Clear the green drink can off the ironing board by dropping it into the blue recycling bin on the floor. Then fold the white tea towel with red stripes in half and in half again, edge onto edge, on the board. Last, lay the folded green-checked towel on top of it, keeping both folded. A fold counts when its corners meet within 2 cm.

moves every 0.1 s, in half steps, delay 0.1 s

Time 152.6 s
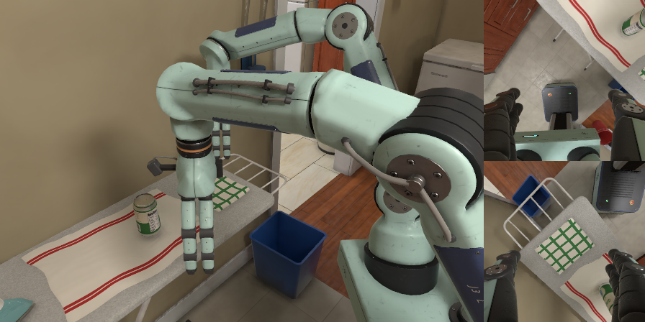C533 R481645509500600500504500400152t500408677i515590678m485590678e561555475 L478627386500600500496500600152t500592677i515409678m485409678e547550330

hold
R495500493500510500500t500504500i500497500m500497500
R487500487500524500500t500507500i500493500m500493500
R476500476500542500500t500510500i500490500m500490500
R465502467500558500500t500510500i500490500m500490500
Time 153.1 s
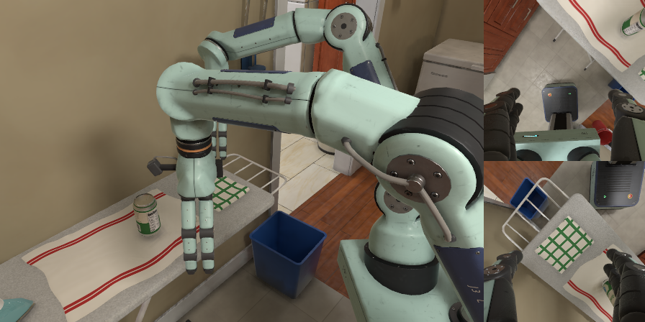C533 R479645506500600500487500401145t500415677i515583679m485583679e559555474 L478627386500600500496500600152t500592677i515409678m485409678e547550330

R460502460500568500500t500509500i500490500m500490500
R458502458500572500500t500507500i500489500m500489500
R458500458500572500500t500506499i500490499m500490499
R460500458500572500500t500506499i500490499m500490499
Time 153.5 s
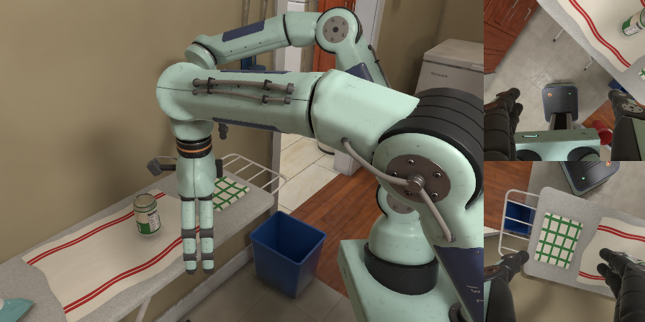C533 R471645498500600500446500416124t500425677i515572679m485572679e555556473 L478627386500600500496500600152t500592677i515409678m485409678e547550330

R460502458500570500500t500506500i500496500m500496500
R460502458500570500500t500507500i500496500m500496500
R460502458500572500500t500500501i500496501m500496501
R458500460500572502500t500510501i500487500m500487500
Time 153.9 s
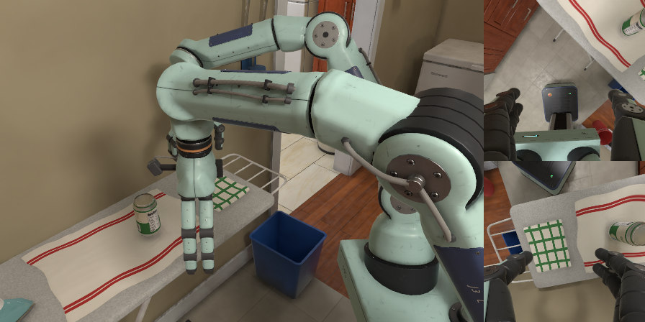C533 R463646490501600500411500454110t500432677i515565678m485565678e548558470 L478627386500600500496500600152t500592677i515409678m485409678e547550330

R458502460500572502500t500499500i500499500m500499500
R458502458500572500500t500503500
R460502458500572500500t500500499
R460502458500572500500
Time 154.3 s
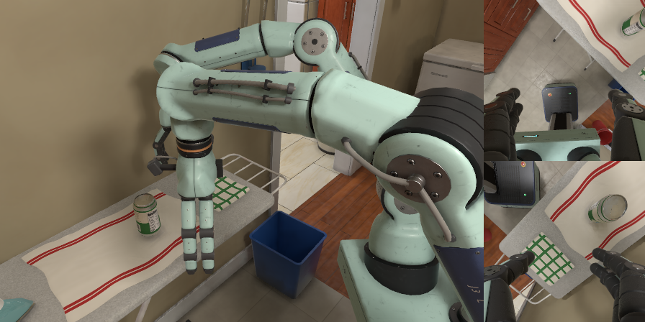C533 R454646481500600500400501505104t500434677i515561678m485561678e541560465 L478627386500600500496500600152t500592677i515409678m485409678e547550330

R460500460500572502500
R460502460500570500500
R460502460500570500500
R458502458500572500500
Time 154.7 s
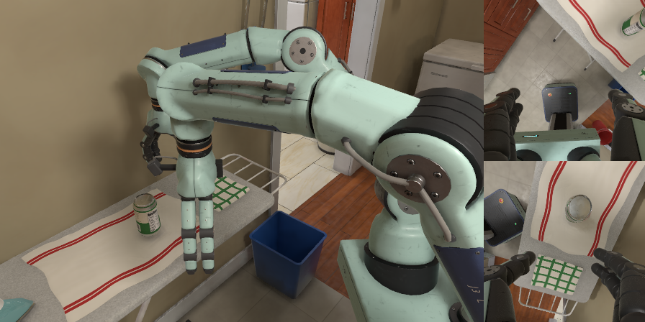C533 R446646473501600500416501554104t500436677i515562678m485562678e533563460 L478627386500600500496500600152t500592677i515409678m485409678e547550330

R458502458500572502500
R460502458502572502500
R460502460502572500500
R458500458500570500500
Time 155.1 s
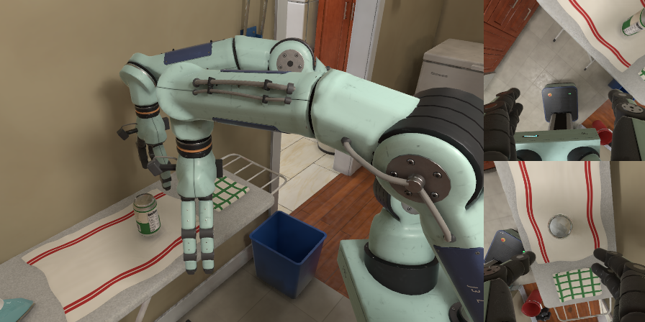C533 R437647464500600500454500589104t500436677i515562678m485562678e526567453 L478627386500600500496500600152t500592677i515409678m485409678e547550330

R463502464500562500500
R473502471500548502500
R484500482500530502500
hold
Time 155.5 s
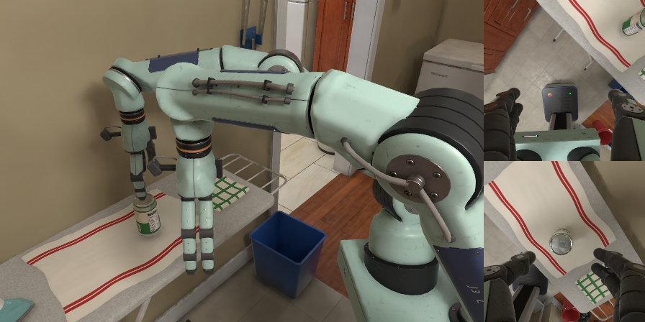C533 R430647457500600500493500600104t500436677i515562678m485562678e519572446 L478627386500600500496500600152t500592677i515409678m485409678e547550330

R500500500500502500500
hold
hold
R498516498t500504500i500498500m500498500
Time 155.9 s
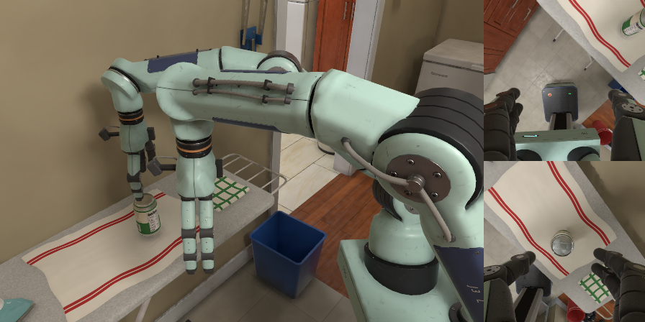C533 R430647457500600500496500600104t500436677i515562678m485562678e518572445 L478627386500600500496500600152t500592677i515409678m485409678e547550330

R496538498t500507500i500495500m500495500e497508510
R496562496i500491500m500491500
R494576495t500507500i500490500m500490500
R495584493t500506500i500495500m500495500
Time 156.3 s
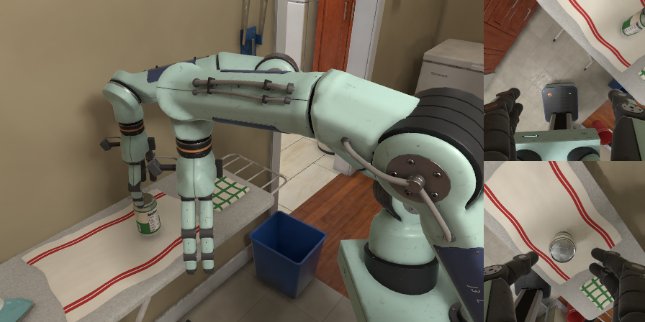C533 R429656456500600500496500600092t500442677i515556678m485556678e517574447 L478627386500600500496500600152t500592677i515409678m485409678e547550330

R495582493t500501500i500499500m500499500
R496568496t500503500i500494500m500494500
R498548498t500501500i500499500m500499500
R498526498t500504500i500497500m500497500
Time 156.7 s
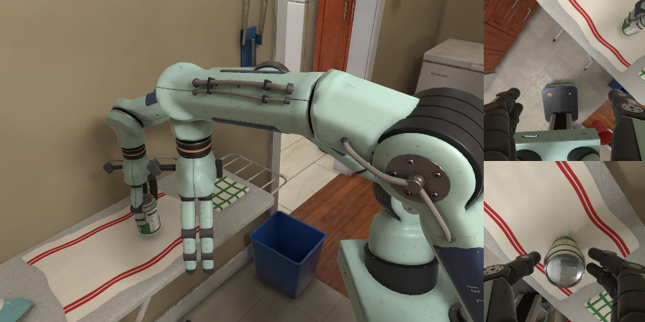C533 R428672455501600500496500600082t500446677i515551678m485551678e514578447 L478627386500600500496500600152t500592677i515409678m485409678e547550330

Rt500501500i500501500m500501500
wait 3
Rt500502500i500498500m500498500
Rt500505500i500495500m500495500
hold
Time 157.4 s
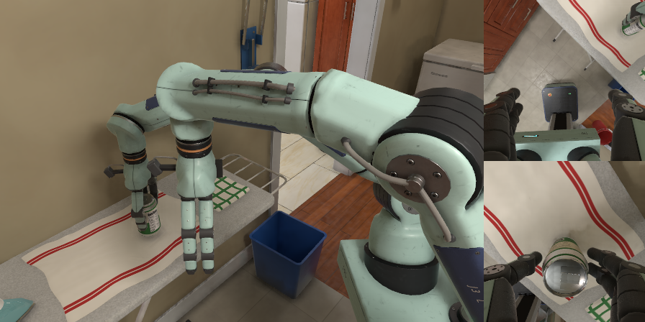C533 R428674455500600500496500600079t500449677i515550678m485550678e513579447 L478627386500600500496500600152t500592677i515409678m485409678e547550330

Rt500505500i500495500m500495500
Rt500505500i500495500m500495500
Rt500505500i500495500m500495500
Rt500505500i500495500m500495500
Rt500505500i500495500m500495500
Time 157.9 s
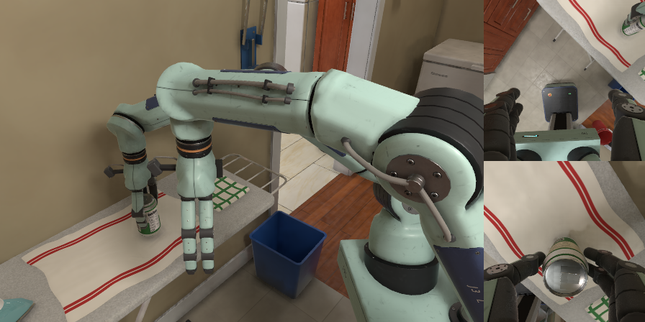C533 R428674455500600500496500600065t500456677i515543678m485543678e513579447 L478627386500600500496500600152t500592677i515409678m485409678e547550330

Rt500505500i500495500m500495500
Rt500500499i500495500m500500499
Rt500504499i500498499m500497499
Rt500508498i500496499m500495499
Rt500512498i500494498m500492499
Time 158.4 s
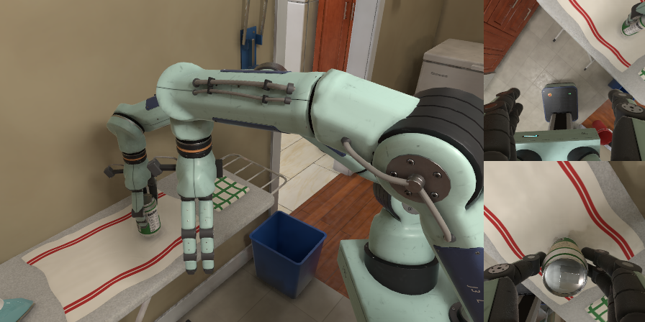C533 R428674455500600500496500600060t500457676i515539678m485541678e513579447 L478627386500600500496500600152t500592677i515409678m485409678e547550330

Ri500493499
Ri500492499m500492499
hold
hold
R504478502500498500500m500492499 Lt500496500i500504500m500504500
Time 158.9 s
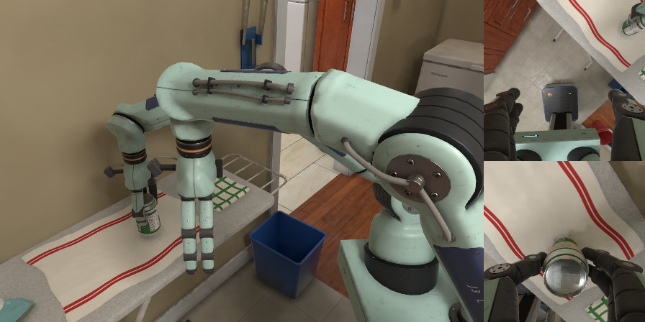C533 R428674455500600500496500600057t500460676i515539678m485540678e513579447 L478627386500600500496500600152t500592677i515409678m485409678e547550330

R513452509500496500500 Lt500493500i500507500m500507500
R535422529500494500500 Lt500490500i500510500m500510500
R560412550500492500500 Lt500490500i500510500m500510500
R567430559500486500500 Lt500491500i500510500m500510500
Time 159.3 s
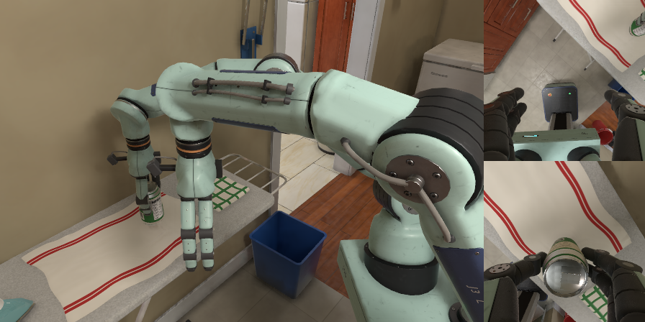C533 R433663459500600500492500600057t500460676i515539678m485540678e517574448 L478627386500600500496500600142t500583677i515418678m485419678e547550330

R565458556500480498500 Lt500492500i500510500m500510500
R561478552500478498500 Lt500494500i500511500m500511500
R561482552500476498500 Lt500494500i500511500m500511500
R569484559500476498500 Lt500494500i500511500m500511500
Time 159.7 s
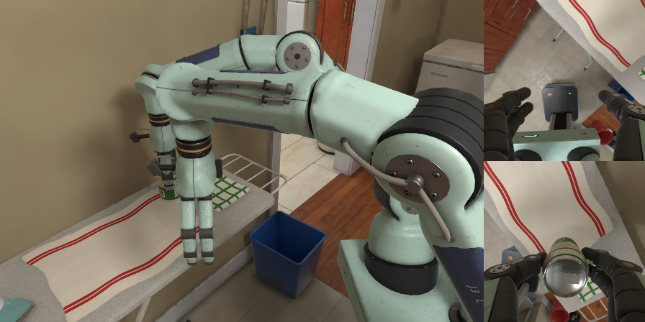C533 R446654470499600500479500598057t500460676i515539678m485540678e530563455 L478627386500600500496500600120t500573677i515431678m485431678e547550330

R572484563500476498500 Lt500493500i500511500m500511500
R578486568500478498500 Lt500492500i500511500m500511500
R580486570500478500500 L498502502t500492500i500511500m500511500
R584486572500476500500 L491510507500506500500t500491500i500511500m500511500
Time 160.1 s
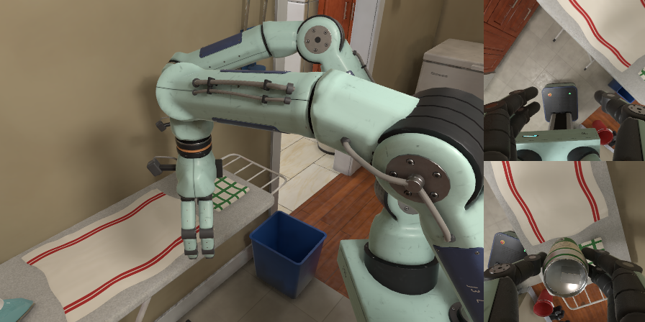C533 R461651484500600500462500593057t500460676i515539678m485540678e542557462 L478627386500600500496500600098t500565677i515444678m485444678e547550330

R583488574500476498500 L478524518500514502500t500491500i500512500m500512500
R583492574500478498500 L463540531500522502500t500491500i500512500m500512500
R581494574500478498500 L454552540502528504500t500491500i500512500m500512500
R583496574500476498500 L450556543502532504500t500491500i500505500m500505500
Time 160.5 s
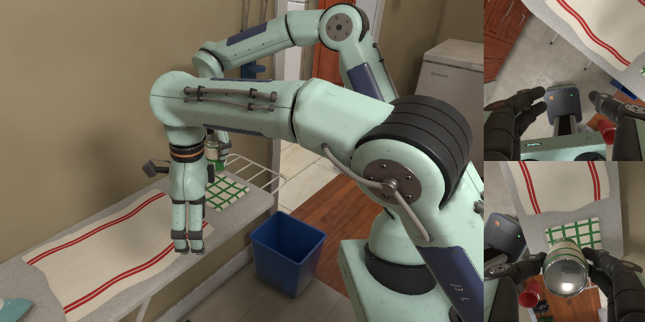C533 R481649502499600500445500584057t500460676i515539678m485540678e559551467 L471634392499600500511500599071t500553677i515460678m485460678e541556335

R583496574500476498500 L448556543502532504500t500490500i500505500m500505500
R581498576500478500500 L448558545502532504500t500490500i500503500m500503500
R581502578500478500500 L448558545502532504500t500489500
R581506576500478498500 L449556545502532504500t500496499i500505499m500505499
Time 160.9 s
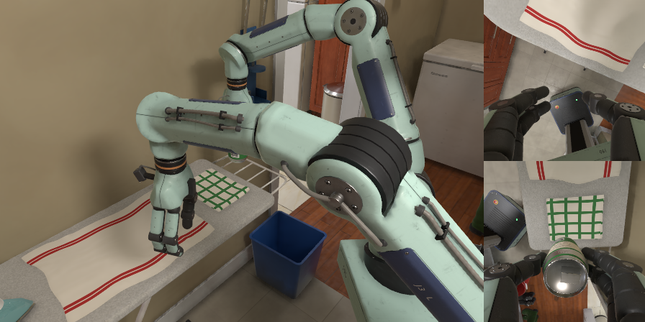C533 R496649516499600500433500575057t500460676i515539678m485540678e566550470 L462645400497600500531500595056t500543677i515464678m485464678e533564342

R581506576500478498500 L450556543504532504500t500489497i500510498m500510498
R581508576500478498500 L448558543504532504500t500497500i500501500m500501500
R579510578500478500500 L446558543502532504500i500497500m500497500
R577512578500478500500 L448556545501532506500t500502501i500495501m500495501
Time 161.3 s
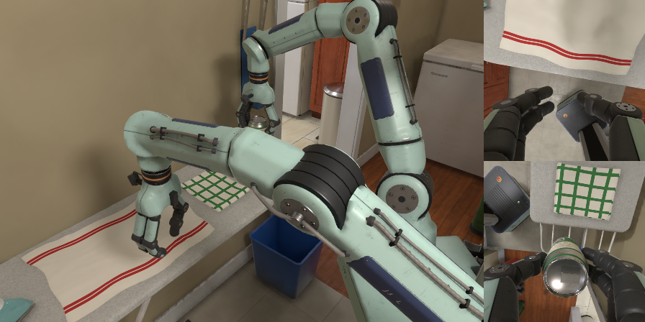C533 R513650532500600500422500563057t500460676i515539678m485540678e571550472 L451657409496600502552500585042t500534676i515469678m485469678e524578350

R577514576500478498500 L450552543501530506500
R575516573502478498500 L459544534502526504500
R575518575502478500500 L467534525502518502500
R573522575502476500500 L481518514502510502500
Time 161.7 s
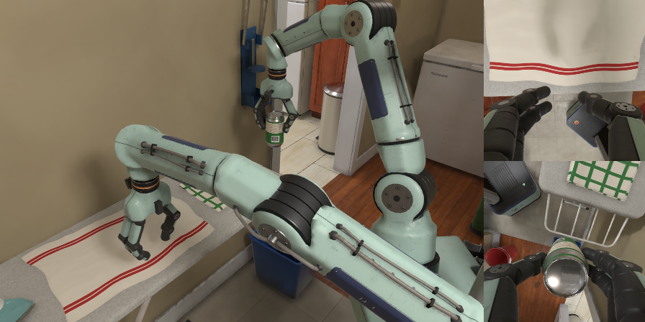C533 R528654548500600500413500549057t500460676i515539678m485540678e572552477 L442667417494600504568501573048t500536677i515466678m485466678e517597360

R570526571500476500500
R562530566500478500500
R558536564502478500500
R554544563502478500500
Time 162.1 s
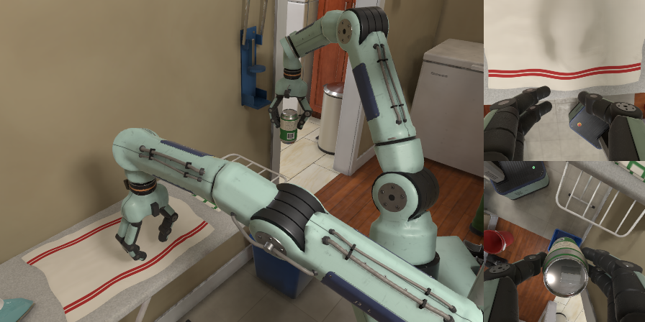C533 R542659563500600499406500534057t500460676i515539678m485540678e571557484 L440668418493600504570501571048t500536677i515466678m485466678e516603362

R552550563502478500500
R548560565502482500500
R546570565502484500500
R539582560500484500500
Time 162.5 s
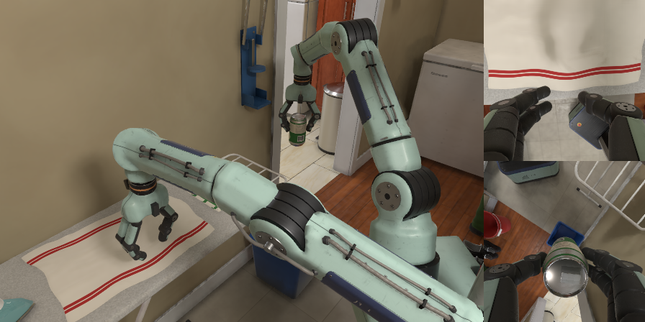C533 R553671576500600500402500520057t500460676i515539678m485540678e570566494 L440668418493600505570501571048t500536677i515466678m485466678e516602362

R531588555502482500500
R521596550502482500500
R516600546502484500500
R510608541502484500500
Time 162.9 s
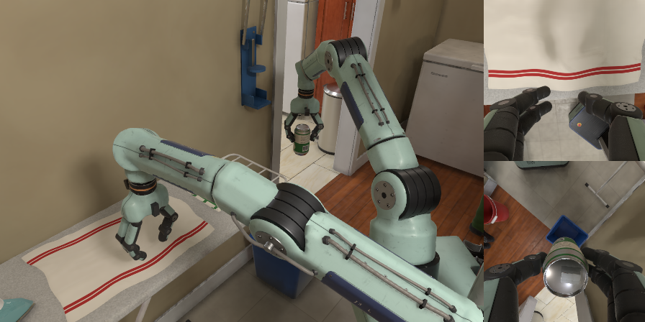C533 R559690588500600499400500507057t500460676i515539678m485540678e570581506 L440668418493600505570501571048t500536677i515466678m485466678e516602362

R509612537502484500500
R505614533504486500500
R505612529506488501500
R500608522510492503500
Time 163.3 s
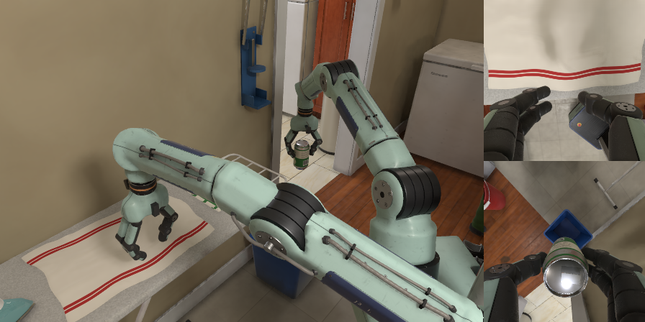C533 R561713595500600500400500497057t500460676i515539678m485540678e570600516 L440668418493600504570501571048t500536677i515466678m485466678e516602362

R500602518516496503500
R497600516518498504500
R497602514516498502500
R495606512516498502500
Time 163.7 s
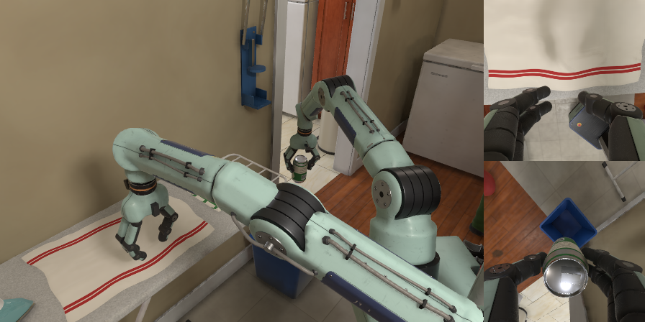C533 R561735599499600508400499493057t500460676i515539678m485540678e571614521 L440668418493600504570501571048t500536677i515466678m485466678e516602362

R491608509518500504500
R491608505518500504500
R491610505516500503500
R491612507516498503500
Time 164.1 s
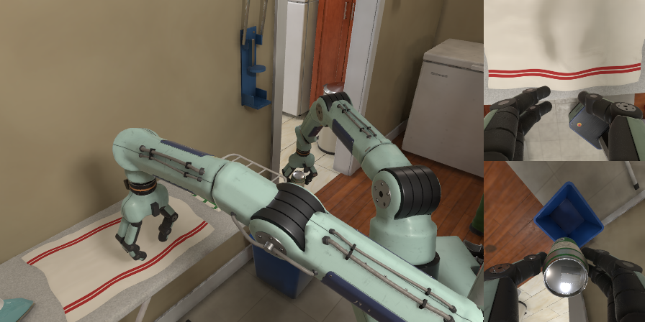C533 R560758602497598518400498492057t500460676i515539678m485540678e571628523 L440668418493600504570501571048t500536677i515466678m485466678e516602362

R489612507516498503500
R489612505518498504500
R489610505518500504500
R491592505514500503500
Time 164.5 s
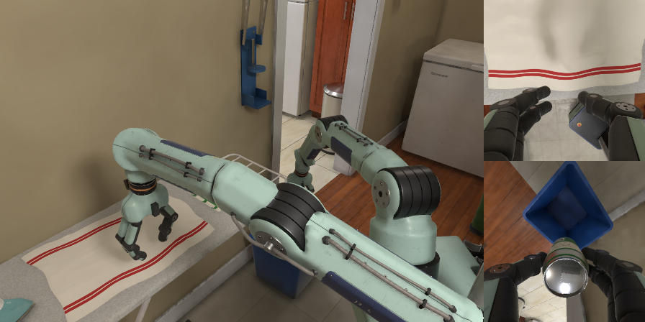C533 R559781603495596528400497490057t500460676i515539678m485540678e572648523 L440668418493600504570501571048t500536677i515466678m485466678e516602362

R494568503510500501500
R496536502508500501500
hold
hold
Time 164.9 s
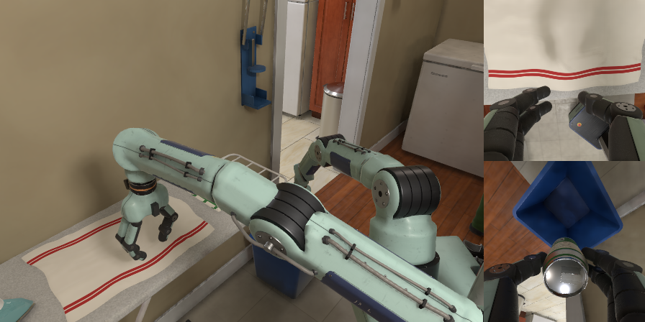C533 R558794604494594534401497490057t500460676i515539678m485540678e572664520 L440668418493600504570501571048t500536677i515466678m485466678e516602362

hold
hold
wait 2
R498498502
hold
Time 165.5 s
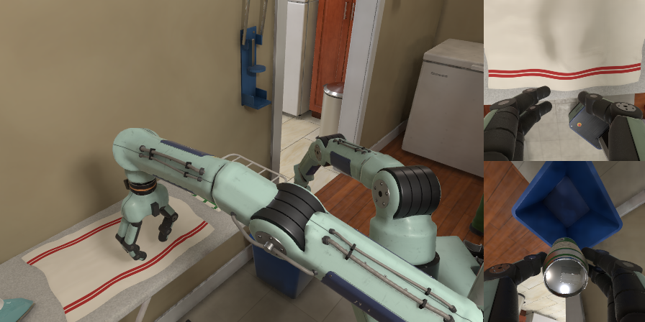C533 R558793604494594534401497490057t500460676i515539678m485540678e572664520 L440668418493600504570501571048t500536677i515466678m485466678e516602362

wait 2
Rt500505499i500496499m500496499
Rt500501500i500499500m500499500
Rt500499500i500501500m500501500
hold
Rt500499500i500501500m500501500
Ri500501500m500501500
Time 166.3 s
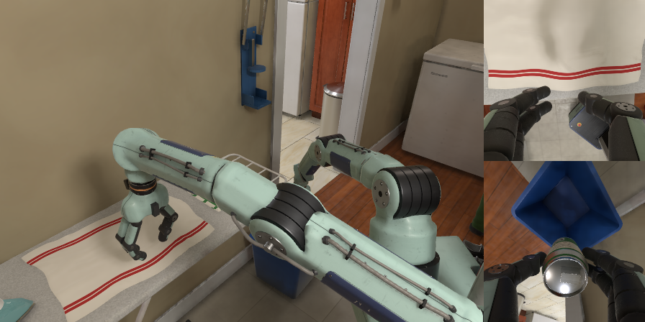C533 R558793604494594534401497490061t500458676i515540678m485541678e572664520 L440668418493600504570501571048t500536677i515466678m485466678e516602362

Rt500496500i500505500m500505500
Rt500491500i500509500m500508500
Rt500491500i500509500m500508500
hold
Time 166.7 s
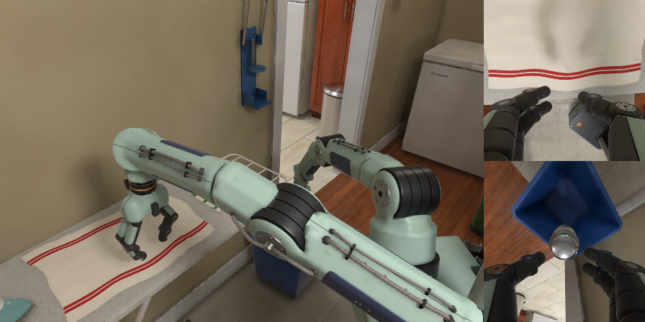C533 R558793604494594534401497490072t500452676i515546678m485547678e572664520 L440668418493600504570501571048t500536677i515466678m485466678e516602362

hold
hold
hold
hold
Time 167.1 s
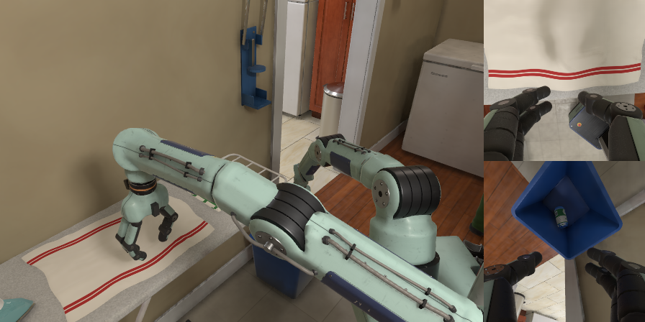C533 R558793604494594534401497490079t500448676i515550678m485550678e572664520 L440668418493600504570501571048t500536677i515466678m485466678e516602362

hold
hold
hold
R500468496496498500500t500501500i500499500m500499500
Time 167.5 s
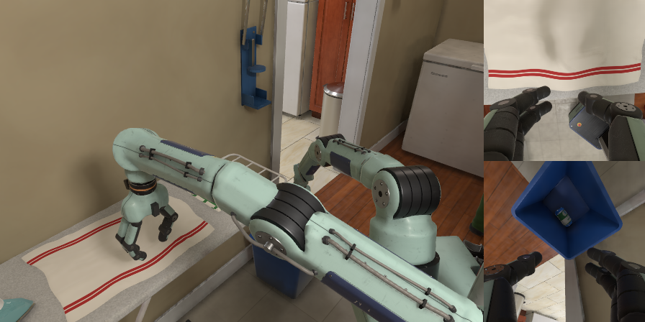C533 R558793604494594534401497490080t500448676i515550678m485550678e572664520 L440668418493600504570501571048t500536677i515466678m485466678e516602362

R503434494490498499500t500505500i500495500m500495500
R504396496488500499500t500508500i500492500m500492500
R507380493484500498500t500511500i500489500m500489500
R507362493482500496500t500511500i500489500m500489500
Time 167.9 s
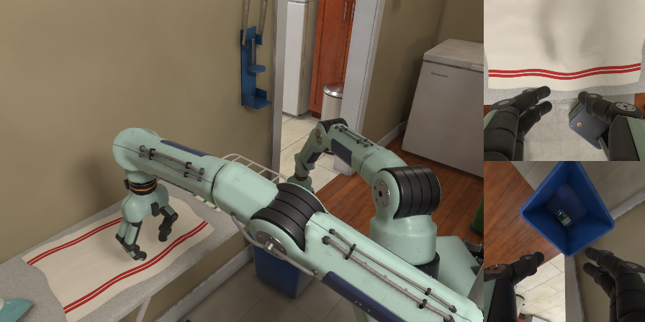C533 R558778603494596529401497490069t500453676i515545678m485545678e572651523 L440668418493600504570501571048t500536677i515466678m485466678e516603362

R507352491478500496500t500504500i500497500m500497500
R507348489478500496500i500499500 L500500500
R509350487478500496500t500502500i500498500m500498500
R506354482478500496500t500505499i500496499
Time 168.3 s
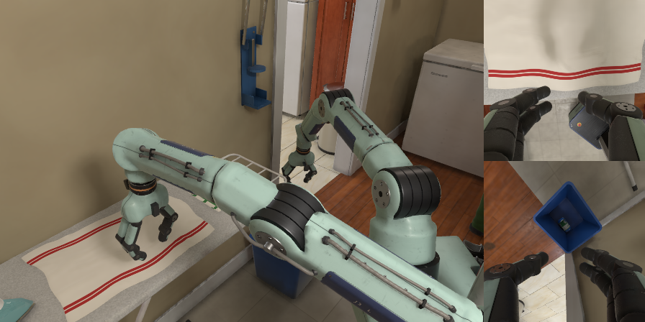C533 R560749601497599516401498490057t500460677i515539678m485539678e572625523 L440668418493600504570501571048t500536677i515466678m485466678e516603362

R500356480478502496500t500516497i500488498m500487498
R496358476480500496500t500501500i500499500m500499500e488424477
R493358469484496497500t500498501i500501501m500500501
R488356459488492497500i500503501m500503501
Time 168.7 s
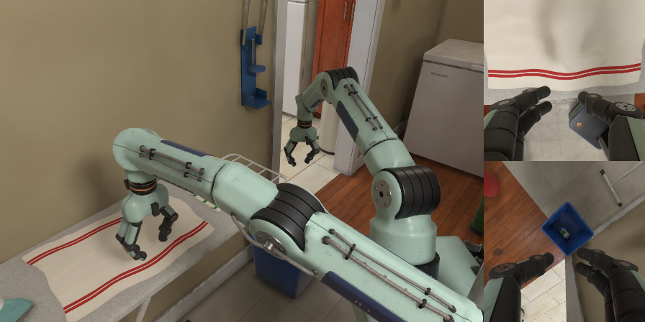C533 R560719596499600504401499490042t500468675i515532677m485533677e572606519 L440669418493600504570502571048t500536677i515466678m485466678e516603362

R485356450492490497500
R480360440496490500500
R472364433498488500500
R461374424498488500500
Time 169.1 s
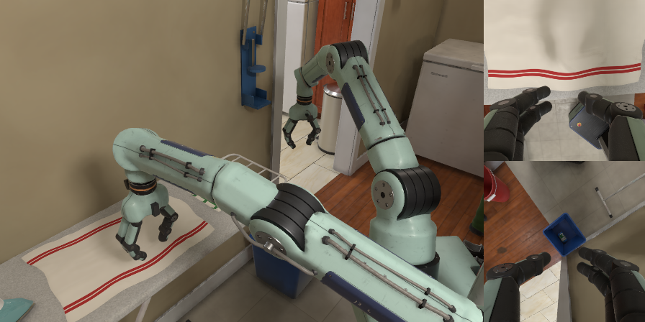C533 R556690586499600501401499483048t500464677i515534678m485535678e571584509 L440669418493600504570501571048t500536677i515466678m485466678e516603362

R447388419496488498500
R433408417496486498500
R421424418496486498500
R413442417498484500500
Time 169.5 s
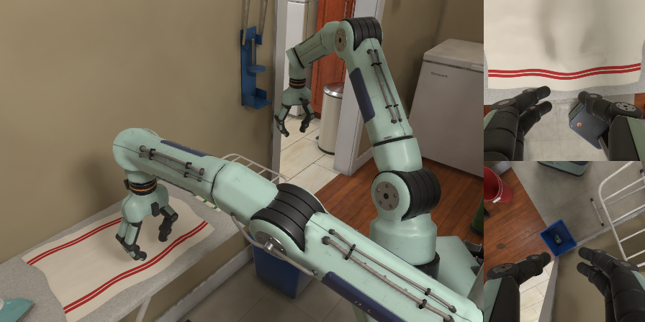C533 R545669569500600501404500473048t500464677i515534678m485535678e572565493 L440669418493600504570501571048t500536677i515466678m485466678e516603362

R407456419498482500500
R401468418498482500500
R391476417498482500500
R384484415498482500500
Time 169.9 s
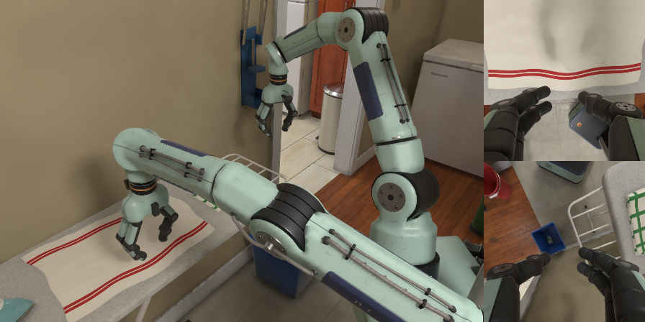C533 R525660552500600501408500462048t500464677i515535678m485535678e571557484 L440668418493600504570502571048t500536677i515466678m485466678e516603362

R380488412498482500500
R378492412500482500500
R378494412500482500500
R378496412500482500500
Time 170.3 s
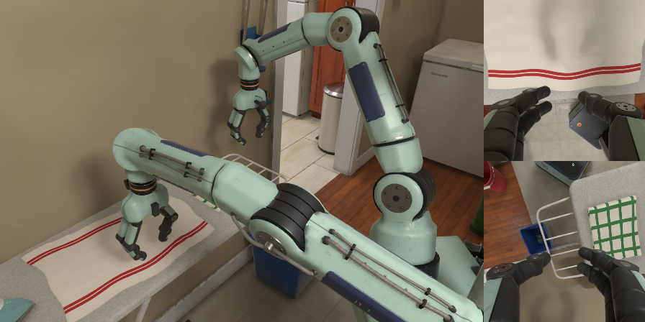C533 R500658534500600500413500450048t500464677i515535678m485535678e564556480 L440668418493600504570502571048t500536677i515466678m485466678e516603362

R376498412498482500500
R376502412500484502500
R378506412501484506500
R380508412503484508500
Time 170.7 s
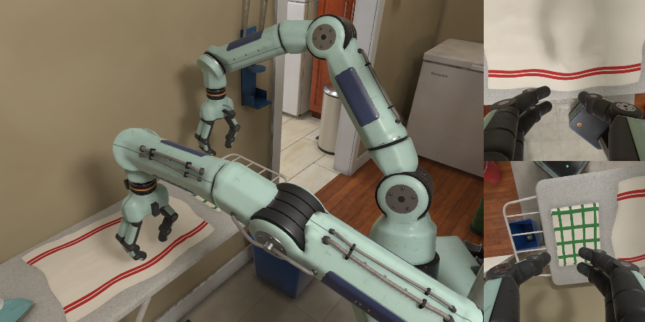C533 R475658515500600500420500440048t500464677i515535678m485535678e552560477 L440669418493600504570502571048t500536677i515466678m485466678e516603362

R380508412503486510500
R378512412503486510500
R380516414503486510500
R380518414503486512500
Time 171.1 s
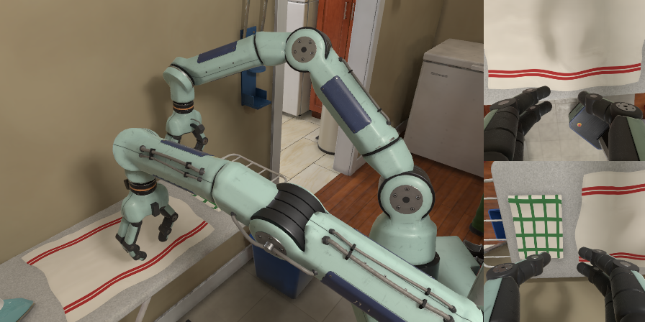C533 R449660497494600502427497432048t500464677i515535678m485535678e538566472 L440668418493600504570502571048t500536677i515466678m485466678e516603362

R378518414503486512500
R378518414503486512500
R378520414505486513500
R387518419505486513500
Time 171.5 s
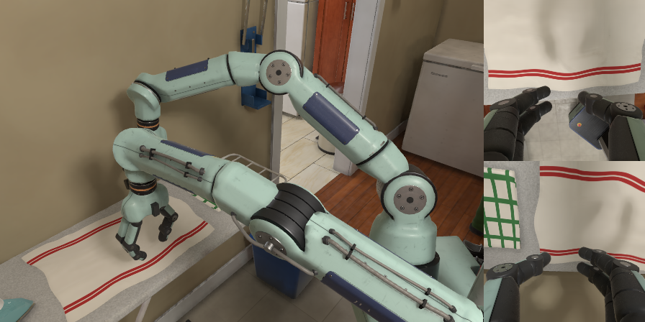C533 R421664477486599503436493424048t500464677i515535678m485535678e518580461 L440669418493600504570502571048t500536677i515466678m485466678e516602362

R400516428503488510500
R410514437503490510500
R423512448503490508500
R436510458501492508500
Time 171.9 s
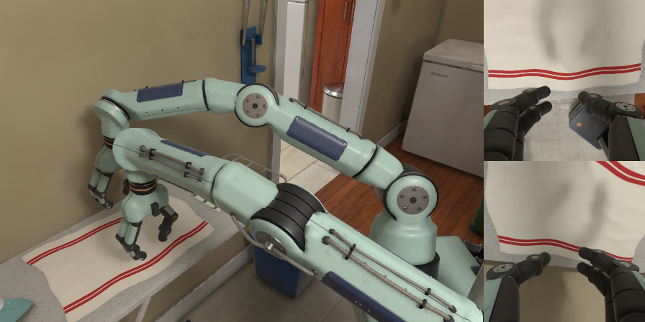C533 R402667462480598504442491419048t500464677i515535678m485535678e504596450 L440669418493600504570501571048t500536677i515466678m485466678e516603362

R458506472
R481504488
hold
hold
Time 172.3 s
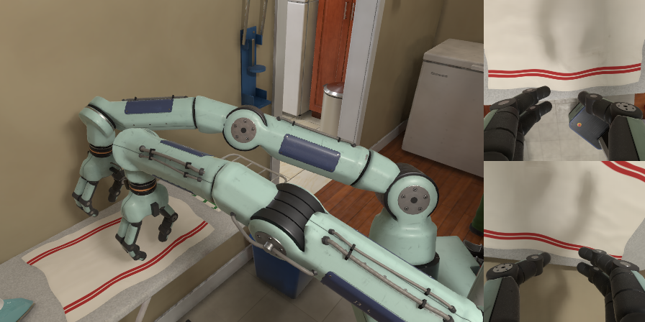C533 R397668459478597503444490418048t500464677i515535678m485535678e500604446 L440669418493600504570501571048t500536677i515466678m485466678e516603362

hold
R500510500502498500500 L496512500
R500524500502496498500 L494524501500502502500
R498540500500494496500 L489542505502502502500
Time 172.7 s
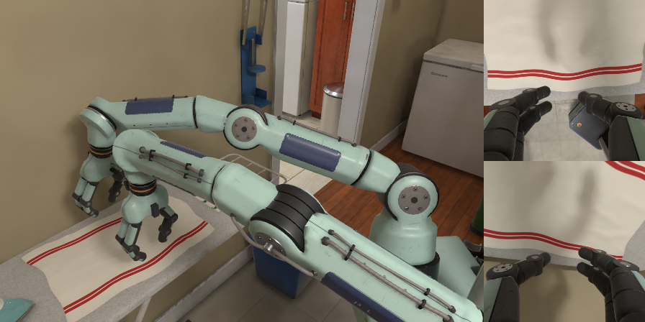C533 R397670459478597504445491417048t500464677i515535678m485535678e500603446 L440670418493600504570502571048t500536677i515466678m485466678e516603362

R498552502500492496500 L485550507502504502500
R498558500500492496500 L483558506502504502500
R498556500500492496500 L483554506
R498544500500494496500 L487544505502502502500
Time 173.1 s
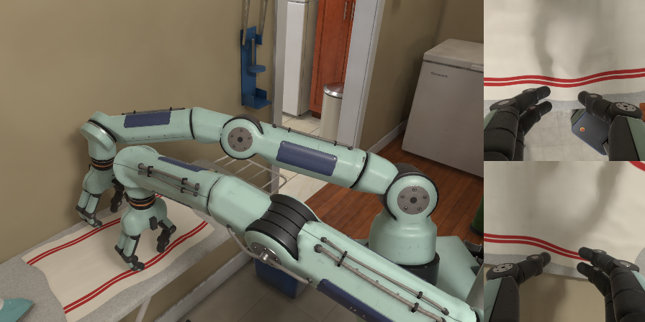C533 R396681459481598503449493414048t500464677i515535678m485535678e498610446 L437681419492600505572502570048t500536677i515466678m485466678e514609363

R498532500 L490532503
R500516498500498498500 L496516502
L498506502
R500500500
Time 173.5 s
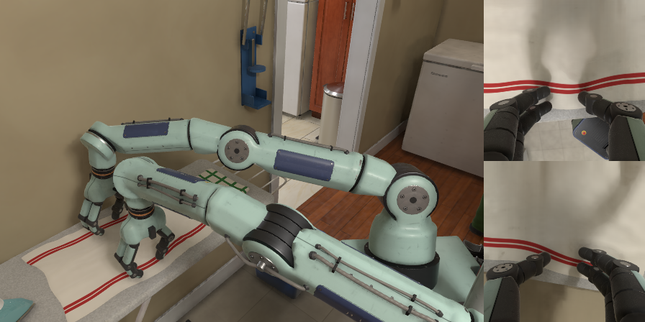C533 R396686459482598503451494413048t500464677i515535678m485535678e496617445 L435687420491599506572502569048t500536677i515466678m485466678e513614364

hold
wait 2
R500502500 L500502500
R500504500
R500506500 L500504500
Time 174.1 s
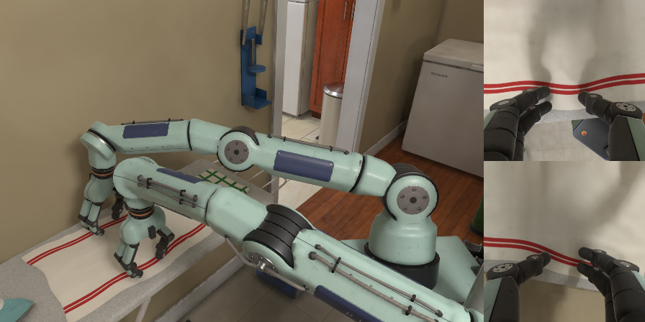C533 R396687459483598503451494413048t500464677i515535678m485535678e496617445 L435687420491599506572502569048t500536677i515466678m485466678e513615364

R498504500 L500504500
R498504500 L500504500
L500504500
R500502500 L500504500
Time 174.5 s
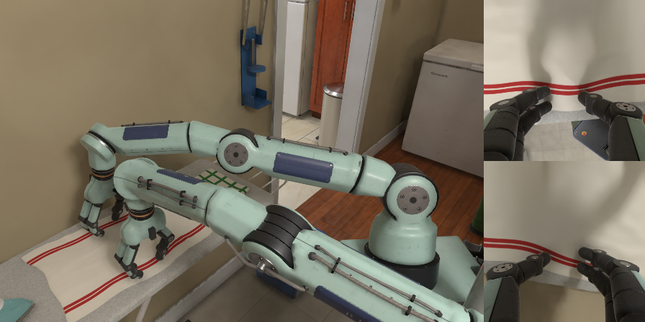C533 R396688459483598503451494413048t500464677i515535678m485535678e496619445 L435688420491599506572502569048t500536677i515466678m485466678e513615364

R500504500
L500502500
R500504500 L500504500
L500504500
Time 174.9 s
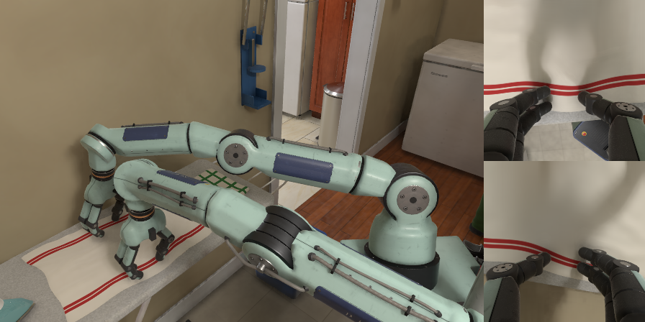C533 R396688459483598503451494413048t500464676i515535678m485535678e496619445 L435688420491599506572502569048t500536677i515466678m485466678e513616364

L500504500
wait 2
R498504498t500503500i500497500m500496500 Lt500497500i500504500m500503500
Rt500505500i500495500m500495500 L498504498t500495500i500505500m500505500
R498504496m500495500 Li500505500
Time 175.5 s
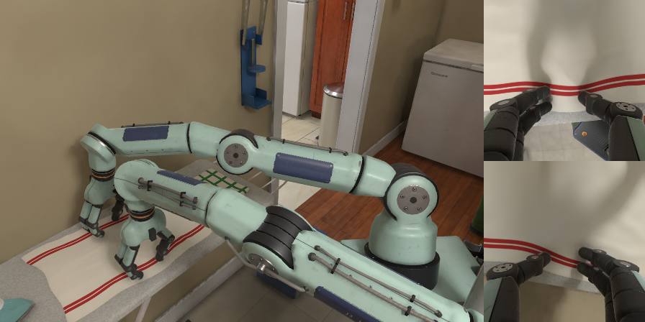C533 R396688459483598503451494413047t500464676i515534678m485534678e496619445 L435688420491599506572503569047t500536677i515466678m485466678e513616364

R498504496t500505500i500495500m500495500 L498504498t500495500i500505500m500505500
R496504496t500505500i500495500m500495500 L498504498t500495500i500505500m500505500
R496504496i500495500m500495500 L498506498t500495500i500505500m500505500
Rt500505500i500495500m500495500 L498506498t500495500i500505500m500505500
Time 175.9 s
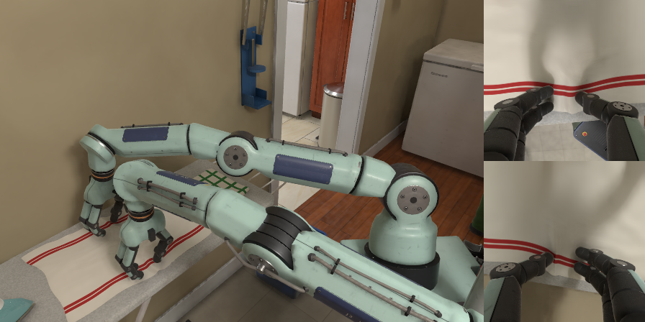C533 R395688459483598503451494413036t500469676i515528678m485528678e495621444 L434688420491599506572503569037t500530677i515472678m485469678e513616364

R499504494t500505500i500495500m500495500 L498506498t500495500i500505500m500505500
Ri500495500m500495500 L498504500t500495500i500505500m500505500
Rt500505500i500495500m500495500 Lt500495500i500505500m500505500
Rt500505500i500495500m500495500 L500506500t500495500i500505500m500505500
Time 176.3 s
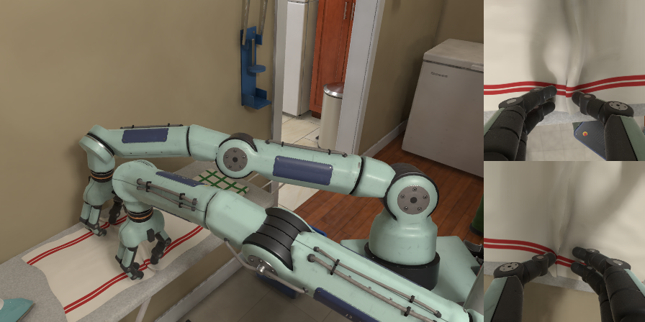C533 R395688458483598503451494413026t500474676i515522678m485522678e495621443 L434688419491599506572503569027t500524677i515478678m485472678e513617364

Ri500495500m500495500 Lt500495500i500505500m500506500
Rt500505500i500495500m500495500 Lt500495500i500505500
Rt500505500i500495500m500495500 Lt500495500i500505500m500506500
R498504500i500495500m500495500 L502504502t500495500i500505500m500506500
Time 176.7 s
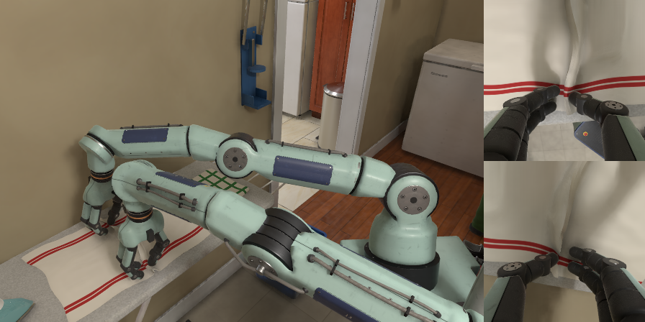C533 R395688458483598503451494413016t500478676i515517678m485516678e495621443 L434688419491599506573503569017t500518677i515484678m485475679e513617364

R498504500t500505500i500495500m500495500 Lt500495500i500505500m500506500
Rt500505500i500495500m500495500 Lt500495500i500505500m500507499
Rt500505500i500495500m500495500 Lt500495500i500505500m500507499
R500506502t500505500i500494500m500495500 Lt500495500i500506500m500507499
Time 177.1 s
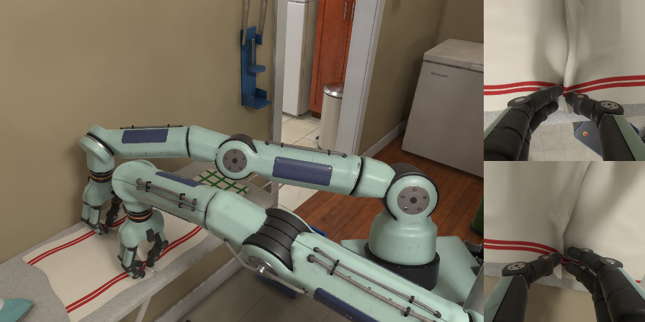C533 R395688457482598503451494413005t500484677i515513678m485511678e495622443 L434688419491599506572503569006t500513677i515489678m485479679e513617364

Rt500505500i500494500m500495500 Lt500495500i500506500
Rt500505500i500494500m500495500 Lt500495500i500505500m500505500
Rt500505500i500493499 L500504500m500505500
Rt500505500i500493499 Lm500505500
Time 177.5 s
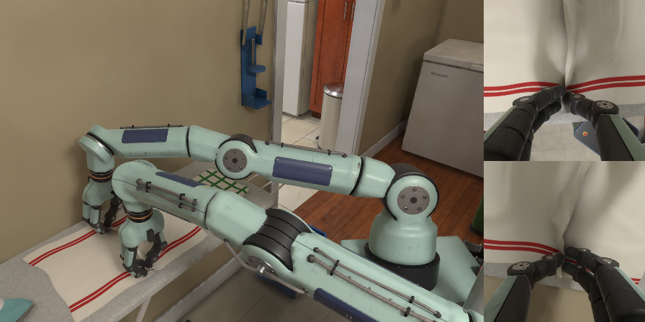C533 R395688457482598502451493413000t500490677i515509679m485505678e495622443 L434688419491599506572503569000t500507677i515495679m485484678e513617364

R500506504t500502499i500497499m500497499 Lt500497499m500506500
R500504504t500513494i500488495m500488495 L500502502
Rt500523487i500480490m500480490 Lm500506500
R500496502502502500500t500529483i500475487m500476487 L500494502m500506499
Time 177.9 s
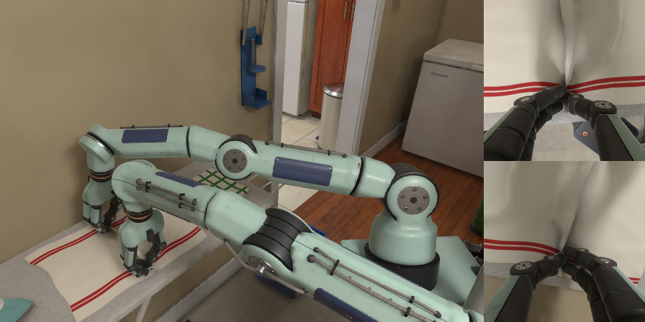C533 R395688457482598502451493413000t500492677i515507679m485504679e495622443 L434688419491599506572503569000t500506677i515495679m485488679e513617364

R500478500500508502500i500476487 L502478500502500502500m500507499
R500458500500514504500t500526484i500477488m500479488 L500460500502498502500m500507499
R502448500499516506500t500519489i500489494m500483491 L502448498504496502500t500498499m500508499
R500456498499514506500t500514493i500493497m500487493 L502458498t500490495i500508496m500508496
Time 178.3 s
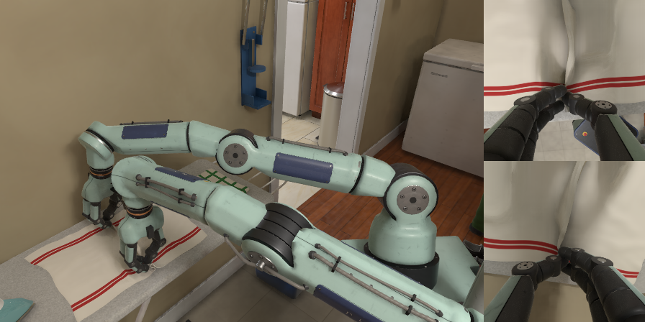C533 R395684458481598503447493416000t500497675i515498675m485502678e496617444 L434684419490599507572503569000t500507678i515495679m485490679e513613363

R500476500t500513493i500494497 L500474498t500479489i500516492m500516492
Rt500516491i500491495m500484492 Lt500469482i500523487m500524487
Rt500496501i500508502m500504500 Lt500469481i500523487m500525487
Lt500471482
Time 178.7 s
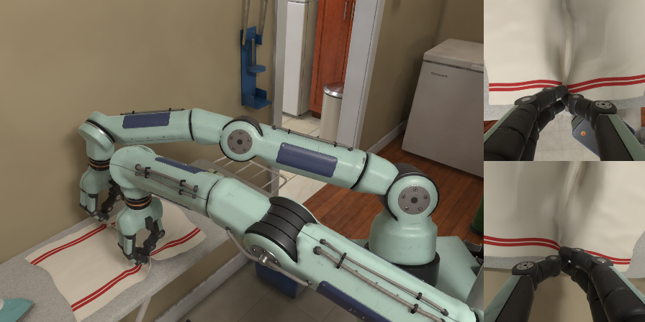C533 R395678458479598504442491419000t500496675i515499676m485503678e498610445 L434678419489599508571502570000t500505677i515497678m485491679e514610363

Rm500503500
R500500500t500501499i500503501m500497498 L500500500
R500500500t500507496i500498499m500492496
Rt500509496i500497499m500491496
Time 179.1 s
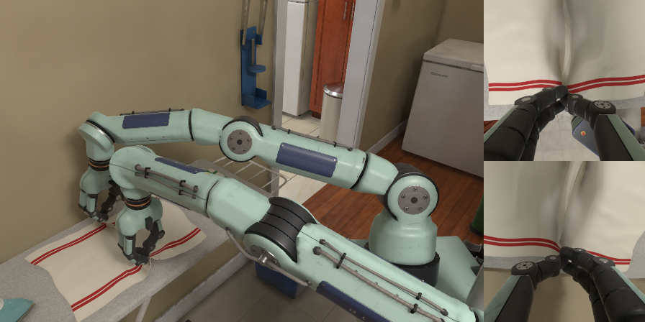C533 R395678458479598504442491419000t500496675i515500675m485506678e498610445 L434678419490599508571502570000t500504676i515497678m485492679e514610363

Rt500512494i500494497m500489495
Rm500489495
Rt500508496i500497498m500492496
R500502500500504498500t500499499i500505501m500500499
R502504498500508498500t500481502i500522503m500517501
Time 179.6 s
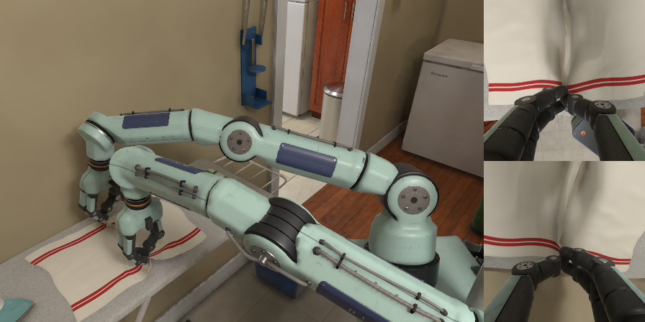C533 R395678458479598504442491419000t500497674i515500675m485505677e498610445 L434678419490599508571502570000t500504676i515497678m485492679e514610363

R502508498502514496500t500473502i500530503m500525501
R504506498504518496500t500466503i500529504
R504510498504516496500i500523501m500520500
R502508500504512496500i500512500
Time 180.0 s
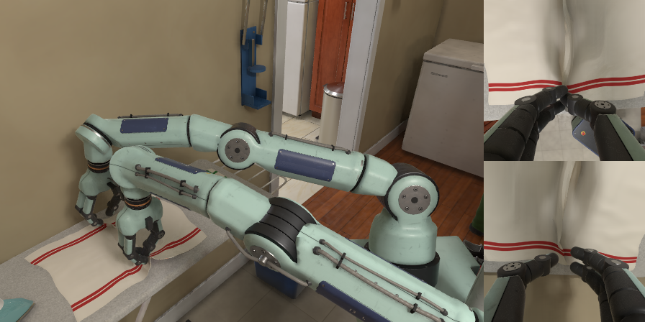C533 R395680458482598507435494425029t500473676i515524678m485525678e496614442 L434678419490599508571502570000t500504676i515497678m485492679e514610363

R502516500m500507500
R500528498
R502530500
R502528500
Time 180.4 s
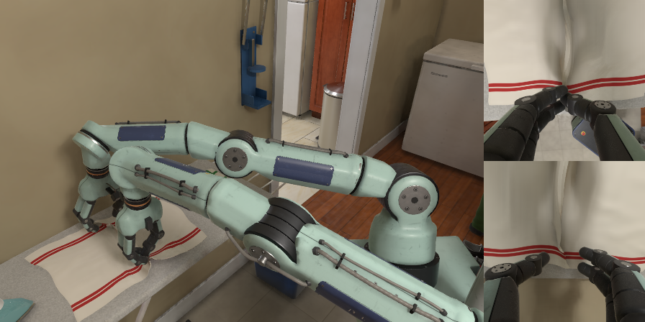C533 R396683458484598510430496428051t500462676i515536678m485536678e495618440 L434678419490599508571502570000t500504676i515497678m485492679e514610363

R500522500
R500516500
R500508500
hold
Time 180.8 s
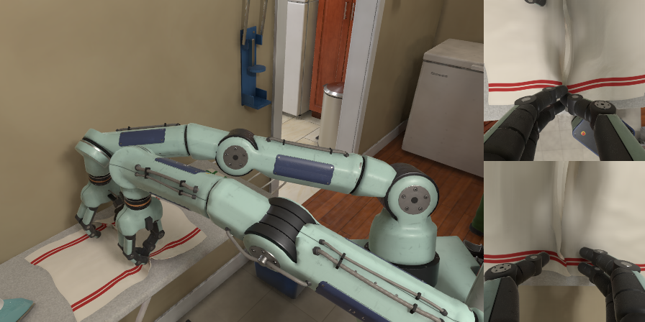C533 R396688458484598510431496428052t500462676i515536678m485536678e496617441 L434678419490599508571502570000t500504676i515497678m485492679e514610363

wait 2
R500502500
R500504500
R500506500
R498506500
hold
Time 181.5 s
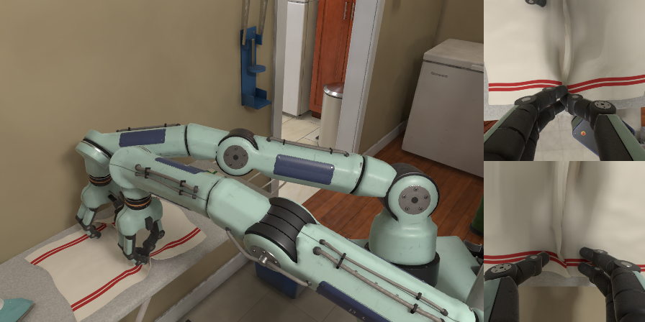C533 R396688458484598510431496428052t500462676i515536678m485536678e496617441 L434678419489599508571502570000t500504676i515497678m485492679e514610363

hold
Rt500500501
hold
Ri500501501
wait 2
R498508500498500500500t500504500i500497500m500497500
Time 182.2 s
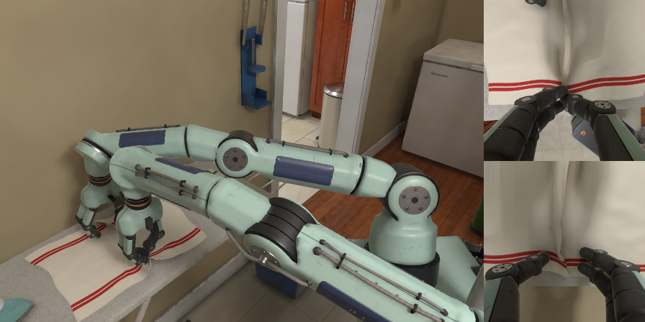C533 R396688458484598510431496428052t500462677i515536678m485536678e495619441 L434678419490599508571502570000t500504676i515497678m485492679e514610363

R498508500498502500500t500506500i500495500m500495500
R498508500496502500500i500494500
R496506498496500502500t500506500i500494500m500495500
Rt500506500i500494500m500495500
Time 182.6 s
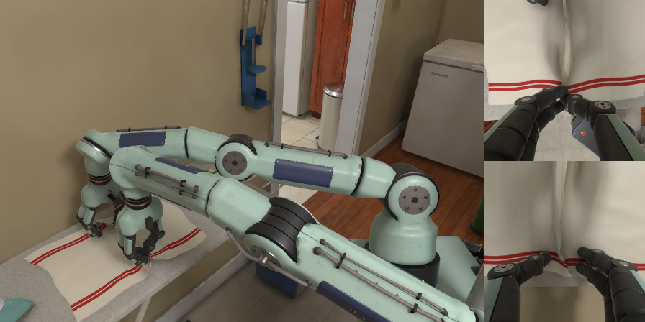C533 R396688458484598509430495429043t500466677i515531678m485531678e495621441 L434678419490599508571502570000t500504676i515497678m485492679e514610363

R496508498496500502500t500506500i500494500m500495500
R496508498494498501500t500506500i500494500m500495500
R496506498492498501500t500506500i500494500m500495500
R496506496492500503500t500506500i500494500m500495500
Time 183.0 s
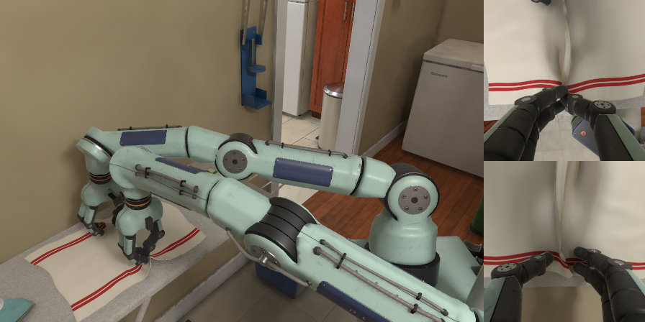C533 R396688458484598507430494429033t500470677i515525678m485526678e495621442 L434678419489599508571502570000t500504676i515497678m485492679e514610363

R496506498492500503500t500506499i500494500m500495500
R498508498492498503500t500506500i500494500m500495500
R498506500492500501500t500506500i500494500m500495500
R498506498i500494500m500495500
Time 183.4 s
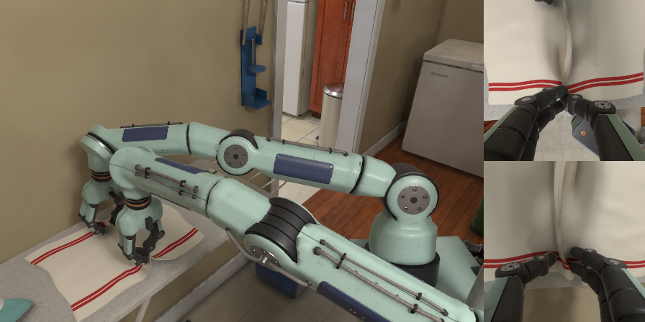C533 R396688458482598502431489429021t500476677i515518678m485521678e496619444 L434678419489599508571502570000t500504676i515497678m485492679e514610363

Rt500506500i500494500m500495500
Rt500506500i500494500m500495500
Rt500506500i500494500m500495500
Rt500506500i500494500m500495500
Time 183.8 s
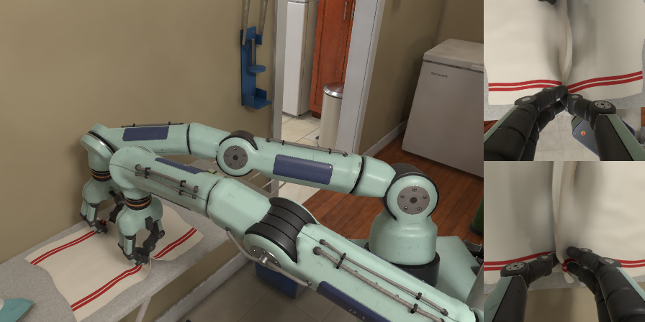C533 R396688458482598501430488429008t500482677i515511679m485515678e496620444 L434678419490599508571502570000t500504676i515497678m485492679e514610363

Rt500505500i500494500m500495500
Rt500505500i500494500m500495500
Rt500505500m500495500
Rt500505500i500497499m500495500
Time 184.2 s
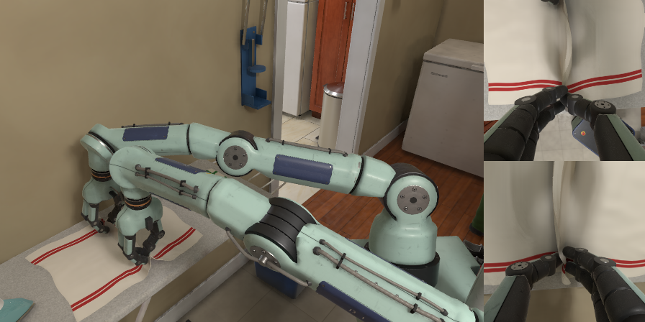C533 R395688458482598501430488429000t500487677i515505679m485509678e496620444 L434678419490599508571502570000t500504676i515497678m485492679e514610363

Rt500506500m500495500
Rt500506497i500494497m500496498
Rt500517491i500485493m500487494
R498504498t500527484i500477488m500479489
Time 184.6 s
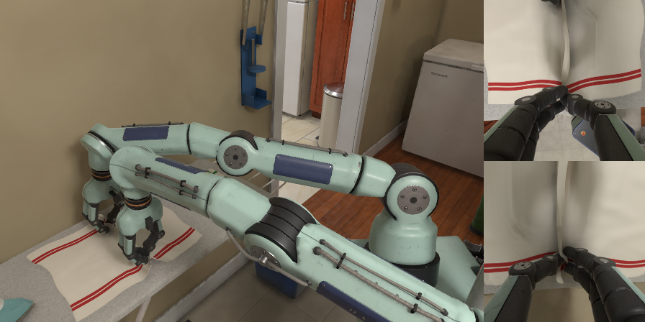C533 R395688458482598501430488429000t500489677i515506679m485507678e496620444 L434678419489599508571502570000t500504676i515497678m485492679e514610363

Rt500531482i500475486m500477488
R500498498t500530483
R500486498500498502500
R500468500502498502500i500475487
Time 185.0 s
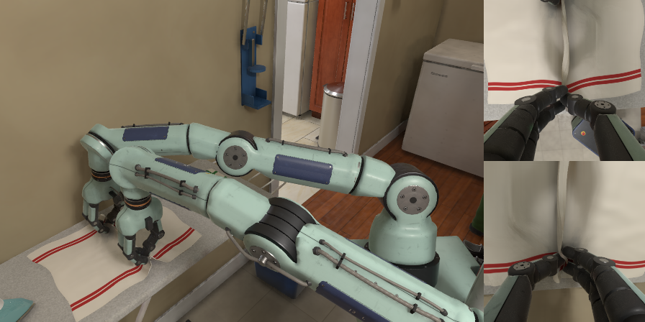C533 R395688457482598500430488429000t500490677i515505679m485506678e496620444 L434678419490599508571502570000t500504676i515497678m485492679e514610363

R500456500504498502500
R500452498504500502500t500525487i500479490m500482491
R502466500t500519490i500483492m500486493
R502482502502500500500t500515493i500487494m500489495
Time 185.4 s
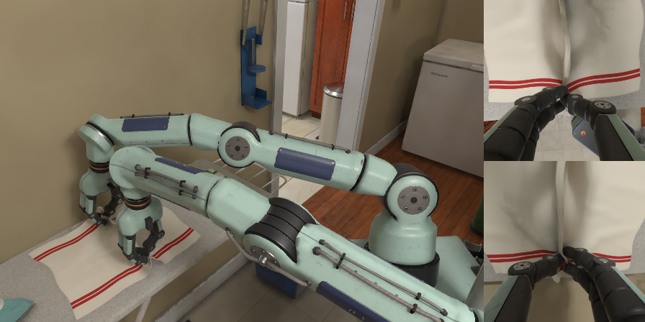C533 R395679457480598502431488428000t500490677i515505679m485506678e497614444 L434678419490599508571502570000t500504676i515497678m485492679e514610363

hold
hold
hold
hold
hold
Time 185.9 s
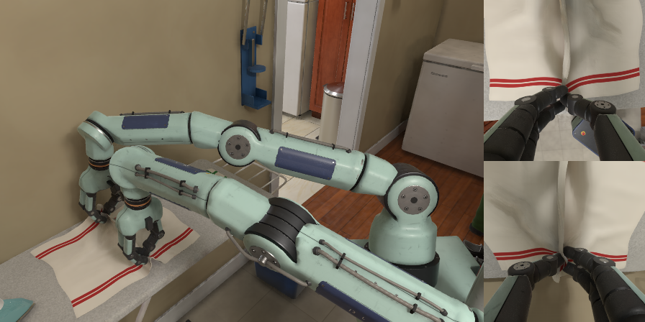C533 R395678458480598503431488428000t500490677i515505679m485506678e497613444 L434678419490599508571502570000t500504676i515497678m485492679e514610363

hold
R500500498
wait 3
R502500500
hold
hold
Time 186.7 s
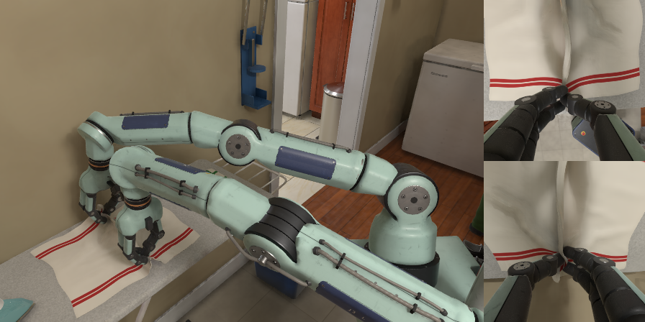C533 R395679457481598503431489428000t500490677i515505679m485506678e497612444 L434678419490599508571502570000t500504676i515497678m485492679e514610363

hold
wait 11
R500486498500500502500 L500486500500498502500
R500470498502500504500 L502470500502496502500
R502446498501500506500 L504446500504498504500
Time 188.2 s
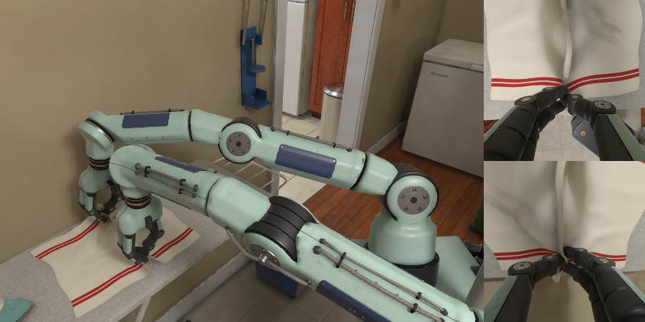C533 R395677457480598503431488428000t500490677i515505679m485506678e498611444 L434677419489599507571503571000t500504676i515497678m485492679e514609363

R504430500501500506500 L504430500504500504500
R504420502501500506500 L504420502504500504500
R504420504501500506500 L504422502504500504500
R507422507501502506500 L504422502503502506500
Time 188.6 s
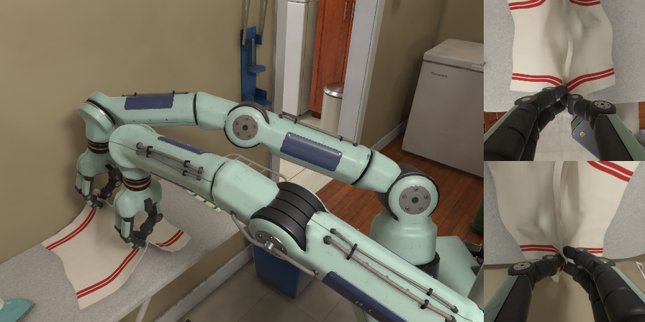C533 R396662458475597504432486428000t500490677i515505679m485506678e501601445 L434662420486598510570503571000t500504676i515497678m485492679e516601361

R509424511501506508500 L502422502503506508500
R514426517499512512500 L498424502503512510500
R520430526498518516500 L492430501503518512500
R527438537496526518500 L485440505502526516500
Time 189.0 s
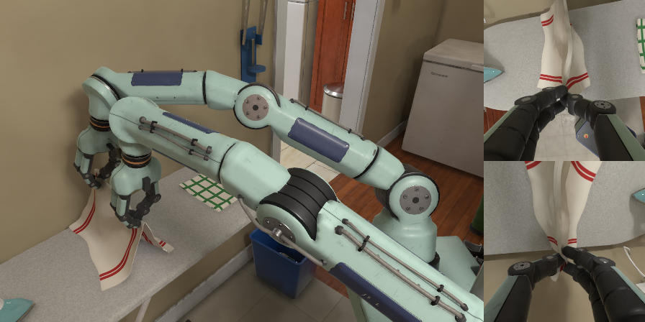C533 R398647461468595506429481432000t500490677i515505679m485506678e506590447 L434646420480597513574506567000t500504676i515497678m485492679e519594360

R534448543494532520500 L479450506500532520500
R539462550492538519500 L471462509498538522500
R541474552490542519500t500517492i500486493 L465474513498542524500
R543482550488544517500 L460482516495544528500
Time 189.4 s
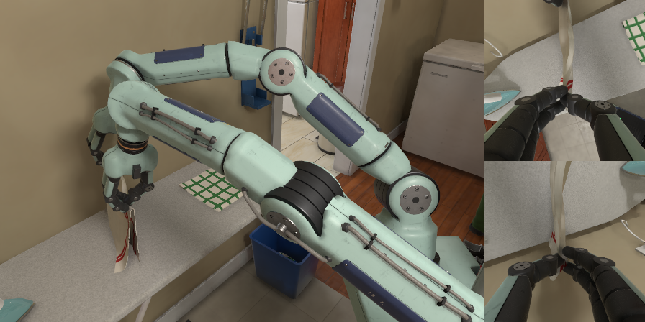C533 R405637470458590511418467452000t500490677i515505679m485506678e521572453 L429637422470594519586518547000t500504676i515497678m485492679e520590358

R544484546488544517500t500520490i500483492m500486493 L458484518495544530500
R544488542488544517500t500522489i500481491m500484492 L456488522495542530500
R542492540486542517500t500525487i500479490m500482491 L455492526495542532500
R541498534486540517500t500527485i500477488m500479490 L453498532493540533500
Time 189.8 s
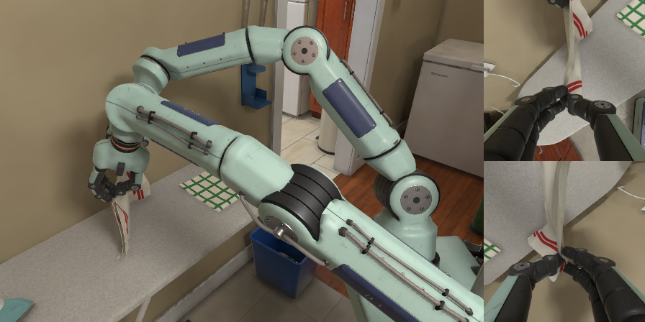C533 R413634480451585518413454483000t500490677i515505679m485506678e533561456 L420634426459587526591537518000t500503676i515497678m485492679e519590357

R543498532488540519500t500530483i500475487m500477488 L454498536493538533500
R541500530488540519500 L456502540493538535500
R540502526488540519500m500478488 L456502544492536539500
R538502522488538521500 L455504548492534539500
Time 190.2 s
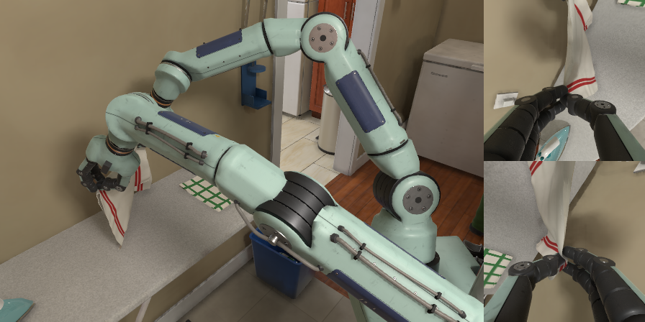C533 R422634487446580525420442512000t500491677i515505679m485506678e543554456 L411633434447578534580559490000t500503676i515497678m485492679e518594358

R534502519488538521500 L457506550494532540500
R532504519488536521500 L459506552494530542500
R529506515490534521500 L461508553494528544500
R523506510492528517500 L468506545496522538500
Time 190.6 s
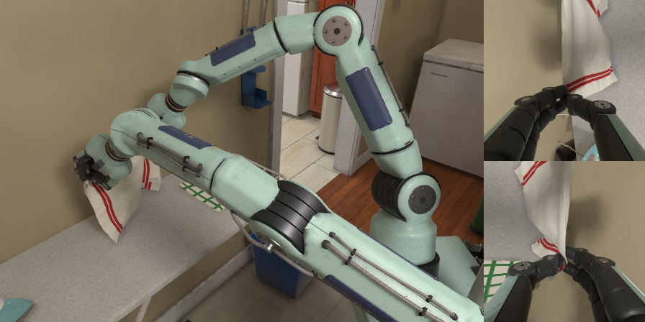C533 R429635492441574533436433537000t500491677i515505679m485506678e549550452 L402634444436564543556577470000t500503676i515497678m485493679e516599360

R516504505493520511500 L477506534499514528500
R508502503497510506500t500527484i500476487m500479489 L486502519500508516500
R504500502500504502500t500522488i500481490m500484492e504500502
Rt500517492i500485493m500488494e501500506
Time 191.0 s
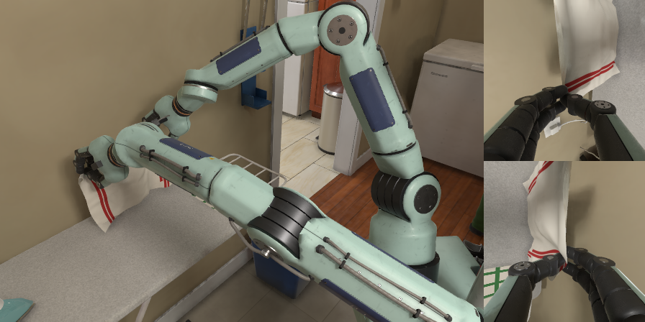C533 R431635493440571537446430546000t500491677i515505679m485505678e551547448 L398635450431554548540584464000t500503676i515497678m485493679e515604362

Rt500515493i500487494m500490495
hold
hold
hold
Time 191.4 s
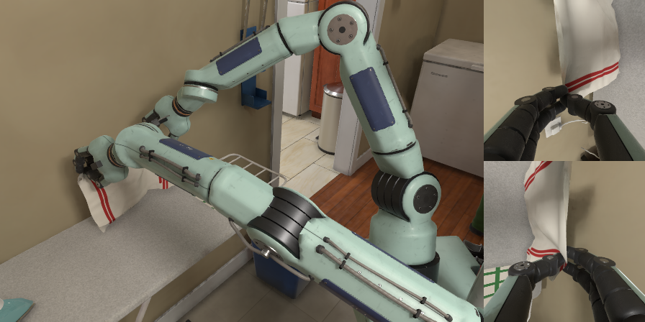C533 R431635493440571538446430547000t500490677i515506679m485506678e551547449 L398635450431553549540585464000t500503676i515497678m485493679e515604361

hold
hold
hold
hold
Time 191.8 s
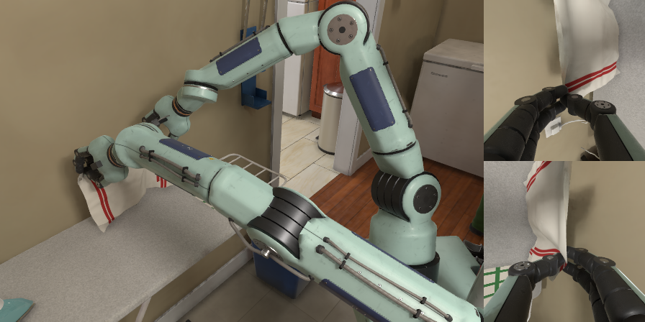C533 R431635493440571538446430547000t500490677i515506679m485506678e551547449 L398635450431553549540585464000t500503676i515497678m485493679e515604361

hold
hold
hold
hold
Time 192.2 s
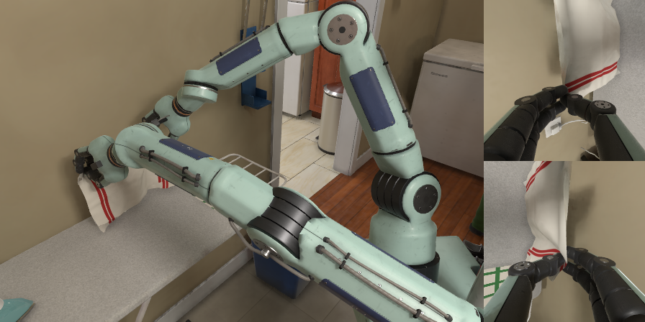C533 R431635493440571538446430547000t500490677i515506679m485506678e551547449 L398635450431553549540585464000t500503676i515497678m485493679e515604361

hold
hold
hold
hold
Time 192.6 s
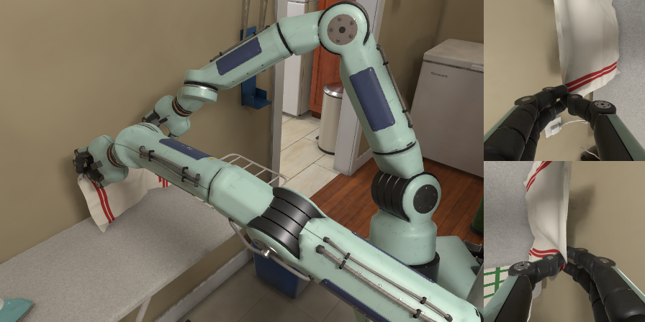C533 R431635493440571538446430547000t500490677i515506679m485506678e551547449 L398635450431553549540585464000t500503676i515497678m485493679e515604361

hold
R505512494 L505512494496500496500
R511528489500502498500 L509526489495500491500
R518544482 L516542483493500489500
R525552474498502496500 L520552476491502487500
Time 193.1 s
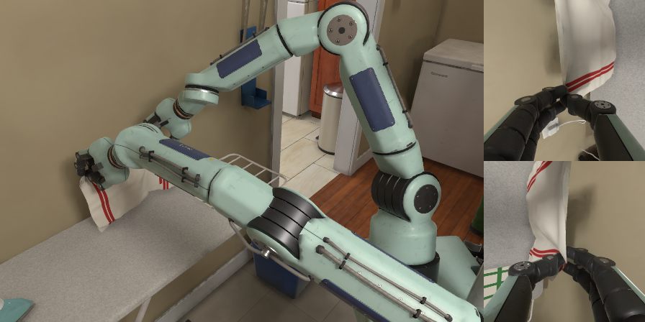C533 R432638492441571538446430547000t500490677i515506679m485506678e550547447 L399637449432556548542583463000t500503676i515497678m485493679e515604361

R531554469498502496500 L527556470491502485500
R533552467498502496500 L529552467491502487500e496470461
R536550463499500494500 L534550463493502489500e496464457
R538548461497502494500 L536546463493502489500e500464460
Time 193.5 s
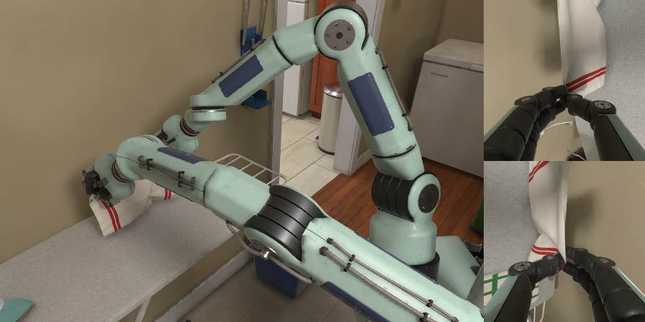C533 R438649486443573538445432548000t500490677i515506679m485506678e548547440 L404649444438564545549576458000t500503676i515497678m485493679e514598355

R540546462497502494500 L538544463495500489500
R538546459499502494500 L538544463495500491500
R538546459499500494500 L538546459495502491500
R540546460499502494500 L536544459493502491500
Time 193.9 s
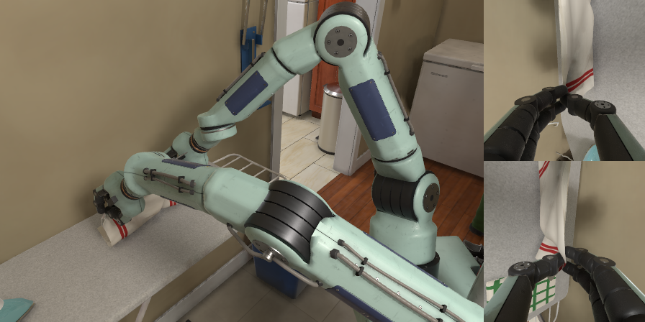C533 R446659478446576537443435550000t500490677i515506679m485506678e546547431 L412658436442570543553572455000t500503676i515497678m485493679e515590347

R540546462498502496500 L536544461493502491500
R540548462498502496500 L538546463495502491500
R538546459499502494500 L536548461495502491500
R538546461497502494500 L536546463495502491500
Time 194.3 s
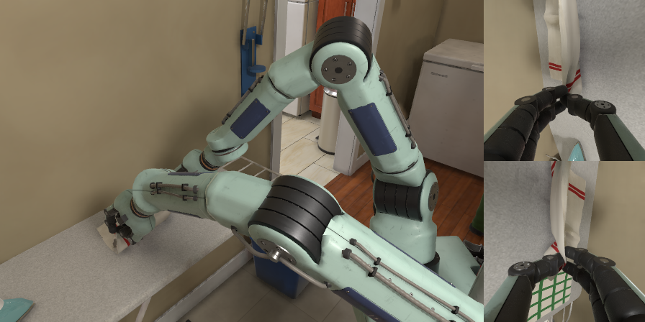C533 R454668470449578537441437551000t500490677i515506679m485506678e541551409 L419668428447574541556567451000t500503676i515497678m485493679e516585342

R540548464497502494500 L537546467495502491500
R540548464 L536546463495500491500
R538546459498502496500 L534546461495500491500
R538544463499502494500 L536544463495502491500
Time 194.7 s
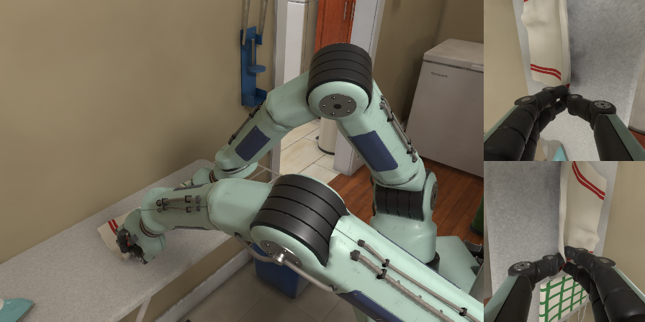C533 R462678462453580536439441553000t500490677i515506679m485506678e538558392 L427678421452579539559562448000t500503676i515497678m485493679e517582339

R531538471 L529536471
R522528478 L520526480498502496500
R513514487 L511514489498500498500
hold
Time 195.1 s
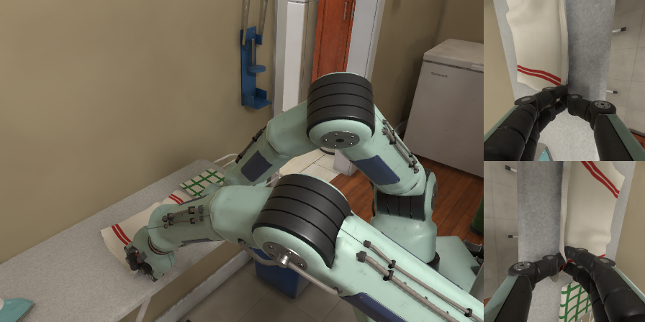C533 R469686456455582536439442554000t500490677i515506679m485506678e537565381 L433686415455581538561558446000t500503676i515497678m485493679e517580336

R502500502498500498500
hold
hold
hold
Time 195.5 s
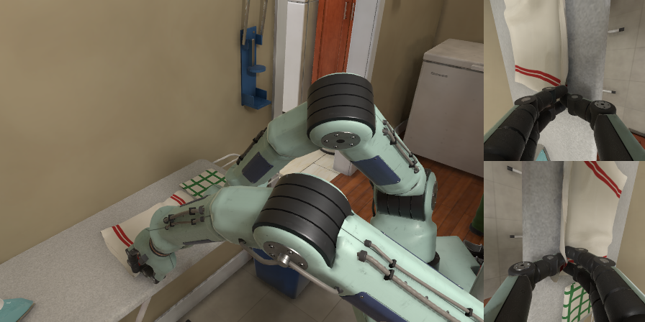C533 R469687455456582536438443554000t500490677i515506679m485506678e537564382 L434686414455582537561558446000t500503676i515497678m485493679e517580336

R500498500t500511494i500490495m500493496 L500498500t500478486i500518490m500518490
R500496498t500496498i500506498m500507499 L500496500t500499496i500498497m500500496
R502492496t500480500i500521499m500523500 L502492496t500517500i500476501m500480499
R507492495t500474501i500526500m500524501 L507490495t500532502i500469501m500477500
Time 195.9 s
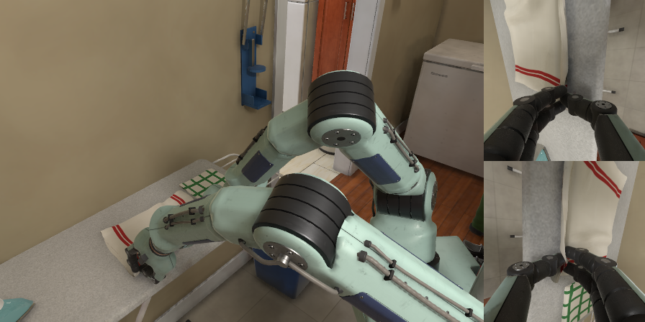C533 R469686455456582536438443554000t500489675i515507677m485508677e537564383 L434686414456582537561558446000t500504675i515495677m485492677e517580336

R507496495496500498500t500477501i500525501m500523501e508484519 L504494496498500498500t500533503i500473502m500473502
R502500498495500493500t500489500i500514500e505472549 L502498500495500493500t500520501i500485500m500485501
R500504502493502491500t500493501m500506500 L498502502493500491500t500507500m500493500
R502508500493502489500t500493501 L498502502493502491500t500503500
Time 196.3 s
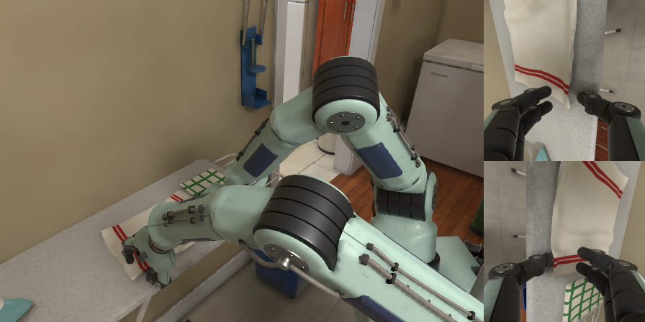C533 R470685454458584534436446555042t500469675i515534678m485534678e539560387 L434684413458584535563555445046t500535676i515467678m485466678e517580335

R500504500493500491500t500492502 L500502502495502493500
R498504502493498493500t500489502 L498502502495500493500t500503500
R498508502493500493500t500488502 L498502502493500493500
R498502500491500491500t500488502e510488626 L498502502493500491500t500503501
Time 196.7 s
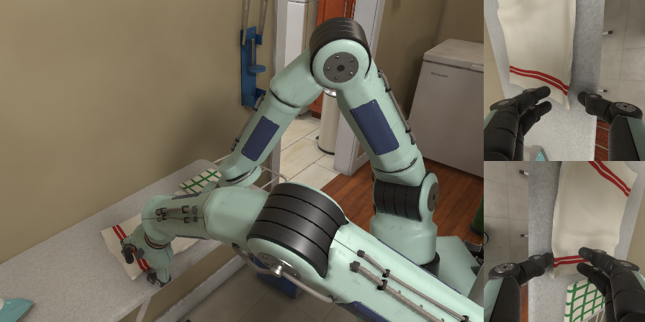C533 R470686455463588530434452558042t500469675i515535678m485534678e541551413 L434685414462587531565549442047t500535676i515466678m485465678e515582335

R498496502491500491500t500486503 L498502502493500491500
R498496504491500491500t500486503 L498502502493500491500
R500502500491500491500t500490502 L500500502495502493500e498512518
R498502500491502491500 L498502500495502493500
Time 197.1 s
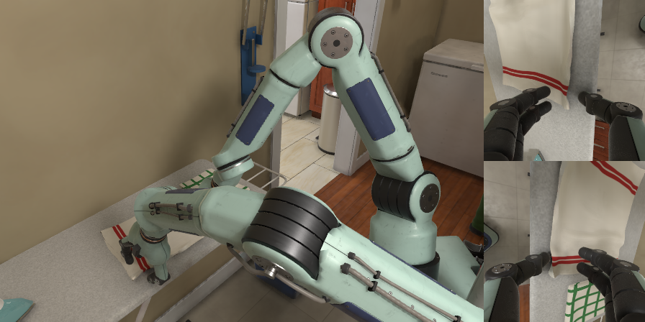C533 R470685455469592525431460561050t500462677i515535678m485534678e543549434 L434685414468591527568542440048t500536677i515466678m485465678e514586337

R500502502493502491500 L498500502493500493500
R500504502493500491500t500495501 L498500502493500491500
R500504500489500489500t500497501 L498500502491500491500t500501500e499518528
R498504502485502485500t500498501e490512537 L498502502487500487500t500499500
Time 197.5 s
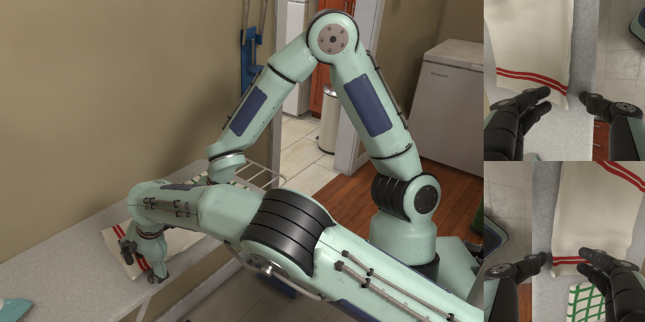C533 R470685455476595520429468563053t500459677i515535678m485534678e544550442 L434685414473594523570535437050t500538677i515466678m485465678e513589341

R498502502482502480500t500500501 L497500506486502483500
R498502502482500478500t500504499 L496502504484502482500
R498500502482500480500t500506499 L496502502483500484500
R498500500485500485500 L498500504487500487500
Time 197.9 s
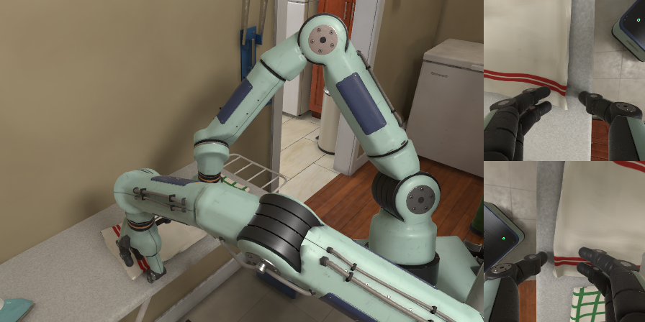C533 R470686455489599509426486566053t500459678i515535678m485534678e541554450 L433686414485598513572520434049t500537677i515466678m485465678e512597349

R498502500487502487500t500504499 L498502502491500489500
R500502500489502489500 L498502502491502491500
R500500502491500491500 L500502502493500491500
L502500504496500496500
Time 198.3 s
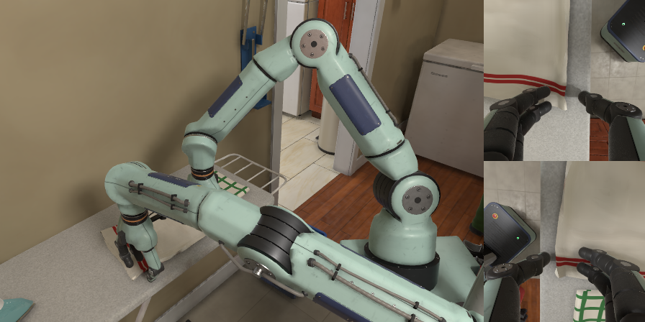C533 R470686455498600501426499568048t500464677i515535678m485534678e538557455 L433686415493600506573510432049t500537677i515466678m485465678e511611359

R500500500
hold
hold
R500502500 L500502500
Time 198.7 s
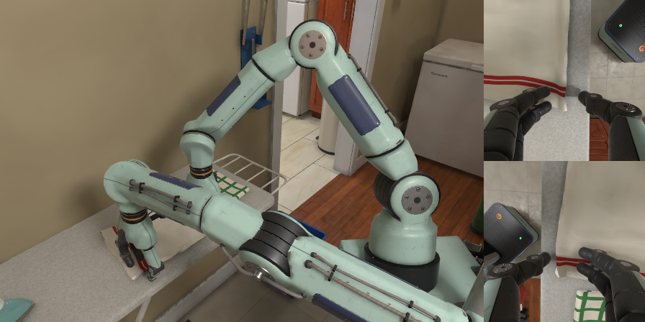C533 R470686455500600499426500567048t500464677i515535678m485534678e537558456 L433686415494600505573508432049t500537677i515466678m485465678e512617362

R500506500 L500504498
R500510498 L500508498
R500510500 L500508500
R500508500 L500506502
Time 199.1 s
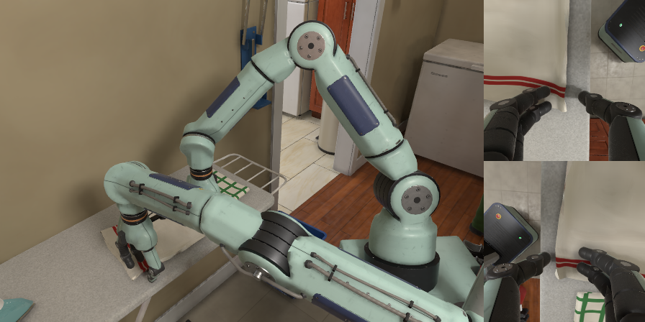C533 R470688454500600499426500567048t500464677i515535678m485534678e537558456 L433687415494600505573508432049t500537677i515466678m485465678e511616361

R500504500 L500502500
R502504498 L500502498
R507504495 L505502494
R511504489 L509502491
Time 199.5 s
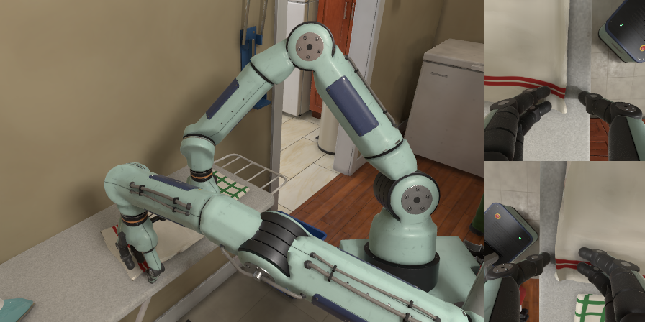C533 R470688454500600499426500567048t500464677i515535678m485535678e536559456 L433688415494600505573508432049t500537677i515466678m485465678e511616361

R515506485 L513500487
R518506484 L513502487
R518504482m500497500 L513502487
R520504482i500499500m500496500 L513502487
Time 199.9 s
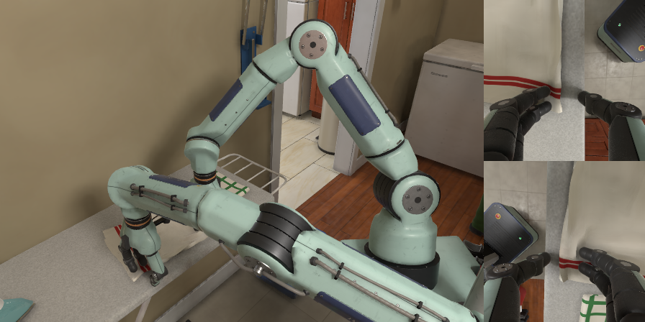C533 R473689452499600500426499567050t500464677i515535678m485538678e537558455 L436688412493600505573508432048t500536677i515466678m485465678e511608357

R518504482m500495500 L513502487
R518504484 L511500487
R513504489m500495500 L507500493
Rm500495500 L502500496
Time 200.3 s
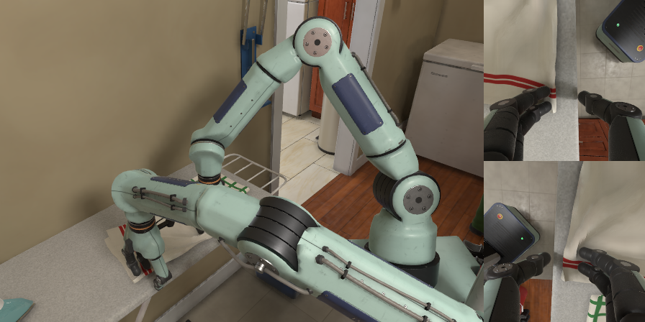C533 R476689449499600500426499567049t500464677i515535678m485536678e539556454 L438688410493600505573508432048t500536677i515466678m485465678e512602353

hold
Ri500499501m500495500
hold
L500492500
Ri500500499 L500476500
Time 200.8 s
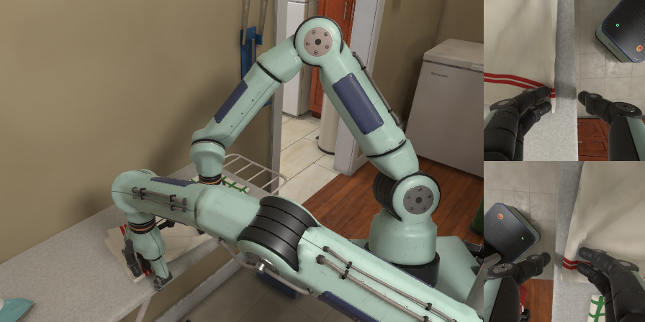C533 R476688449499600500426499567047t500464677i515535678m485534678e539556454 L439688409494600505573508432048t500536677i515466678m485465678e512601352

L491466509502500502500
Rm500499499 L475466526505500509500
L462478541509500513500
Rm500500499 L455486550512500519500
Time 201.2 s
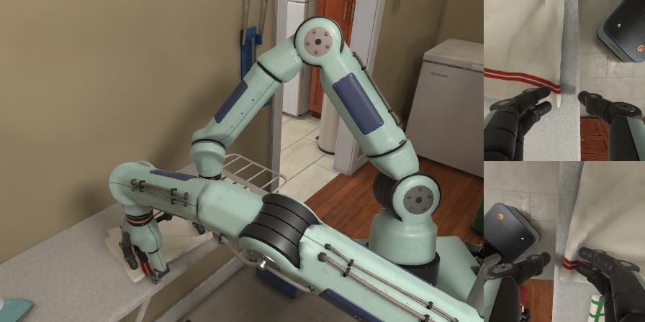C533 R476689449499600500426499567047t500464676i515535678m485532678e539556454 L436683412491599507573511433048t500536677i515466678m485465678e512601354

L453496550514500521500
Ri500500501m500501501 L455498546516500522500
L458504542514500519500
Rm500501501 L462510539511498515500
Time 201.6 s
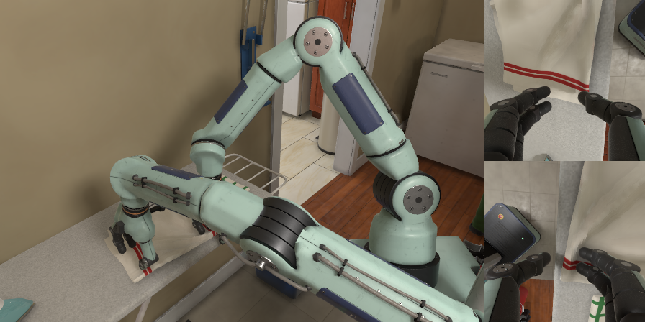C533 R476689449499600500426500567047t500464676i515535678m485533677e539556454 L427681422478596516570527434048t500536677i515466678m485465678e512606357

L471516531507500511500
L484518517
Rm500502500 L494514503502500502500
Ri500499500m500502501 L500508500
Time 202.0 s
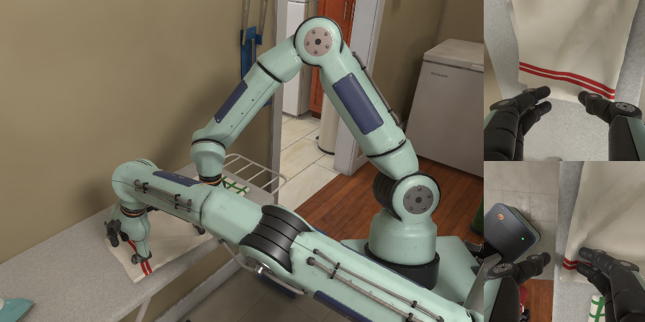C533 R476689449499600500426500567047t500464676i515535678m485533678e539556454 L421683428471594520568535436048t500536677i515466678m485465678e512613361

Rm500502501
Rm500502501
hold
Rm500503501
hold
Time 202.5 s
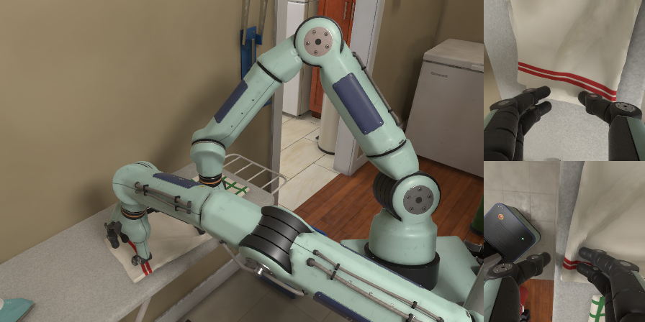C533 R476689449499600500426500567047t500464676i515535678m485533678e539556454 L421684428471593520568535436048t500536677i515466678m485465678e512613360

L498502500
R502506498 L498504500
Rm500504501
L498504502
R500506500
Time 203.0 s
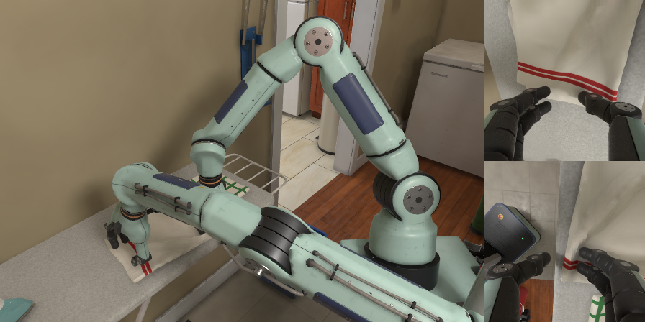C533 R476689448499600500426499567048t500464676i515535678m485534678e539556454 L420685428471593520568535436048t500536677i515466678m485465678e512613361

L500504502
L500504500
R504504496m500504501 L505502494
R507506495 L509504489
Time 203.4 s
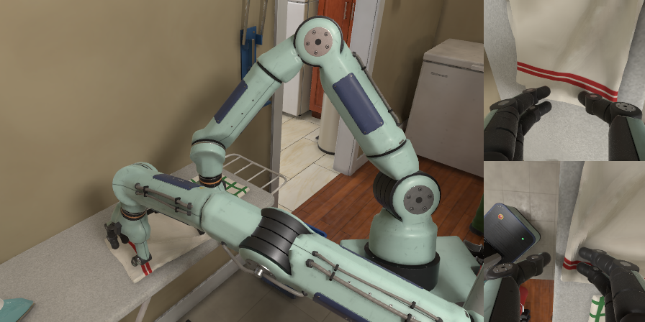C533 R476689448499600500426499567048t500464676i515535678m485534678e539556454 L420685428471593520568535436048t500536677i515466678m485465678e512614361

R509506491 L513504485t500501500
R511504491i500498500 L516506483
R509504491 L516506483t500503500
R509506491m500498500 L516508483
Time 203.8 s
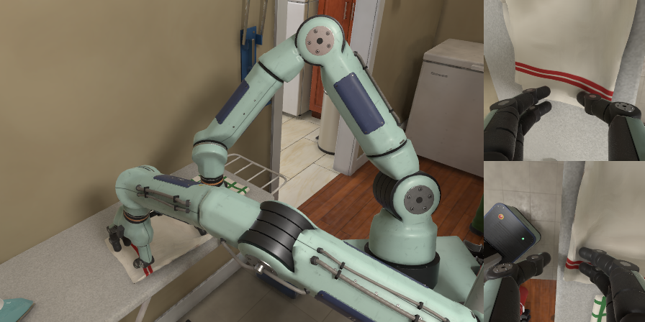C533 R478688447499600500426499567050t500464676i515535678m485539679e540555453 L423686426470593520568536436045t500533676i515466678m485465678e512606356

R511506489i500501500m500496500 L516508483t500506501
R511506489i500501500m500494499 L516508483t500507502
Rm500492499 Lt500509502
Rm500491499 L505506494t500510502
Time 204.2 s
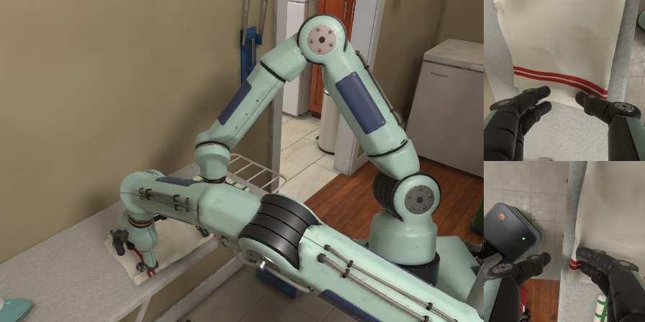C533 R479688446499600500426499567051t500464676i515534678m485541679e541554453 L426686422470593521568536436043t500531675i515466678m485465678e512600352

Rm500491499 Lt500511503
Lt500511503
Rm500494500 Lt500512503
R502504498m500496500
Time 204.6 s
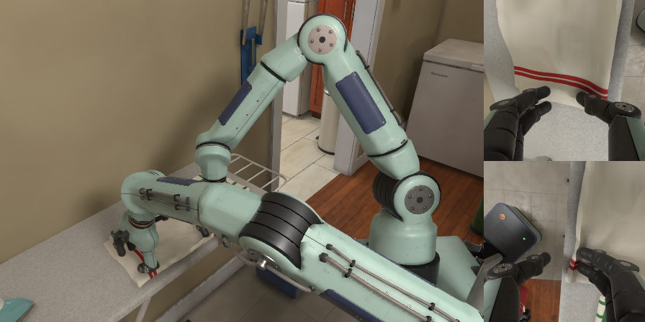C533 R479689445499600500426499567047t500464676i515535678m485533678e541555453 L426686422470593521568536436045t500533676i515466678m485465678e512599352

Lt500512502
Lt500512502
Lt500513502
Rm500498500 L502508498
L502504498t500513502
L507504493
Rm500499500 L511504485
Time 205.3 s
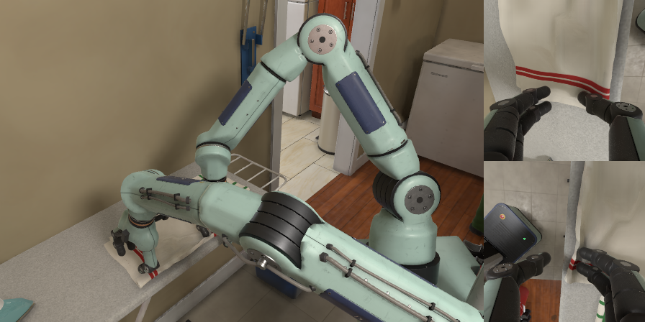C533 R479689445499600500426499567047t500464676i515535678m485533678e541555453 L426685422470593520568536436049t500536677i515466678m485465678e512599352

L514504481
Ri500499500 L514504481
Rm500499500 L514504481t500507501
L514504481t500506501
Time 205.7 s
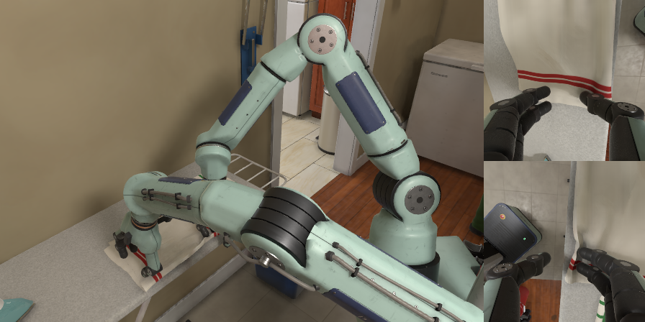C533 R479689445499600500426499567047t500464676i515535678m485533678e541555453 L429685419470593520568536436052t500540677i515466678m485465678e513594349

Rm500500501 L509504487t500505501
Lt500504501
Lt500503501
Rm500501500 Lt500502501
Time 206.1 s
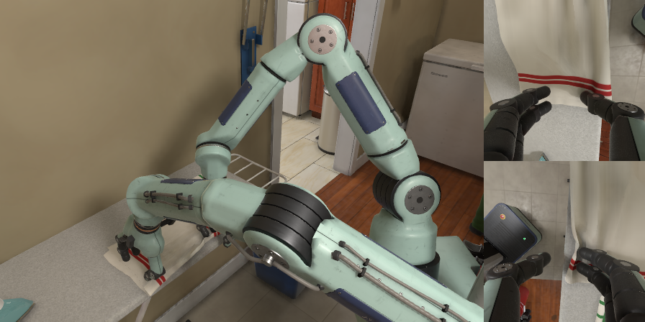C533 R480689445499600500426499567047t500464676i515535678m485533678e541555453 L431685417470593520568536436052t500540677i515466678m485465678e514591346

hold
L502498498t500505500i500497500m500497500
L506488497498500498500
L509484493493498491500m500498500
L511490491486496483500t500499500e503524536
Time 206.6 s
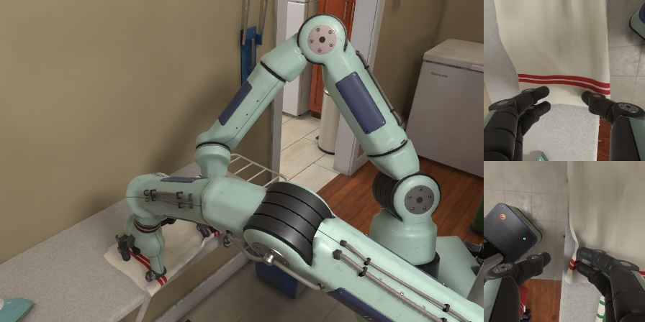C533 R480689445499600500426500567047t500464676i515534678m485534678e541555453 L432684416472594519569534436058t500543677i515463678m485463678e514590346

Rm500501501 L513500493482496474500t500496499e501550554
Ri500499501 L514504497484498476500t500495499e499556554
L510502497488498483500
Ri500500501m500502501 L508502497489498485500
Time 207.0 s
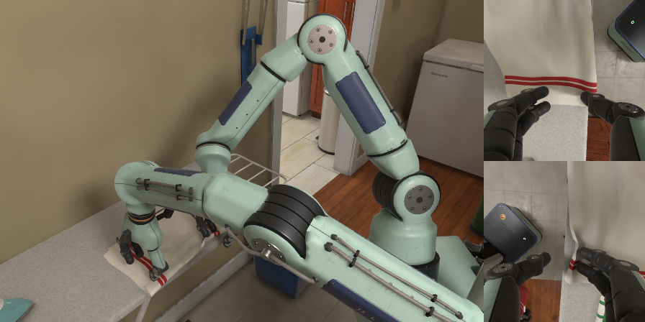C533 R480689445499600500426500567047t500464676i515534678m485534678e541554453 L435683414486599508574516435055t500540677i515463678m485463678e514598354

L507504495491498487500
L507506495491498487500
L509504495491498487500
Rm500502500 L508508497493498489500
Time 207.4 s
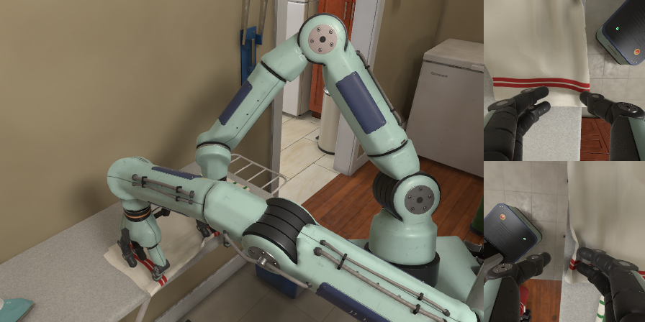C533 R480688445499600500426499567047t500464676i515534679m485534678e541554453 L437684413496600502576505435054t500539677i515463678m485463678e513609361

L508510499495498493500e497584528
L506508497e498562520
Ri500500499m500503501e494502501 L504504498498500498500e501530508
hold
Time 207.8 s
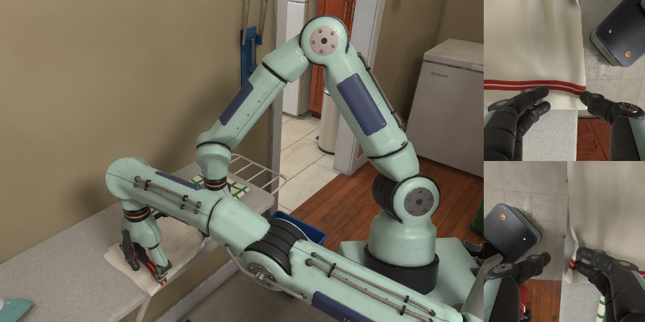C533 R480689445499600500426499567047t500464676i515534678m485534678e542555453 L438685412500600499577499436054t500539677i515463678m485463678e513624366

hold
hold
hold
Ri500500501
hold
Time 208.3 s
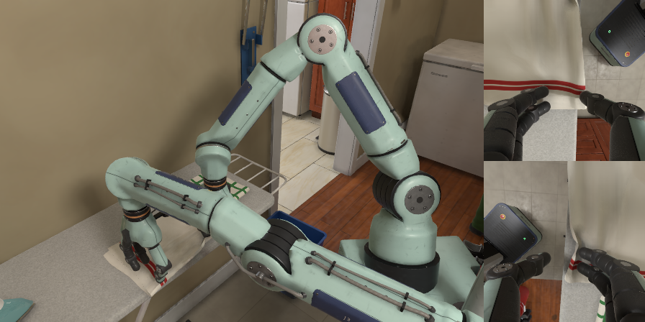C533 R480689445499600500426500567048t500464676i515534678m485535678e541554453 L438685412500600499577499436054t500539677i515463678m485463678e513625366

L500502500
hold
Ri500501500 L500504500
hold
hold
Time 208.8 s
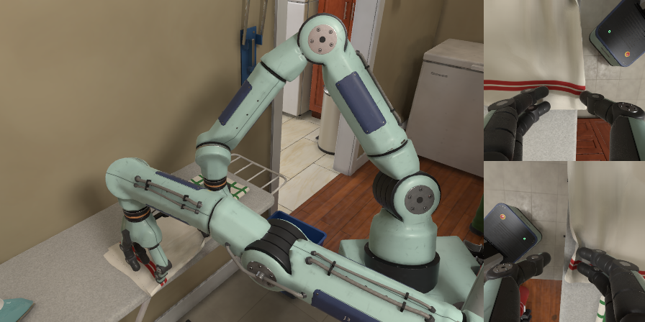C533 R480689445499600500426500567048t500464676i515534678m485535678e541554453 L438686412501600499577499436054t500539677i515463678m485463678e513625366

L502502496
Re496504502 L509502491e506410480
Rm500502501 L513502489
L515498487
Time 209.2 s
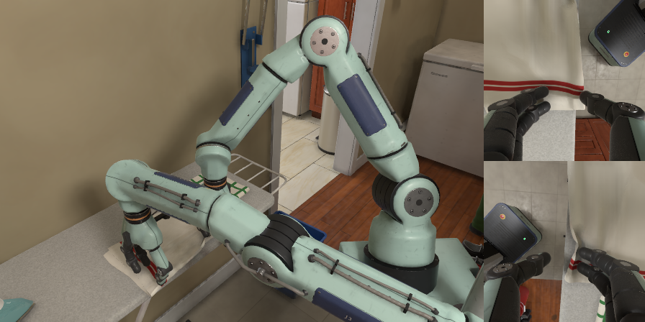C533 R480688445499600500426500567048t500464676i515534678m485535678e542555453 L439685411501600498577498436054t500539677i515463678m485463678e513621365

L517510486
Rm500501500 L511500487
hold
L504500496
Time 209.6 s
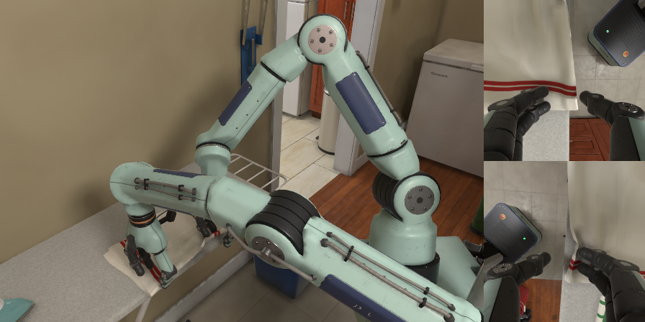C533 R480689445499600500426499567048t500464676i515534678m485535678e541555452 L442686409500600499577499436054t500539677i515463678m485463678e514605360

Rm500500501
hold
Ri500501501
L498504500
L496510502
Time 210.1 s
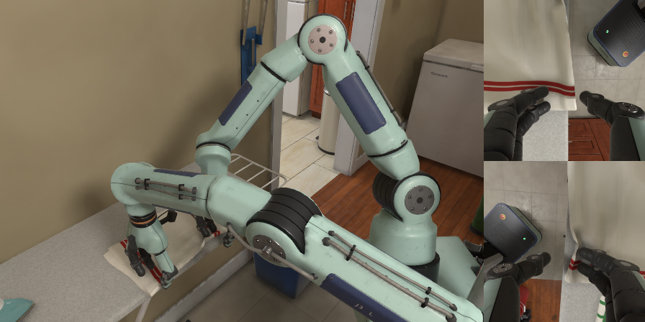C533 R480689445499600500426499567048t500464676i515534678m485535678e541555452 L442686408500600499577499436054t500539677i515463678m485463678e515603360

L496514504502500500500
L496514502
Rm500500501 L498510500
hold
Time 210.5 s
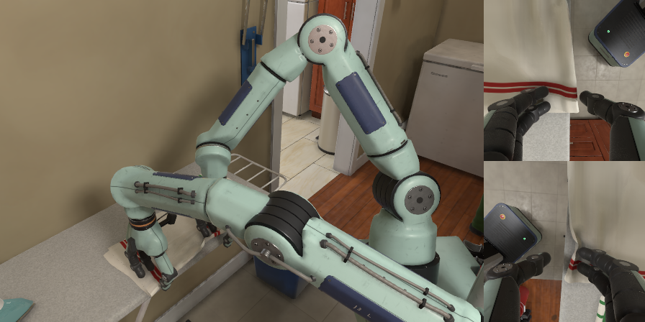C533 R480689445499600500426499567048t500464676i515534678m485535678e541555452 L442688409500600500577500436054t500539677i515463678m485463678e514605360

L500504498
L505502494i500499500
L509502491m500499500
L511502489
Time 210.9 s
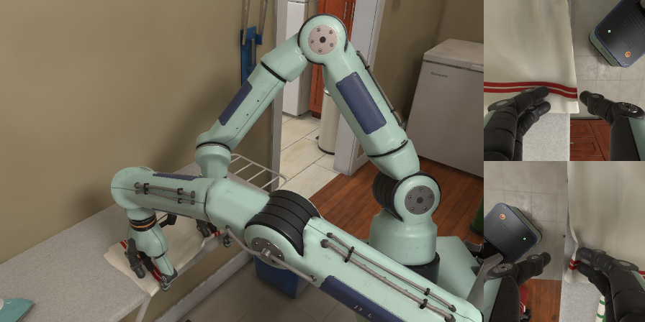C533 R480689445499600500426499567048t500464676i515534678m485535678e541555452 L442688409500600500577500436054t500539677i515463678m485463678e514604359

Ri500502500 L511502489
L511502489m500501500
L509502489
hold
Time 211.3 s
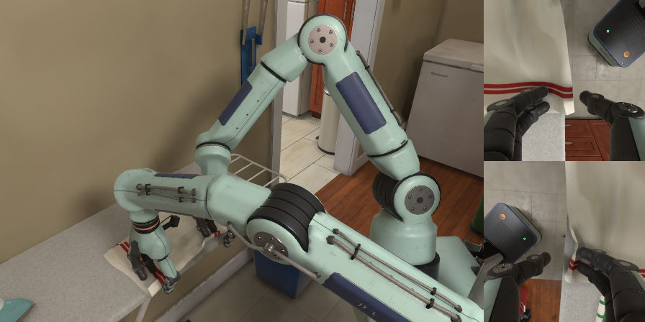C533 R480689445499600500426499567048t500464676i515534678m485535678e541555452 L444688407500600500577500436055t500539677i515462678m485461678e515599357

Rm500499500 Lm500501501
Rm500499500 Li500501500
Lm500502500
L502502498m500502500
Ri500502501 L504502496
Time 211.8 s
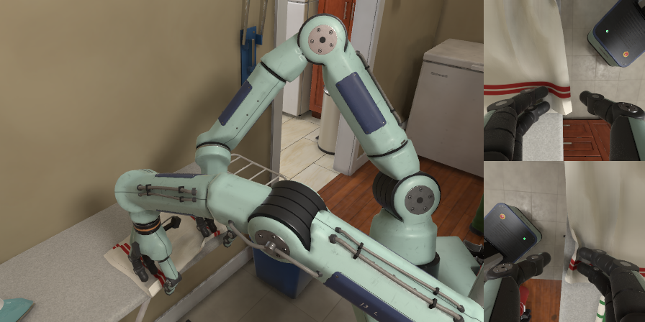C533 R480689445499600500426499567048t500464676i515534678m485535678e541555452 L445688406500600500577500436055t500539677i515462678m485462678e515597357

Rm500500501 L507502495
Rm500500501 L509500493
Rm500500501 L509500491m500502500
Rm500499500
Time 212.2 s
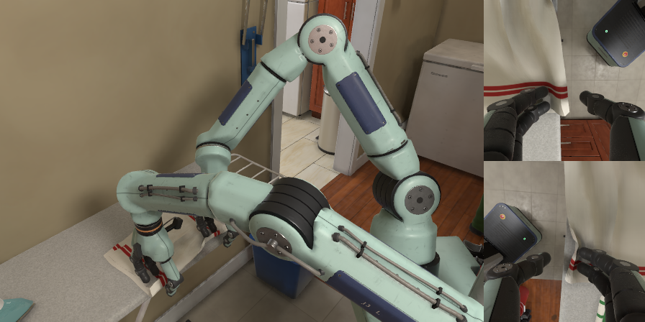C533 R480689445499600500426499567048t500464676i515534678m485535678e541555452 L446688405500600500577500436054t500539677i515462678m485462678e516595356

Rm500500499 L502502496
Rm500500499
hold
Rm500500501
R500498500t500501500i500500501m500499501 L498496500t500498500i500502500m500504500
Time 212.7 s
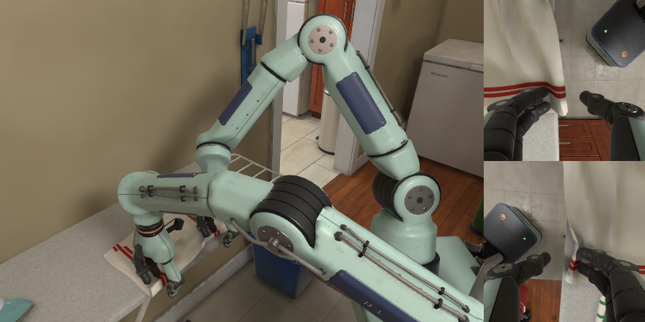C533 R480689445499600500426499567048t500464676i515534678m485535677e541555453 L447688404500600500577500436054t500539677i515462678m485462678e516594355

R500484500t500503500i500498500 L500482500t500499500i500501500m500502500
R496466502t500501500i500499500m500499500 L500464500t500491499i500507499m500507499
R485444511500502500500 L502444502t500498500i500502500m500502500
R472438521500512500500 L504440504500508500500t500496499i500503499m500504499
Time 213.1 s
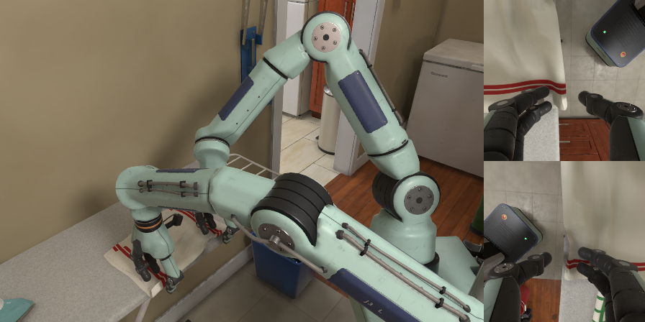C533 R479684446499600499426500567045t500466676i515534678m485534678e543554453 L447683404500600500577500436046t500535676i515466678m485467678e517593355

R455452534500542498500 L505454507500536502500t500501500i500500501m500499500
R442472543500568498500 L507472507500564504500
R429484554500580498500 L509484509502576504500t500501501
R420486559500582498500 L509488511502576504500
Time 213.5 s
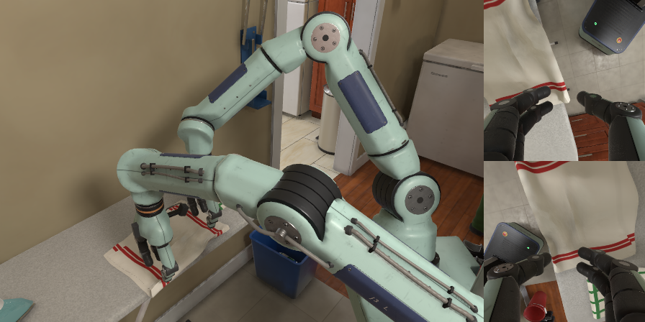C533 R469675453500600499453501588046t500465676i515534678m485534678e543554453 L448675405498600500554501416045t500534676i515466678m485467678e519588353

R416490556500580498500 L513490515502576504500
R413492546502578500500 L518494520500576504500
R409496530502574500500 L526494527500576504500
R402500513502568500500 L533496537499576506500
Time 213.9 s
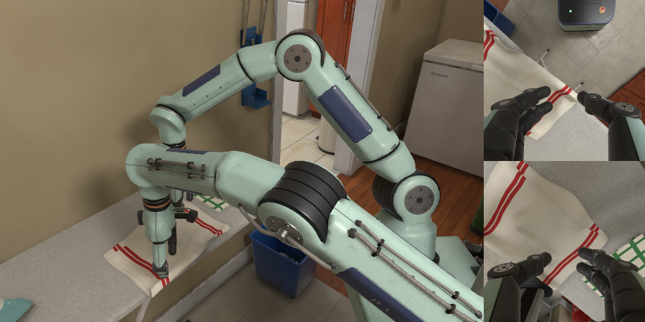C533 R451673464501600499509501600046t500465676i515534678m485534678e530562450 L451673409496600503501503400046t500535677i515466679m485467678e520585351

R398506494502562500500 L538498546499574506500
R401510481502556502500 L540500548497570506500
R420508476502546502500 L534498539498558504500
R443506483502532502500 L525498529500542504500
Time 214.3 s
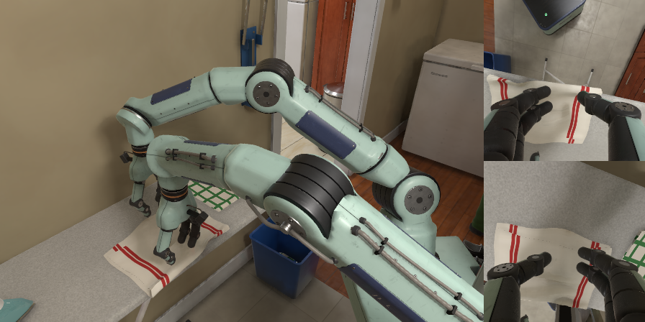C533 R431674462502600499551500586046t500465676i515534678m485534678e514577444 L458673418494600504451501413046t500535677i515466679m485467678e522582352

R469502489500516502500 L513500515500522502500
R490500497500506502500 L503500506500506500500
L500500500
R500500500
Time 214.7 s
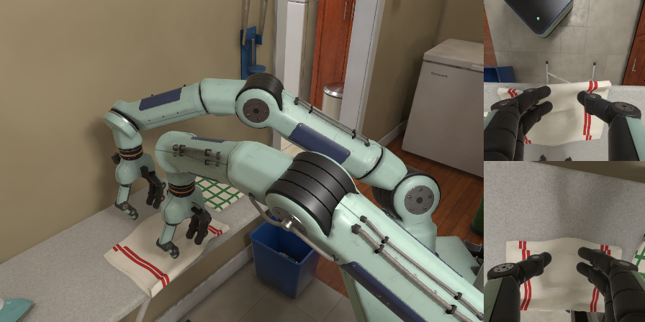C533 R425675460501600499561500580046t500465676i515534678m485534678e508584441 L461672421493600505439500421046t500535677i515466679m485467678e522582353

hold
R500500500
R500508500
R500520500
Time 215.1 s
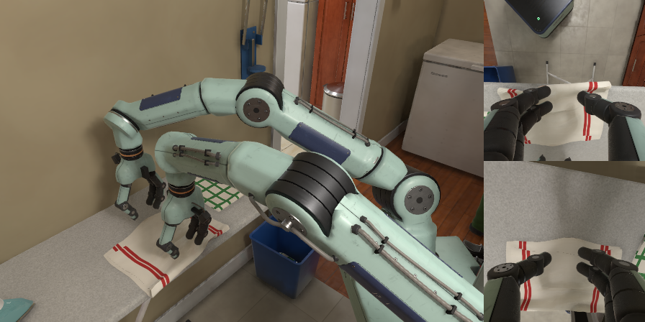C533 R425675460501600499560500580046t500465676i515534678m485534678e509584441 L461672421493600505439500421046t500535677i515466679m485467678e522582353

R498538500500502500500
R498554502
R498554500
R498544500500502500500
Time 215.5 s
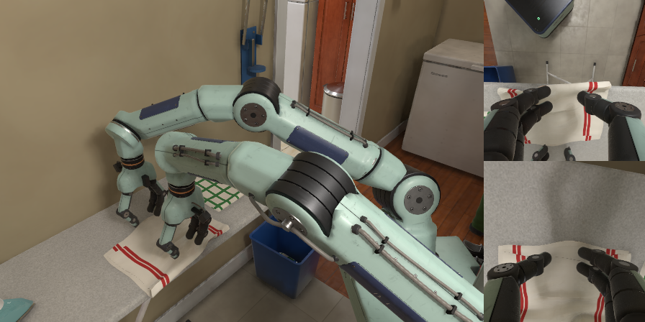C533 R425683460501600499561500579046t500465676i515534678m485534678e507587441 L461672421493600505439500420046t500535677i515466679m485467678e522582353

R498526500
hold
hold
hold
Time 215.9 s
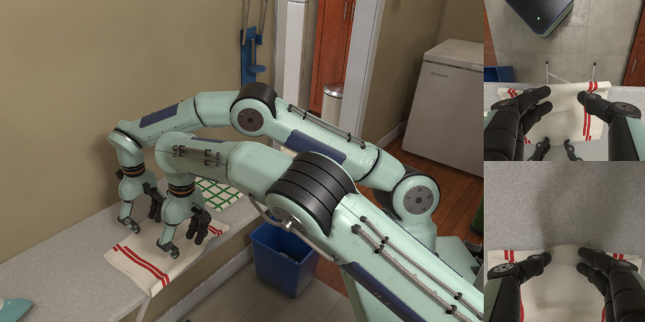C533 R425688460501600499562500579046t500465676i515534678m485534678e505590441 L461672421493600505439500420046t500535677i515466679m485467678e522582353

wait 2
R500502500
R500504500
R500506500
R500506498
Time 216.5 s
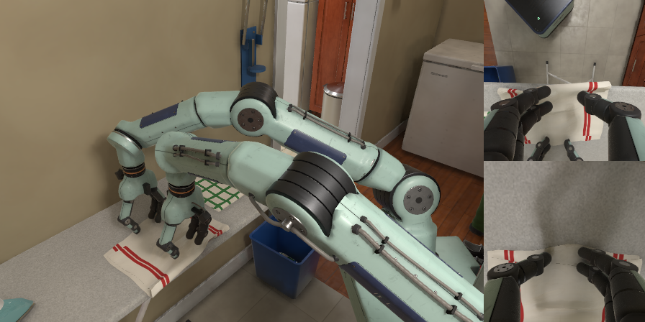C533 R425688460501600499562500579046t500465676i515534678m485534678e505590441 L461672421493600505439500420046t500535677i515466679m485467678e522582353

R500508498
hold
R500508500
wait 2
Rt500502500i500498500m500498500
R500506500t500505500i500495500m500495500
R502506500
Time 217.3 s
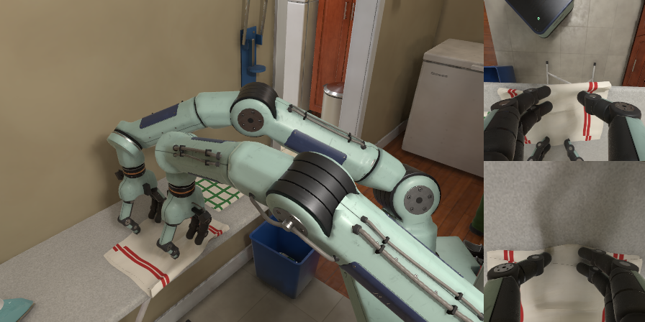C533 R425689460501600500562500579045t500466676i515534678m485533678e505590441 L461672421493600505439500420046t500535677i515466679m485467678e522582353

Rt500505500m500495500
R502506502t500505500i500495500m500495500
Rt500505500m500495500
Rt500505500i500495500m500495500
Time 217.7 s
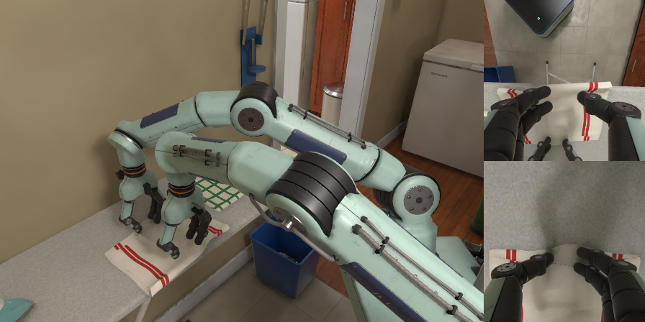C533 R425689461501600499562500579036t500471677i515530678m485527678e505589441 L461672421493600505439500420046t500535677i515466679m485467678e522582353

R502508500t500505500i500495500m500495500
Rt500505500m500495500
Rt500506500i500495500m500495500
R502508502t500506500i500495500m500495500
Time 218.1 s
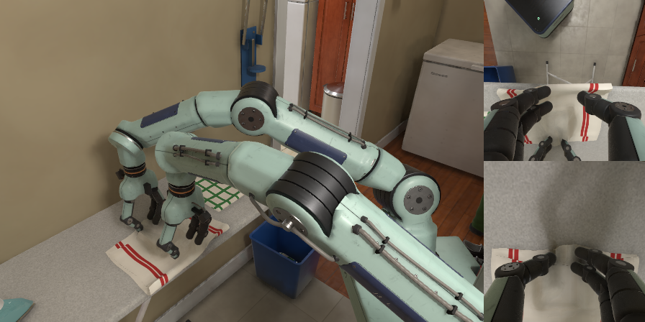C533 R425689461501600499562500579027t500475677i515527678m485522678e506589441 L461672421493600505439500420046t500535677i515466679m485467678e522582353

Rt500506500i500495500m500495500
R502508502t500501500i500495500m500495500
Ri500495500m500495500
Ri500495500m500495500
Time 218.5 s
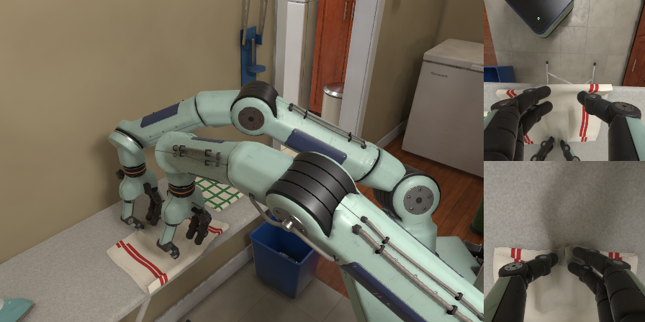C533 R425688460500600499562501579019t500478677i515523678m485516678e506589441 L461672421493600505439500420046t500535677i515466679m485467678e522582353

Ri500495500m500495500
Ri500495500m500494500
Ri500494500m500494500
Rm500494500
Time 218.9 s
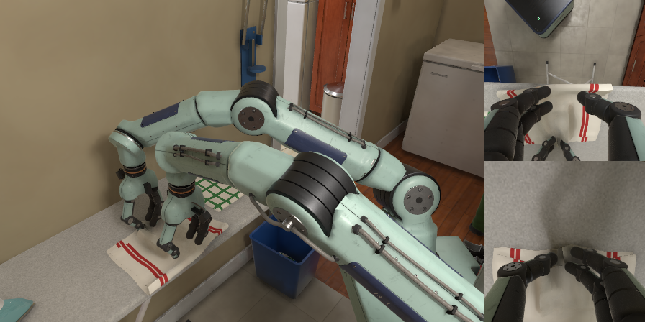C533 R425688461501600499562500579015t500477677i515519678m485511679e506589442 L461672421493600505439500420046t500535677i515466679m485467678e522582353

Ri500494500m500494500
Ri500494499m500494499
Ri500494499
Rt500501499i500494499
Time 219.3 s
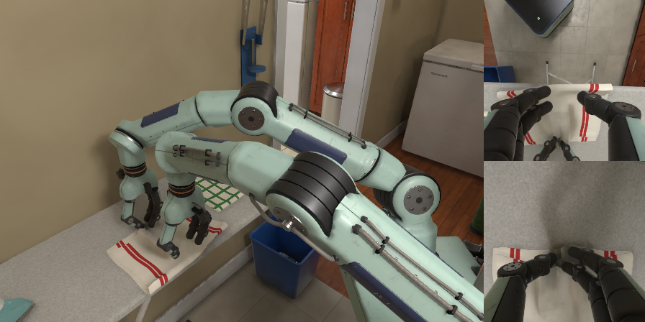C533 R425688461501600499562500579010t500477677i515513678m485505678e506589442 L461672421493600505439500420046t500535677i515466679m485467678e522582353

R502506500i500495500
hold
Ri500496500
Ri500495500
hold
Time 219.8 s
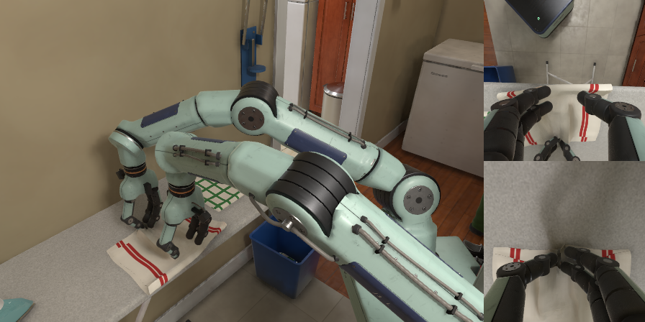C533 R425689461501600499562500579006t500477676i515508678m485503678e506589442 L461672421493600505439500420046t500535677i515466679m485467678e522582353

R502504502i500498500
Rt500512496i500493496m500492496
R502504502t500522491i500485492m500484492
R502502502t500528487i500480489m500479489
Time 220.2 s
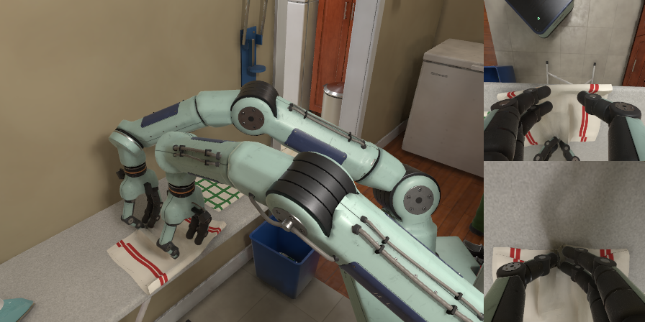C533 R425689461501600499562500579001t500479676i515504677m485501677e506589442 L461672421493600505439500420046t500535677i515466679m485467678e522582353

R502500502
hold
R502500500
R500498500
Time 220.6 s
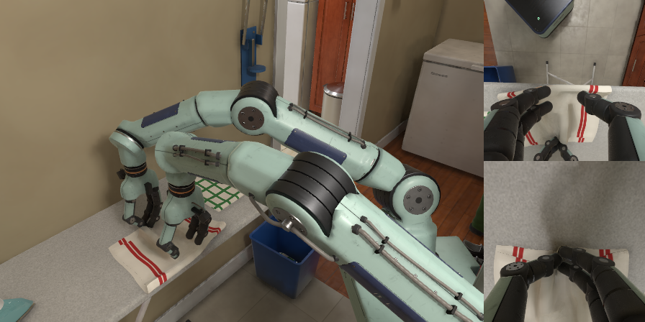C533 R425689461501600499562500579000t500485674i515500675m485499676e506589442 L461672421493600505439500420046t500535677i515466679m485467678e522582353

R500496500
R498490498
R495480493
R489472493
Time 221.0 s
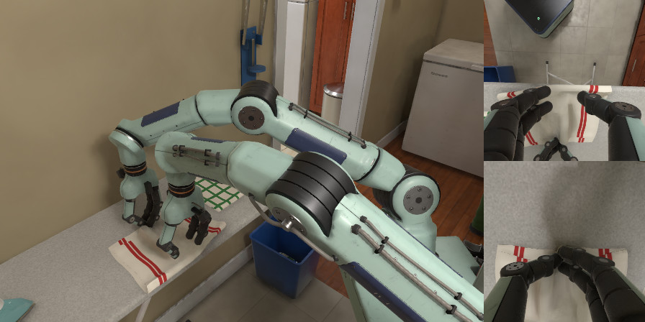C533 R425688461501600499562500579000t500485674i515500675m485499676e506589442 L461672421493600505439500420046t500535677i515466679m485467678e522582353

R486472497
R484478504
R483480512
R483484512
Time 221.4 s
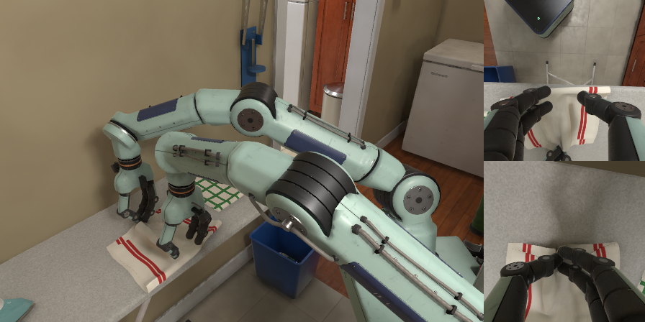C533 R422682461501600499562500579000t500485674i515500675m485498676e505590441 L461672421493600505439500420046t500535677i515466679m485467678e522582353

R487486511
R491492507
hold
hold
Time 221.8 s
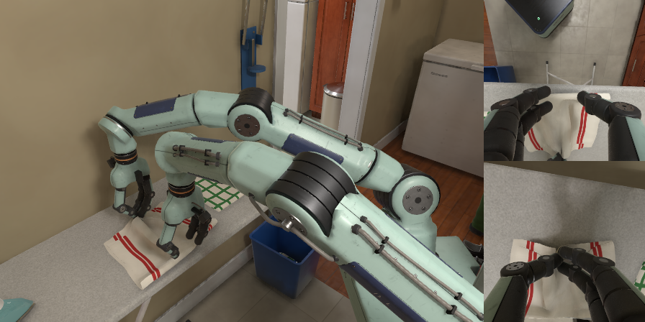C533 R420680463501600499562500579000t500485674i515500675m485498676e504593442 L461672421493600505439500420046t500535677i515466679m485467678e522582353

hold
hold
R500500500495500506500 Lt500502500i500498500m500498501
R502500500491500509500 L500500502
R504500502485498515500 L497504514m500498500
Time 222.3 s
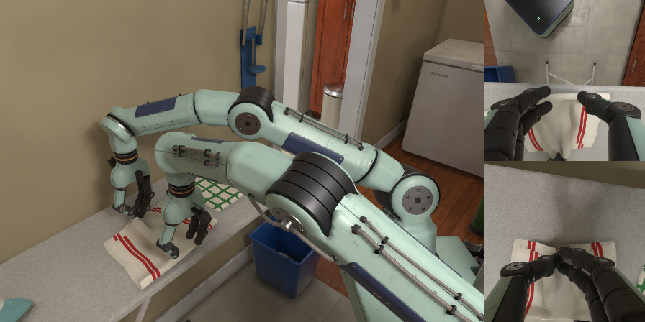C533 R420680463499600497562503579000t500485674i515500675m485498676e504593443 L460673421493600505439500420047t500535677i515466679m485466678e522582353

R502500502478498518500 L493512527498500498500
R502500504480500516500 L488522541496498496500
R502500504487500511500 L485526549495498493500
R500498500493500507500 L488530547
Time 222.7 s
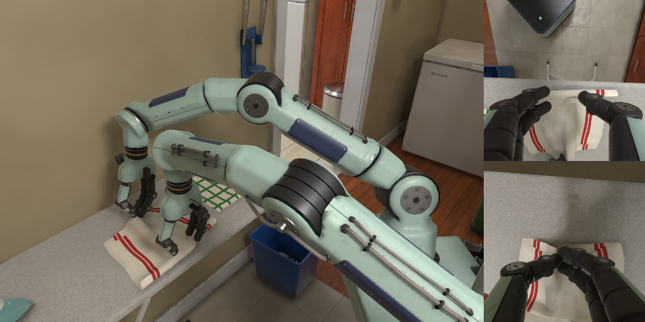C533 R420680463489598485560519578000t500485674i515500675m485498676e509586450 L459675427496600503440500420049t500537677i515465679m485465678e521589359

R500498500496500504500 L490532539498498496500
L494536524498498498500
L497538512
R500500498 L498534504
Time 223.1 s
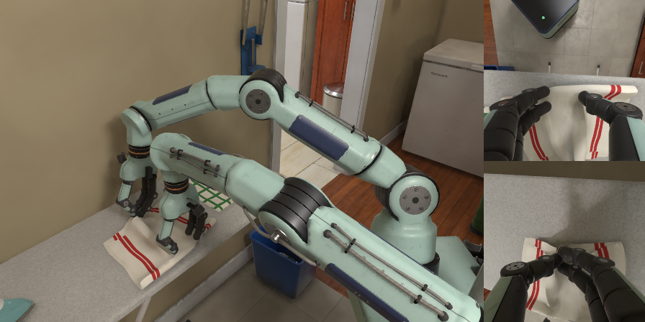C533 R420680463486597482559523577000t500485674i515500675m485498676e511585452 L457683434499600501441500419049t500537677i515465679m485465678e520605370

L500524500
L500514500
hold
hold
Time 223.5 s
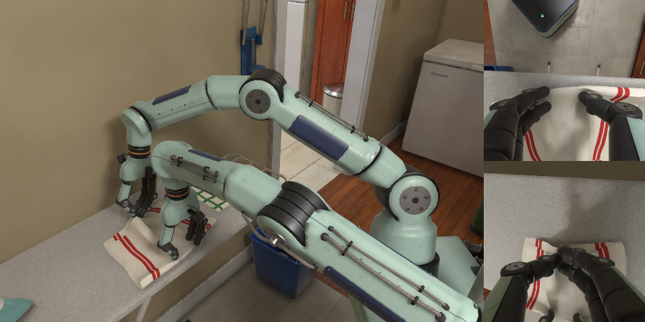C533 R420680463486597482559523577000t500485674i515500675m485498676e511585452 L457687434498600501441500419049t500537677i515465679m485465678e520608370

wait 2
L500500500
L500502500
L500504500
L500504500
L500504500
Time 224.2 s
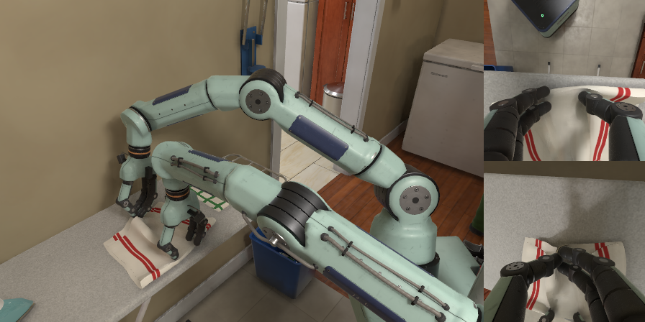C533 R420680463486597482560522577000t500485674i515500675m485498676e511585452 L457687435498600501441500419049t500537677i515465679m485465678e520608370

hold
L500504500
hold
L500502500
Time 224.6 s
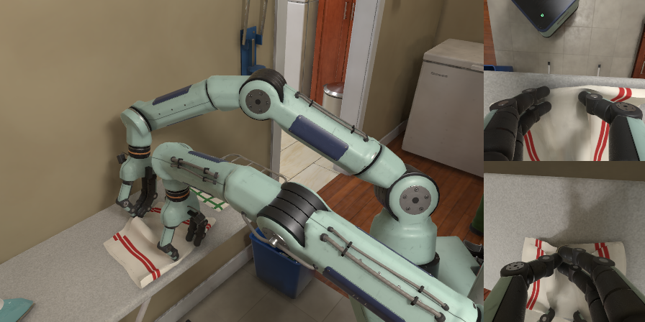C533 R420680463486597482560522577000t500485674i515500675m485498676e511585452 L457688435498600501441500419049t500537677i515465679m485465678e520608370

hold
hold
L500502500500500498500t500496500i500504500m500503500
L500504500500502496500t500495500i500506500m500505500
L502504500501502494500t500494500
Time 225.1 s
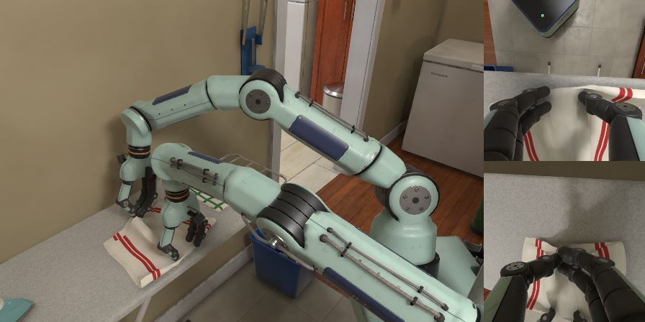C533 R420680463486597482559522577000t500485674i515500675m485498676e511585452 L457688435499600501441501419047t500536677i515466679m485466678e520609371

L504504502t500494500i500506500m500505500
Lt500494500i500506500m500505500
L504504504t500494499i500506499m500505500
Lt500499499i500506499m500505500
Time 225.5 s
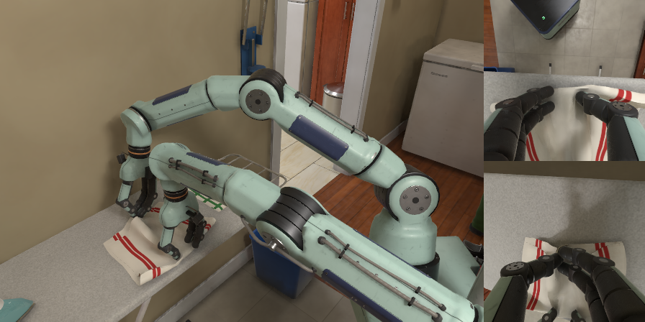C533 R420680463486597482559522577000t500485674i515500675m485498676e511585452 L457688435501600501440501420036t500531677i515473678m485472678e519611372

L504504504i500506500m500505500
Lm500505500
Li500504500m500505500
Lt500501500i500505500m500505500
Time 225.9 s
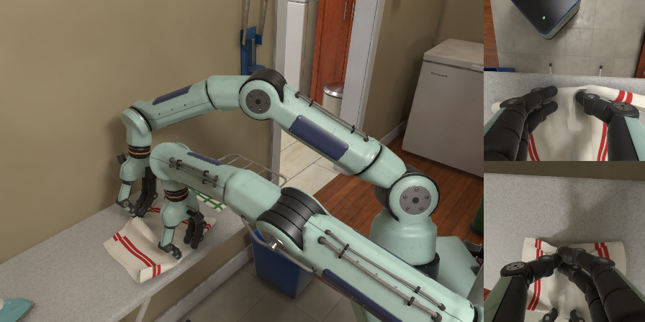C533 R420680463486597482560522577000t500485674i515500675m485498676e511585452 L457688435501600501440502420030t500531676i515479678m485477678e520612372

Li500505500m500505500
Li500505500m500505500
Li500505500m500505500
Li500505500m500505500
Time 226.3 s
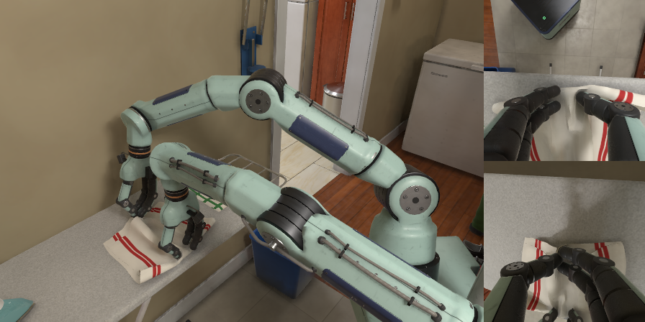C533 R420680463486597482560522577000t500485674i515500675m485498676e511585452 L457688435501600501440502420026t500532676i515485678m485483678e520612372

Li500505500m500505500
Li500506500m500505500
Li500506500m500506500
Li500506500m500506500
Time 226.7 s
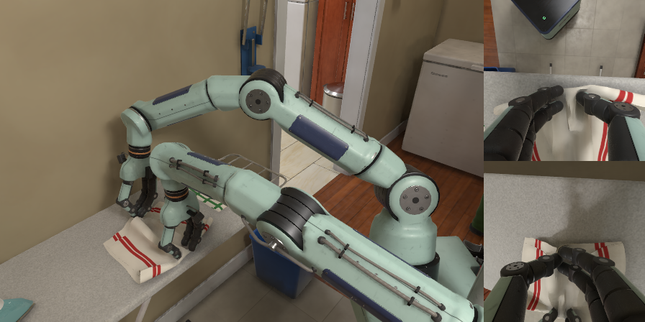C533 R420680463486597482560522577000t500485674i515500675m485498676e511585452 L457688435501600502440502420021t500532676i515490678m485488678e520612372

Li500506500m500506500
Lt500501500m500506499
Lt500498500i500503499m500503499
L500502498t500486497i500510495m500511495
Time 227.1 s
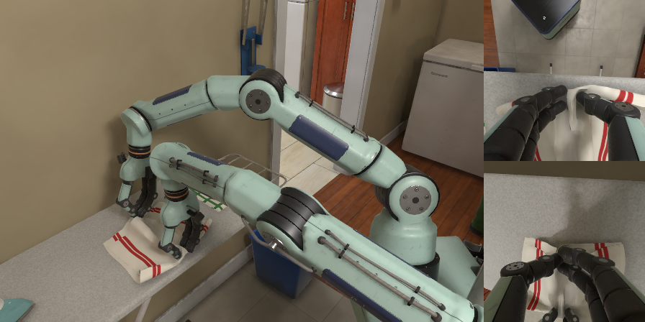C533 R420680463486597482560522577000t500485674i515500675m485498676e511585452 L457688435501600502440502420015t500533676i515496679m485494678e520612372

Lt500475492i500518490m500517491
L502500500t500471488i500521488m500521489
Lt500478490i500516491m500516491
L500496500t500479491m500514493
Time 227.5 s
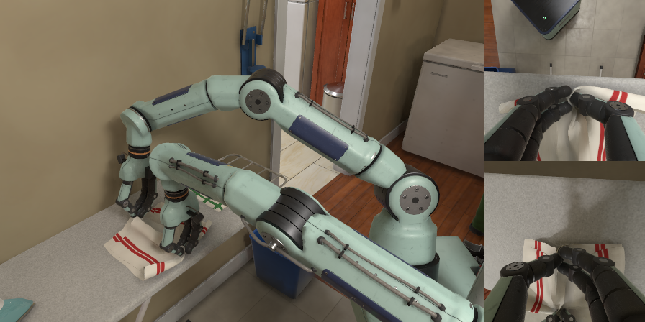C533 R420680463487597482559522577000t500485674i515500675m485498676e511585452 L457689435501600502440502420000t500521673i515504675m485504673e520612372

L500496500
L500496500
L500488500502500502500t500479491m500514493
L500476500502500504500
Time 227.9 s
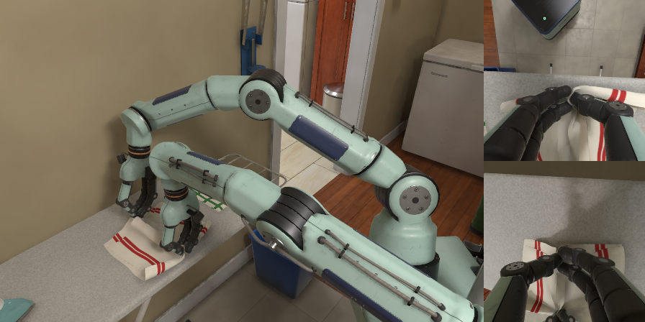C533 R420680463487597482559522577000t500485674i515500675m485498676e511585452 L457688435501600502440502420000t500520674i515504675m485504674e520612372

L500468500503500506500
L500470500503500508500t500478490m500515492
L500474500503498506500
L500480500502498504500
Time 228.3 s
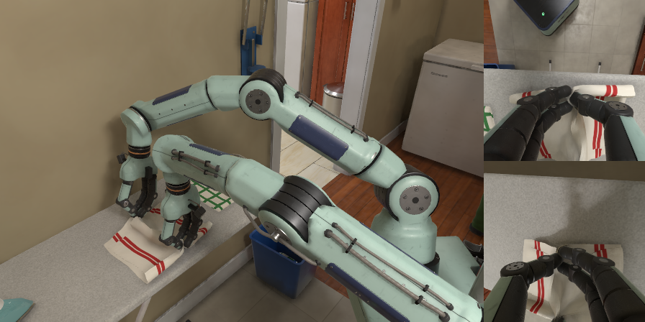C533 R420680463487597482560522577000t500485674i515500675m485498676e511585452 L457682435496600504440501420000t500520674i515504675m485504674e520604369

L500488500
hold
hold
hold
L500500500
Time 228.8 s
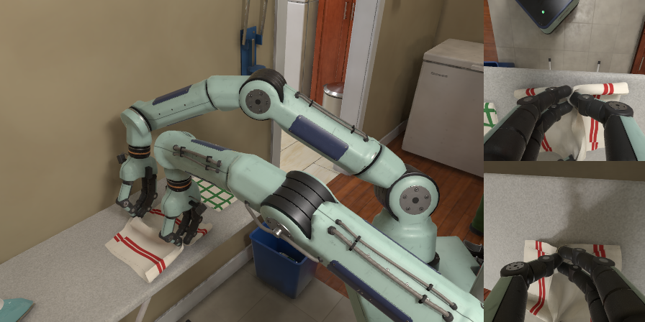C533 R420680463486597482560522577000t500485674i515500675m485498676e511585452 L457680436495600504441500419000t500520674i515504675m485504674e521601368

hold
hold
hold
hold
R500490500 L500486500500502504500
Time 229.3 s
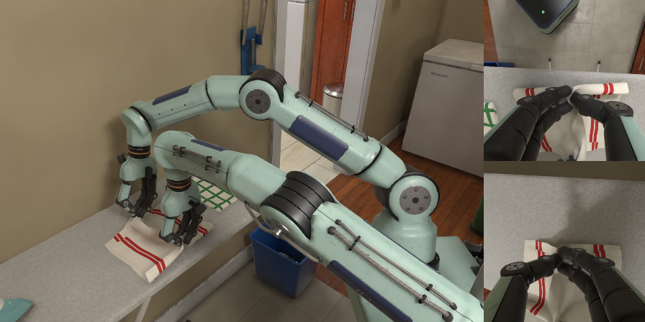C533 R420680463486597482560522577000t500485674i515500675m485498676e511585452 L457680436495600504441500419000t500520674i515504675m485504674e521601368

R500476500 L500470498501504506500
R500458502500500504500 L500454496501504510500
R498446502502502504500 L499446494499502514500
R498440502500504504500 L498440496499504514500
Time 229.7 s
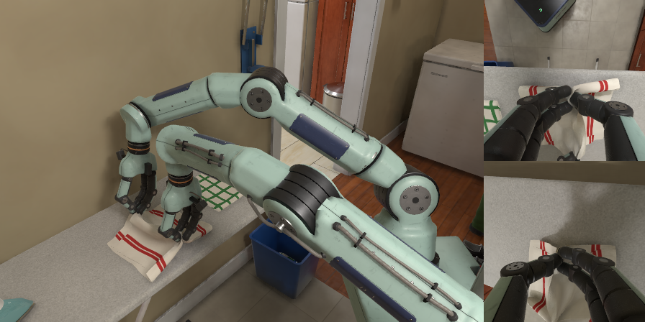C533 R420676463486597482559523577000t500485674i515500675m485498676e512583452 L457675435491599505439498421000t500520674i515504675m485504674e523595367

R498440500499506506500 L496440496497506514500
R496440502499506506500 L493442493495506516500
R496442502499508506500 L491442493495506516500
R494444503497510506500 L485444491492508517500
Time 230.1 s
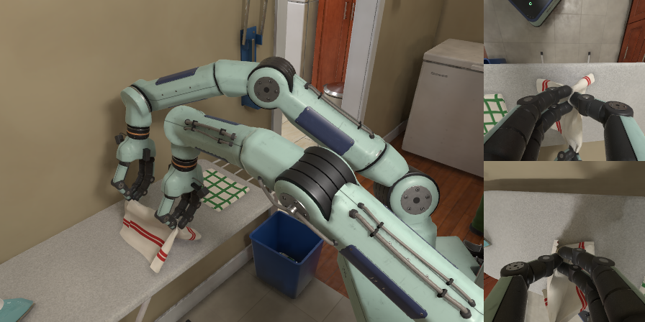C533 R419663463481597482561526575000t500485674i515500675m485498676e516578451 L456663434481598503437490423000t500520674i515504675m485505674e527587365

R492446503497510508500 L481448488492508517500
R492456501497510506500 L483458490493508513500
R494468501499508506500 L487470493493506509500
R494484499 L492486495495504506500
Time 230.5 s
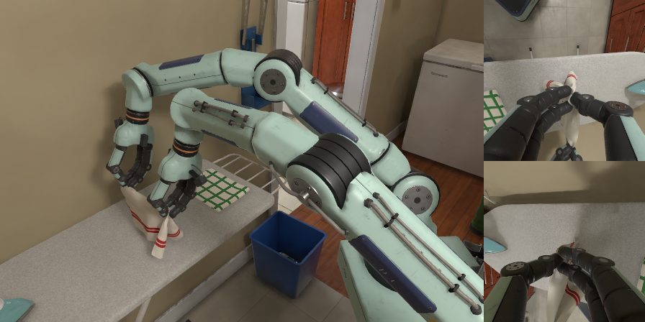C533 R417652464475595483565530570000t500485674i515500675m485498676e519573451 L452652432470595500435479427000t500521674i515504675m485505674e531581365

hold
hold
hold
hold
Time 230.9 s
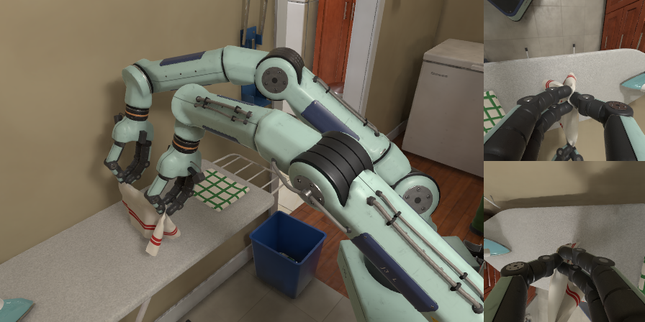C533 R417650464474595483566531569000t500485674i515500675m485498676e519573451 L451650431468595499434476429000t500521674i515504675m485505674e532581365

hold
hold
hold
hold
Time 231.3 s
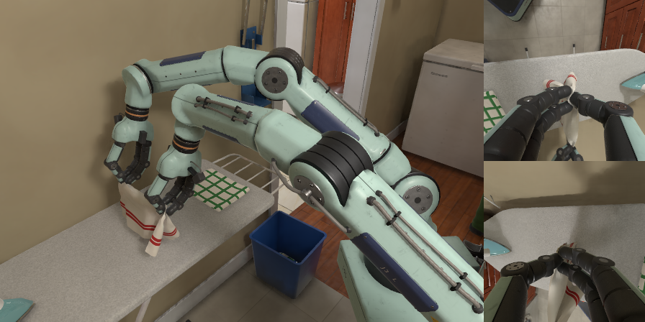C533 R417650464474595483566531569000t500485674i515500675m485498676e519573451 L451650432468595498434476429000t500521674i515504675m485505674e532581365

hold
hold
hold
hold
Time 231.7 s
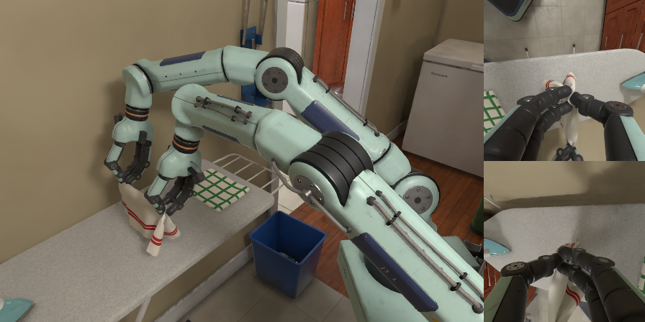C533 R417650464474595483566531569000t500485674i515500675m485498676e519573451 L451650432468595498434476429000t500521674i515504675m485505674e532581365

hold
hold
hold
hold
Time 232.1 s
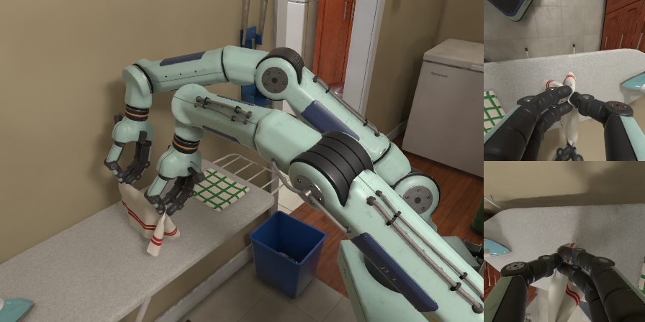C533 R417650464474595483566531569000t500485674i515500675m485498676e519573451 L451650432468595498434476429000t500521674i515504675m485505674e532581365

hold
hold
hold
hold
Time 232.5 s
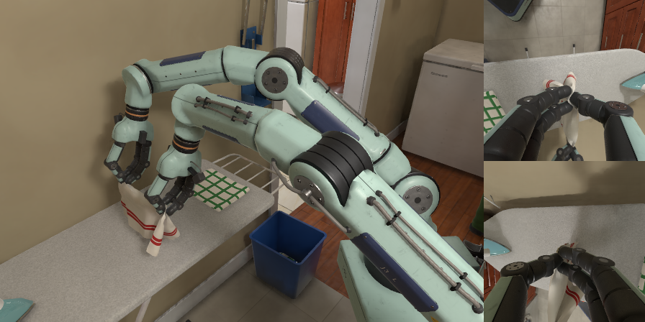C533 R417650464474595483566531569000t500485674i515500675m485498676e519573451 L451650432468595498434476429000t500521674i515504675m485505674e532581365

hold
hold
hold
hold
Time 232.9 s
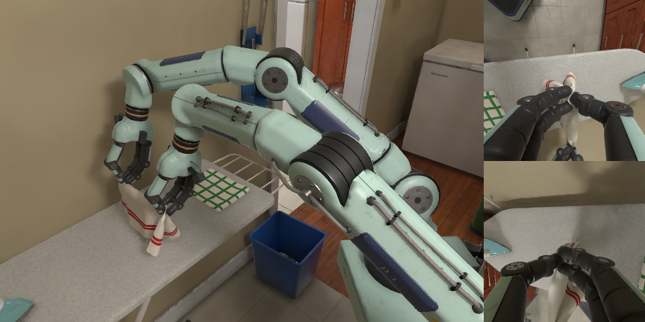C533 R417650464474595483566531569000t500485674i515500675m485498676e519573451 L451650432468595498434476429000t500521674i515504675m485505674e532581365

hold
hold
hold
hold
R503500488496500504500 L501500488497500494500
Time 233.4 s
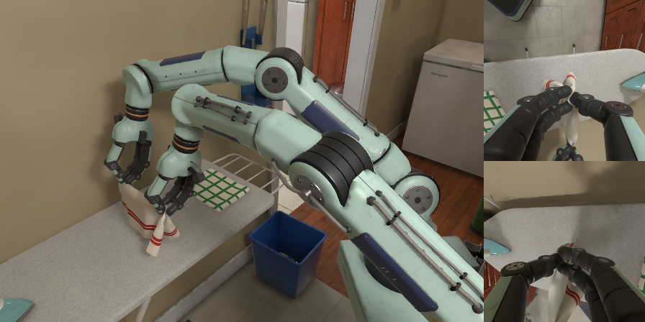C533 R417650464474595483566531569000t500485674i515500675m485498676e519573451 L451650432468595498434476429000t500521674i515504675m485505674e532581365

R508502477493500507500 L504500476493498485500
R519508468487500513500 L513504467490498479500
R529516467482500516500 L523512468488498477500
R534530485484500517500 L528526485490498483500
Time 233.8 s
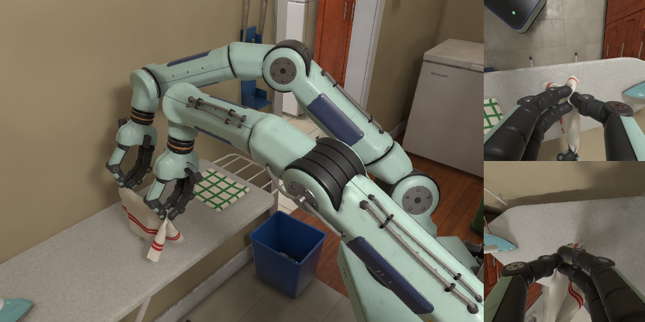C533 R419652459468592477564539566000t500485674i515500675m485498676e524568452 L453651426478597493432480429000t500521674i515504675m485505674e530584366

R532542505489500513500t500522489 L530542505493498491500
R528548521491500509500 L528546521
R527546531491498505500 L527544529498500500500
R526540539493498505500 L527540535498500502500
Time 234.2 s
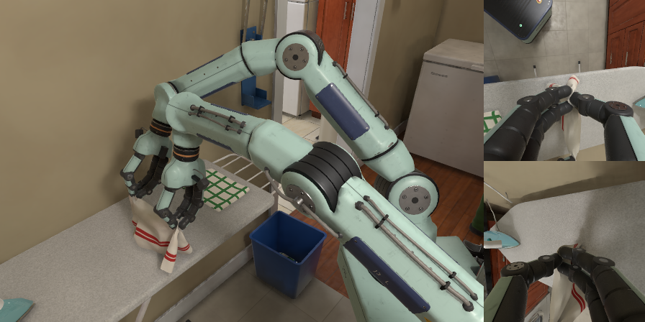C533 R425660460460586470560550563000t500485674i515500675m485497676e531564459 L459659428484598489432481429000t500521674i515504675m485505674e529587369

R526538541496500504500 L526540539498500504500
R526536541496500504500 L526538541499502506500
R526536541 L526536541499502506500
R526536543498500502500 L524534540499500506500
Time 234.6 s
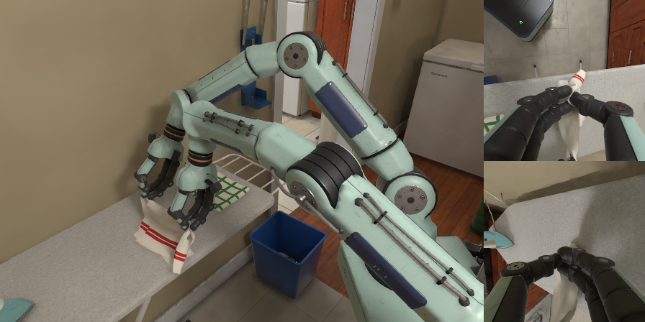C533 R430668469458584466558554562000t500485674i515500675m485497676e533566466 L464667436481597488432478430000t500521674i515504675m485505674e532590374

R524536540 L524538542499500506500
R524538540 L524538540499500508500
R525538536 L526538539499500508500
R524538538 L524538538499500510500
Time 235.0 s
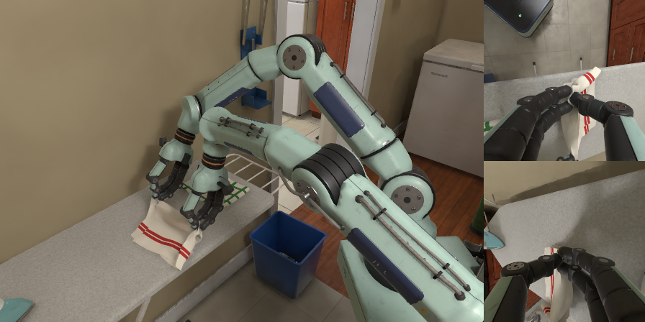C533 R435676477457584466558554561000t500485674i515500675m485497676e534569472 L469675444476596487433474430000t500521674i515504675m485505674e535595380

R522536540 L524538540497500510500
R522538540 L524538540497500512500
R522536538 L524538538497502514500
R519530532 L519532532497502512500
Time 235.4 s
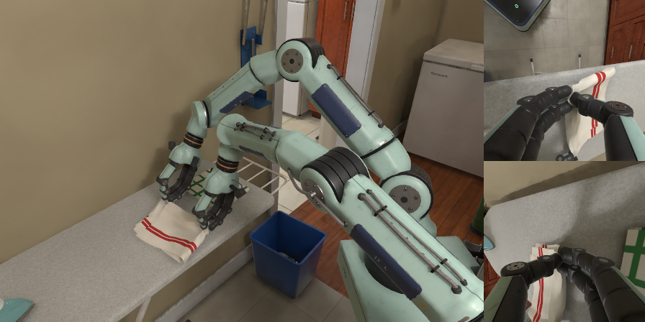C533 R440684486458584466558554561000t500485674i515500675m485496675e534573477 L474683453469594485435468431000t500521674i515504675m485505674e540601388

R514520523 L514522523497500508500
R507510511 L507512513
L502504504500500502500
Rt500522489
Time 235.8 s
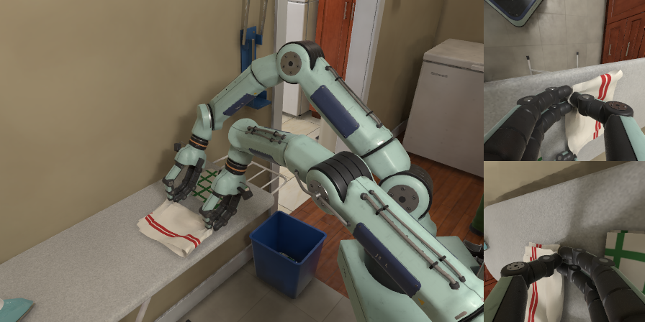C533 R442687490457584465557555561000t500486674i515500675m485496675e535576480 L477687457465592483437463432000t500521674i515504675m485505674e544606393

L500498498
hold
R500500500
hold
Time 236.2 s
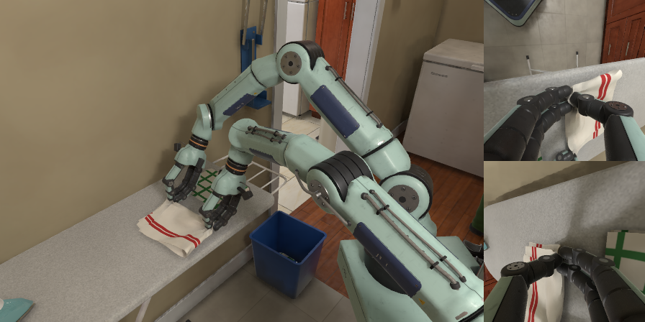C533 R442687490457584466558554561000t500486674i515500675m485496675e535575480 L477687457464592483437463432000t500521674i515504675m485505674e544606393

Rt500518491i500488494m500490493
R502496502t500504498i500506500m500509500
R506494505t500488502i500524503m500522502
R507490507t500483503i500525503m500527503
R506492503505500494500t500482503i500525502m500528503
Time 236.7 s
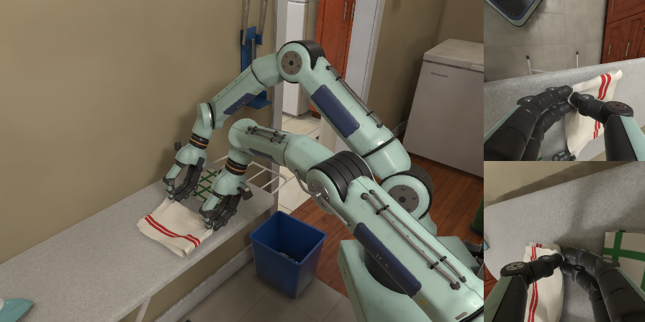C533 R443687490457584466558554561005t500482674i515512677m485508676e535575480 L477687457464592483437463432000t500521674i515504675m485505674e544606393

R500494496511500487500t500491501i500513500m500517501
R493494487518500476500i500506500e472490459
R492496483525500466500e459496448
R490496483532500461500e446504433
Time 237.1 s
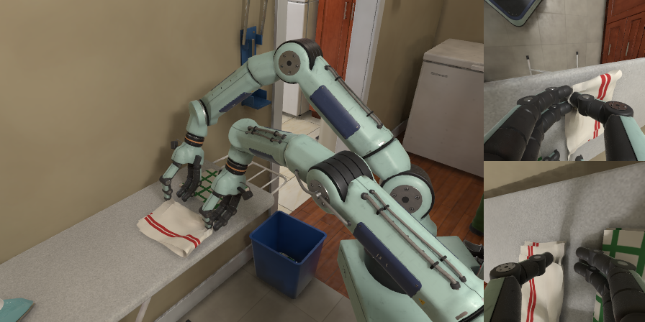C533 R443685489468591474563541566038t500469676i515530678m485529678e533573476 L477687457464592483437463432000t500521674i515504675m485505674e544606393

R490496481534500457500
R490494481532500461500
R493496485525500468500
R497498492518500480500
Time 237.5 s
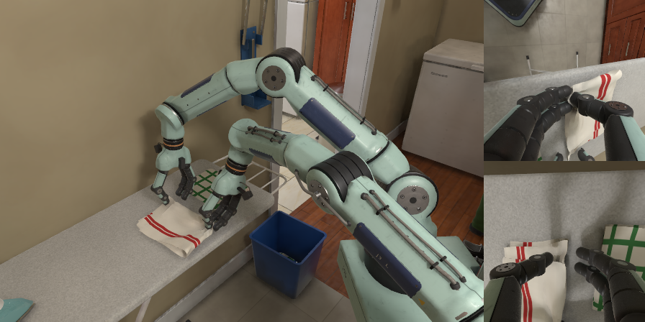C533 R442685486494600494570508571038t500469676i515530678m485530678e521575461 L476687457465592483437463432000t500521674i515504675m485505674e544606393

hold
R500500498502500496500
hold
hold
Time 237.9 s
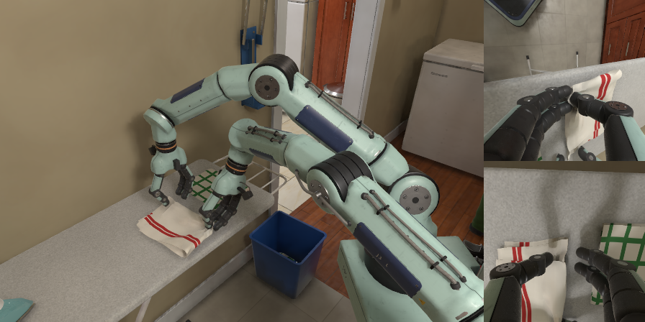C533 R442685486500600500570500571038t500469676i515530678m485530678e517578455 L477687457464592483437463432000t500521674i515504675m485505674e544606393

R498502500
R496510500500500502500
R494520501498500502500
R496524502498500502500
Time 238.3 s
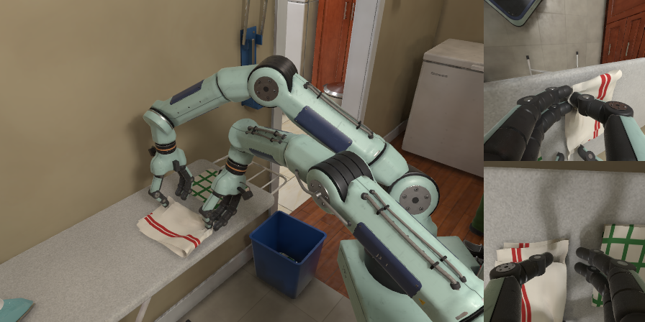C533 R441686486500600500570500571038t500469676i515530678m485530678e516579456 L477687457464592483437463432000t500521674i515504675m485505674e544606393

R498520500
R500514498
Ri500499500
R502508500
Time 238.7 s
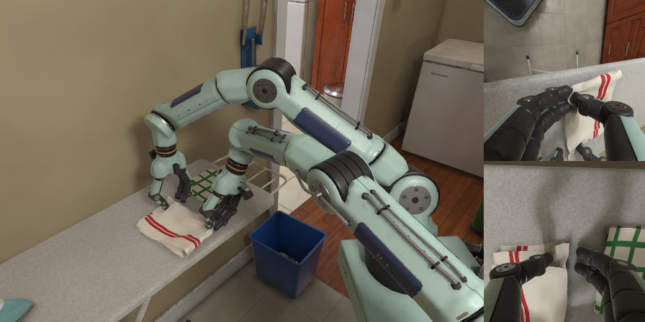C533 R441689486499600499570501571038t500469676i515530678m485530678e515580456 L477687457464592483437463432000t500521674i515504675m485505674e544606393

Ri500499501m500500501
R504506504t500500501
R507504509m500500501
R509506513t500500501
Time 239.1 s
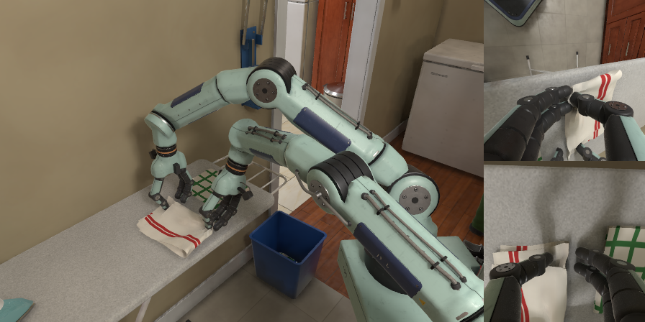C533 R441689486499600499570502571038t500468677i515529678m485529678e515580456 L477687457464592483437463432000t500521674i515504675m485505674e544606393

R511506515
R513506515t500502500
R511504513i500502500m500501500
R507504509t500503499
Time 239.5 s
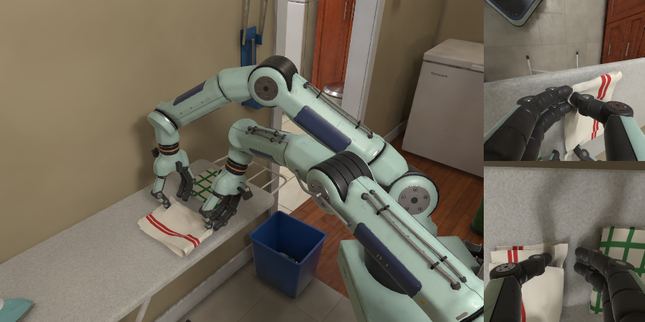C533 R443689489499600499570502571039t500467677i515528678m485529678e516580458 L477687457464592483437463432000t500521674i515504675m485505674e544606393

Rt500504499
R504504502
hold
hold
R502496500i500502500m500502500
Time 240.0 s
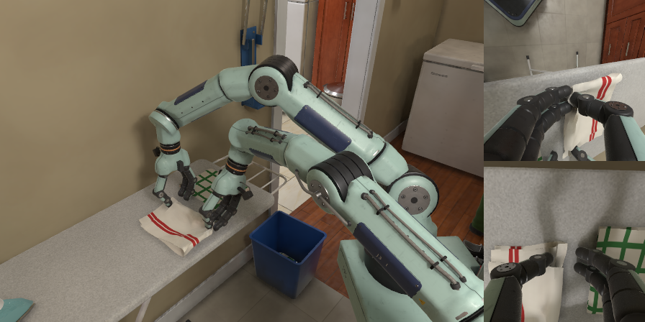C533 R443689490499600499570502571037t500469677i515529678m485529678e517579458 L477687457464592483437463432000t500521674i515504675m485505674e544606393

R498490502t500499499i500505500m500505500
R477488506505500494500t500497500i500504500m500504500 L500500500
R461490510509500491500i500502500m500502500
R465500507
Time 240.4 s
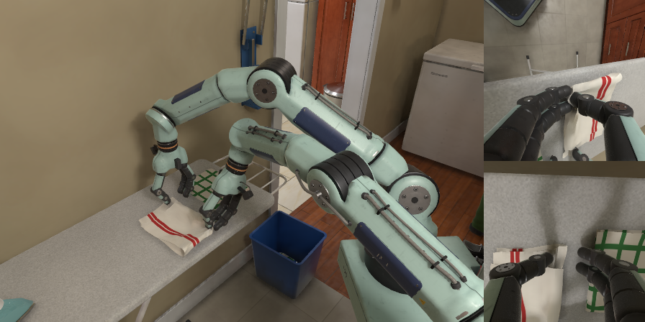C533 R441687491501600501570499571042t500468676i515533678m485533678e516581458 L477687457464592483437463432000t500521674i515504675m485505674e544606393

R486508503t500498500i500499500e490518503
R502506500502500500500t500499500e499502506
R502502500
hold
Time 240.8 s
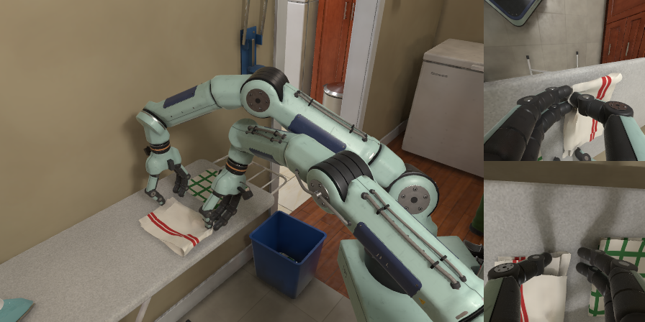C533 R438688491503600503570495571044t500466677i515533678m485533678e512586457 L477687457464592483437463432000t500521674i515504675m485505674e544606393

hold
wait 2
R500502500
R500506500
R500508500
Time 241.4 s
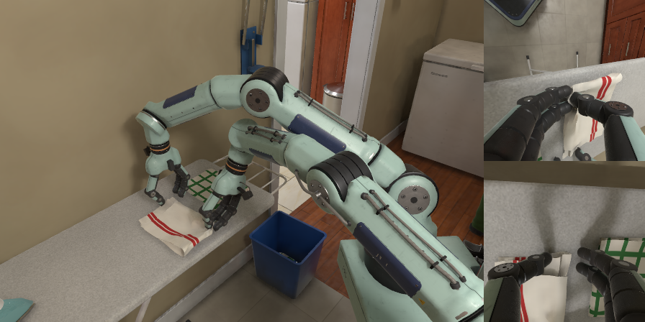C533 R438688491503600503570495571044t500466677i515533678m485533678e512586457 L477687457464592483437463432000t500521674i515504675m485505674e544606393

R502508500
R502508500
R502510500
Rt500499501
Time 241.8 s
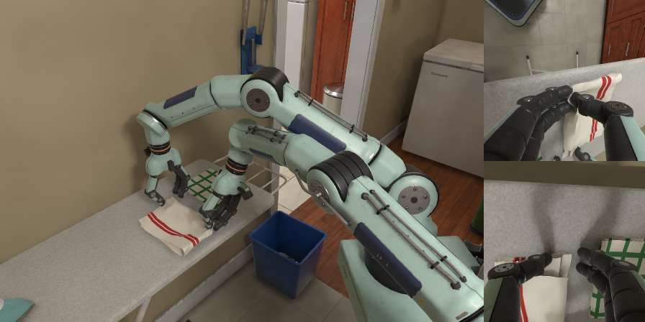C533 R438688491502600503570496571043t500467676i515533678m485533678e512586457 L477687457464592483437463432000t500521674i515504675m485505674e544606393

hold
Rt500498501
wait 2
Rt500497501 Le490502495
Le483504490
Le479506488
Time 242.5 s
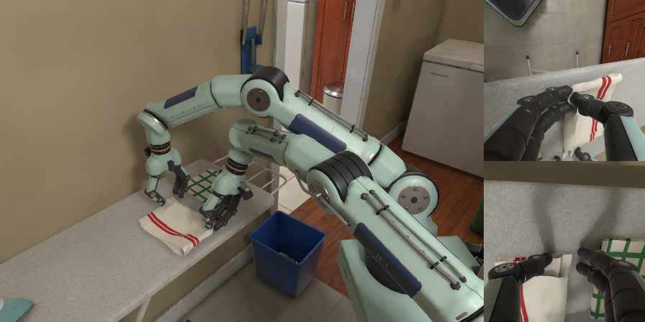C533 R438688491502600503570497571043t500467676i515533678m485533678e512586457 L477687457464592483437463432000t500521674i515504675m485505674e544606392

Le481508490
Le481510490
Le481510490
Rt500497502 Le481510490
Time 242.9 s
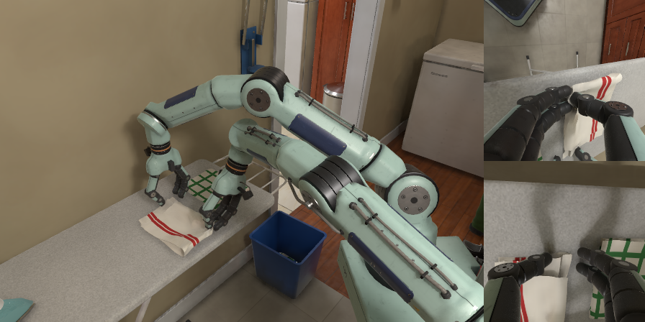C533 R438688491502600503570497571043t500467676i515533678m485533678e512586457 L477687457464592483437463432000t500521674i515504675m485505674e540607390

Le483510490
Rt500496502 Le483512492
Rt500496501 Le483514492
R502510500 Le485514493
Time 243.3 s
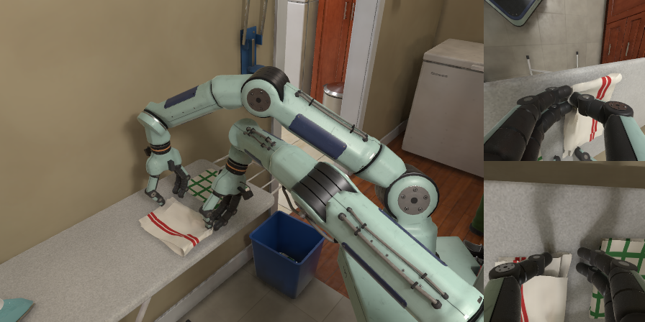C533 R438688491502600503570497571043t500467677i515533678m485533678e512586457 L477687457464592483437463432000t500521674i515504675m485505674e536609388

Le487512493
Le484516495
Le486516495
Le486518495
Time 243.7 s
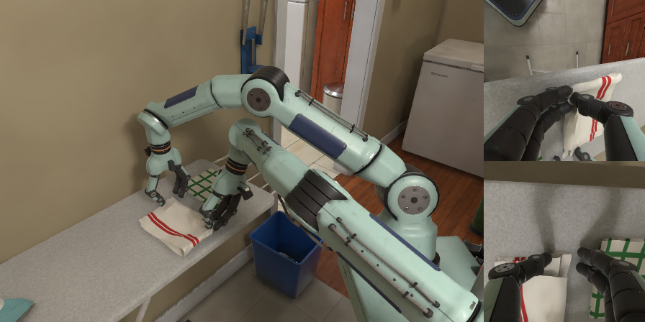C533 R438688491502600503570496571044t500466677i515533678m485533678e512586457 L477687457464592483437463432000t500521674i515504675m485505674e533612386

Le488516495
Le488518497
Le488520495
Le488522497
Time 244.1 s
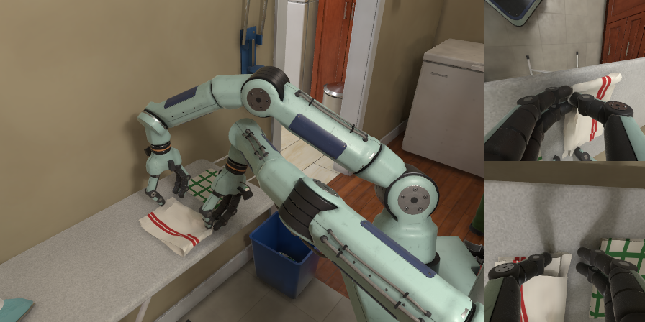C533 R438688491502600503570496571044t500466677i515533678m485533678e512586457 L477687457465592483437463432000t500521674i515504675m485505674e530616385

Rt500496501
Le492520497
Le492522497
Le492522497
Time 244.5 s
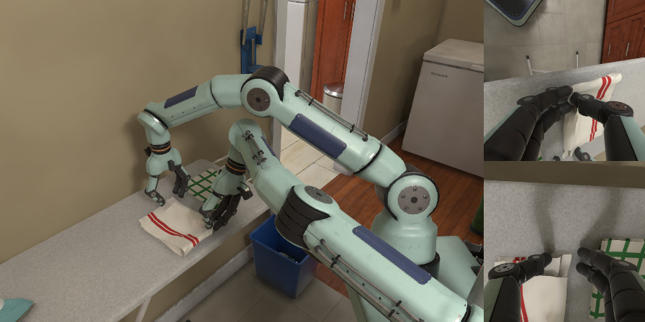C533 R438688491502600503570496571044t500466677i515533678m485533678e512586457 L477687457464592483437463432000t500521674i515504675m485505674e528620384

Le494522499
Rt500496500
Le496522500
hold
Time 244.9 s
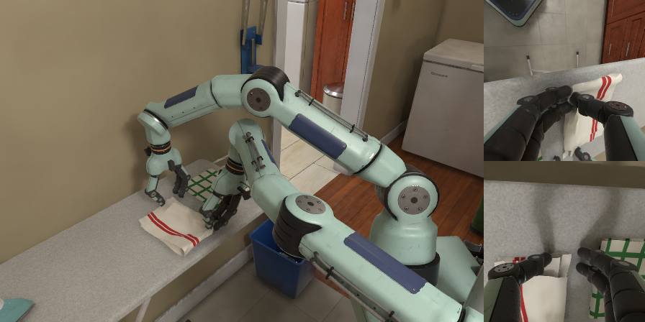C533 R438688491502600503570496571044t500466677i515533678m485533678e512586457 L477687457465592483437463432000t500521674i515504675m485505674e527624383

Re497506506 Le498518502
hold
Rt500496502e502506516
Rt500497502
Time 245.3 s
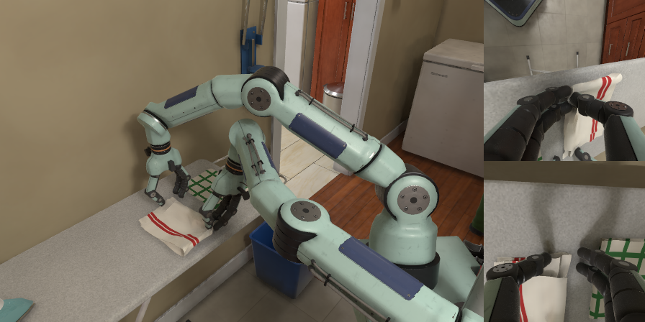C533 R438689492502600503570496571045t500465676i515533678m485533678e512586458 L477687457465592483437463432000t500521674i515504675m485505674e526627383

R500506500e503506512 Lt500482492i500510493m500509494
R500504498e499504506 L500498502t500494498i500491500m500490501
R500504498 L502494502t500507502i500478502m500477503
L504492502t500512503i500472503m500471504
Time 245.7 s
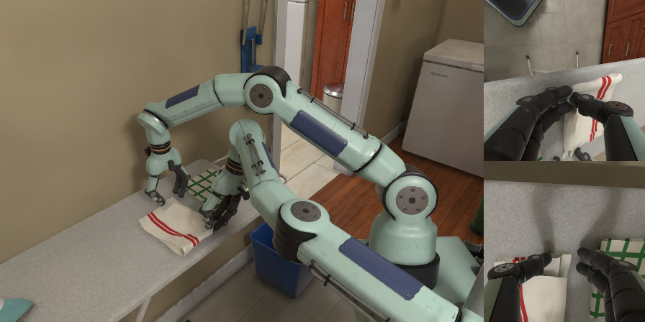C533 R438688491502600503570496571044t500466677i515532678m485533678e514586461 L477687457464592483437463432000t500520674i515502675m485503674e526627384

L502492502504502496500t500515504i500469503m500472503
L500494500513502491500t500508502i500482502
L500488496515502489500t500503500
L505482490513502491500i500499500m500497500
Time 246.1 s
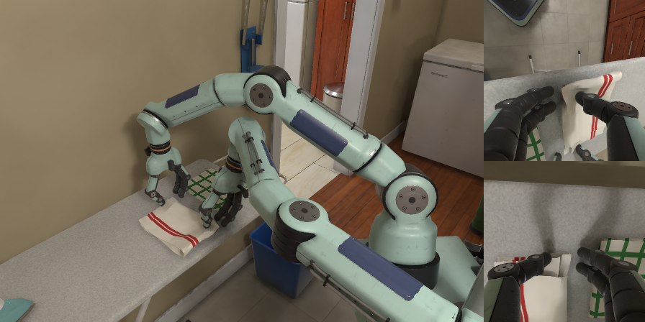C533 R438688491503600503570496571045t500466677i515532678m485533678e514586461 L477685458467593487435467431038t500532677i515470678m485472678e524626381

Rt500497501 L509472485513502493500
L508476483511500495500
L503486488506500497500
L502498498
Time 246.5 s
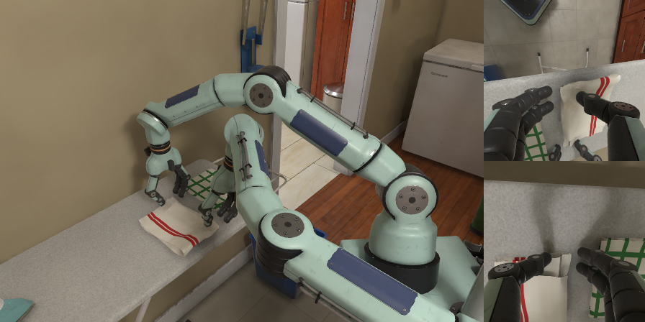C533 R438688491503600503570496571044t500466677i515532678m485533678e514586461 L479680455471596496433477429041t500532676i515469678m485469678e516625371

hold
hold
L500500498
Rt500497500 L505500484506500499500e477496466
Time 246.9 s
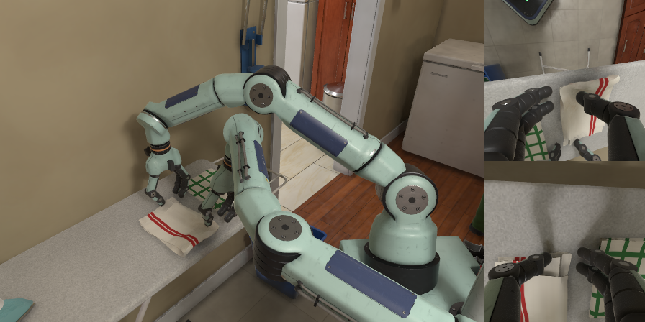C533 R438688491503600503570496571044t500466677i515532678m485533678e514586461 L479680455472596497433478429041t500532676i515469678m485469678e516625371

L513502465512502497500e454496429
Rt500498500 L515502447516502496500e443498400
L520502440519502494500e446504396
L518502435519502494500e450520389
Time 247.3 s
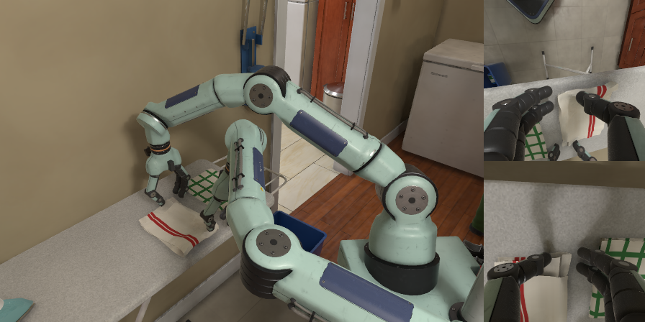C533 R438688491503600503570496571044t500466676i515532678m485533678e513586461 L481680449473596504432484428041t500532676i515469678m485469678e508624359

L513504427520504498500e455534383
L504502418520504502500e461540378
Rt500498501 L494502411520502504500
L488504414518502504500
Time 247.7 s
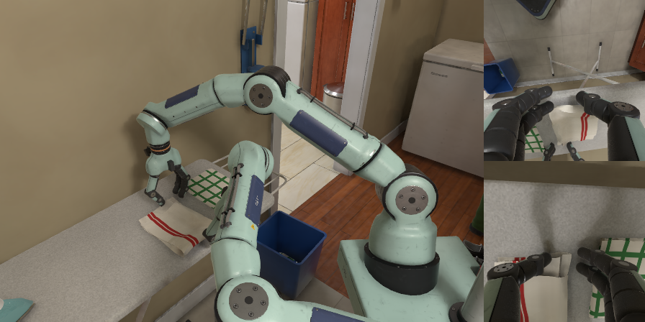C533 R438688491503600503570496571044t500466676i515532678m485533678e513586461 L484681435473595518431494428041t500532676i515469678m485469678e499630334

L489504429514502503500e489534403
L493502451510500503500
L496500476
hold
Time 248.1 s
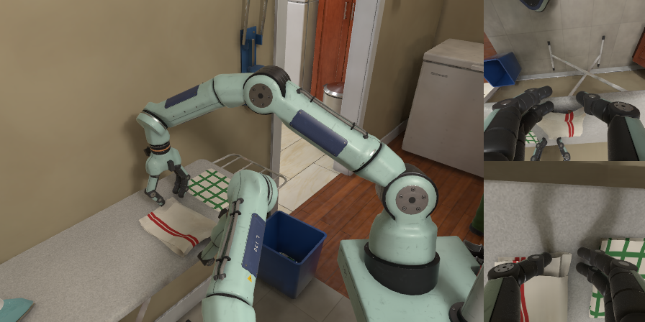C533 R438688491503600503570496571044t500466677i515532678m485533678e513586461 L482681420470591529430500429041t500532676i515469678m485469678e497637313

hold
hold
Le498488496
Le501464492
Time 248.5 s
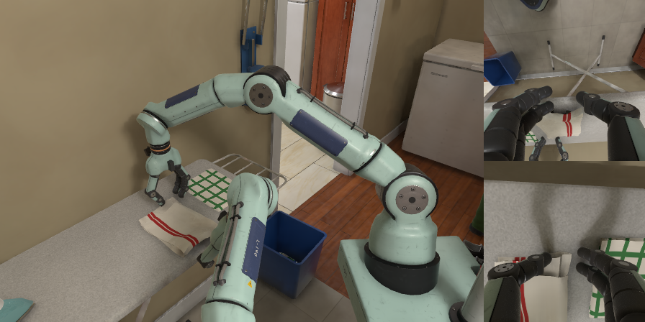C533 R438688491503600503570496571044t500466677i515532678m485533678e513586461 L482681419470591529430500428041t500532676i515469678m485469678e497637312

Le503440490
L500500500e505434492
Le505442490
Le507442493
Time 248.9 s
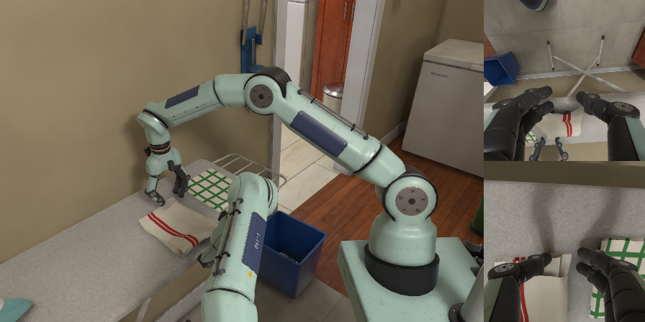C533 R438688491503600503570496571044t500466677i515532678m485533678e514587461 L482681419470591529430500428041t500532676i515469678m485469678e497627311

Le511436495
Rt500499500 Le514432499
Le514438499
Le516438502
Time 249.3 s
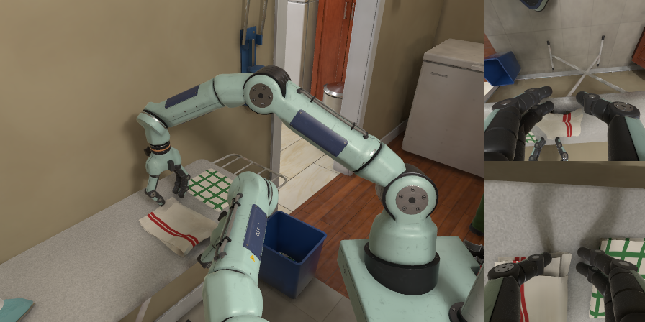C533 R438688491503600503570496571044t500466677i515532678m485533678e513586461 L482681419470591529430500428041t500532676i515469678m485469678e499614310

Le520436504
Rt500498501 Le521438508
Le523440510
Le525440512
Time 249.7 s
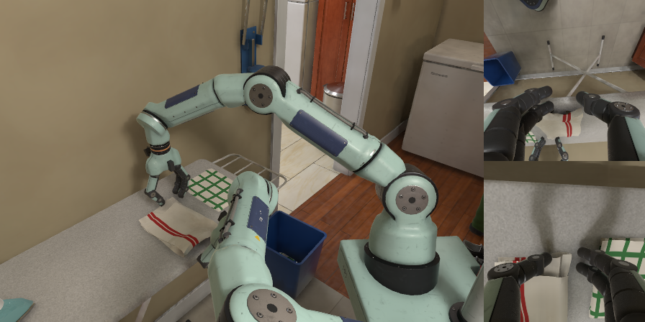C533 R438688491503600503570496571044t500466676i515532678m485533678e513586461 L482681419470591529430500428041t500532676i515469678m485469678e503601312

Le527442515
Le529444517
Le530448519
Le532448521
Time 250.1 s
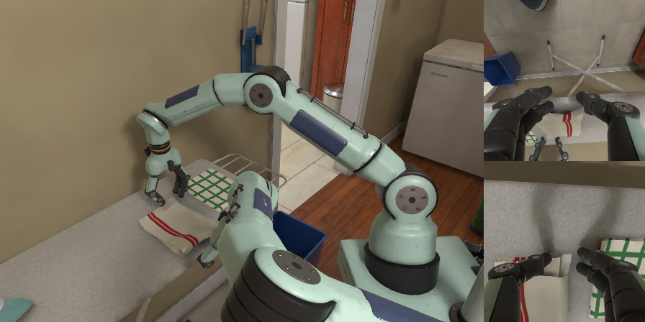C533 R438688491503600503570496571044t500466677i515532678m485533678e513586461 L482681419470591529430500428041t500532676i515469678m485469678e509588315

Le532452523
Le532454525
Le534456525
Le524470518
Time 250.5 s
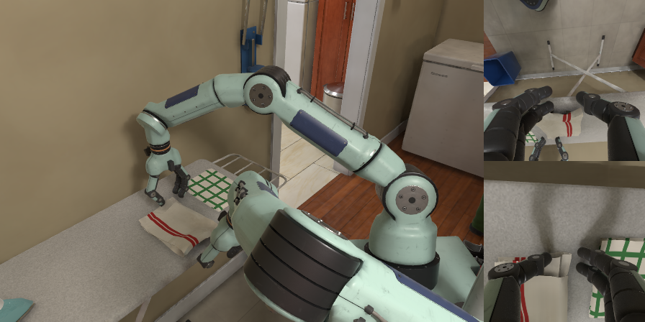C533 R438688491503600503570496571044t500466677i515532678m485533678e513586461 L482681419470591529430500428041t500532676i515469678m485469678e515578320

hold
hold
hold
hold
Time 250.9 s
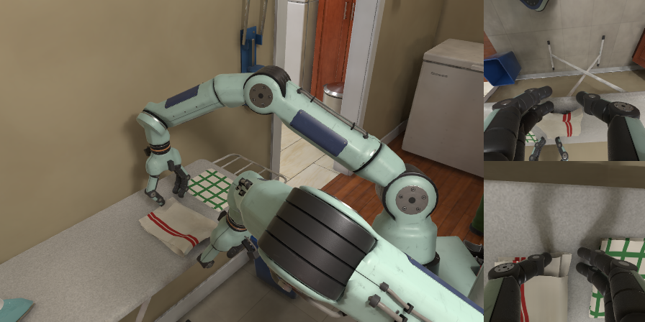C533 R438688491503600503570496571044t500466677i515532678m485533678e513586461 L482681419470591529430500428041t500532676i515469678m485469678e518575323

Le506494505
Le517482514
Rt500498500 Le526472523
L500500500e532468527
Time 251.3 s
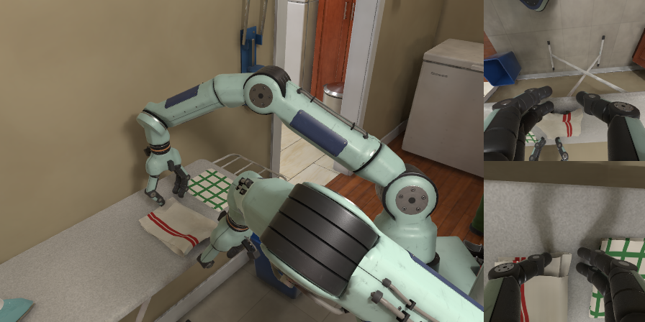C533 R438688491503600503570496571044t500466677i515532678m485533678e514586461 L482681419470591529430500428041t500532676i515469678m485469678e520573324

Le534470527
Le532472527
Le532474527
Le530476527
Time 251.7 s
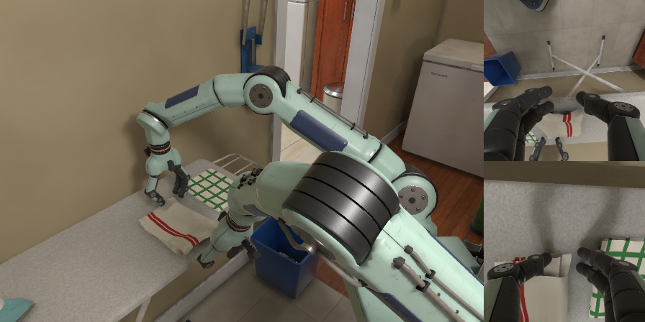C533 R438688491503600503570496571044t500466676i515532678m485533678e513586461 L482681419470591529430500428041t500532676i515469678m485469678e526567330

Le530480527
Le530482527
Le530484527
Le528486525
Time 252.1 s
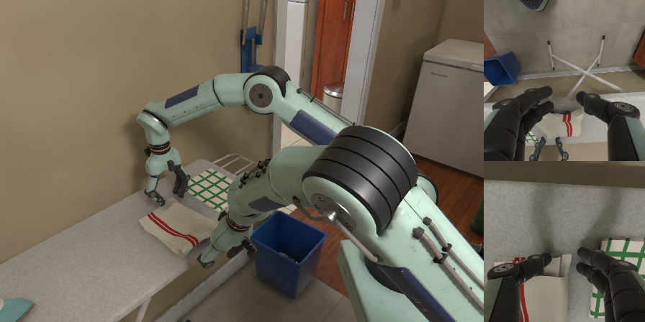C533 R438688491503600503570496571044t500466676i515532678m485533678e513586461 L482681419470591529430500428041t500532676i515469678m485469678e532563336

Le526488525
Rt500499501 Le524488524
Le524490524
Le522490522
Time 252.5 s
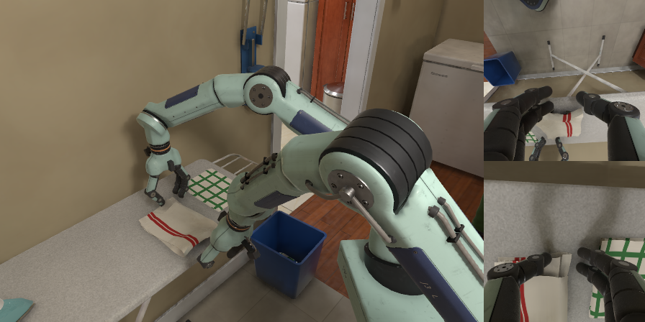C533 R438688491503600503570496571044t500466676i515532678m485533678e513586461 L482681419470591529430500429041t500532676i515469678m485469678e537560341

Le522492520
L500500500502500502500t500502500i500497500m500497500e522492520
L498504504507500507500t500506500i500494500m500494500e524494522
L495506508513500513500t500509500i500491500m500491500
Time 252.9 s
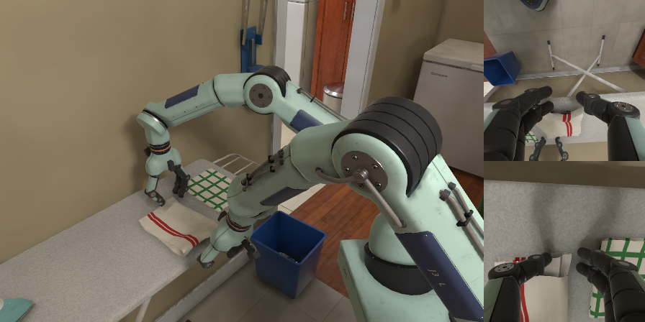C533 R438688491503600503570496571044t500466677i515532678m485533678e513586461 L482681419470591530430500429041t500533676i515469678m485469678e542559345

L495510512516500518500t500511500i500489500m500489500
L495512516520500520500t500510500i500490500m500490500
L495514516522500522500e557508578
L493512515524500524500e551518577
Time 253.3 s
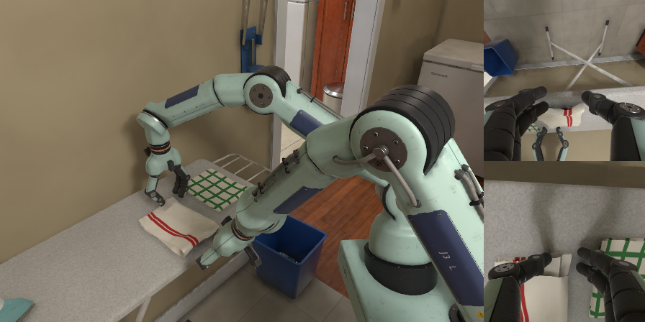C533 R438688491503600503570496571044t500466677i515532678m485533678e513586461 L481683422460583540430500429064t500544676i515458678m485458678e550558354

L491512515524500526500t500501500e534526569
L490514517526500527500e511534557
Rt500498500 L490516517528500527500e488540545
L491516513524500524500e478542536
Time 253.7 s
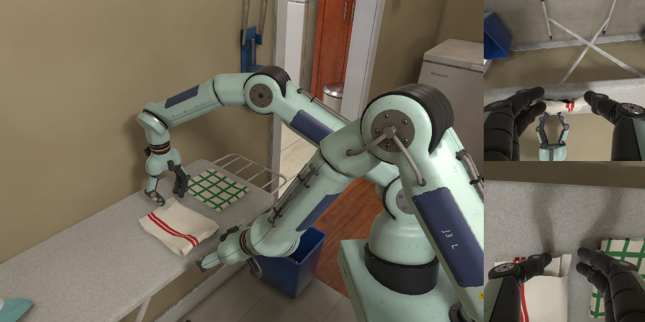C533 R438688491503600503570496571044t500466677i515532678m485533678e513586461 L479685426447567553430501429070t500547676i515455678m485455678e556562367

L493512509518500522500e479538530
L497508506513498513500
Rt500498501
L500502502
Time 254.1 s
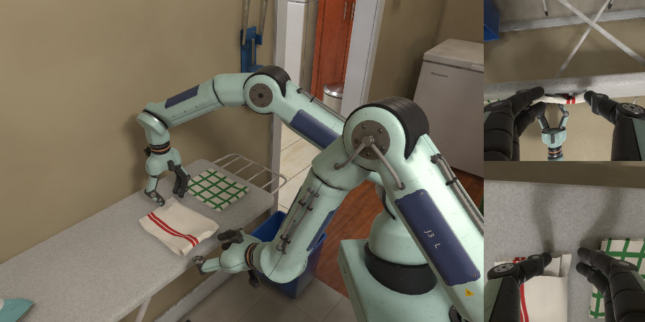C533 R438688491503600503570496571044t500466676i515532678m485533678e513586461 L477687428439551560430500429070t500547676i515455678m485455678e552569373

hold
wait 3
R504504502
R510504505
R513506507
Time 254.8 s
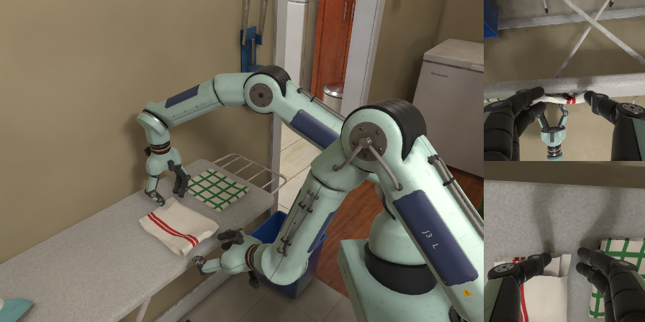C533 R438688492503600503570496571045t500465677i515532678m485533678e514586461 L477687428438550560430500428070t500547676i515455678m485455678e552570374

R515506507
R515506509t500502500
R515506509 L500500500
R513506509t500504499
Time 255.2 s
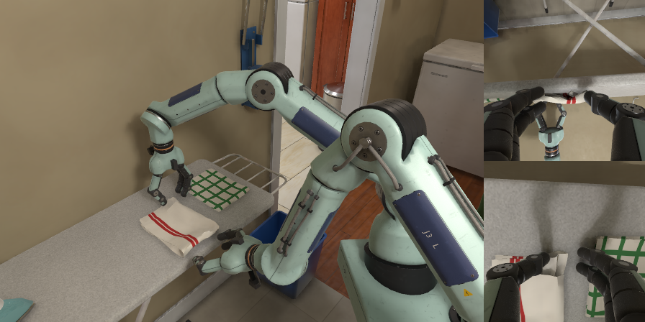C533 R440688493502600503570496571048t500462677i515532678m485533678e515584462 L477687428438550560430500428070t500547676i515455678m485455678e552570374

Rt500505499
hold
Rt500505500
Rt500504500
R504500502t500501500i500503500m500503500
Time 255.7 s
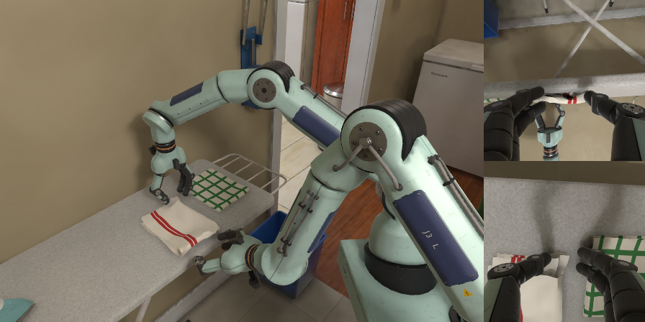C533 R441688493502600503570496571045t500465677i515532678m485533678e516584462 L477687428438550560430500428070t500547676i515455678m485455678e552570374

R504492502t500499500
R502478498t500498499
R499462486t500498500m500501500
R497456472t500498500
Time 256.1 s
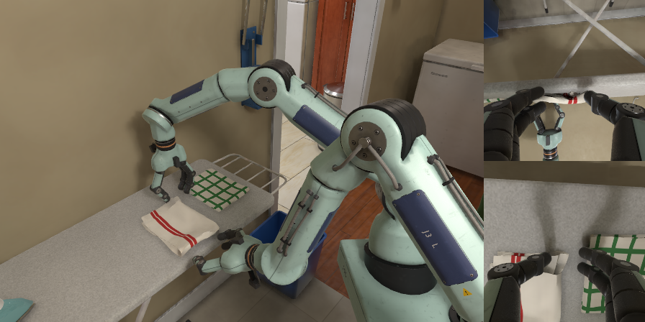C533 R442685493503600503570496571048t500465676i515535678m485536678e516583462 L477687428438550560430500428070t500547676i515455678m485455678e552570374

R496466455
R496478441498500500500
R495486427498500502500
R496488419498500502500
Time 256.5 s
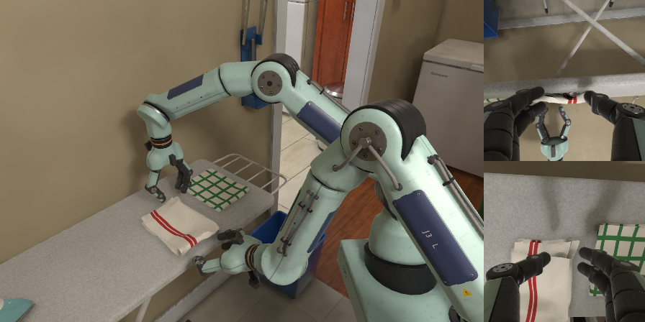C533 R441679483503600503570496571049t500464677i515535678m485536678e518578458 L477687428438550560430500428070t500547676i515455678m485455678e552570374

R496490413498500502500
R496492417496500502500
R494492433
R496494453
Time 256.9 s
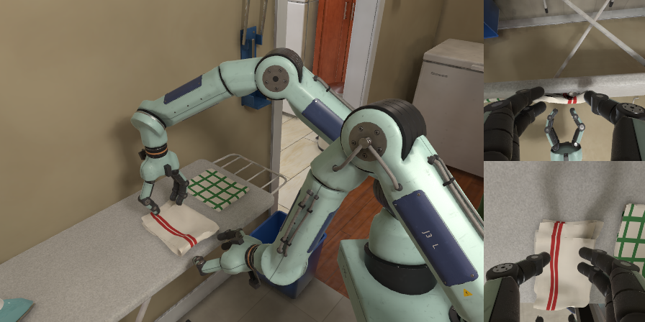C533 R440677466501600501570499571049t500464677i515535678m485536678e519573451 L477687428438550560430500428070t500547676i515455678m485455678e552570374

R498498478
R501500494
hold
hold
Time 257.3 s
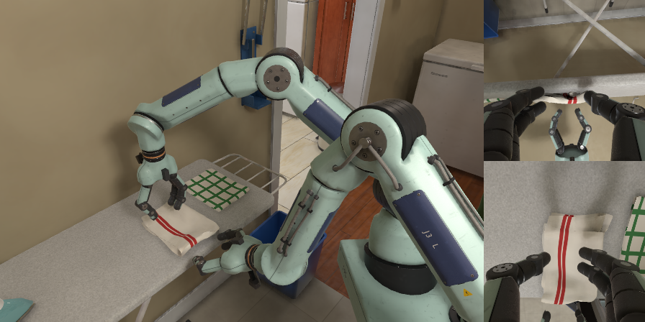C533 R440677462501600501570499571049t500464677i515535678m485536678e519572448 L477687428438550560430500428070t500547676i515455678m485455678e552570374

R518500498i500499500m500499500
R539500496
R563500494
R579500491498500502500e559450516
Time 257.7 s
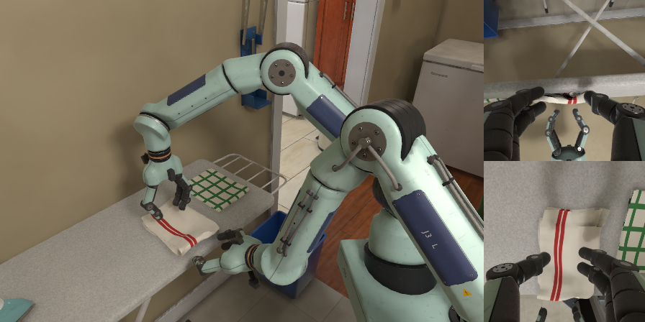C533 R445677461501600501570499571049t500464677i515535678m485535678e522569449 L477687428438550560430500428070t500547676i515455678m485455678e552570374

R589502488e565450518
R589502490
R583504492
R575508493
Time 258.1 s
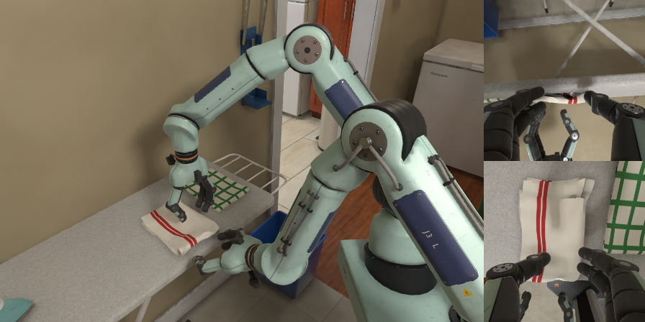C533 R463677460500600500570501571049t500464677i515535678m485535678e534559452 L477687428438550560430500428070t500547676i515455678m485455678e552570374

R561514494
R547522494500500500500
R528532497
R512538499
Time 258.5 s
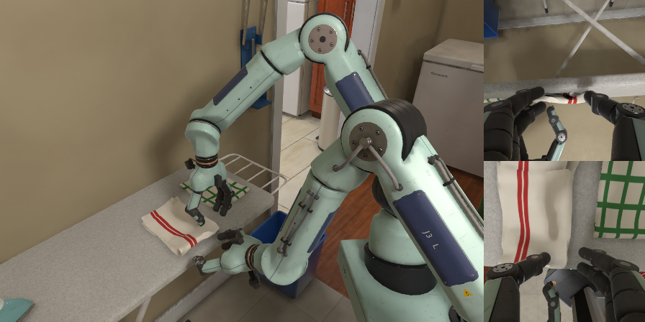C533 R475682458499600500570501571049t500464677i515535678m485535678e542554453 L477687428438550560430500428070t500547676i515455678m485455678e552570374

R504534500
R500526500
R500512498
R500504498
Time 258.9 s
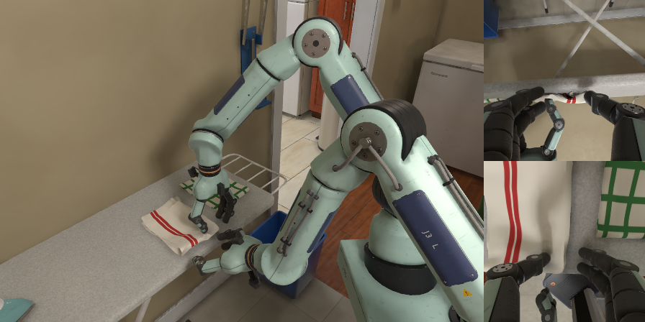C533 R476688458500600500570500571049t500464677i515535678m485535678e539556453 L477687428438550560430500428070t500547676i515455678m485455678e552570374

hold
hold
Rt500504500i500496500m500496500
R498498498t500505500i500495500m500495500
R496500498t500505500i500495500m500495500
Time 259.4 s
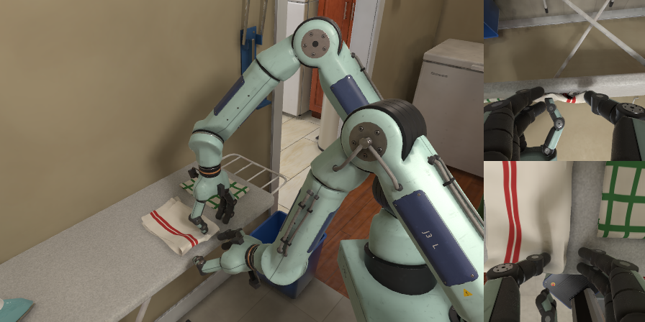C533 R476688458500600500570500571045t500465677i515533678m485533678e539556453 L477687428438550560430500428070t500547676i515455678m485455678e552570374

R496500496t500505500i500495500m500495500
R496500496t500505500i500495500m500495500
R496500496t500505500i500495500m500495500
R496500498t500505500i500495500m500495500
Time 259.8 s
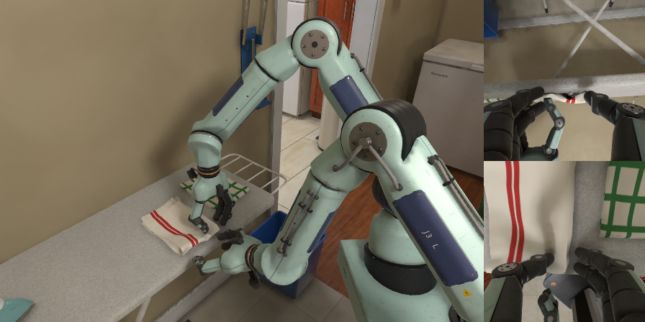C533 R475688458500600500570500571033t500471677i515527678m485527678e539556453 L477687428438550560430500428070t500547676i515455678m485455678e552570374

R496500498t500505500i500495500m500495500
R498500498t500505500i500495500m500495500
Rt500505500i500495500m500495500
Rt500505500i500495500m500495500
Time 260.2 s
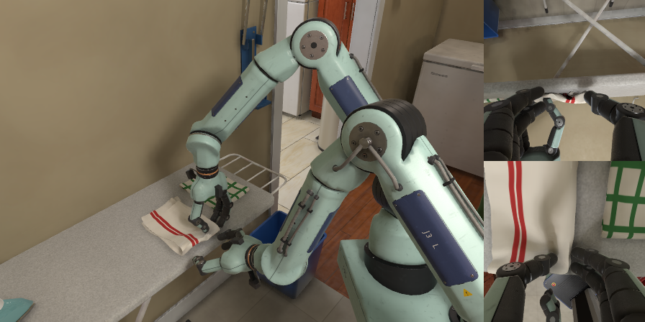C533 R474688457500600500570500571022t500477677i515521678m485522678e538556452 L477687428438550560430500428070t500547676i515455678m485455678e552570374

Rt500505500i500495500m500495500
Rt500505500i500495500m500495500
R500502500t500505500i500495500m500495500
R500504500t500505500i500495500m500495500
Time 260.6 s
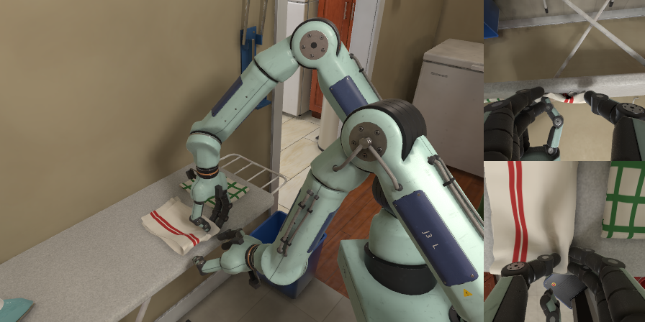C533 R474688457500600500570500571010t500483677i515516678m485516678e538556452 L477687428438550560430500428070t500547676i515455678m485455678e552570374

Rt500505500i500495500m500495500
Rt500505500i500495500m500494500
Rt500506500i500494500m500494500
Rt500506500i500494500m500494500
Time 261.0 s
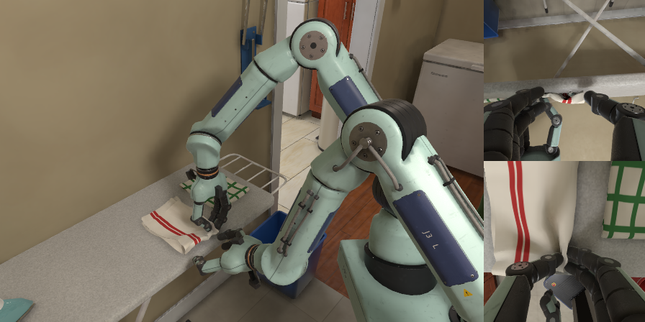C533 R474688457500600500570501571001t500487677i515511679m485510679e538556452 L477687428438550560430500428070t500547676i515455678m485455678e552570374

Rt500501499i500494499m500494499
Rt500504498i500497499m500497499
R500502500t500516493i500489495m500489495
Rt500527487i500481491m500481491
R500500500t500533481i500476487m500476487
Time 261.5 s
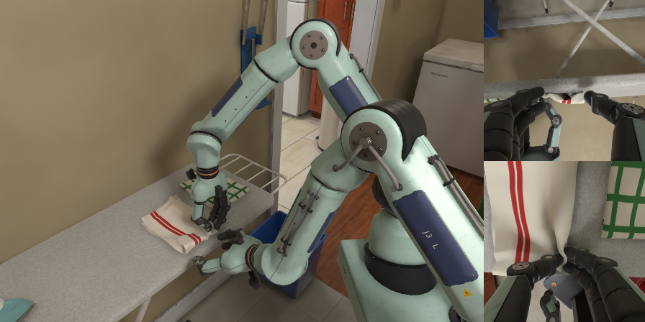C533 R474688457500600499570501571000t500488677i515507679m485507679e538556452 L477687428438550560430500428070t500547676i515455678m485455678e552570374

Rt500531482
R500500500m500477488
R500498500i500477488
hold
R502496500
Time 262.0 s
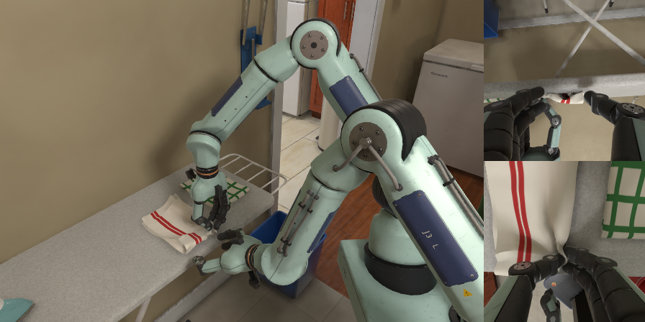C533 R474687457500600500570501571000t500491677i515507678m485506678e538556452 L477687428438550560430500428070t500547676i515455678m485455678e552570374

hold
hold
hold
R500494500
R502484500
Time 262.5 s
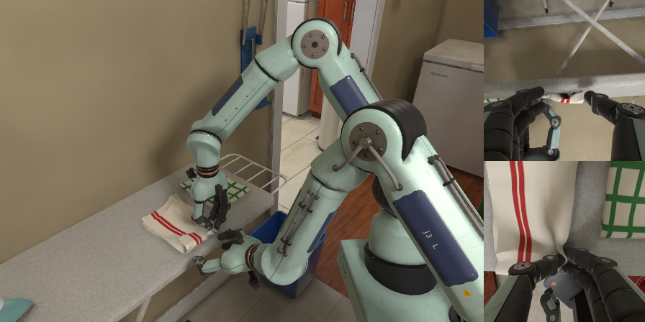C533 R474687457500600500570500571000t500491677i515507678m485506678e538556452 L477687428438550560430500428070t500547676i515455678m485455678e552570374

R502472502
R504466504
R506464505
R507464507
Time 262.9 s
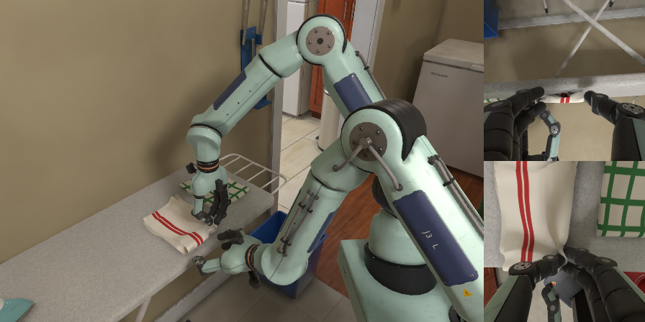C533 R475682458500600500570501571000t500491677i515507678m485506678e542554452 L477687428438550560430500428070t500547676i515455678m485455678e552570374

R509464509
R511466509
R509474507
R507480507
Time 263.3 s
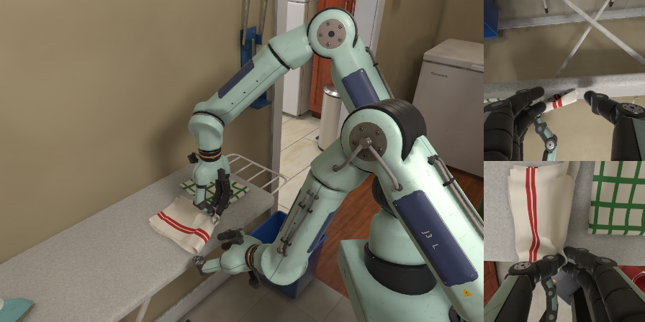C533 R477675459499600500570501571000t500491677i515507678m485506678e547551453 L477687428438550560430500428070t500547676i515455678m485455678e552570374

R504490504
hold
hold
hold
hold
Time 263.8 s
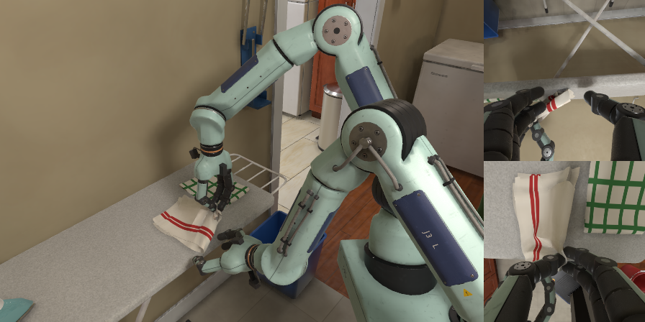C533 R478672460500600500570500571000t500491677i515507678m485506678e549550454 L477687428438550560430500428070t500547676i515455678m485455678e552570374

R498492502
R494484503
R489474505
R487468507
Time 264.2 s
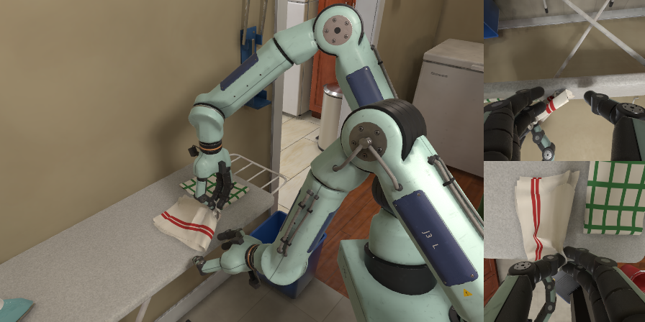C533 R477670461500600500570500571000t500491677i515507678m485506678e549550454 L477687428438550560430500428070t500547676i515455678m485455678e552570374

R485466507
R481470508
R477472510
R477476512
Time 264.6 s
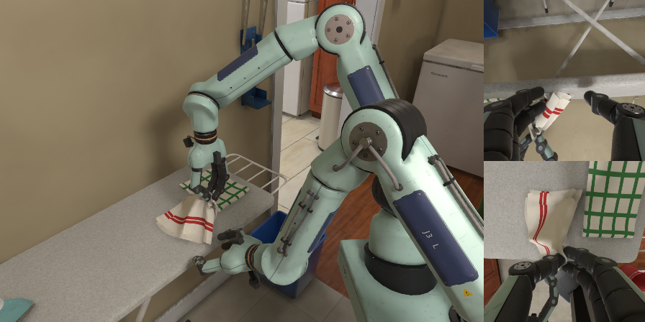C533 R473664462500600500570501571000t500491677i515507678m485506678e550550454 L477687428438550560430500428070t500547676i515455678m485455678e552570374

R481480510
R485486509
R491492505
hold
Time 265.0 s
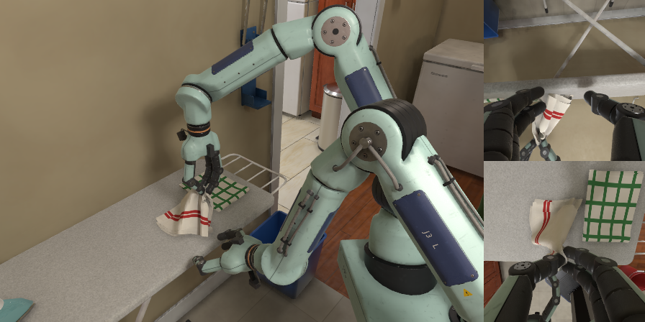C533 R469660464500600500570501571000t500491677i515507678m485506678e548550454 L477687428438550560430500428070t500547676i515455678m485455678e552570374

hold
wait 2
R498500498493500505500
R496498498489500511500
R494498499482500518500
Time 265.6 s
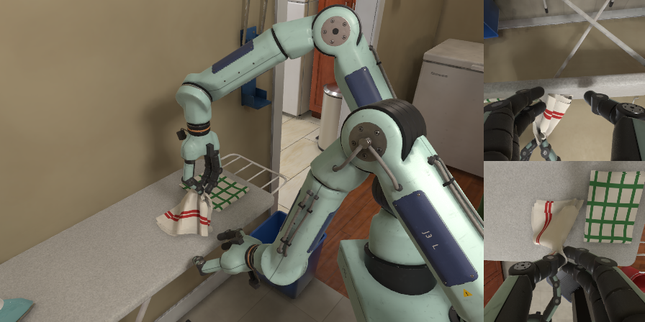C533 R469660464498600497570504571000t500491677i515507678m485506678e549550454 L477687428438550560430500428070t500547676i515455678m485455678e552570374

R490498497476500524500
R488500497473500526500
R488498497473500526500
R490498497473500528500
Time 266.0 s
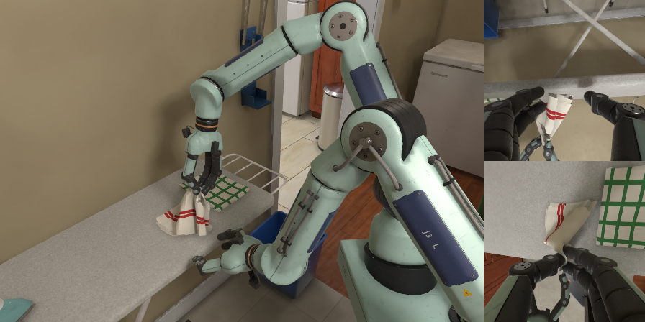C533 R466660463482597481568526569000t500491677i515506678m485506678e554550460 L477687428438550560430500428070t500547676i515455678m485455678e552570374

R490498497473500528500
R490500497473500528500
R488500497473500526500
R490500497478502522500
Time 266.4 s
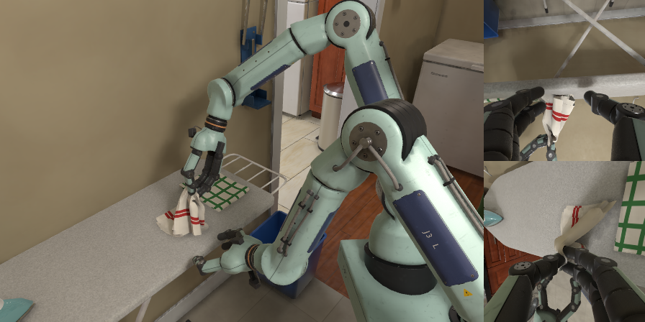C533 R464660462465587464561550562000t500491677i515506678m485506678e559550466 L477687428438550560430500428070t500547676i515455678m485455678e552570374

R492498499482502516500
R496498500491500511500
hold
hold
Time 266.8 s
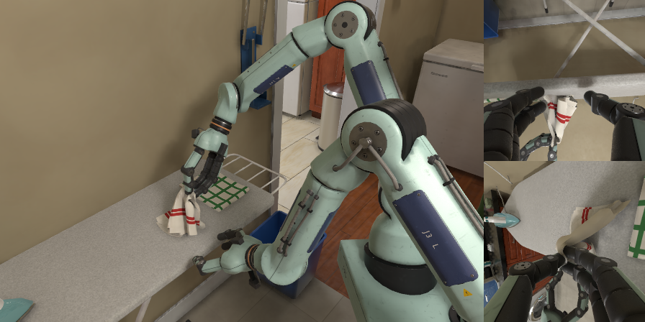C533 R462659462457579456555562556000t500491677i515506678m485506678e560552469 L477687428438550560430500428070t500547676i515455678m485455678e552570374

R500500500498500500500
hold
R500500500
hold
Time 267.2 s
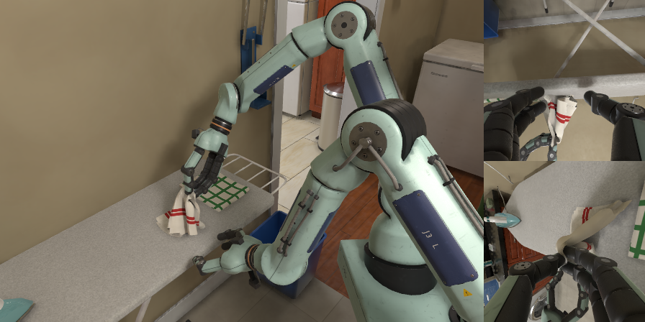C533 R462659462457578455555562556000t500491677i515506678m485506678e560552470 L477687428438550560430500428070t500547676i515455678m485455678e552570374

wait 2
R498492502
R494486501
R492482503
R492482503
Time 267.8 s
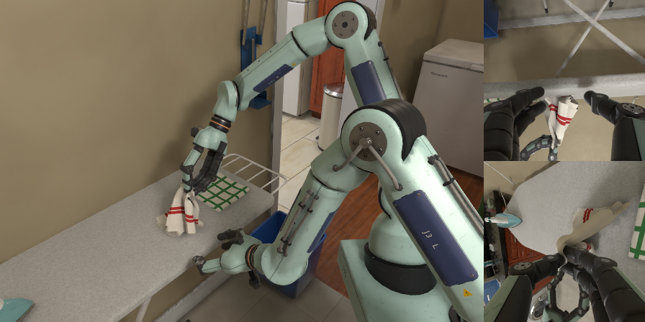C533 R461657462457578455555562556000t500491677i515506678m485506678e560552469 L477687428438550560430500428070t500547676i515455678m485455678e552570374

R494482503
R494482503
R496488502
hold
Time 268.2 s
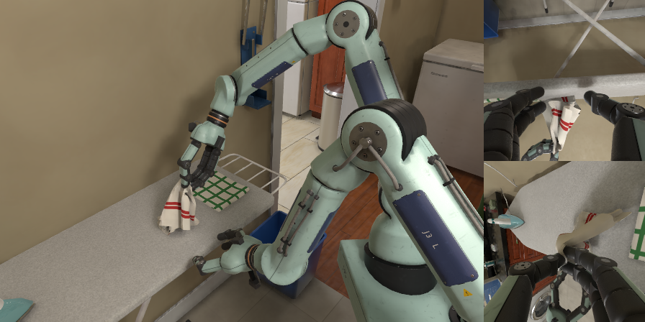C533 R460654463457578455555562556000t500491677i515506678m485506678e561551469 L477687428438550560430500428070t500547676i515455678m485455678e552570374

hold
hold
hold
hold
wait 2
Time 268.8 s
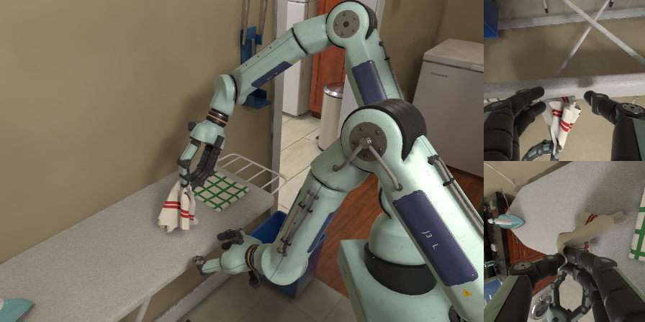C533 R460654463457578455555562556000t500491677i515506678m485506678e561551469 L477687428438550560430500428070t500547676i515455678m485455678e552570374

hold
R494484501506496499500
R488468501510492499500
R480446500516486500500
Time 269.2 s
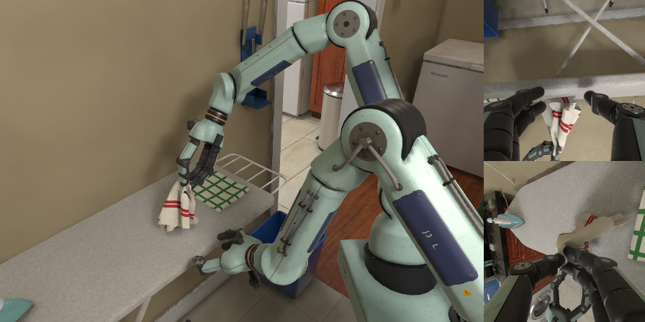C533 R459652463458580457554560558000t500491677i515506678m485506678e561551469 L477687428438550560430500428070t500547676i515455678m485455678e552570374

R476432500522480498500
R472426495524474498500
R471432489522470498500
R468438481522468500500
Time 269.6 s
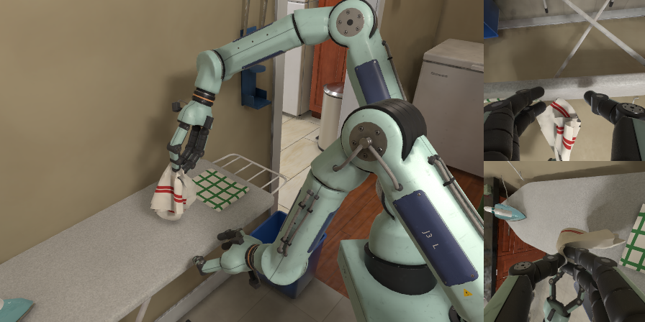C533 R454638463465586463544550574000t500491677i515506678m485506678e560550465 L477687428438550560430500428070t500547676i515455678m485455678e552570374

R467444471522466500500
R466454455520462502500
R465468442518462502500
R464482436516466502500
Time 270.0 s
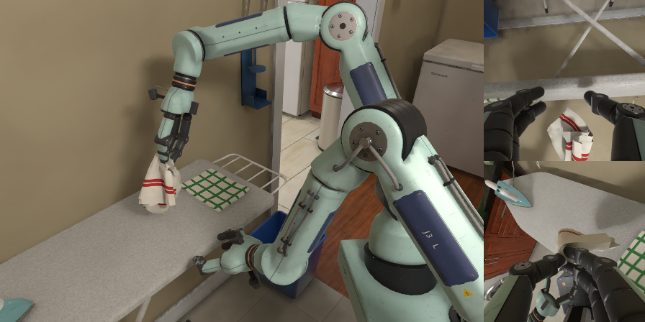C533 R448628456473591468523538590000t500491677i515506678m485506678e554551462 L477687428438550560430500428070t500547676i515455678m485455678e552570374

R462490432512470501500
R462496432508476501500
R464498436506482501500
R467500445504486502500
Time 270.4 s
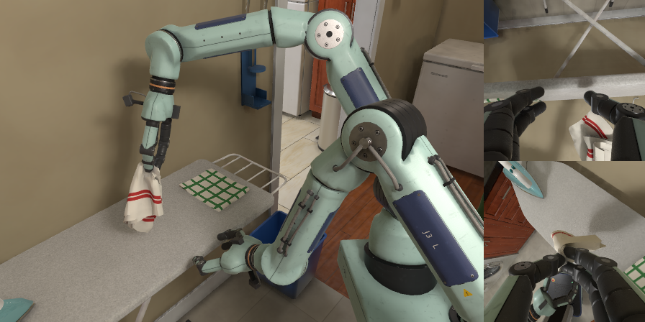C533 R440626442479593471504530595000t500491677i515506678m485506678e544554456 L477687428438550560430500428070t500547676i515455678m485455678e552570374

R472502453502490502500
R479502464502492500500
R486502475502494500500
R493500485
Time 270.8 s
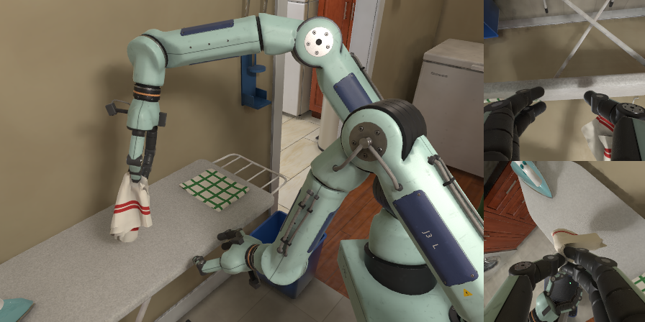C533 R435626433481594471497528596000t500491677i515506678m485506678e538556452 L477687428438550560430500428070t500547676i515455678m485455678e552570374

hold
hold
hold
hold
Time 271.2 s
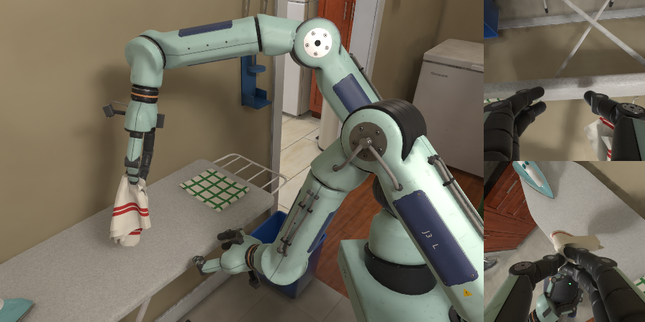C533 R434626432480594472496528596000t500491677i515506678m485506678e537557451 L477687428438550560430500428070t500547676i515455678m485455678e552570374

hold
hold
hold
hold
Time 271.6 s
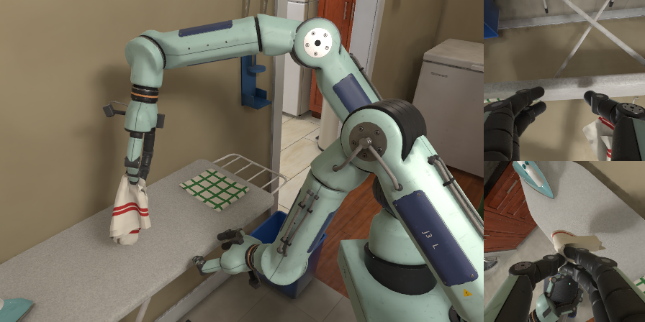C533 R434626432480594471496528596000t500491677i515506678m485506678e537557451 L477687428438550560430500428070t500547676i515455678m485455678e552570374

hold
hold
hold
hold
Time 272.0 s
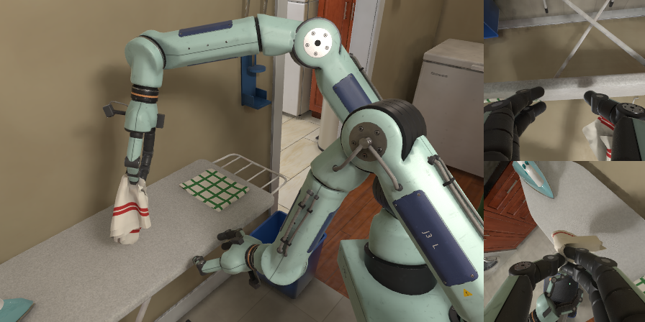C533 R434626432480594471496528596000t500491677i515506678m485506678e537557451 L477687428438550560430500428070t500547676i515455678m485455678e552570374

hold
hold
hold
hold
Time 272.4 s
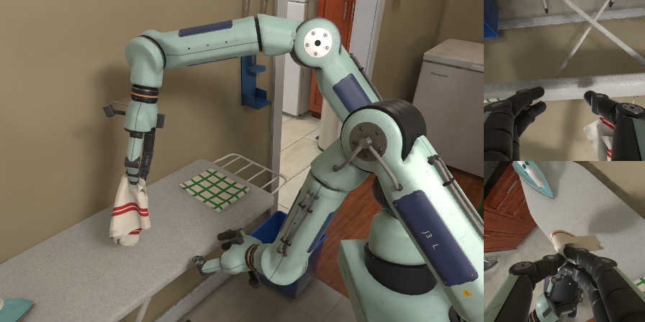C533 R434626432480594471496528596000t500491677i515506678m485506678e537557451 L477687428438550560430500428070t500547676i515455678m485455678e552570374

hold
hold
hold
hold
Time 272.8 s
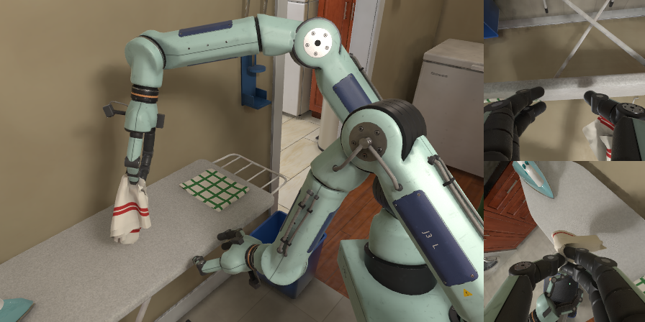C533 R434626432480594471496528596000t500491677i515506678m485506678e537557451 L477687428438550560430500428070t500547676i515455678m485455678e552570374

hold
hold
hold
hold
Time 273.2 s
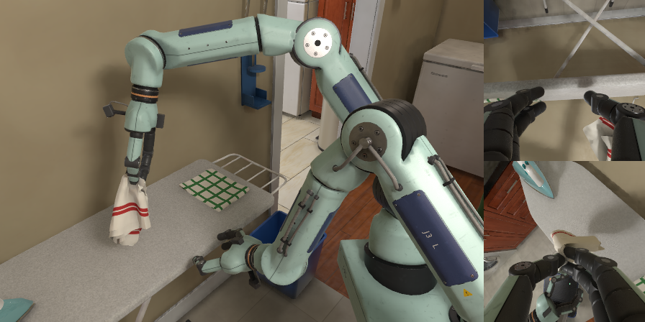C533 R434626432480594471496528596000t500491677i515506678m485506678e537557451 L477687428438550560430500428070t500547676i515455678m485455678e552570374

hold
hold
hold
hold
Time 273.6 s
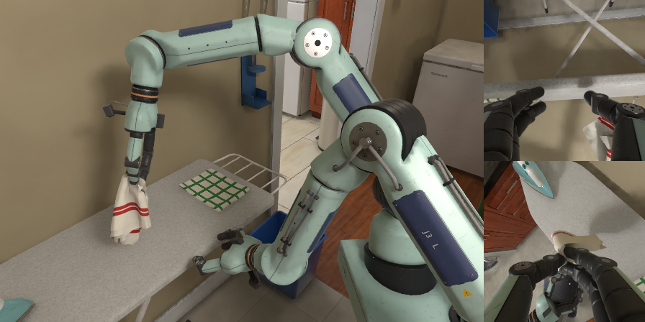C533 R434626432480594471496528596000t500491677i515506678m485506678e537557451 L477687428438550560430500428070t500547676i515455678m485455678e552570374

hold
hold
hold
hold
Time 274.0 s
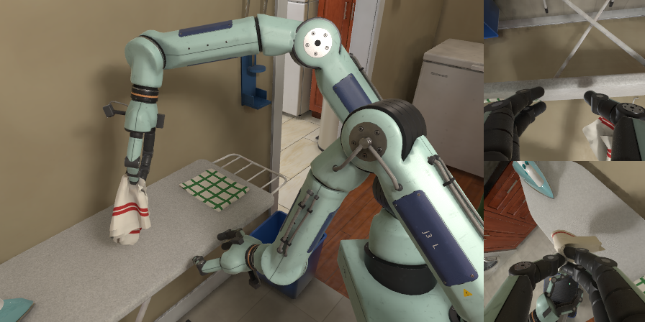C533 R434626432480594471496528596000t500491677i515506678m485506678e537557451 L477687428438550560430500428070t500547676i515455678m485455678e552570374

hold
hold
hold
hold
hold
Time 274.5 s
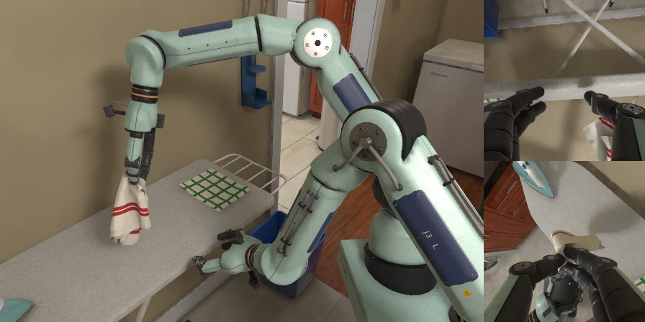C533 R434626432480594471496528596000t500491677i515506678m485506678e537557451 L477687428438550560430500428070t500547676i515455678m485455678e552570374

hold
hold
hold
R497504492502492500500 L503486488494508495500t500497500i500503500m500503500
R493510485502484500500 L506474474489516491500t500495500i500505500m500505500
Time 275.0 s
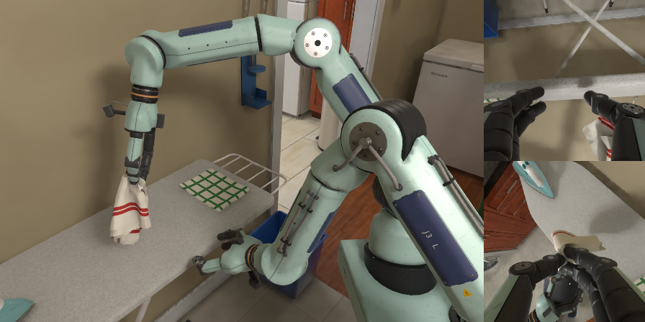C533 R434626432480594471496528596000t500491677i515506678m485506678e537557451 L477687428439551561430500429070t500547676i515455678m485455678e552570374

R490516479502482500500 L502468462485520489500t500495500e476448411
R490514481504482502500 L496468459483522488500t500495500i500505500m500505500e471454403
R492514481504482502500 L494466461483522490500t500495500i500505500m500505500e471458401
R494514481502482502500 L493468463485520493500t500495500i500505500m500505500e473466405
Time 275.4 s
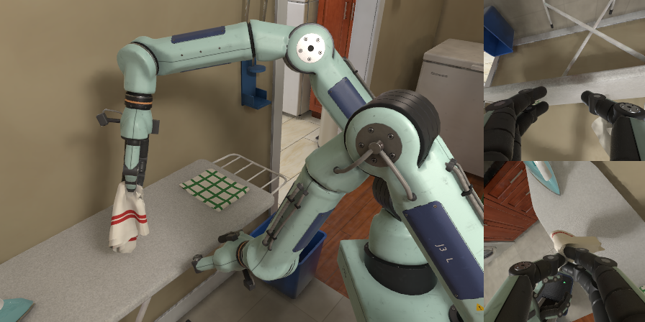C533 R433629428484594471483526595000t500491677i515506678m485506678e533559450 L478681421451561562420499439059t500541676i515460678m485460678e548561359

R496516484502484500500 L491474467484520497500t500495500i500505500m500505500e476478417
R495518487502484500500 L486482475484522500500t500495500i500505500m500505500e477488427
R497516490502484502500 L486484479484524502500t500495500i500505500m500505500e472494431
R497516492502486502500 L488486479484522502500t500495500i500505500m500505500e471498429
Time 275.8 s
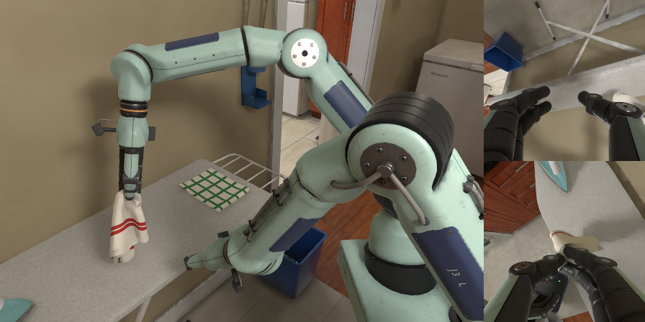C533 R432633425487595471471524593000t500491677i515506678m485506678e530561449 L476676415461569561412493452047t500535677i515466678m485466678e544556342

R501514494502492502500 L492488481486518501500t500495500i500505500m500505500
R504514498502496500500 L489488485490514503500t500495500i500505500m500505500
R506512501500496500500 L485488487491512505500t500495500i500505500m500505500e492500479
R506512503500496502500 L487490489492514503500t500495500i500505500m500505500e521490530
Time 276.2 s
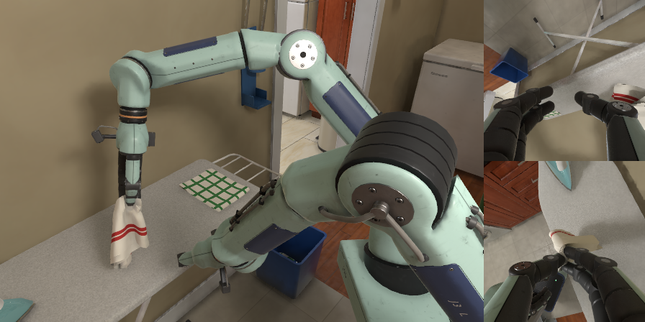C533 R432636423488595471465523591000t500491677i515506678m485506678e529562449 L473673411467574559407487465034t500528676i515472678m485472678e539556328

R506512505 L493492487492514501500t500495500i500505500m500505500e533488549
R506512503502498500500 L495492485490514501500t500495500i500505500m500505500e528492539
R508514503502498500500 L488488483488516503500t500495500i500505500m500505500e523494532
R513520507 L474484475482524504500t500495500i500505500m500505500e520500542
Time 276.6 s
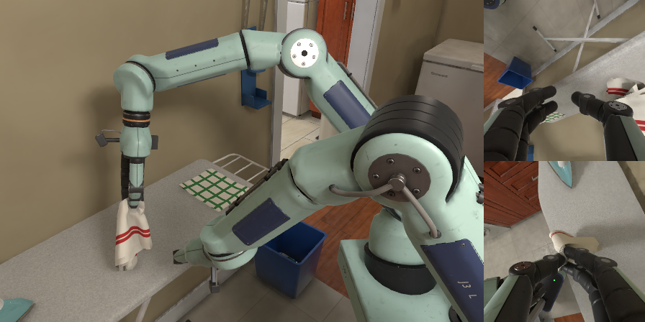C533 R433639424487595472464522591000t500491677i515506678m485506678e530562450 L472672408472577557405484475024t500523676i515477678m485477678e543554335

R520524518 L466480473475532508500t500495500i500505500m500505500
R526524523498504500500 L458480472473540509500t500495500i500505500m500505500
R528526525 L448482475477544512500t500495500i500505500m500505500
R530526527500504498500 L440488480481548512500t500495500i500505500m500505500
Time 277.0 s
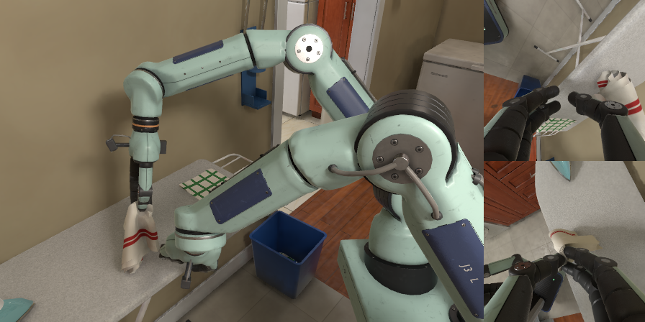C533 R438644428487595471465523591000t500491677i515506678m485506678e533560452 L465668403480584550403476502012t500517676i515483678m485483678e545555342

R531524529500506498500 L435492488487550515500t500495500i500505500m500505500
R531522531498506498500e524492524 L432496498489552515500t500495500i500505500m500505500
R533520533498508498500 L431498504491550515500t500495500i500505500m500505500
R531518533498508496500 L433502510491550515500t500496500i500506500m500505500
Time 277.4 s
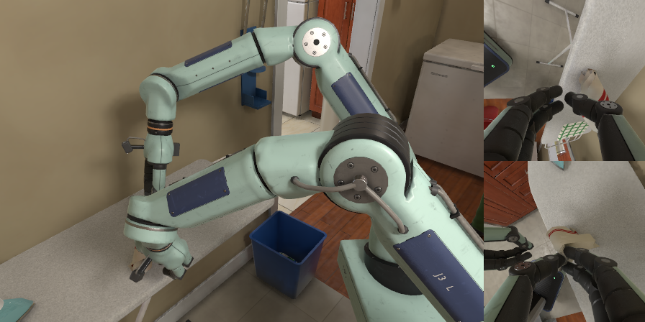C533 R444649434487595471469524592000t500491677i515506678m485506678e538558456 L451666400490588546413469539000t500511676i515488678m485488678e536563344

R531516533498510496500 L436506514491546515500t500498499i500503499m500502499
R531514531498508496500 L435514524495530512500t500489495i500509496m500509496
R529512533500508496500 L434522538t500480489i500516492m500516492
R525512529500506498500 L442526541t500474484i500521489m500521489
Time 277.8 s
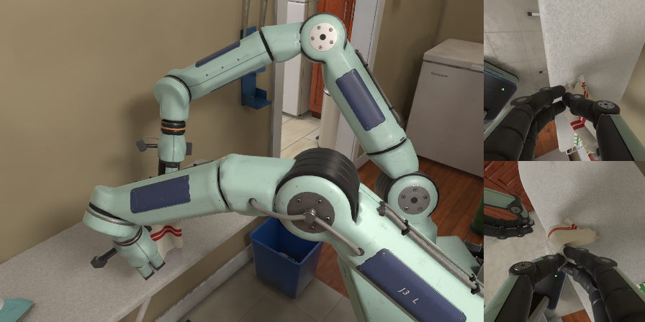C533 R450652441487595471475525594000t500491677i515506678m485506678e542556460 L438668404494590543430466563000t500506675i515494677m485494677e523577347

R520510522500506498500 L455524534t500476486
R513506513 L474514524m500518491
R506502505 L489504513502500502500m500518491
hold
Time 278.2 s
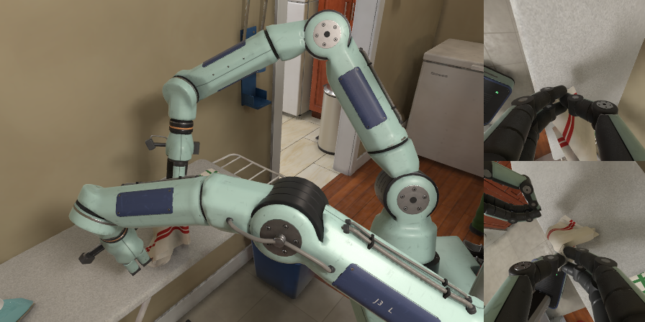C533 R454654445487595472479525594000t500491677i515506678m485506678e545555461 L430672410494590543430465562000t500503674i515496676m485495676e516591351

hold
L500500498500500500500
hold
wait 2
R499502506496498498500
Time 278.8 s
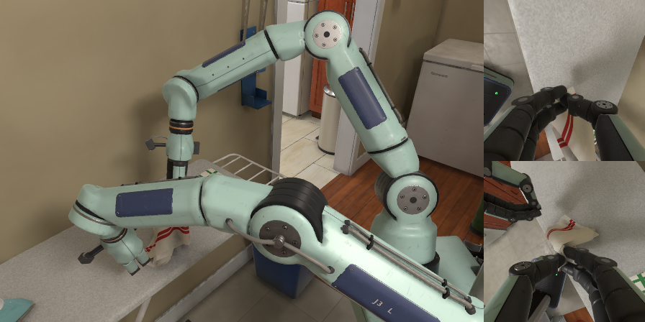C533 R454654445487595472479525594000t500491677i515506678m485506678e545555461 L429673410494590544430465563000t500503674i515496676m485495676e515592351

R497508514494494495500
R494514526493488491500
R493516533493484489500
R491518535493484489500
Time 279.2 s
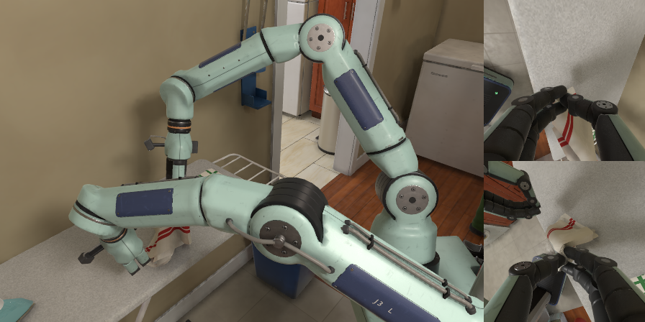C533 R453655448492594468476529593000t500491677i515506678m485506678e542558463 L429672410494590544430465562000t500503674i515496676m485495676e515592351

R489518531495484493500
R489520529496484496500
R489518529496484496500
R487520531496486496500
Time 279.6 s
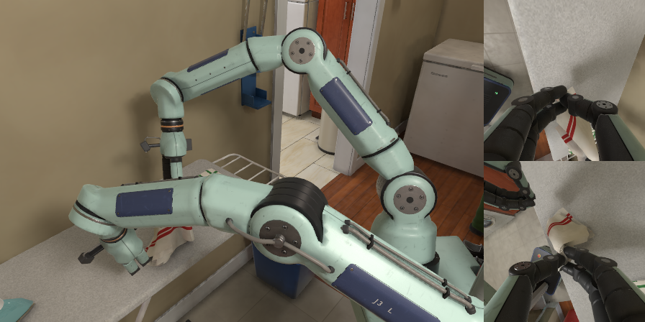C533 R451659454501593464467534588000t500491677i515506678m485506678e534566466 L429672410494590544430465562000t500503674i515496676m485495676e515591351

R487520531498486496500
R489522529498486496500
R489522527500486498500
R489522527500486498500
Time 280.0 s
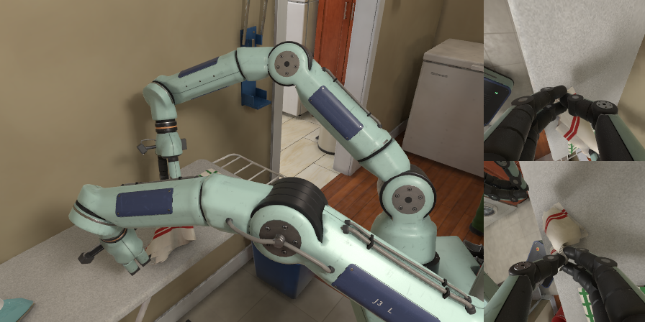C533 R449663461508592463459537583000t500491677i515506678m485506678e527574468 L429673410494590544430465562000t500503674i515496676m485495676e515591351

R489520527502488498500
R492518523502490498500
R495514516500492498500
R497506508500496500500
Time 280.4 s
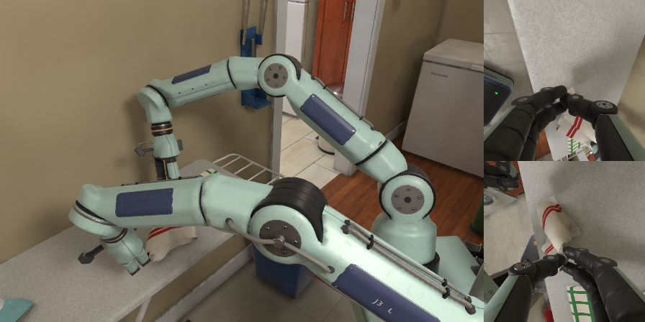C533 R447668466513593464452537580000t500491677i515506678m485506678e521581469 L429673410494590544430465562000t500503674i515496676m485495676e515591351

hold
R500498500
hold
hold
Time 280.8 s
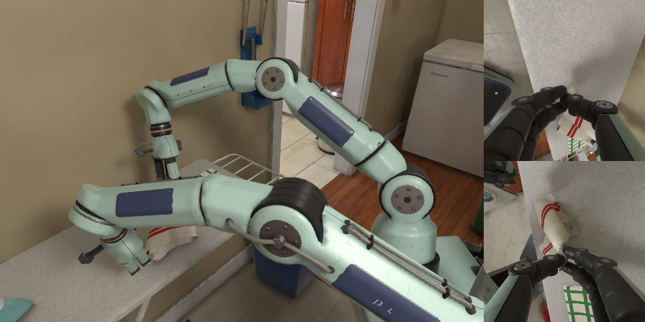C533 R446669467513593465451537579000t500491677i515506678m485506678e520582470 L429672410494590544430465562000t500503674i515496676m485495676e515592351

R501488488504498502500 L505496494502498498500t500484490i500513493m500513493
R502472474506496505500 L509490487506494499500t500508499i500491500m500491500
R506454458509494509500 L514484475508492499500t500533503i500473502m500473502
R507442452511492511500 L517480469510490497500t500540504i500464503m500464503
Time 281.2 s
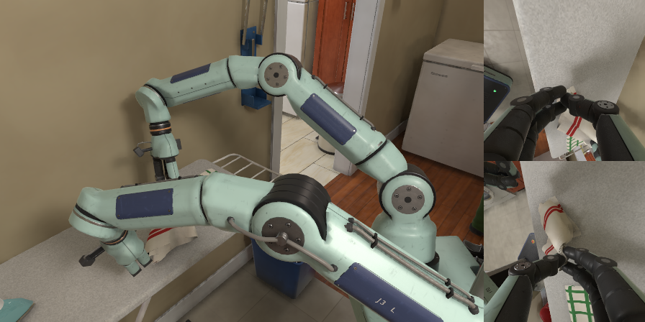C533 R447665464512594467449534579000t500491677i515506678m485506678e522579468 L430671409493589546428464560000t500506673i515493676m485493675e516589350

R503434452513488511500 L521480468512488497500t500534503
R500430456513484509500 L521480466512488497500t500521500i500477500m500477500
R498428460511478509500 L521482470512488497500
R495428465511472509500 L521484474513488495500
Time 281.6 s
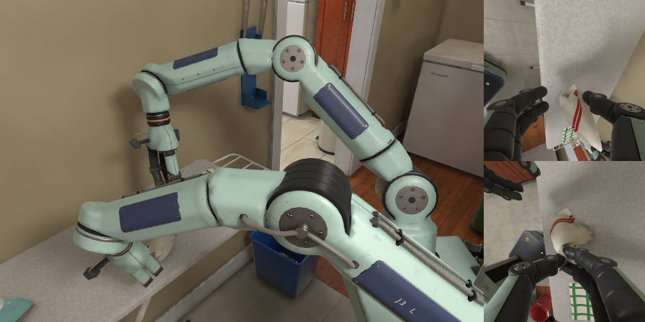C533 R447652455507597477439522576000t500491677i515506678m485506678e528568462 L435667402491585553423460550067t500546677i515457679m485457678e520579343

R496434476509464511500 L520486478515490491500
R502442484505456511500 L516488481515492487500
R505452492503446510500 L515490485517492486500
R506460497501438510500 L515494489517492486500
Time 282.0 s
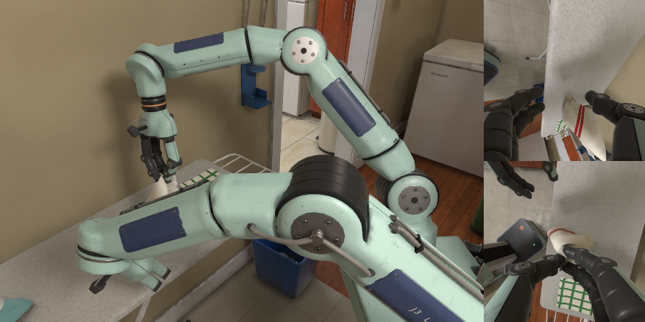C533 R447638450504599483419513557000t500491677i515506678m485506678e532563458 L438664398492579561417461540075t500549677i515452678m485452678e522573335

R508464499499436510500 L515492489517492486500
R508464501499436510500 L515492487517492486500
R508470503499434510500 L517494492518492484500
R510474503499434510500 L515494491518492484500
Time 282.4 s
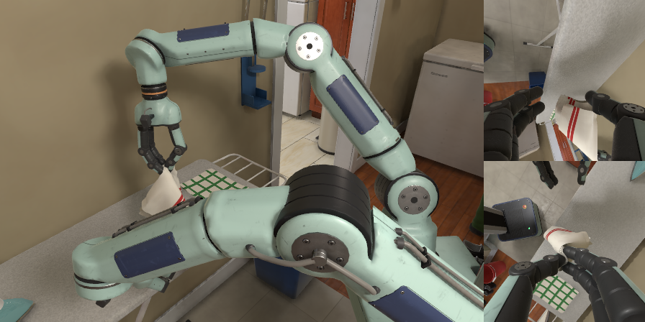C533 R448631450504599485401506514000t500491677i515506678m485506678e534561458 L442663396495571570411465530075t500549677i515452678m485452678e521572328

R510478505495434510500 L515494493520494484500
R509480507493436507500 L515494495519494486500
R507486507491436507500 L514496497517492486500
R508490505491434507500 L514498497517492486500
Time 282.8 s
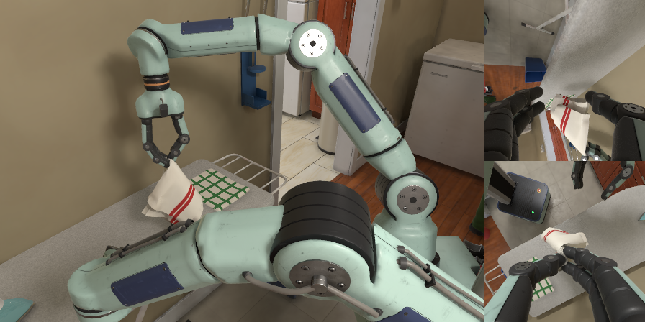C533 R450626451504599484405499468000t500491677i515506678m485506678e536560459 L445661395499562578406472521075t500549677i515452678m485452678e520572321

R509492507491434507500e498510518 L512496499518494484500
R507492507491434509500e498512518 L512496503518494484500
R505496507491436509500 L511496507518496484500
R506498505491436509500 L515496513518498482500
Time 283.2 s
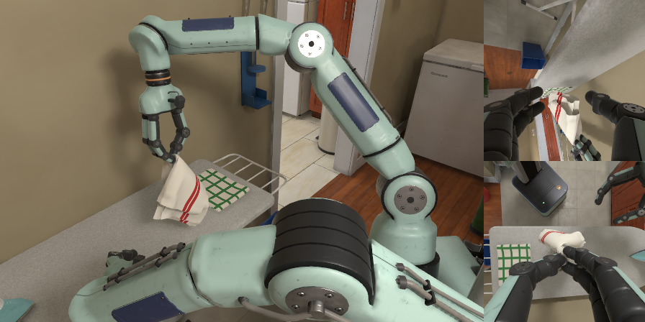C533 R452625453507598480431490428000t500491677i515506678m485506678e536562463 L448660396501552586403481513075t500549677i515452678m485452678e518574316

R504498502491436509500 L511498515518498482500
R504498502491436509500 L508498521518498482500
R502500504491444509500 L508498523518498482500
R502500502491452509500 L508498523518498484500
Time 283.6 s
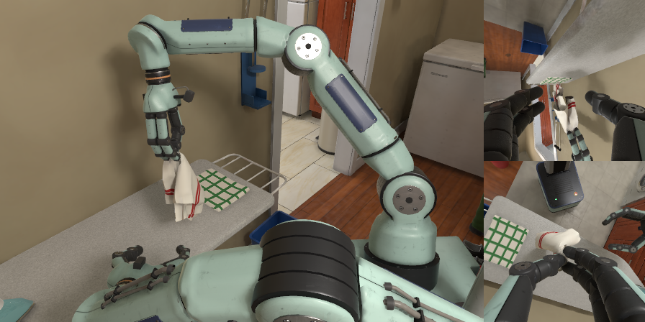C533 R453624453510597477471481406000t500491677i515506678m485506678e535564464 L450659400505540591401492509075t500549677i515452678m485452678e515578313

R502500502495464506500t500529483 L506500519513500487500
R502500500498476504500 L503500514511500489500
R500500498498486502500
hold
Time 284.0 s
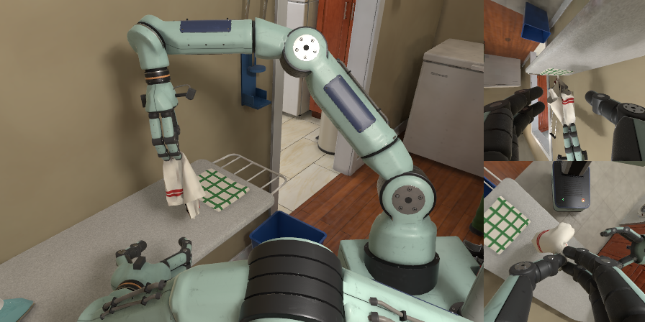C533 R453625454511597476494477403000t500491677i515506678m485506678e534565465 L451659403508531595400501508075t500549677i515452678m485452678e512583312

hold
L502498500
hold
hold
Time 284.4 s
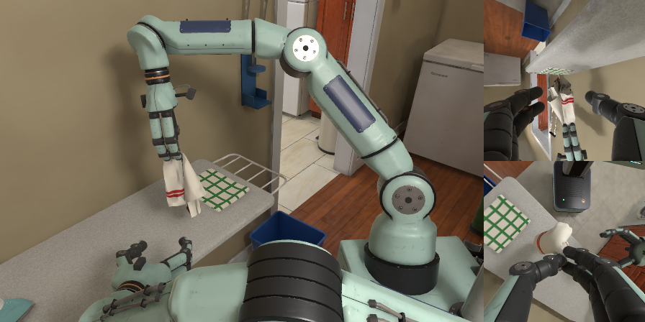C533 R453625454511596476495477403000t500491677i515506678m485506678e533566465 L451659403508531595400501508075t500549677i515452678m485452678e511584312

L500500500
hold
hold
hold
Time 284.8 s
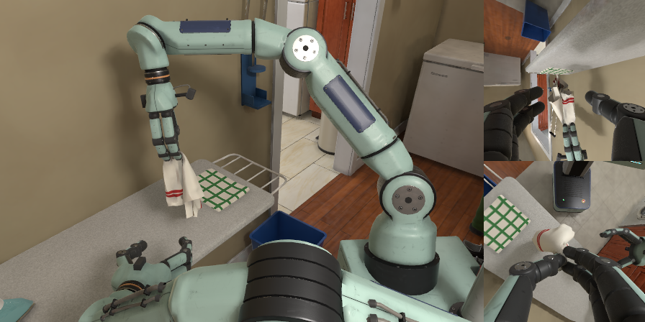C533 R453625454511596476495477403000t500491677i515506678m485506678e533566465 L451659403508531595400501508075t500549677i515452678m485452678e511584312

hold
hold
hold
hold
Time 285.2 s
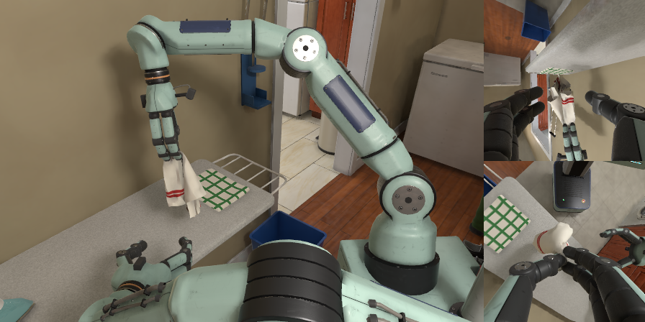C533 R453625454511596476495477403000t500491677i515506678m485506678e533566465 L451659403508531595400501508075t500549677i515452678m485452678e511584312

hold
hold
hold
hold
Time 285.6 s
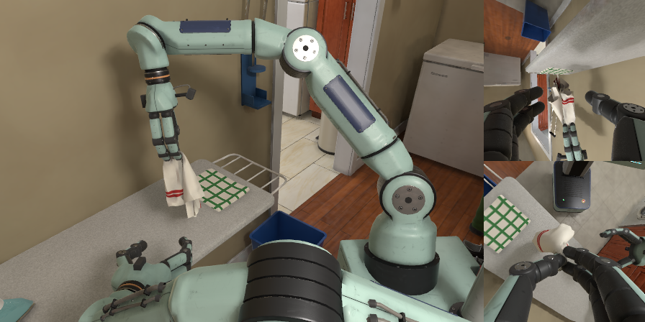C533 R453625454511596476495477403000t500491677i515506678m485506678e533566465 L451659403508531595400501508075t500549677i515452678m485452678e511584312

hold
hold
hold
hold
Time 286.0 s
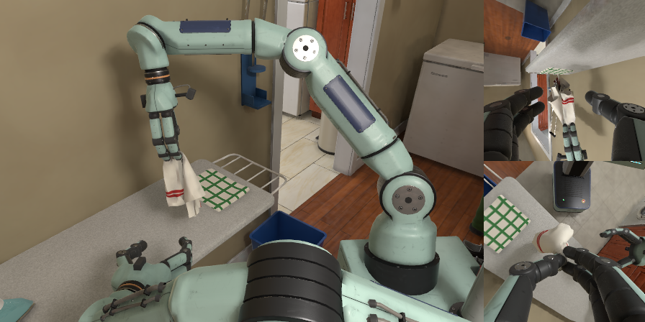C533 R453625454511596476495477403000t500491677i515506678m485506678e533566465 L451659403508531595400501508075t500549677i515452678m485452678e511584312

hold
hold
hold
hold
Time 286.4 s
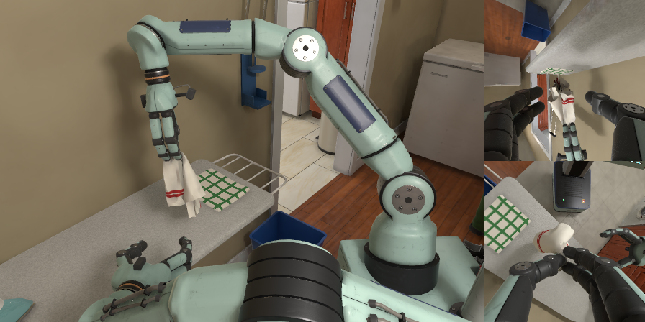C533 R453625454511596476495477403000t500491677i515506678m485506678e533566465 L451659403508531595400501508075t500549677i515452678m485452678e511584312

hold
hold
hold
hold
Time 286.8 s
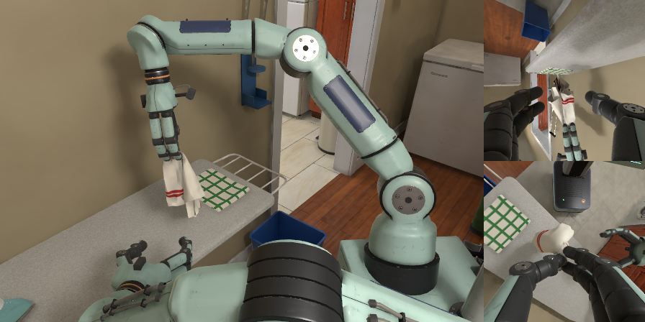C533 R453625454511596476495477403000t500491677i515506678m485506678e533566465 L451659403508531595400501508075t500549677i515452678m485452678e511584312

hold
hold
hold
hold
hold
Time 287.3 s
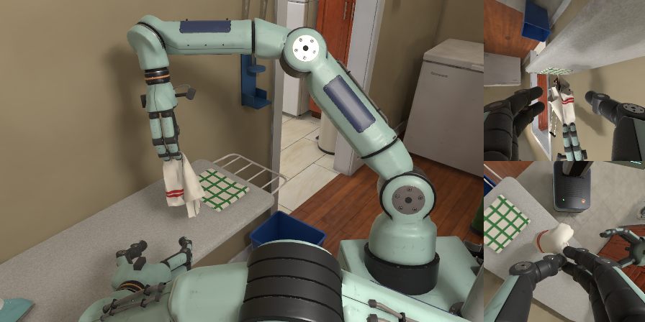C533 R453625454511596476495477403000t500491677i515506678m485506678e533566465 L451659403508531595400501508075t500549677i515452678m485452678e511584312

hold
hold
hold
hold
hold
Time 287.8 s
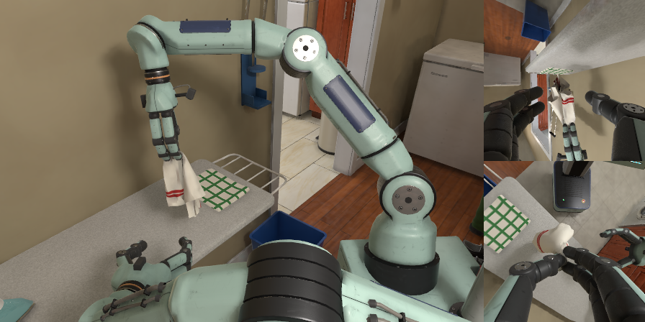C533 R453625454511596476495477403000t500491677i515506678m485506678e533566465 L451659403508531595400501508075t500549677i515452678m485452678e511584312

hold
hold
hold
hold
hold
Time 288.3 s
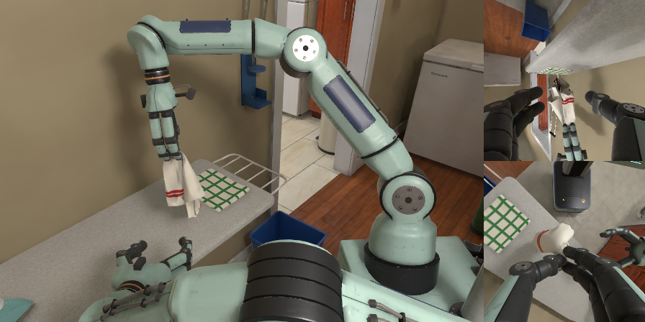C533 R453625454511596476495477403000t500491677i515506678m485506678e533566465 L451659403508531595400501508075t500549677i515452678m485452678e511584312

R504500502498506498500 L512494501498496500500t500501500i500499500m500499500
R506500503497512494500 L524490504496490500500t500503500i500497500m500498500
R510500505495518489500 L540482506494484499500
R512502505495522485500 L550480507492480499500i500498500m500498500
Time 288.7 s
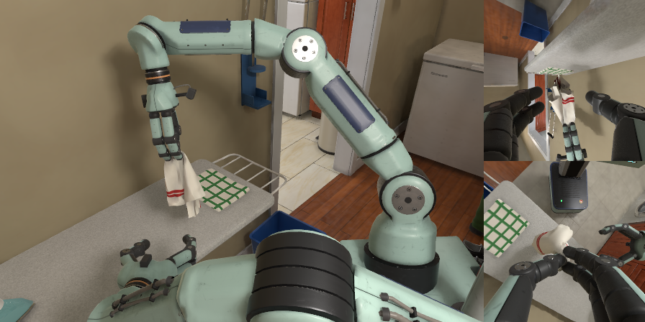C533 R454625454513596474489475404000t500491677i515506678m485506678e533566466 L454658404504532595400501504077t500551677i515451678m485451678e514580311

R513504507494526483500 L554478505490478501500
R513504507494526483500 L553476509490478501500
R513504507494528483500 L551476513490480499500
R514504505494528483500 L551478517490480499500
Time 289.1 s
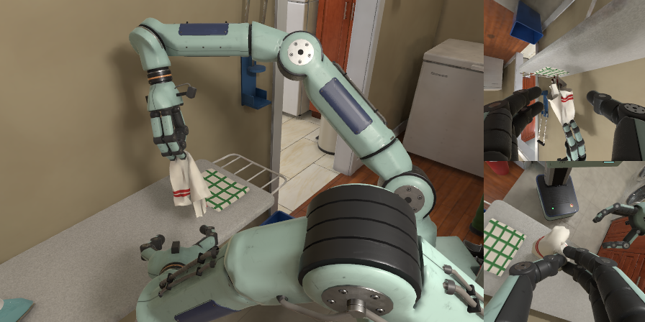C533 R456625455518593467468474409000t500491677i515506678m485506678e532568467 L465653406489538592401501488080t500552677i515450678m485450678e526566311

R513504507494526483500 L548476521492476499500
R514504505493526485500 L550474529492474497500
R514504505493524485500 L545476532492474497500
R512502505495520487500 L541478534492474497500
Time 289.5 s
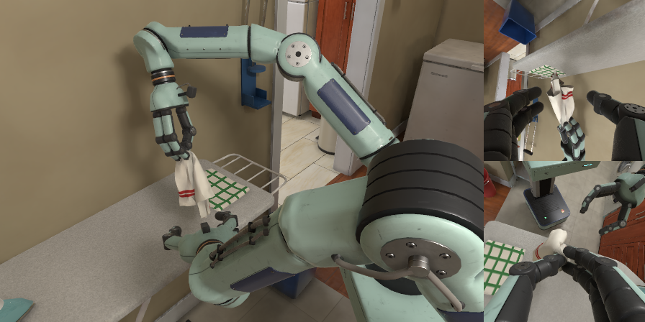C533 R459626456521589459448475418000t500491677i515507678m485506678e531570469 L474648411474543586404501471080t500552677i515450678m485450678e538555312

R508502505497514492500 L533482529494478497500
R504502500497510494500 L526486521494484499500
R502500500 L513492509496492500500
hold
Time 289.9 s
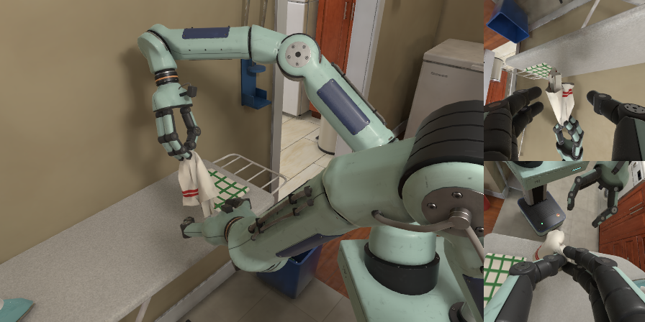C533 R461626457523586455439476424000t500491677i515507678m485506678e532570470 L480645416463547580409500458080t500552677i515450678m485450678e549548317

L498500500
hold
hold
hold
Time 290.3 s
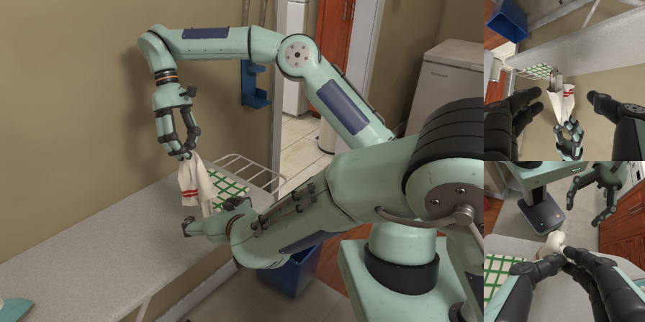C533 R461626457523586455439476424000t500491677i515507678m485506678e532570470 L480645416463548580410501457080t500552677i515450678m485450678e550548317

hold
hold
hold
hold
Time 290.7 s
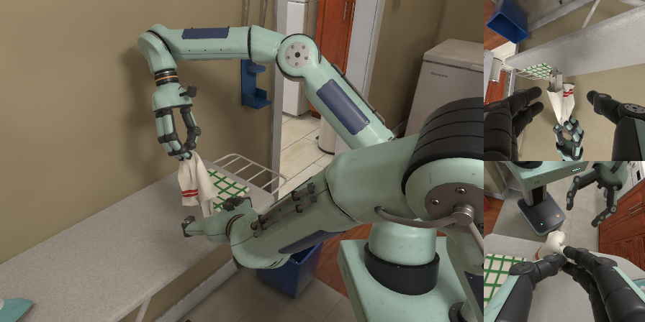C533 R461626457523586455439476424000t500491677i515507678m485506678e532570470 L480645416463548580410500457080t500552677i515450678m485450678e550548317

hold
hold
hold
hold
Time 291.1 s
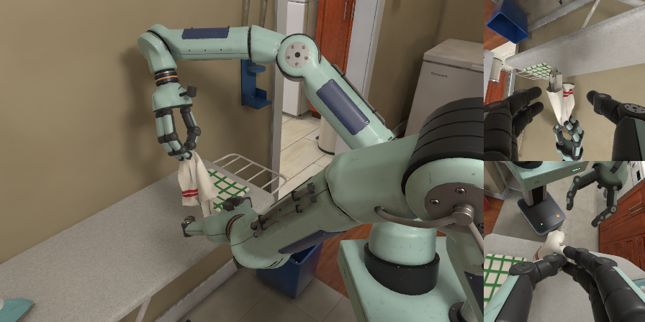C533 R461626457523586455439476424000t500491677i515507678m485506678e532570470 L480645416463548580410500457080t500552677i515450678m485450678e550548317

hold
hold
hold
hold
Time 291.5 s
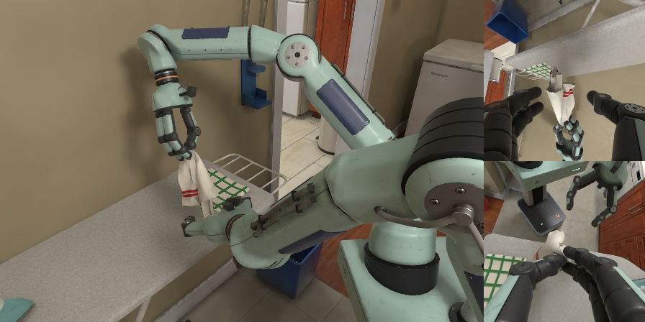C533 R461626457523586455439476424000t500491677i515507678m485506678e532570470 L480645416463548580410500457080t500552677i515450678m485450678e550548317

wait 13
L502502500500498500500
L501506510502494500500t500496500i500504500m500504500
L504514522502490500500t500495500i500505500m500505500
L505522533502486502500t500495500i500505500m500505500
L504526539502482502500t500495500i500505500m500505500
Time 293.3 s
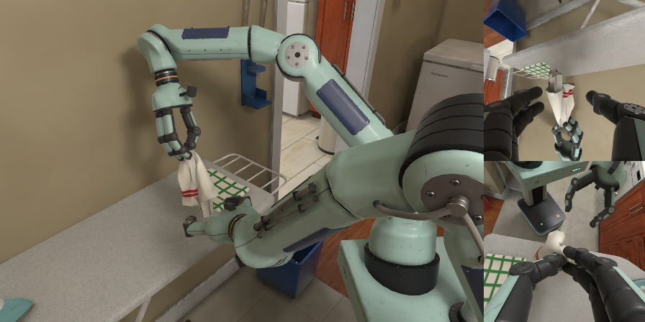C533 R461626457523586455439476424000t500491677i515507678m485506678e532570470 L480646418460547579411501454075t500549677i515452678m485452678e550548321

L506528545504478504500t500495500i500505500m500505500
L505530549504476504500t500492499i500506499m500506499
L502532546504478504500t500499500i500501500m500501500
L494528542504482502500t500496500i500503500m500503500
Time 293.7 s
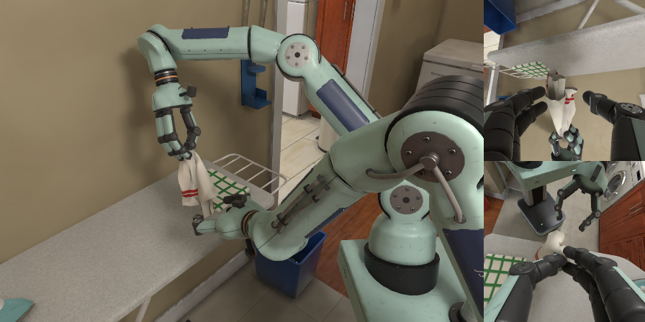C533 R461626457523586455439476424000t500491677i515507678m485506678e532570470 L481652427448545573418501442063t500543676i515458678m485458678e553549338

L489522535502488502500t500502501i500499501m500499501
L485518529t500501500
L483516527i500499500m500499500
L480516524
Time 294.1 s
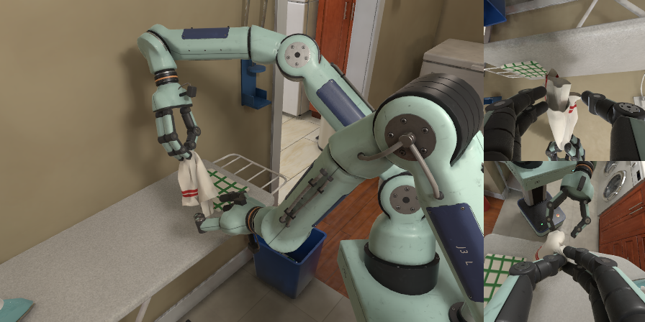C533 R461626457523586455439476424000t500491677i515507678m485506678e532570470 L479657435442543569424500435061t500542677i515458678m485459678e554554351

L482514520
L487510515
L493504509
L498502504
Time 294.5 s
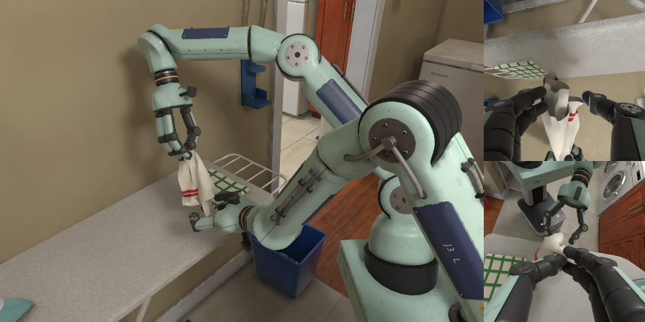C533 R461626457523586455439476424000t500491677i515507678m485506678e532570470 L475660439442543569424500435062t500543676i515458678m485458678e552557356

L500500502
hold
hold
hold
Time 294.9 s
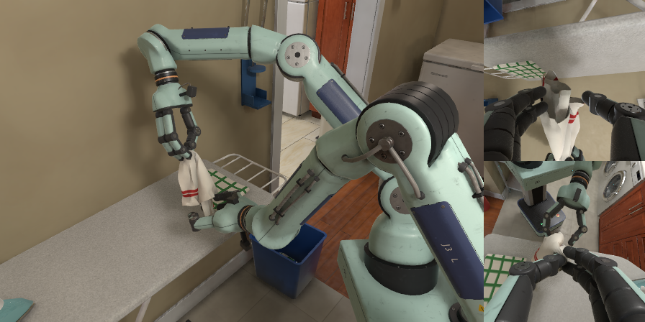C533 R461626457523586455439476424000t500491677i515507678m485506678e532570470 L475661440441543569424500435062t500543676i515458678m485458678e551558356

hold
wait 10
Lt500496500i500504500m500504500
Lt500495500i500505500m500505500
Li500505500
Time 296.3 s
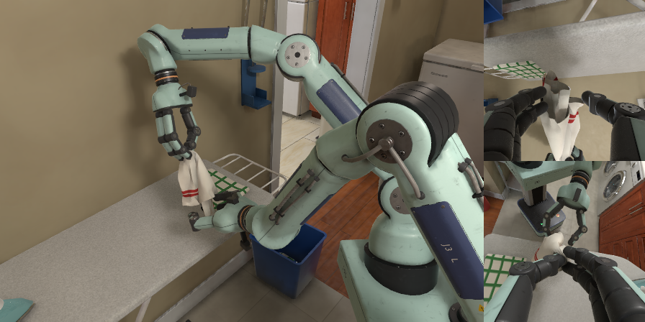C533 R461626457523586455439476424000t500491677i515507678m485506678e532570470 L475661440442543569424500435059t500542676i515460678m485460678e552558356

Lt500495500i500505500m500505500
Lt500495500i500505500m500505500
Lt500495500i500505500m500505500
Lt500495500i500505500m500505500
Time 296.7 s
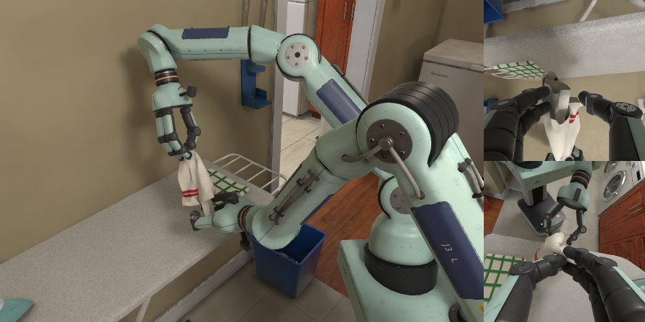C533 R461626457523586455439476424000t500491677i515507678m485506678e532570470 L475661440442543569424500435046t500535676i515466678m485466678e552558356

Lt500495500i500505500m500505500
Lt500495500i500505500m500505500
Lt500495500i500505500m500505500
Lt500495500i500505500m500505500
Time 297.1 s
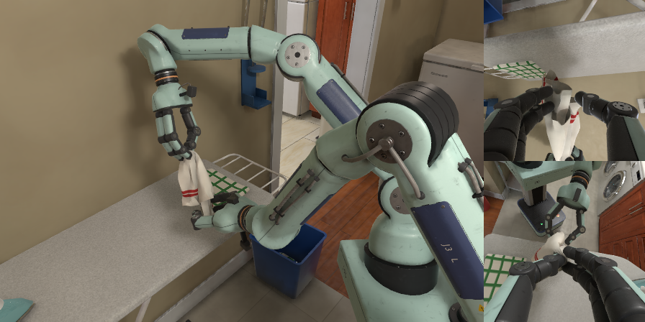C533 R461626457523586455439476424000t500491677i515507678m485506678e532570470 L475661440442543569424500435036t500530676i515471678m485471678e552558356

Lt500495500i500505500m500505500
Lt500495500i500505500m500505500
Lt500495500i500505500m500505500
Lt500495500i500505500m500505500
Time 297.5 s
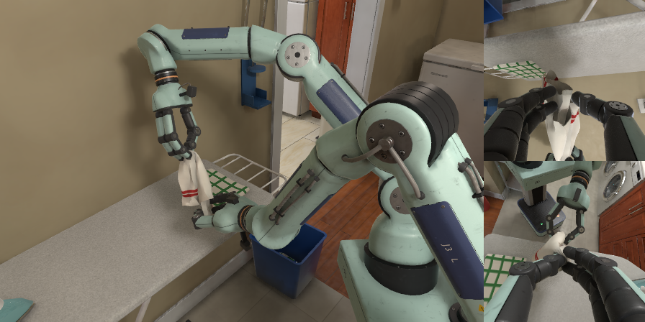C533 R461626457523586455439476424000t500491677i515507678m485506678e532570470 L475661440442543569424500435024t500524676i515477678m485477678e552558356

Lt500496500i500505500m500505500
Lt500496500i500505500m500505500
Lt500496500i500505500m500505500
Lt500496500i500505500m500505500
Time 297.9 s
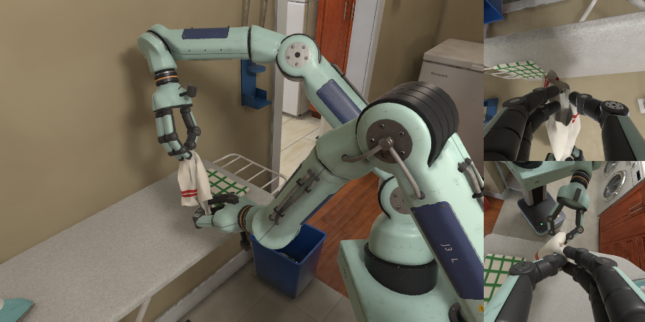C533 R461626457523586455439476424000t500491677i515507678m485506678e532570470 L475661440442543569424500435013t500518676i515483678m485483678e552558356

Lt500496500i500505500m500505500
Lt500496500i500506500m500505500
Lt500496500i500506500m500505500
Lt500496500i500506500m500505500
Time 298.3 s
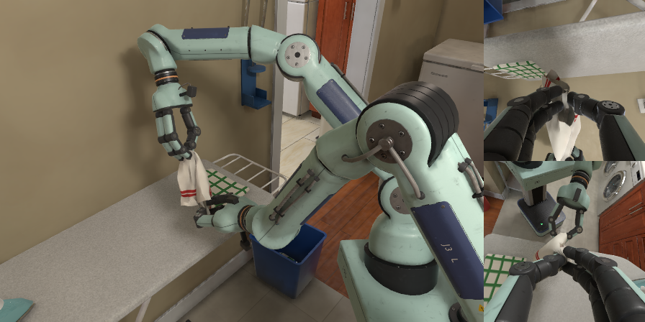C533 R461626457523586455439476424000t500491677i515507678m485506678e532570470 L475661440442543569424500435003t500514676i515489678m485488678e552558356

Lt500496500i500506500m500505500
Lt500495500i500506499m500505500
Lt500495500i500506499m500505500
Lt500497499i500504498m500502499
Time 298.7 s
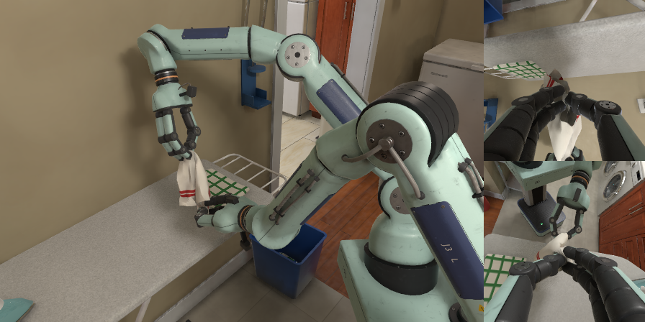C533 R461626457523586455439476424000t500491677i515507678m485506678e532570470 L475661440442543569424500435000t500511678i515492680m485493679e552558356

Lt500485493i500514494m500511495
Lt500475486i500523489m500520490
Lt500469482i500528486m500525487
hold
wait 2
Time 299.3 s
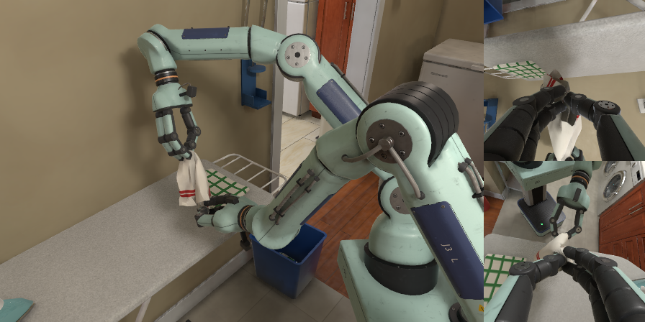C533 R461626457523586455439476424000t500491677i515507678m485506678e532570470 L475661440442543569424500435000t500510677i515493679m485494678e552558356

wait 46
R500500502502500500500 L500498500498500498500
R497502508504502502500 L500496502497500494500
R493504513506502503500 L501494506495500489500
R488504521508502503500 L503492510493502485500
R483508527512504505500 L503488514490504481500
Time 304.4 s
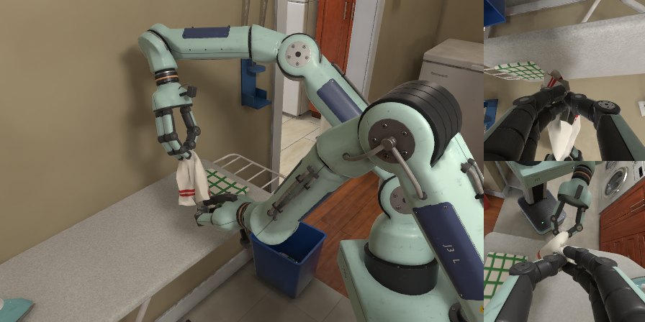C533 R460627459521588457439477424000t500491677i515507678m485506678e532570470 L475660440443547568424502435000t500510677i515493679m485494678e552557355

R481512532515504507500 L501486514488504477500
R480514536517504508500 L502482516487504473500
R478518540517504508500 L502480518485504470500
R478524540519504508500 L500478520485504470500
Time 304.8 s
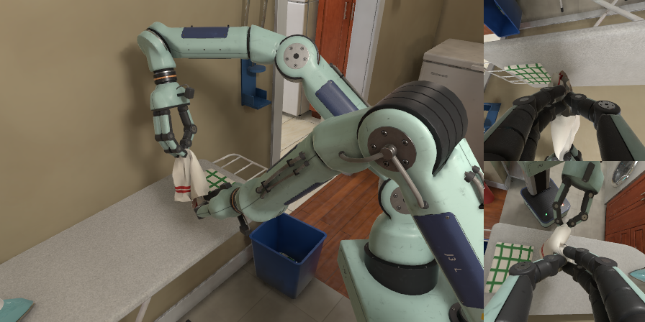C533 R456629465517592465438482424000t500491677i515507678m485506678e531571470 L476658443453560565423509437000t500510677i515493679m485494678e549555348

R478526540519506508500 L498476520485504470500
R480526536519506508500 L498476522485504470500e448528479
R480530536519504508500 L496476524485506468500e458532502
R482534537519504510500 L497480530485506468500
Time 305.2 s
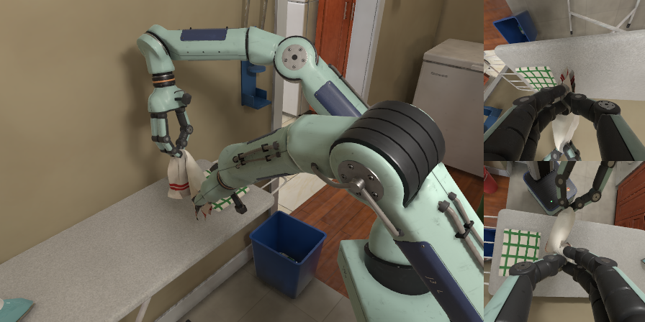C533 R451635474510597477436489424000t500491677i515507678m485506678e530571470 L476653447469575558425518437000t500510677i515493679m485494678e539559341

R485534535519506510500 L497480530485506468500
R487532529517506508500 L495484528485504470500
R490528525517504508500 L493486527487504473500
R490524521515502507500 L494490526488504477500
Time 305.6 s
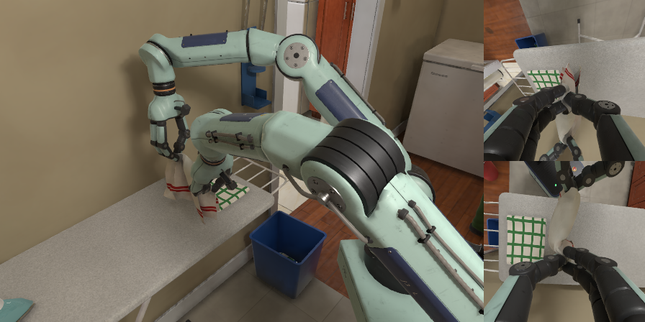C533 R448642481504599489434495425000t500491677i515506678m485506678e532570470 L475649453488586551427527437000t500510677i515493679m485494678e532568347

R492520519511502507500 L494492522492502481500
R497514514508502505500 L497492516493502487500
R499510508506502503500 L497496510495502491500
R500504504 L500498504499500494500
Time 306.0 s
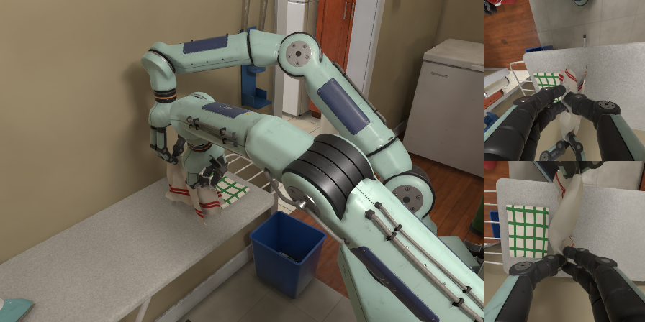C533 R446647486500600498433498426000t500491677i515506678m485506678e533569470 L474648458502590545430533436000t500510677i515494679m485494678e528578357

hold
R500500500502500500500 L500500500500500500500
hold
hold
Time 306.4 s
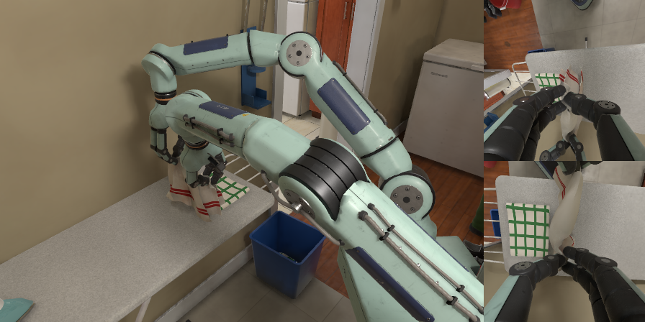C533 R446647486499600499432499426000t500491677i515506678m485506678e533569470 L474647458504590544431534436000t500510677i515494679m485494678e527580359

hold
hold
hold
hold
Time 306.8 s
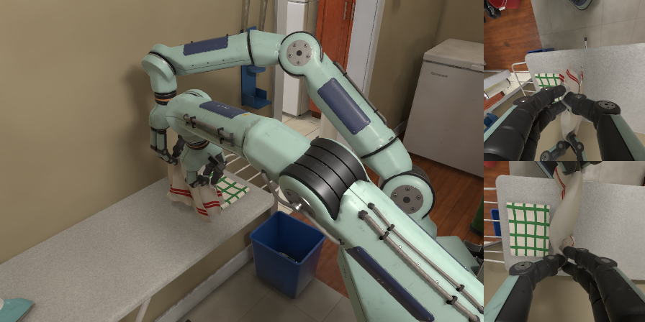C533 R446647486499600500432499426000t500491677i515506678m485506678e533569470 L474648458504590544431534436000t500510677i515494679m485494678e527580359

hold
hold
hold
hold
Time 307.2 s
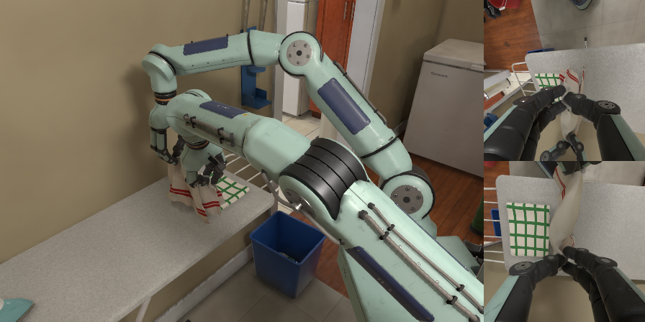C533 R446647486499600500432499426000t500491677i515506678m485506678e533569470 L474648458504590544431534436000t500510677i515494679m485494678e527580359

hold
hold
hold
hold
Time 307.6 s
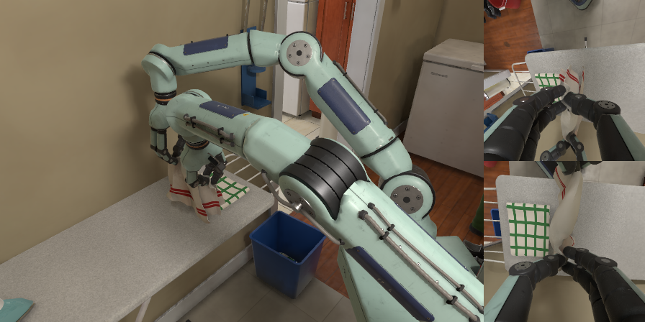C533 R446647486499600500432499426000t500491677i515506678m485506678e533569470 L474648458504590544431534436000t500510677i515494679m485494678e527580359

hold
hold
hold
hold
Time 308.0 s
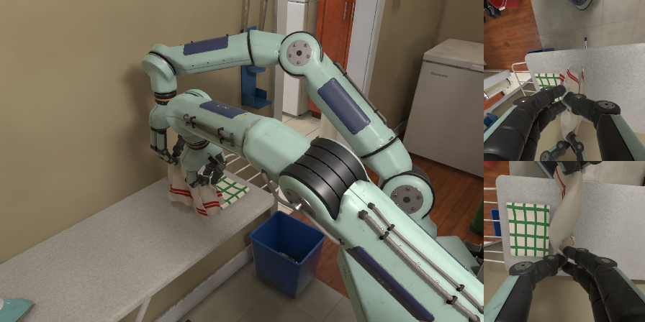C533 R446647486499600500432499426000t500491677i515506678m485506678e533569470 L474648458504590544431534436000t500510677i515494679m485494678e527580359

hold
hold
hold
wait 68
R506504505502500496500 L508504505
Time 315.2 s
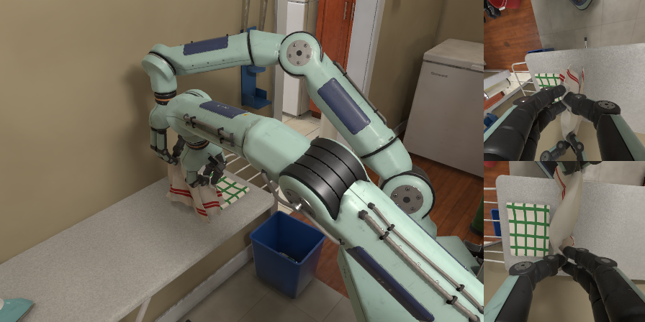C533 R446647486499600500432499426000t500491677i515506678m485506678e533569470 L474648458504590544431534436000t500510677i515494679m485494678e527580359

R513508511507500493500 L513508513502500498500
R518516518513500487500 L520516520504500496500
R518522520518500484500 L520522520504500496500
R505530507517500486500 L511530509505502494500
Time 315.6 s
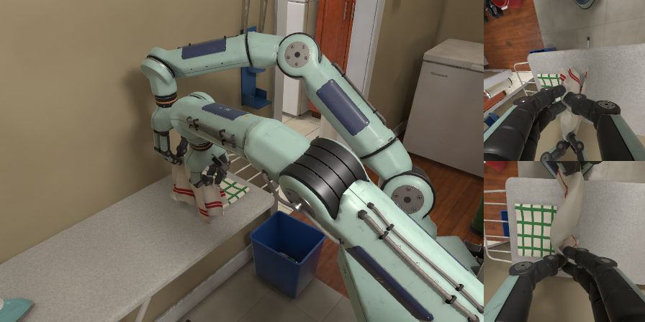C533 R449650489506600506433508427000t500491677i515506678m485506678e532569469 L477650461505589545431536437000t500510677i515494679m485494678e527581359

R491534491513500489500 L495534493507502495500
R480532478509500491500 L478532478
R473526469507500495500 L471524469502500498500
R469518465 L469518467
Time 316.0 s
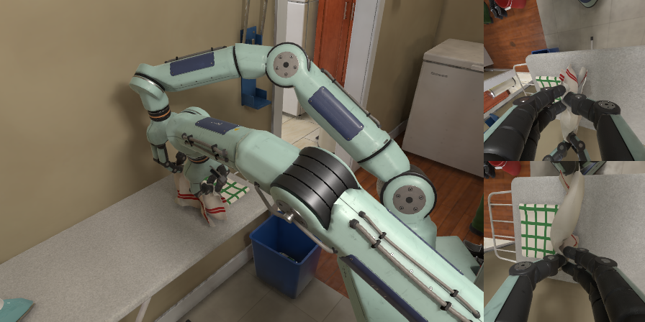C533 R447656487513598514434519428000t500491677i515506678m485506678e526573465 L475656459508588548432540439000t500510677i515493679m485494678e524583357

R469516465e471526487 L469516467
R465514465 L465516465
R465516465 L465516465
R465514463 L465516465
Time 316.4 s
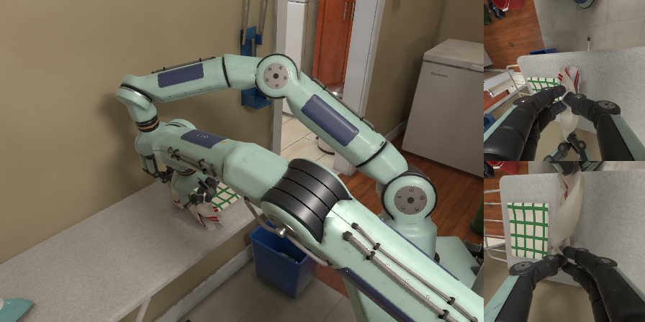C533 R440660480514598515434520428000t500491677i515506678m485506678e519579462 L468660452508587548432540439000t500510677i515493679m485494678e521585353

R467514465 L467514467
R475512471 L473512471
R482510480 L480508480
R489504489 L491504489
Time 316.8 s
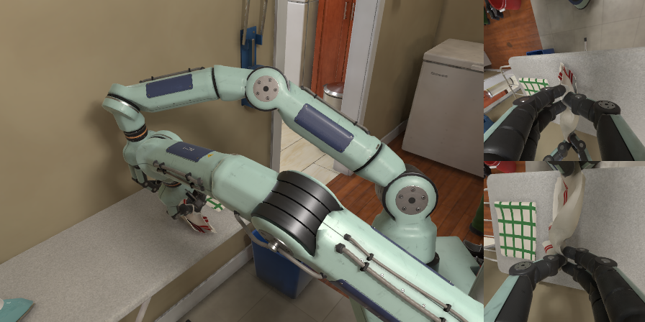C533 R434663473514598515434520428000t500491677i515506678m485506678e513584457 L462663446508587548432540439000t500510677i515493679m485494678e517588349

L496502496500500500500
hold
hold
hold
hold
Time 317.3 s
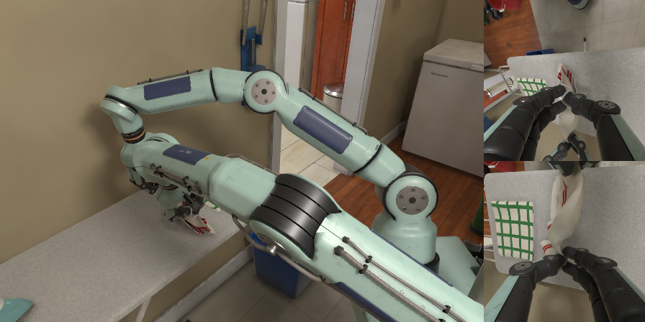C533 R433663472513598515434520428000t500491677i515506678m485506678e512585456 L461663445509587548432540439000t500510677i515493679m485494678e516588349

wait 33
R495504493 L495504493
R487510487 L487510487
R478518476498500502500 L478518478498500502500
R473524469 L473524471
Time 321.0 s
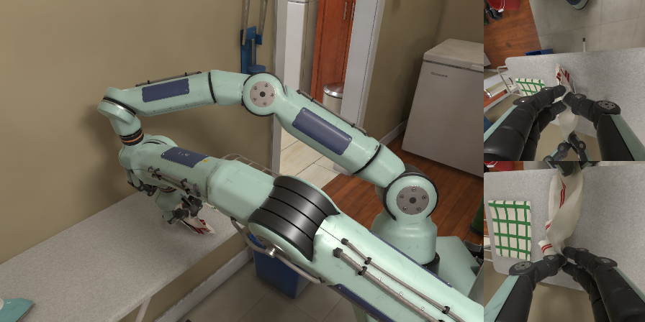C533 R431664471513598515434520428000t500491677i515506678m485506678e511587455 L460665443508587548432540439000t500510677i515493679m485494678e516589348

R471526469498500504500 L471526469498498504500
R471526469498500504500 L469526467498498504500
R473528469496500504500 L471526471496500504500
R473530471496500504500 L472530473496500504500
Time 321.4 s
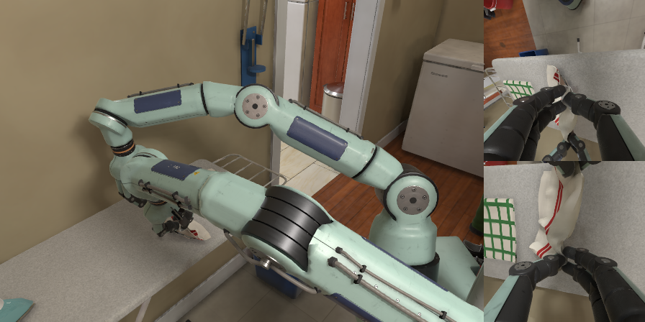C533 R425671463511599512433517427000t500491677i515506678m485506678e505594451 L452671436506589546431537437000t500510677i515493679m485494678e513592345

R473532471496500504500 L474534473496498504500
R473532471496500504500 L473532471495498506500
R473534471495500506500 L475532471493500505500
R474534473495500506500 L474534473493500505500
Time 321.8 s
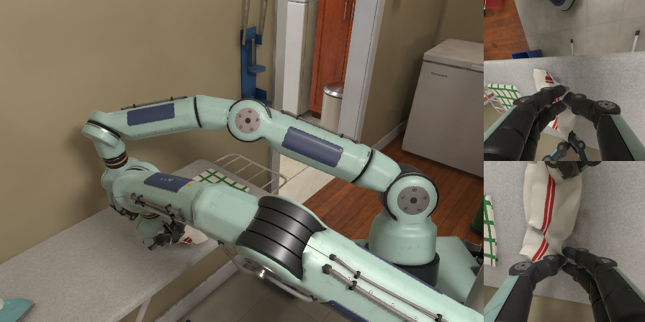C533 R420677458509599510433513427000t500491677i515506678m485506678e502600448 L448677431503590543431533436000t500510677i515494679m485494678e511594344

R474534475495500506500 L476536476493498507500
R476534476495500506500 L476534476493498507500
R482530480495500506500 L480528480493498507500
R487522487495500506500 L485520485
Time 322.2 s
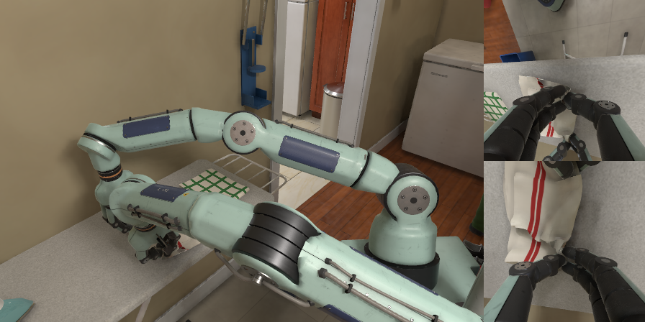C533 R414684452506600506433509427000t500491677i515506678m485506678e499607446 L442684426499592539430527434000t500510677i515494679m485494678e510597344

R493510491 L495510493498500504500
R496502496 L498504498498500502500
hold
hold
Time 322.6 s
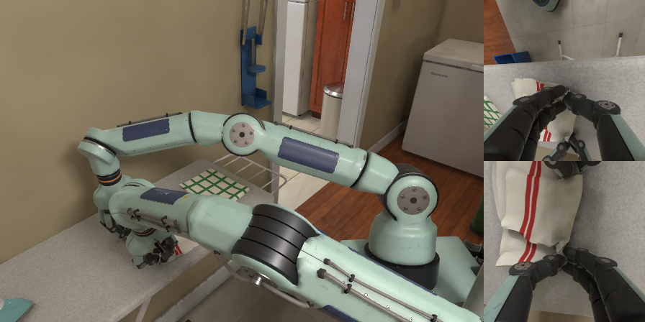C533 R413686451504600505432506427000t500491677i515506678m485506678e499608446 L441686424497593537430524433000t500510677i515494679m485494678e510598344

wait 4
Rt500524485i500482490m500482490 Lt500474485i500522488m500519489
Rt500504495i500500497m500501497 Lt500495494i500502495m500500496
Rt500480500i500521500m500522500 Lt500518499i500480498m500479499
Rt500473501i500528501m500528501 Lt500527500i500474499m500477500
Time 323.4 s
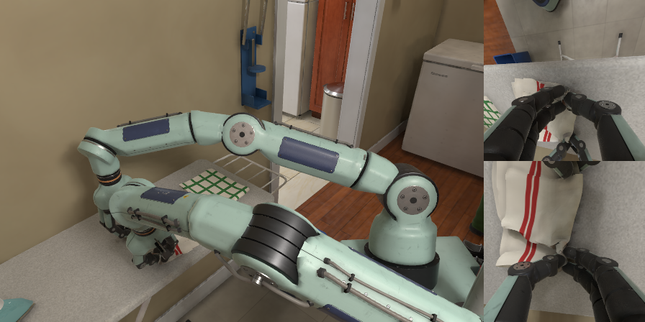C533 R413686451504600505432506427000t500491675i515508677m485507677e499608446 L441686424497593537430524433000t500510675i515492678m485493677e510598345

Rt500471502i500529501m500529502 Lt500529502i500470501m500471502
Rt500485500i500515500m500515500 Lt500515501i500483501m500484501
Rt500495500m500506500 Lt500504500i500493500
L500500498t500501500
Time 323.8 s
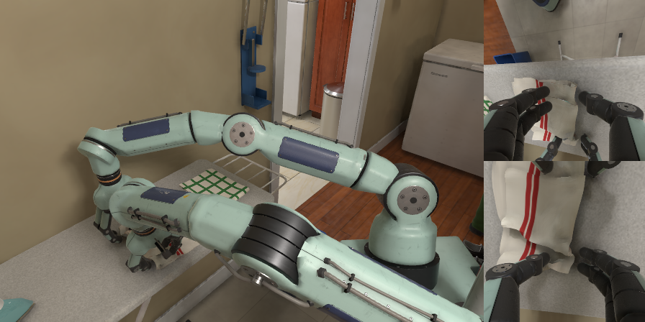C533 R413686451504600505432506427051t500463677i515536678m485536678e499608446 L441686424497593537430524433050t500537676i515464678m485465678e510598345

Li500501500
Rm500499500
hold
L500498500t500501501
hold
R500496500 L500496500
R500480500 L500490500
R500452500 L500480500t500499500
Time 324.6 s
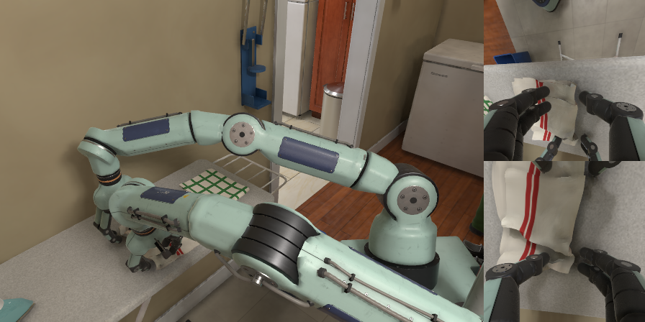C533 R413686451504600505432506427050t500463677i515536678m485535678e499608446 L441686424497593537430524433051t500538677i515465678m485464678e510598345

R511436507 L502472502
R528436523498500502500 L502468502
R541442534494500503500e548424561 L502468502
R548446541491500505500e559422572 L504470504
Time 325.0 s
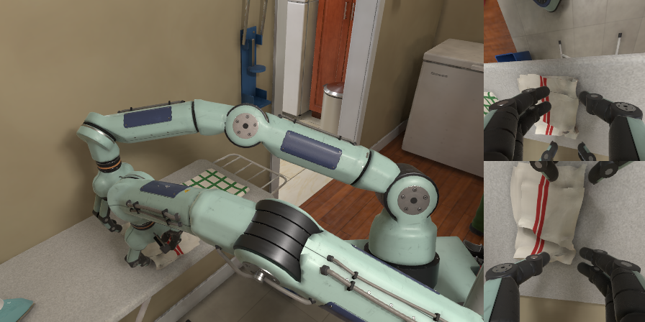C533 R415675453503600504433505426050t500463677i515536678m485535678e502600448 L441681424497593537430524433050t500537677i515465678m485464678e511596345

R556456545491500507500e571422575 L507476511498500500500
R564464550489500509500 L508480517496500500500
R571470557487500511500 L512482521494500499500
R582470568487500511500 L513486527490500501500
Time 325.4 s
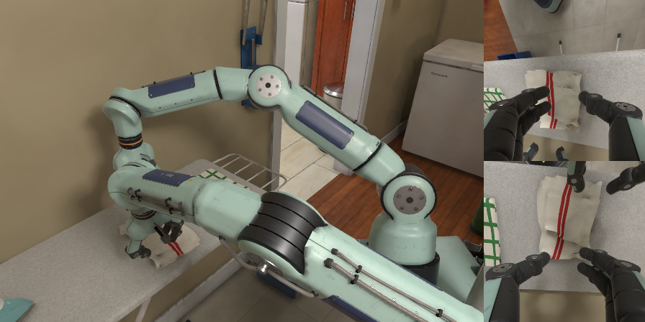C533 R426666462498600498432497426050t500463677i515536678m485535678e516584463 L442676426497593536430523433050t500537677i515465678m485464678e512594347

R593472575487500511500 L517490532488500501500
R605476582489500507500 L520492538486500501500
R612484587 L522494542484498500500
R610490585498500500500 L524498544484500500500
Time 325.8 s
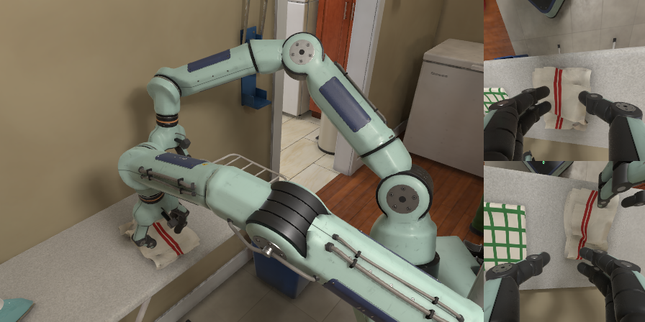C533 R448660479490599490433485427050t500463677i515536678m485535678e543567479 L446673434497596527430517431050t500537677i515465678m485464678e517599360

R607496580 L522498542484500502500
R592500569 L519498536486500503500
R571500553 L517498530490500501500
R547500535 L516500520494500499500e514578546
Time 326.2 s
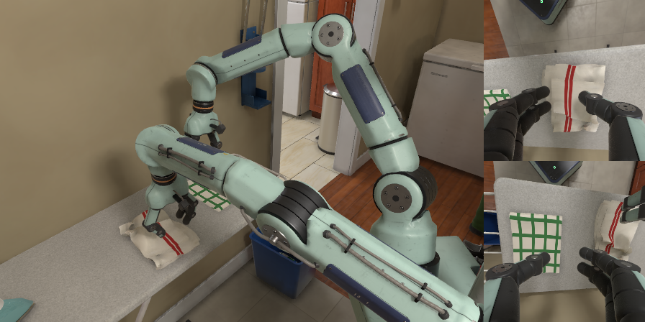C533 R468659495489599489433485427050t500463677i515536678m485535678e558560481 L450672442496599516430508429050t500537677i515465678m485464678e521613374

R521500516 L509502509e508548523
hold
hold
hold
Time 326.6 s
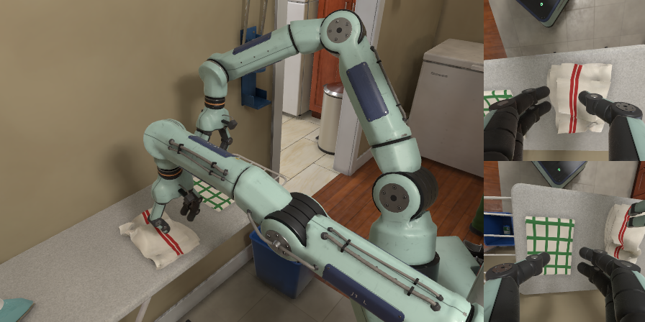C533 R473659499490599489433485427050t500463677i515536678m485535678e559560481 L452673444496599514430507429050t500537677i515465678m485464678e522619377

hold
hold
L495506491498500502500e499466488
L492512483496498504500
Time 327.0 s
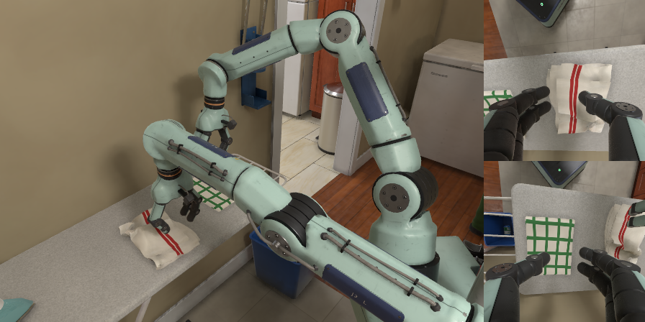C533 R472659499490599489433485427050t500463677i515536678m485535678e559560481 L452673443496599514430507429050t500537677i515465678m485464678e522619377

L494514479495500506500
L496514480495500506500
L496514480495500506500
L494516479497498506500
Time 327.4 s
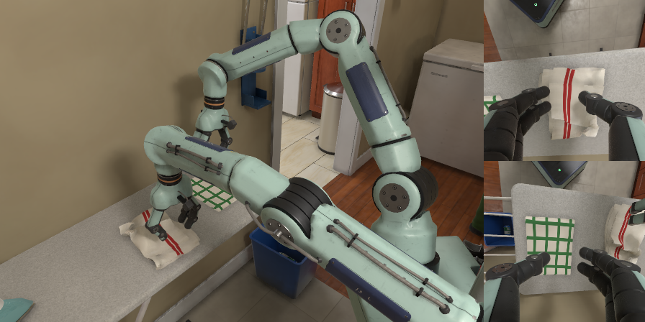C533 R472659499490599489433485427050t500463677i515536678m485535678e559560481 L451676439492599511430502429050t500537677i515465678m485464678e522607372

L494522473495498508500
L495530467493500509500
L496534476495500508500
L497528488
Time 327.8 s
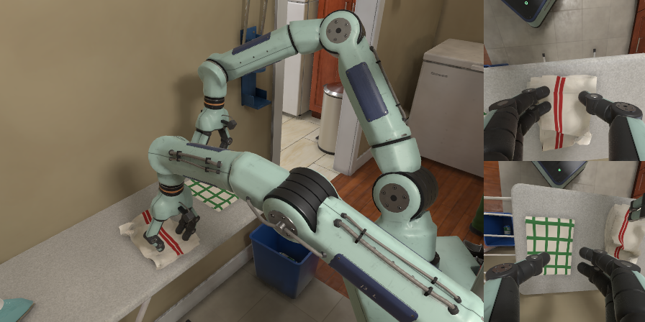C533 R472659499490599489433485427050t500463677i515536678m485535678e559560481 L449681434487599507430496428050t500537677i515465678m485464678e522600369

L498520496
L500514500
L502510500
hold
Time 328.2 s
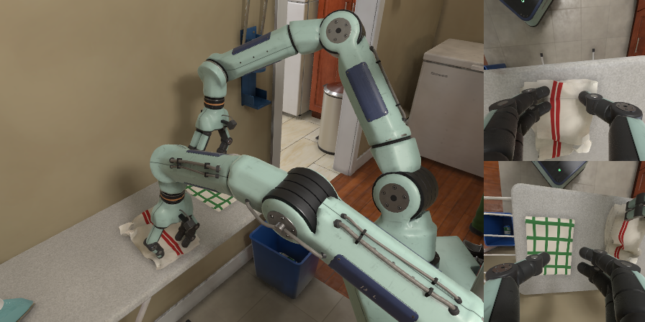C533 R472659499490599489433485427050t500463677i515536678m485535678e559560481 L449686433486599507431495428050t500537677i515465678m485464678e522599368

hold
hold
L500500500
L500504500
L500506500
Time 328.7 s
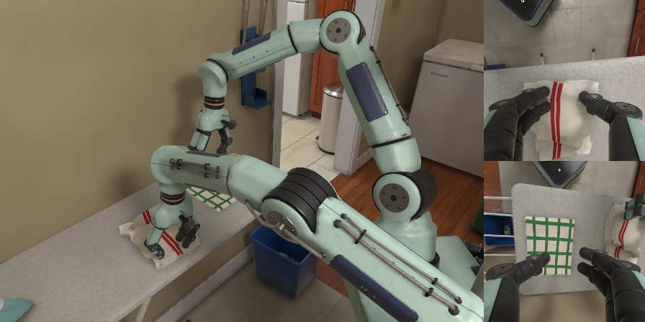C533 R472659499490599489433485427050t500463677i515536678m485535678e559560481 L449686433486599507431495428050t500537677i515465678m485464678e522599368

L500506500
L500502502
L505502507
L509502513
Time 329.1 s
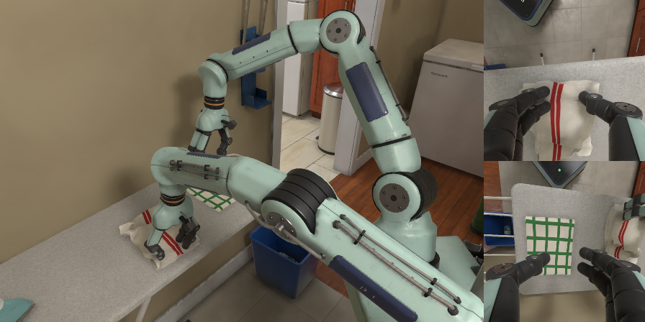C533 R472659499490599489433485427050t500463677i515536678m485535678e559560481 L449687433486599507431495428050t500537677i515465678m485464678e522600368

L511502515
L511502515
L511502515
L511502513i500499500
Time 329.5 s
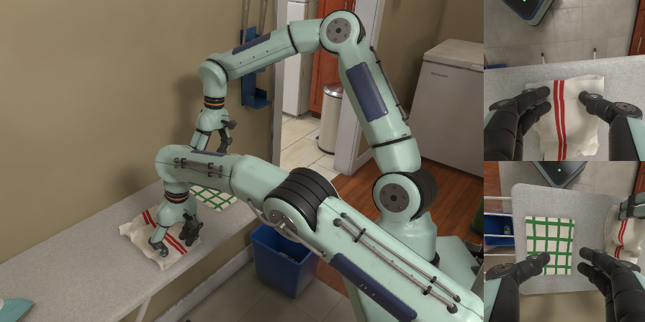C533 R472659499490599489433485427050t500463677i515536678m485535678e559560481 L451687436486599507431495428050t500537677i515466678m485464678e523600370

hold
L502500502
Li500497501
hold
Li500496501
L502490502
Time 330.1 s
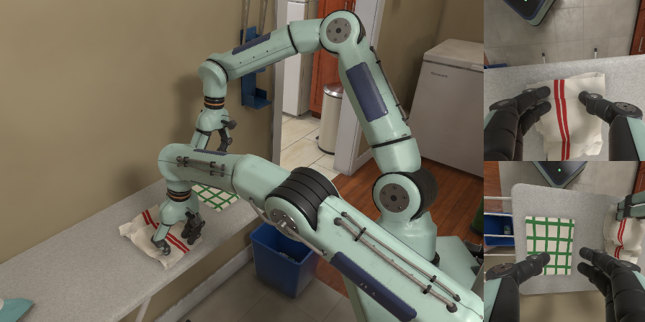C533 R472659499490599489433485427050t500463677i515536678m485535678e559560481 L452687437486599507430495428050t500537677i515466678m485464678e523601371

L504476502500496500500
L507476507502482498500
L513488513504466496500i500501500
L518500518507454495500
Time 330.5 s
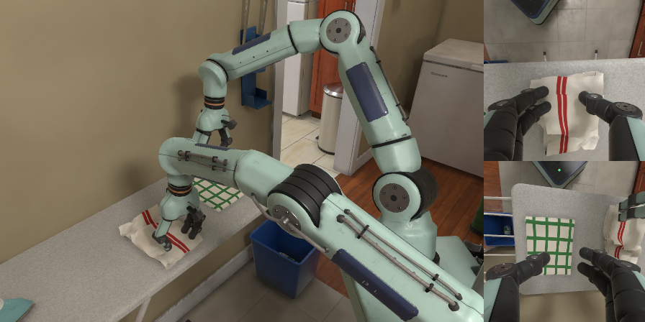C533 R473659499490599489433485427050t500463677i515536678m485535678e559560481 L453684439486599507437497423051t500537677i515463678m485464678e524599371

L518502518507452495500
L517504514504460496500
L511508509504474498500
L506512505502486498500
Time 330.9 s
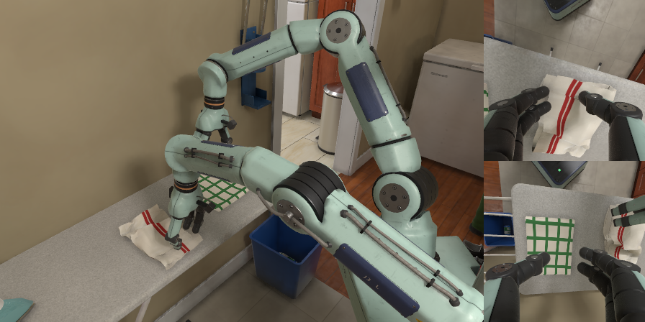C533 R472659499490599489433485427050t500463677i515536678m485535678e559560481 L457685442487599507463501407051t500537677i515464678m485464678e526600374

L502514500
L500512500
hold
hold
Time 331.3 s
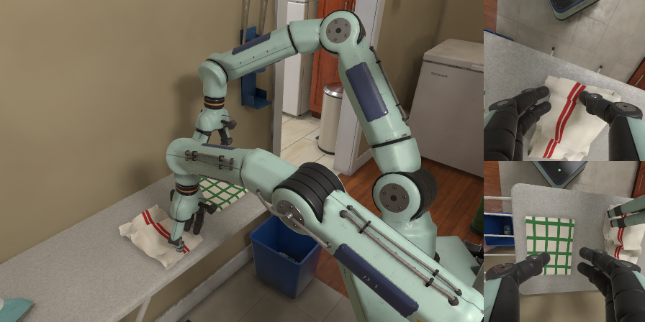C533 R472659499490599489433485427050t500463677i515536678m485535678e559560481 L457687443488599507467502406051t500537677i515464678m485464678e526601375

L500500498
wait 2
L500500500
L500504500502500500500
L500506500504500500500
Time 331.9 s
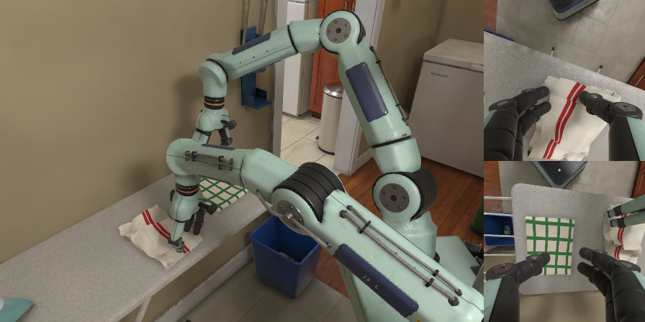C533 R472659499490599489433485427050t500463677i515536678m485535678e559560481 L457687442488599507467502406051t500537677i515464678m485464678e526601375

L498506498
Li500501500
L500504500t500500499
hold
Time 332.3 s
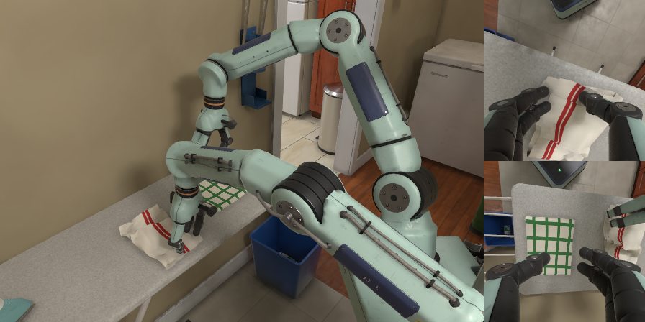C533 R473659499490599489433485427050t500463677i515536678m485535678e559560481 L457688442488599508467504406051t500537677i515464678m485464678e526600374

L500502500
R500500500 L500502500
hold
Li500501499
Li500502499m500501500
L502502504t500497500i500505500m500504500
L503500508t500496500m500505500
L505500511m500505500
L503502508t500496500i500505500m500505500
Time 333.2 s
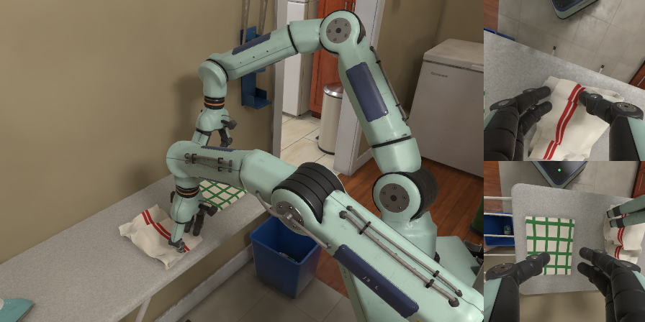C533 R473659499490599489433485427050t500463677i515536678m485535678e559560481 L457688443488599508467504406046t500535676i515468678m485467678e526601375

Lt500496500m500505500
Lt500496500m500503500
Lt500499500m500501500
Lt500489497i500509498m500509498
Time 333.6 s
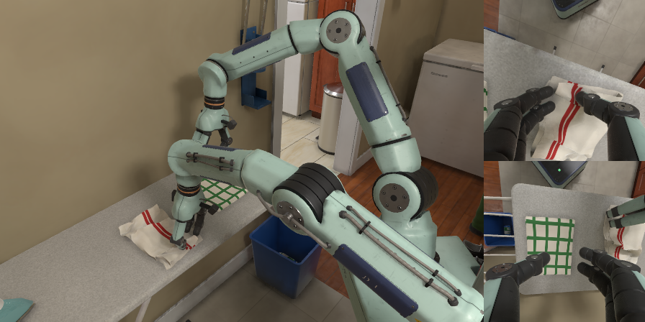C533 R473659499490599489433485427050t500463677i515536678m485535678e559560481 L458688444488599509467504406036t500531676i515472678m485473678e526601375

Lt500480493i500516495m500516495
Lt500480493i500517495m500516495
Lt500490498i500510498m500509498
Lt500501502i500502501m500501501
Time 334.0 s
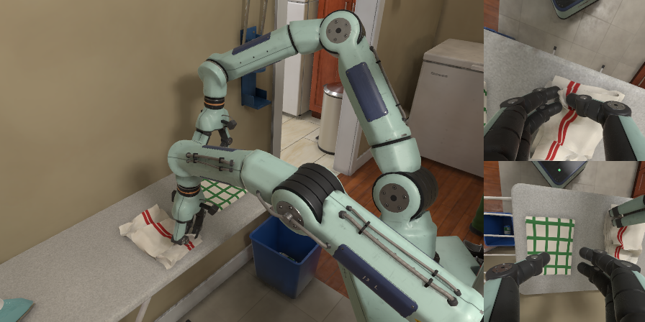C533 R473659499490599489433485427050t500463677i515536678m485535678e559560481 L458689444488599508467504406003t500512670i515487673m485487674e526602375

Lt500504504i500499503
Lm500499502
L500498500502500498500t500503502i500499502m500499502
L500498498511500495500t500503502m500499502
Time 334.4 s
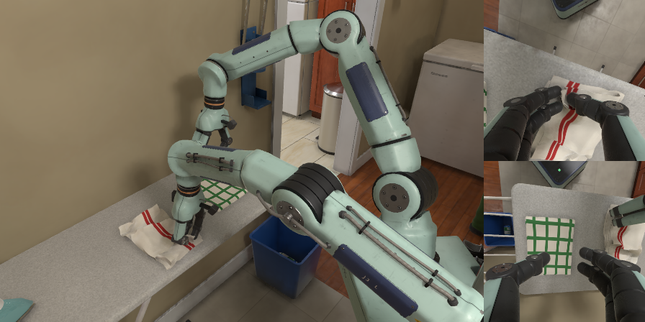C533 R473659499490599489433485427050t500463677i515536678m485535678e559560481 L458688444488599509467504406006t500515674i515487676m485486676e526601375

L498496496521500492500i500498501
L497494494527500491500m500499501
L499494494531500489500t500502501
L498496496533500487500
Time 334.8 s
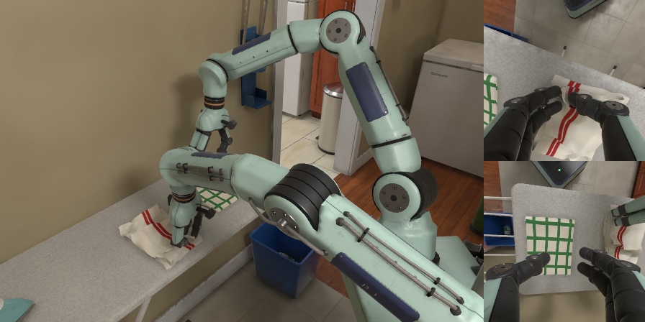C533 R472659499490599489433485427050t500463677i515536678m485535678e559560481 L458688444494596526468523408010t500518675i515485677m485485677e521596364

L499496494533500487500i500499501
L499496494529500491500t500501501
L498496496523500492500
L498498498513500495500
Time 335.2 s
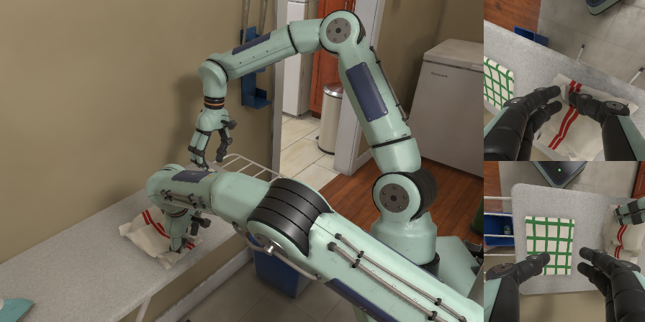C533 R472659499490599489433485427050t500463677i515536678m485535678e559560481 L458687443500590543470541414012t500519676i515484678m485485678e516594354

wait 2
L502500500
hold
L500496500t500502500i500499500m500498500
L500488498t500509501i500490501m500489501
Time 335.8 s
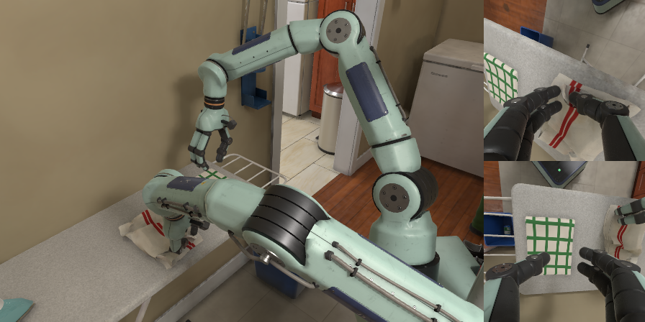C533 R473659499490599489433485427050t500463677i515536678m485535678e559560481 L458686443501589546470544415012t500519676i515484678m485485678e514594350

L498478498t500519501i500480501m500479501
L498468498t500520500i500477500m500477500
L498468500496508504500
L498472504487520509500
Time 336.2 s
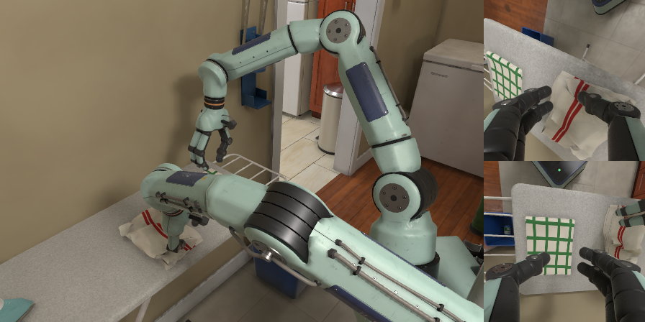C533 R472659499490599489433485427050t500463677i515536678m485535678e559560481 L457681443501589546470544415051t500538677i515465679m485465678e514592350

L497480510479530514500
L497484514474534516500t500501500
L499486514472534517500
L499484514472534517500
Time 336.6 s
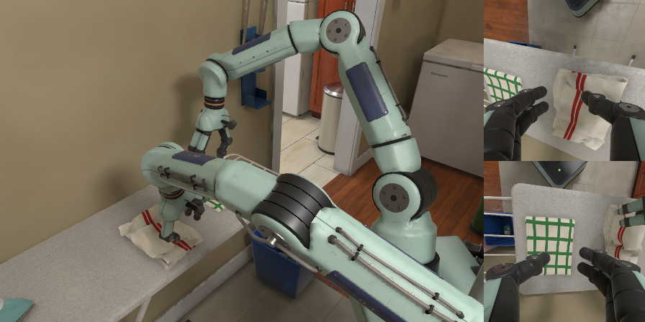C533 R473659499490599489433485427050t500463677i515536678m485535678e559560481 L457677445501595532449528419060t500542677i515459678m485459678e517595358

L499486512474532516500
L499490510479526512500
L499494506487516509500
L500498502493508505500
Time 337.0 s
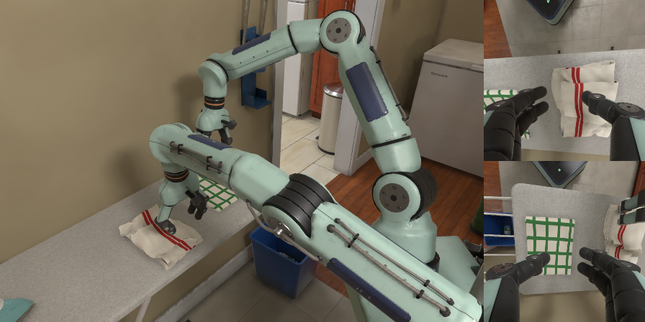C533 R472659499490599489433485427050t500463677i515536678m485535678e559560481 L456675446496599517431509428060t500542677i515459678m485459678e522605372

L500498500498502502500
L500500500
L500500500
L500502496498500500500
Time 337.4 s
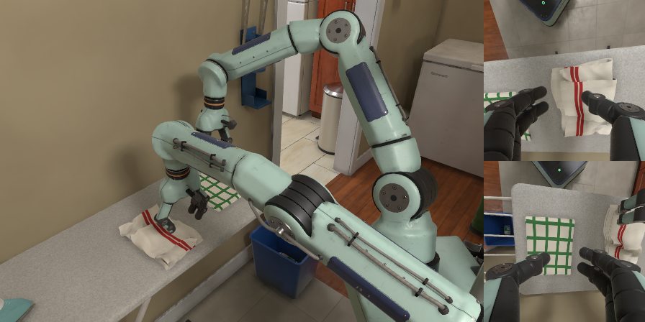C533 R472659499490599489433485427050t500463677i515536678m485535678e559560481 L456675447495599515429507430060t500542677i515459678m485459678e523607374

L492512481490500503500
L483526462481498508500
L482534458479498510500
L485532464481500508500
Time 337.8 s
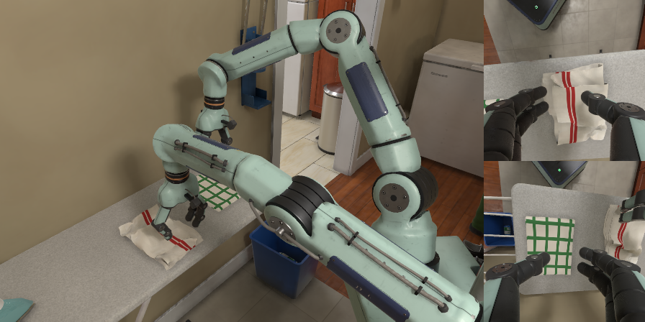C533 R472659499490599489433485427050t500463677i515536678m485535678e559560481 L454678441492599506430499429060t500542677i515459678m485459678e523608375

L492528479487500505500
L497524492
L500518498
L500514500
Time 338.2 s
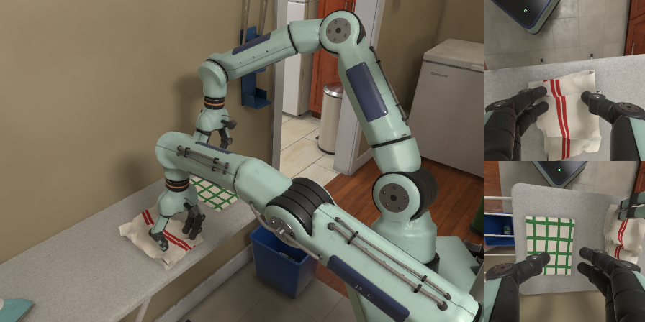C533 R472659499490599489433485427050t500463677i515536678m485535678e559560481 L452684437489599499430492429060t500542677i515459678m485459678e524610376

L500508500
hold
hold
L496500496
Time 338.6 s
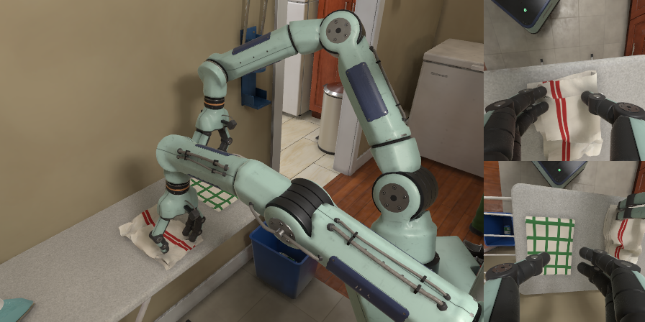C533 R473659499490599489433485427050t500463677i515536678m485535678e559560481 L452685437489599499430492429060t500542677i515459678m485459678e523610376

L493502491
L489504489
L491504489
L491504491
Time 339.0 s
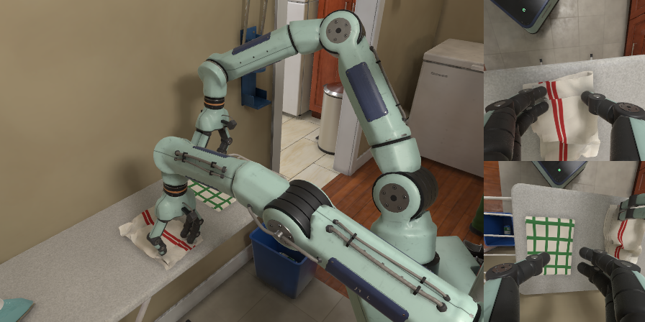C533 R472659499490599489433485427050t500463677i515536678m485535678e559560481 L451686436489599499430492429060t500542677i515459678m485459678e523610375

L491504491
L491502491
L491500491
L495494493
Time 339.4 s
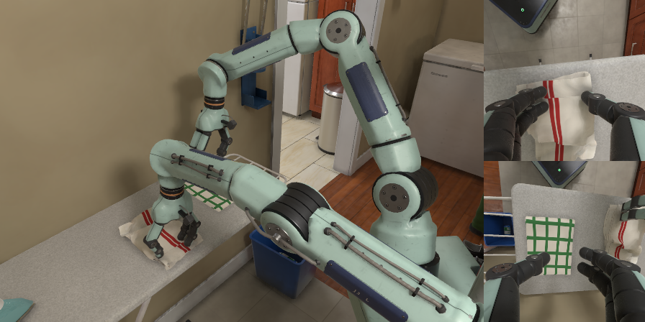C533 R472659499490599489433485427050t500463677i515536678m485535678e559560481 L449686434489599499430492429060t500542677i515459678m485459678e522611374

L498490498
L502478502
L504468504
L507462507
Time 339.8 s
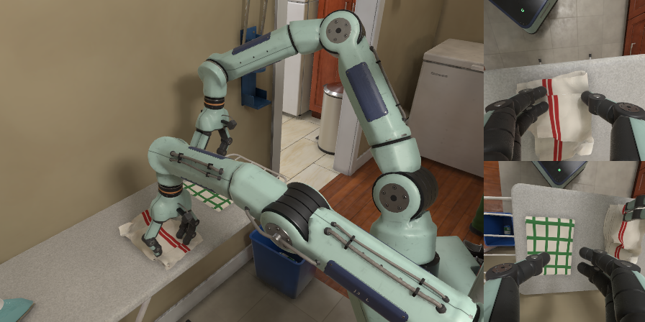C533 R472659499490599489433485427050t500463677i515536678m485535678e559560481 L448683434489599499430492429060t500542677i515459678m485459678e522611374

L511466509
L509478507
hold
hold
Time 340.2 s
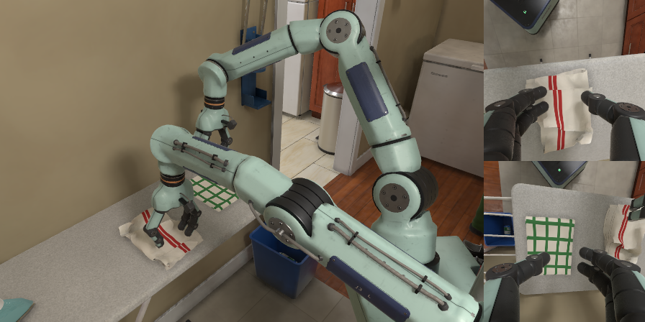C533 R473659499490599489433485427050t500463677i515536678m485535678e559560481 L450678435489599499430492429060t500542677i515459678m485459678e523609375

hold
L507514507498500498500
L515530513
L519536516498500498500
L513526509
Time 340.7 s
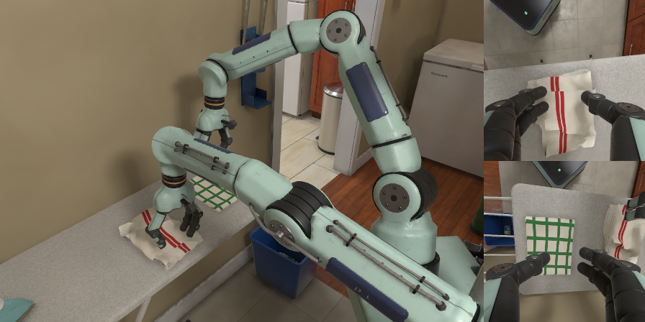C533 R472659499490599489433485427050t500463677i515536678m485535678e559560481 L452681437490599498430492429060t500542677i515459678m485459678e523612377

L508520505
L504516502
L502512500
L500508500
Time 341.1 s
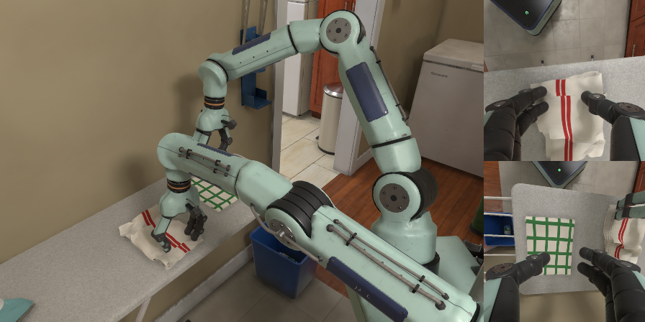C533 R472659499490599489433485427050t500463677i515536678m485535678e559560481 L454686438490600498430492429060t500542677i515459678m485459678e524612377

L502502502
L503502506
L507500511
L507500511
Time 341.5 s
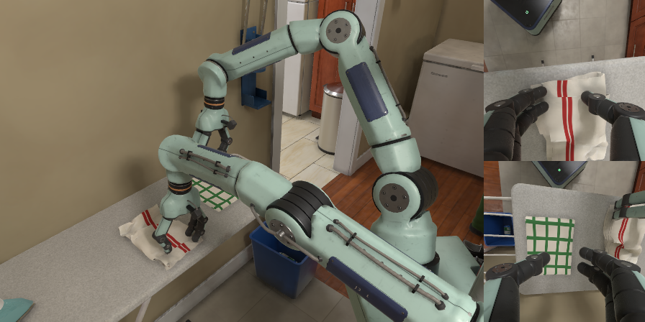C533 R472659499490599489433485427050t500463677i515536678m485535678e559560481 L454687439490600498430492429060t500542677i515459678m485459678e524613378

L507500509
L507500509
hold
hold
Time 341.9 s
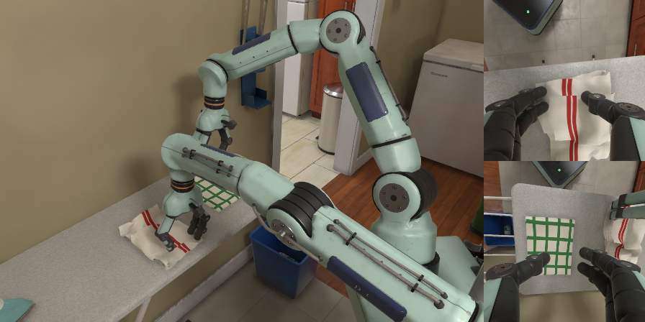C533 R472659499490599489433485427050t500463677i515536678m485535678e559560481 L455687441490600498430492429060t500542677i515459678m485459678e525614379

hold
L498490500504500504500
L498482500507500509500
L500474498511500511500
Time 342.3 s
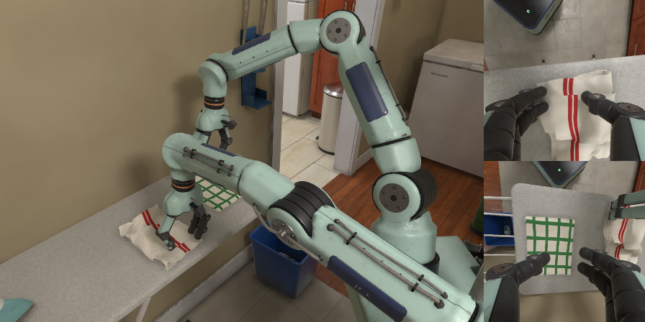C533 R472659499490599489433485427050t500463677i515536678m485535678e559560481 L455686441489599499430492429060t500542677i515459678m485459678e525612379

L494478497509500509500
L472482499506500505500
L458496500
L462510498
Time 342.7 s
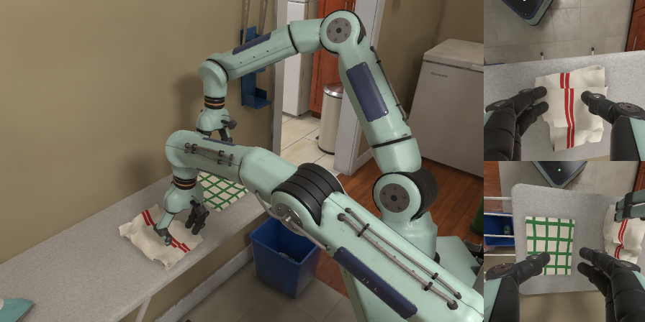C533 R473659499490599489433485427050t500463677i515536678m485535678e559560481 L453681441483598505431491429060t500542677i515459678m485459678e525602374

L474520498
L488520501
L496516502
L500512500
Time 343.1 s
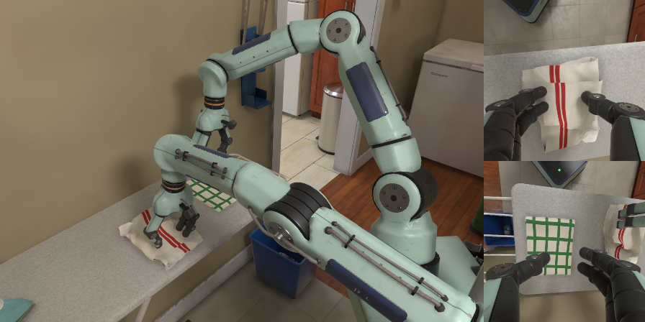C533 R473659499490599489433485427050t500463677i515536678m485535678e559560481 L447685441484599505430492429060t500542677i515459678m485459678e523613376

L500508500
hold
L500500500
hold
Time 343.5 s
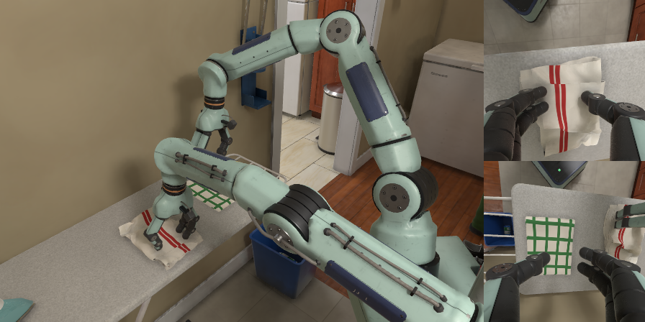C533 R472659499490599489433485427050t500463677i515536678m485535678e559560481 L447686441483598505431492429060t500542677i515459678m485459678e523614376

hold
L504500496
L509500491
L511498489
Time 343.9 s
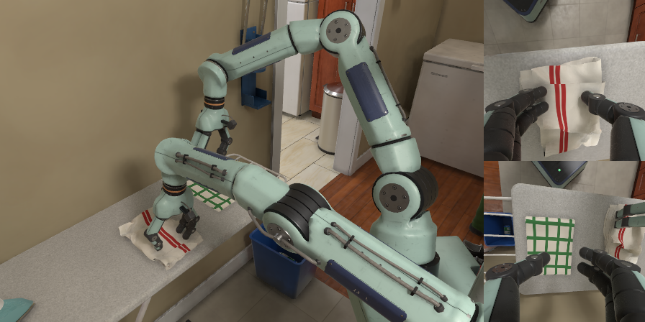C533 R472659499490599489433485427050t500463677i515536678m485535678e559560481 L447687441483598505431492429060t500542677i515459678m485459678e523612376

L513500487
L513500489
L513500489
L509500493
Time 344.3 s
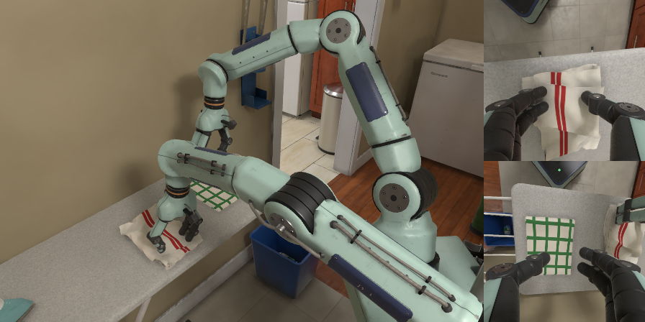C533 R472659499490599489433485427050t500463677i515536678m485535678e559560481 L450686439483598505431492429060t500542677i515459678m485459678e523604373

hold
hold
L504500504
L509500509
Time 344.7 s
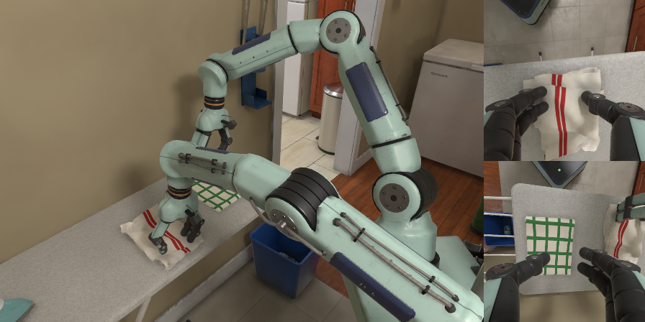C533 R472659499490599489433485427050t500463677i515536678m485535678e559560481 L451686438483598505431492429060t500542677i515459678m485459678e523602372

L511500511
L511500513
L511500513
L511500511
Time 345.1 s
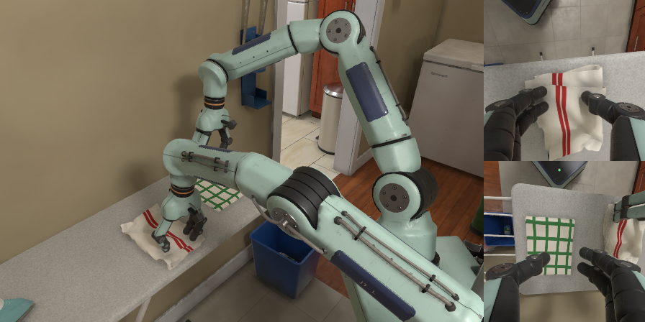C533 R473659499490599489433485427050t500463677i515536678m485535678e559560481 L453686440483598505431492429060t500542677i515460678m485459678e524602373

L507500507
hold
hold
hold
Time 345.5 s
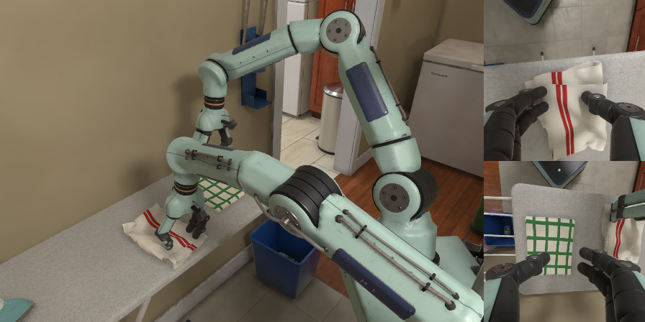C533 R472659499490599489433485427050t500463677i515536678m485535678e559560481 L454686442483598505431492429060t500542677i515460678m485459678e525602374

L500488500
L500478500
L500480500
hold
hold
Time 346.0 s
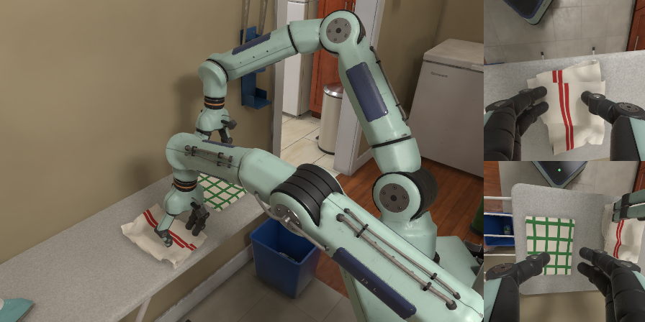C533 R473659499490599489433485427050t500463677i515536678m485535678e559560481 L454683442483598505431492429060t500542677i515460678m485459678e525601374

hold
L516492505t500496500i500504500m500503500
L531482515t500493500i500507500m500507500
L536478520500498500500t500490500i500510500m500510500
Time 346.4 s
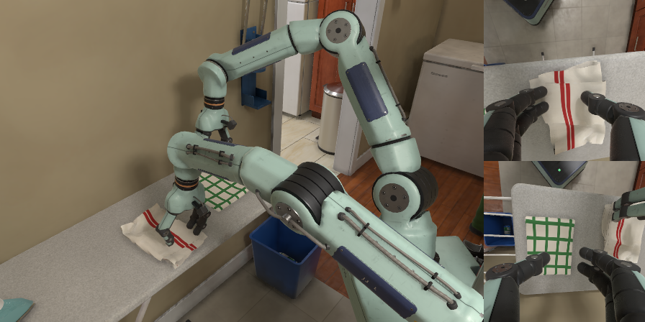C533 R472659499490599489433485427050t500463677i515536678m485535678e559560481 L456683443483599505431492429057t500540677i515461678m485460678e526600374

L533484517500490498500t500489500i500511500m500511500
L527496515501474494500t500488500i500512500m500512500
L523504514501458492500t500496500i500503500m500503500
L519510512501450490500t500492498i500506499m500506499
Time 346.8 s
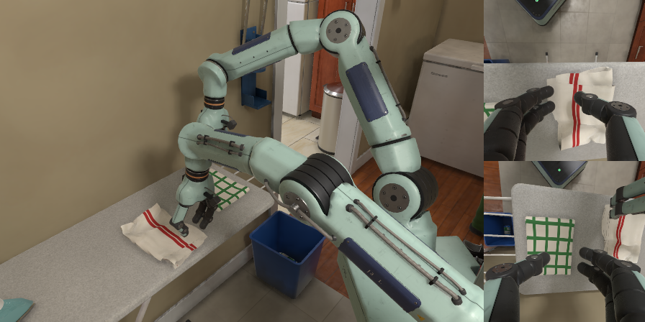C533 R472659499490599489433485427050t500463677i515536678m485535678e559560481 L463680446485599503440494420031t500527677i515474678m485473678e530597376

L517510510501448488500t500498500i500502500m500501500
L517510510499448488500t500496500i500505500m500504500
L517512510499452490500t500499501m500504501
L513514507501466492500t500491497i500507498m500507498
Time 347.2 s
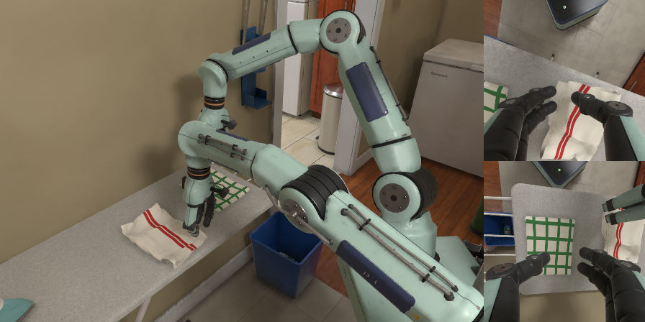C533 R472659499490599489433485427050t500463677i515536678m485535678e559560481 L466682449493600499473497404024t500523676i515477678m485476678e530607382

L506516503500482496500t500499500i500501500m500501500
L500516500500492498500t500501500m500501500
L502518500m500499501
L500510500
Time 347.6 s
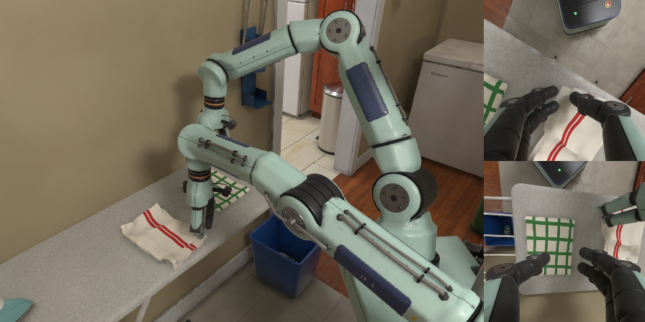C533 R473659499490599489433485427050t500463677i515536678m485535678e559560481 L468686449496600499486498401019t500521676i515480678m485479678e530613384

L500504498
hold
hold
hold
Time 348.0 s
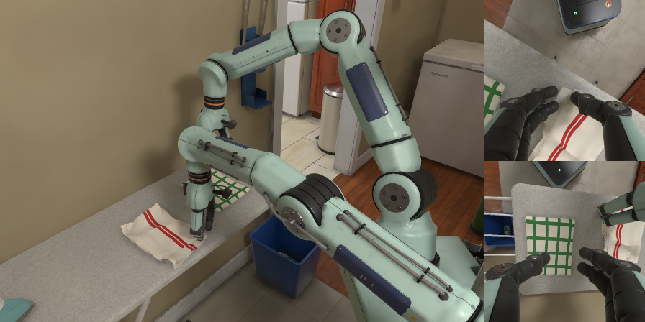C533 R473659499490599489433485427050t500463677i515536678m485535678e559560481 L468687449496600499486498401020t500522676i515479678m485479678e530613384

L498504498504500500500
L496510496506500501500
L496512496
L498510500
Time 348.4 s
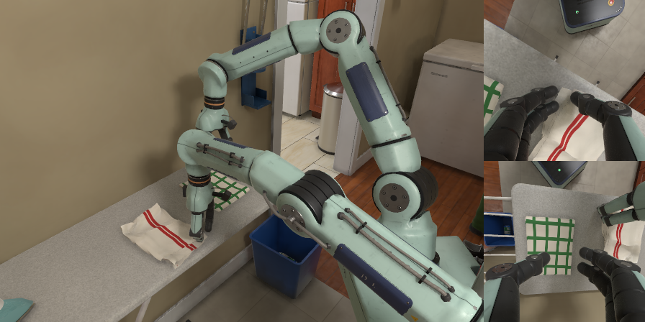C533 R473659499490599489433485427050t500463677i515536678m485535678e559560481 L467688449496600501486500401020t500522676i515479678m485479678e529610382

hold
L500504500
Lt500500501
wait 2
Lt500486498
hold
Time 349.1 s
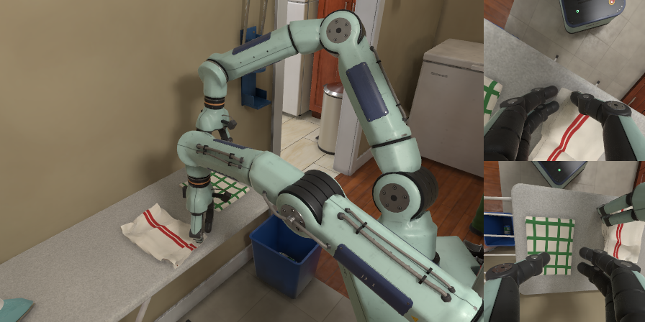C533 R473659499490599489433485427050t500463677i515536678m485535678e559560481 L467688449495600501486500401020t500522677i515479678m485479678e529609382

Lt500487498
hold
hold
hold
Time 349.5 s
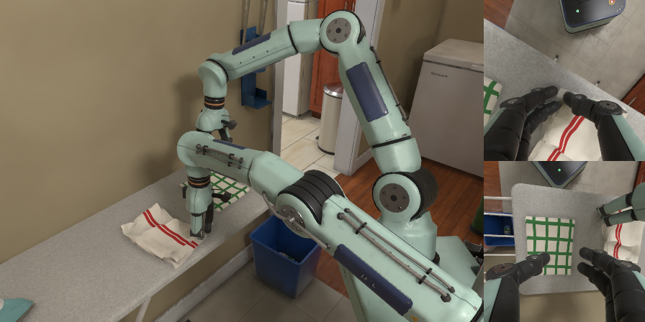C533 R473659499490599489433485427050t500463677i515536678m485535678e559560481 L467689449495600501486501401006t500508675i515480678m485480678e529609382

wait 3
L502494500
L500486500
L495474506
L489466509
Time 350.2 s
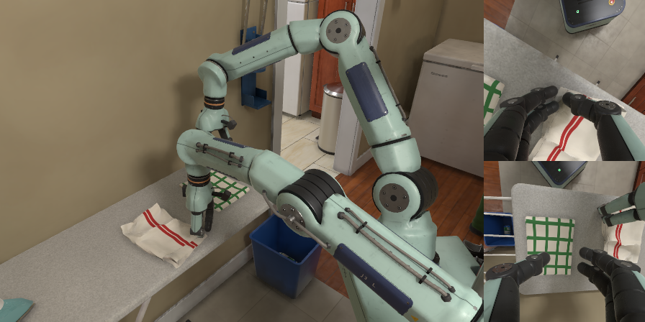C533 R473659499490599489433485427050t500463677i515536678m485535678e559560481 L467687449495600501486501401006t500508675i515479678m485479678e529609382

L489472509m500499500
L504510496
hold
hold
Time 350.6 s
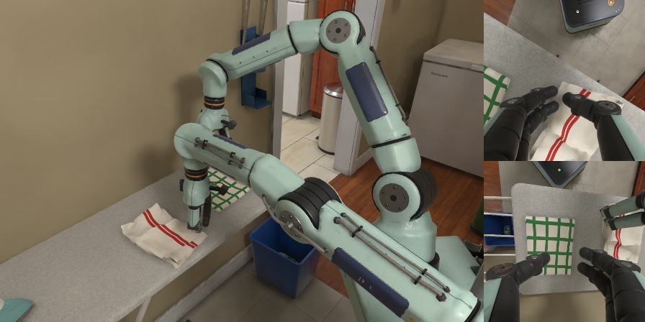C533 R472659499490599489433485427050t500463677i515536678m485535678e559560481 L466685450496600501486500401006t500508675i515479678m485479678e529615384

hold
hold
L500500500t500512502i500506500m500507500
hold
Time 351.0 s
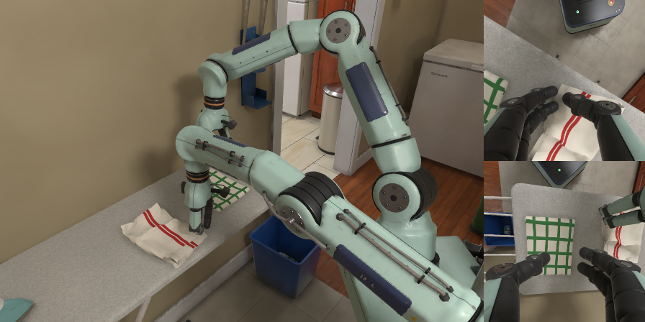C533 R472659499490599489433485427050t500463677i515536678m485535678e559560481 L467685449495600501486500401007t500508675i515479678m485479678e529611383

hold
hold
hold
hold
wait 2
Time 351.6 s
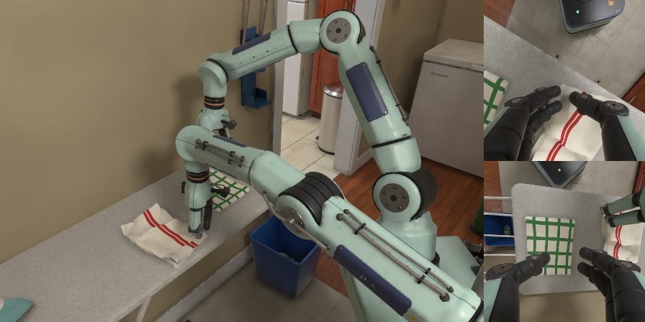C533 R472659499490599489433485427050t500463677i515536678m485535678e559560481 L467685449495600501486500401012t500520677i515485678m485485678e529611383

hold
L500498498501478506500
L498496498501454512500
L498492498503444514500
L498496498503444514500
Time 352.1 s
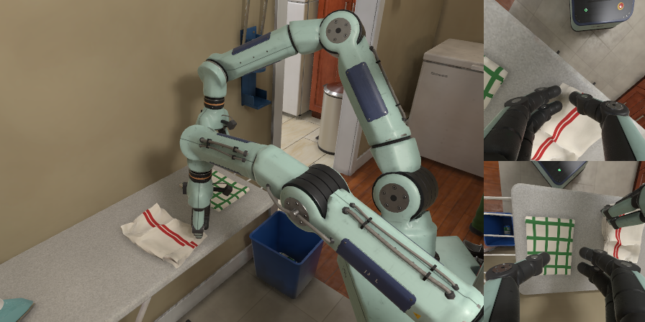C533 R473659499490599489433485427050t500463677i515536678m485535678e559560481 L466685449490599500506501400012t500520677i515485678m485485678e531607382

L498498496501444514500
L498498496501446514500
L500500500501460510500
L500506498501476506500
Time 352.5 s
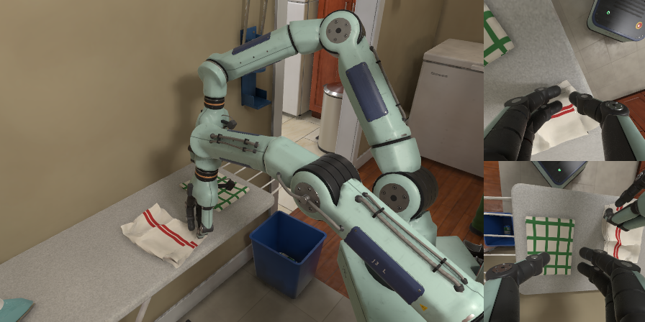C533 R473659499490599489433485427050t500463677i515536678m485535678e559560481 L466684448481598496544504410012t500520677i515485678m485485678e536602385

L498512498500488504500
L498514500500496502500
L500510500
hold
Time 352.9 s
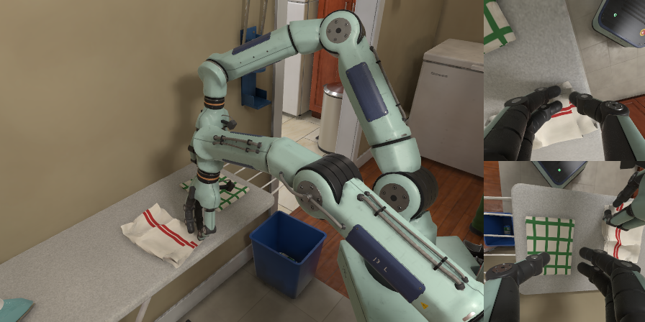C533 R473659499490599489433485427050t500463677i515536678m485535678e559560481 L466687448479598494550505414012t500520677i515485678m485485678e537603386

hold
hold
L498502500
L496504502
L496508502
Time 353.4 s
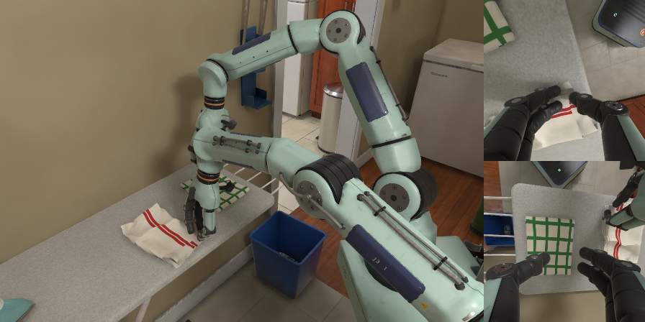C533 R473659499490599489433485427050t500463677i515536678m485535678e559560481 L465687448479598494550506414012t500520677i515485678m485485678e537603386

L498508500
hold
hold
hold
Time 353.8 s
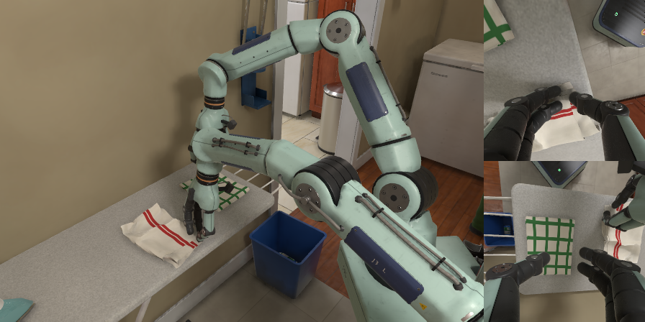C533 R473659499490599489433485427050t500463677i515536678m485535678e559560481 L465688449479598494550506414012t500520677i515485678m485485678e536604386

Lt500488498
hold
hold
hold
hold
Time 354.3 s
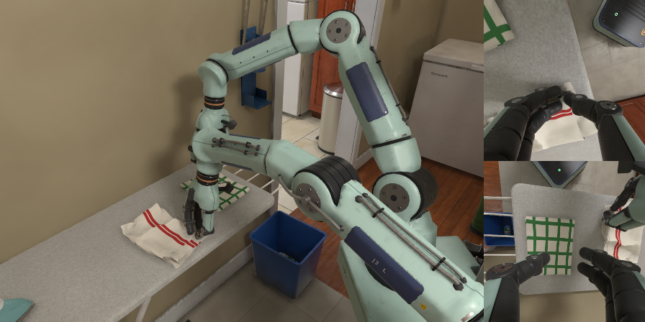C533 R473659499490599489433485427050t500463677i515536678m485535678e559560481 L465688449479598494550506414001t500509675i515485678m485485678e536604386

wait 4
L500494500
L500486500
L500474500
L500470500
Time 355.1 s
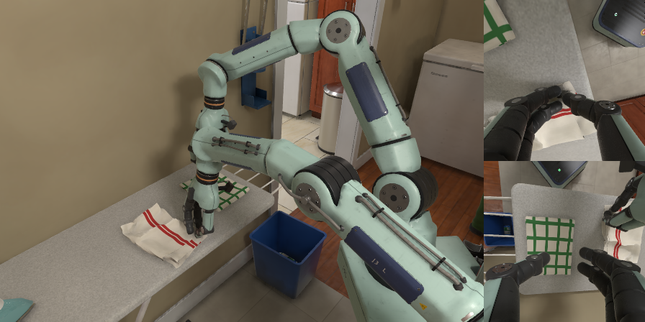C533 R472659499490599489433485427050t500463677i515536678m485535678e559560481 L465687449479598494550506414000t500508675i515485678m485485678e536604386

L500480500
L500500500
hold
hold
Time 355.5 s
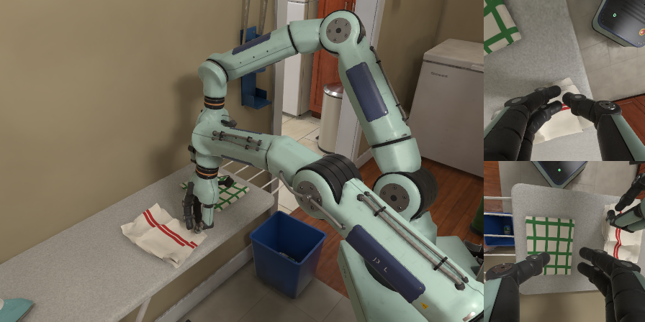C533 R473659499490599489433485427050t500463677i515536678m485535678e559560481 L465683449479598494550506414000t500508675i515485678m485485678e537603386

hold
hold
Lt500506502i500494500m500494500
Lt500516502
Li500495500
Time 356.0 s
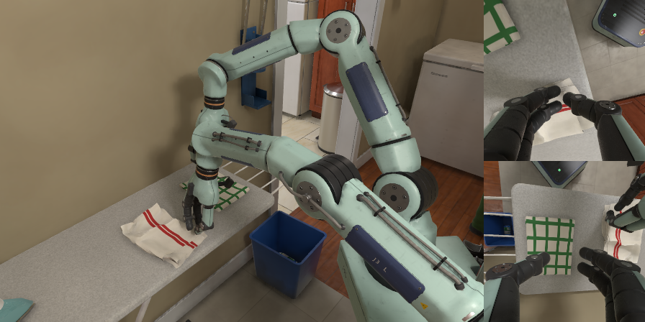C533 R473659499490599489433485427050t500463677i515536678m485535678e559560481 L465684449479598494550505414005t500510676i515483678m485483678e537603386

hold
hold
hold
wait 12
L504500500499522494500
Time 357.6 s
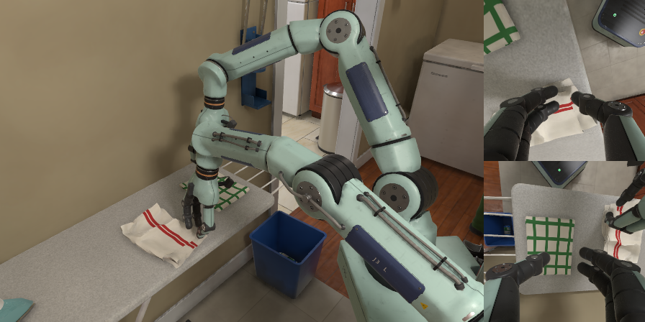C533 R473659499490599489433485427050t500463677i515536678m485535678e559560481 L465684449479598494550505414022t500524677i515479678m485480678e537603386

L506502501497544488500
L506502503495554485500
L508502503495556485500
L508502503495556485500
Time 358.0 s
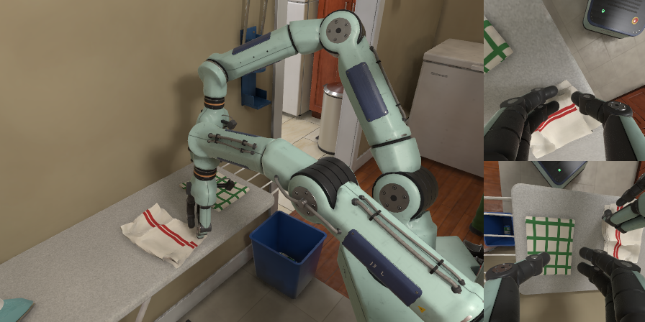C533 R472659499490599489433485427050t500463677i515536678m485535678e559560481 L466684449485599497527501404022t500524677i515479678m485480678e534604384

L506502503495552485500
L504506500495540489500
L506510503497528492500
L504512502498514496500
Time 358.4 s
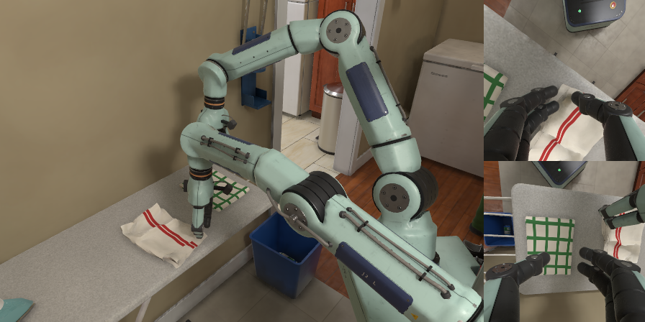C533 R472659499490599489433485427050t500463677i515536678m485535678e559560481 L467685450493600498491497400022t500524677i515479678m485480678e531613385

L502514500
L500510498
hold
hold
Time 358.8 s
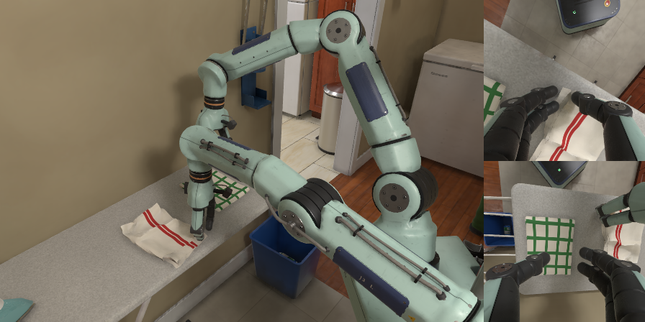C533 R472659499490599489433485427050t500463677i515536678m485535678e559560481 L468687450495600497485496401022t500524677i515479678m485480678e530616385

hold
L498502500
L500506500
L500508500
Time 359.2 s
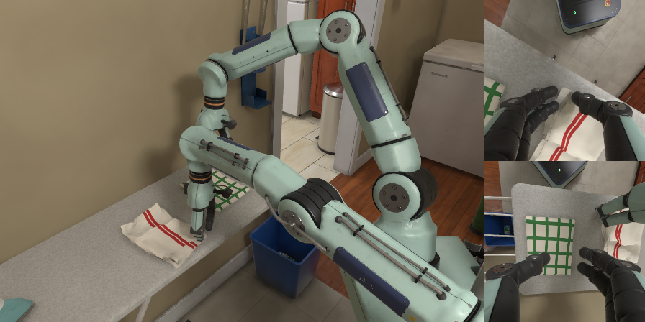C533 R473659499490599489433485427050t500463677i515536678m485535678e559560481 L468687450495600497485496401022t500524677i515479678m485480678e530616385

L500506500
hold
hold
Lt500482496
Lt500482497
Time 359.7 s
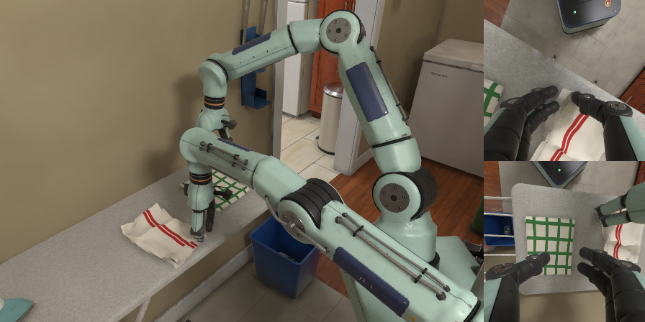C533 R473659499490599489433485427050t500463677i515536678m485535678e559560481 L468688450495600497485497401022t500524677i515479678m485480678e530616385

hold
Li500500501
hold
hold
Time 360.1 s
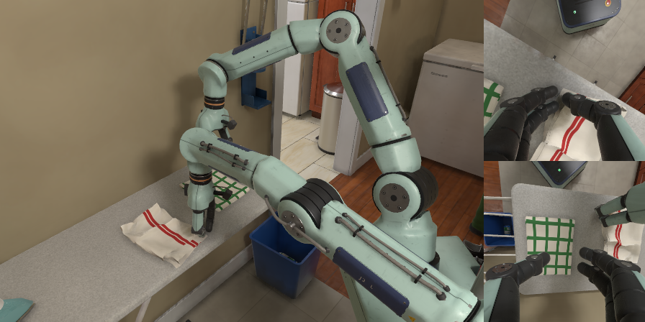C533 R473659499490599489433485427050t500463677i515536678m485535678e559560481 L468688450495600497485497401004t500506674i515480678m485480678e530616385

Li500499501
Li500499500
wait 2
L500494500
L500486500i500498500
L500478500i500499500
L502474498i500500499
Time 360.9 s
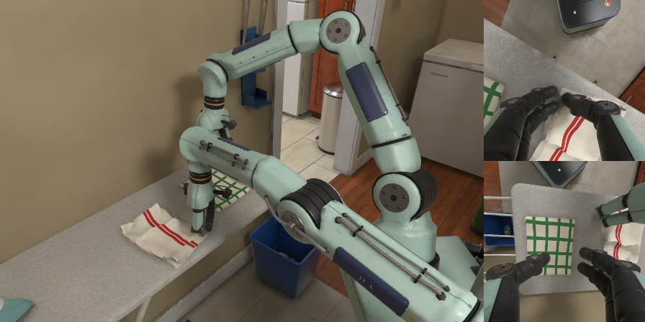C533 R472659499490599489433485427050t500463677i515536678m485535678e559560481 L468687450495600497485497401004t500506674i515479678m485480678e530617385

L500482500i500501500
L500506500
hold
hold
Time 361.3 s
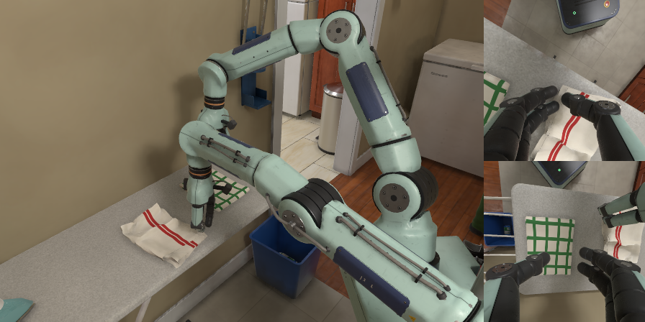C533 R473659499490599489433485427050t500463677i515536678m485535678e559560481 L468685450495600497485496401004t500506674i515479678m485480678e531617385

hold
hold
R497502488498496502500t500503500i500498500m500498500 L495496491502504504500t500514503i500503500m500502500
R494504475496490504500t500505500i500495500m500495500 L495492485503508506500t500517503i500499500m500499500
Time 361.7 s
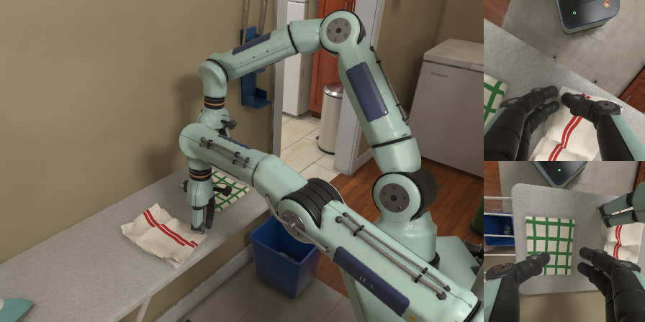C533 R473659499490599489433485427050t500463677i515536678m485535678e559560481 L468685450495600497485496401004t500506674i515479678m485480678e530616385

R493506467493486505500t500505500i500491500 L500484480505510509500t500519502i500495500m500495500
R492508461491484505500t500505500i500496500m500495500 L502484476505512511500
R492510457489482505500t500505500i500496500m500495500 L501480472507514513500m500495500
R489510449487480507500t500505500i500496500m500495500 L499480468507518515500
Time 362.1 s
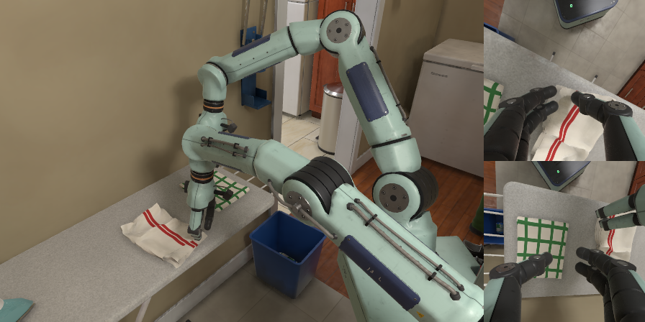C533 R471660492488598484440480422039t500468677i515529678m485531678e559560482 L467683446489599500479498402026t500525676i515476678m485477678e532599379

R488514441487476509500t500504499m500497500 L498478462508520519500
R484518432485472511500t500501500i500499500m500499500 L496478457508522519500
R485524428487472509500t500502500i500499500m500499500 L492482453510522519500
R485526428489476507500t500500501 L489490451510522519500
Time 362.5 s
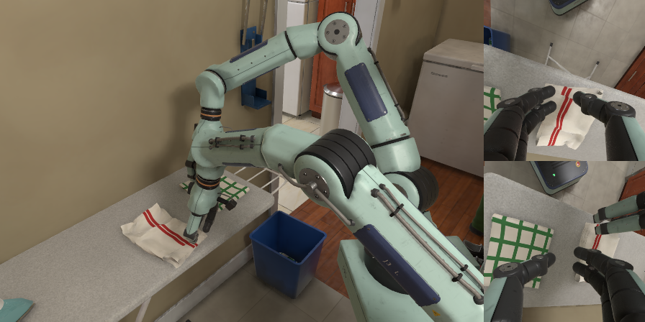C533 R468664478486595471458468415031t500473676i515526678m485526678e557563484 L466678438476596510463500407030t500527676i515475678m485474678e535577365

R487528428491478507500 L485500448510520519500
R486530430493478505500t500499500 L479506448508518519500
R486530430495478506500 L477514448508516517500
R486532432495478506500 L476516452510516517500
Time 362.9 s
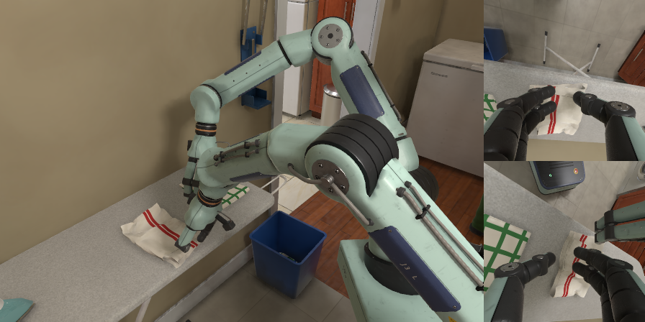C533 R466669465488593465472463411030t500473677i515526678m485526678e554565485 L463678429466592519452500412030t500527676i515475678m485474678e536569357

R489526445495484506500 L480514458509512513500
R494518461498488504500 L487508471505508509500
R496508480 L493504485
L498502496502502502500
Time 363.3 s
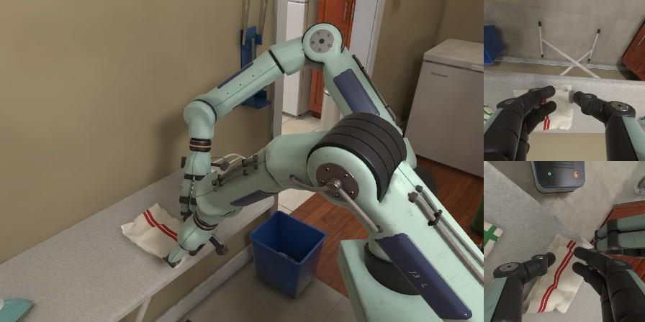C533 R463675453490592461485460410031t500473677i515526678m485526678e549568485 L459681421459587528444500417030t500527676i515475678m485474678e535566350

L500500500
hold
Rt500501500 Li500501500
R500502500t500504500i500497500m500497500 L500500500494514503500t500497500i500504500m500503500
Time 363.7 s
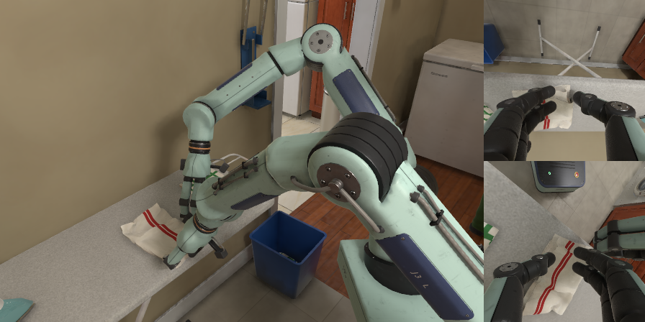C533 R463675452490591461486460410031t500473677i515526678m485526678e548569485 L459681420459586529443501418030t500527676i515475678m485474678e535566349

R500504496500504500500t500508500i500493500m500493500 L498502504487538511500t500493500i500508500m500507500
R499508492498508500500t500510500i500490500m500490500 L496502504482552516500t500490500i500505500m500510500
R497510488498510500500t500505500i500496500m500495500 L497502506480556516500t500496500i500506500m500505500
R499514488498510500500t500505500i500495500m500495500 L499502506480558516500t500496500i500505500m500505500
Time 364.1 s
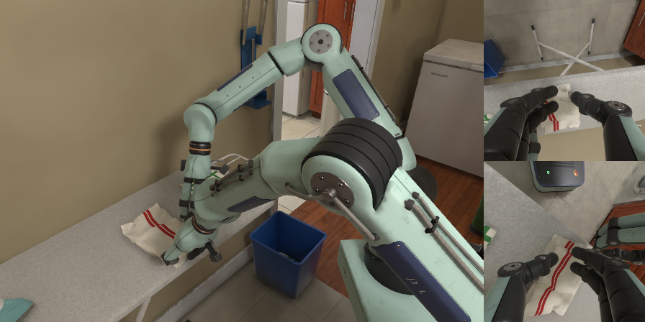C533 R463676452488591461483459410018t500479677i515520678m485520678e548568485 L458682421460586531427490432018t500521676i515480678m485480678e532567346

R497514486500510500500t500503499i500498500m500498500 L497504506480558516500t500498499i500503499m500502499
R497514486500510500500t500509497i500494498m500494498 L496504504482554516500t500490496i500508497m500508497
R497512488500512502500t500501500i500498500m500498500 L495504506485548515500t500498500i500501500m500502500
R499512490498512502500t500503499i500497499m500497499 L493508509489532509500t500496499i500504499m500503499
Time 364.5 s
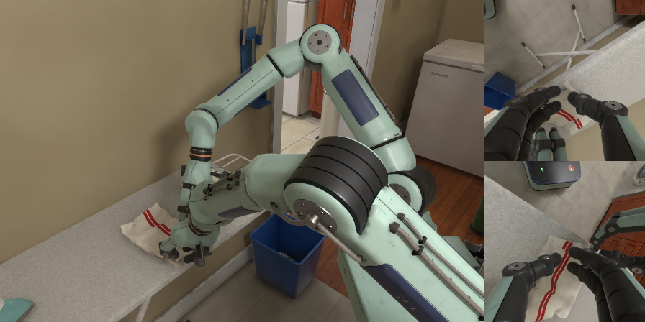C533 R462679449486591461477459412008t500485676i515516678m485515678e547569484 L458682422463586534409473469008t500516675i515485677m485485677e526570340

R499512490498510500500t500506497i500495498m500495498 L491512511496514504500t500492497i500508497m500507498
R499516488500506500500t500497501i500500501m500501501 L489512513t500502501i500500501m500499501
R499518490 L491510511500500500500t500498500i500502500m500502500
R499516492i500503502 L491504511t500507503i500494502m500495502
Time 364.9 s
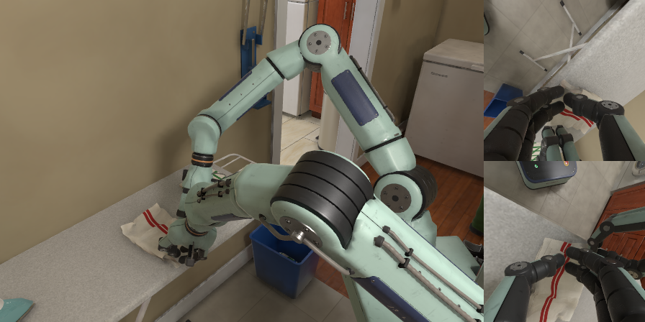C533 R462682447483591462471458414000t500490674i515511676m485511676e547569484 L456684424465587535407468484000t500509673i515491676m485490676e523574339

R501512494 L491502509t500504502i500496501
R500508496 L491502507
hold
hold
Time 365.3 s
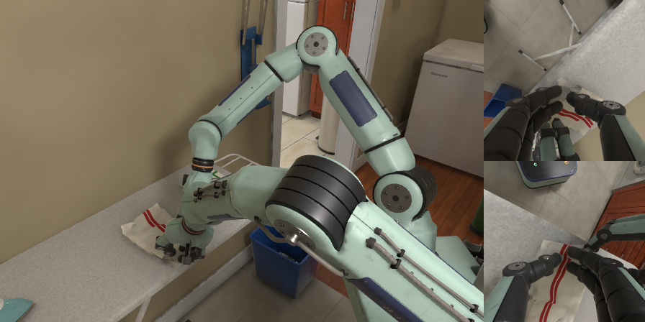C533 R462684445482591462471458414008t500484676i515514678m485514678e546570484 L454685426464587535407468484006t500515676i515486678m485486677e521576341

hold
L500502500
L498506502
L498508502
L500506500
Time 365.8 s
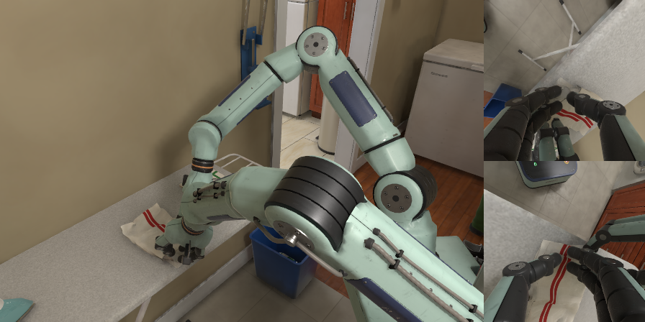C533 R462684445482591462471458414008t500484677i515514678m485514678e546570484 L454686426464587535407468484007t500516676i515486678m485486678e521577341

L500504500
L500504500
L500506500
Li500499501
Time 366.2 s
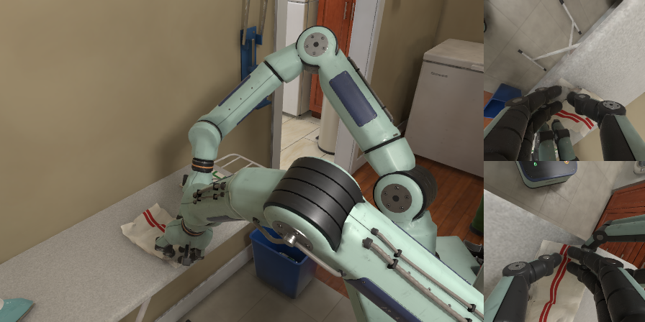C533 R462684445482591462471458414008t500484677i515514678m485514678e546570484 L454687427464587535407468484007t500516676i515486677m485486678e521577341

Li500498501
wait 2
R498506502 Li500497502
R496510502 Li500496502
R498512502
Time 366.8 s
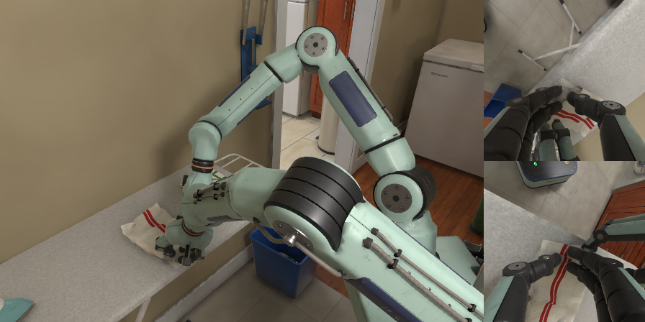C533 R462685445482591462471458414008t500484677i515514678m485514678e545570484 L454687427464587535407468484007t500516677i515487677m485486678e521577341

R500508502
R504504504 Li500496502
R507500507
R511500509 Li500495502
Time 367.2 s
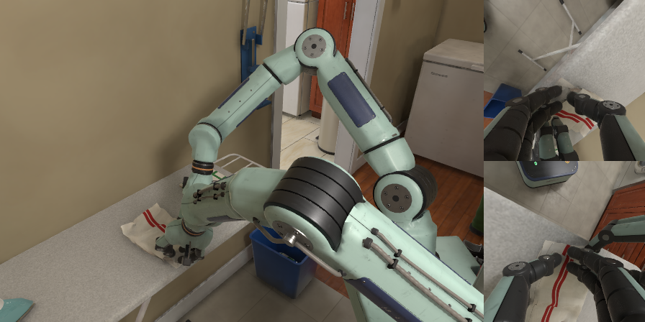C533 R462687446482591462471458414007t500484676i515514678m485514678e545571485 L454687427464587535407468484007t500516677i515487678m485486678e521577341

R511500511
R511500511
R511500509
R509502509 L500504500i500494502
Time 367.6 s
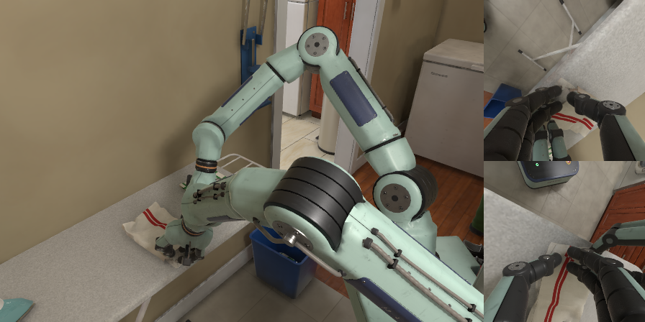C533 R464686448482591462471458414007t500484676i515514678m485514678e547570485 L454687427464587535407468484007t500516677i515487678m485486678e521577341

R509502509 Li500494503
hold
R504500502t500498501
L500504500
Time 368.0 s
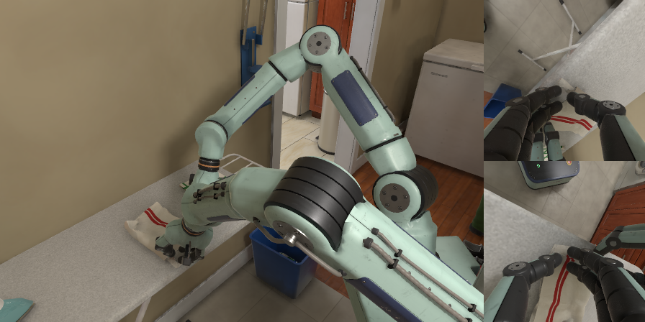C533 R466687450482591462471458414007t500485676i515514678m485514678e548570486 L454686427464587535407468484007t500516677i515486678m485486678e521577341

Li500494502
Rt500498501
R502500500 Li500494502
R508500501 L500504500i500493502
R510500501t500497501
hold
R500498500
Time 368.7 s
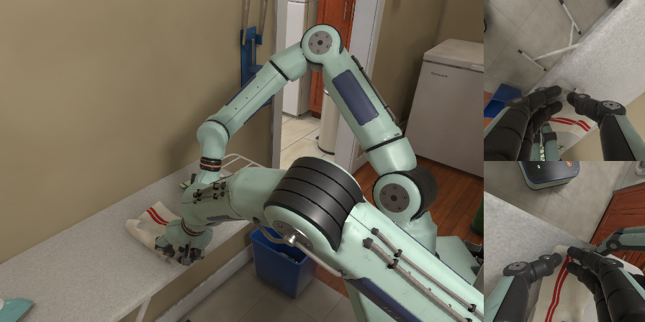C533 R467686450482591462471458414007t500484677i515514678m485514678e549569486 L454686426464587535407468484007t500516677i515486678m485486678e521577341

R500490500
R501476508
R502460520t500499500
R501450532t500501500
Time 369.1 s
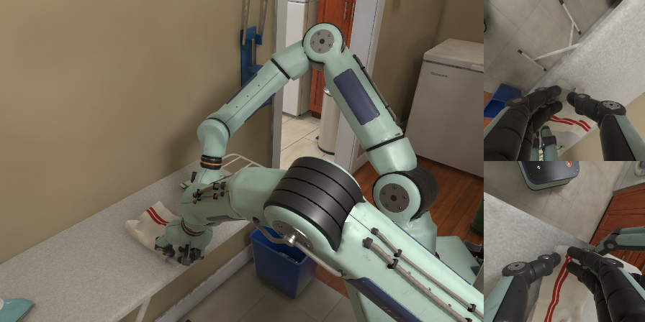C533 R468684450482591462471458414009t500482677i515514678m485514678e550568486 L454686426464587535407468484008t500516677i515486678m485486678e521577341

R503450536t500502499
R501462528
hold
R500496502
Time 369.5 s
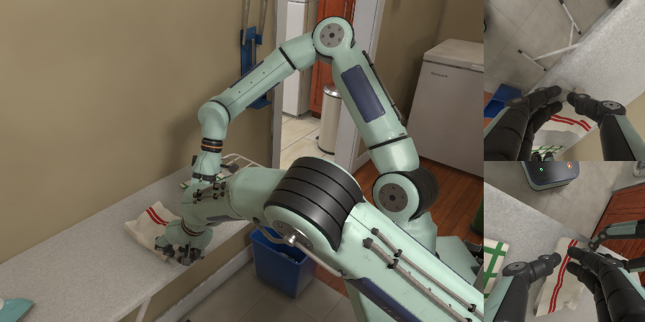C533 R468675457482591462471458414008t500484677i515514678m485514678e556564485 L454686426464587535407468484008t500516677i515486678m485486678e521577341

hold
hold
L504498496
L507492493
L515480485
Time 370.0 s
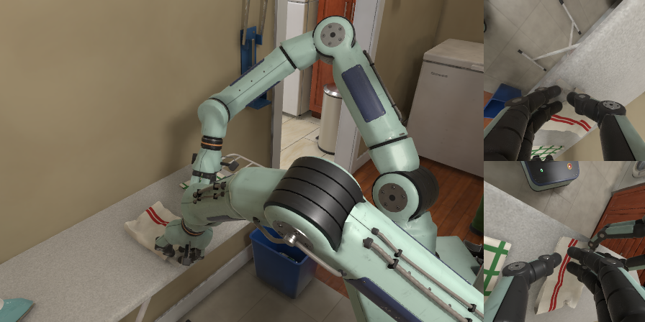C533 R468674457482591462471458414008t500484676i515514678m485514678e556564485 L454686426464587535407468484008t500516677i515485678m485486678e521577341

L524470476
L533464467i500503499
L536466463i500505498
L525478474i500505498
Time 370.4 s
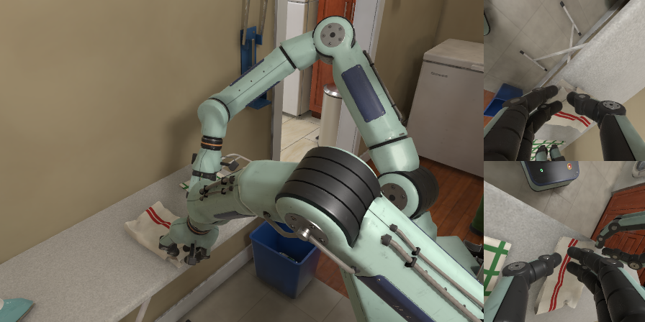C533 R468674457482591462471458414008t500484676i515514678m485514678e556564485 L459681422464586535407468484010t500516677i515480680m485486678e525570337

hold
hold
Li500501500
hold
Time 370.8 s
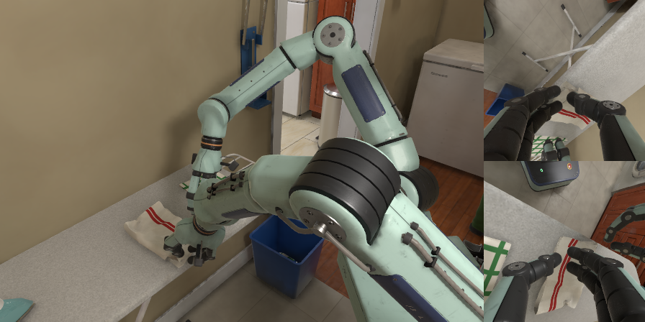C533 R468674457482591462471458414008t500484676i515514678m485514678e556564485 L462678419464587535407468484008t500516677i515484678m485486678e528567334

R501508488 L491508507
R501524468 L476522524
R502536456 L467532533
R506538454 L469532529
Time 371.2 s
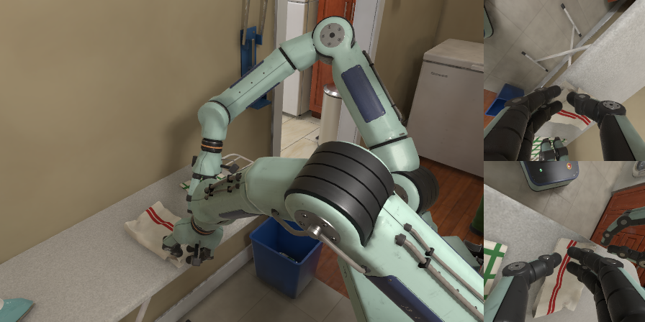C533 R468676454482591462471458414008t500484676i515514678m485514678e555564485 L459680421464587535407468484008t500516677i515485678m485486678e526569336

R509532465 L478522522
R506526478 L484512517
R501522490 L489508513
R498516496 L493508507
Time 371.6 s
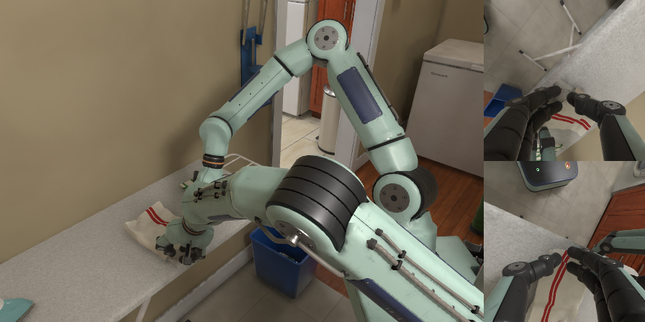C533 R469683447482591462471458414008t500484676i515514678m485514678e551566484 L454685426465587535407468484008t500516677i515485678m485486678e521576340

R500512498 L498508502
R502510500 L500506500
R502510500 L500506500
R500508500 L498506500
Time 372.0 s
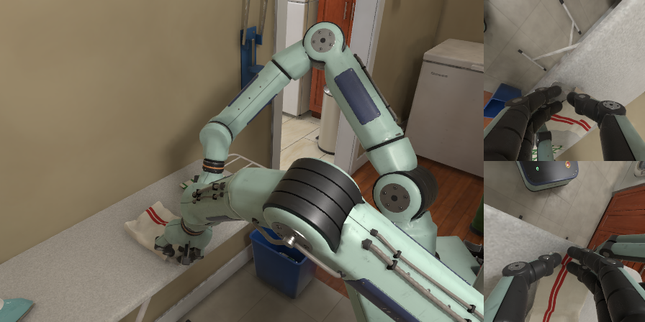C533 R469686446482591462471458414008t500484676i515514678m485514678e550568485 L453686427464587535407468484007t500516677i515486678m485486678e521577341

R500504502
R501502506 Li500498501
R501502510
R503502512t500499501
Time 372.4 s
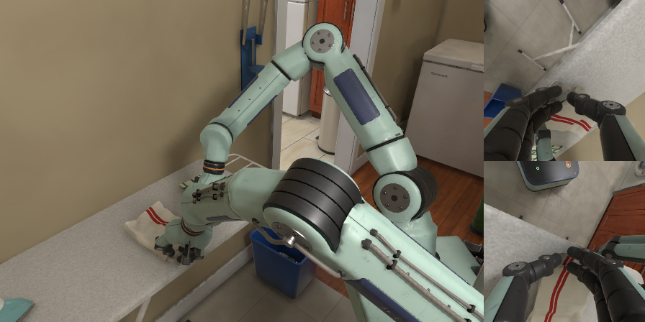C533 R470687447482591462471458414007t500485676i515514678m485514678e550568485 L453687427464587535407468484007t500516677i515487677m485486678e521578341

R503500510 Li500497502
R501500510t500498501
R499500508t500497501
R500502504t500497501 Li500496502
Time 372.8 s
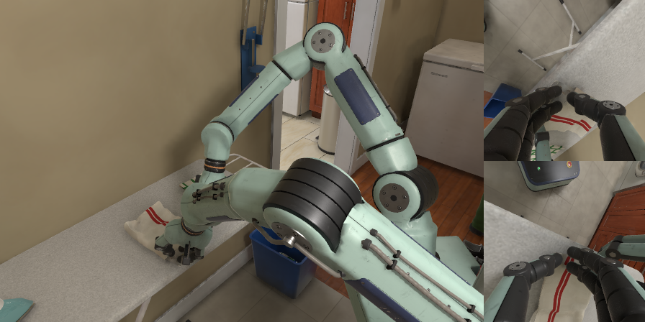C533 R470687449482591462471458414006t500486676i515514678m485514678e550568486 L453686427464587535407468484007t500516677i515487678m485486678e521578341

hold
hold
R500494500t500496502
R500484504 Li500496502
R498466520t500496501
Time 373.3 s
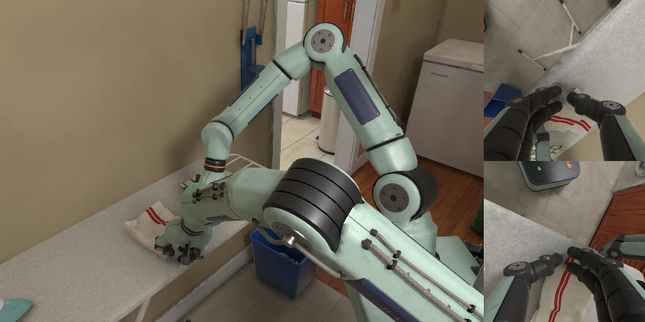C533 R470687450482591462471458414007t500485676i515514678m485514678e551568486 L453686427464587535407468484007t500516677i515487678m485486678e521578341

R496454538t500500499 Li500495502
R496450546t500502499
R496454544
R495472528
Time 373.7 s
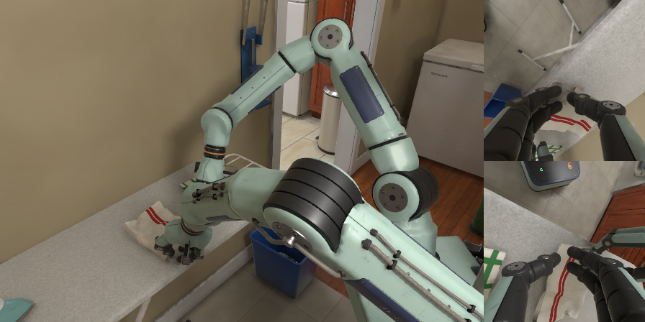C533 R470678456482591462471458414009t500482677i515514678m485514678e555565486 L453686427464587535407468484007t500516677i515486678m485486678e521578341

R497490510 Li500495502
hold
Li500494502
R500500500
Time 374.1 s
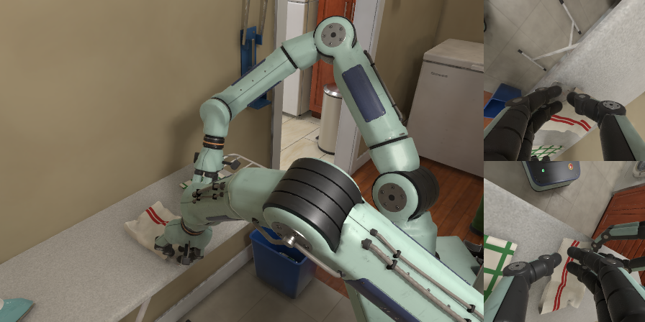C533 R469675460482591462471458414008t500484677i515514678m485514678e556564486 L453686427464587535407468484007t500516677i515486678m485486678e521578341

R495510489
R487528469
R484540456e471524507
R484540460e471524507
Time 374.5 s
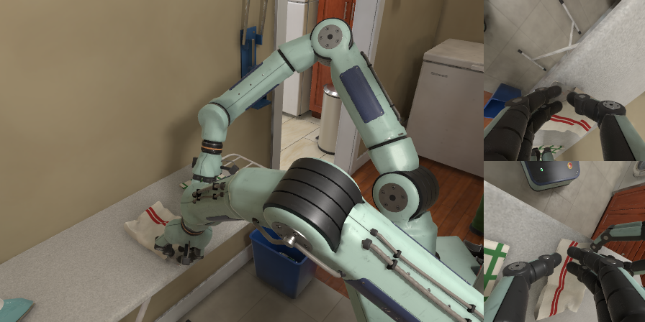C533 R467678455483591462471458414008t500484677i515514678m485514678e554565486 L453686427464587535407468484007t500516677i515486678m485486678e521578341

R488534475
R493526487
R497520494
R498514500
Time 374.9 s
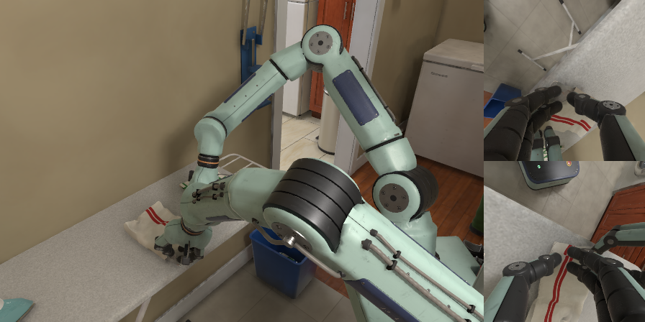C533 R465685451483591462471458414008t500484677i515514678m485514678e549570487 L453686427464587535407468484008t500516677i515486678m485486678e521578341

R502510498 Li500494503
R506506497
R509502493
R509502491
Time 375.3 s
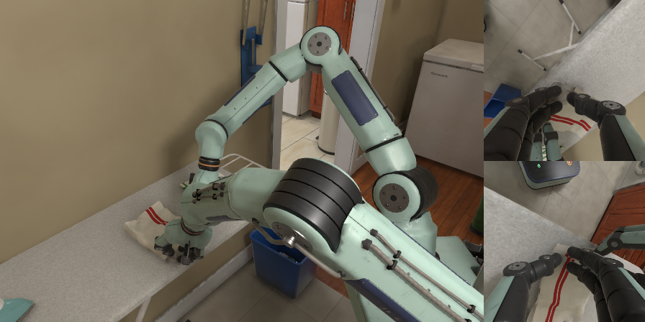C533 R466687450482591462471458414007t500485676i515514678m485514678e549570487 L453686427464587535407468484007t500516677i515486678m485486678e521578341

R507502493
R502500496
R500496498t500498501
R500490500
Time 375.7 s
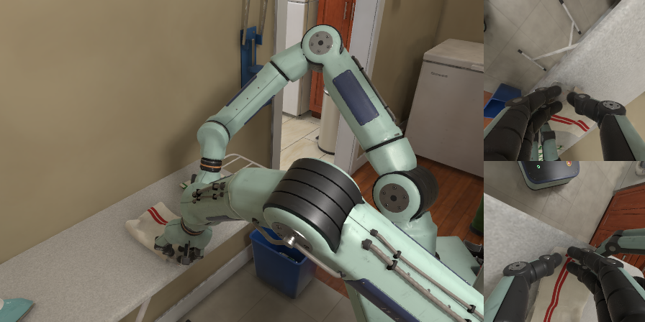C533 R467687449482591462471458414007t500485676i515514678m485514678e549570487 L453686427464587535407468484007t500516677i515486678m485486678e521578341

R501476510
R501460530
R502450544t500500499
R504450547
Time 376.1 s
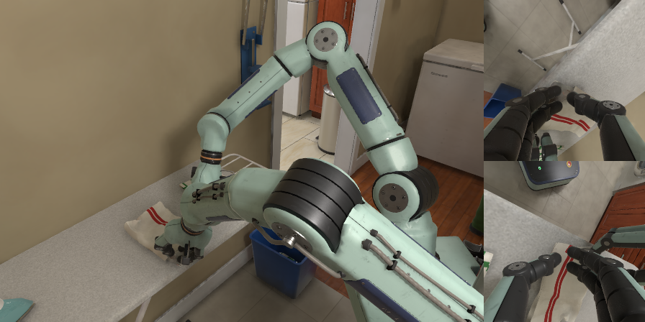C533 R467680453482591462471458414008t500483677i515514678m485514678e552567486 L453686427464587535407468484008t500516677i515486678m485486678e521578341

R503464536 Li500493502
R500482518
hold
hold
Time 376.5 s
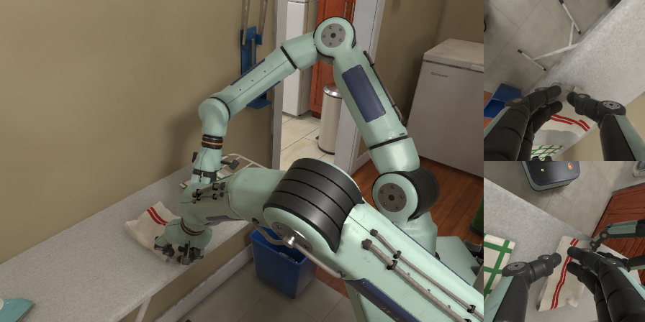C533 R468674459482591462471458414008t500484676i515514678m485514678e556565486 L453686427464587535407468484008t500516677i515485678m485486678e521578341

hold
R502494516502504498500t500498500i500503500m500502500 L507490495t500502500i500491502m500498500
R505486537505510494500t500495500i500506500m500506500 L515470491t500506500i500487502m500494500
R508474561509514493500t500491501i500509500m500509500 L528452503503494494500t500509500i500484501m500491500
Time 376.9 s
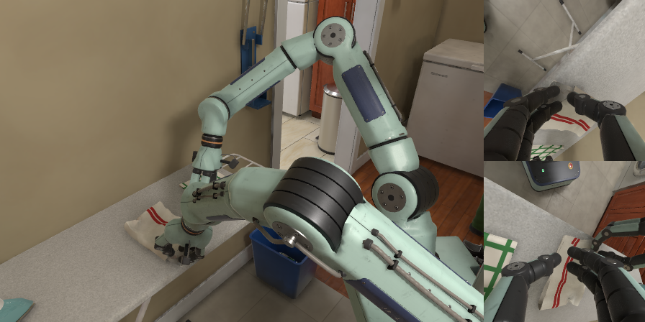C533 R468673461483591463469459414010t500483676i515515678m485515678e556565486 L454685426464587535407468484011t500517677i515481679m485485678e521577341

R511468575513518491500t500489500i500511500m500511500 L542446520503488488500t500511500i500492499m500489501
R510468583515520489500t500489500i500512500m500511500 L552452541506480482500t500511500i500495499m500488501
R508470585515520489500m500508500 L557462554506474478500t500508500i500499499
R508476587513518489500i500505500 L560470564506472476500i500499499m500495500
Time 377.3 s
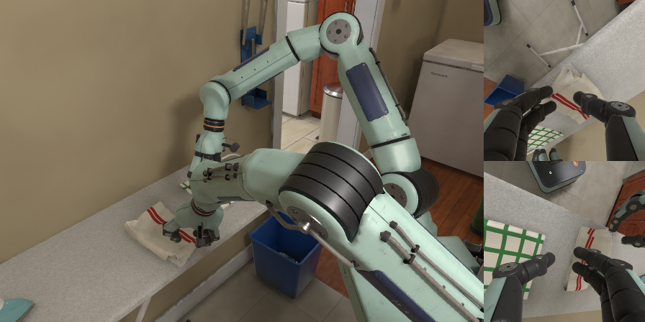C533 R470667477484595473455469416034t500471676i515528678m485527678e559561483 L463675432469588535406477473035t500529677i515470679m485473678e525571340

R506486587513518491500 L560474568506474476500
R502496589511516491500 L556480572506474478500
R499504590509516493500 L549484577506476482500
R497510590509514493500 L542490582507478487500
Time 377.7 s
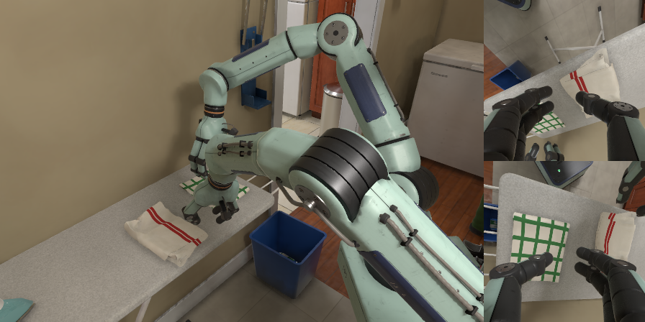C533 R471665496488598483443479420040t500468676i515531678m485530678e558562484 L475670446476591533411493455040t500532677i515469678m485469678e529571349

R497512590509514493500 L538498586507480489500
R498514588509514493500 L536500588507480489500
R496516588509514495500 L536500590507480489500
R496524584507512495500 L536500590507480491500
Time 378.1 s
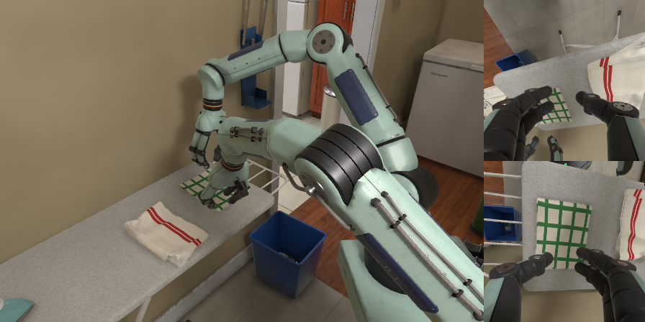C533 R470667515491599489435486426040t500468676i515531678m485530678e554568488 L483669464479592534419503442040t500532677i515469678m485469678e533576362

R495534578506510497500 L534502588507480491500
R495538558 L534510586507484493500
R494534538 L534516584505488494500
R497520516 L534522582502494496500
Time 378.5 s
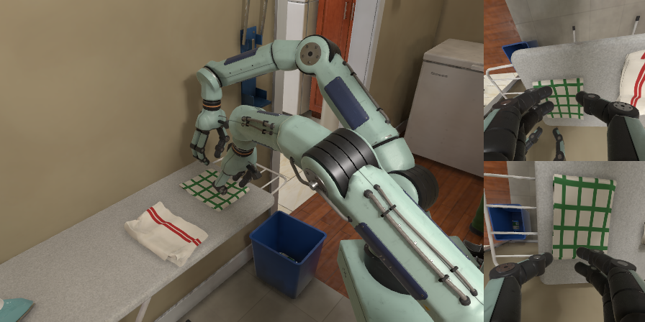C533 R469674529493599492430489429040t500468676i515531678m485530678e548577493 L490670483481592535428511432040t500532677i515469678m485469678e538586377

R497508506 L533526579
L528528565500500500500
L522520548500500500500
L511510527
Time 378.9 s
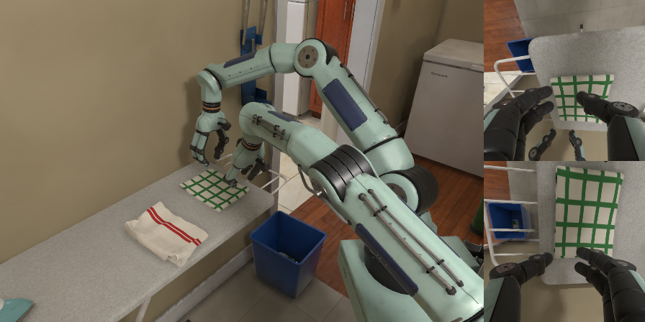C533 R469676531492599493430490429040t500468676i515531678m485530678e547579494 L496676498482592534429512430040t500532677i515469678m485469678e545602391

hold
hold
hold
L500500500
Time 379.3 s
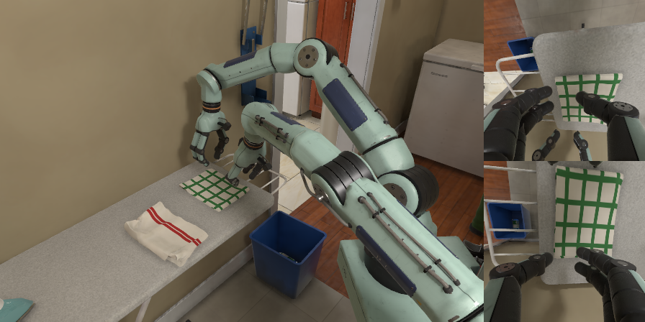C533 R469676531492599493430490429040t500468676i515531678m485530678e547579494 L497676500482592535429512430040t500532677i515469678m485469678e547607395

R502510498 L499512508500500502500
R508536497500500498500 L496534520499500508500
R510552497 L496550526499500510500
R508546501 L496544520
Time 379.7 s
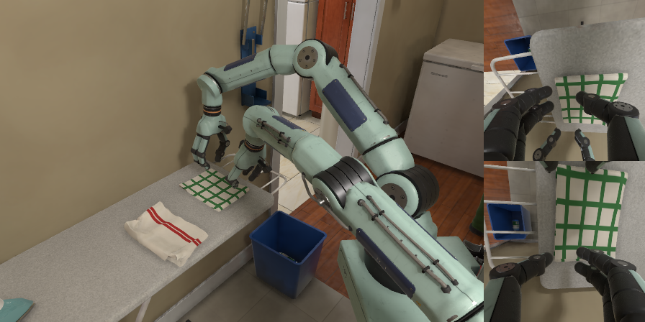C533 R470681530493600493430490429040t500468676i515531678m485530678e547579494 L497681502479592534429510431040t500532677i515469678m485469678e548612397

R504528498 L497530508502498502500
R500516498e501508508 L500518502
R500512500e501508508 L500512500
hold
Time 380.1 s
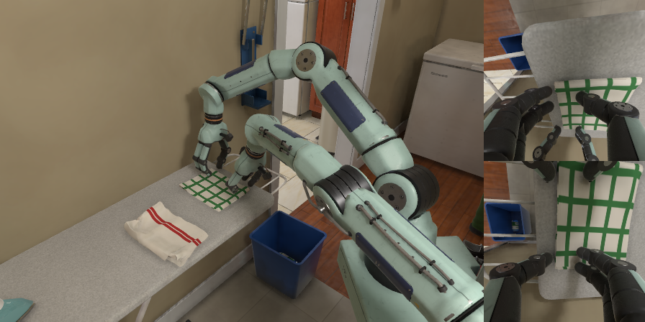C533 R470687530493600493430490429040t500468676i515531678m485530678e547582496 L496687504477591534429509430040t500532677i515469678m485469678e549618399

hold
hold
hold
hold
R500502498 L500502500
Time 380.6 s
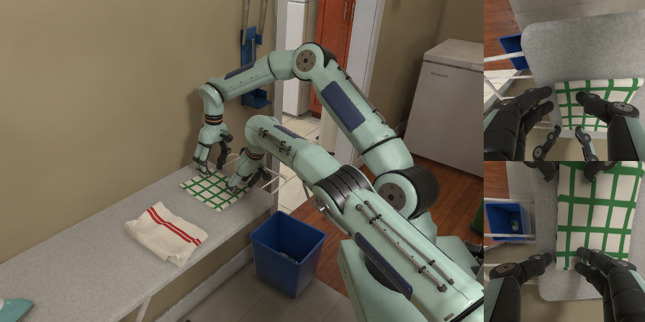C533 R470687530493600493430490429040t500468676i515531678m485530678e547582497 L496687504477591534429509430040t500532677i515469678m485469678e549618399

R500504498 L500504500
R500506500 L498506502
R500506500 L498506502
R498506500
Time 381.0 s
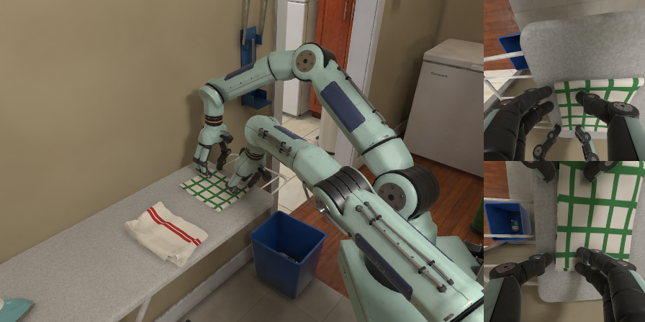C533 R470688530493600493430490429039t500468676i515531678m485530678e546583497 L496688504477591535429509430040t500531676i515469678m485469678e549619400

R498508498 L500506502
hold
R498508500500500500500
Rt500499501
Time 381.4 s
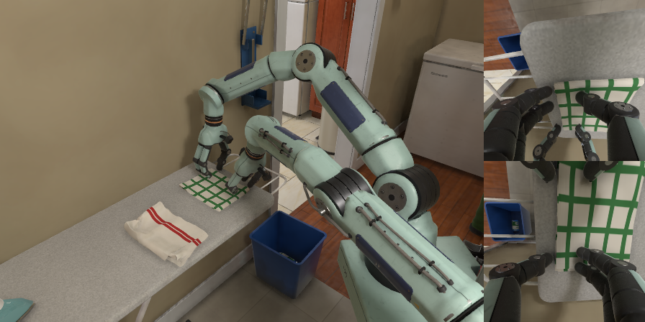C533 R470688530493600494430491429039t500468676i515531678m485530678e546583497 L496688504477591534429508430040t500532676i515469678m485469678e550621400

hold
Lt500501501
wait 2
R498508498t500502501i500497500m500496500 L498508500t500498500i500503500m500504500
R494508495t500504500i500495500m500494500 L496508498500502498500t500495500i500505500m500505500
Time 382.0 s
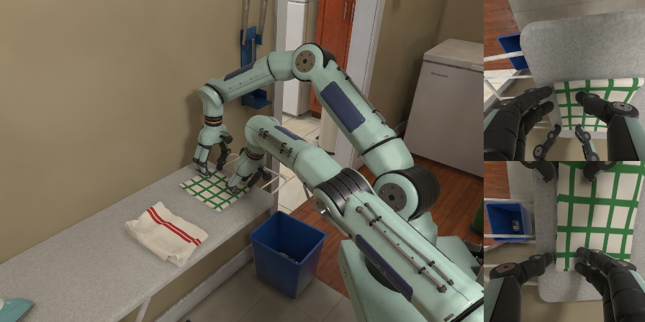C533 R470688530494600494430491429039t500468676i515531678m485530678e546583496 L496688504476591534429508430040t500532677i515469678m485469678e550621400

R493508493498498500500t500505500i500495500 L492506495t500495500m500505500
R491508491498498502500t500506500i500495500m500494500 L491506493502502498500t500495500i500505500m500505500
R491506489496498504500t500505500i500495500m500494500 L491508493502502498500t500495500i500505500m500505500
R491506489t500505500i500495500m500495500 L491508491502502496500t500495500m500505500
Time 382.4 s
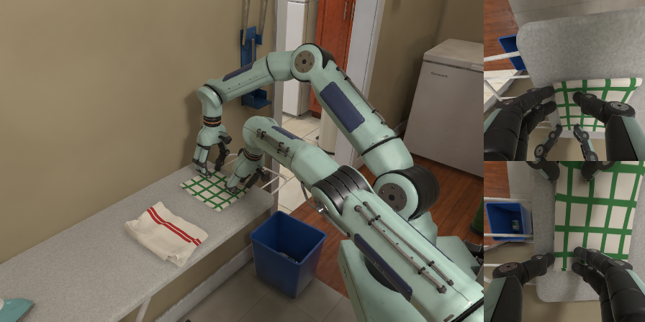C533 R469688529494600494430491429029t500473677i515525678m485523678e545583496 L495688503477591535428509431029t500526676i515473678m485475678e548618399

R491506491494500503500t500505500i500495500m500494500 L491508491502502496500t500496500i500505500m500505500
R491506491493500505500t500505500i500495500m500494500 L489508491505502494500t500496500i500505500m500505500
R493506491493500507500t500505500i500495500m500495500 L491508493505500494500t500496501i500505500m500505500
R495506493493500507500t500505500i500495500m500494500 L494508495505500494500t500497501i500506500m500505500
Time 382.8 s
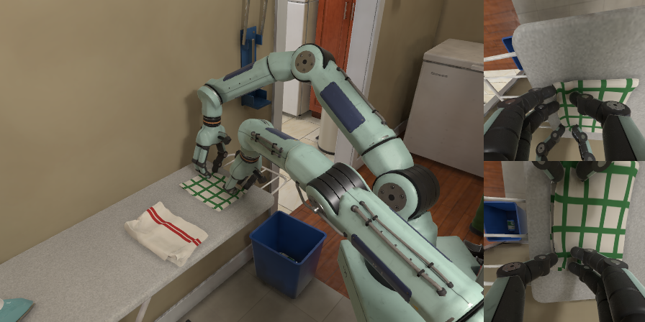C533 R468688528491599491431487429018t500478676i515519678m485517678e546583497 L493688502481590538428513432018t500519676i515476678m485481678e545615396

R498506498493500505500t500505500i500495500m500494500 L496510498505502494500t500497501i500506500m500505500
R500506498493500505500t500504500i500495500m500494500 L498510500504502496500t500496501i500506500m500505500
R498508498t500505500i500495500m500494500 L500508500502502496500t500496501i500506500m500506500
Rt500504500i500495500m500494499 Lt500496500i500507499m500506500
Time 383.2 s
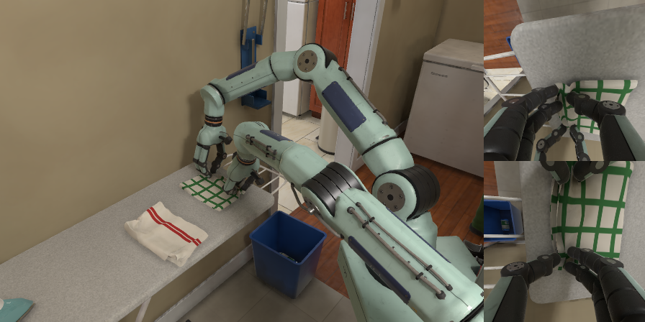C533 R467688527487598487431482430006t500483676i515513678m485510679e548584498 L493688501483590541428517433007t500514677i515481679m485488678e542613393

Rt500504500i500495500m500494499 Lt500495500i500508499m500506500
Rt500504500i500494499m500494499 Lt500494500i500508499m500506500
Rt500504501i500494500 Lm500506500
Rt500505500i500494500 Lt500494500i500508499
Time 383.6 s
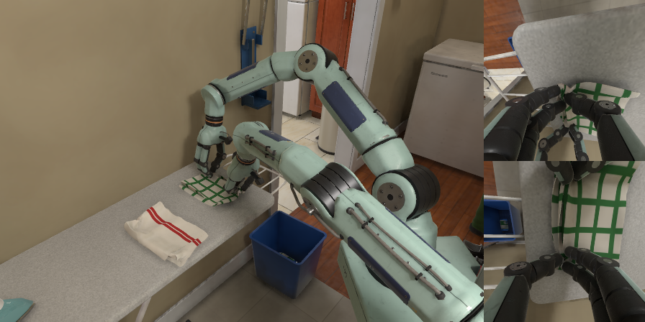C533 R467688527487598487431482430000t500486677i515509678m485506678e548584498 L493687502484590541428518433000t500511677i515484679m485493679e542613393

Rt500502500i500495500 L500510500500500500500t500499499i500509498
Rt500511495i500492496m500491496
Rt500521489i500484491m500482491 Lt500493497i500507497m500505498
Rt500530483i500478487m500475487 Lt500481492i500515494m500513494
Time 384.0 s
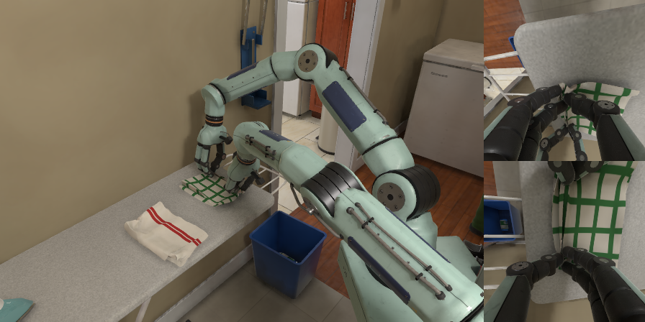C533 R468688527487598487431482430000t500488677i515504678m485504678e548584498 L493687502484590542428519433000t500510677i515487680m485496679e541613393

Lt500472485i500522489m500520489
Lt500471482i500526487m500521487
Lt500473483m500521488
Lt500474484
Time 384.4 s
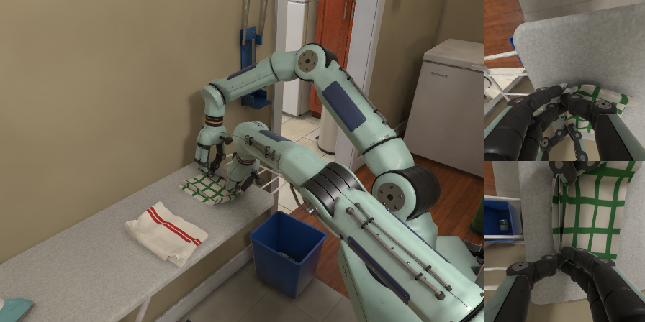C533 R467688527487598487431482430000t500489676i515503677m485503678e548584498 L493688502484589542428519433000t500504675i515487679m485499677e541613393

Li500525488
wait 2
L498510498
hold
R498504500 L498508498
R498502500
L500506498
R498500500 L500502498
R498496500 L500498498
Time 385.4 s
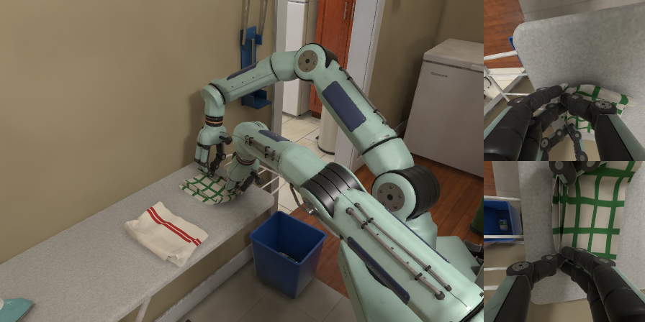C533 R467688527487598487431481430000t500489676i515503677m485502678e548584498 L493687502484590542428518433000t500503675i515488679m485499677e541613393

R496490498 L498492496
R496482498 L496484496
R494472495 L495474493
R493466493 L495466491t500478487i500521490m500518490
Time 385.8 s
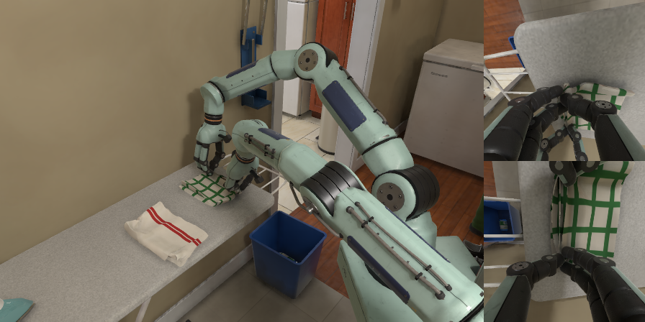C533 R467686527487598487431481430000t500489676i515503677m485502678e548583498 L492685501484590541428518433000t500503675i515489678m485499677e541612393

R493464493 L493464491t500483491i500517493m500514493
R491466491 L493466491t500488495i500512495m500509496
R491472493 L493474491t500489495
hold
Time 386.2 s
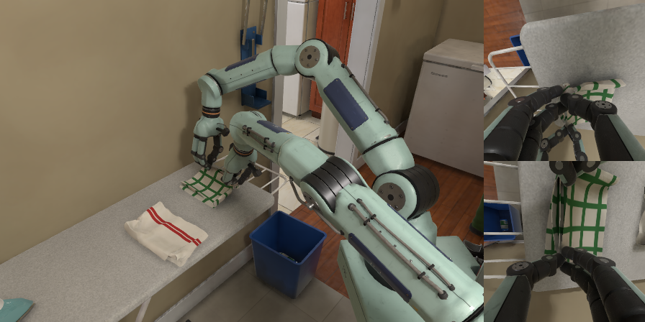C533 R465678525487598487431481430000t500489676i515503677m485502678e548580496 L491678500484590541428518433000t500504676i515488679m485499678e541608392

hold
L502500500
R500500500
Lt500487493i500513494m500511494
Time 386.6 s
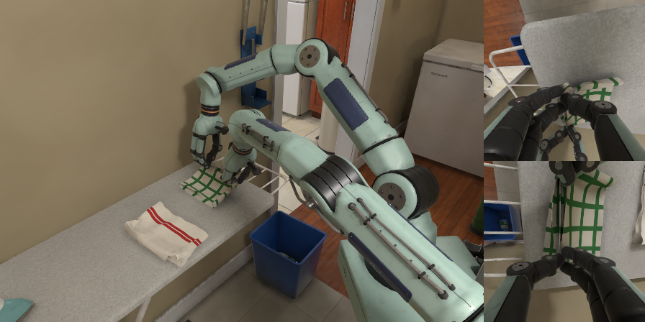C533 R465678525487598487431481430000t500489676i515503677m485502678e548579495 L491677499484590541428518433000t500504676i515488679m485498678e541608391

Lt500486493i500514494m500512494
Lt500483491i500516493m500514493
R500502500 Lt500480488i500519491m500517491
R500514500 Lt500477486i500521489m500519489
R500524498 Lt500475484i500524488m500521488
R498530498
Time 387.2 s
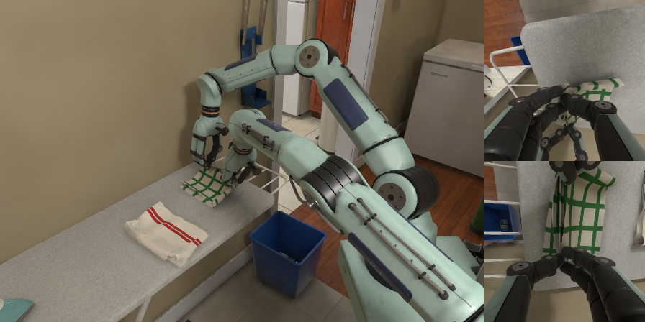C533 R465679525487598487431481430000t500489676i515503677m485502678e548580495 L491677499484590541428518433000t500503675i515489678m485499677e541608391

R498528498 Lt500475484
R500528500
R500526500
R498522500
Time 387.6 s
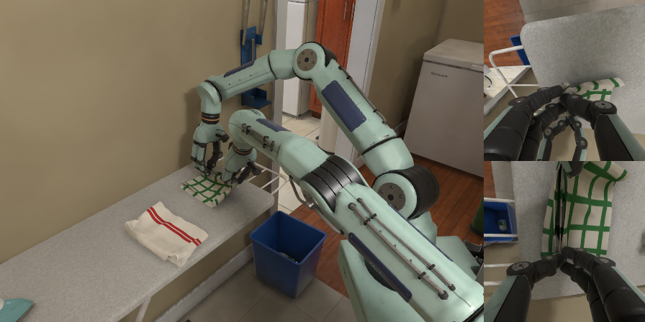C533 R465685525487598486431481430000t500489676i515503677m485502678e547582497 L491677499484590541428518433000t500503675i515489678m485499677e541608391

R498516500
hold
hold
hold
R500502502t500528484i500480489m500479488
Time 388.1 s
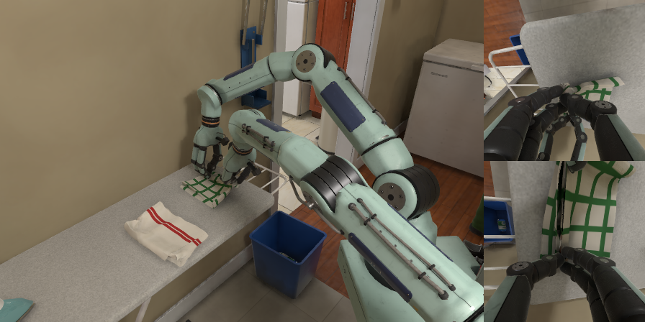C533 R465687524487598486431481430000t500489676i515503677m485502677e546583497 L490678499484590541428518433000t500503675i515489678m485499677e541608391

R502500502502500498500t500517490i500491494m500490493
R502498504504500496500t500492498i500515500m500516500
R502498504504500496500t500472501i500531501m500535501
R504496504504500496500t500468502i500531502m500535502
R504496502504500496500t500474502i500528501m500528501 Lt500477486i500522489m500519489
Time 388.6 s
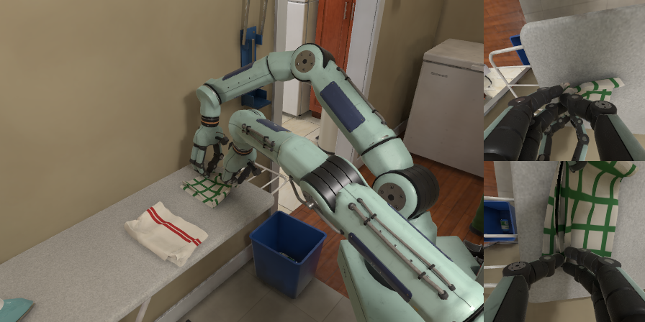C533 R465687525489599488431484430009t500482675i515514677m485514677e546583496 L491678499484590541428518433000t500503675i515489678m485499677e541608391

R502496500504500496500t500488500i500514500m500513500 Lt500482490i500518492m500515492
R502498500505500494500t500494500m500505500 Lt500487494i500513495m500511495
R504500502t500499500 Lt500489495i500511495m500509496
R504500504504498496500t500501500 Lt500489495
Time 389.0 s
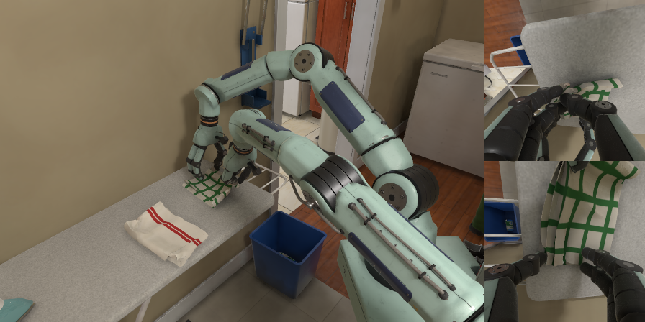C533 R466687526492599491430488429061t500457677i515540678m485541678e545582495 L491677499484590541428518433000t500503675i515489679m485499677e541607391

R504502502504500496500t500502500
R502502500504500496500
R504502502504500496500
R504502502502500496500
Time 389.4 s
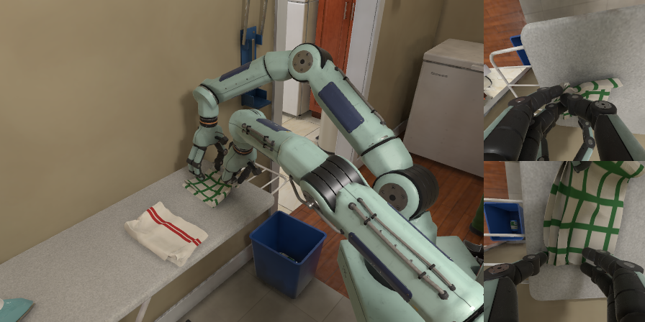C533 R467687526494600494430492429061t500458677i515541678m485541678e544582494 L491677499484590541428518433000t500504675i515489679m485498678e541607391

hold
hold
hold
R500502500t500499500i500501500m500501500
Rt500495500i500505500m500505500
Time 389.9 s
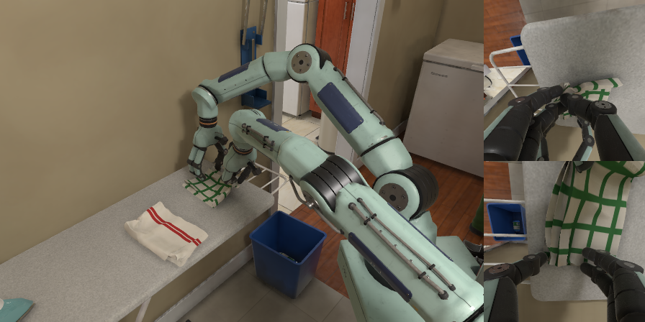C533 R467687527496600495430494429060t500458677i515541678m485541679e543582494 L491677499484590541428518433000t500504675i515489679m485498678e541607391

R498502498t500493500i500507500m500507500
R495500493
R495500493t500497500
R495500493i500501500
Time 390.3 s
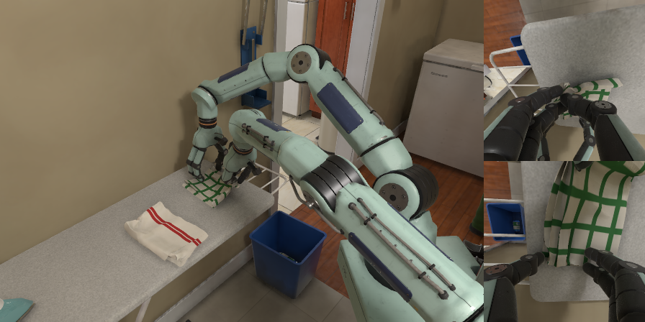C533 R466688526496600495430494429073t500452677i515547678m485547678e542583494 L491677499484590541428518433000t500504675i515489679m485498678e541607391

hold
hold
hold
R502494502t500504500i500497500m500496500
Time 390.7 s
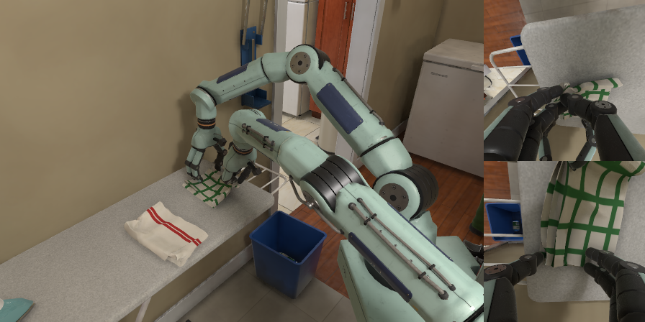C533 R466688526496600495430494429073t500451677i515547678m485547678e542583494 L491677499484590541428518433000t500504675i515489679m485498678e541607391

R506488503502500498500t500505499i500496499m500496499
R511490507t500518497i500487498m500487498
R517496510504500498500t500528493i500478496m500478496
R517502512t500498501i500500501m500500501
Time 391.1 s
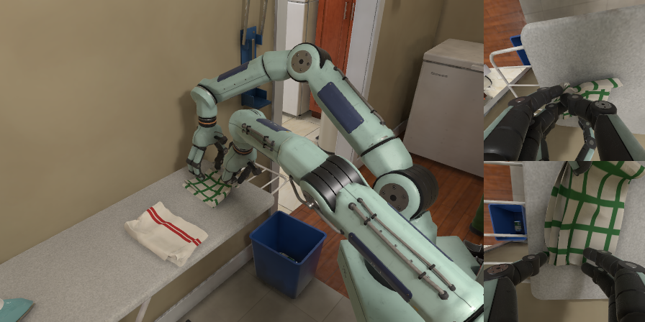C533 R467686527497600496430495429055t500462675i515540677m485540677e543582493 L491677499484590541428518433000t500504675i515489679m485498678e541607391

R513504507t500491503i500505502m500505502
R508506505t500483504i500512503m500512502
R502506502i500505501
R500504500
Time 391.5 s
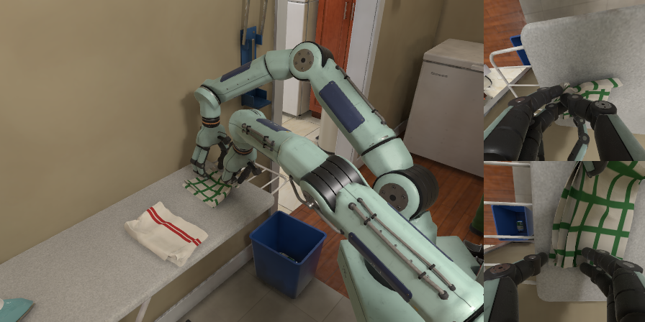C533 R470688528497600497430496429062t500457677i515542679m485542678e544581494 L491677499484590541428518433000t500504675i515489679m485498678e541607391

Rm500501500
R500500498
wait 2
R500500500
R500504500
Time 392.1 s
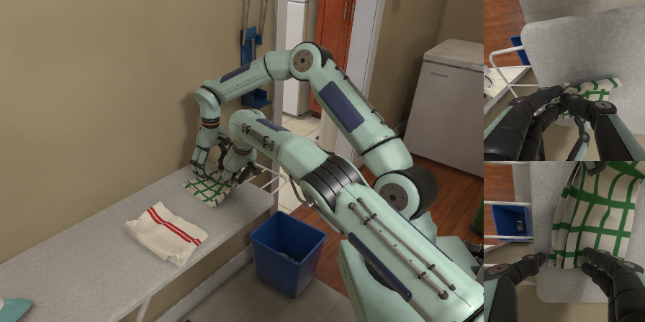C533 R470688528497600497430496429063t500456677i515542679m485542678e544581494 L491677499484590541428518433000t500504675i515489679m485498678e541607391

R500506500
R500508500
R500510498
R500508498500500498500
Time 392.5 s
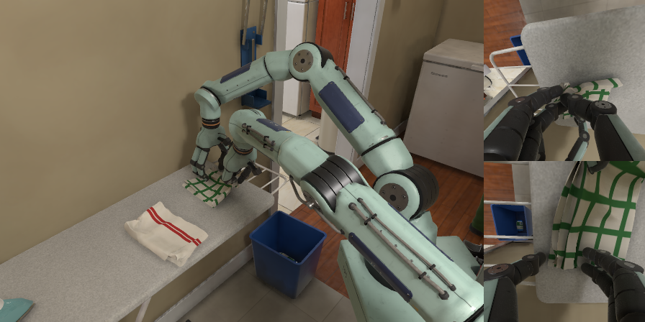C533 R470688528497600498430496429063t500456677i515542678m485542678e544581494 L491677499484590541428518433000t500504675i515489679m485498678e541607391

hold
Ri500501499
Ri500502499m500501500
hold
Ri500501500
Rt500502500i500499501m500499501
R496508496498500500500t500505500i500496501m500496501
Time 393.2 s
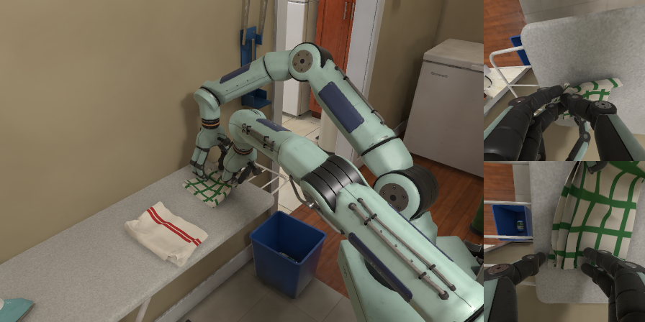C533 R470688528497600498430497429064t500456677i515543678m485542678e544582494 L491677499484590541428518433000t500504675i515489679m485498678e541607391

R493508493496500502500i500495501
R491508489t500505500i500495500m500495500
R491508489t500505500i500495500m500495500
R489508487498500502500t500505500i500494500m500495500
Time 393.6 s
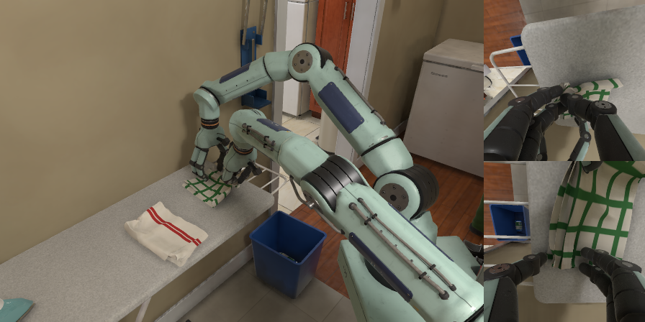C533 R469688527497600497430495429057t500458677i515538678m485537678e543582494 L491677499484590541428518433000t500504675i515489679m485498678e541607391

R489506487t500506500i500495500m500495500
R489506487496500504500i500495500m500495500
R489506487t500506500i500495500m500496501
R489508489494500503500t500506500i500495500m500496501
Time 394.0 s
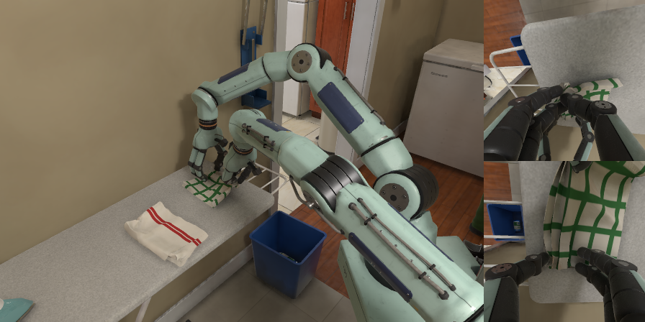C533 R467688525496600496430494429047t500461677i515532678m485530678e543582493 L491677499484590541428518433000t500504675i515489679m485498678e541607391

R489508487494500503500i500495500m500495500
R491508489493500505500t500506500i500495500m500494500
R489508487491500507500t500506500i500495500m500494500
R491508487489500509500i500495500m500495500
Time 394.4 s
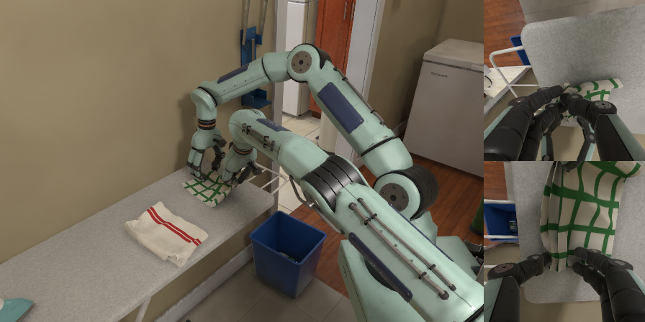C533 R465688524493600494430491429037t500466677i515526678m485524678e543582494 L491677499484590541428518433000t500504675i515489679m485498678e541607391

R491508487489500509500t500506500i500495500m500494500
R495508491491500507500t500506500i500495500m500494500
Rt500506500i500495500m500495500
Rt500505500i500495500m500494500
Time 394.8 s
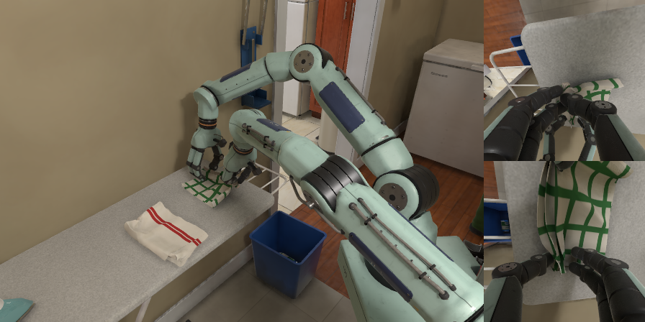C533 R464688522489599489430484430025t500472677i515520678m485518678e544583495 L491677499484590541428518433000t500504675i515489679m485498678e541607391

R498508496t500505500i500495500m500494500
Rt500505500i500495500m500494500
Rt500505500i500494500m500494500
Rt500505500i500494500m500494500
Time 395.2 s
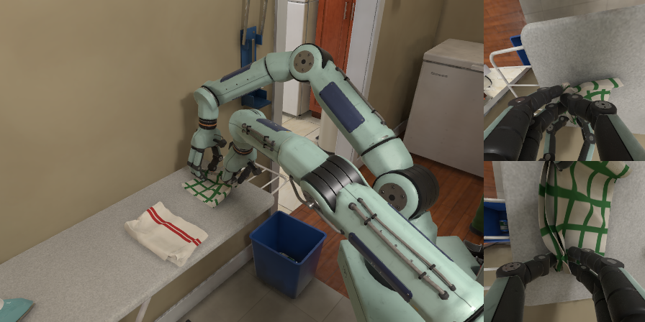C533 R463688522489599488431484430013t500477676i515514678m485512679e545583496 L491677499484590541428518433000t500504675i515489679m485498678e541607391

Rt500505500i500494499m500494499
Rt500505500i500494500m500493499
Rt500505500i500495500
Rt500505500i500495500
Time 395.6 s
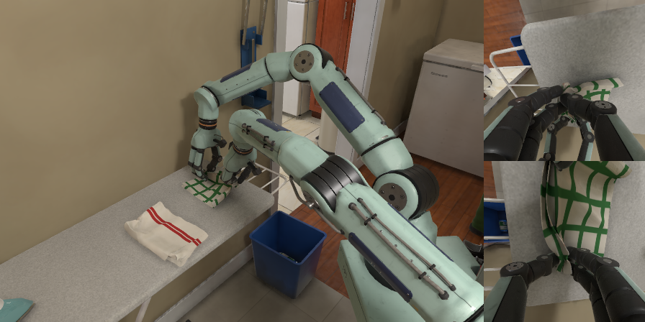C533 R463688522488599488431483430003t500481677i515508678m485507679e545583496 L491677499484590541428518433000t500504675i515489679m485498678e541607391

Rt500505500i500495500
Rt500506500
Rt500505498i500496498m500494498
Rt500517492i500487493m500485493
Rt500527486i500479489m500477489
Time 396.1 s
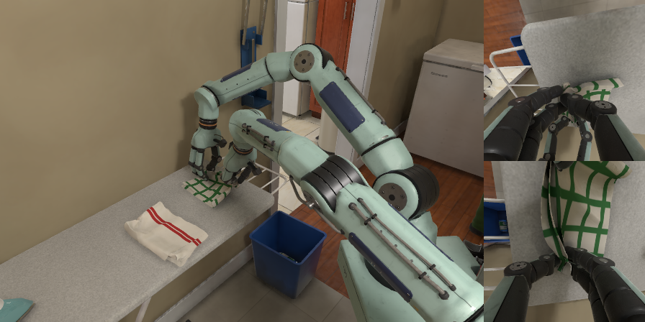C533 R463688522488599488431483430000t500484678i515505679m485507679e545583496 L491677499484590541428518433000t500504675i515489679m485498678e541607391

R500504498t500530483i500476487m500474486
R500502498
Rt500529484
R500500500
hold
R500498500
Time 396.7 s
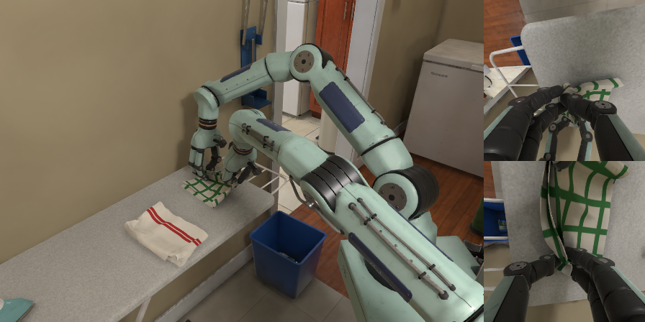C533 R463688522488599488431483430000t500486676i515503678m485505678e545583496 L491677499484590541428518433000t500504675i515489679m485498678e541607391

R500494498
R500490498
R498482498
R498474498
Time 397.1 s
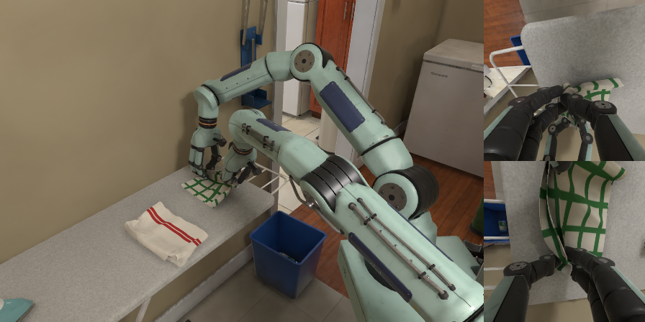C533 R463687522488599487431483430000t500486676i515503678m485504678e545582496 L491677499484590541428518433000t500504675i515489679m485498678e541607391

R496466496
R495464493
R495466493
R496472496
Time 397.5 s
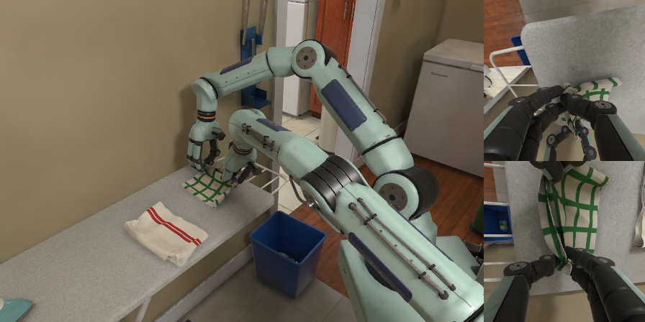C533 R462680521488599488431483430000t500486676i515503678m485504678e546580494 L491677499484590541428518433000t500504675i515489679m485498678e541607391

R498484498
hold
hold
hold
R495482491 L495480491
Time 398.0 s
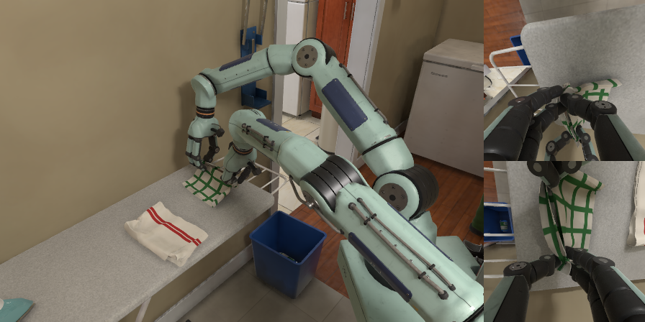C533 R462677520488599487431483430000t500486676i515503678m485504678e546579493 L491677499484590541428518433000t500504675i515489679m485498678e541607391

R490464481 L488458481
R481444466 L479438464500500498500
R472436451 L472432451498500496500
R463436442 L461432442498500496500t500488493i500513494m500511494
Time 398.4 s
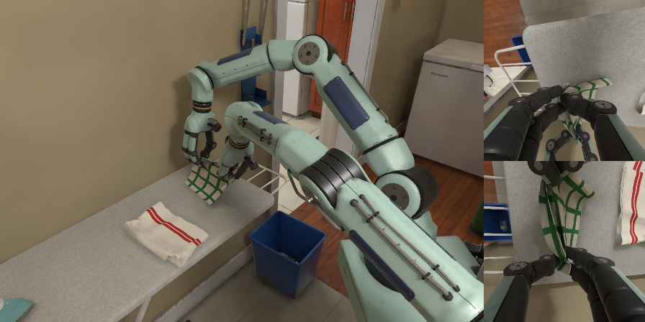C533 R459669516488599488431483430000t500486676i515503678m485504678e546576491 L488668494485590541428519433000t500504675i515489679m485498678e539602388

R456442434500498502500 L456440436499500494500
R448450429 L448450429499502494500t500488494
R445460422498500502500 L447460423499502492500
R443476418 L445474420499502492500i500512495m500510495
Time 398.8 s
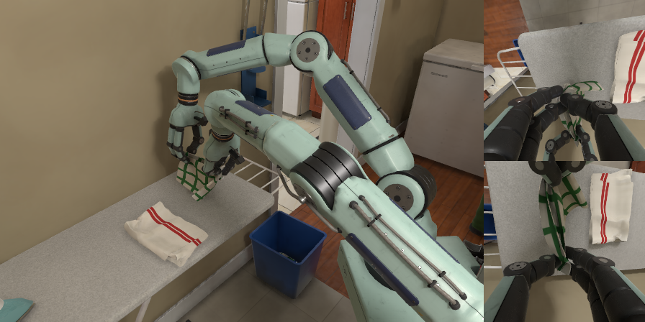C533 R448656500487598487431482430000t500486676i515503678m485504678e541572483 L477656478489591541429521433000t500504675i515489678m485498677e532591375

R446488417498500502500 L445486418499502494500t500489495i500511495
R446492413 L448494417499502494500
R446492413498500502500 L448496415501500494500
R444496412498500502500 L446498417501500494500
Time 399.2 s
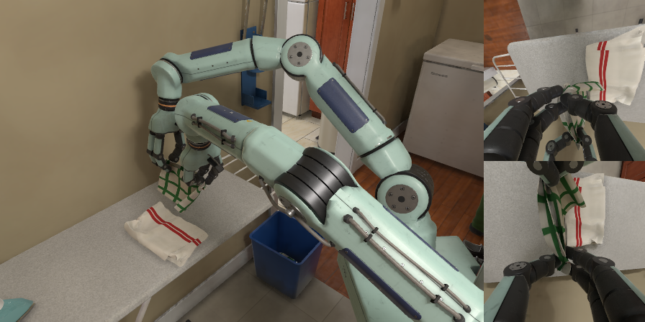C533 R438654484487598486431481430000t500486676i515503678m485504678e535573478 L467654463493591541429524434000t500504675i515489679m485498678e526588365

R442498416 L441500418499502494500
R437502418498500504500 L439504422
R437506420 L439508424498500496500
R450508435 L450510437
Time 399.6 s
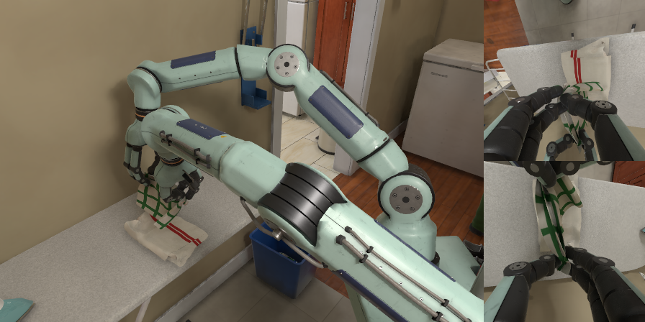C533 R426654466485598485432479430000t500486676i515503678m485505678e526576470 L455654447496591541429526434000t500504675i515489679m485498678e519588354

R462506454500500502500 L464510456500500498500
R480502478 L482504478
hold
hold
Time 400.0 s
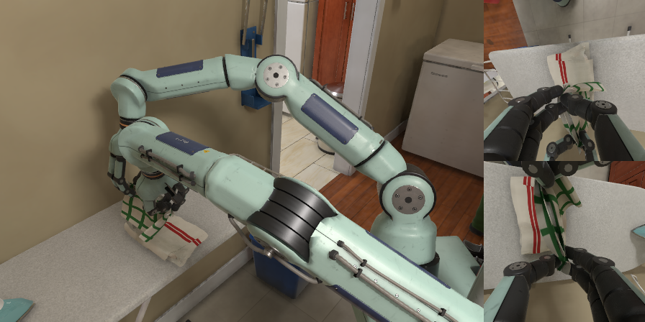C533 R419656458485598485432478430000t500486676i515503678m485505678e519581465 L449655439497591541430528435000t500504675i515489679m485498678e516590349

R502500500
hold
hold
R500498500
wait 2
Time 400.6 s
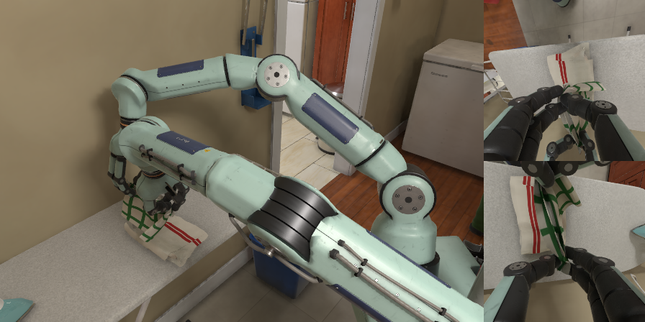C533 R420656458484598484432478430000t500486676i515503678m485505678e519581465 L449655439497591541430527434000t500504675i515489679m485498678e516590349

R500500498498500500500 L500500498498494498500
R498500498 L500500498495486493500
R496500498 L498502496493478489500
R496500496 L496502496493470485500
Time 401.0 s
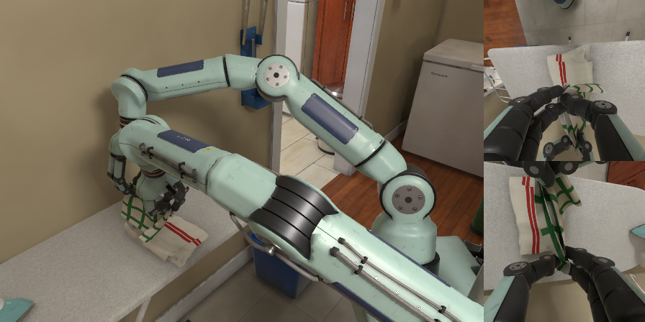C533 R419656458484597484432477431000t500486676i515503678m485505678e519581465 L449655438497592539435528429000t500504675i515489679m485498678e516590350

R497502494 L497500492491466485500
R497500492 L499500494491466485500
R497500494 L499502494491466487500t500486493i500514494m500512494
R495500493 L497502494491468487500t500487494i500513495m500511495
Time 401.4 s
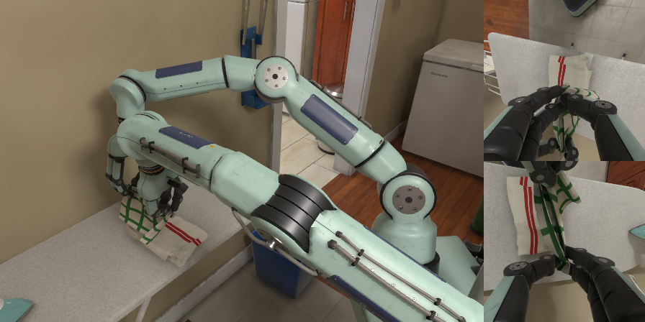C533 R418656456484597484432477431000t500486676i515503678m485505678e518582464 L448656437499594533457529415000t500504675i515489678m485498678e517593356

L501500494493474489500t500485492i500515493m500513494
R498500498 L500502496495480493500t500489495i500511495m500510496
hold
R500500498 L500500498498496498500
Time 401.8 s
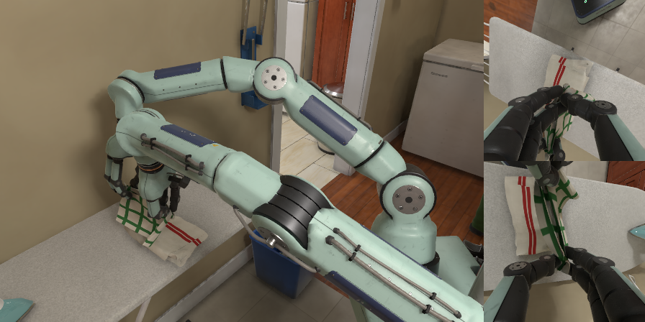C533 R418656455484597484432477431000t500486676i515503678m485505678e517582463 L448656436499596529474528407000t500504675i515489679m485498678e517597360

Lm500510495
hold
R500498500
hold
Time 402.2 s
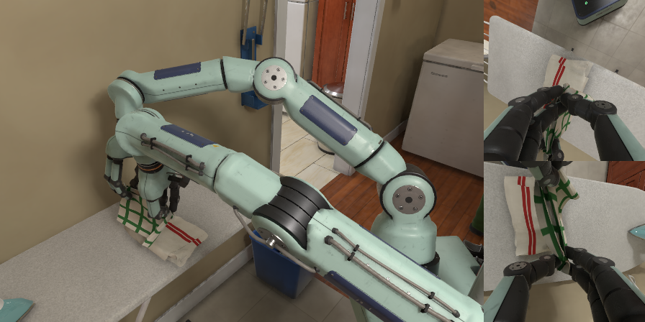C533 R418656455484597484432477431000t500486676i515503678m485505678e517582463 L448656435500596528475527407000t500504675i515489679m485498678e517598361

hold
hold
hold
hold
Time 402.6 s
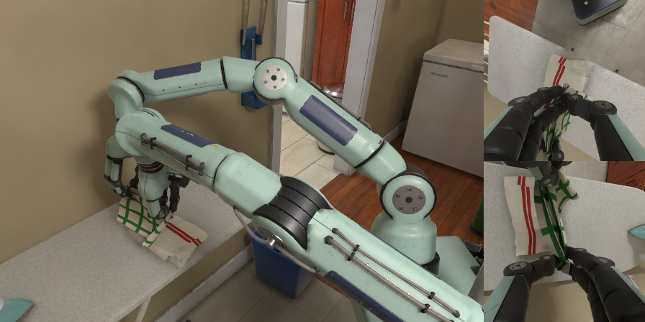C533 R418656455484597484432477431000t500486676i515503678m485505678e517582463 L448656435500596528475527407000t500504675i515489679m485498678e517598361

hold
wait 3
R504506500 L506506501502498500500
R510512501 L512514503502496498500
R516520503e516496520 L518522506t500487493i500513494m500511494
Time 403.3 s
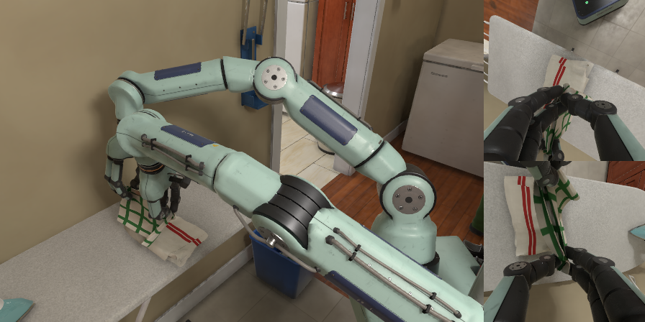C533 R418657455484597484432477431000t500486676i515503678m485505678e517582464 L449657436500596529476528407000t500504675i515489679m485498678e517597360

R519526508 L521528510500496500500t500488494i500512495m500510495
R521528514 L523528514502498502500t500489494i500511495
R521524514 L525528516t500488494i500513495m500511495
R521524514 L523528516504500502500t500485492i500515493m500513493
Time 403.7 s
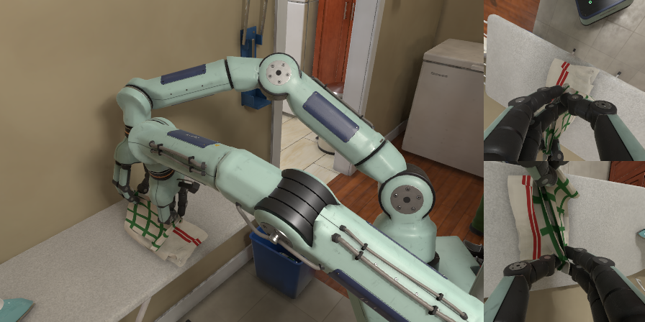C533 R422662458484597484432477431000t500486676i515503678m485505678e520581468 L453663438499595530478529407000t500504675i515489679m485498678e518592357

R521528516 L520530518i500514494m500512494
R519528516 L519532516502502502500t500488494i500512495m500511495
R517528514 L519532516502504502500m500510495
R515530513 L517534516502504502500t500489494i500511495
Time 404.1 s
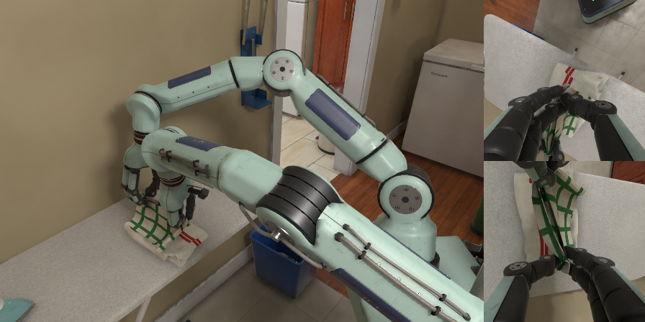C533 R426668461484597484432477431000t500486676i515503678m485505678e523580471 L457669442498595531476530408000t500504675i515489679m485498678e519590356

R515532513 L517534514502506504500
R515532513 L517536514502506504500
R513532511 L515534513502506504500
R513532511 L513536511502508504500
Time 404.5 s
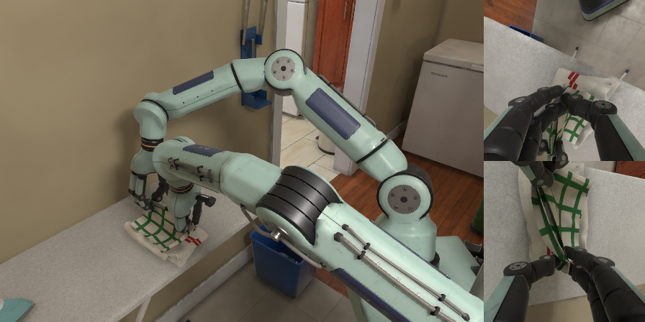C533 R429675463484597484432477431000t500486676i515503678m485505678e525581474 L460676445497595532472530409000t500504675i515489679m485498678e519591357

R511534511 L513536511502508504500
R509528509 L509530509500508502500
R508520505 L506520505500506502500t500489495
L502510502
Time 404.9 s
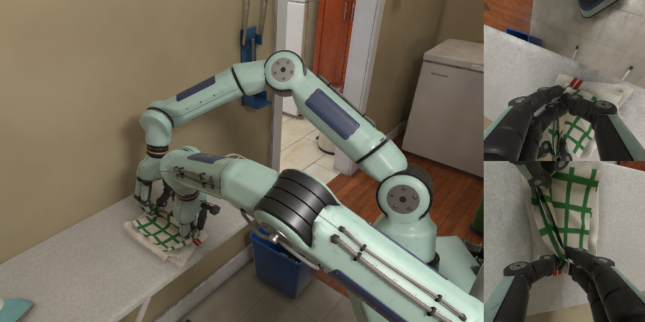C533 R431681465484597484432477431000t500486676i515503678m485505678e525582476 L462683447496594533466530411000t500504675i515489679m485498678e518593358

R500502500 L502504500
hold
R500500500
hold
R500502500502500498500 Lt500492495i500509495m500506496
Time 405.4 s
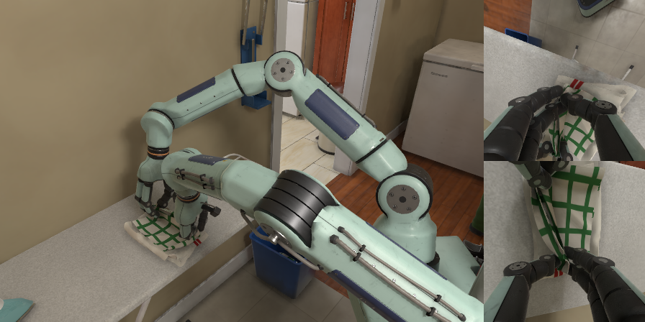C533 R431682466484597484432477431000t500486676i515503678m485505678e525582476 L463684448496594533466530411000t500504675i515489679m485498678e518593358

R498506500507500495500 L502502502t500505499i500499498m500494499
R498510498511500491500 L502502504t500519501i500488499m500485499
R498512496513500489500 L503504506t500520502i500485500m500478501
R498512496511500489500 L503502506t500523503i500485501m500477502
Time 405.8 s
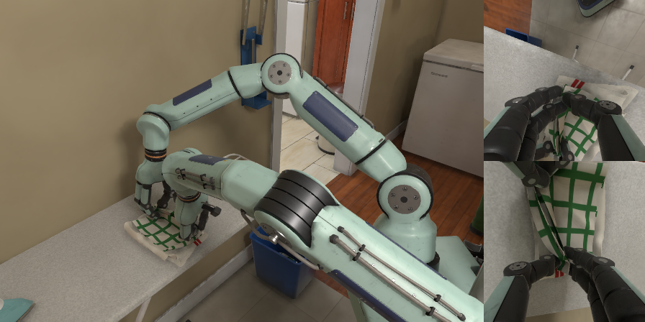C533 R431683466489599489431484430000t500486676i515503678m485504678e523583474 L463684448496594533466530411003t500513675i515484677m485491676e518593358

R498510498511500491500 L503502508t500511501i500492501m500486502
R498508498509500493500 L503502508i500497500
R498506498507500495500 L503500508m500498500
R498504500504500496500 L501498506
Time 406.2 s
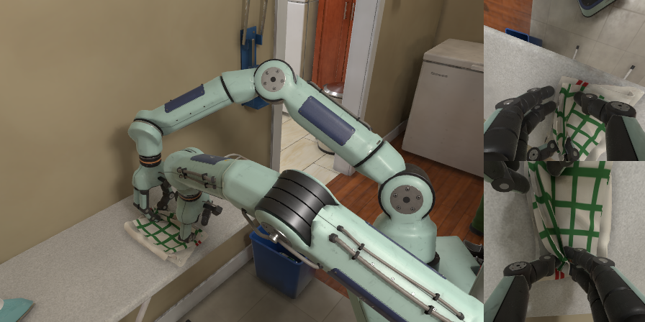C533 R431685466494600495430493429000t500486676i515503678m485504678e519585469 L464685450496594533466530411032t500528677i515473678m485474678e519594360

hold
hold
L500500500t500499500
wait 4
R500502500 Lt500500499
hold
hold
R500502500
Lt500500501
hold
R500502500
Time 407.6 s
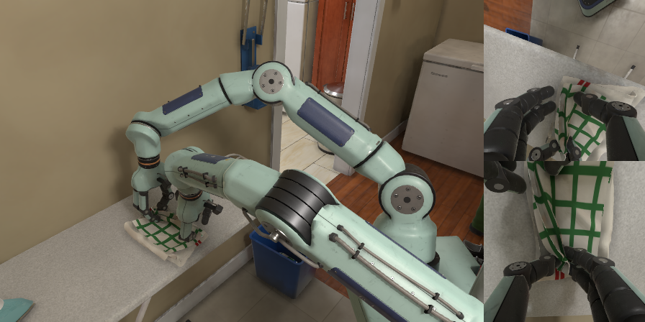C533 R431686466496600497430495429000t500486676i515503678m485504678e517585468 L464685450496594533466530411032t500528677i515473678m485473678e519595360

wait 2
Rt500525487
Rt500483501
Rt500480503
Rt500479502
Rt500479500 Lt500501499
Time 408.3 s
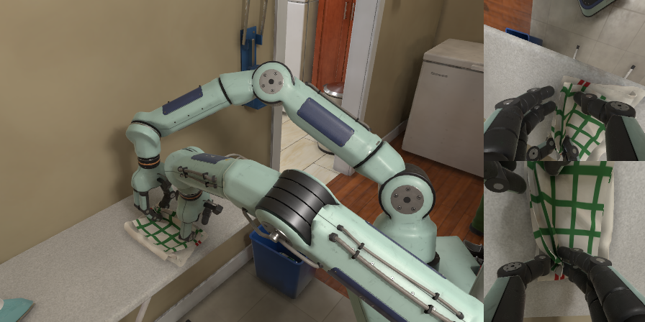C533 R431686466496600497430495429000t500471678i515491672m485492673e517586468 L464685450496594533466530411032t500528677i515473678m485473678e519595360

Rt500481499
Rt500481498
hold
Rt500494499
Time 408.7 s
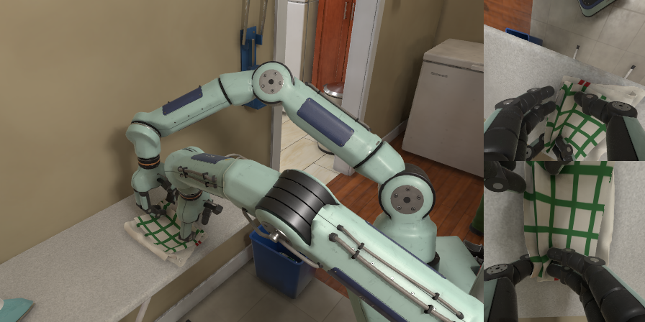C533 R431686466496600497430495429010t500448678i515481666m485480665e517586468 L464685451496594533466530411033t500529676i515473678m485473678e519595360

Lt500499501
hold
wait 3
R506500503 L502492500
R509500507 L504484498
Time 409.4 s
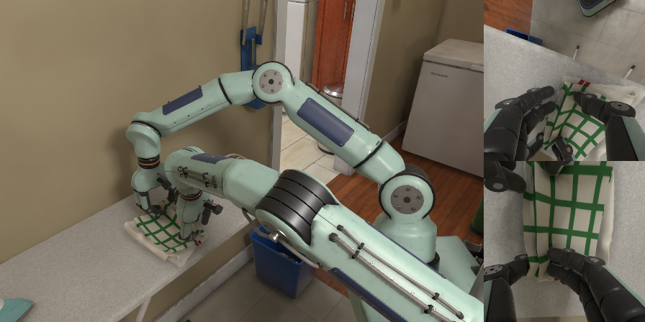C533 R431686466496600497430495429015t500442677i515480666m485480665e517586468 L464685450496594533466530411032t500528677i515473678m485473678e519595360

R513500513 L508476499
R517498516 L516474500
R518498518 L524474502
R518498518 L532474503
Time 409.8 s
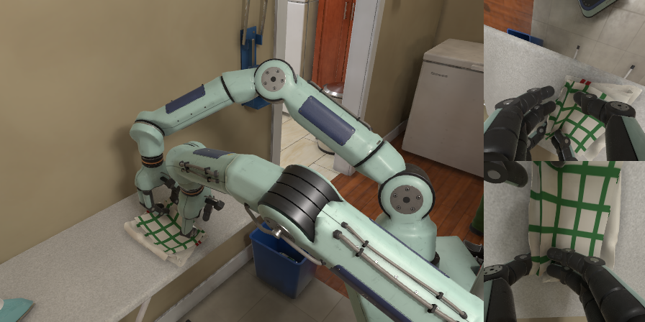C533 R433686468496600497430495429015t500442677i515480666m485480665e519584470 L465681450496594533466530411032t500528677i515473678m485473678e520591359

R518502518 L538480506
R518502518 L539486508
R519502516 L537492510
R515502513 L533494509
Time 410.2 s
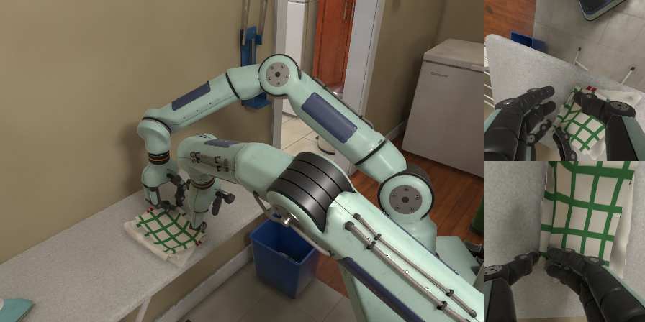C533 R437686472496600497430495429015t500442677i515480666m485480665e522582472 L473676452496594533466530411032t500528677i515473678m485473678e524585359

R511502511 L525498508
R500500500 L498500500
hold
hold
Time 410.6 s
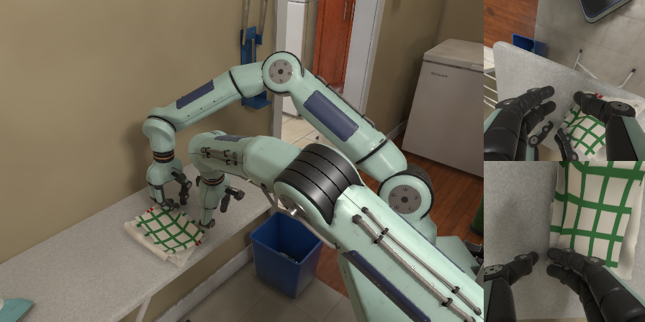C533 R439687474495600497430494429015t500442677i515480666m485480665e524581473 L477676453496594533466529411032t500528677i515473678m485473678e525583359

hold
hold
hold
R505476507t500519500i500517507m500517507
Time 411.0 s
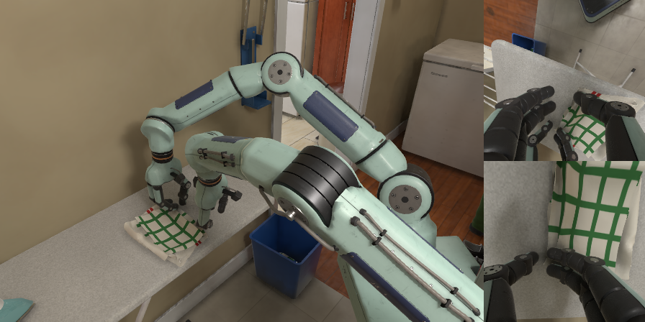C533 R439686473496600497430495429015t500442677i515480666m485480665e523582473 L476676453496594533466530411032t500528677i515473678m485473678e525583359

R512454517t500526500i500543512m500543512
R513450531496500504500i500541511
R510464543491500507500
R507476555489500509500i500518502m500519502
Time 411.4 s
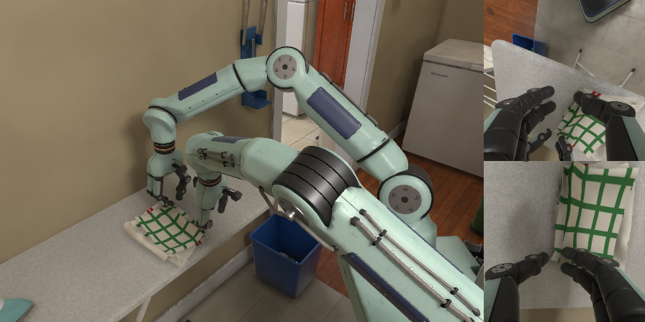C533 R441680477495600496430493429025t500464677i515512676m485512676e527578474 L476676453496594533466530411032t500528677i515473678m485473678e525583359

R506480559489500509500m500511501
R504480561489500511500
R502480560489500511500i500503500
R503486551491500509500
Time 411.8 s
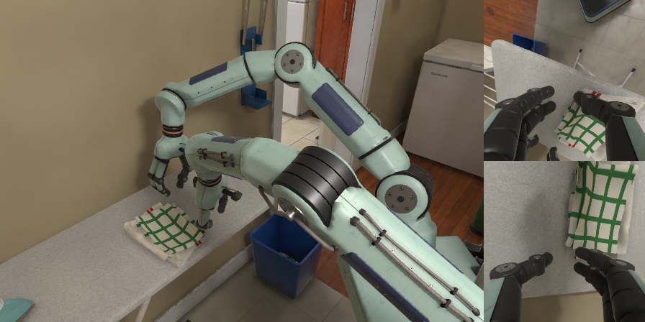C533 R441675488488599488431483430039t500468677i515529678m485529678e533578481 L476676453496594533466530411032t500528677i515473678m485473678e525583359

R503490534493500507500
R502494516496500504500
hold
R498500500
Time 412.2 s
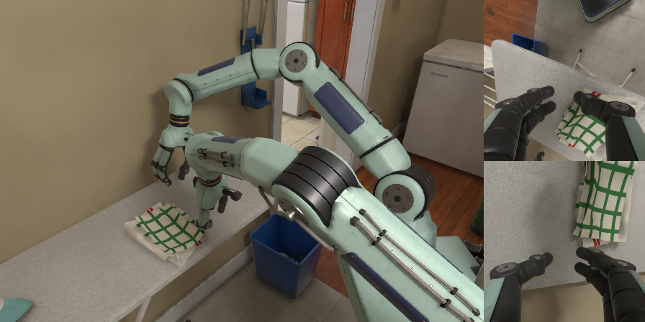C533 R442672496483597483432476431040t500468677i515530678m485530678e536579486 L476676453496594533466530411032t500528677i515473678m485473678e525583359

hold
hold
R502500496501490510500
R505504494502478520500
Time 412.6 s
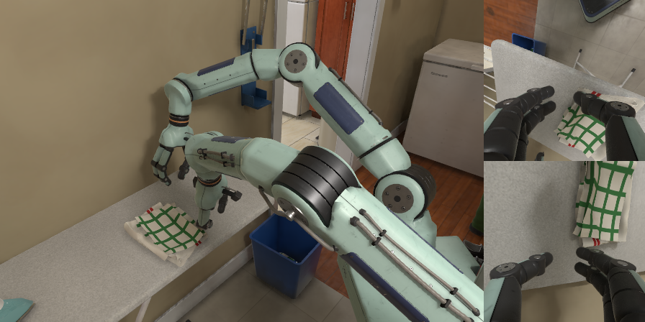C533 R442672496483597483432476431040t500468677i515530678m485530678e536580486 L476676453496594533466530411032t500528677i515473678m485473678e525583359

R509506493501466534500
R509508491500458542500
R511512491502454546500
R509512489502454544500
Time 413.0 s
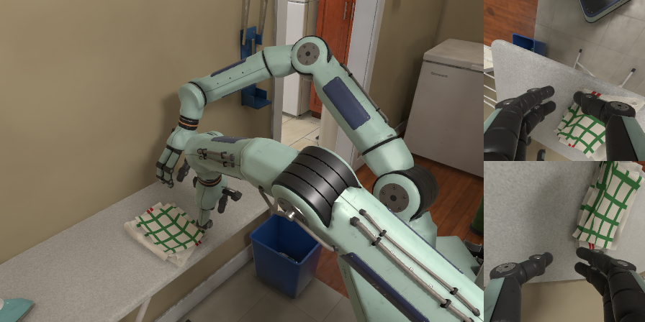C533 R443674495467592478455464418040t500468677i515530678m485530678e546577492 L476676453496594533466530411032t500528677i515473678m485473678e525584359

R507512489502456544500
R507510491500456544500
R509512493500454546500e565582578
R507512491501452548500e563606582
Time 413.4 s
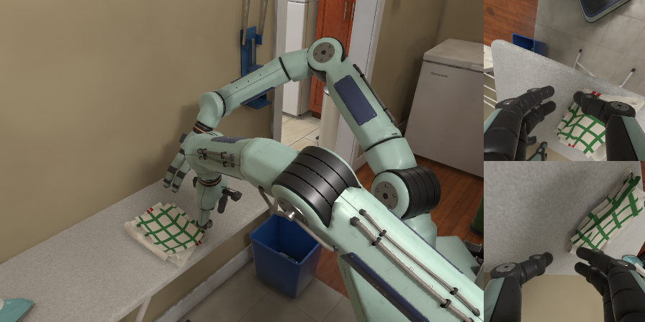C533 R444676492450579466496458409040t500468677i515530678m485530678e558583503 L476676453496594533466530411032t500528677i515473678m485473678e525583359

R505512490501450550500e555622576
R505512492499450550500e544630562
R505512494500456546500e532626547 L500500498
R505510494499466536500e519616534
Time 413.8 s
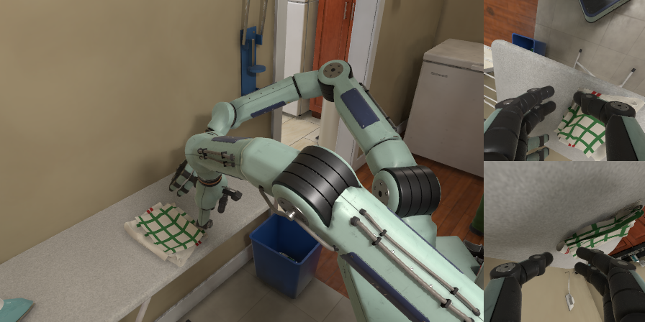C533 R445678489441561447541466416040t500468677i515530678m485530678e569605518 L476676453496594533466530411032t500528677i515473678m485473678e525583359

R503506494500478522500e512582519
R502504498499490510500
hold
hold
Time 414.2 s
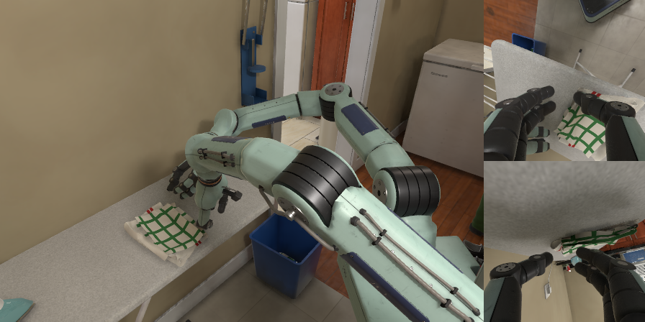C533 R445679489441550436560475424040t500468677i515530678m485530678e572622523 L476676453496594533466530411032t500528677i515473678m485473678e525583359

hold
R484500502500498502500e486516499 L500500500
R465500507502498504500e472532497
R443502513502498504500e448552493
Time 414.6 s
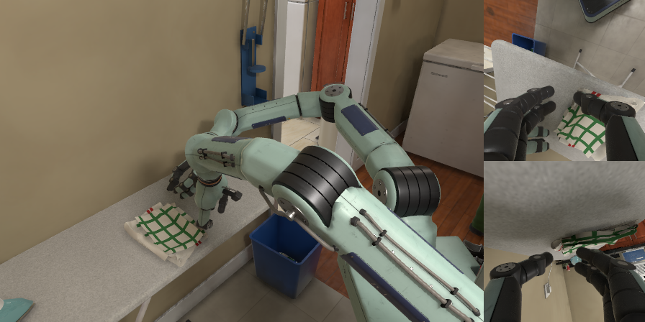C533 R444679489441549436561475425040t500468677i515530678m485530678e571624523 L476676453496594533466530411032t500528677i515473678m485473678e525583359

R428504517501496506500e433552484
R420504521503496506500e418552476
R422502521503498506500e420562470 Le500498498
R436500516503498506500e432564472
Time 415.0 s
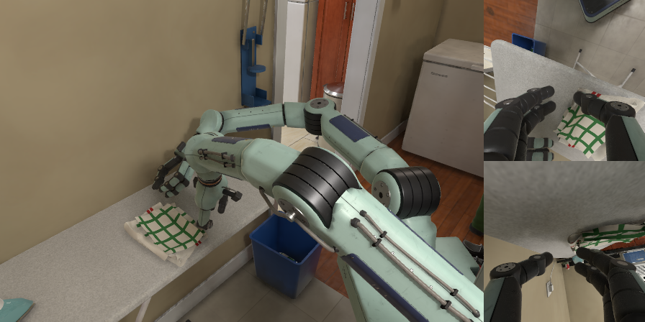C533 R431680492441548435564478426040t500468677i515530678m485530678e558634519 L476676453496594533466530411032t500528677i515473678m485473678e525584359

R455504512e450564473
R475500508e473540483
R492500503e490512495
hold
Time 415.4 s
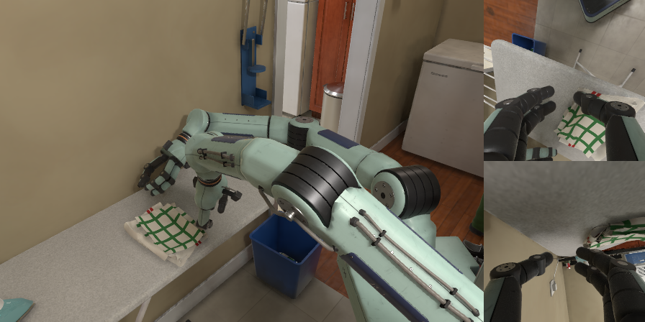C533 R420680495441547434566481427040t500468677i515530678m485530678e546646514 L476676453496594533466530411032t500528677i515473678m485473678e525583359

hold
R500498500
hold
hold
R500498500
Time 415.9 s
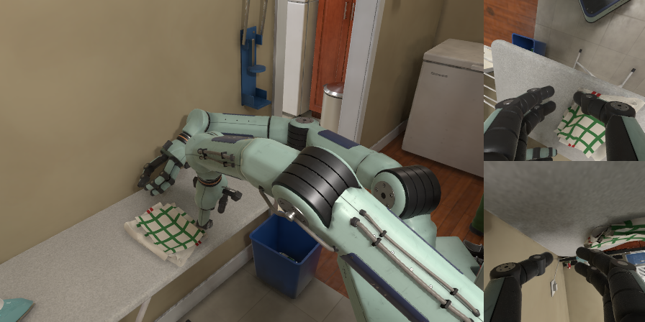C533 R420680495441547435566481427040t500468677i515530678m485530678e546646514 L476676453496594533466530411032t500528677i515473678m485473678e525584359

hold
hold
hold
L484498502499502508500
L465498505498506516500
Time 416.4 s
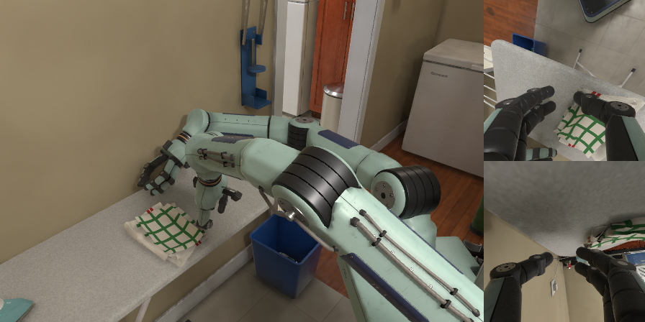C533 R420680495441547435565481427040t500468677i515530678m485530678e546646514 L476676453496594533465529411032t500528677i515473678m485473678e525584359

L445498509496510524500
L431498512495512532500
L420496515495514536500
L420494515494514538500
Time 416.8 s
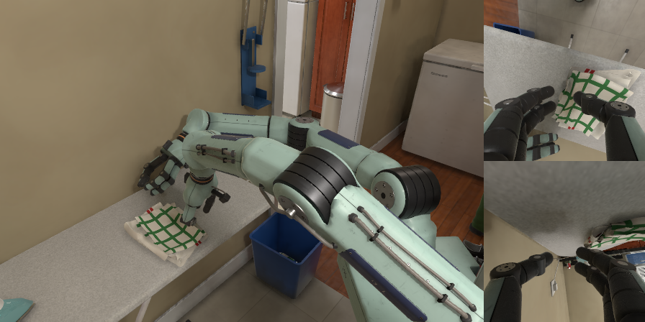C533 R420680495441547435565481427040t500468677i515530678m485530678e546646514 L463675455481593531454519413032t500528677i515473678m485473678e526586362

L420496513494514538500
L420496513494514538500
L418496512495514536500
L420498515495514536500
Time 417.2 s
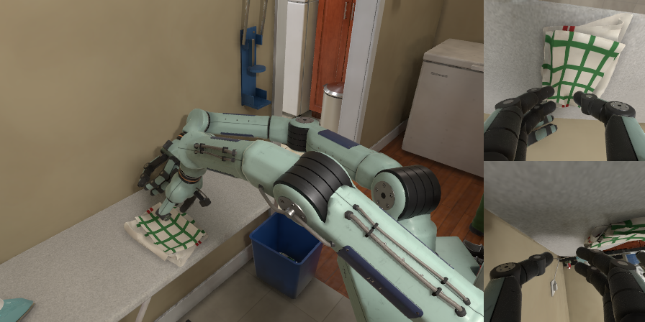C533 R420680495441547435565481427040t500468677i515530678m485530678e547646514 L444674457459586530442500419032t500528677i515473678m485473678e526593369

L420498515494514538500
L422500513494514538500
L435510512497510528500
L449520511498504516500
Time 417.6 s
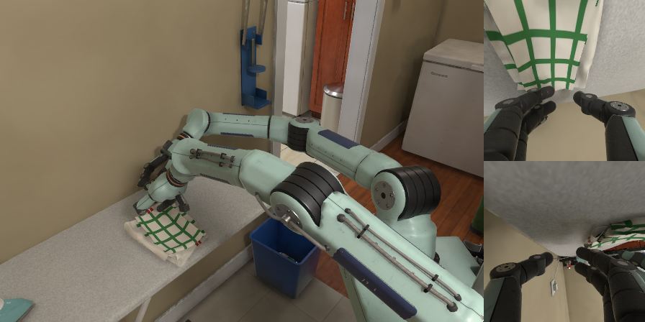C533 R420680495441547435565481427040t500468677i515530678m485530678e547646514 L428675460443576531436483425032t500528677i515473678m485473678e525602374

L463526511
L475530510
L485528507502500502500
L492524503
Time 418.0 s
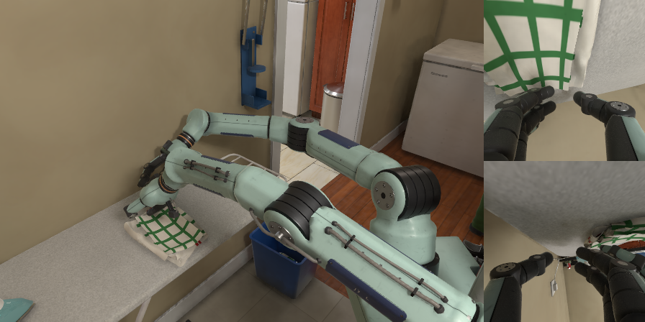C533 R420680495441547435565481427040t500468677i515530678m485530678e547646514 L422680462441575531436481425032t500528677i515473678m485473678e523612376

L494512499
L494506495
L491500493
L491500491
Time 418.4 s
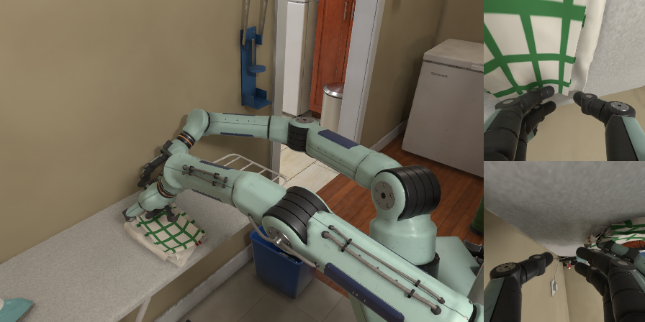C533 R420680495441547435565481427040t500468677i515530678m485530678e546646514 L421682462441574531437481425032t500528677i515473678m485473678e523615377

L491500489
L491498489
L491498491
L495500493
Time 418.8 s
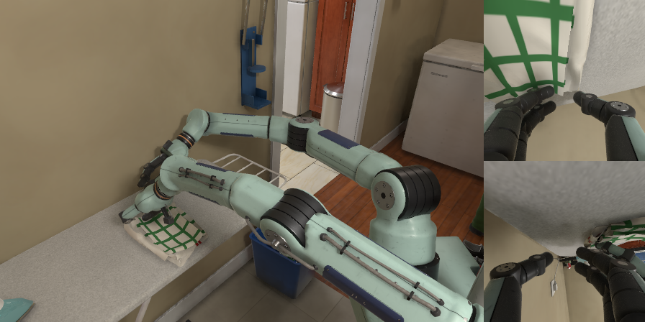C533 R420680495441547435565481427040t500468677i515530678m485530678e546646514 L419682460441574531437481425032t500528677i515473678m485473678e521615375

hold
hold
hold
L500502500
L498504500
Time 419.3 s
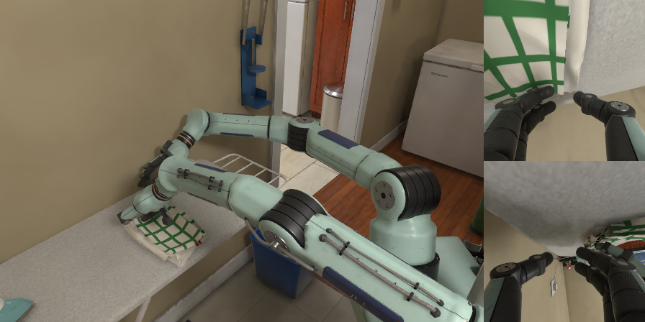C533 R420680495441547435565481427040t500468677i515530678m485530678e546646514 L418682459441574531437481425032t500528677i515473678m485473678e521615375

L498504498
L496502496
L493498491
L491500489
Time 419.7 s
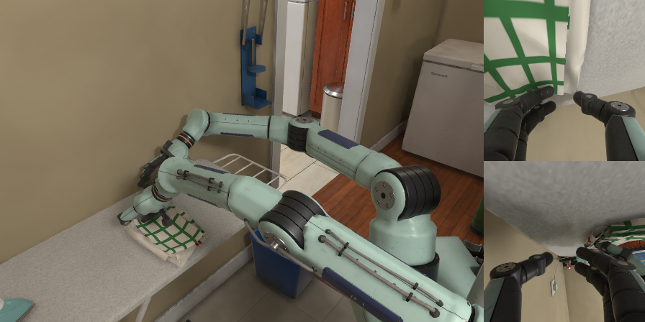C533 R420680495441547435565481427040t500468677i515530678m485530678e546646514 L418683459441574531437481425032t500528677i515473678m485473678e521616375

L491500491
L493500493
L494498495
hold
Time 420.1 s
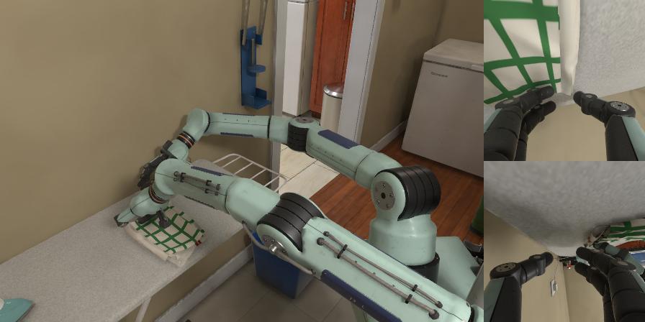C533 R420680495441547435565481427040t500468677i515530678m485530678e546646514 L416683457441574531437481425032t500528677i515473678m485473678e520617374

hold
hold
R533500529502502500500 L502486500
R567500557504506500500 L504472502
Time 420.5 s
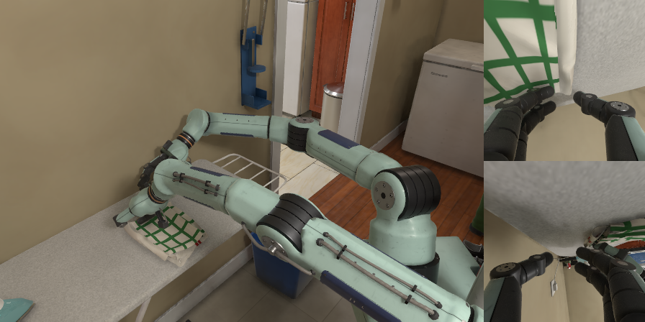C533 R422680497441548435565482426040t500468677i515530678m485530678e549645515 L416682457441574531437481425032t500528677i515473678m485473678e520616374

R587498575504508500500 L519466514500502500500
R584498568502506500500e584504528 L533474529502502498500
R567500557502504498500e561510518 L543484538502502496500
R548502541502504498500e541510512 L550490547505502494500
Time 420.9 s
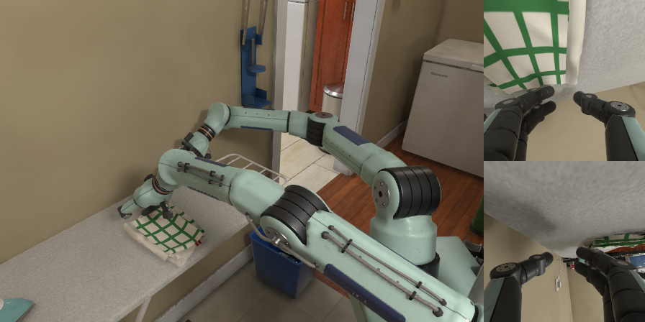C533 R437680510437549440561484423040t500468677i515530678m485530678e563645521 L420677461442574532436482426032t500528677i515473678m485473678e521613375

R526498521e520508506 L554494549505502494500
R509500507e508506501 L552494547504502496500
Re496502500 L546498545502502496500
L537506538
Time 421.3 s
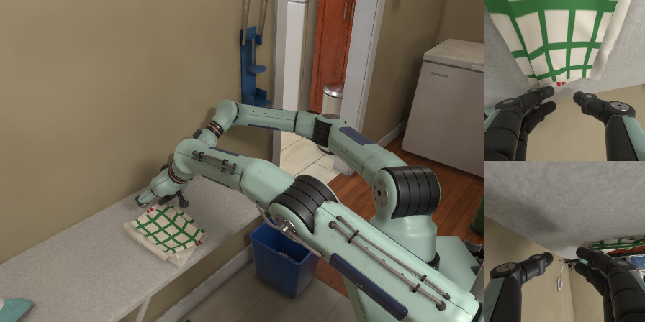C533 R442680514437550441560484422040t500468677i515530678m485530678e569647522 L431676471444575535434486426032t500528677i515473678m485473678e526610379

L527512531
L520512524
L513514515
L503516506
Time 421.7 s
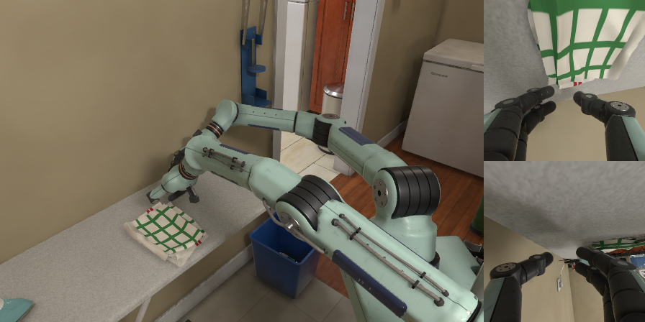C533 R442680514437550441560484422040t500468677i515530678m485530678e568647522 L437678477445576535434487426032t500528677i515473678m485473678e529613383

L498514500
L496512498
L495510493
L493508491
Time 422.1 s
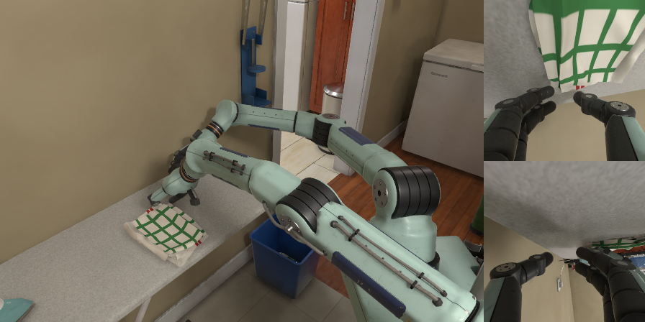C533 R442680514437550441560484422040t500468677i515530678m485530678e568647522 L436681478445576535434487426032t500528677i515473678m485473678e529615384

L491506489
L493506491
L493506493
L494506495
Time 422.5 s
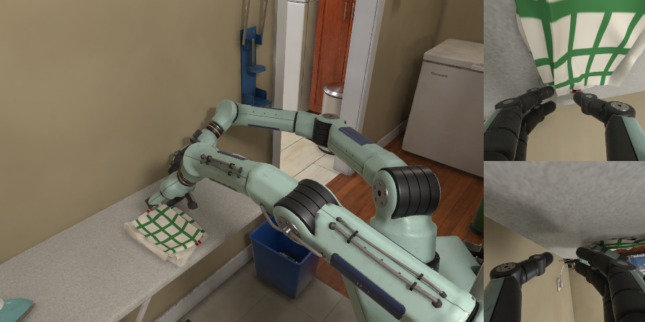C533 R442680514437550441560484422040t500468677i515530678m485530678e568647522 L435682476445576535434487426032t500528677i515473678m485473678e528615383

hold
hold
hold
L498500498
L496502496
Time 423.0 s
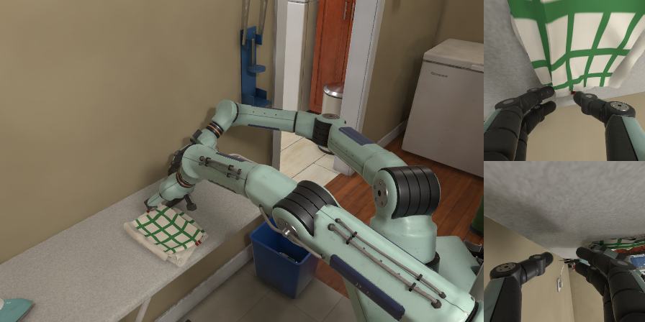C533 R442680514437550441560484422040t500468677i515530678m485530678e568647522 L434683475445576535434487426032t500528677i515473678m485473678e528616383

L497506494
L496508496
L496506496
L498506498
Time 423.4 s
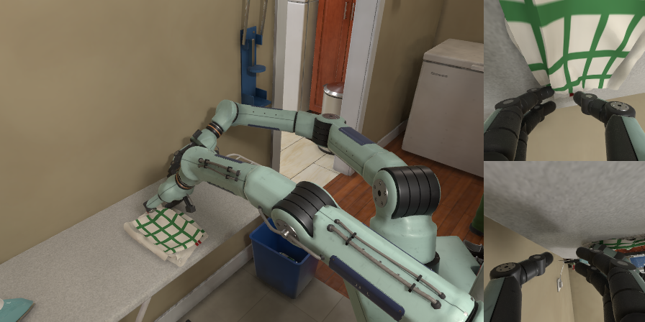C533 R442680514437550441560484422040t500468677i515530678m485530678e568647522 L433684474445576535434487426032t500528677i515473678m485473678e527616382

hold
L500504500i500501500
L500504500
L500506498
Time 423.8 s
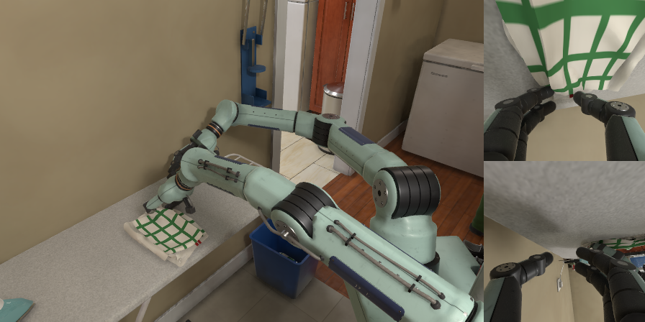C533 R442680514437550441560484422040t500468677i515530678m485530678e568647522 L433685474445576536434487426032t500528677i515473678m485473678e527617382

hold
hold
L500486498
L502466496i500500501
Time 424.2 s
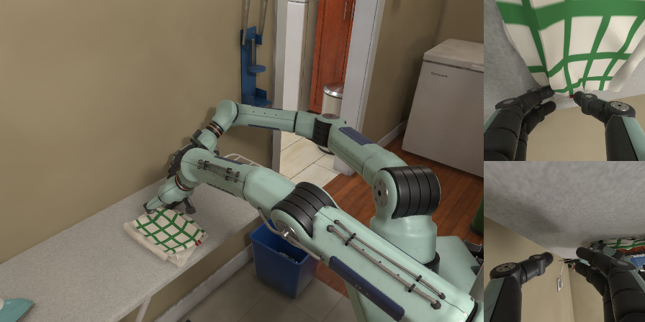C533 R442680514437550441560484422040t500468677i515530678m485530678e568647522 L433685474445576536434487426032t500528677i515474678m485473678e527616382

L511452487
L524452476
L535454465500500498500
L548460458498502496500i500500499
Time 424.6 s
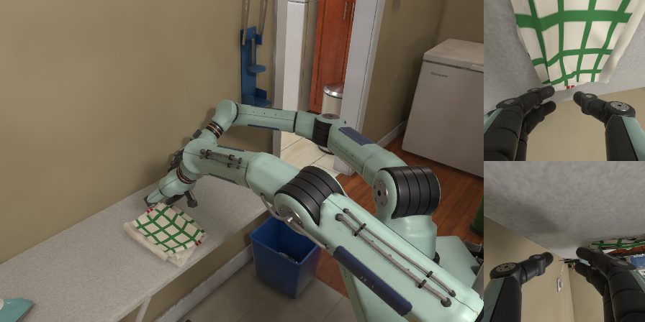C533 R442680514437550441560484422040t500468677i515530678m485530678e568647522 L436676471445576536434487426032t500528677i515473679m485473678e528606379

R496500496 L557468453497502490500
R487500487500498500500 L565482450492502479500
R474500475500498502500 L571494450489502469500
R459500462500498502500 L575500453487504463500
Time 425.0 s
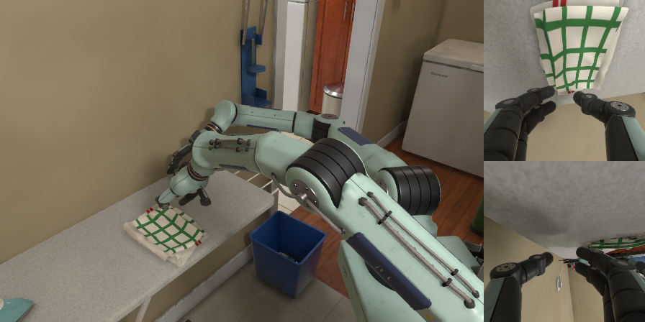C533 R439680512437549440561484423040t500468677i515530678m485530678e566647521 L451671460456583533431492428032t500528677i515474678m485473678e531585368

R452500453500496504500 L577502453487504463500
R449498449500496504500 L579502453487504463500
R450500453498496504500 L572502457487504465500
R459500464 L560500465491502471500
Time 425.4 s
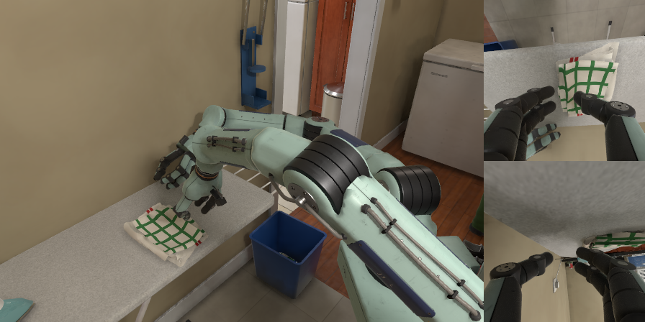C533 R430680503438548438564485424040t500468677i515530678m485530678e560648519 L465671452475593528429503429032t500528677i515473678m485473678e529581362

R472500475 L542502476492502477500
R487498487 L521500488
L506500497
hold
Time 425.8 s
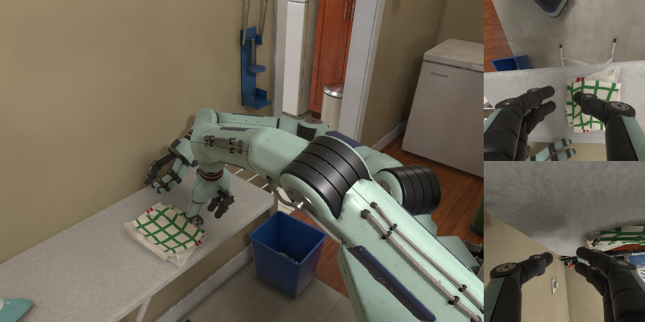C533 R425680498438547437564485425040t500468677i515530678m485530678e554649517 L473671447487596524429508430032t500528677i515473678m485473678e528579358

hold
R511498487506500497500
R523496474511498489500
R534490457520498482500
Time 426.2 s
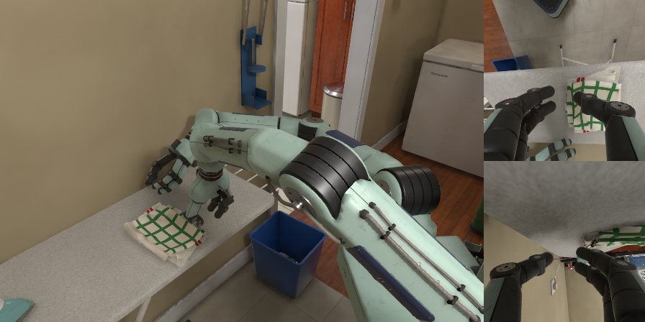C533 R428680496440551439564485425040t500468677i515530678m485530678e556646518 L473672447488596524429508430032t500528677i515473678m485473678e528580358

R541490450522500476500
R536498457520500482500e519446510
R525512474513500487500e512472503
R509522487
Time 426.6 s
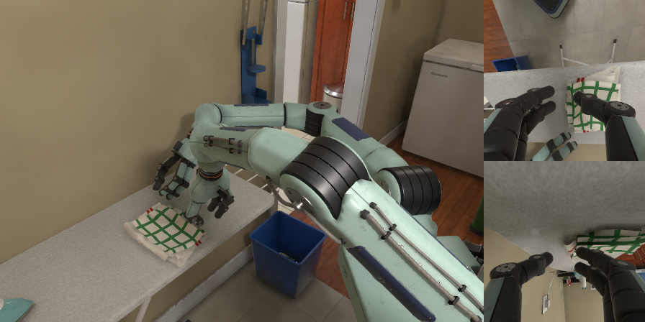C533 R434679488446565446562488423040t500468677i515530678m485530678e560635520 L473671447488596524429509430032t500528677i515473678m485473678e528579359

R501522494
R498518496
R496516496
R494514495
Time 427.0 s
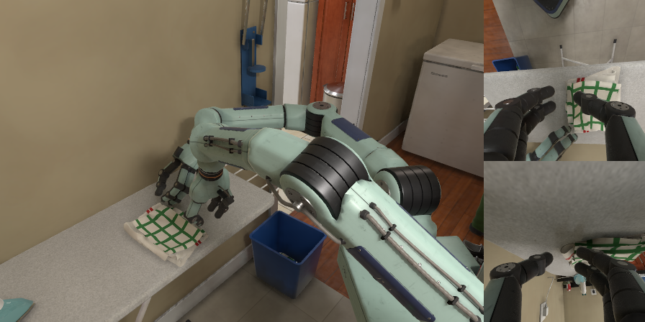C533 R435684487447567447562488423040t500468677i515530678m485530678e560636520 L473671447488596524429508430032t500528677i515473678m485473678e528580359

R494512495
hold
hold
hold
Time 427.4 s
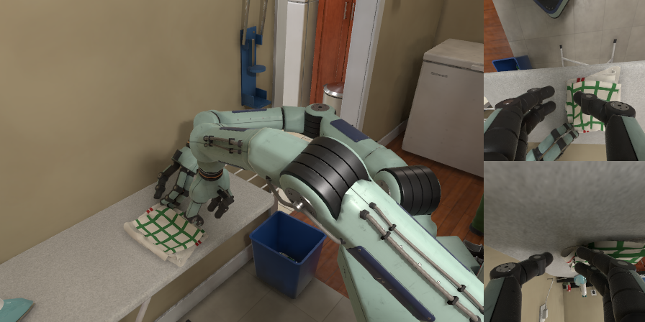C533 R434686486448567447562488423040t500468677i515530678m485530678e559637520 L473672447488596524429508430032t500528677i515473678m485473678e528580359

R500502500
R500506500
R500506500
hold
R500502498
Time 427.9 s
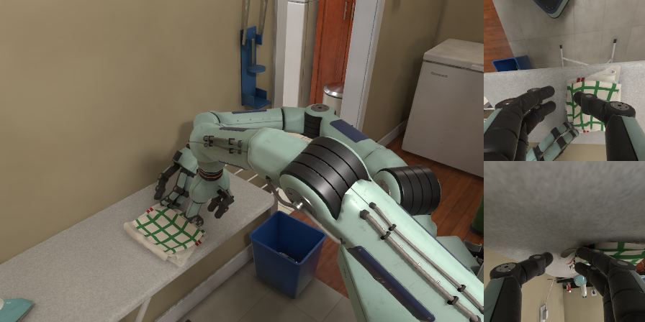C533 R434687486448567447562488423040t500468677i515530678m485530678e559637520 L473672447488596524429508430032t500528677i515473678m485473678e528580359

hold
hold
hold
R500484500
R500468502
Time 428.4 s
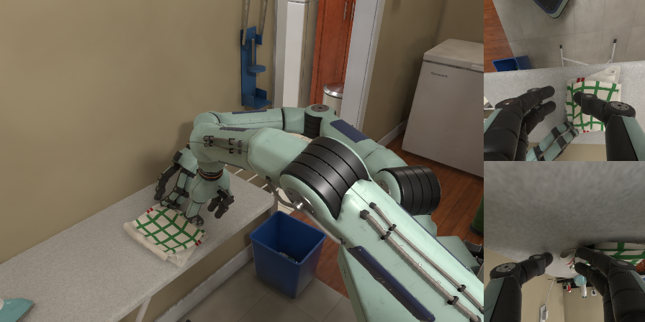C533 R434687486448567447562488423039t500468677i515530678m485530678e559638520 L473672447488596524429508430032t500528677i515473678m485473678e528580359

R491460513495500506500
R481466528489500511500
R472482544480500516500
R467492551478500520500
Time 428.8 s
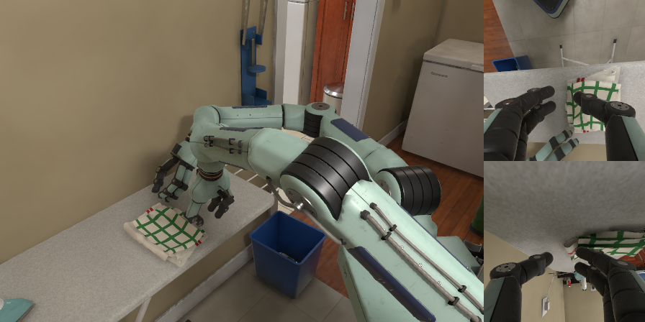C533 R432680489445563445563487423039t500468677i515530678m485530678e559637520 L473671447488596524429509430032t500528677i515473678m485473678e528580359

R470500543480500518500
R477500532487500515500
R488500517
hold
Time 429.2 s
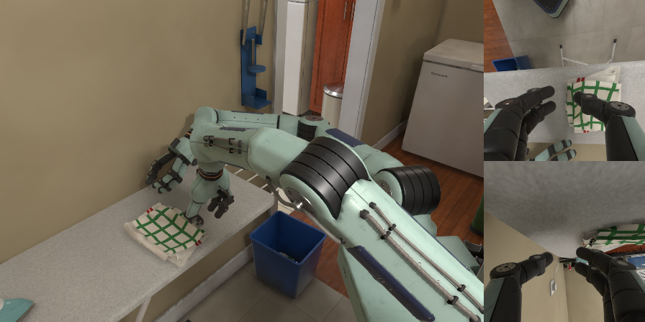C533 R426679498439548437565484425039t500468677i515530678m485530678e554647517 L473672447488596524429508430032t500528677i515473678m485473678e528580358

hold
hold
R510482503t500498500i500502500m500502500 L504486496t500502500i500498500m500499500
R524462506t500495500i500505500m500505500 L509468491t500505500i500495500m500495500
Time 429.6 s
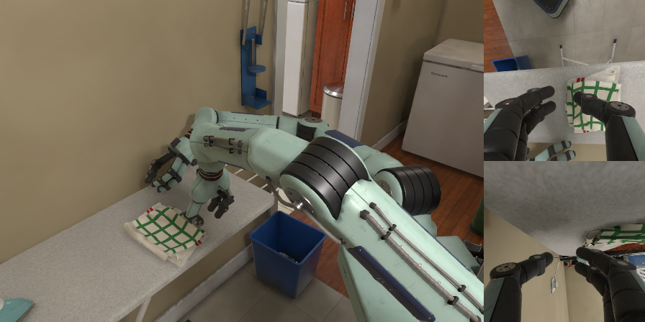C533 R425679498438547437565485425039t500468677i515530678m485530678e554647517 L473672447488596524429509430032t500528677i515473678m485473678e528580359

R541436512t500492500i500509500m500509500e539472518 L518444480t500509500i500492500m500492500
R553424515t500490500i500511500m500511500 L523434472t500511500i500490500m500489500
R563422514500504496500t500489500i500512500m500512500 L525436464t500511500i500489500m500488500
R571430511501508490500t500488500i500512500m500512500 L526446456t500511500i500488500m500488500
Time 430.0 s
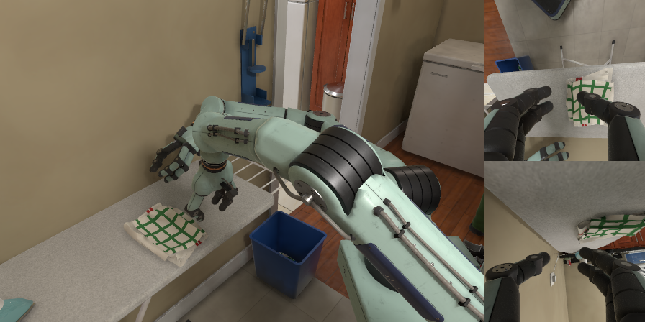C533 R433668501438547437564485425055t500461677i515538678m485538678e561642521 L476662444487596524429509430047t500536677i515466678m485466678e531573354

R582438508503514484500t500491500i500509500m500509500 L527452448t500511500i500488500m500488500
R586444504504516480500 L529454445t500510500i500490500m500490500
R590448503504518478500e586420504 L532454443
R590450503504518478500e587416494 L532454443m500497500
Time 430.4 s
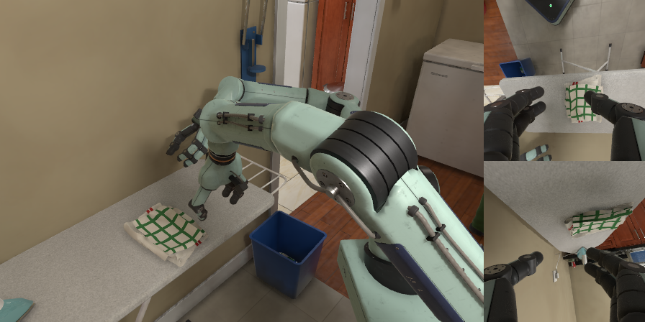C533 R449655503437555445555481419077t500449677i515549678m485549678e579627524 L482651434487596525429508430074t500549677i515453678m485452678e536562343

R592450505504518476500e584414486 L532456441
R588450502504516478500t500499500 L532456443
R572460503504512482500 L524462454
R552472503503508486500 L517474467
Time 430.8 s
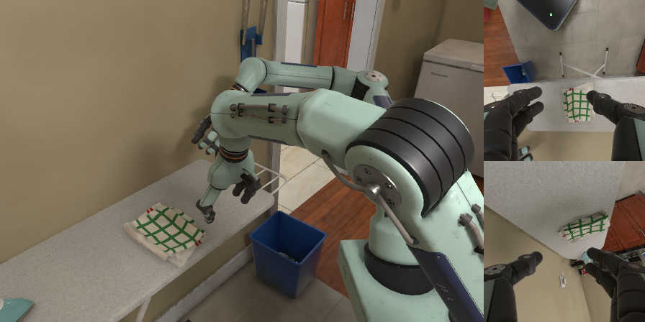C533 R468644504440566455540476411079t500449677i515550678m485550678e597610522 L489642422487596525429508430079t500552677i515450678m485450678e543553331

R526486502501504492500 L508488483
R508496501500502496500
hold
hold
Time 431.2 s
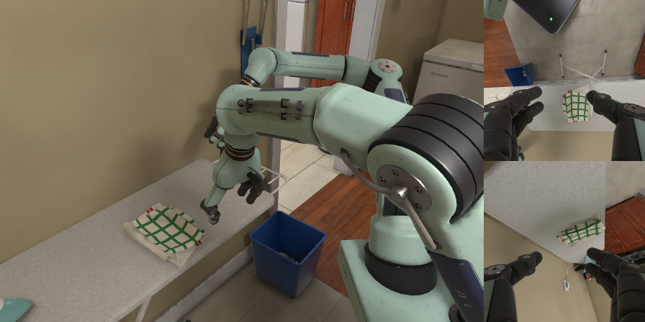C533 R475641505442571459534476409079t500448677i515550678m485550678e603602520 L491638417487596524429509430079t500552677i515450678m485450678e546551327

hold
L500500500
hold
hold
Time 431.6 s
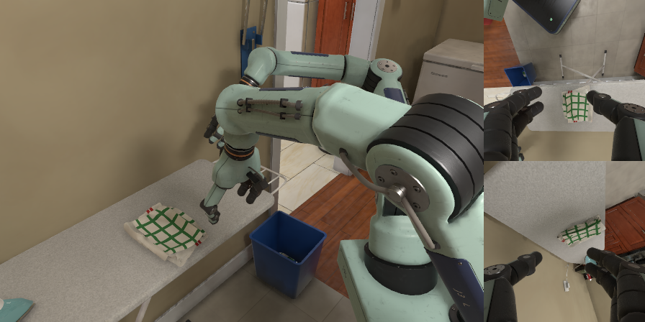C533 R475641505442571459534476409079t500448677i515550678m485550678e602602520 L491638417488596524429509430079t500552677i515450678m485450678e546551327

hold
hold
hold
hold
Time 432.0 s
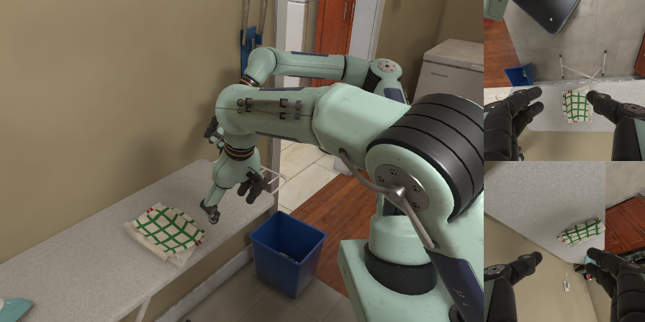C533 R475641505442571459534476409079t500448677i515550678m485550678e602602520 L491638417488596524429508430079t500552677i515450678m485450678e546551327

done
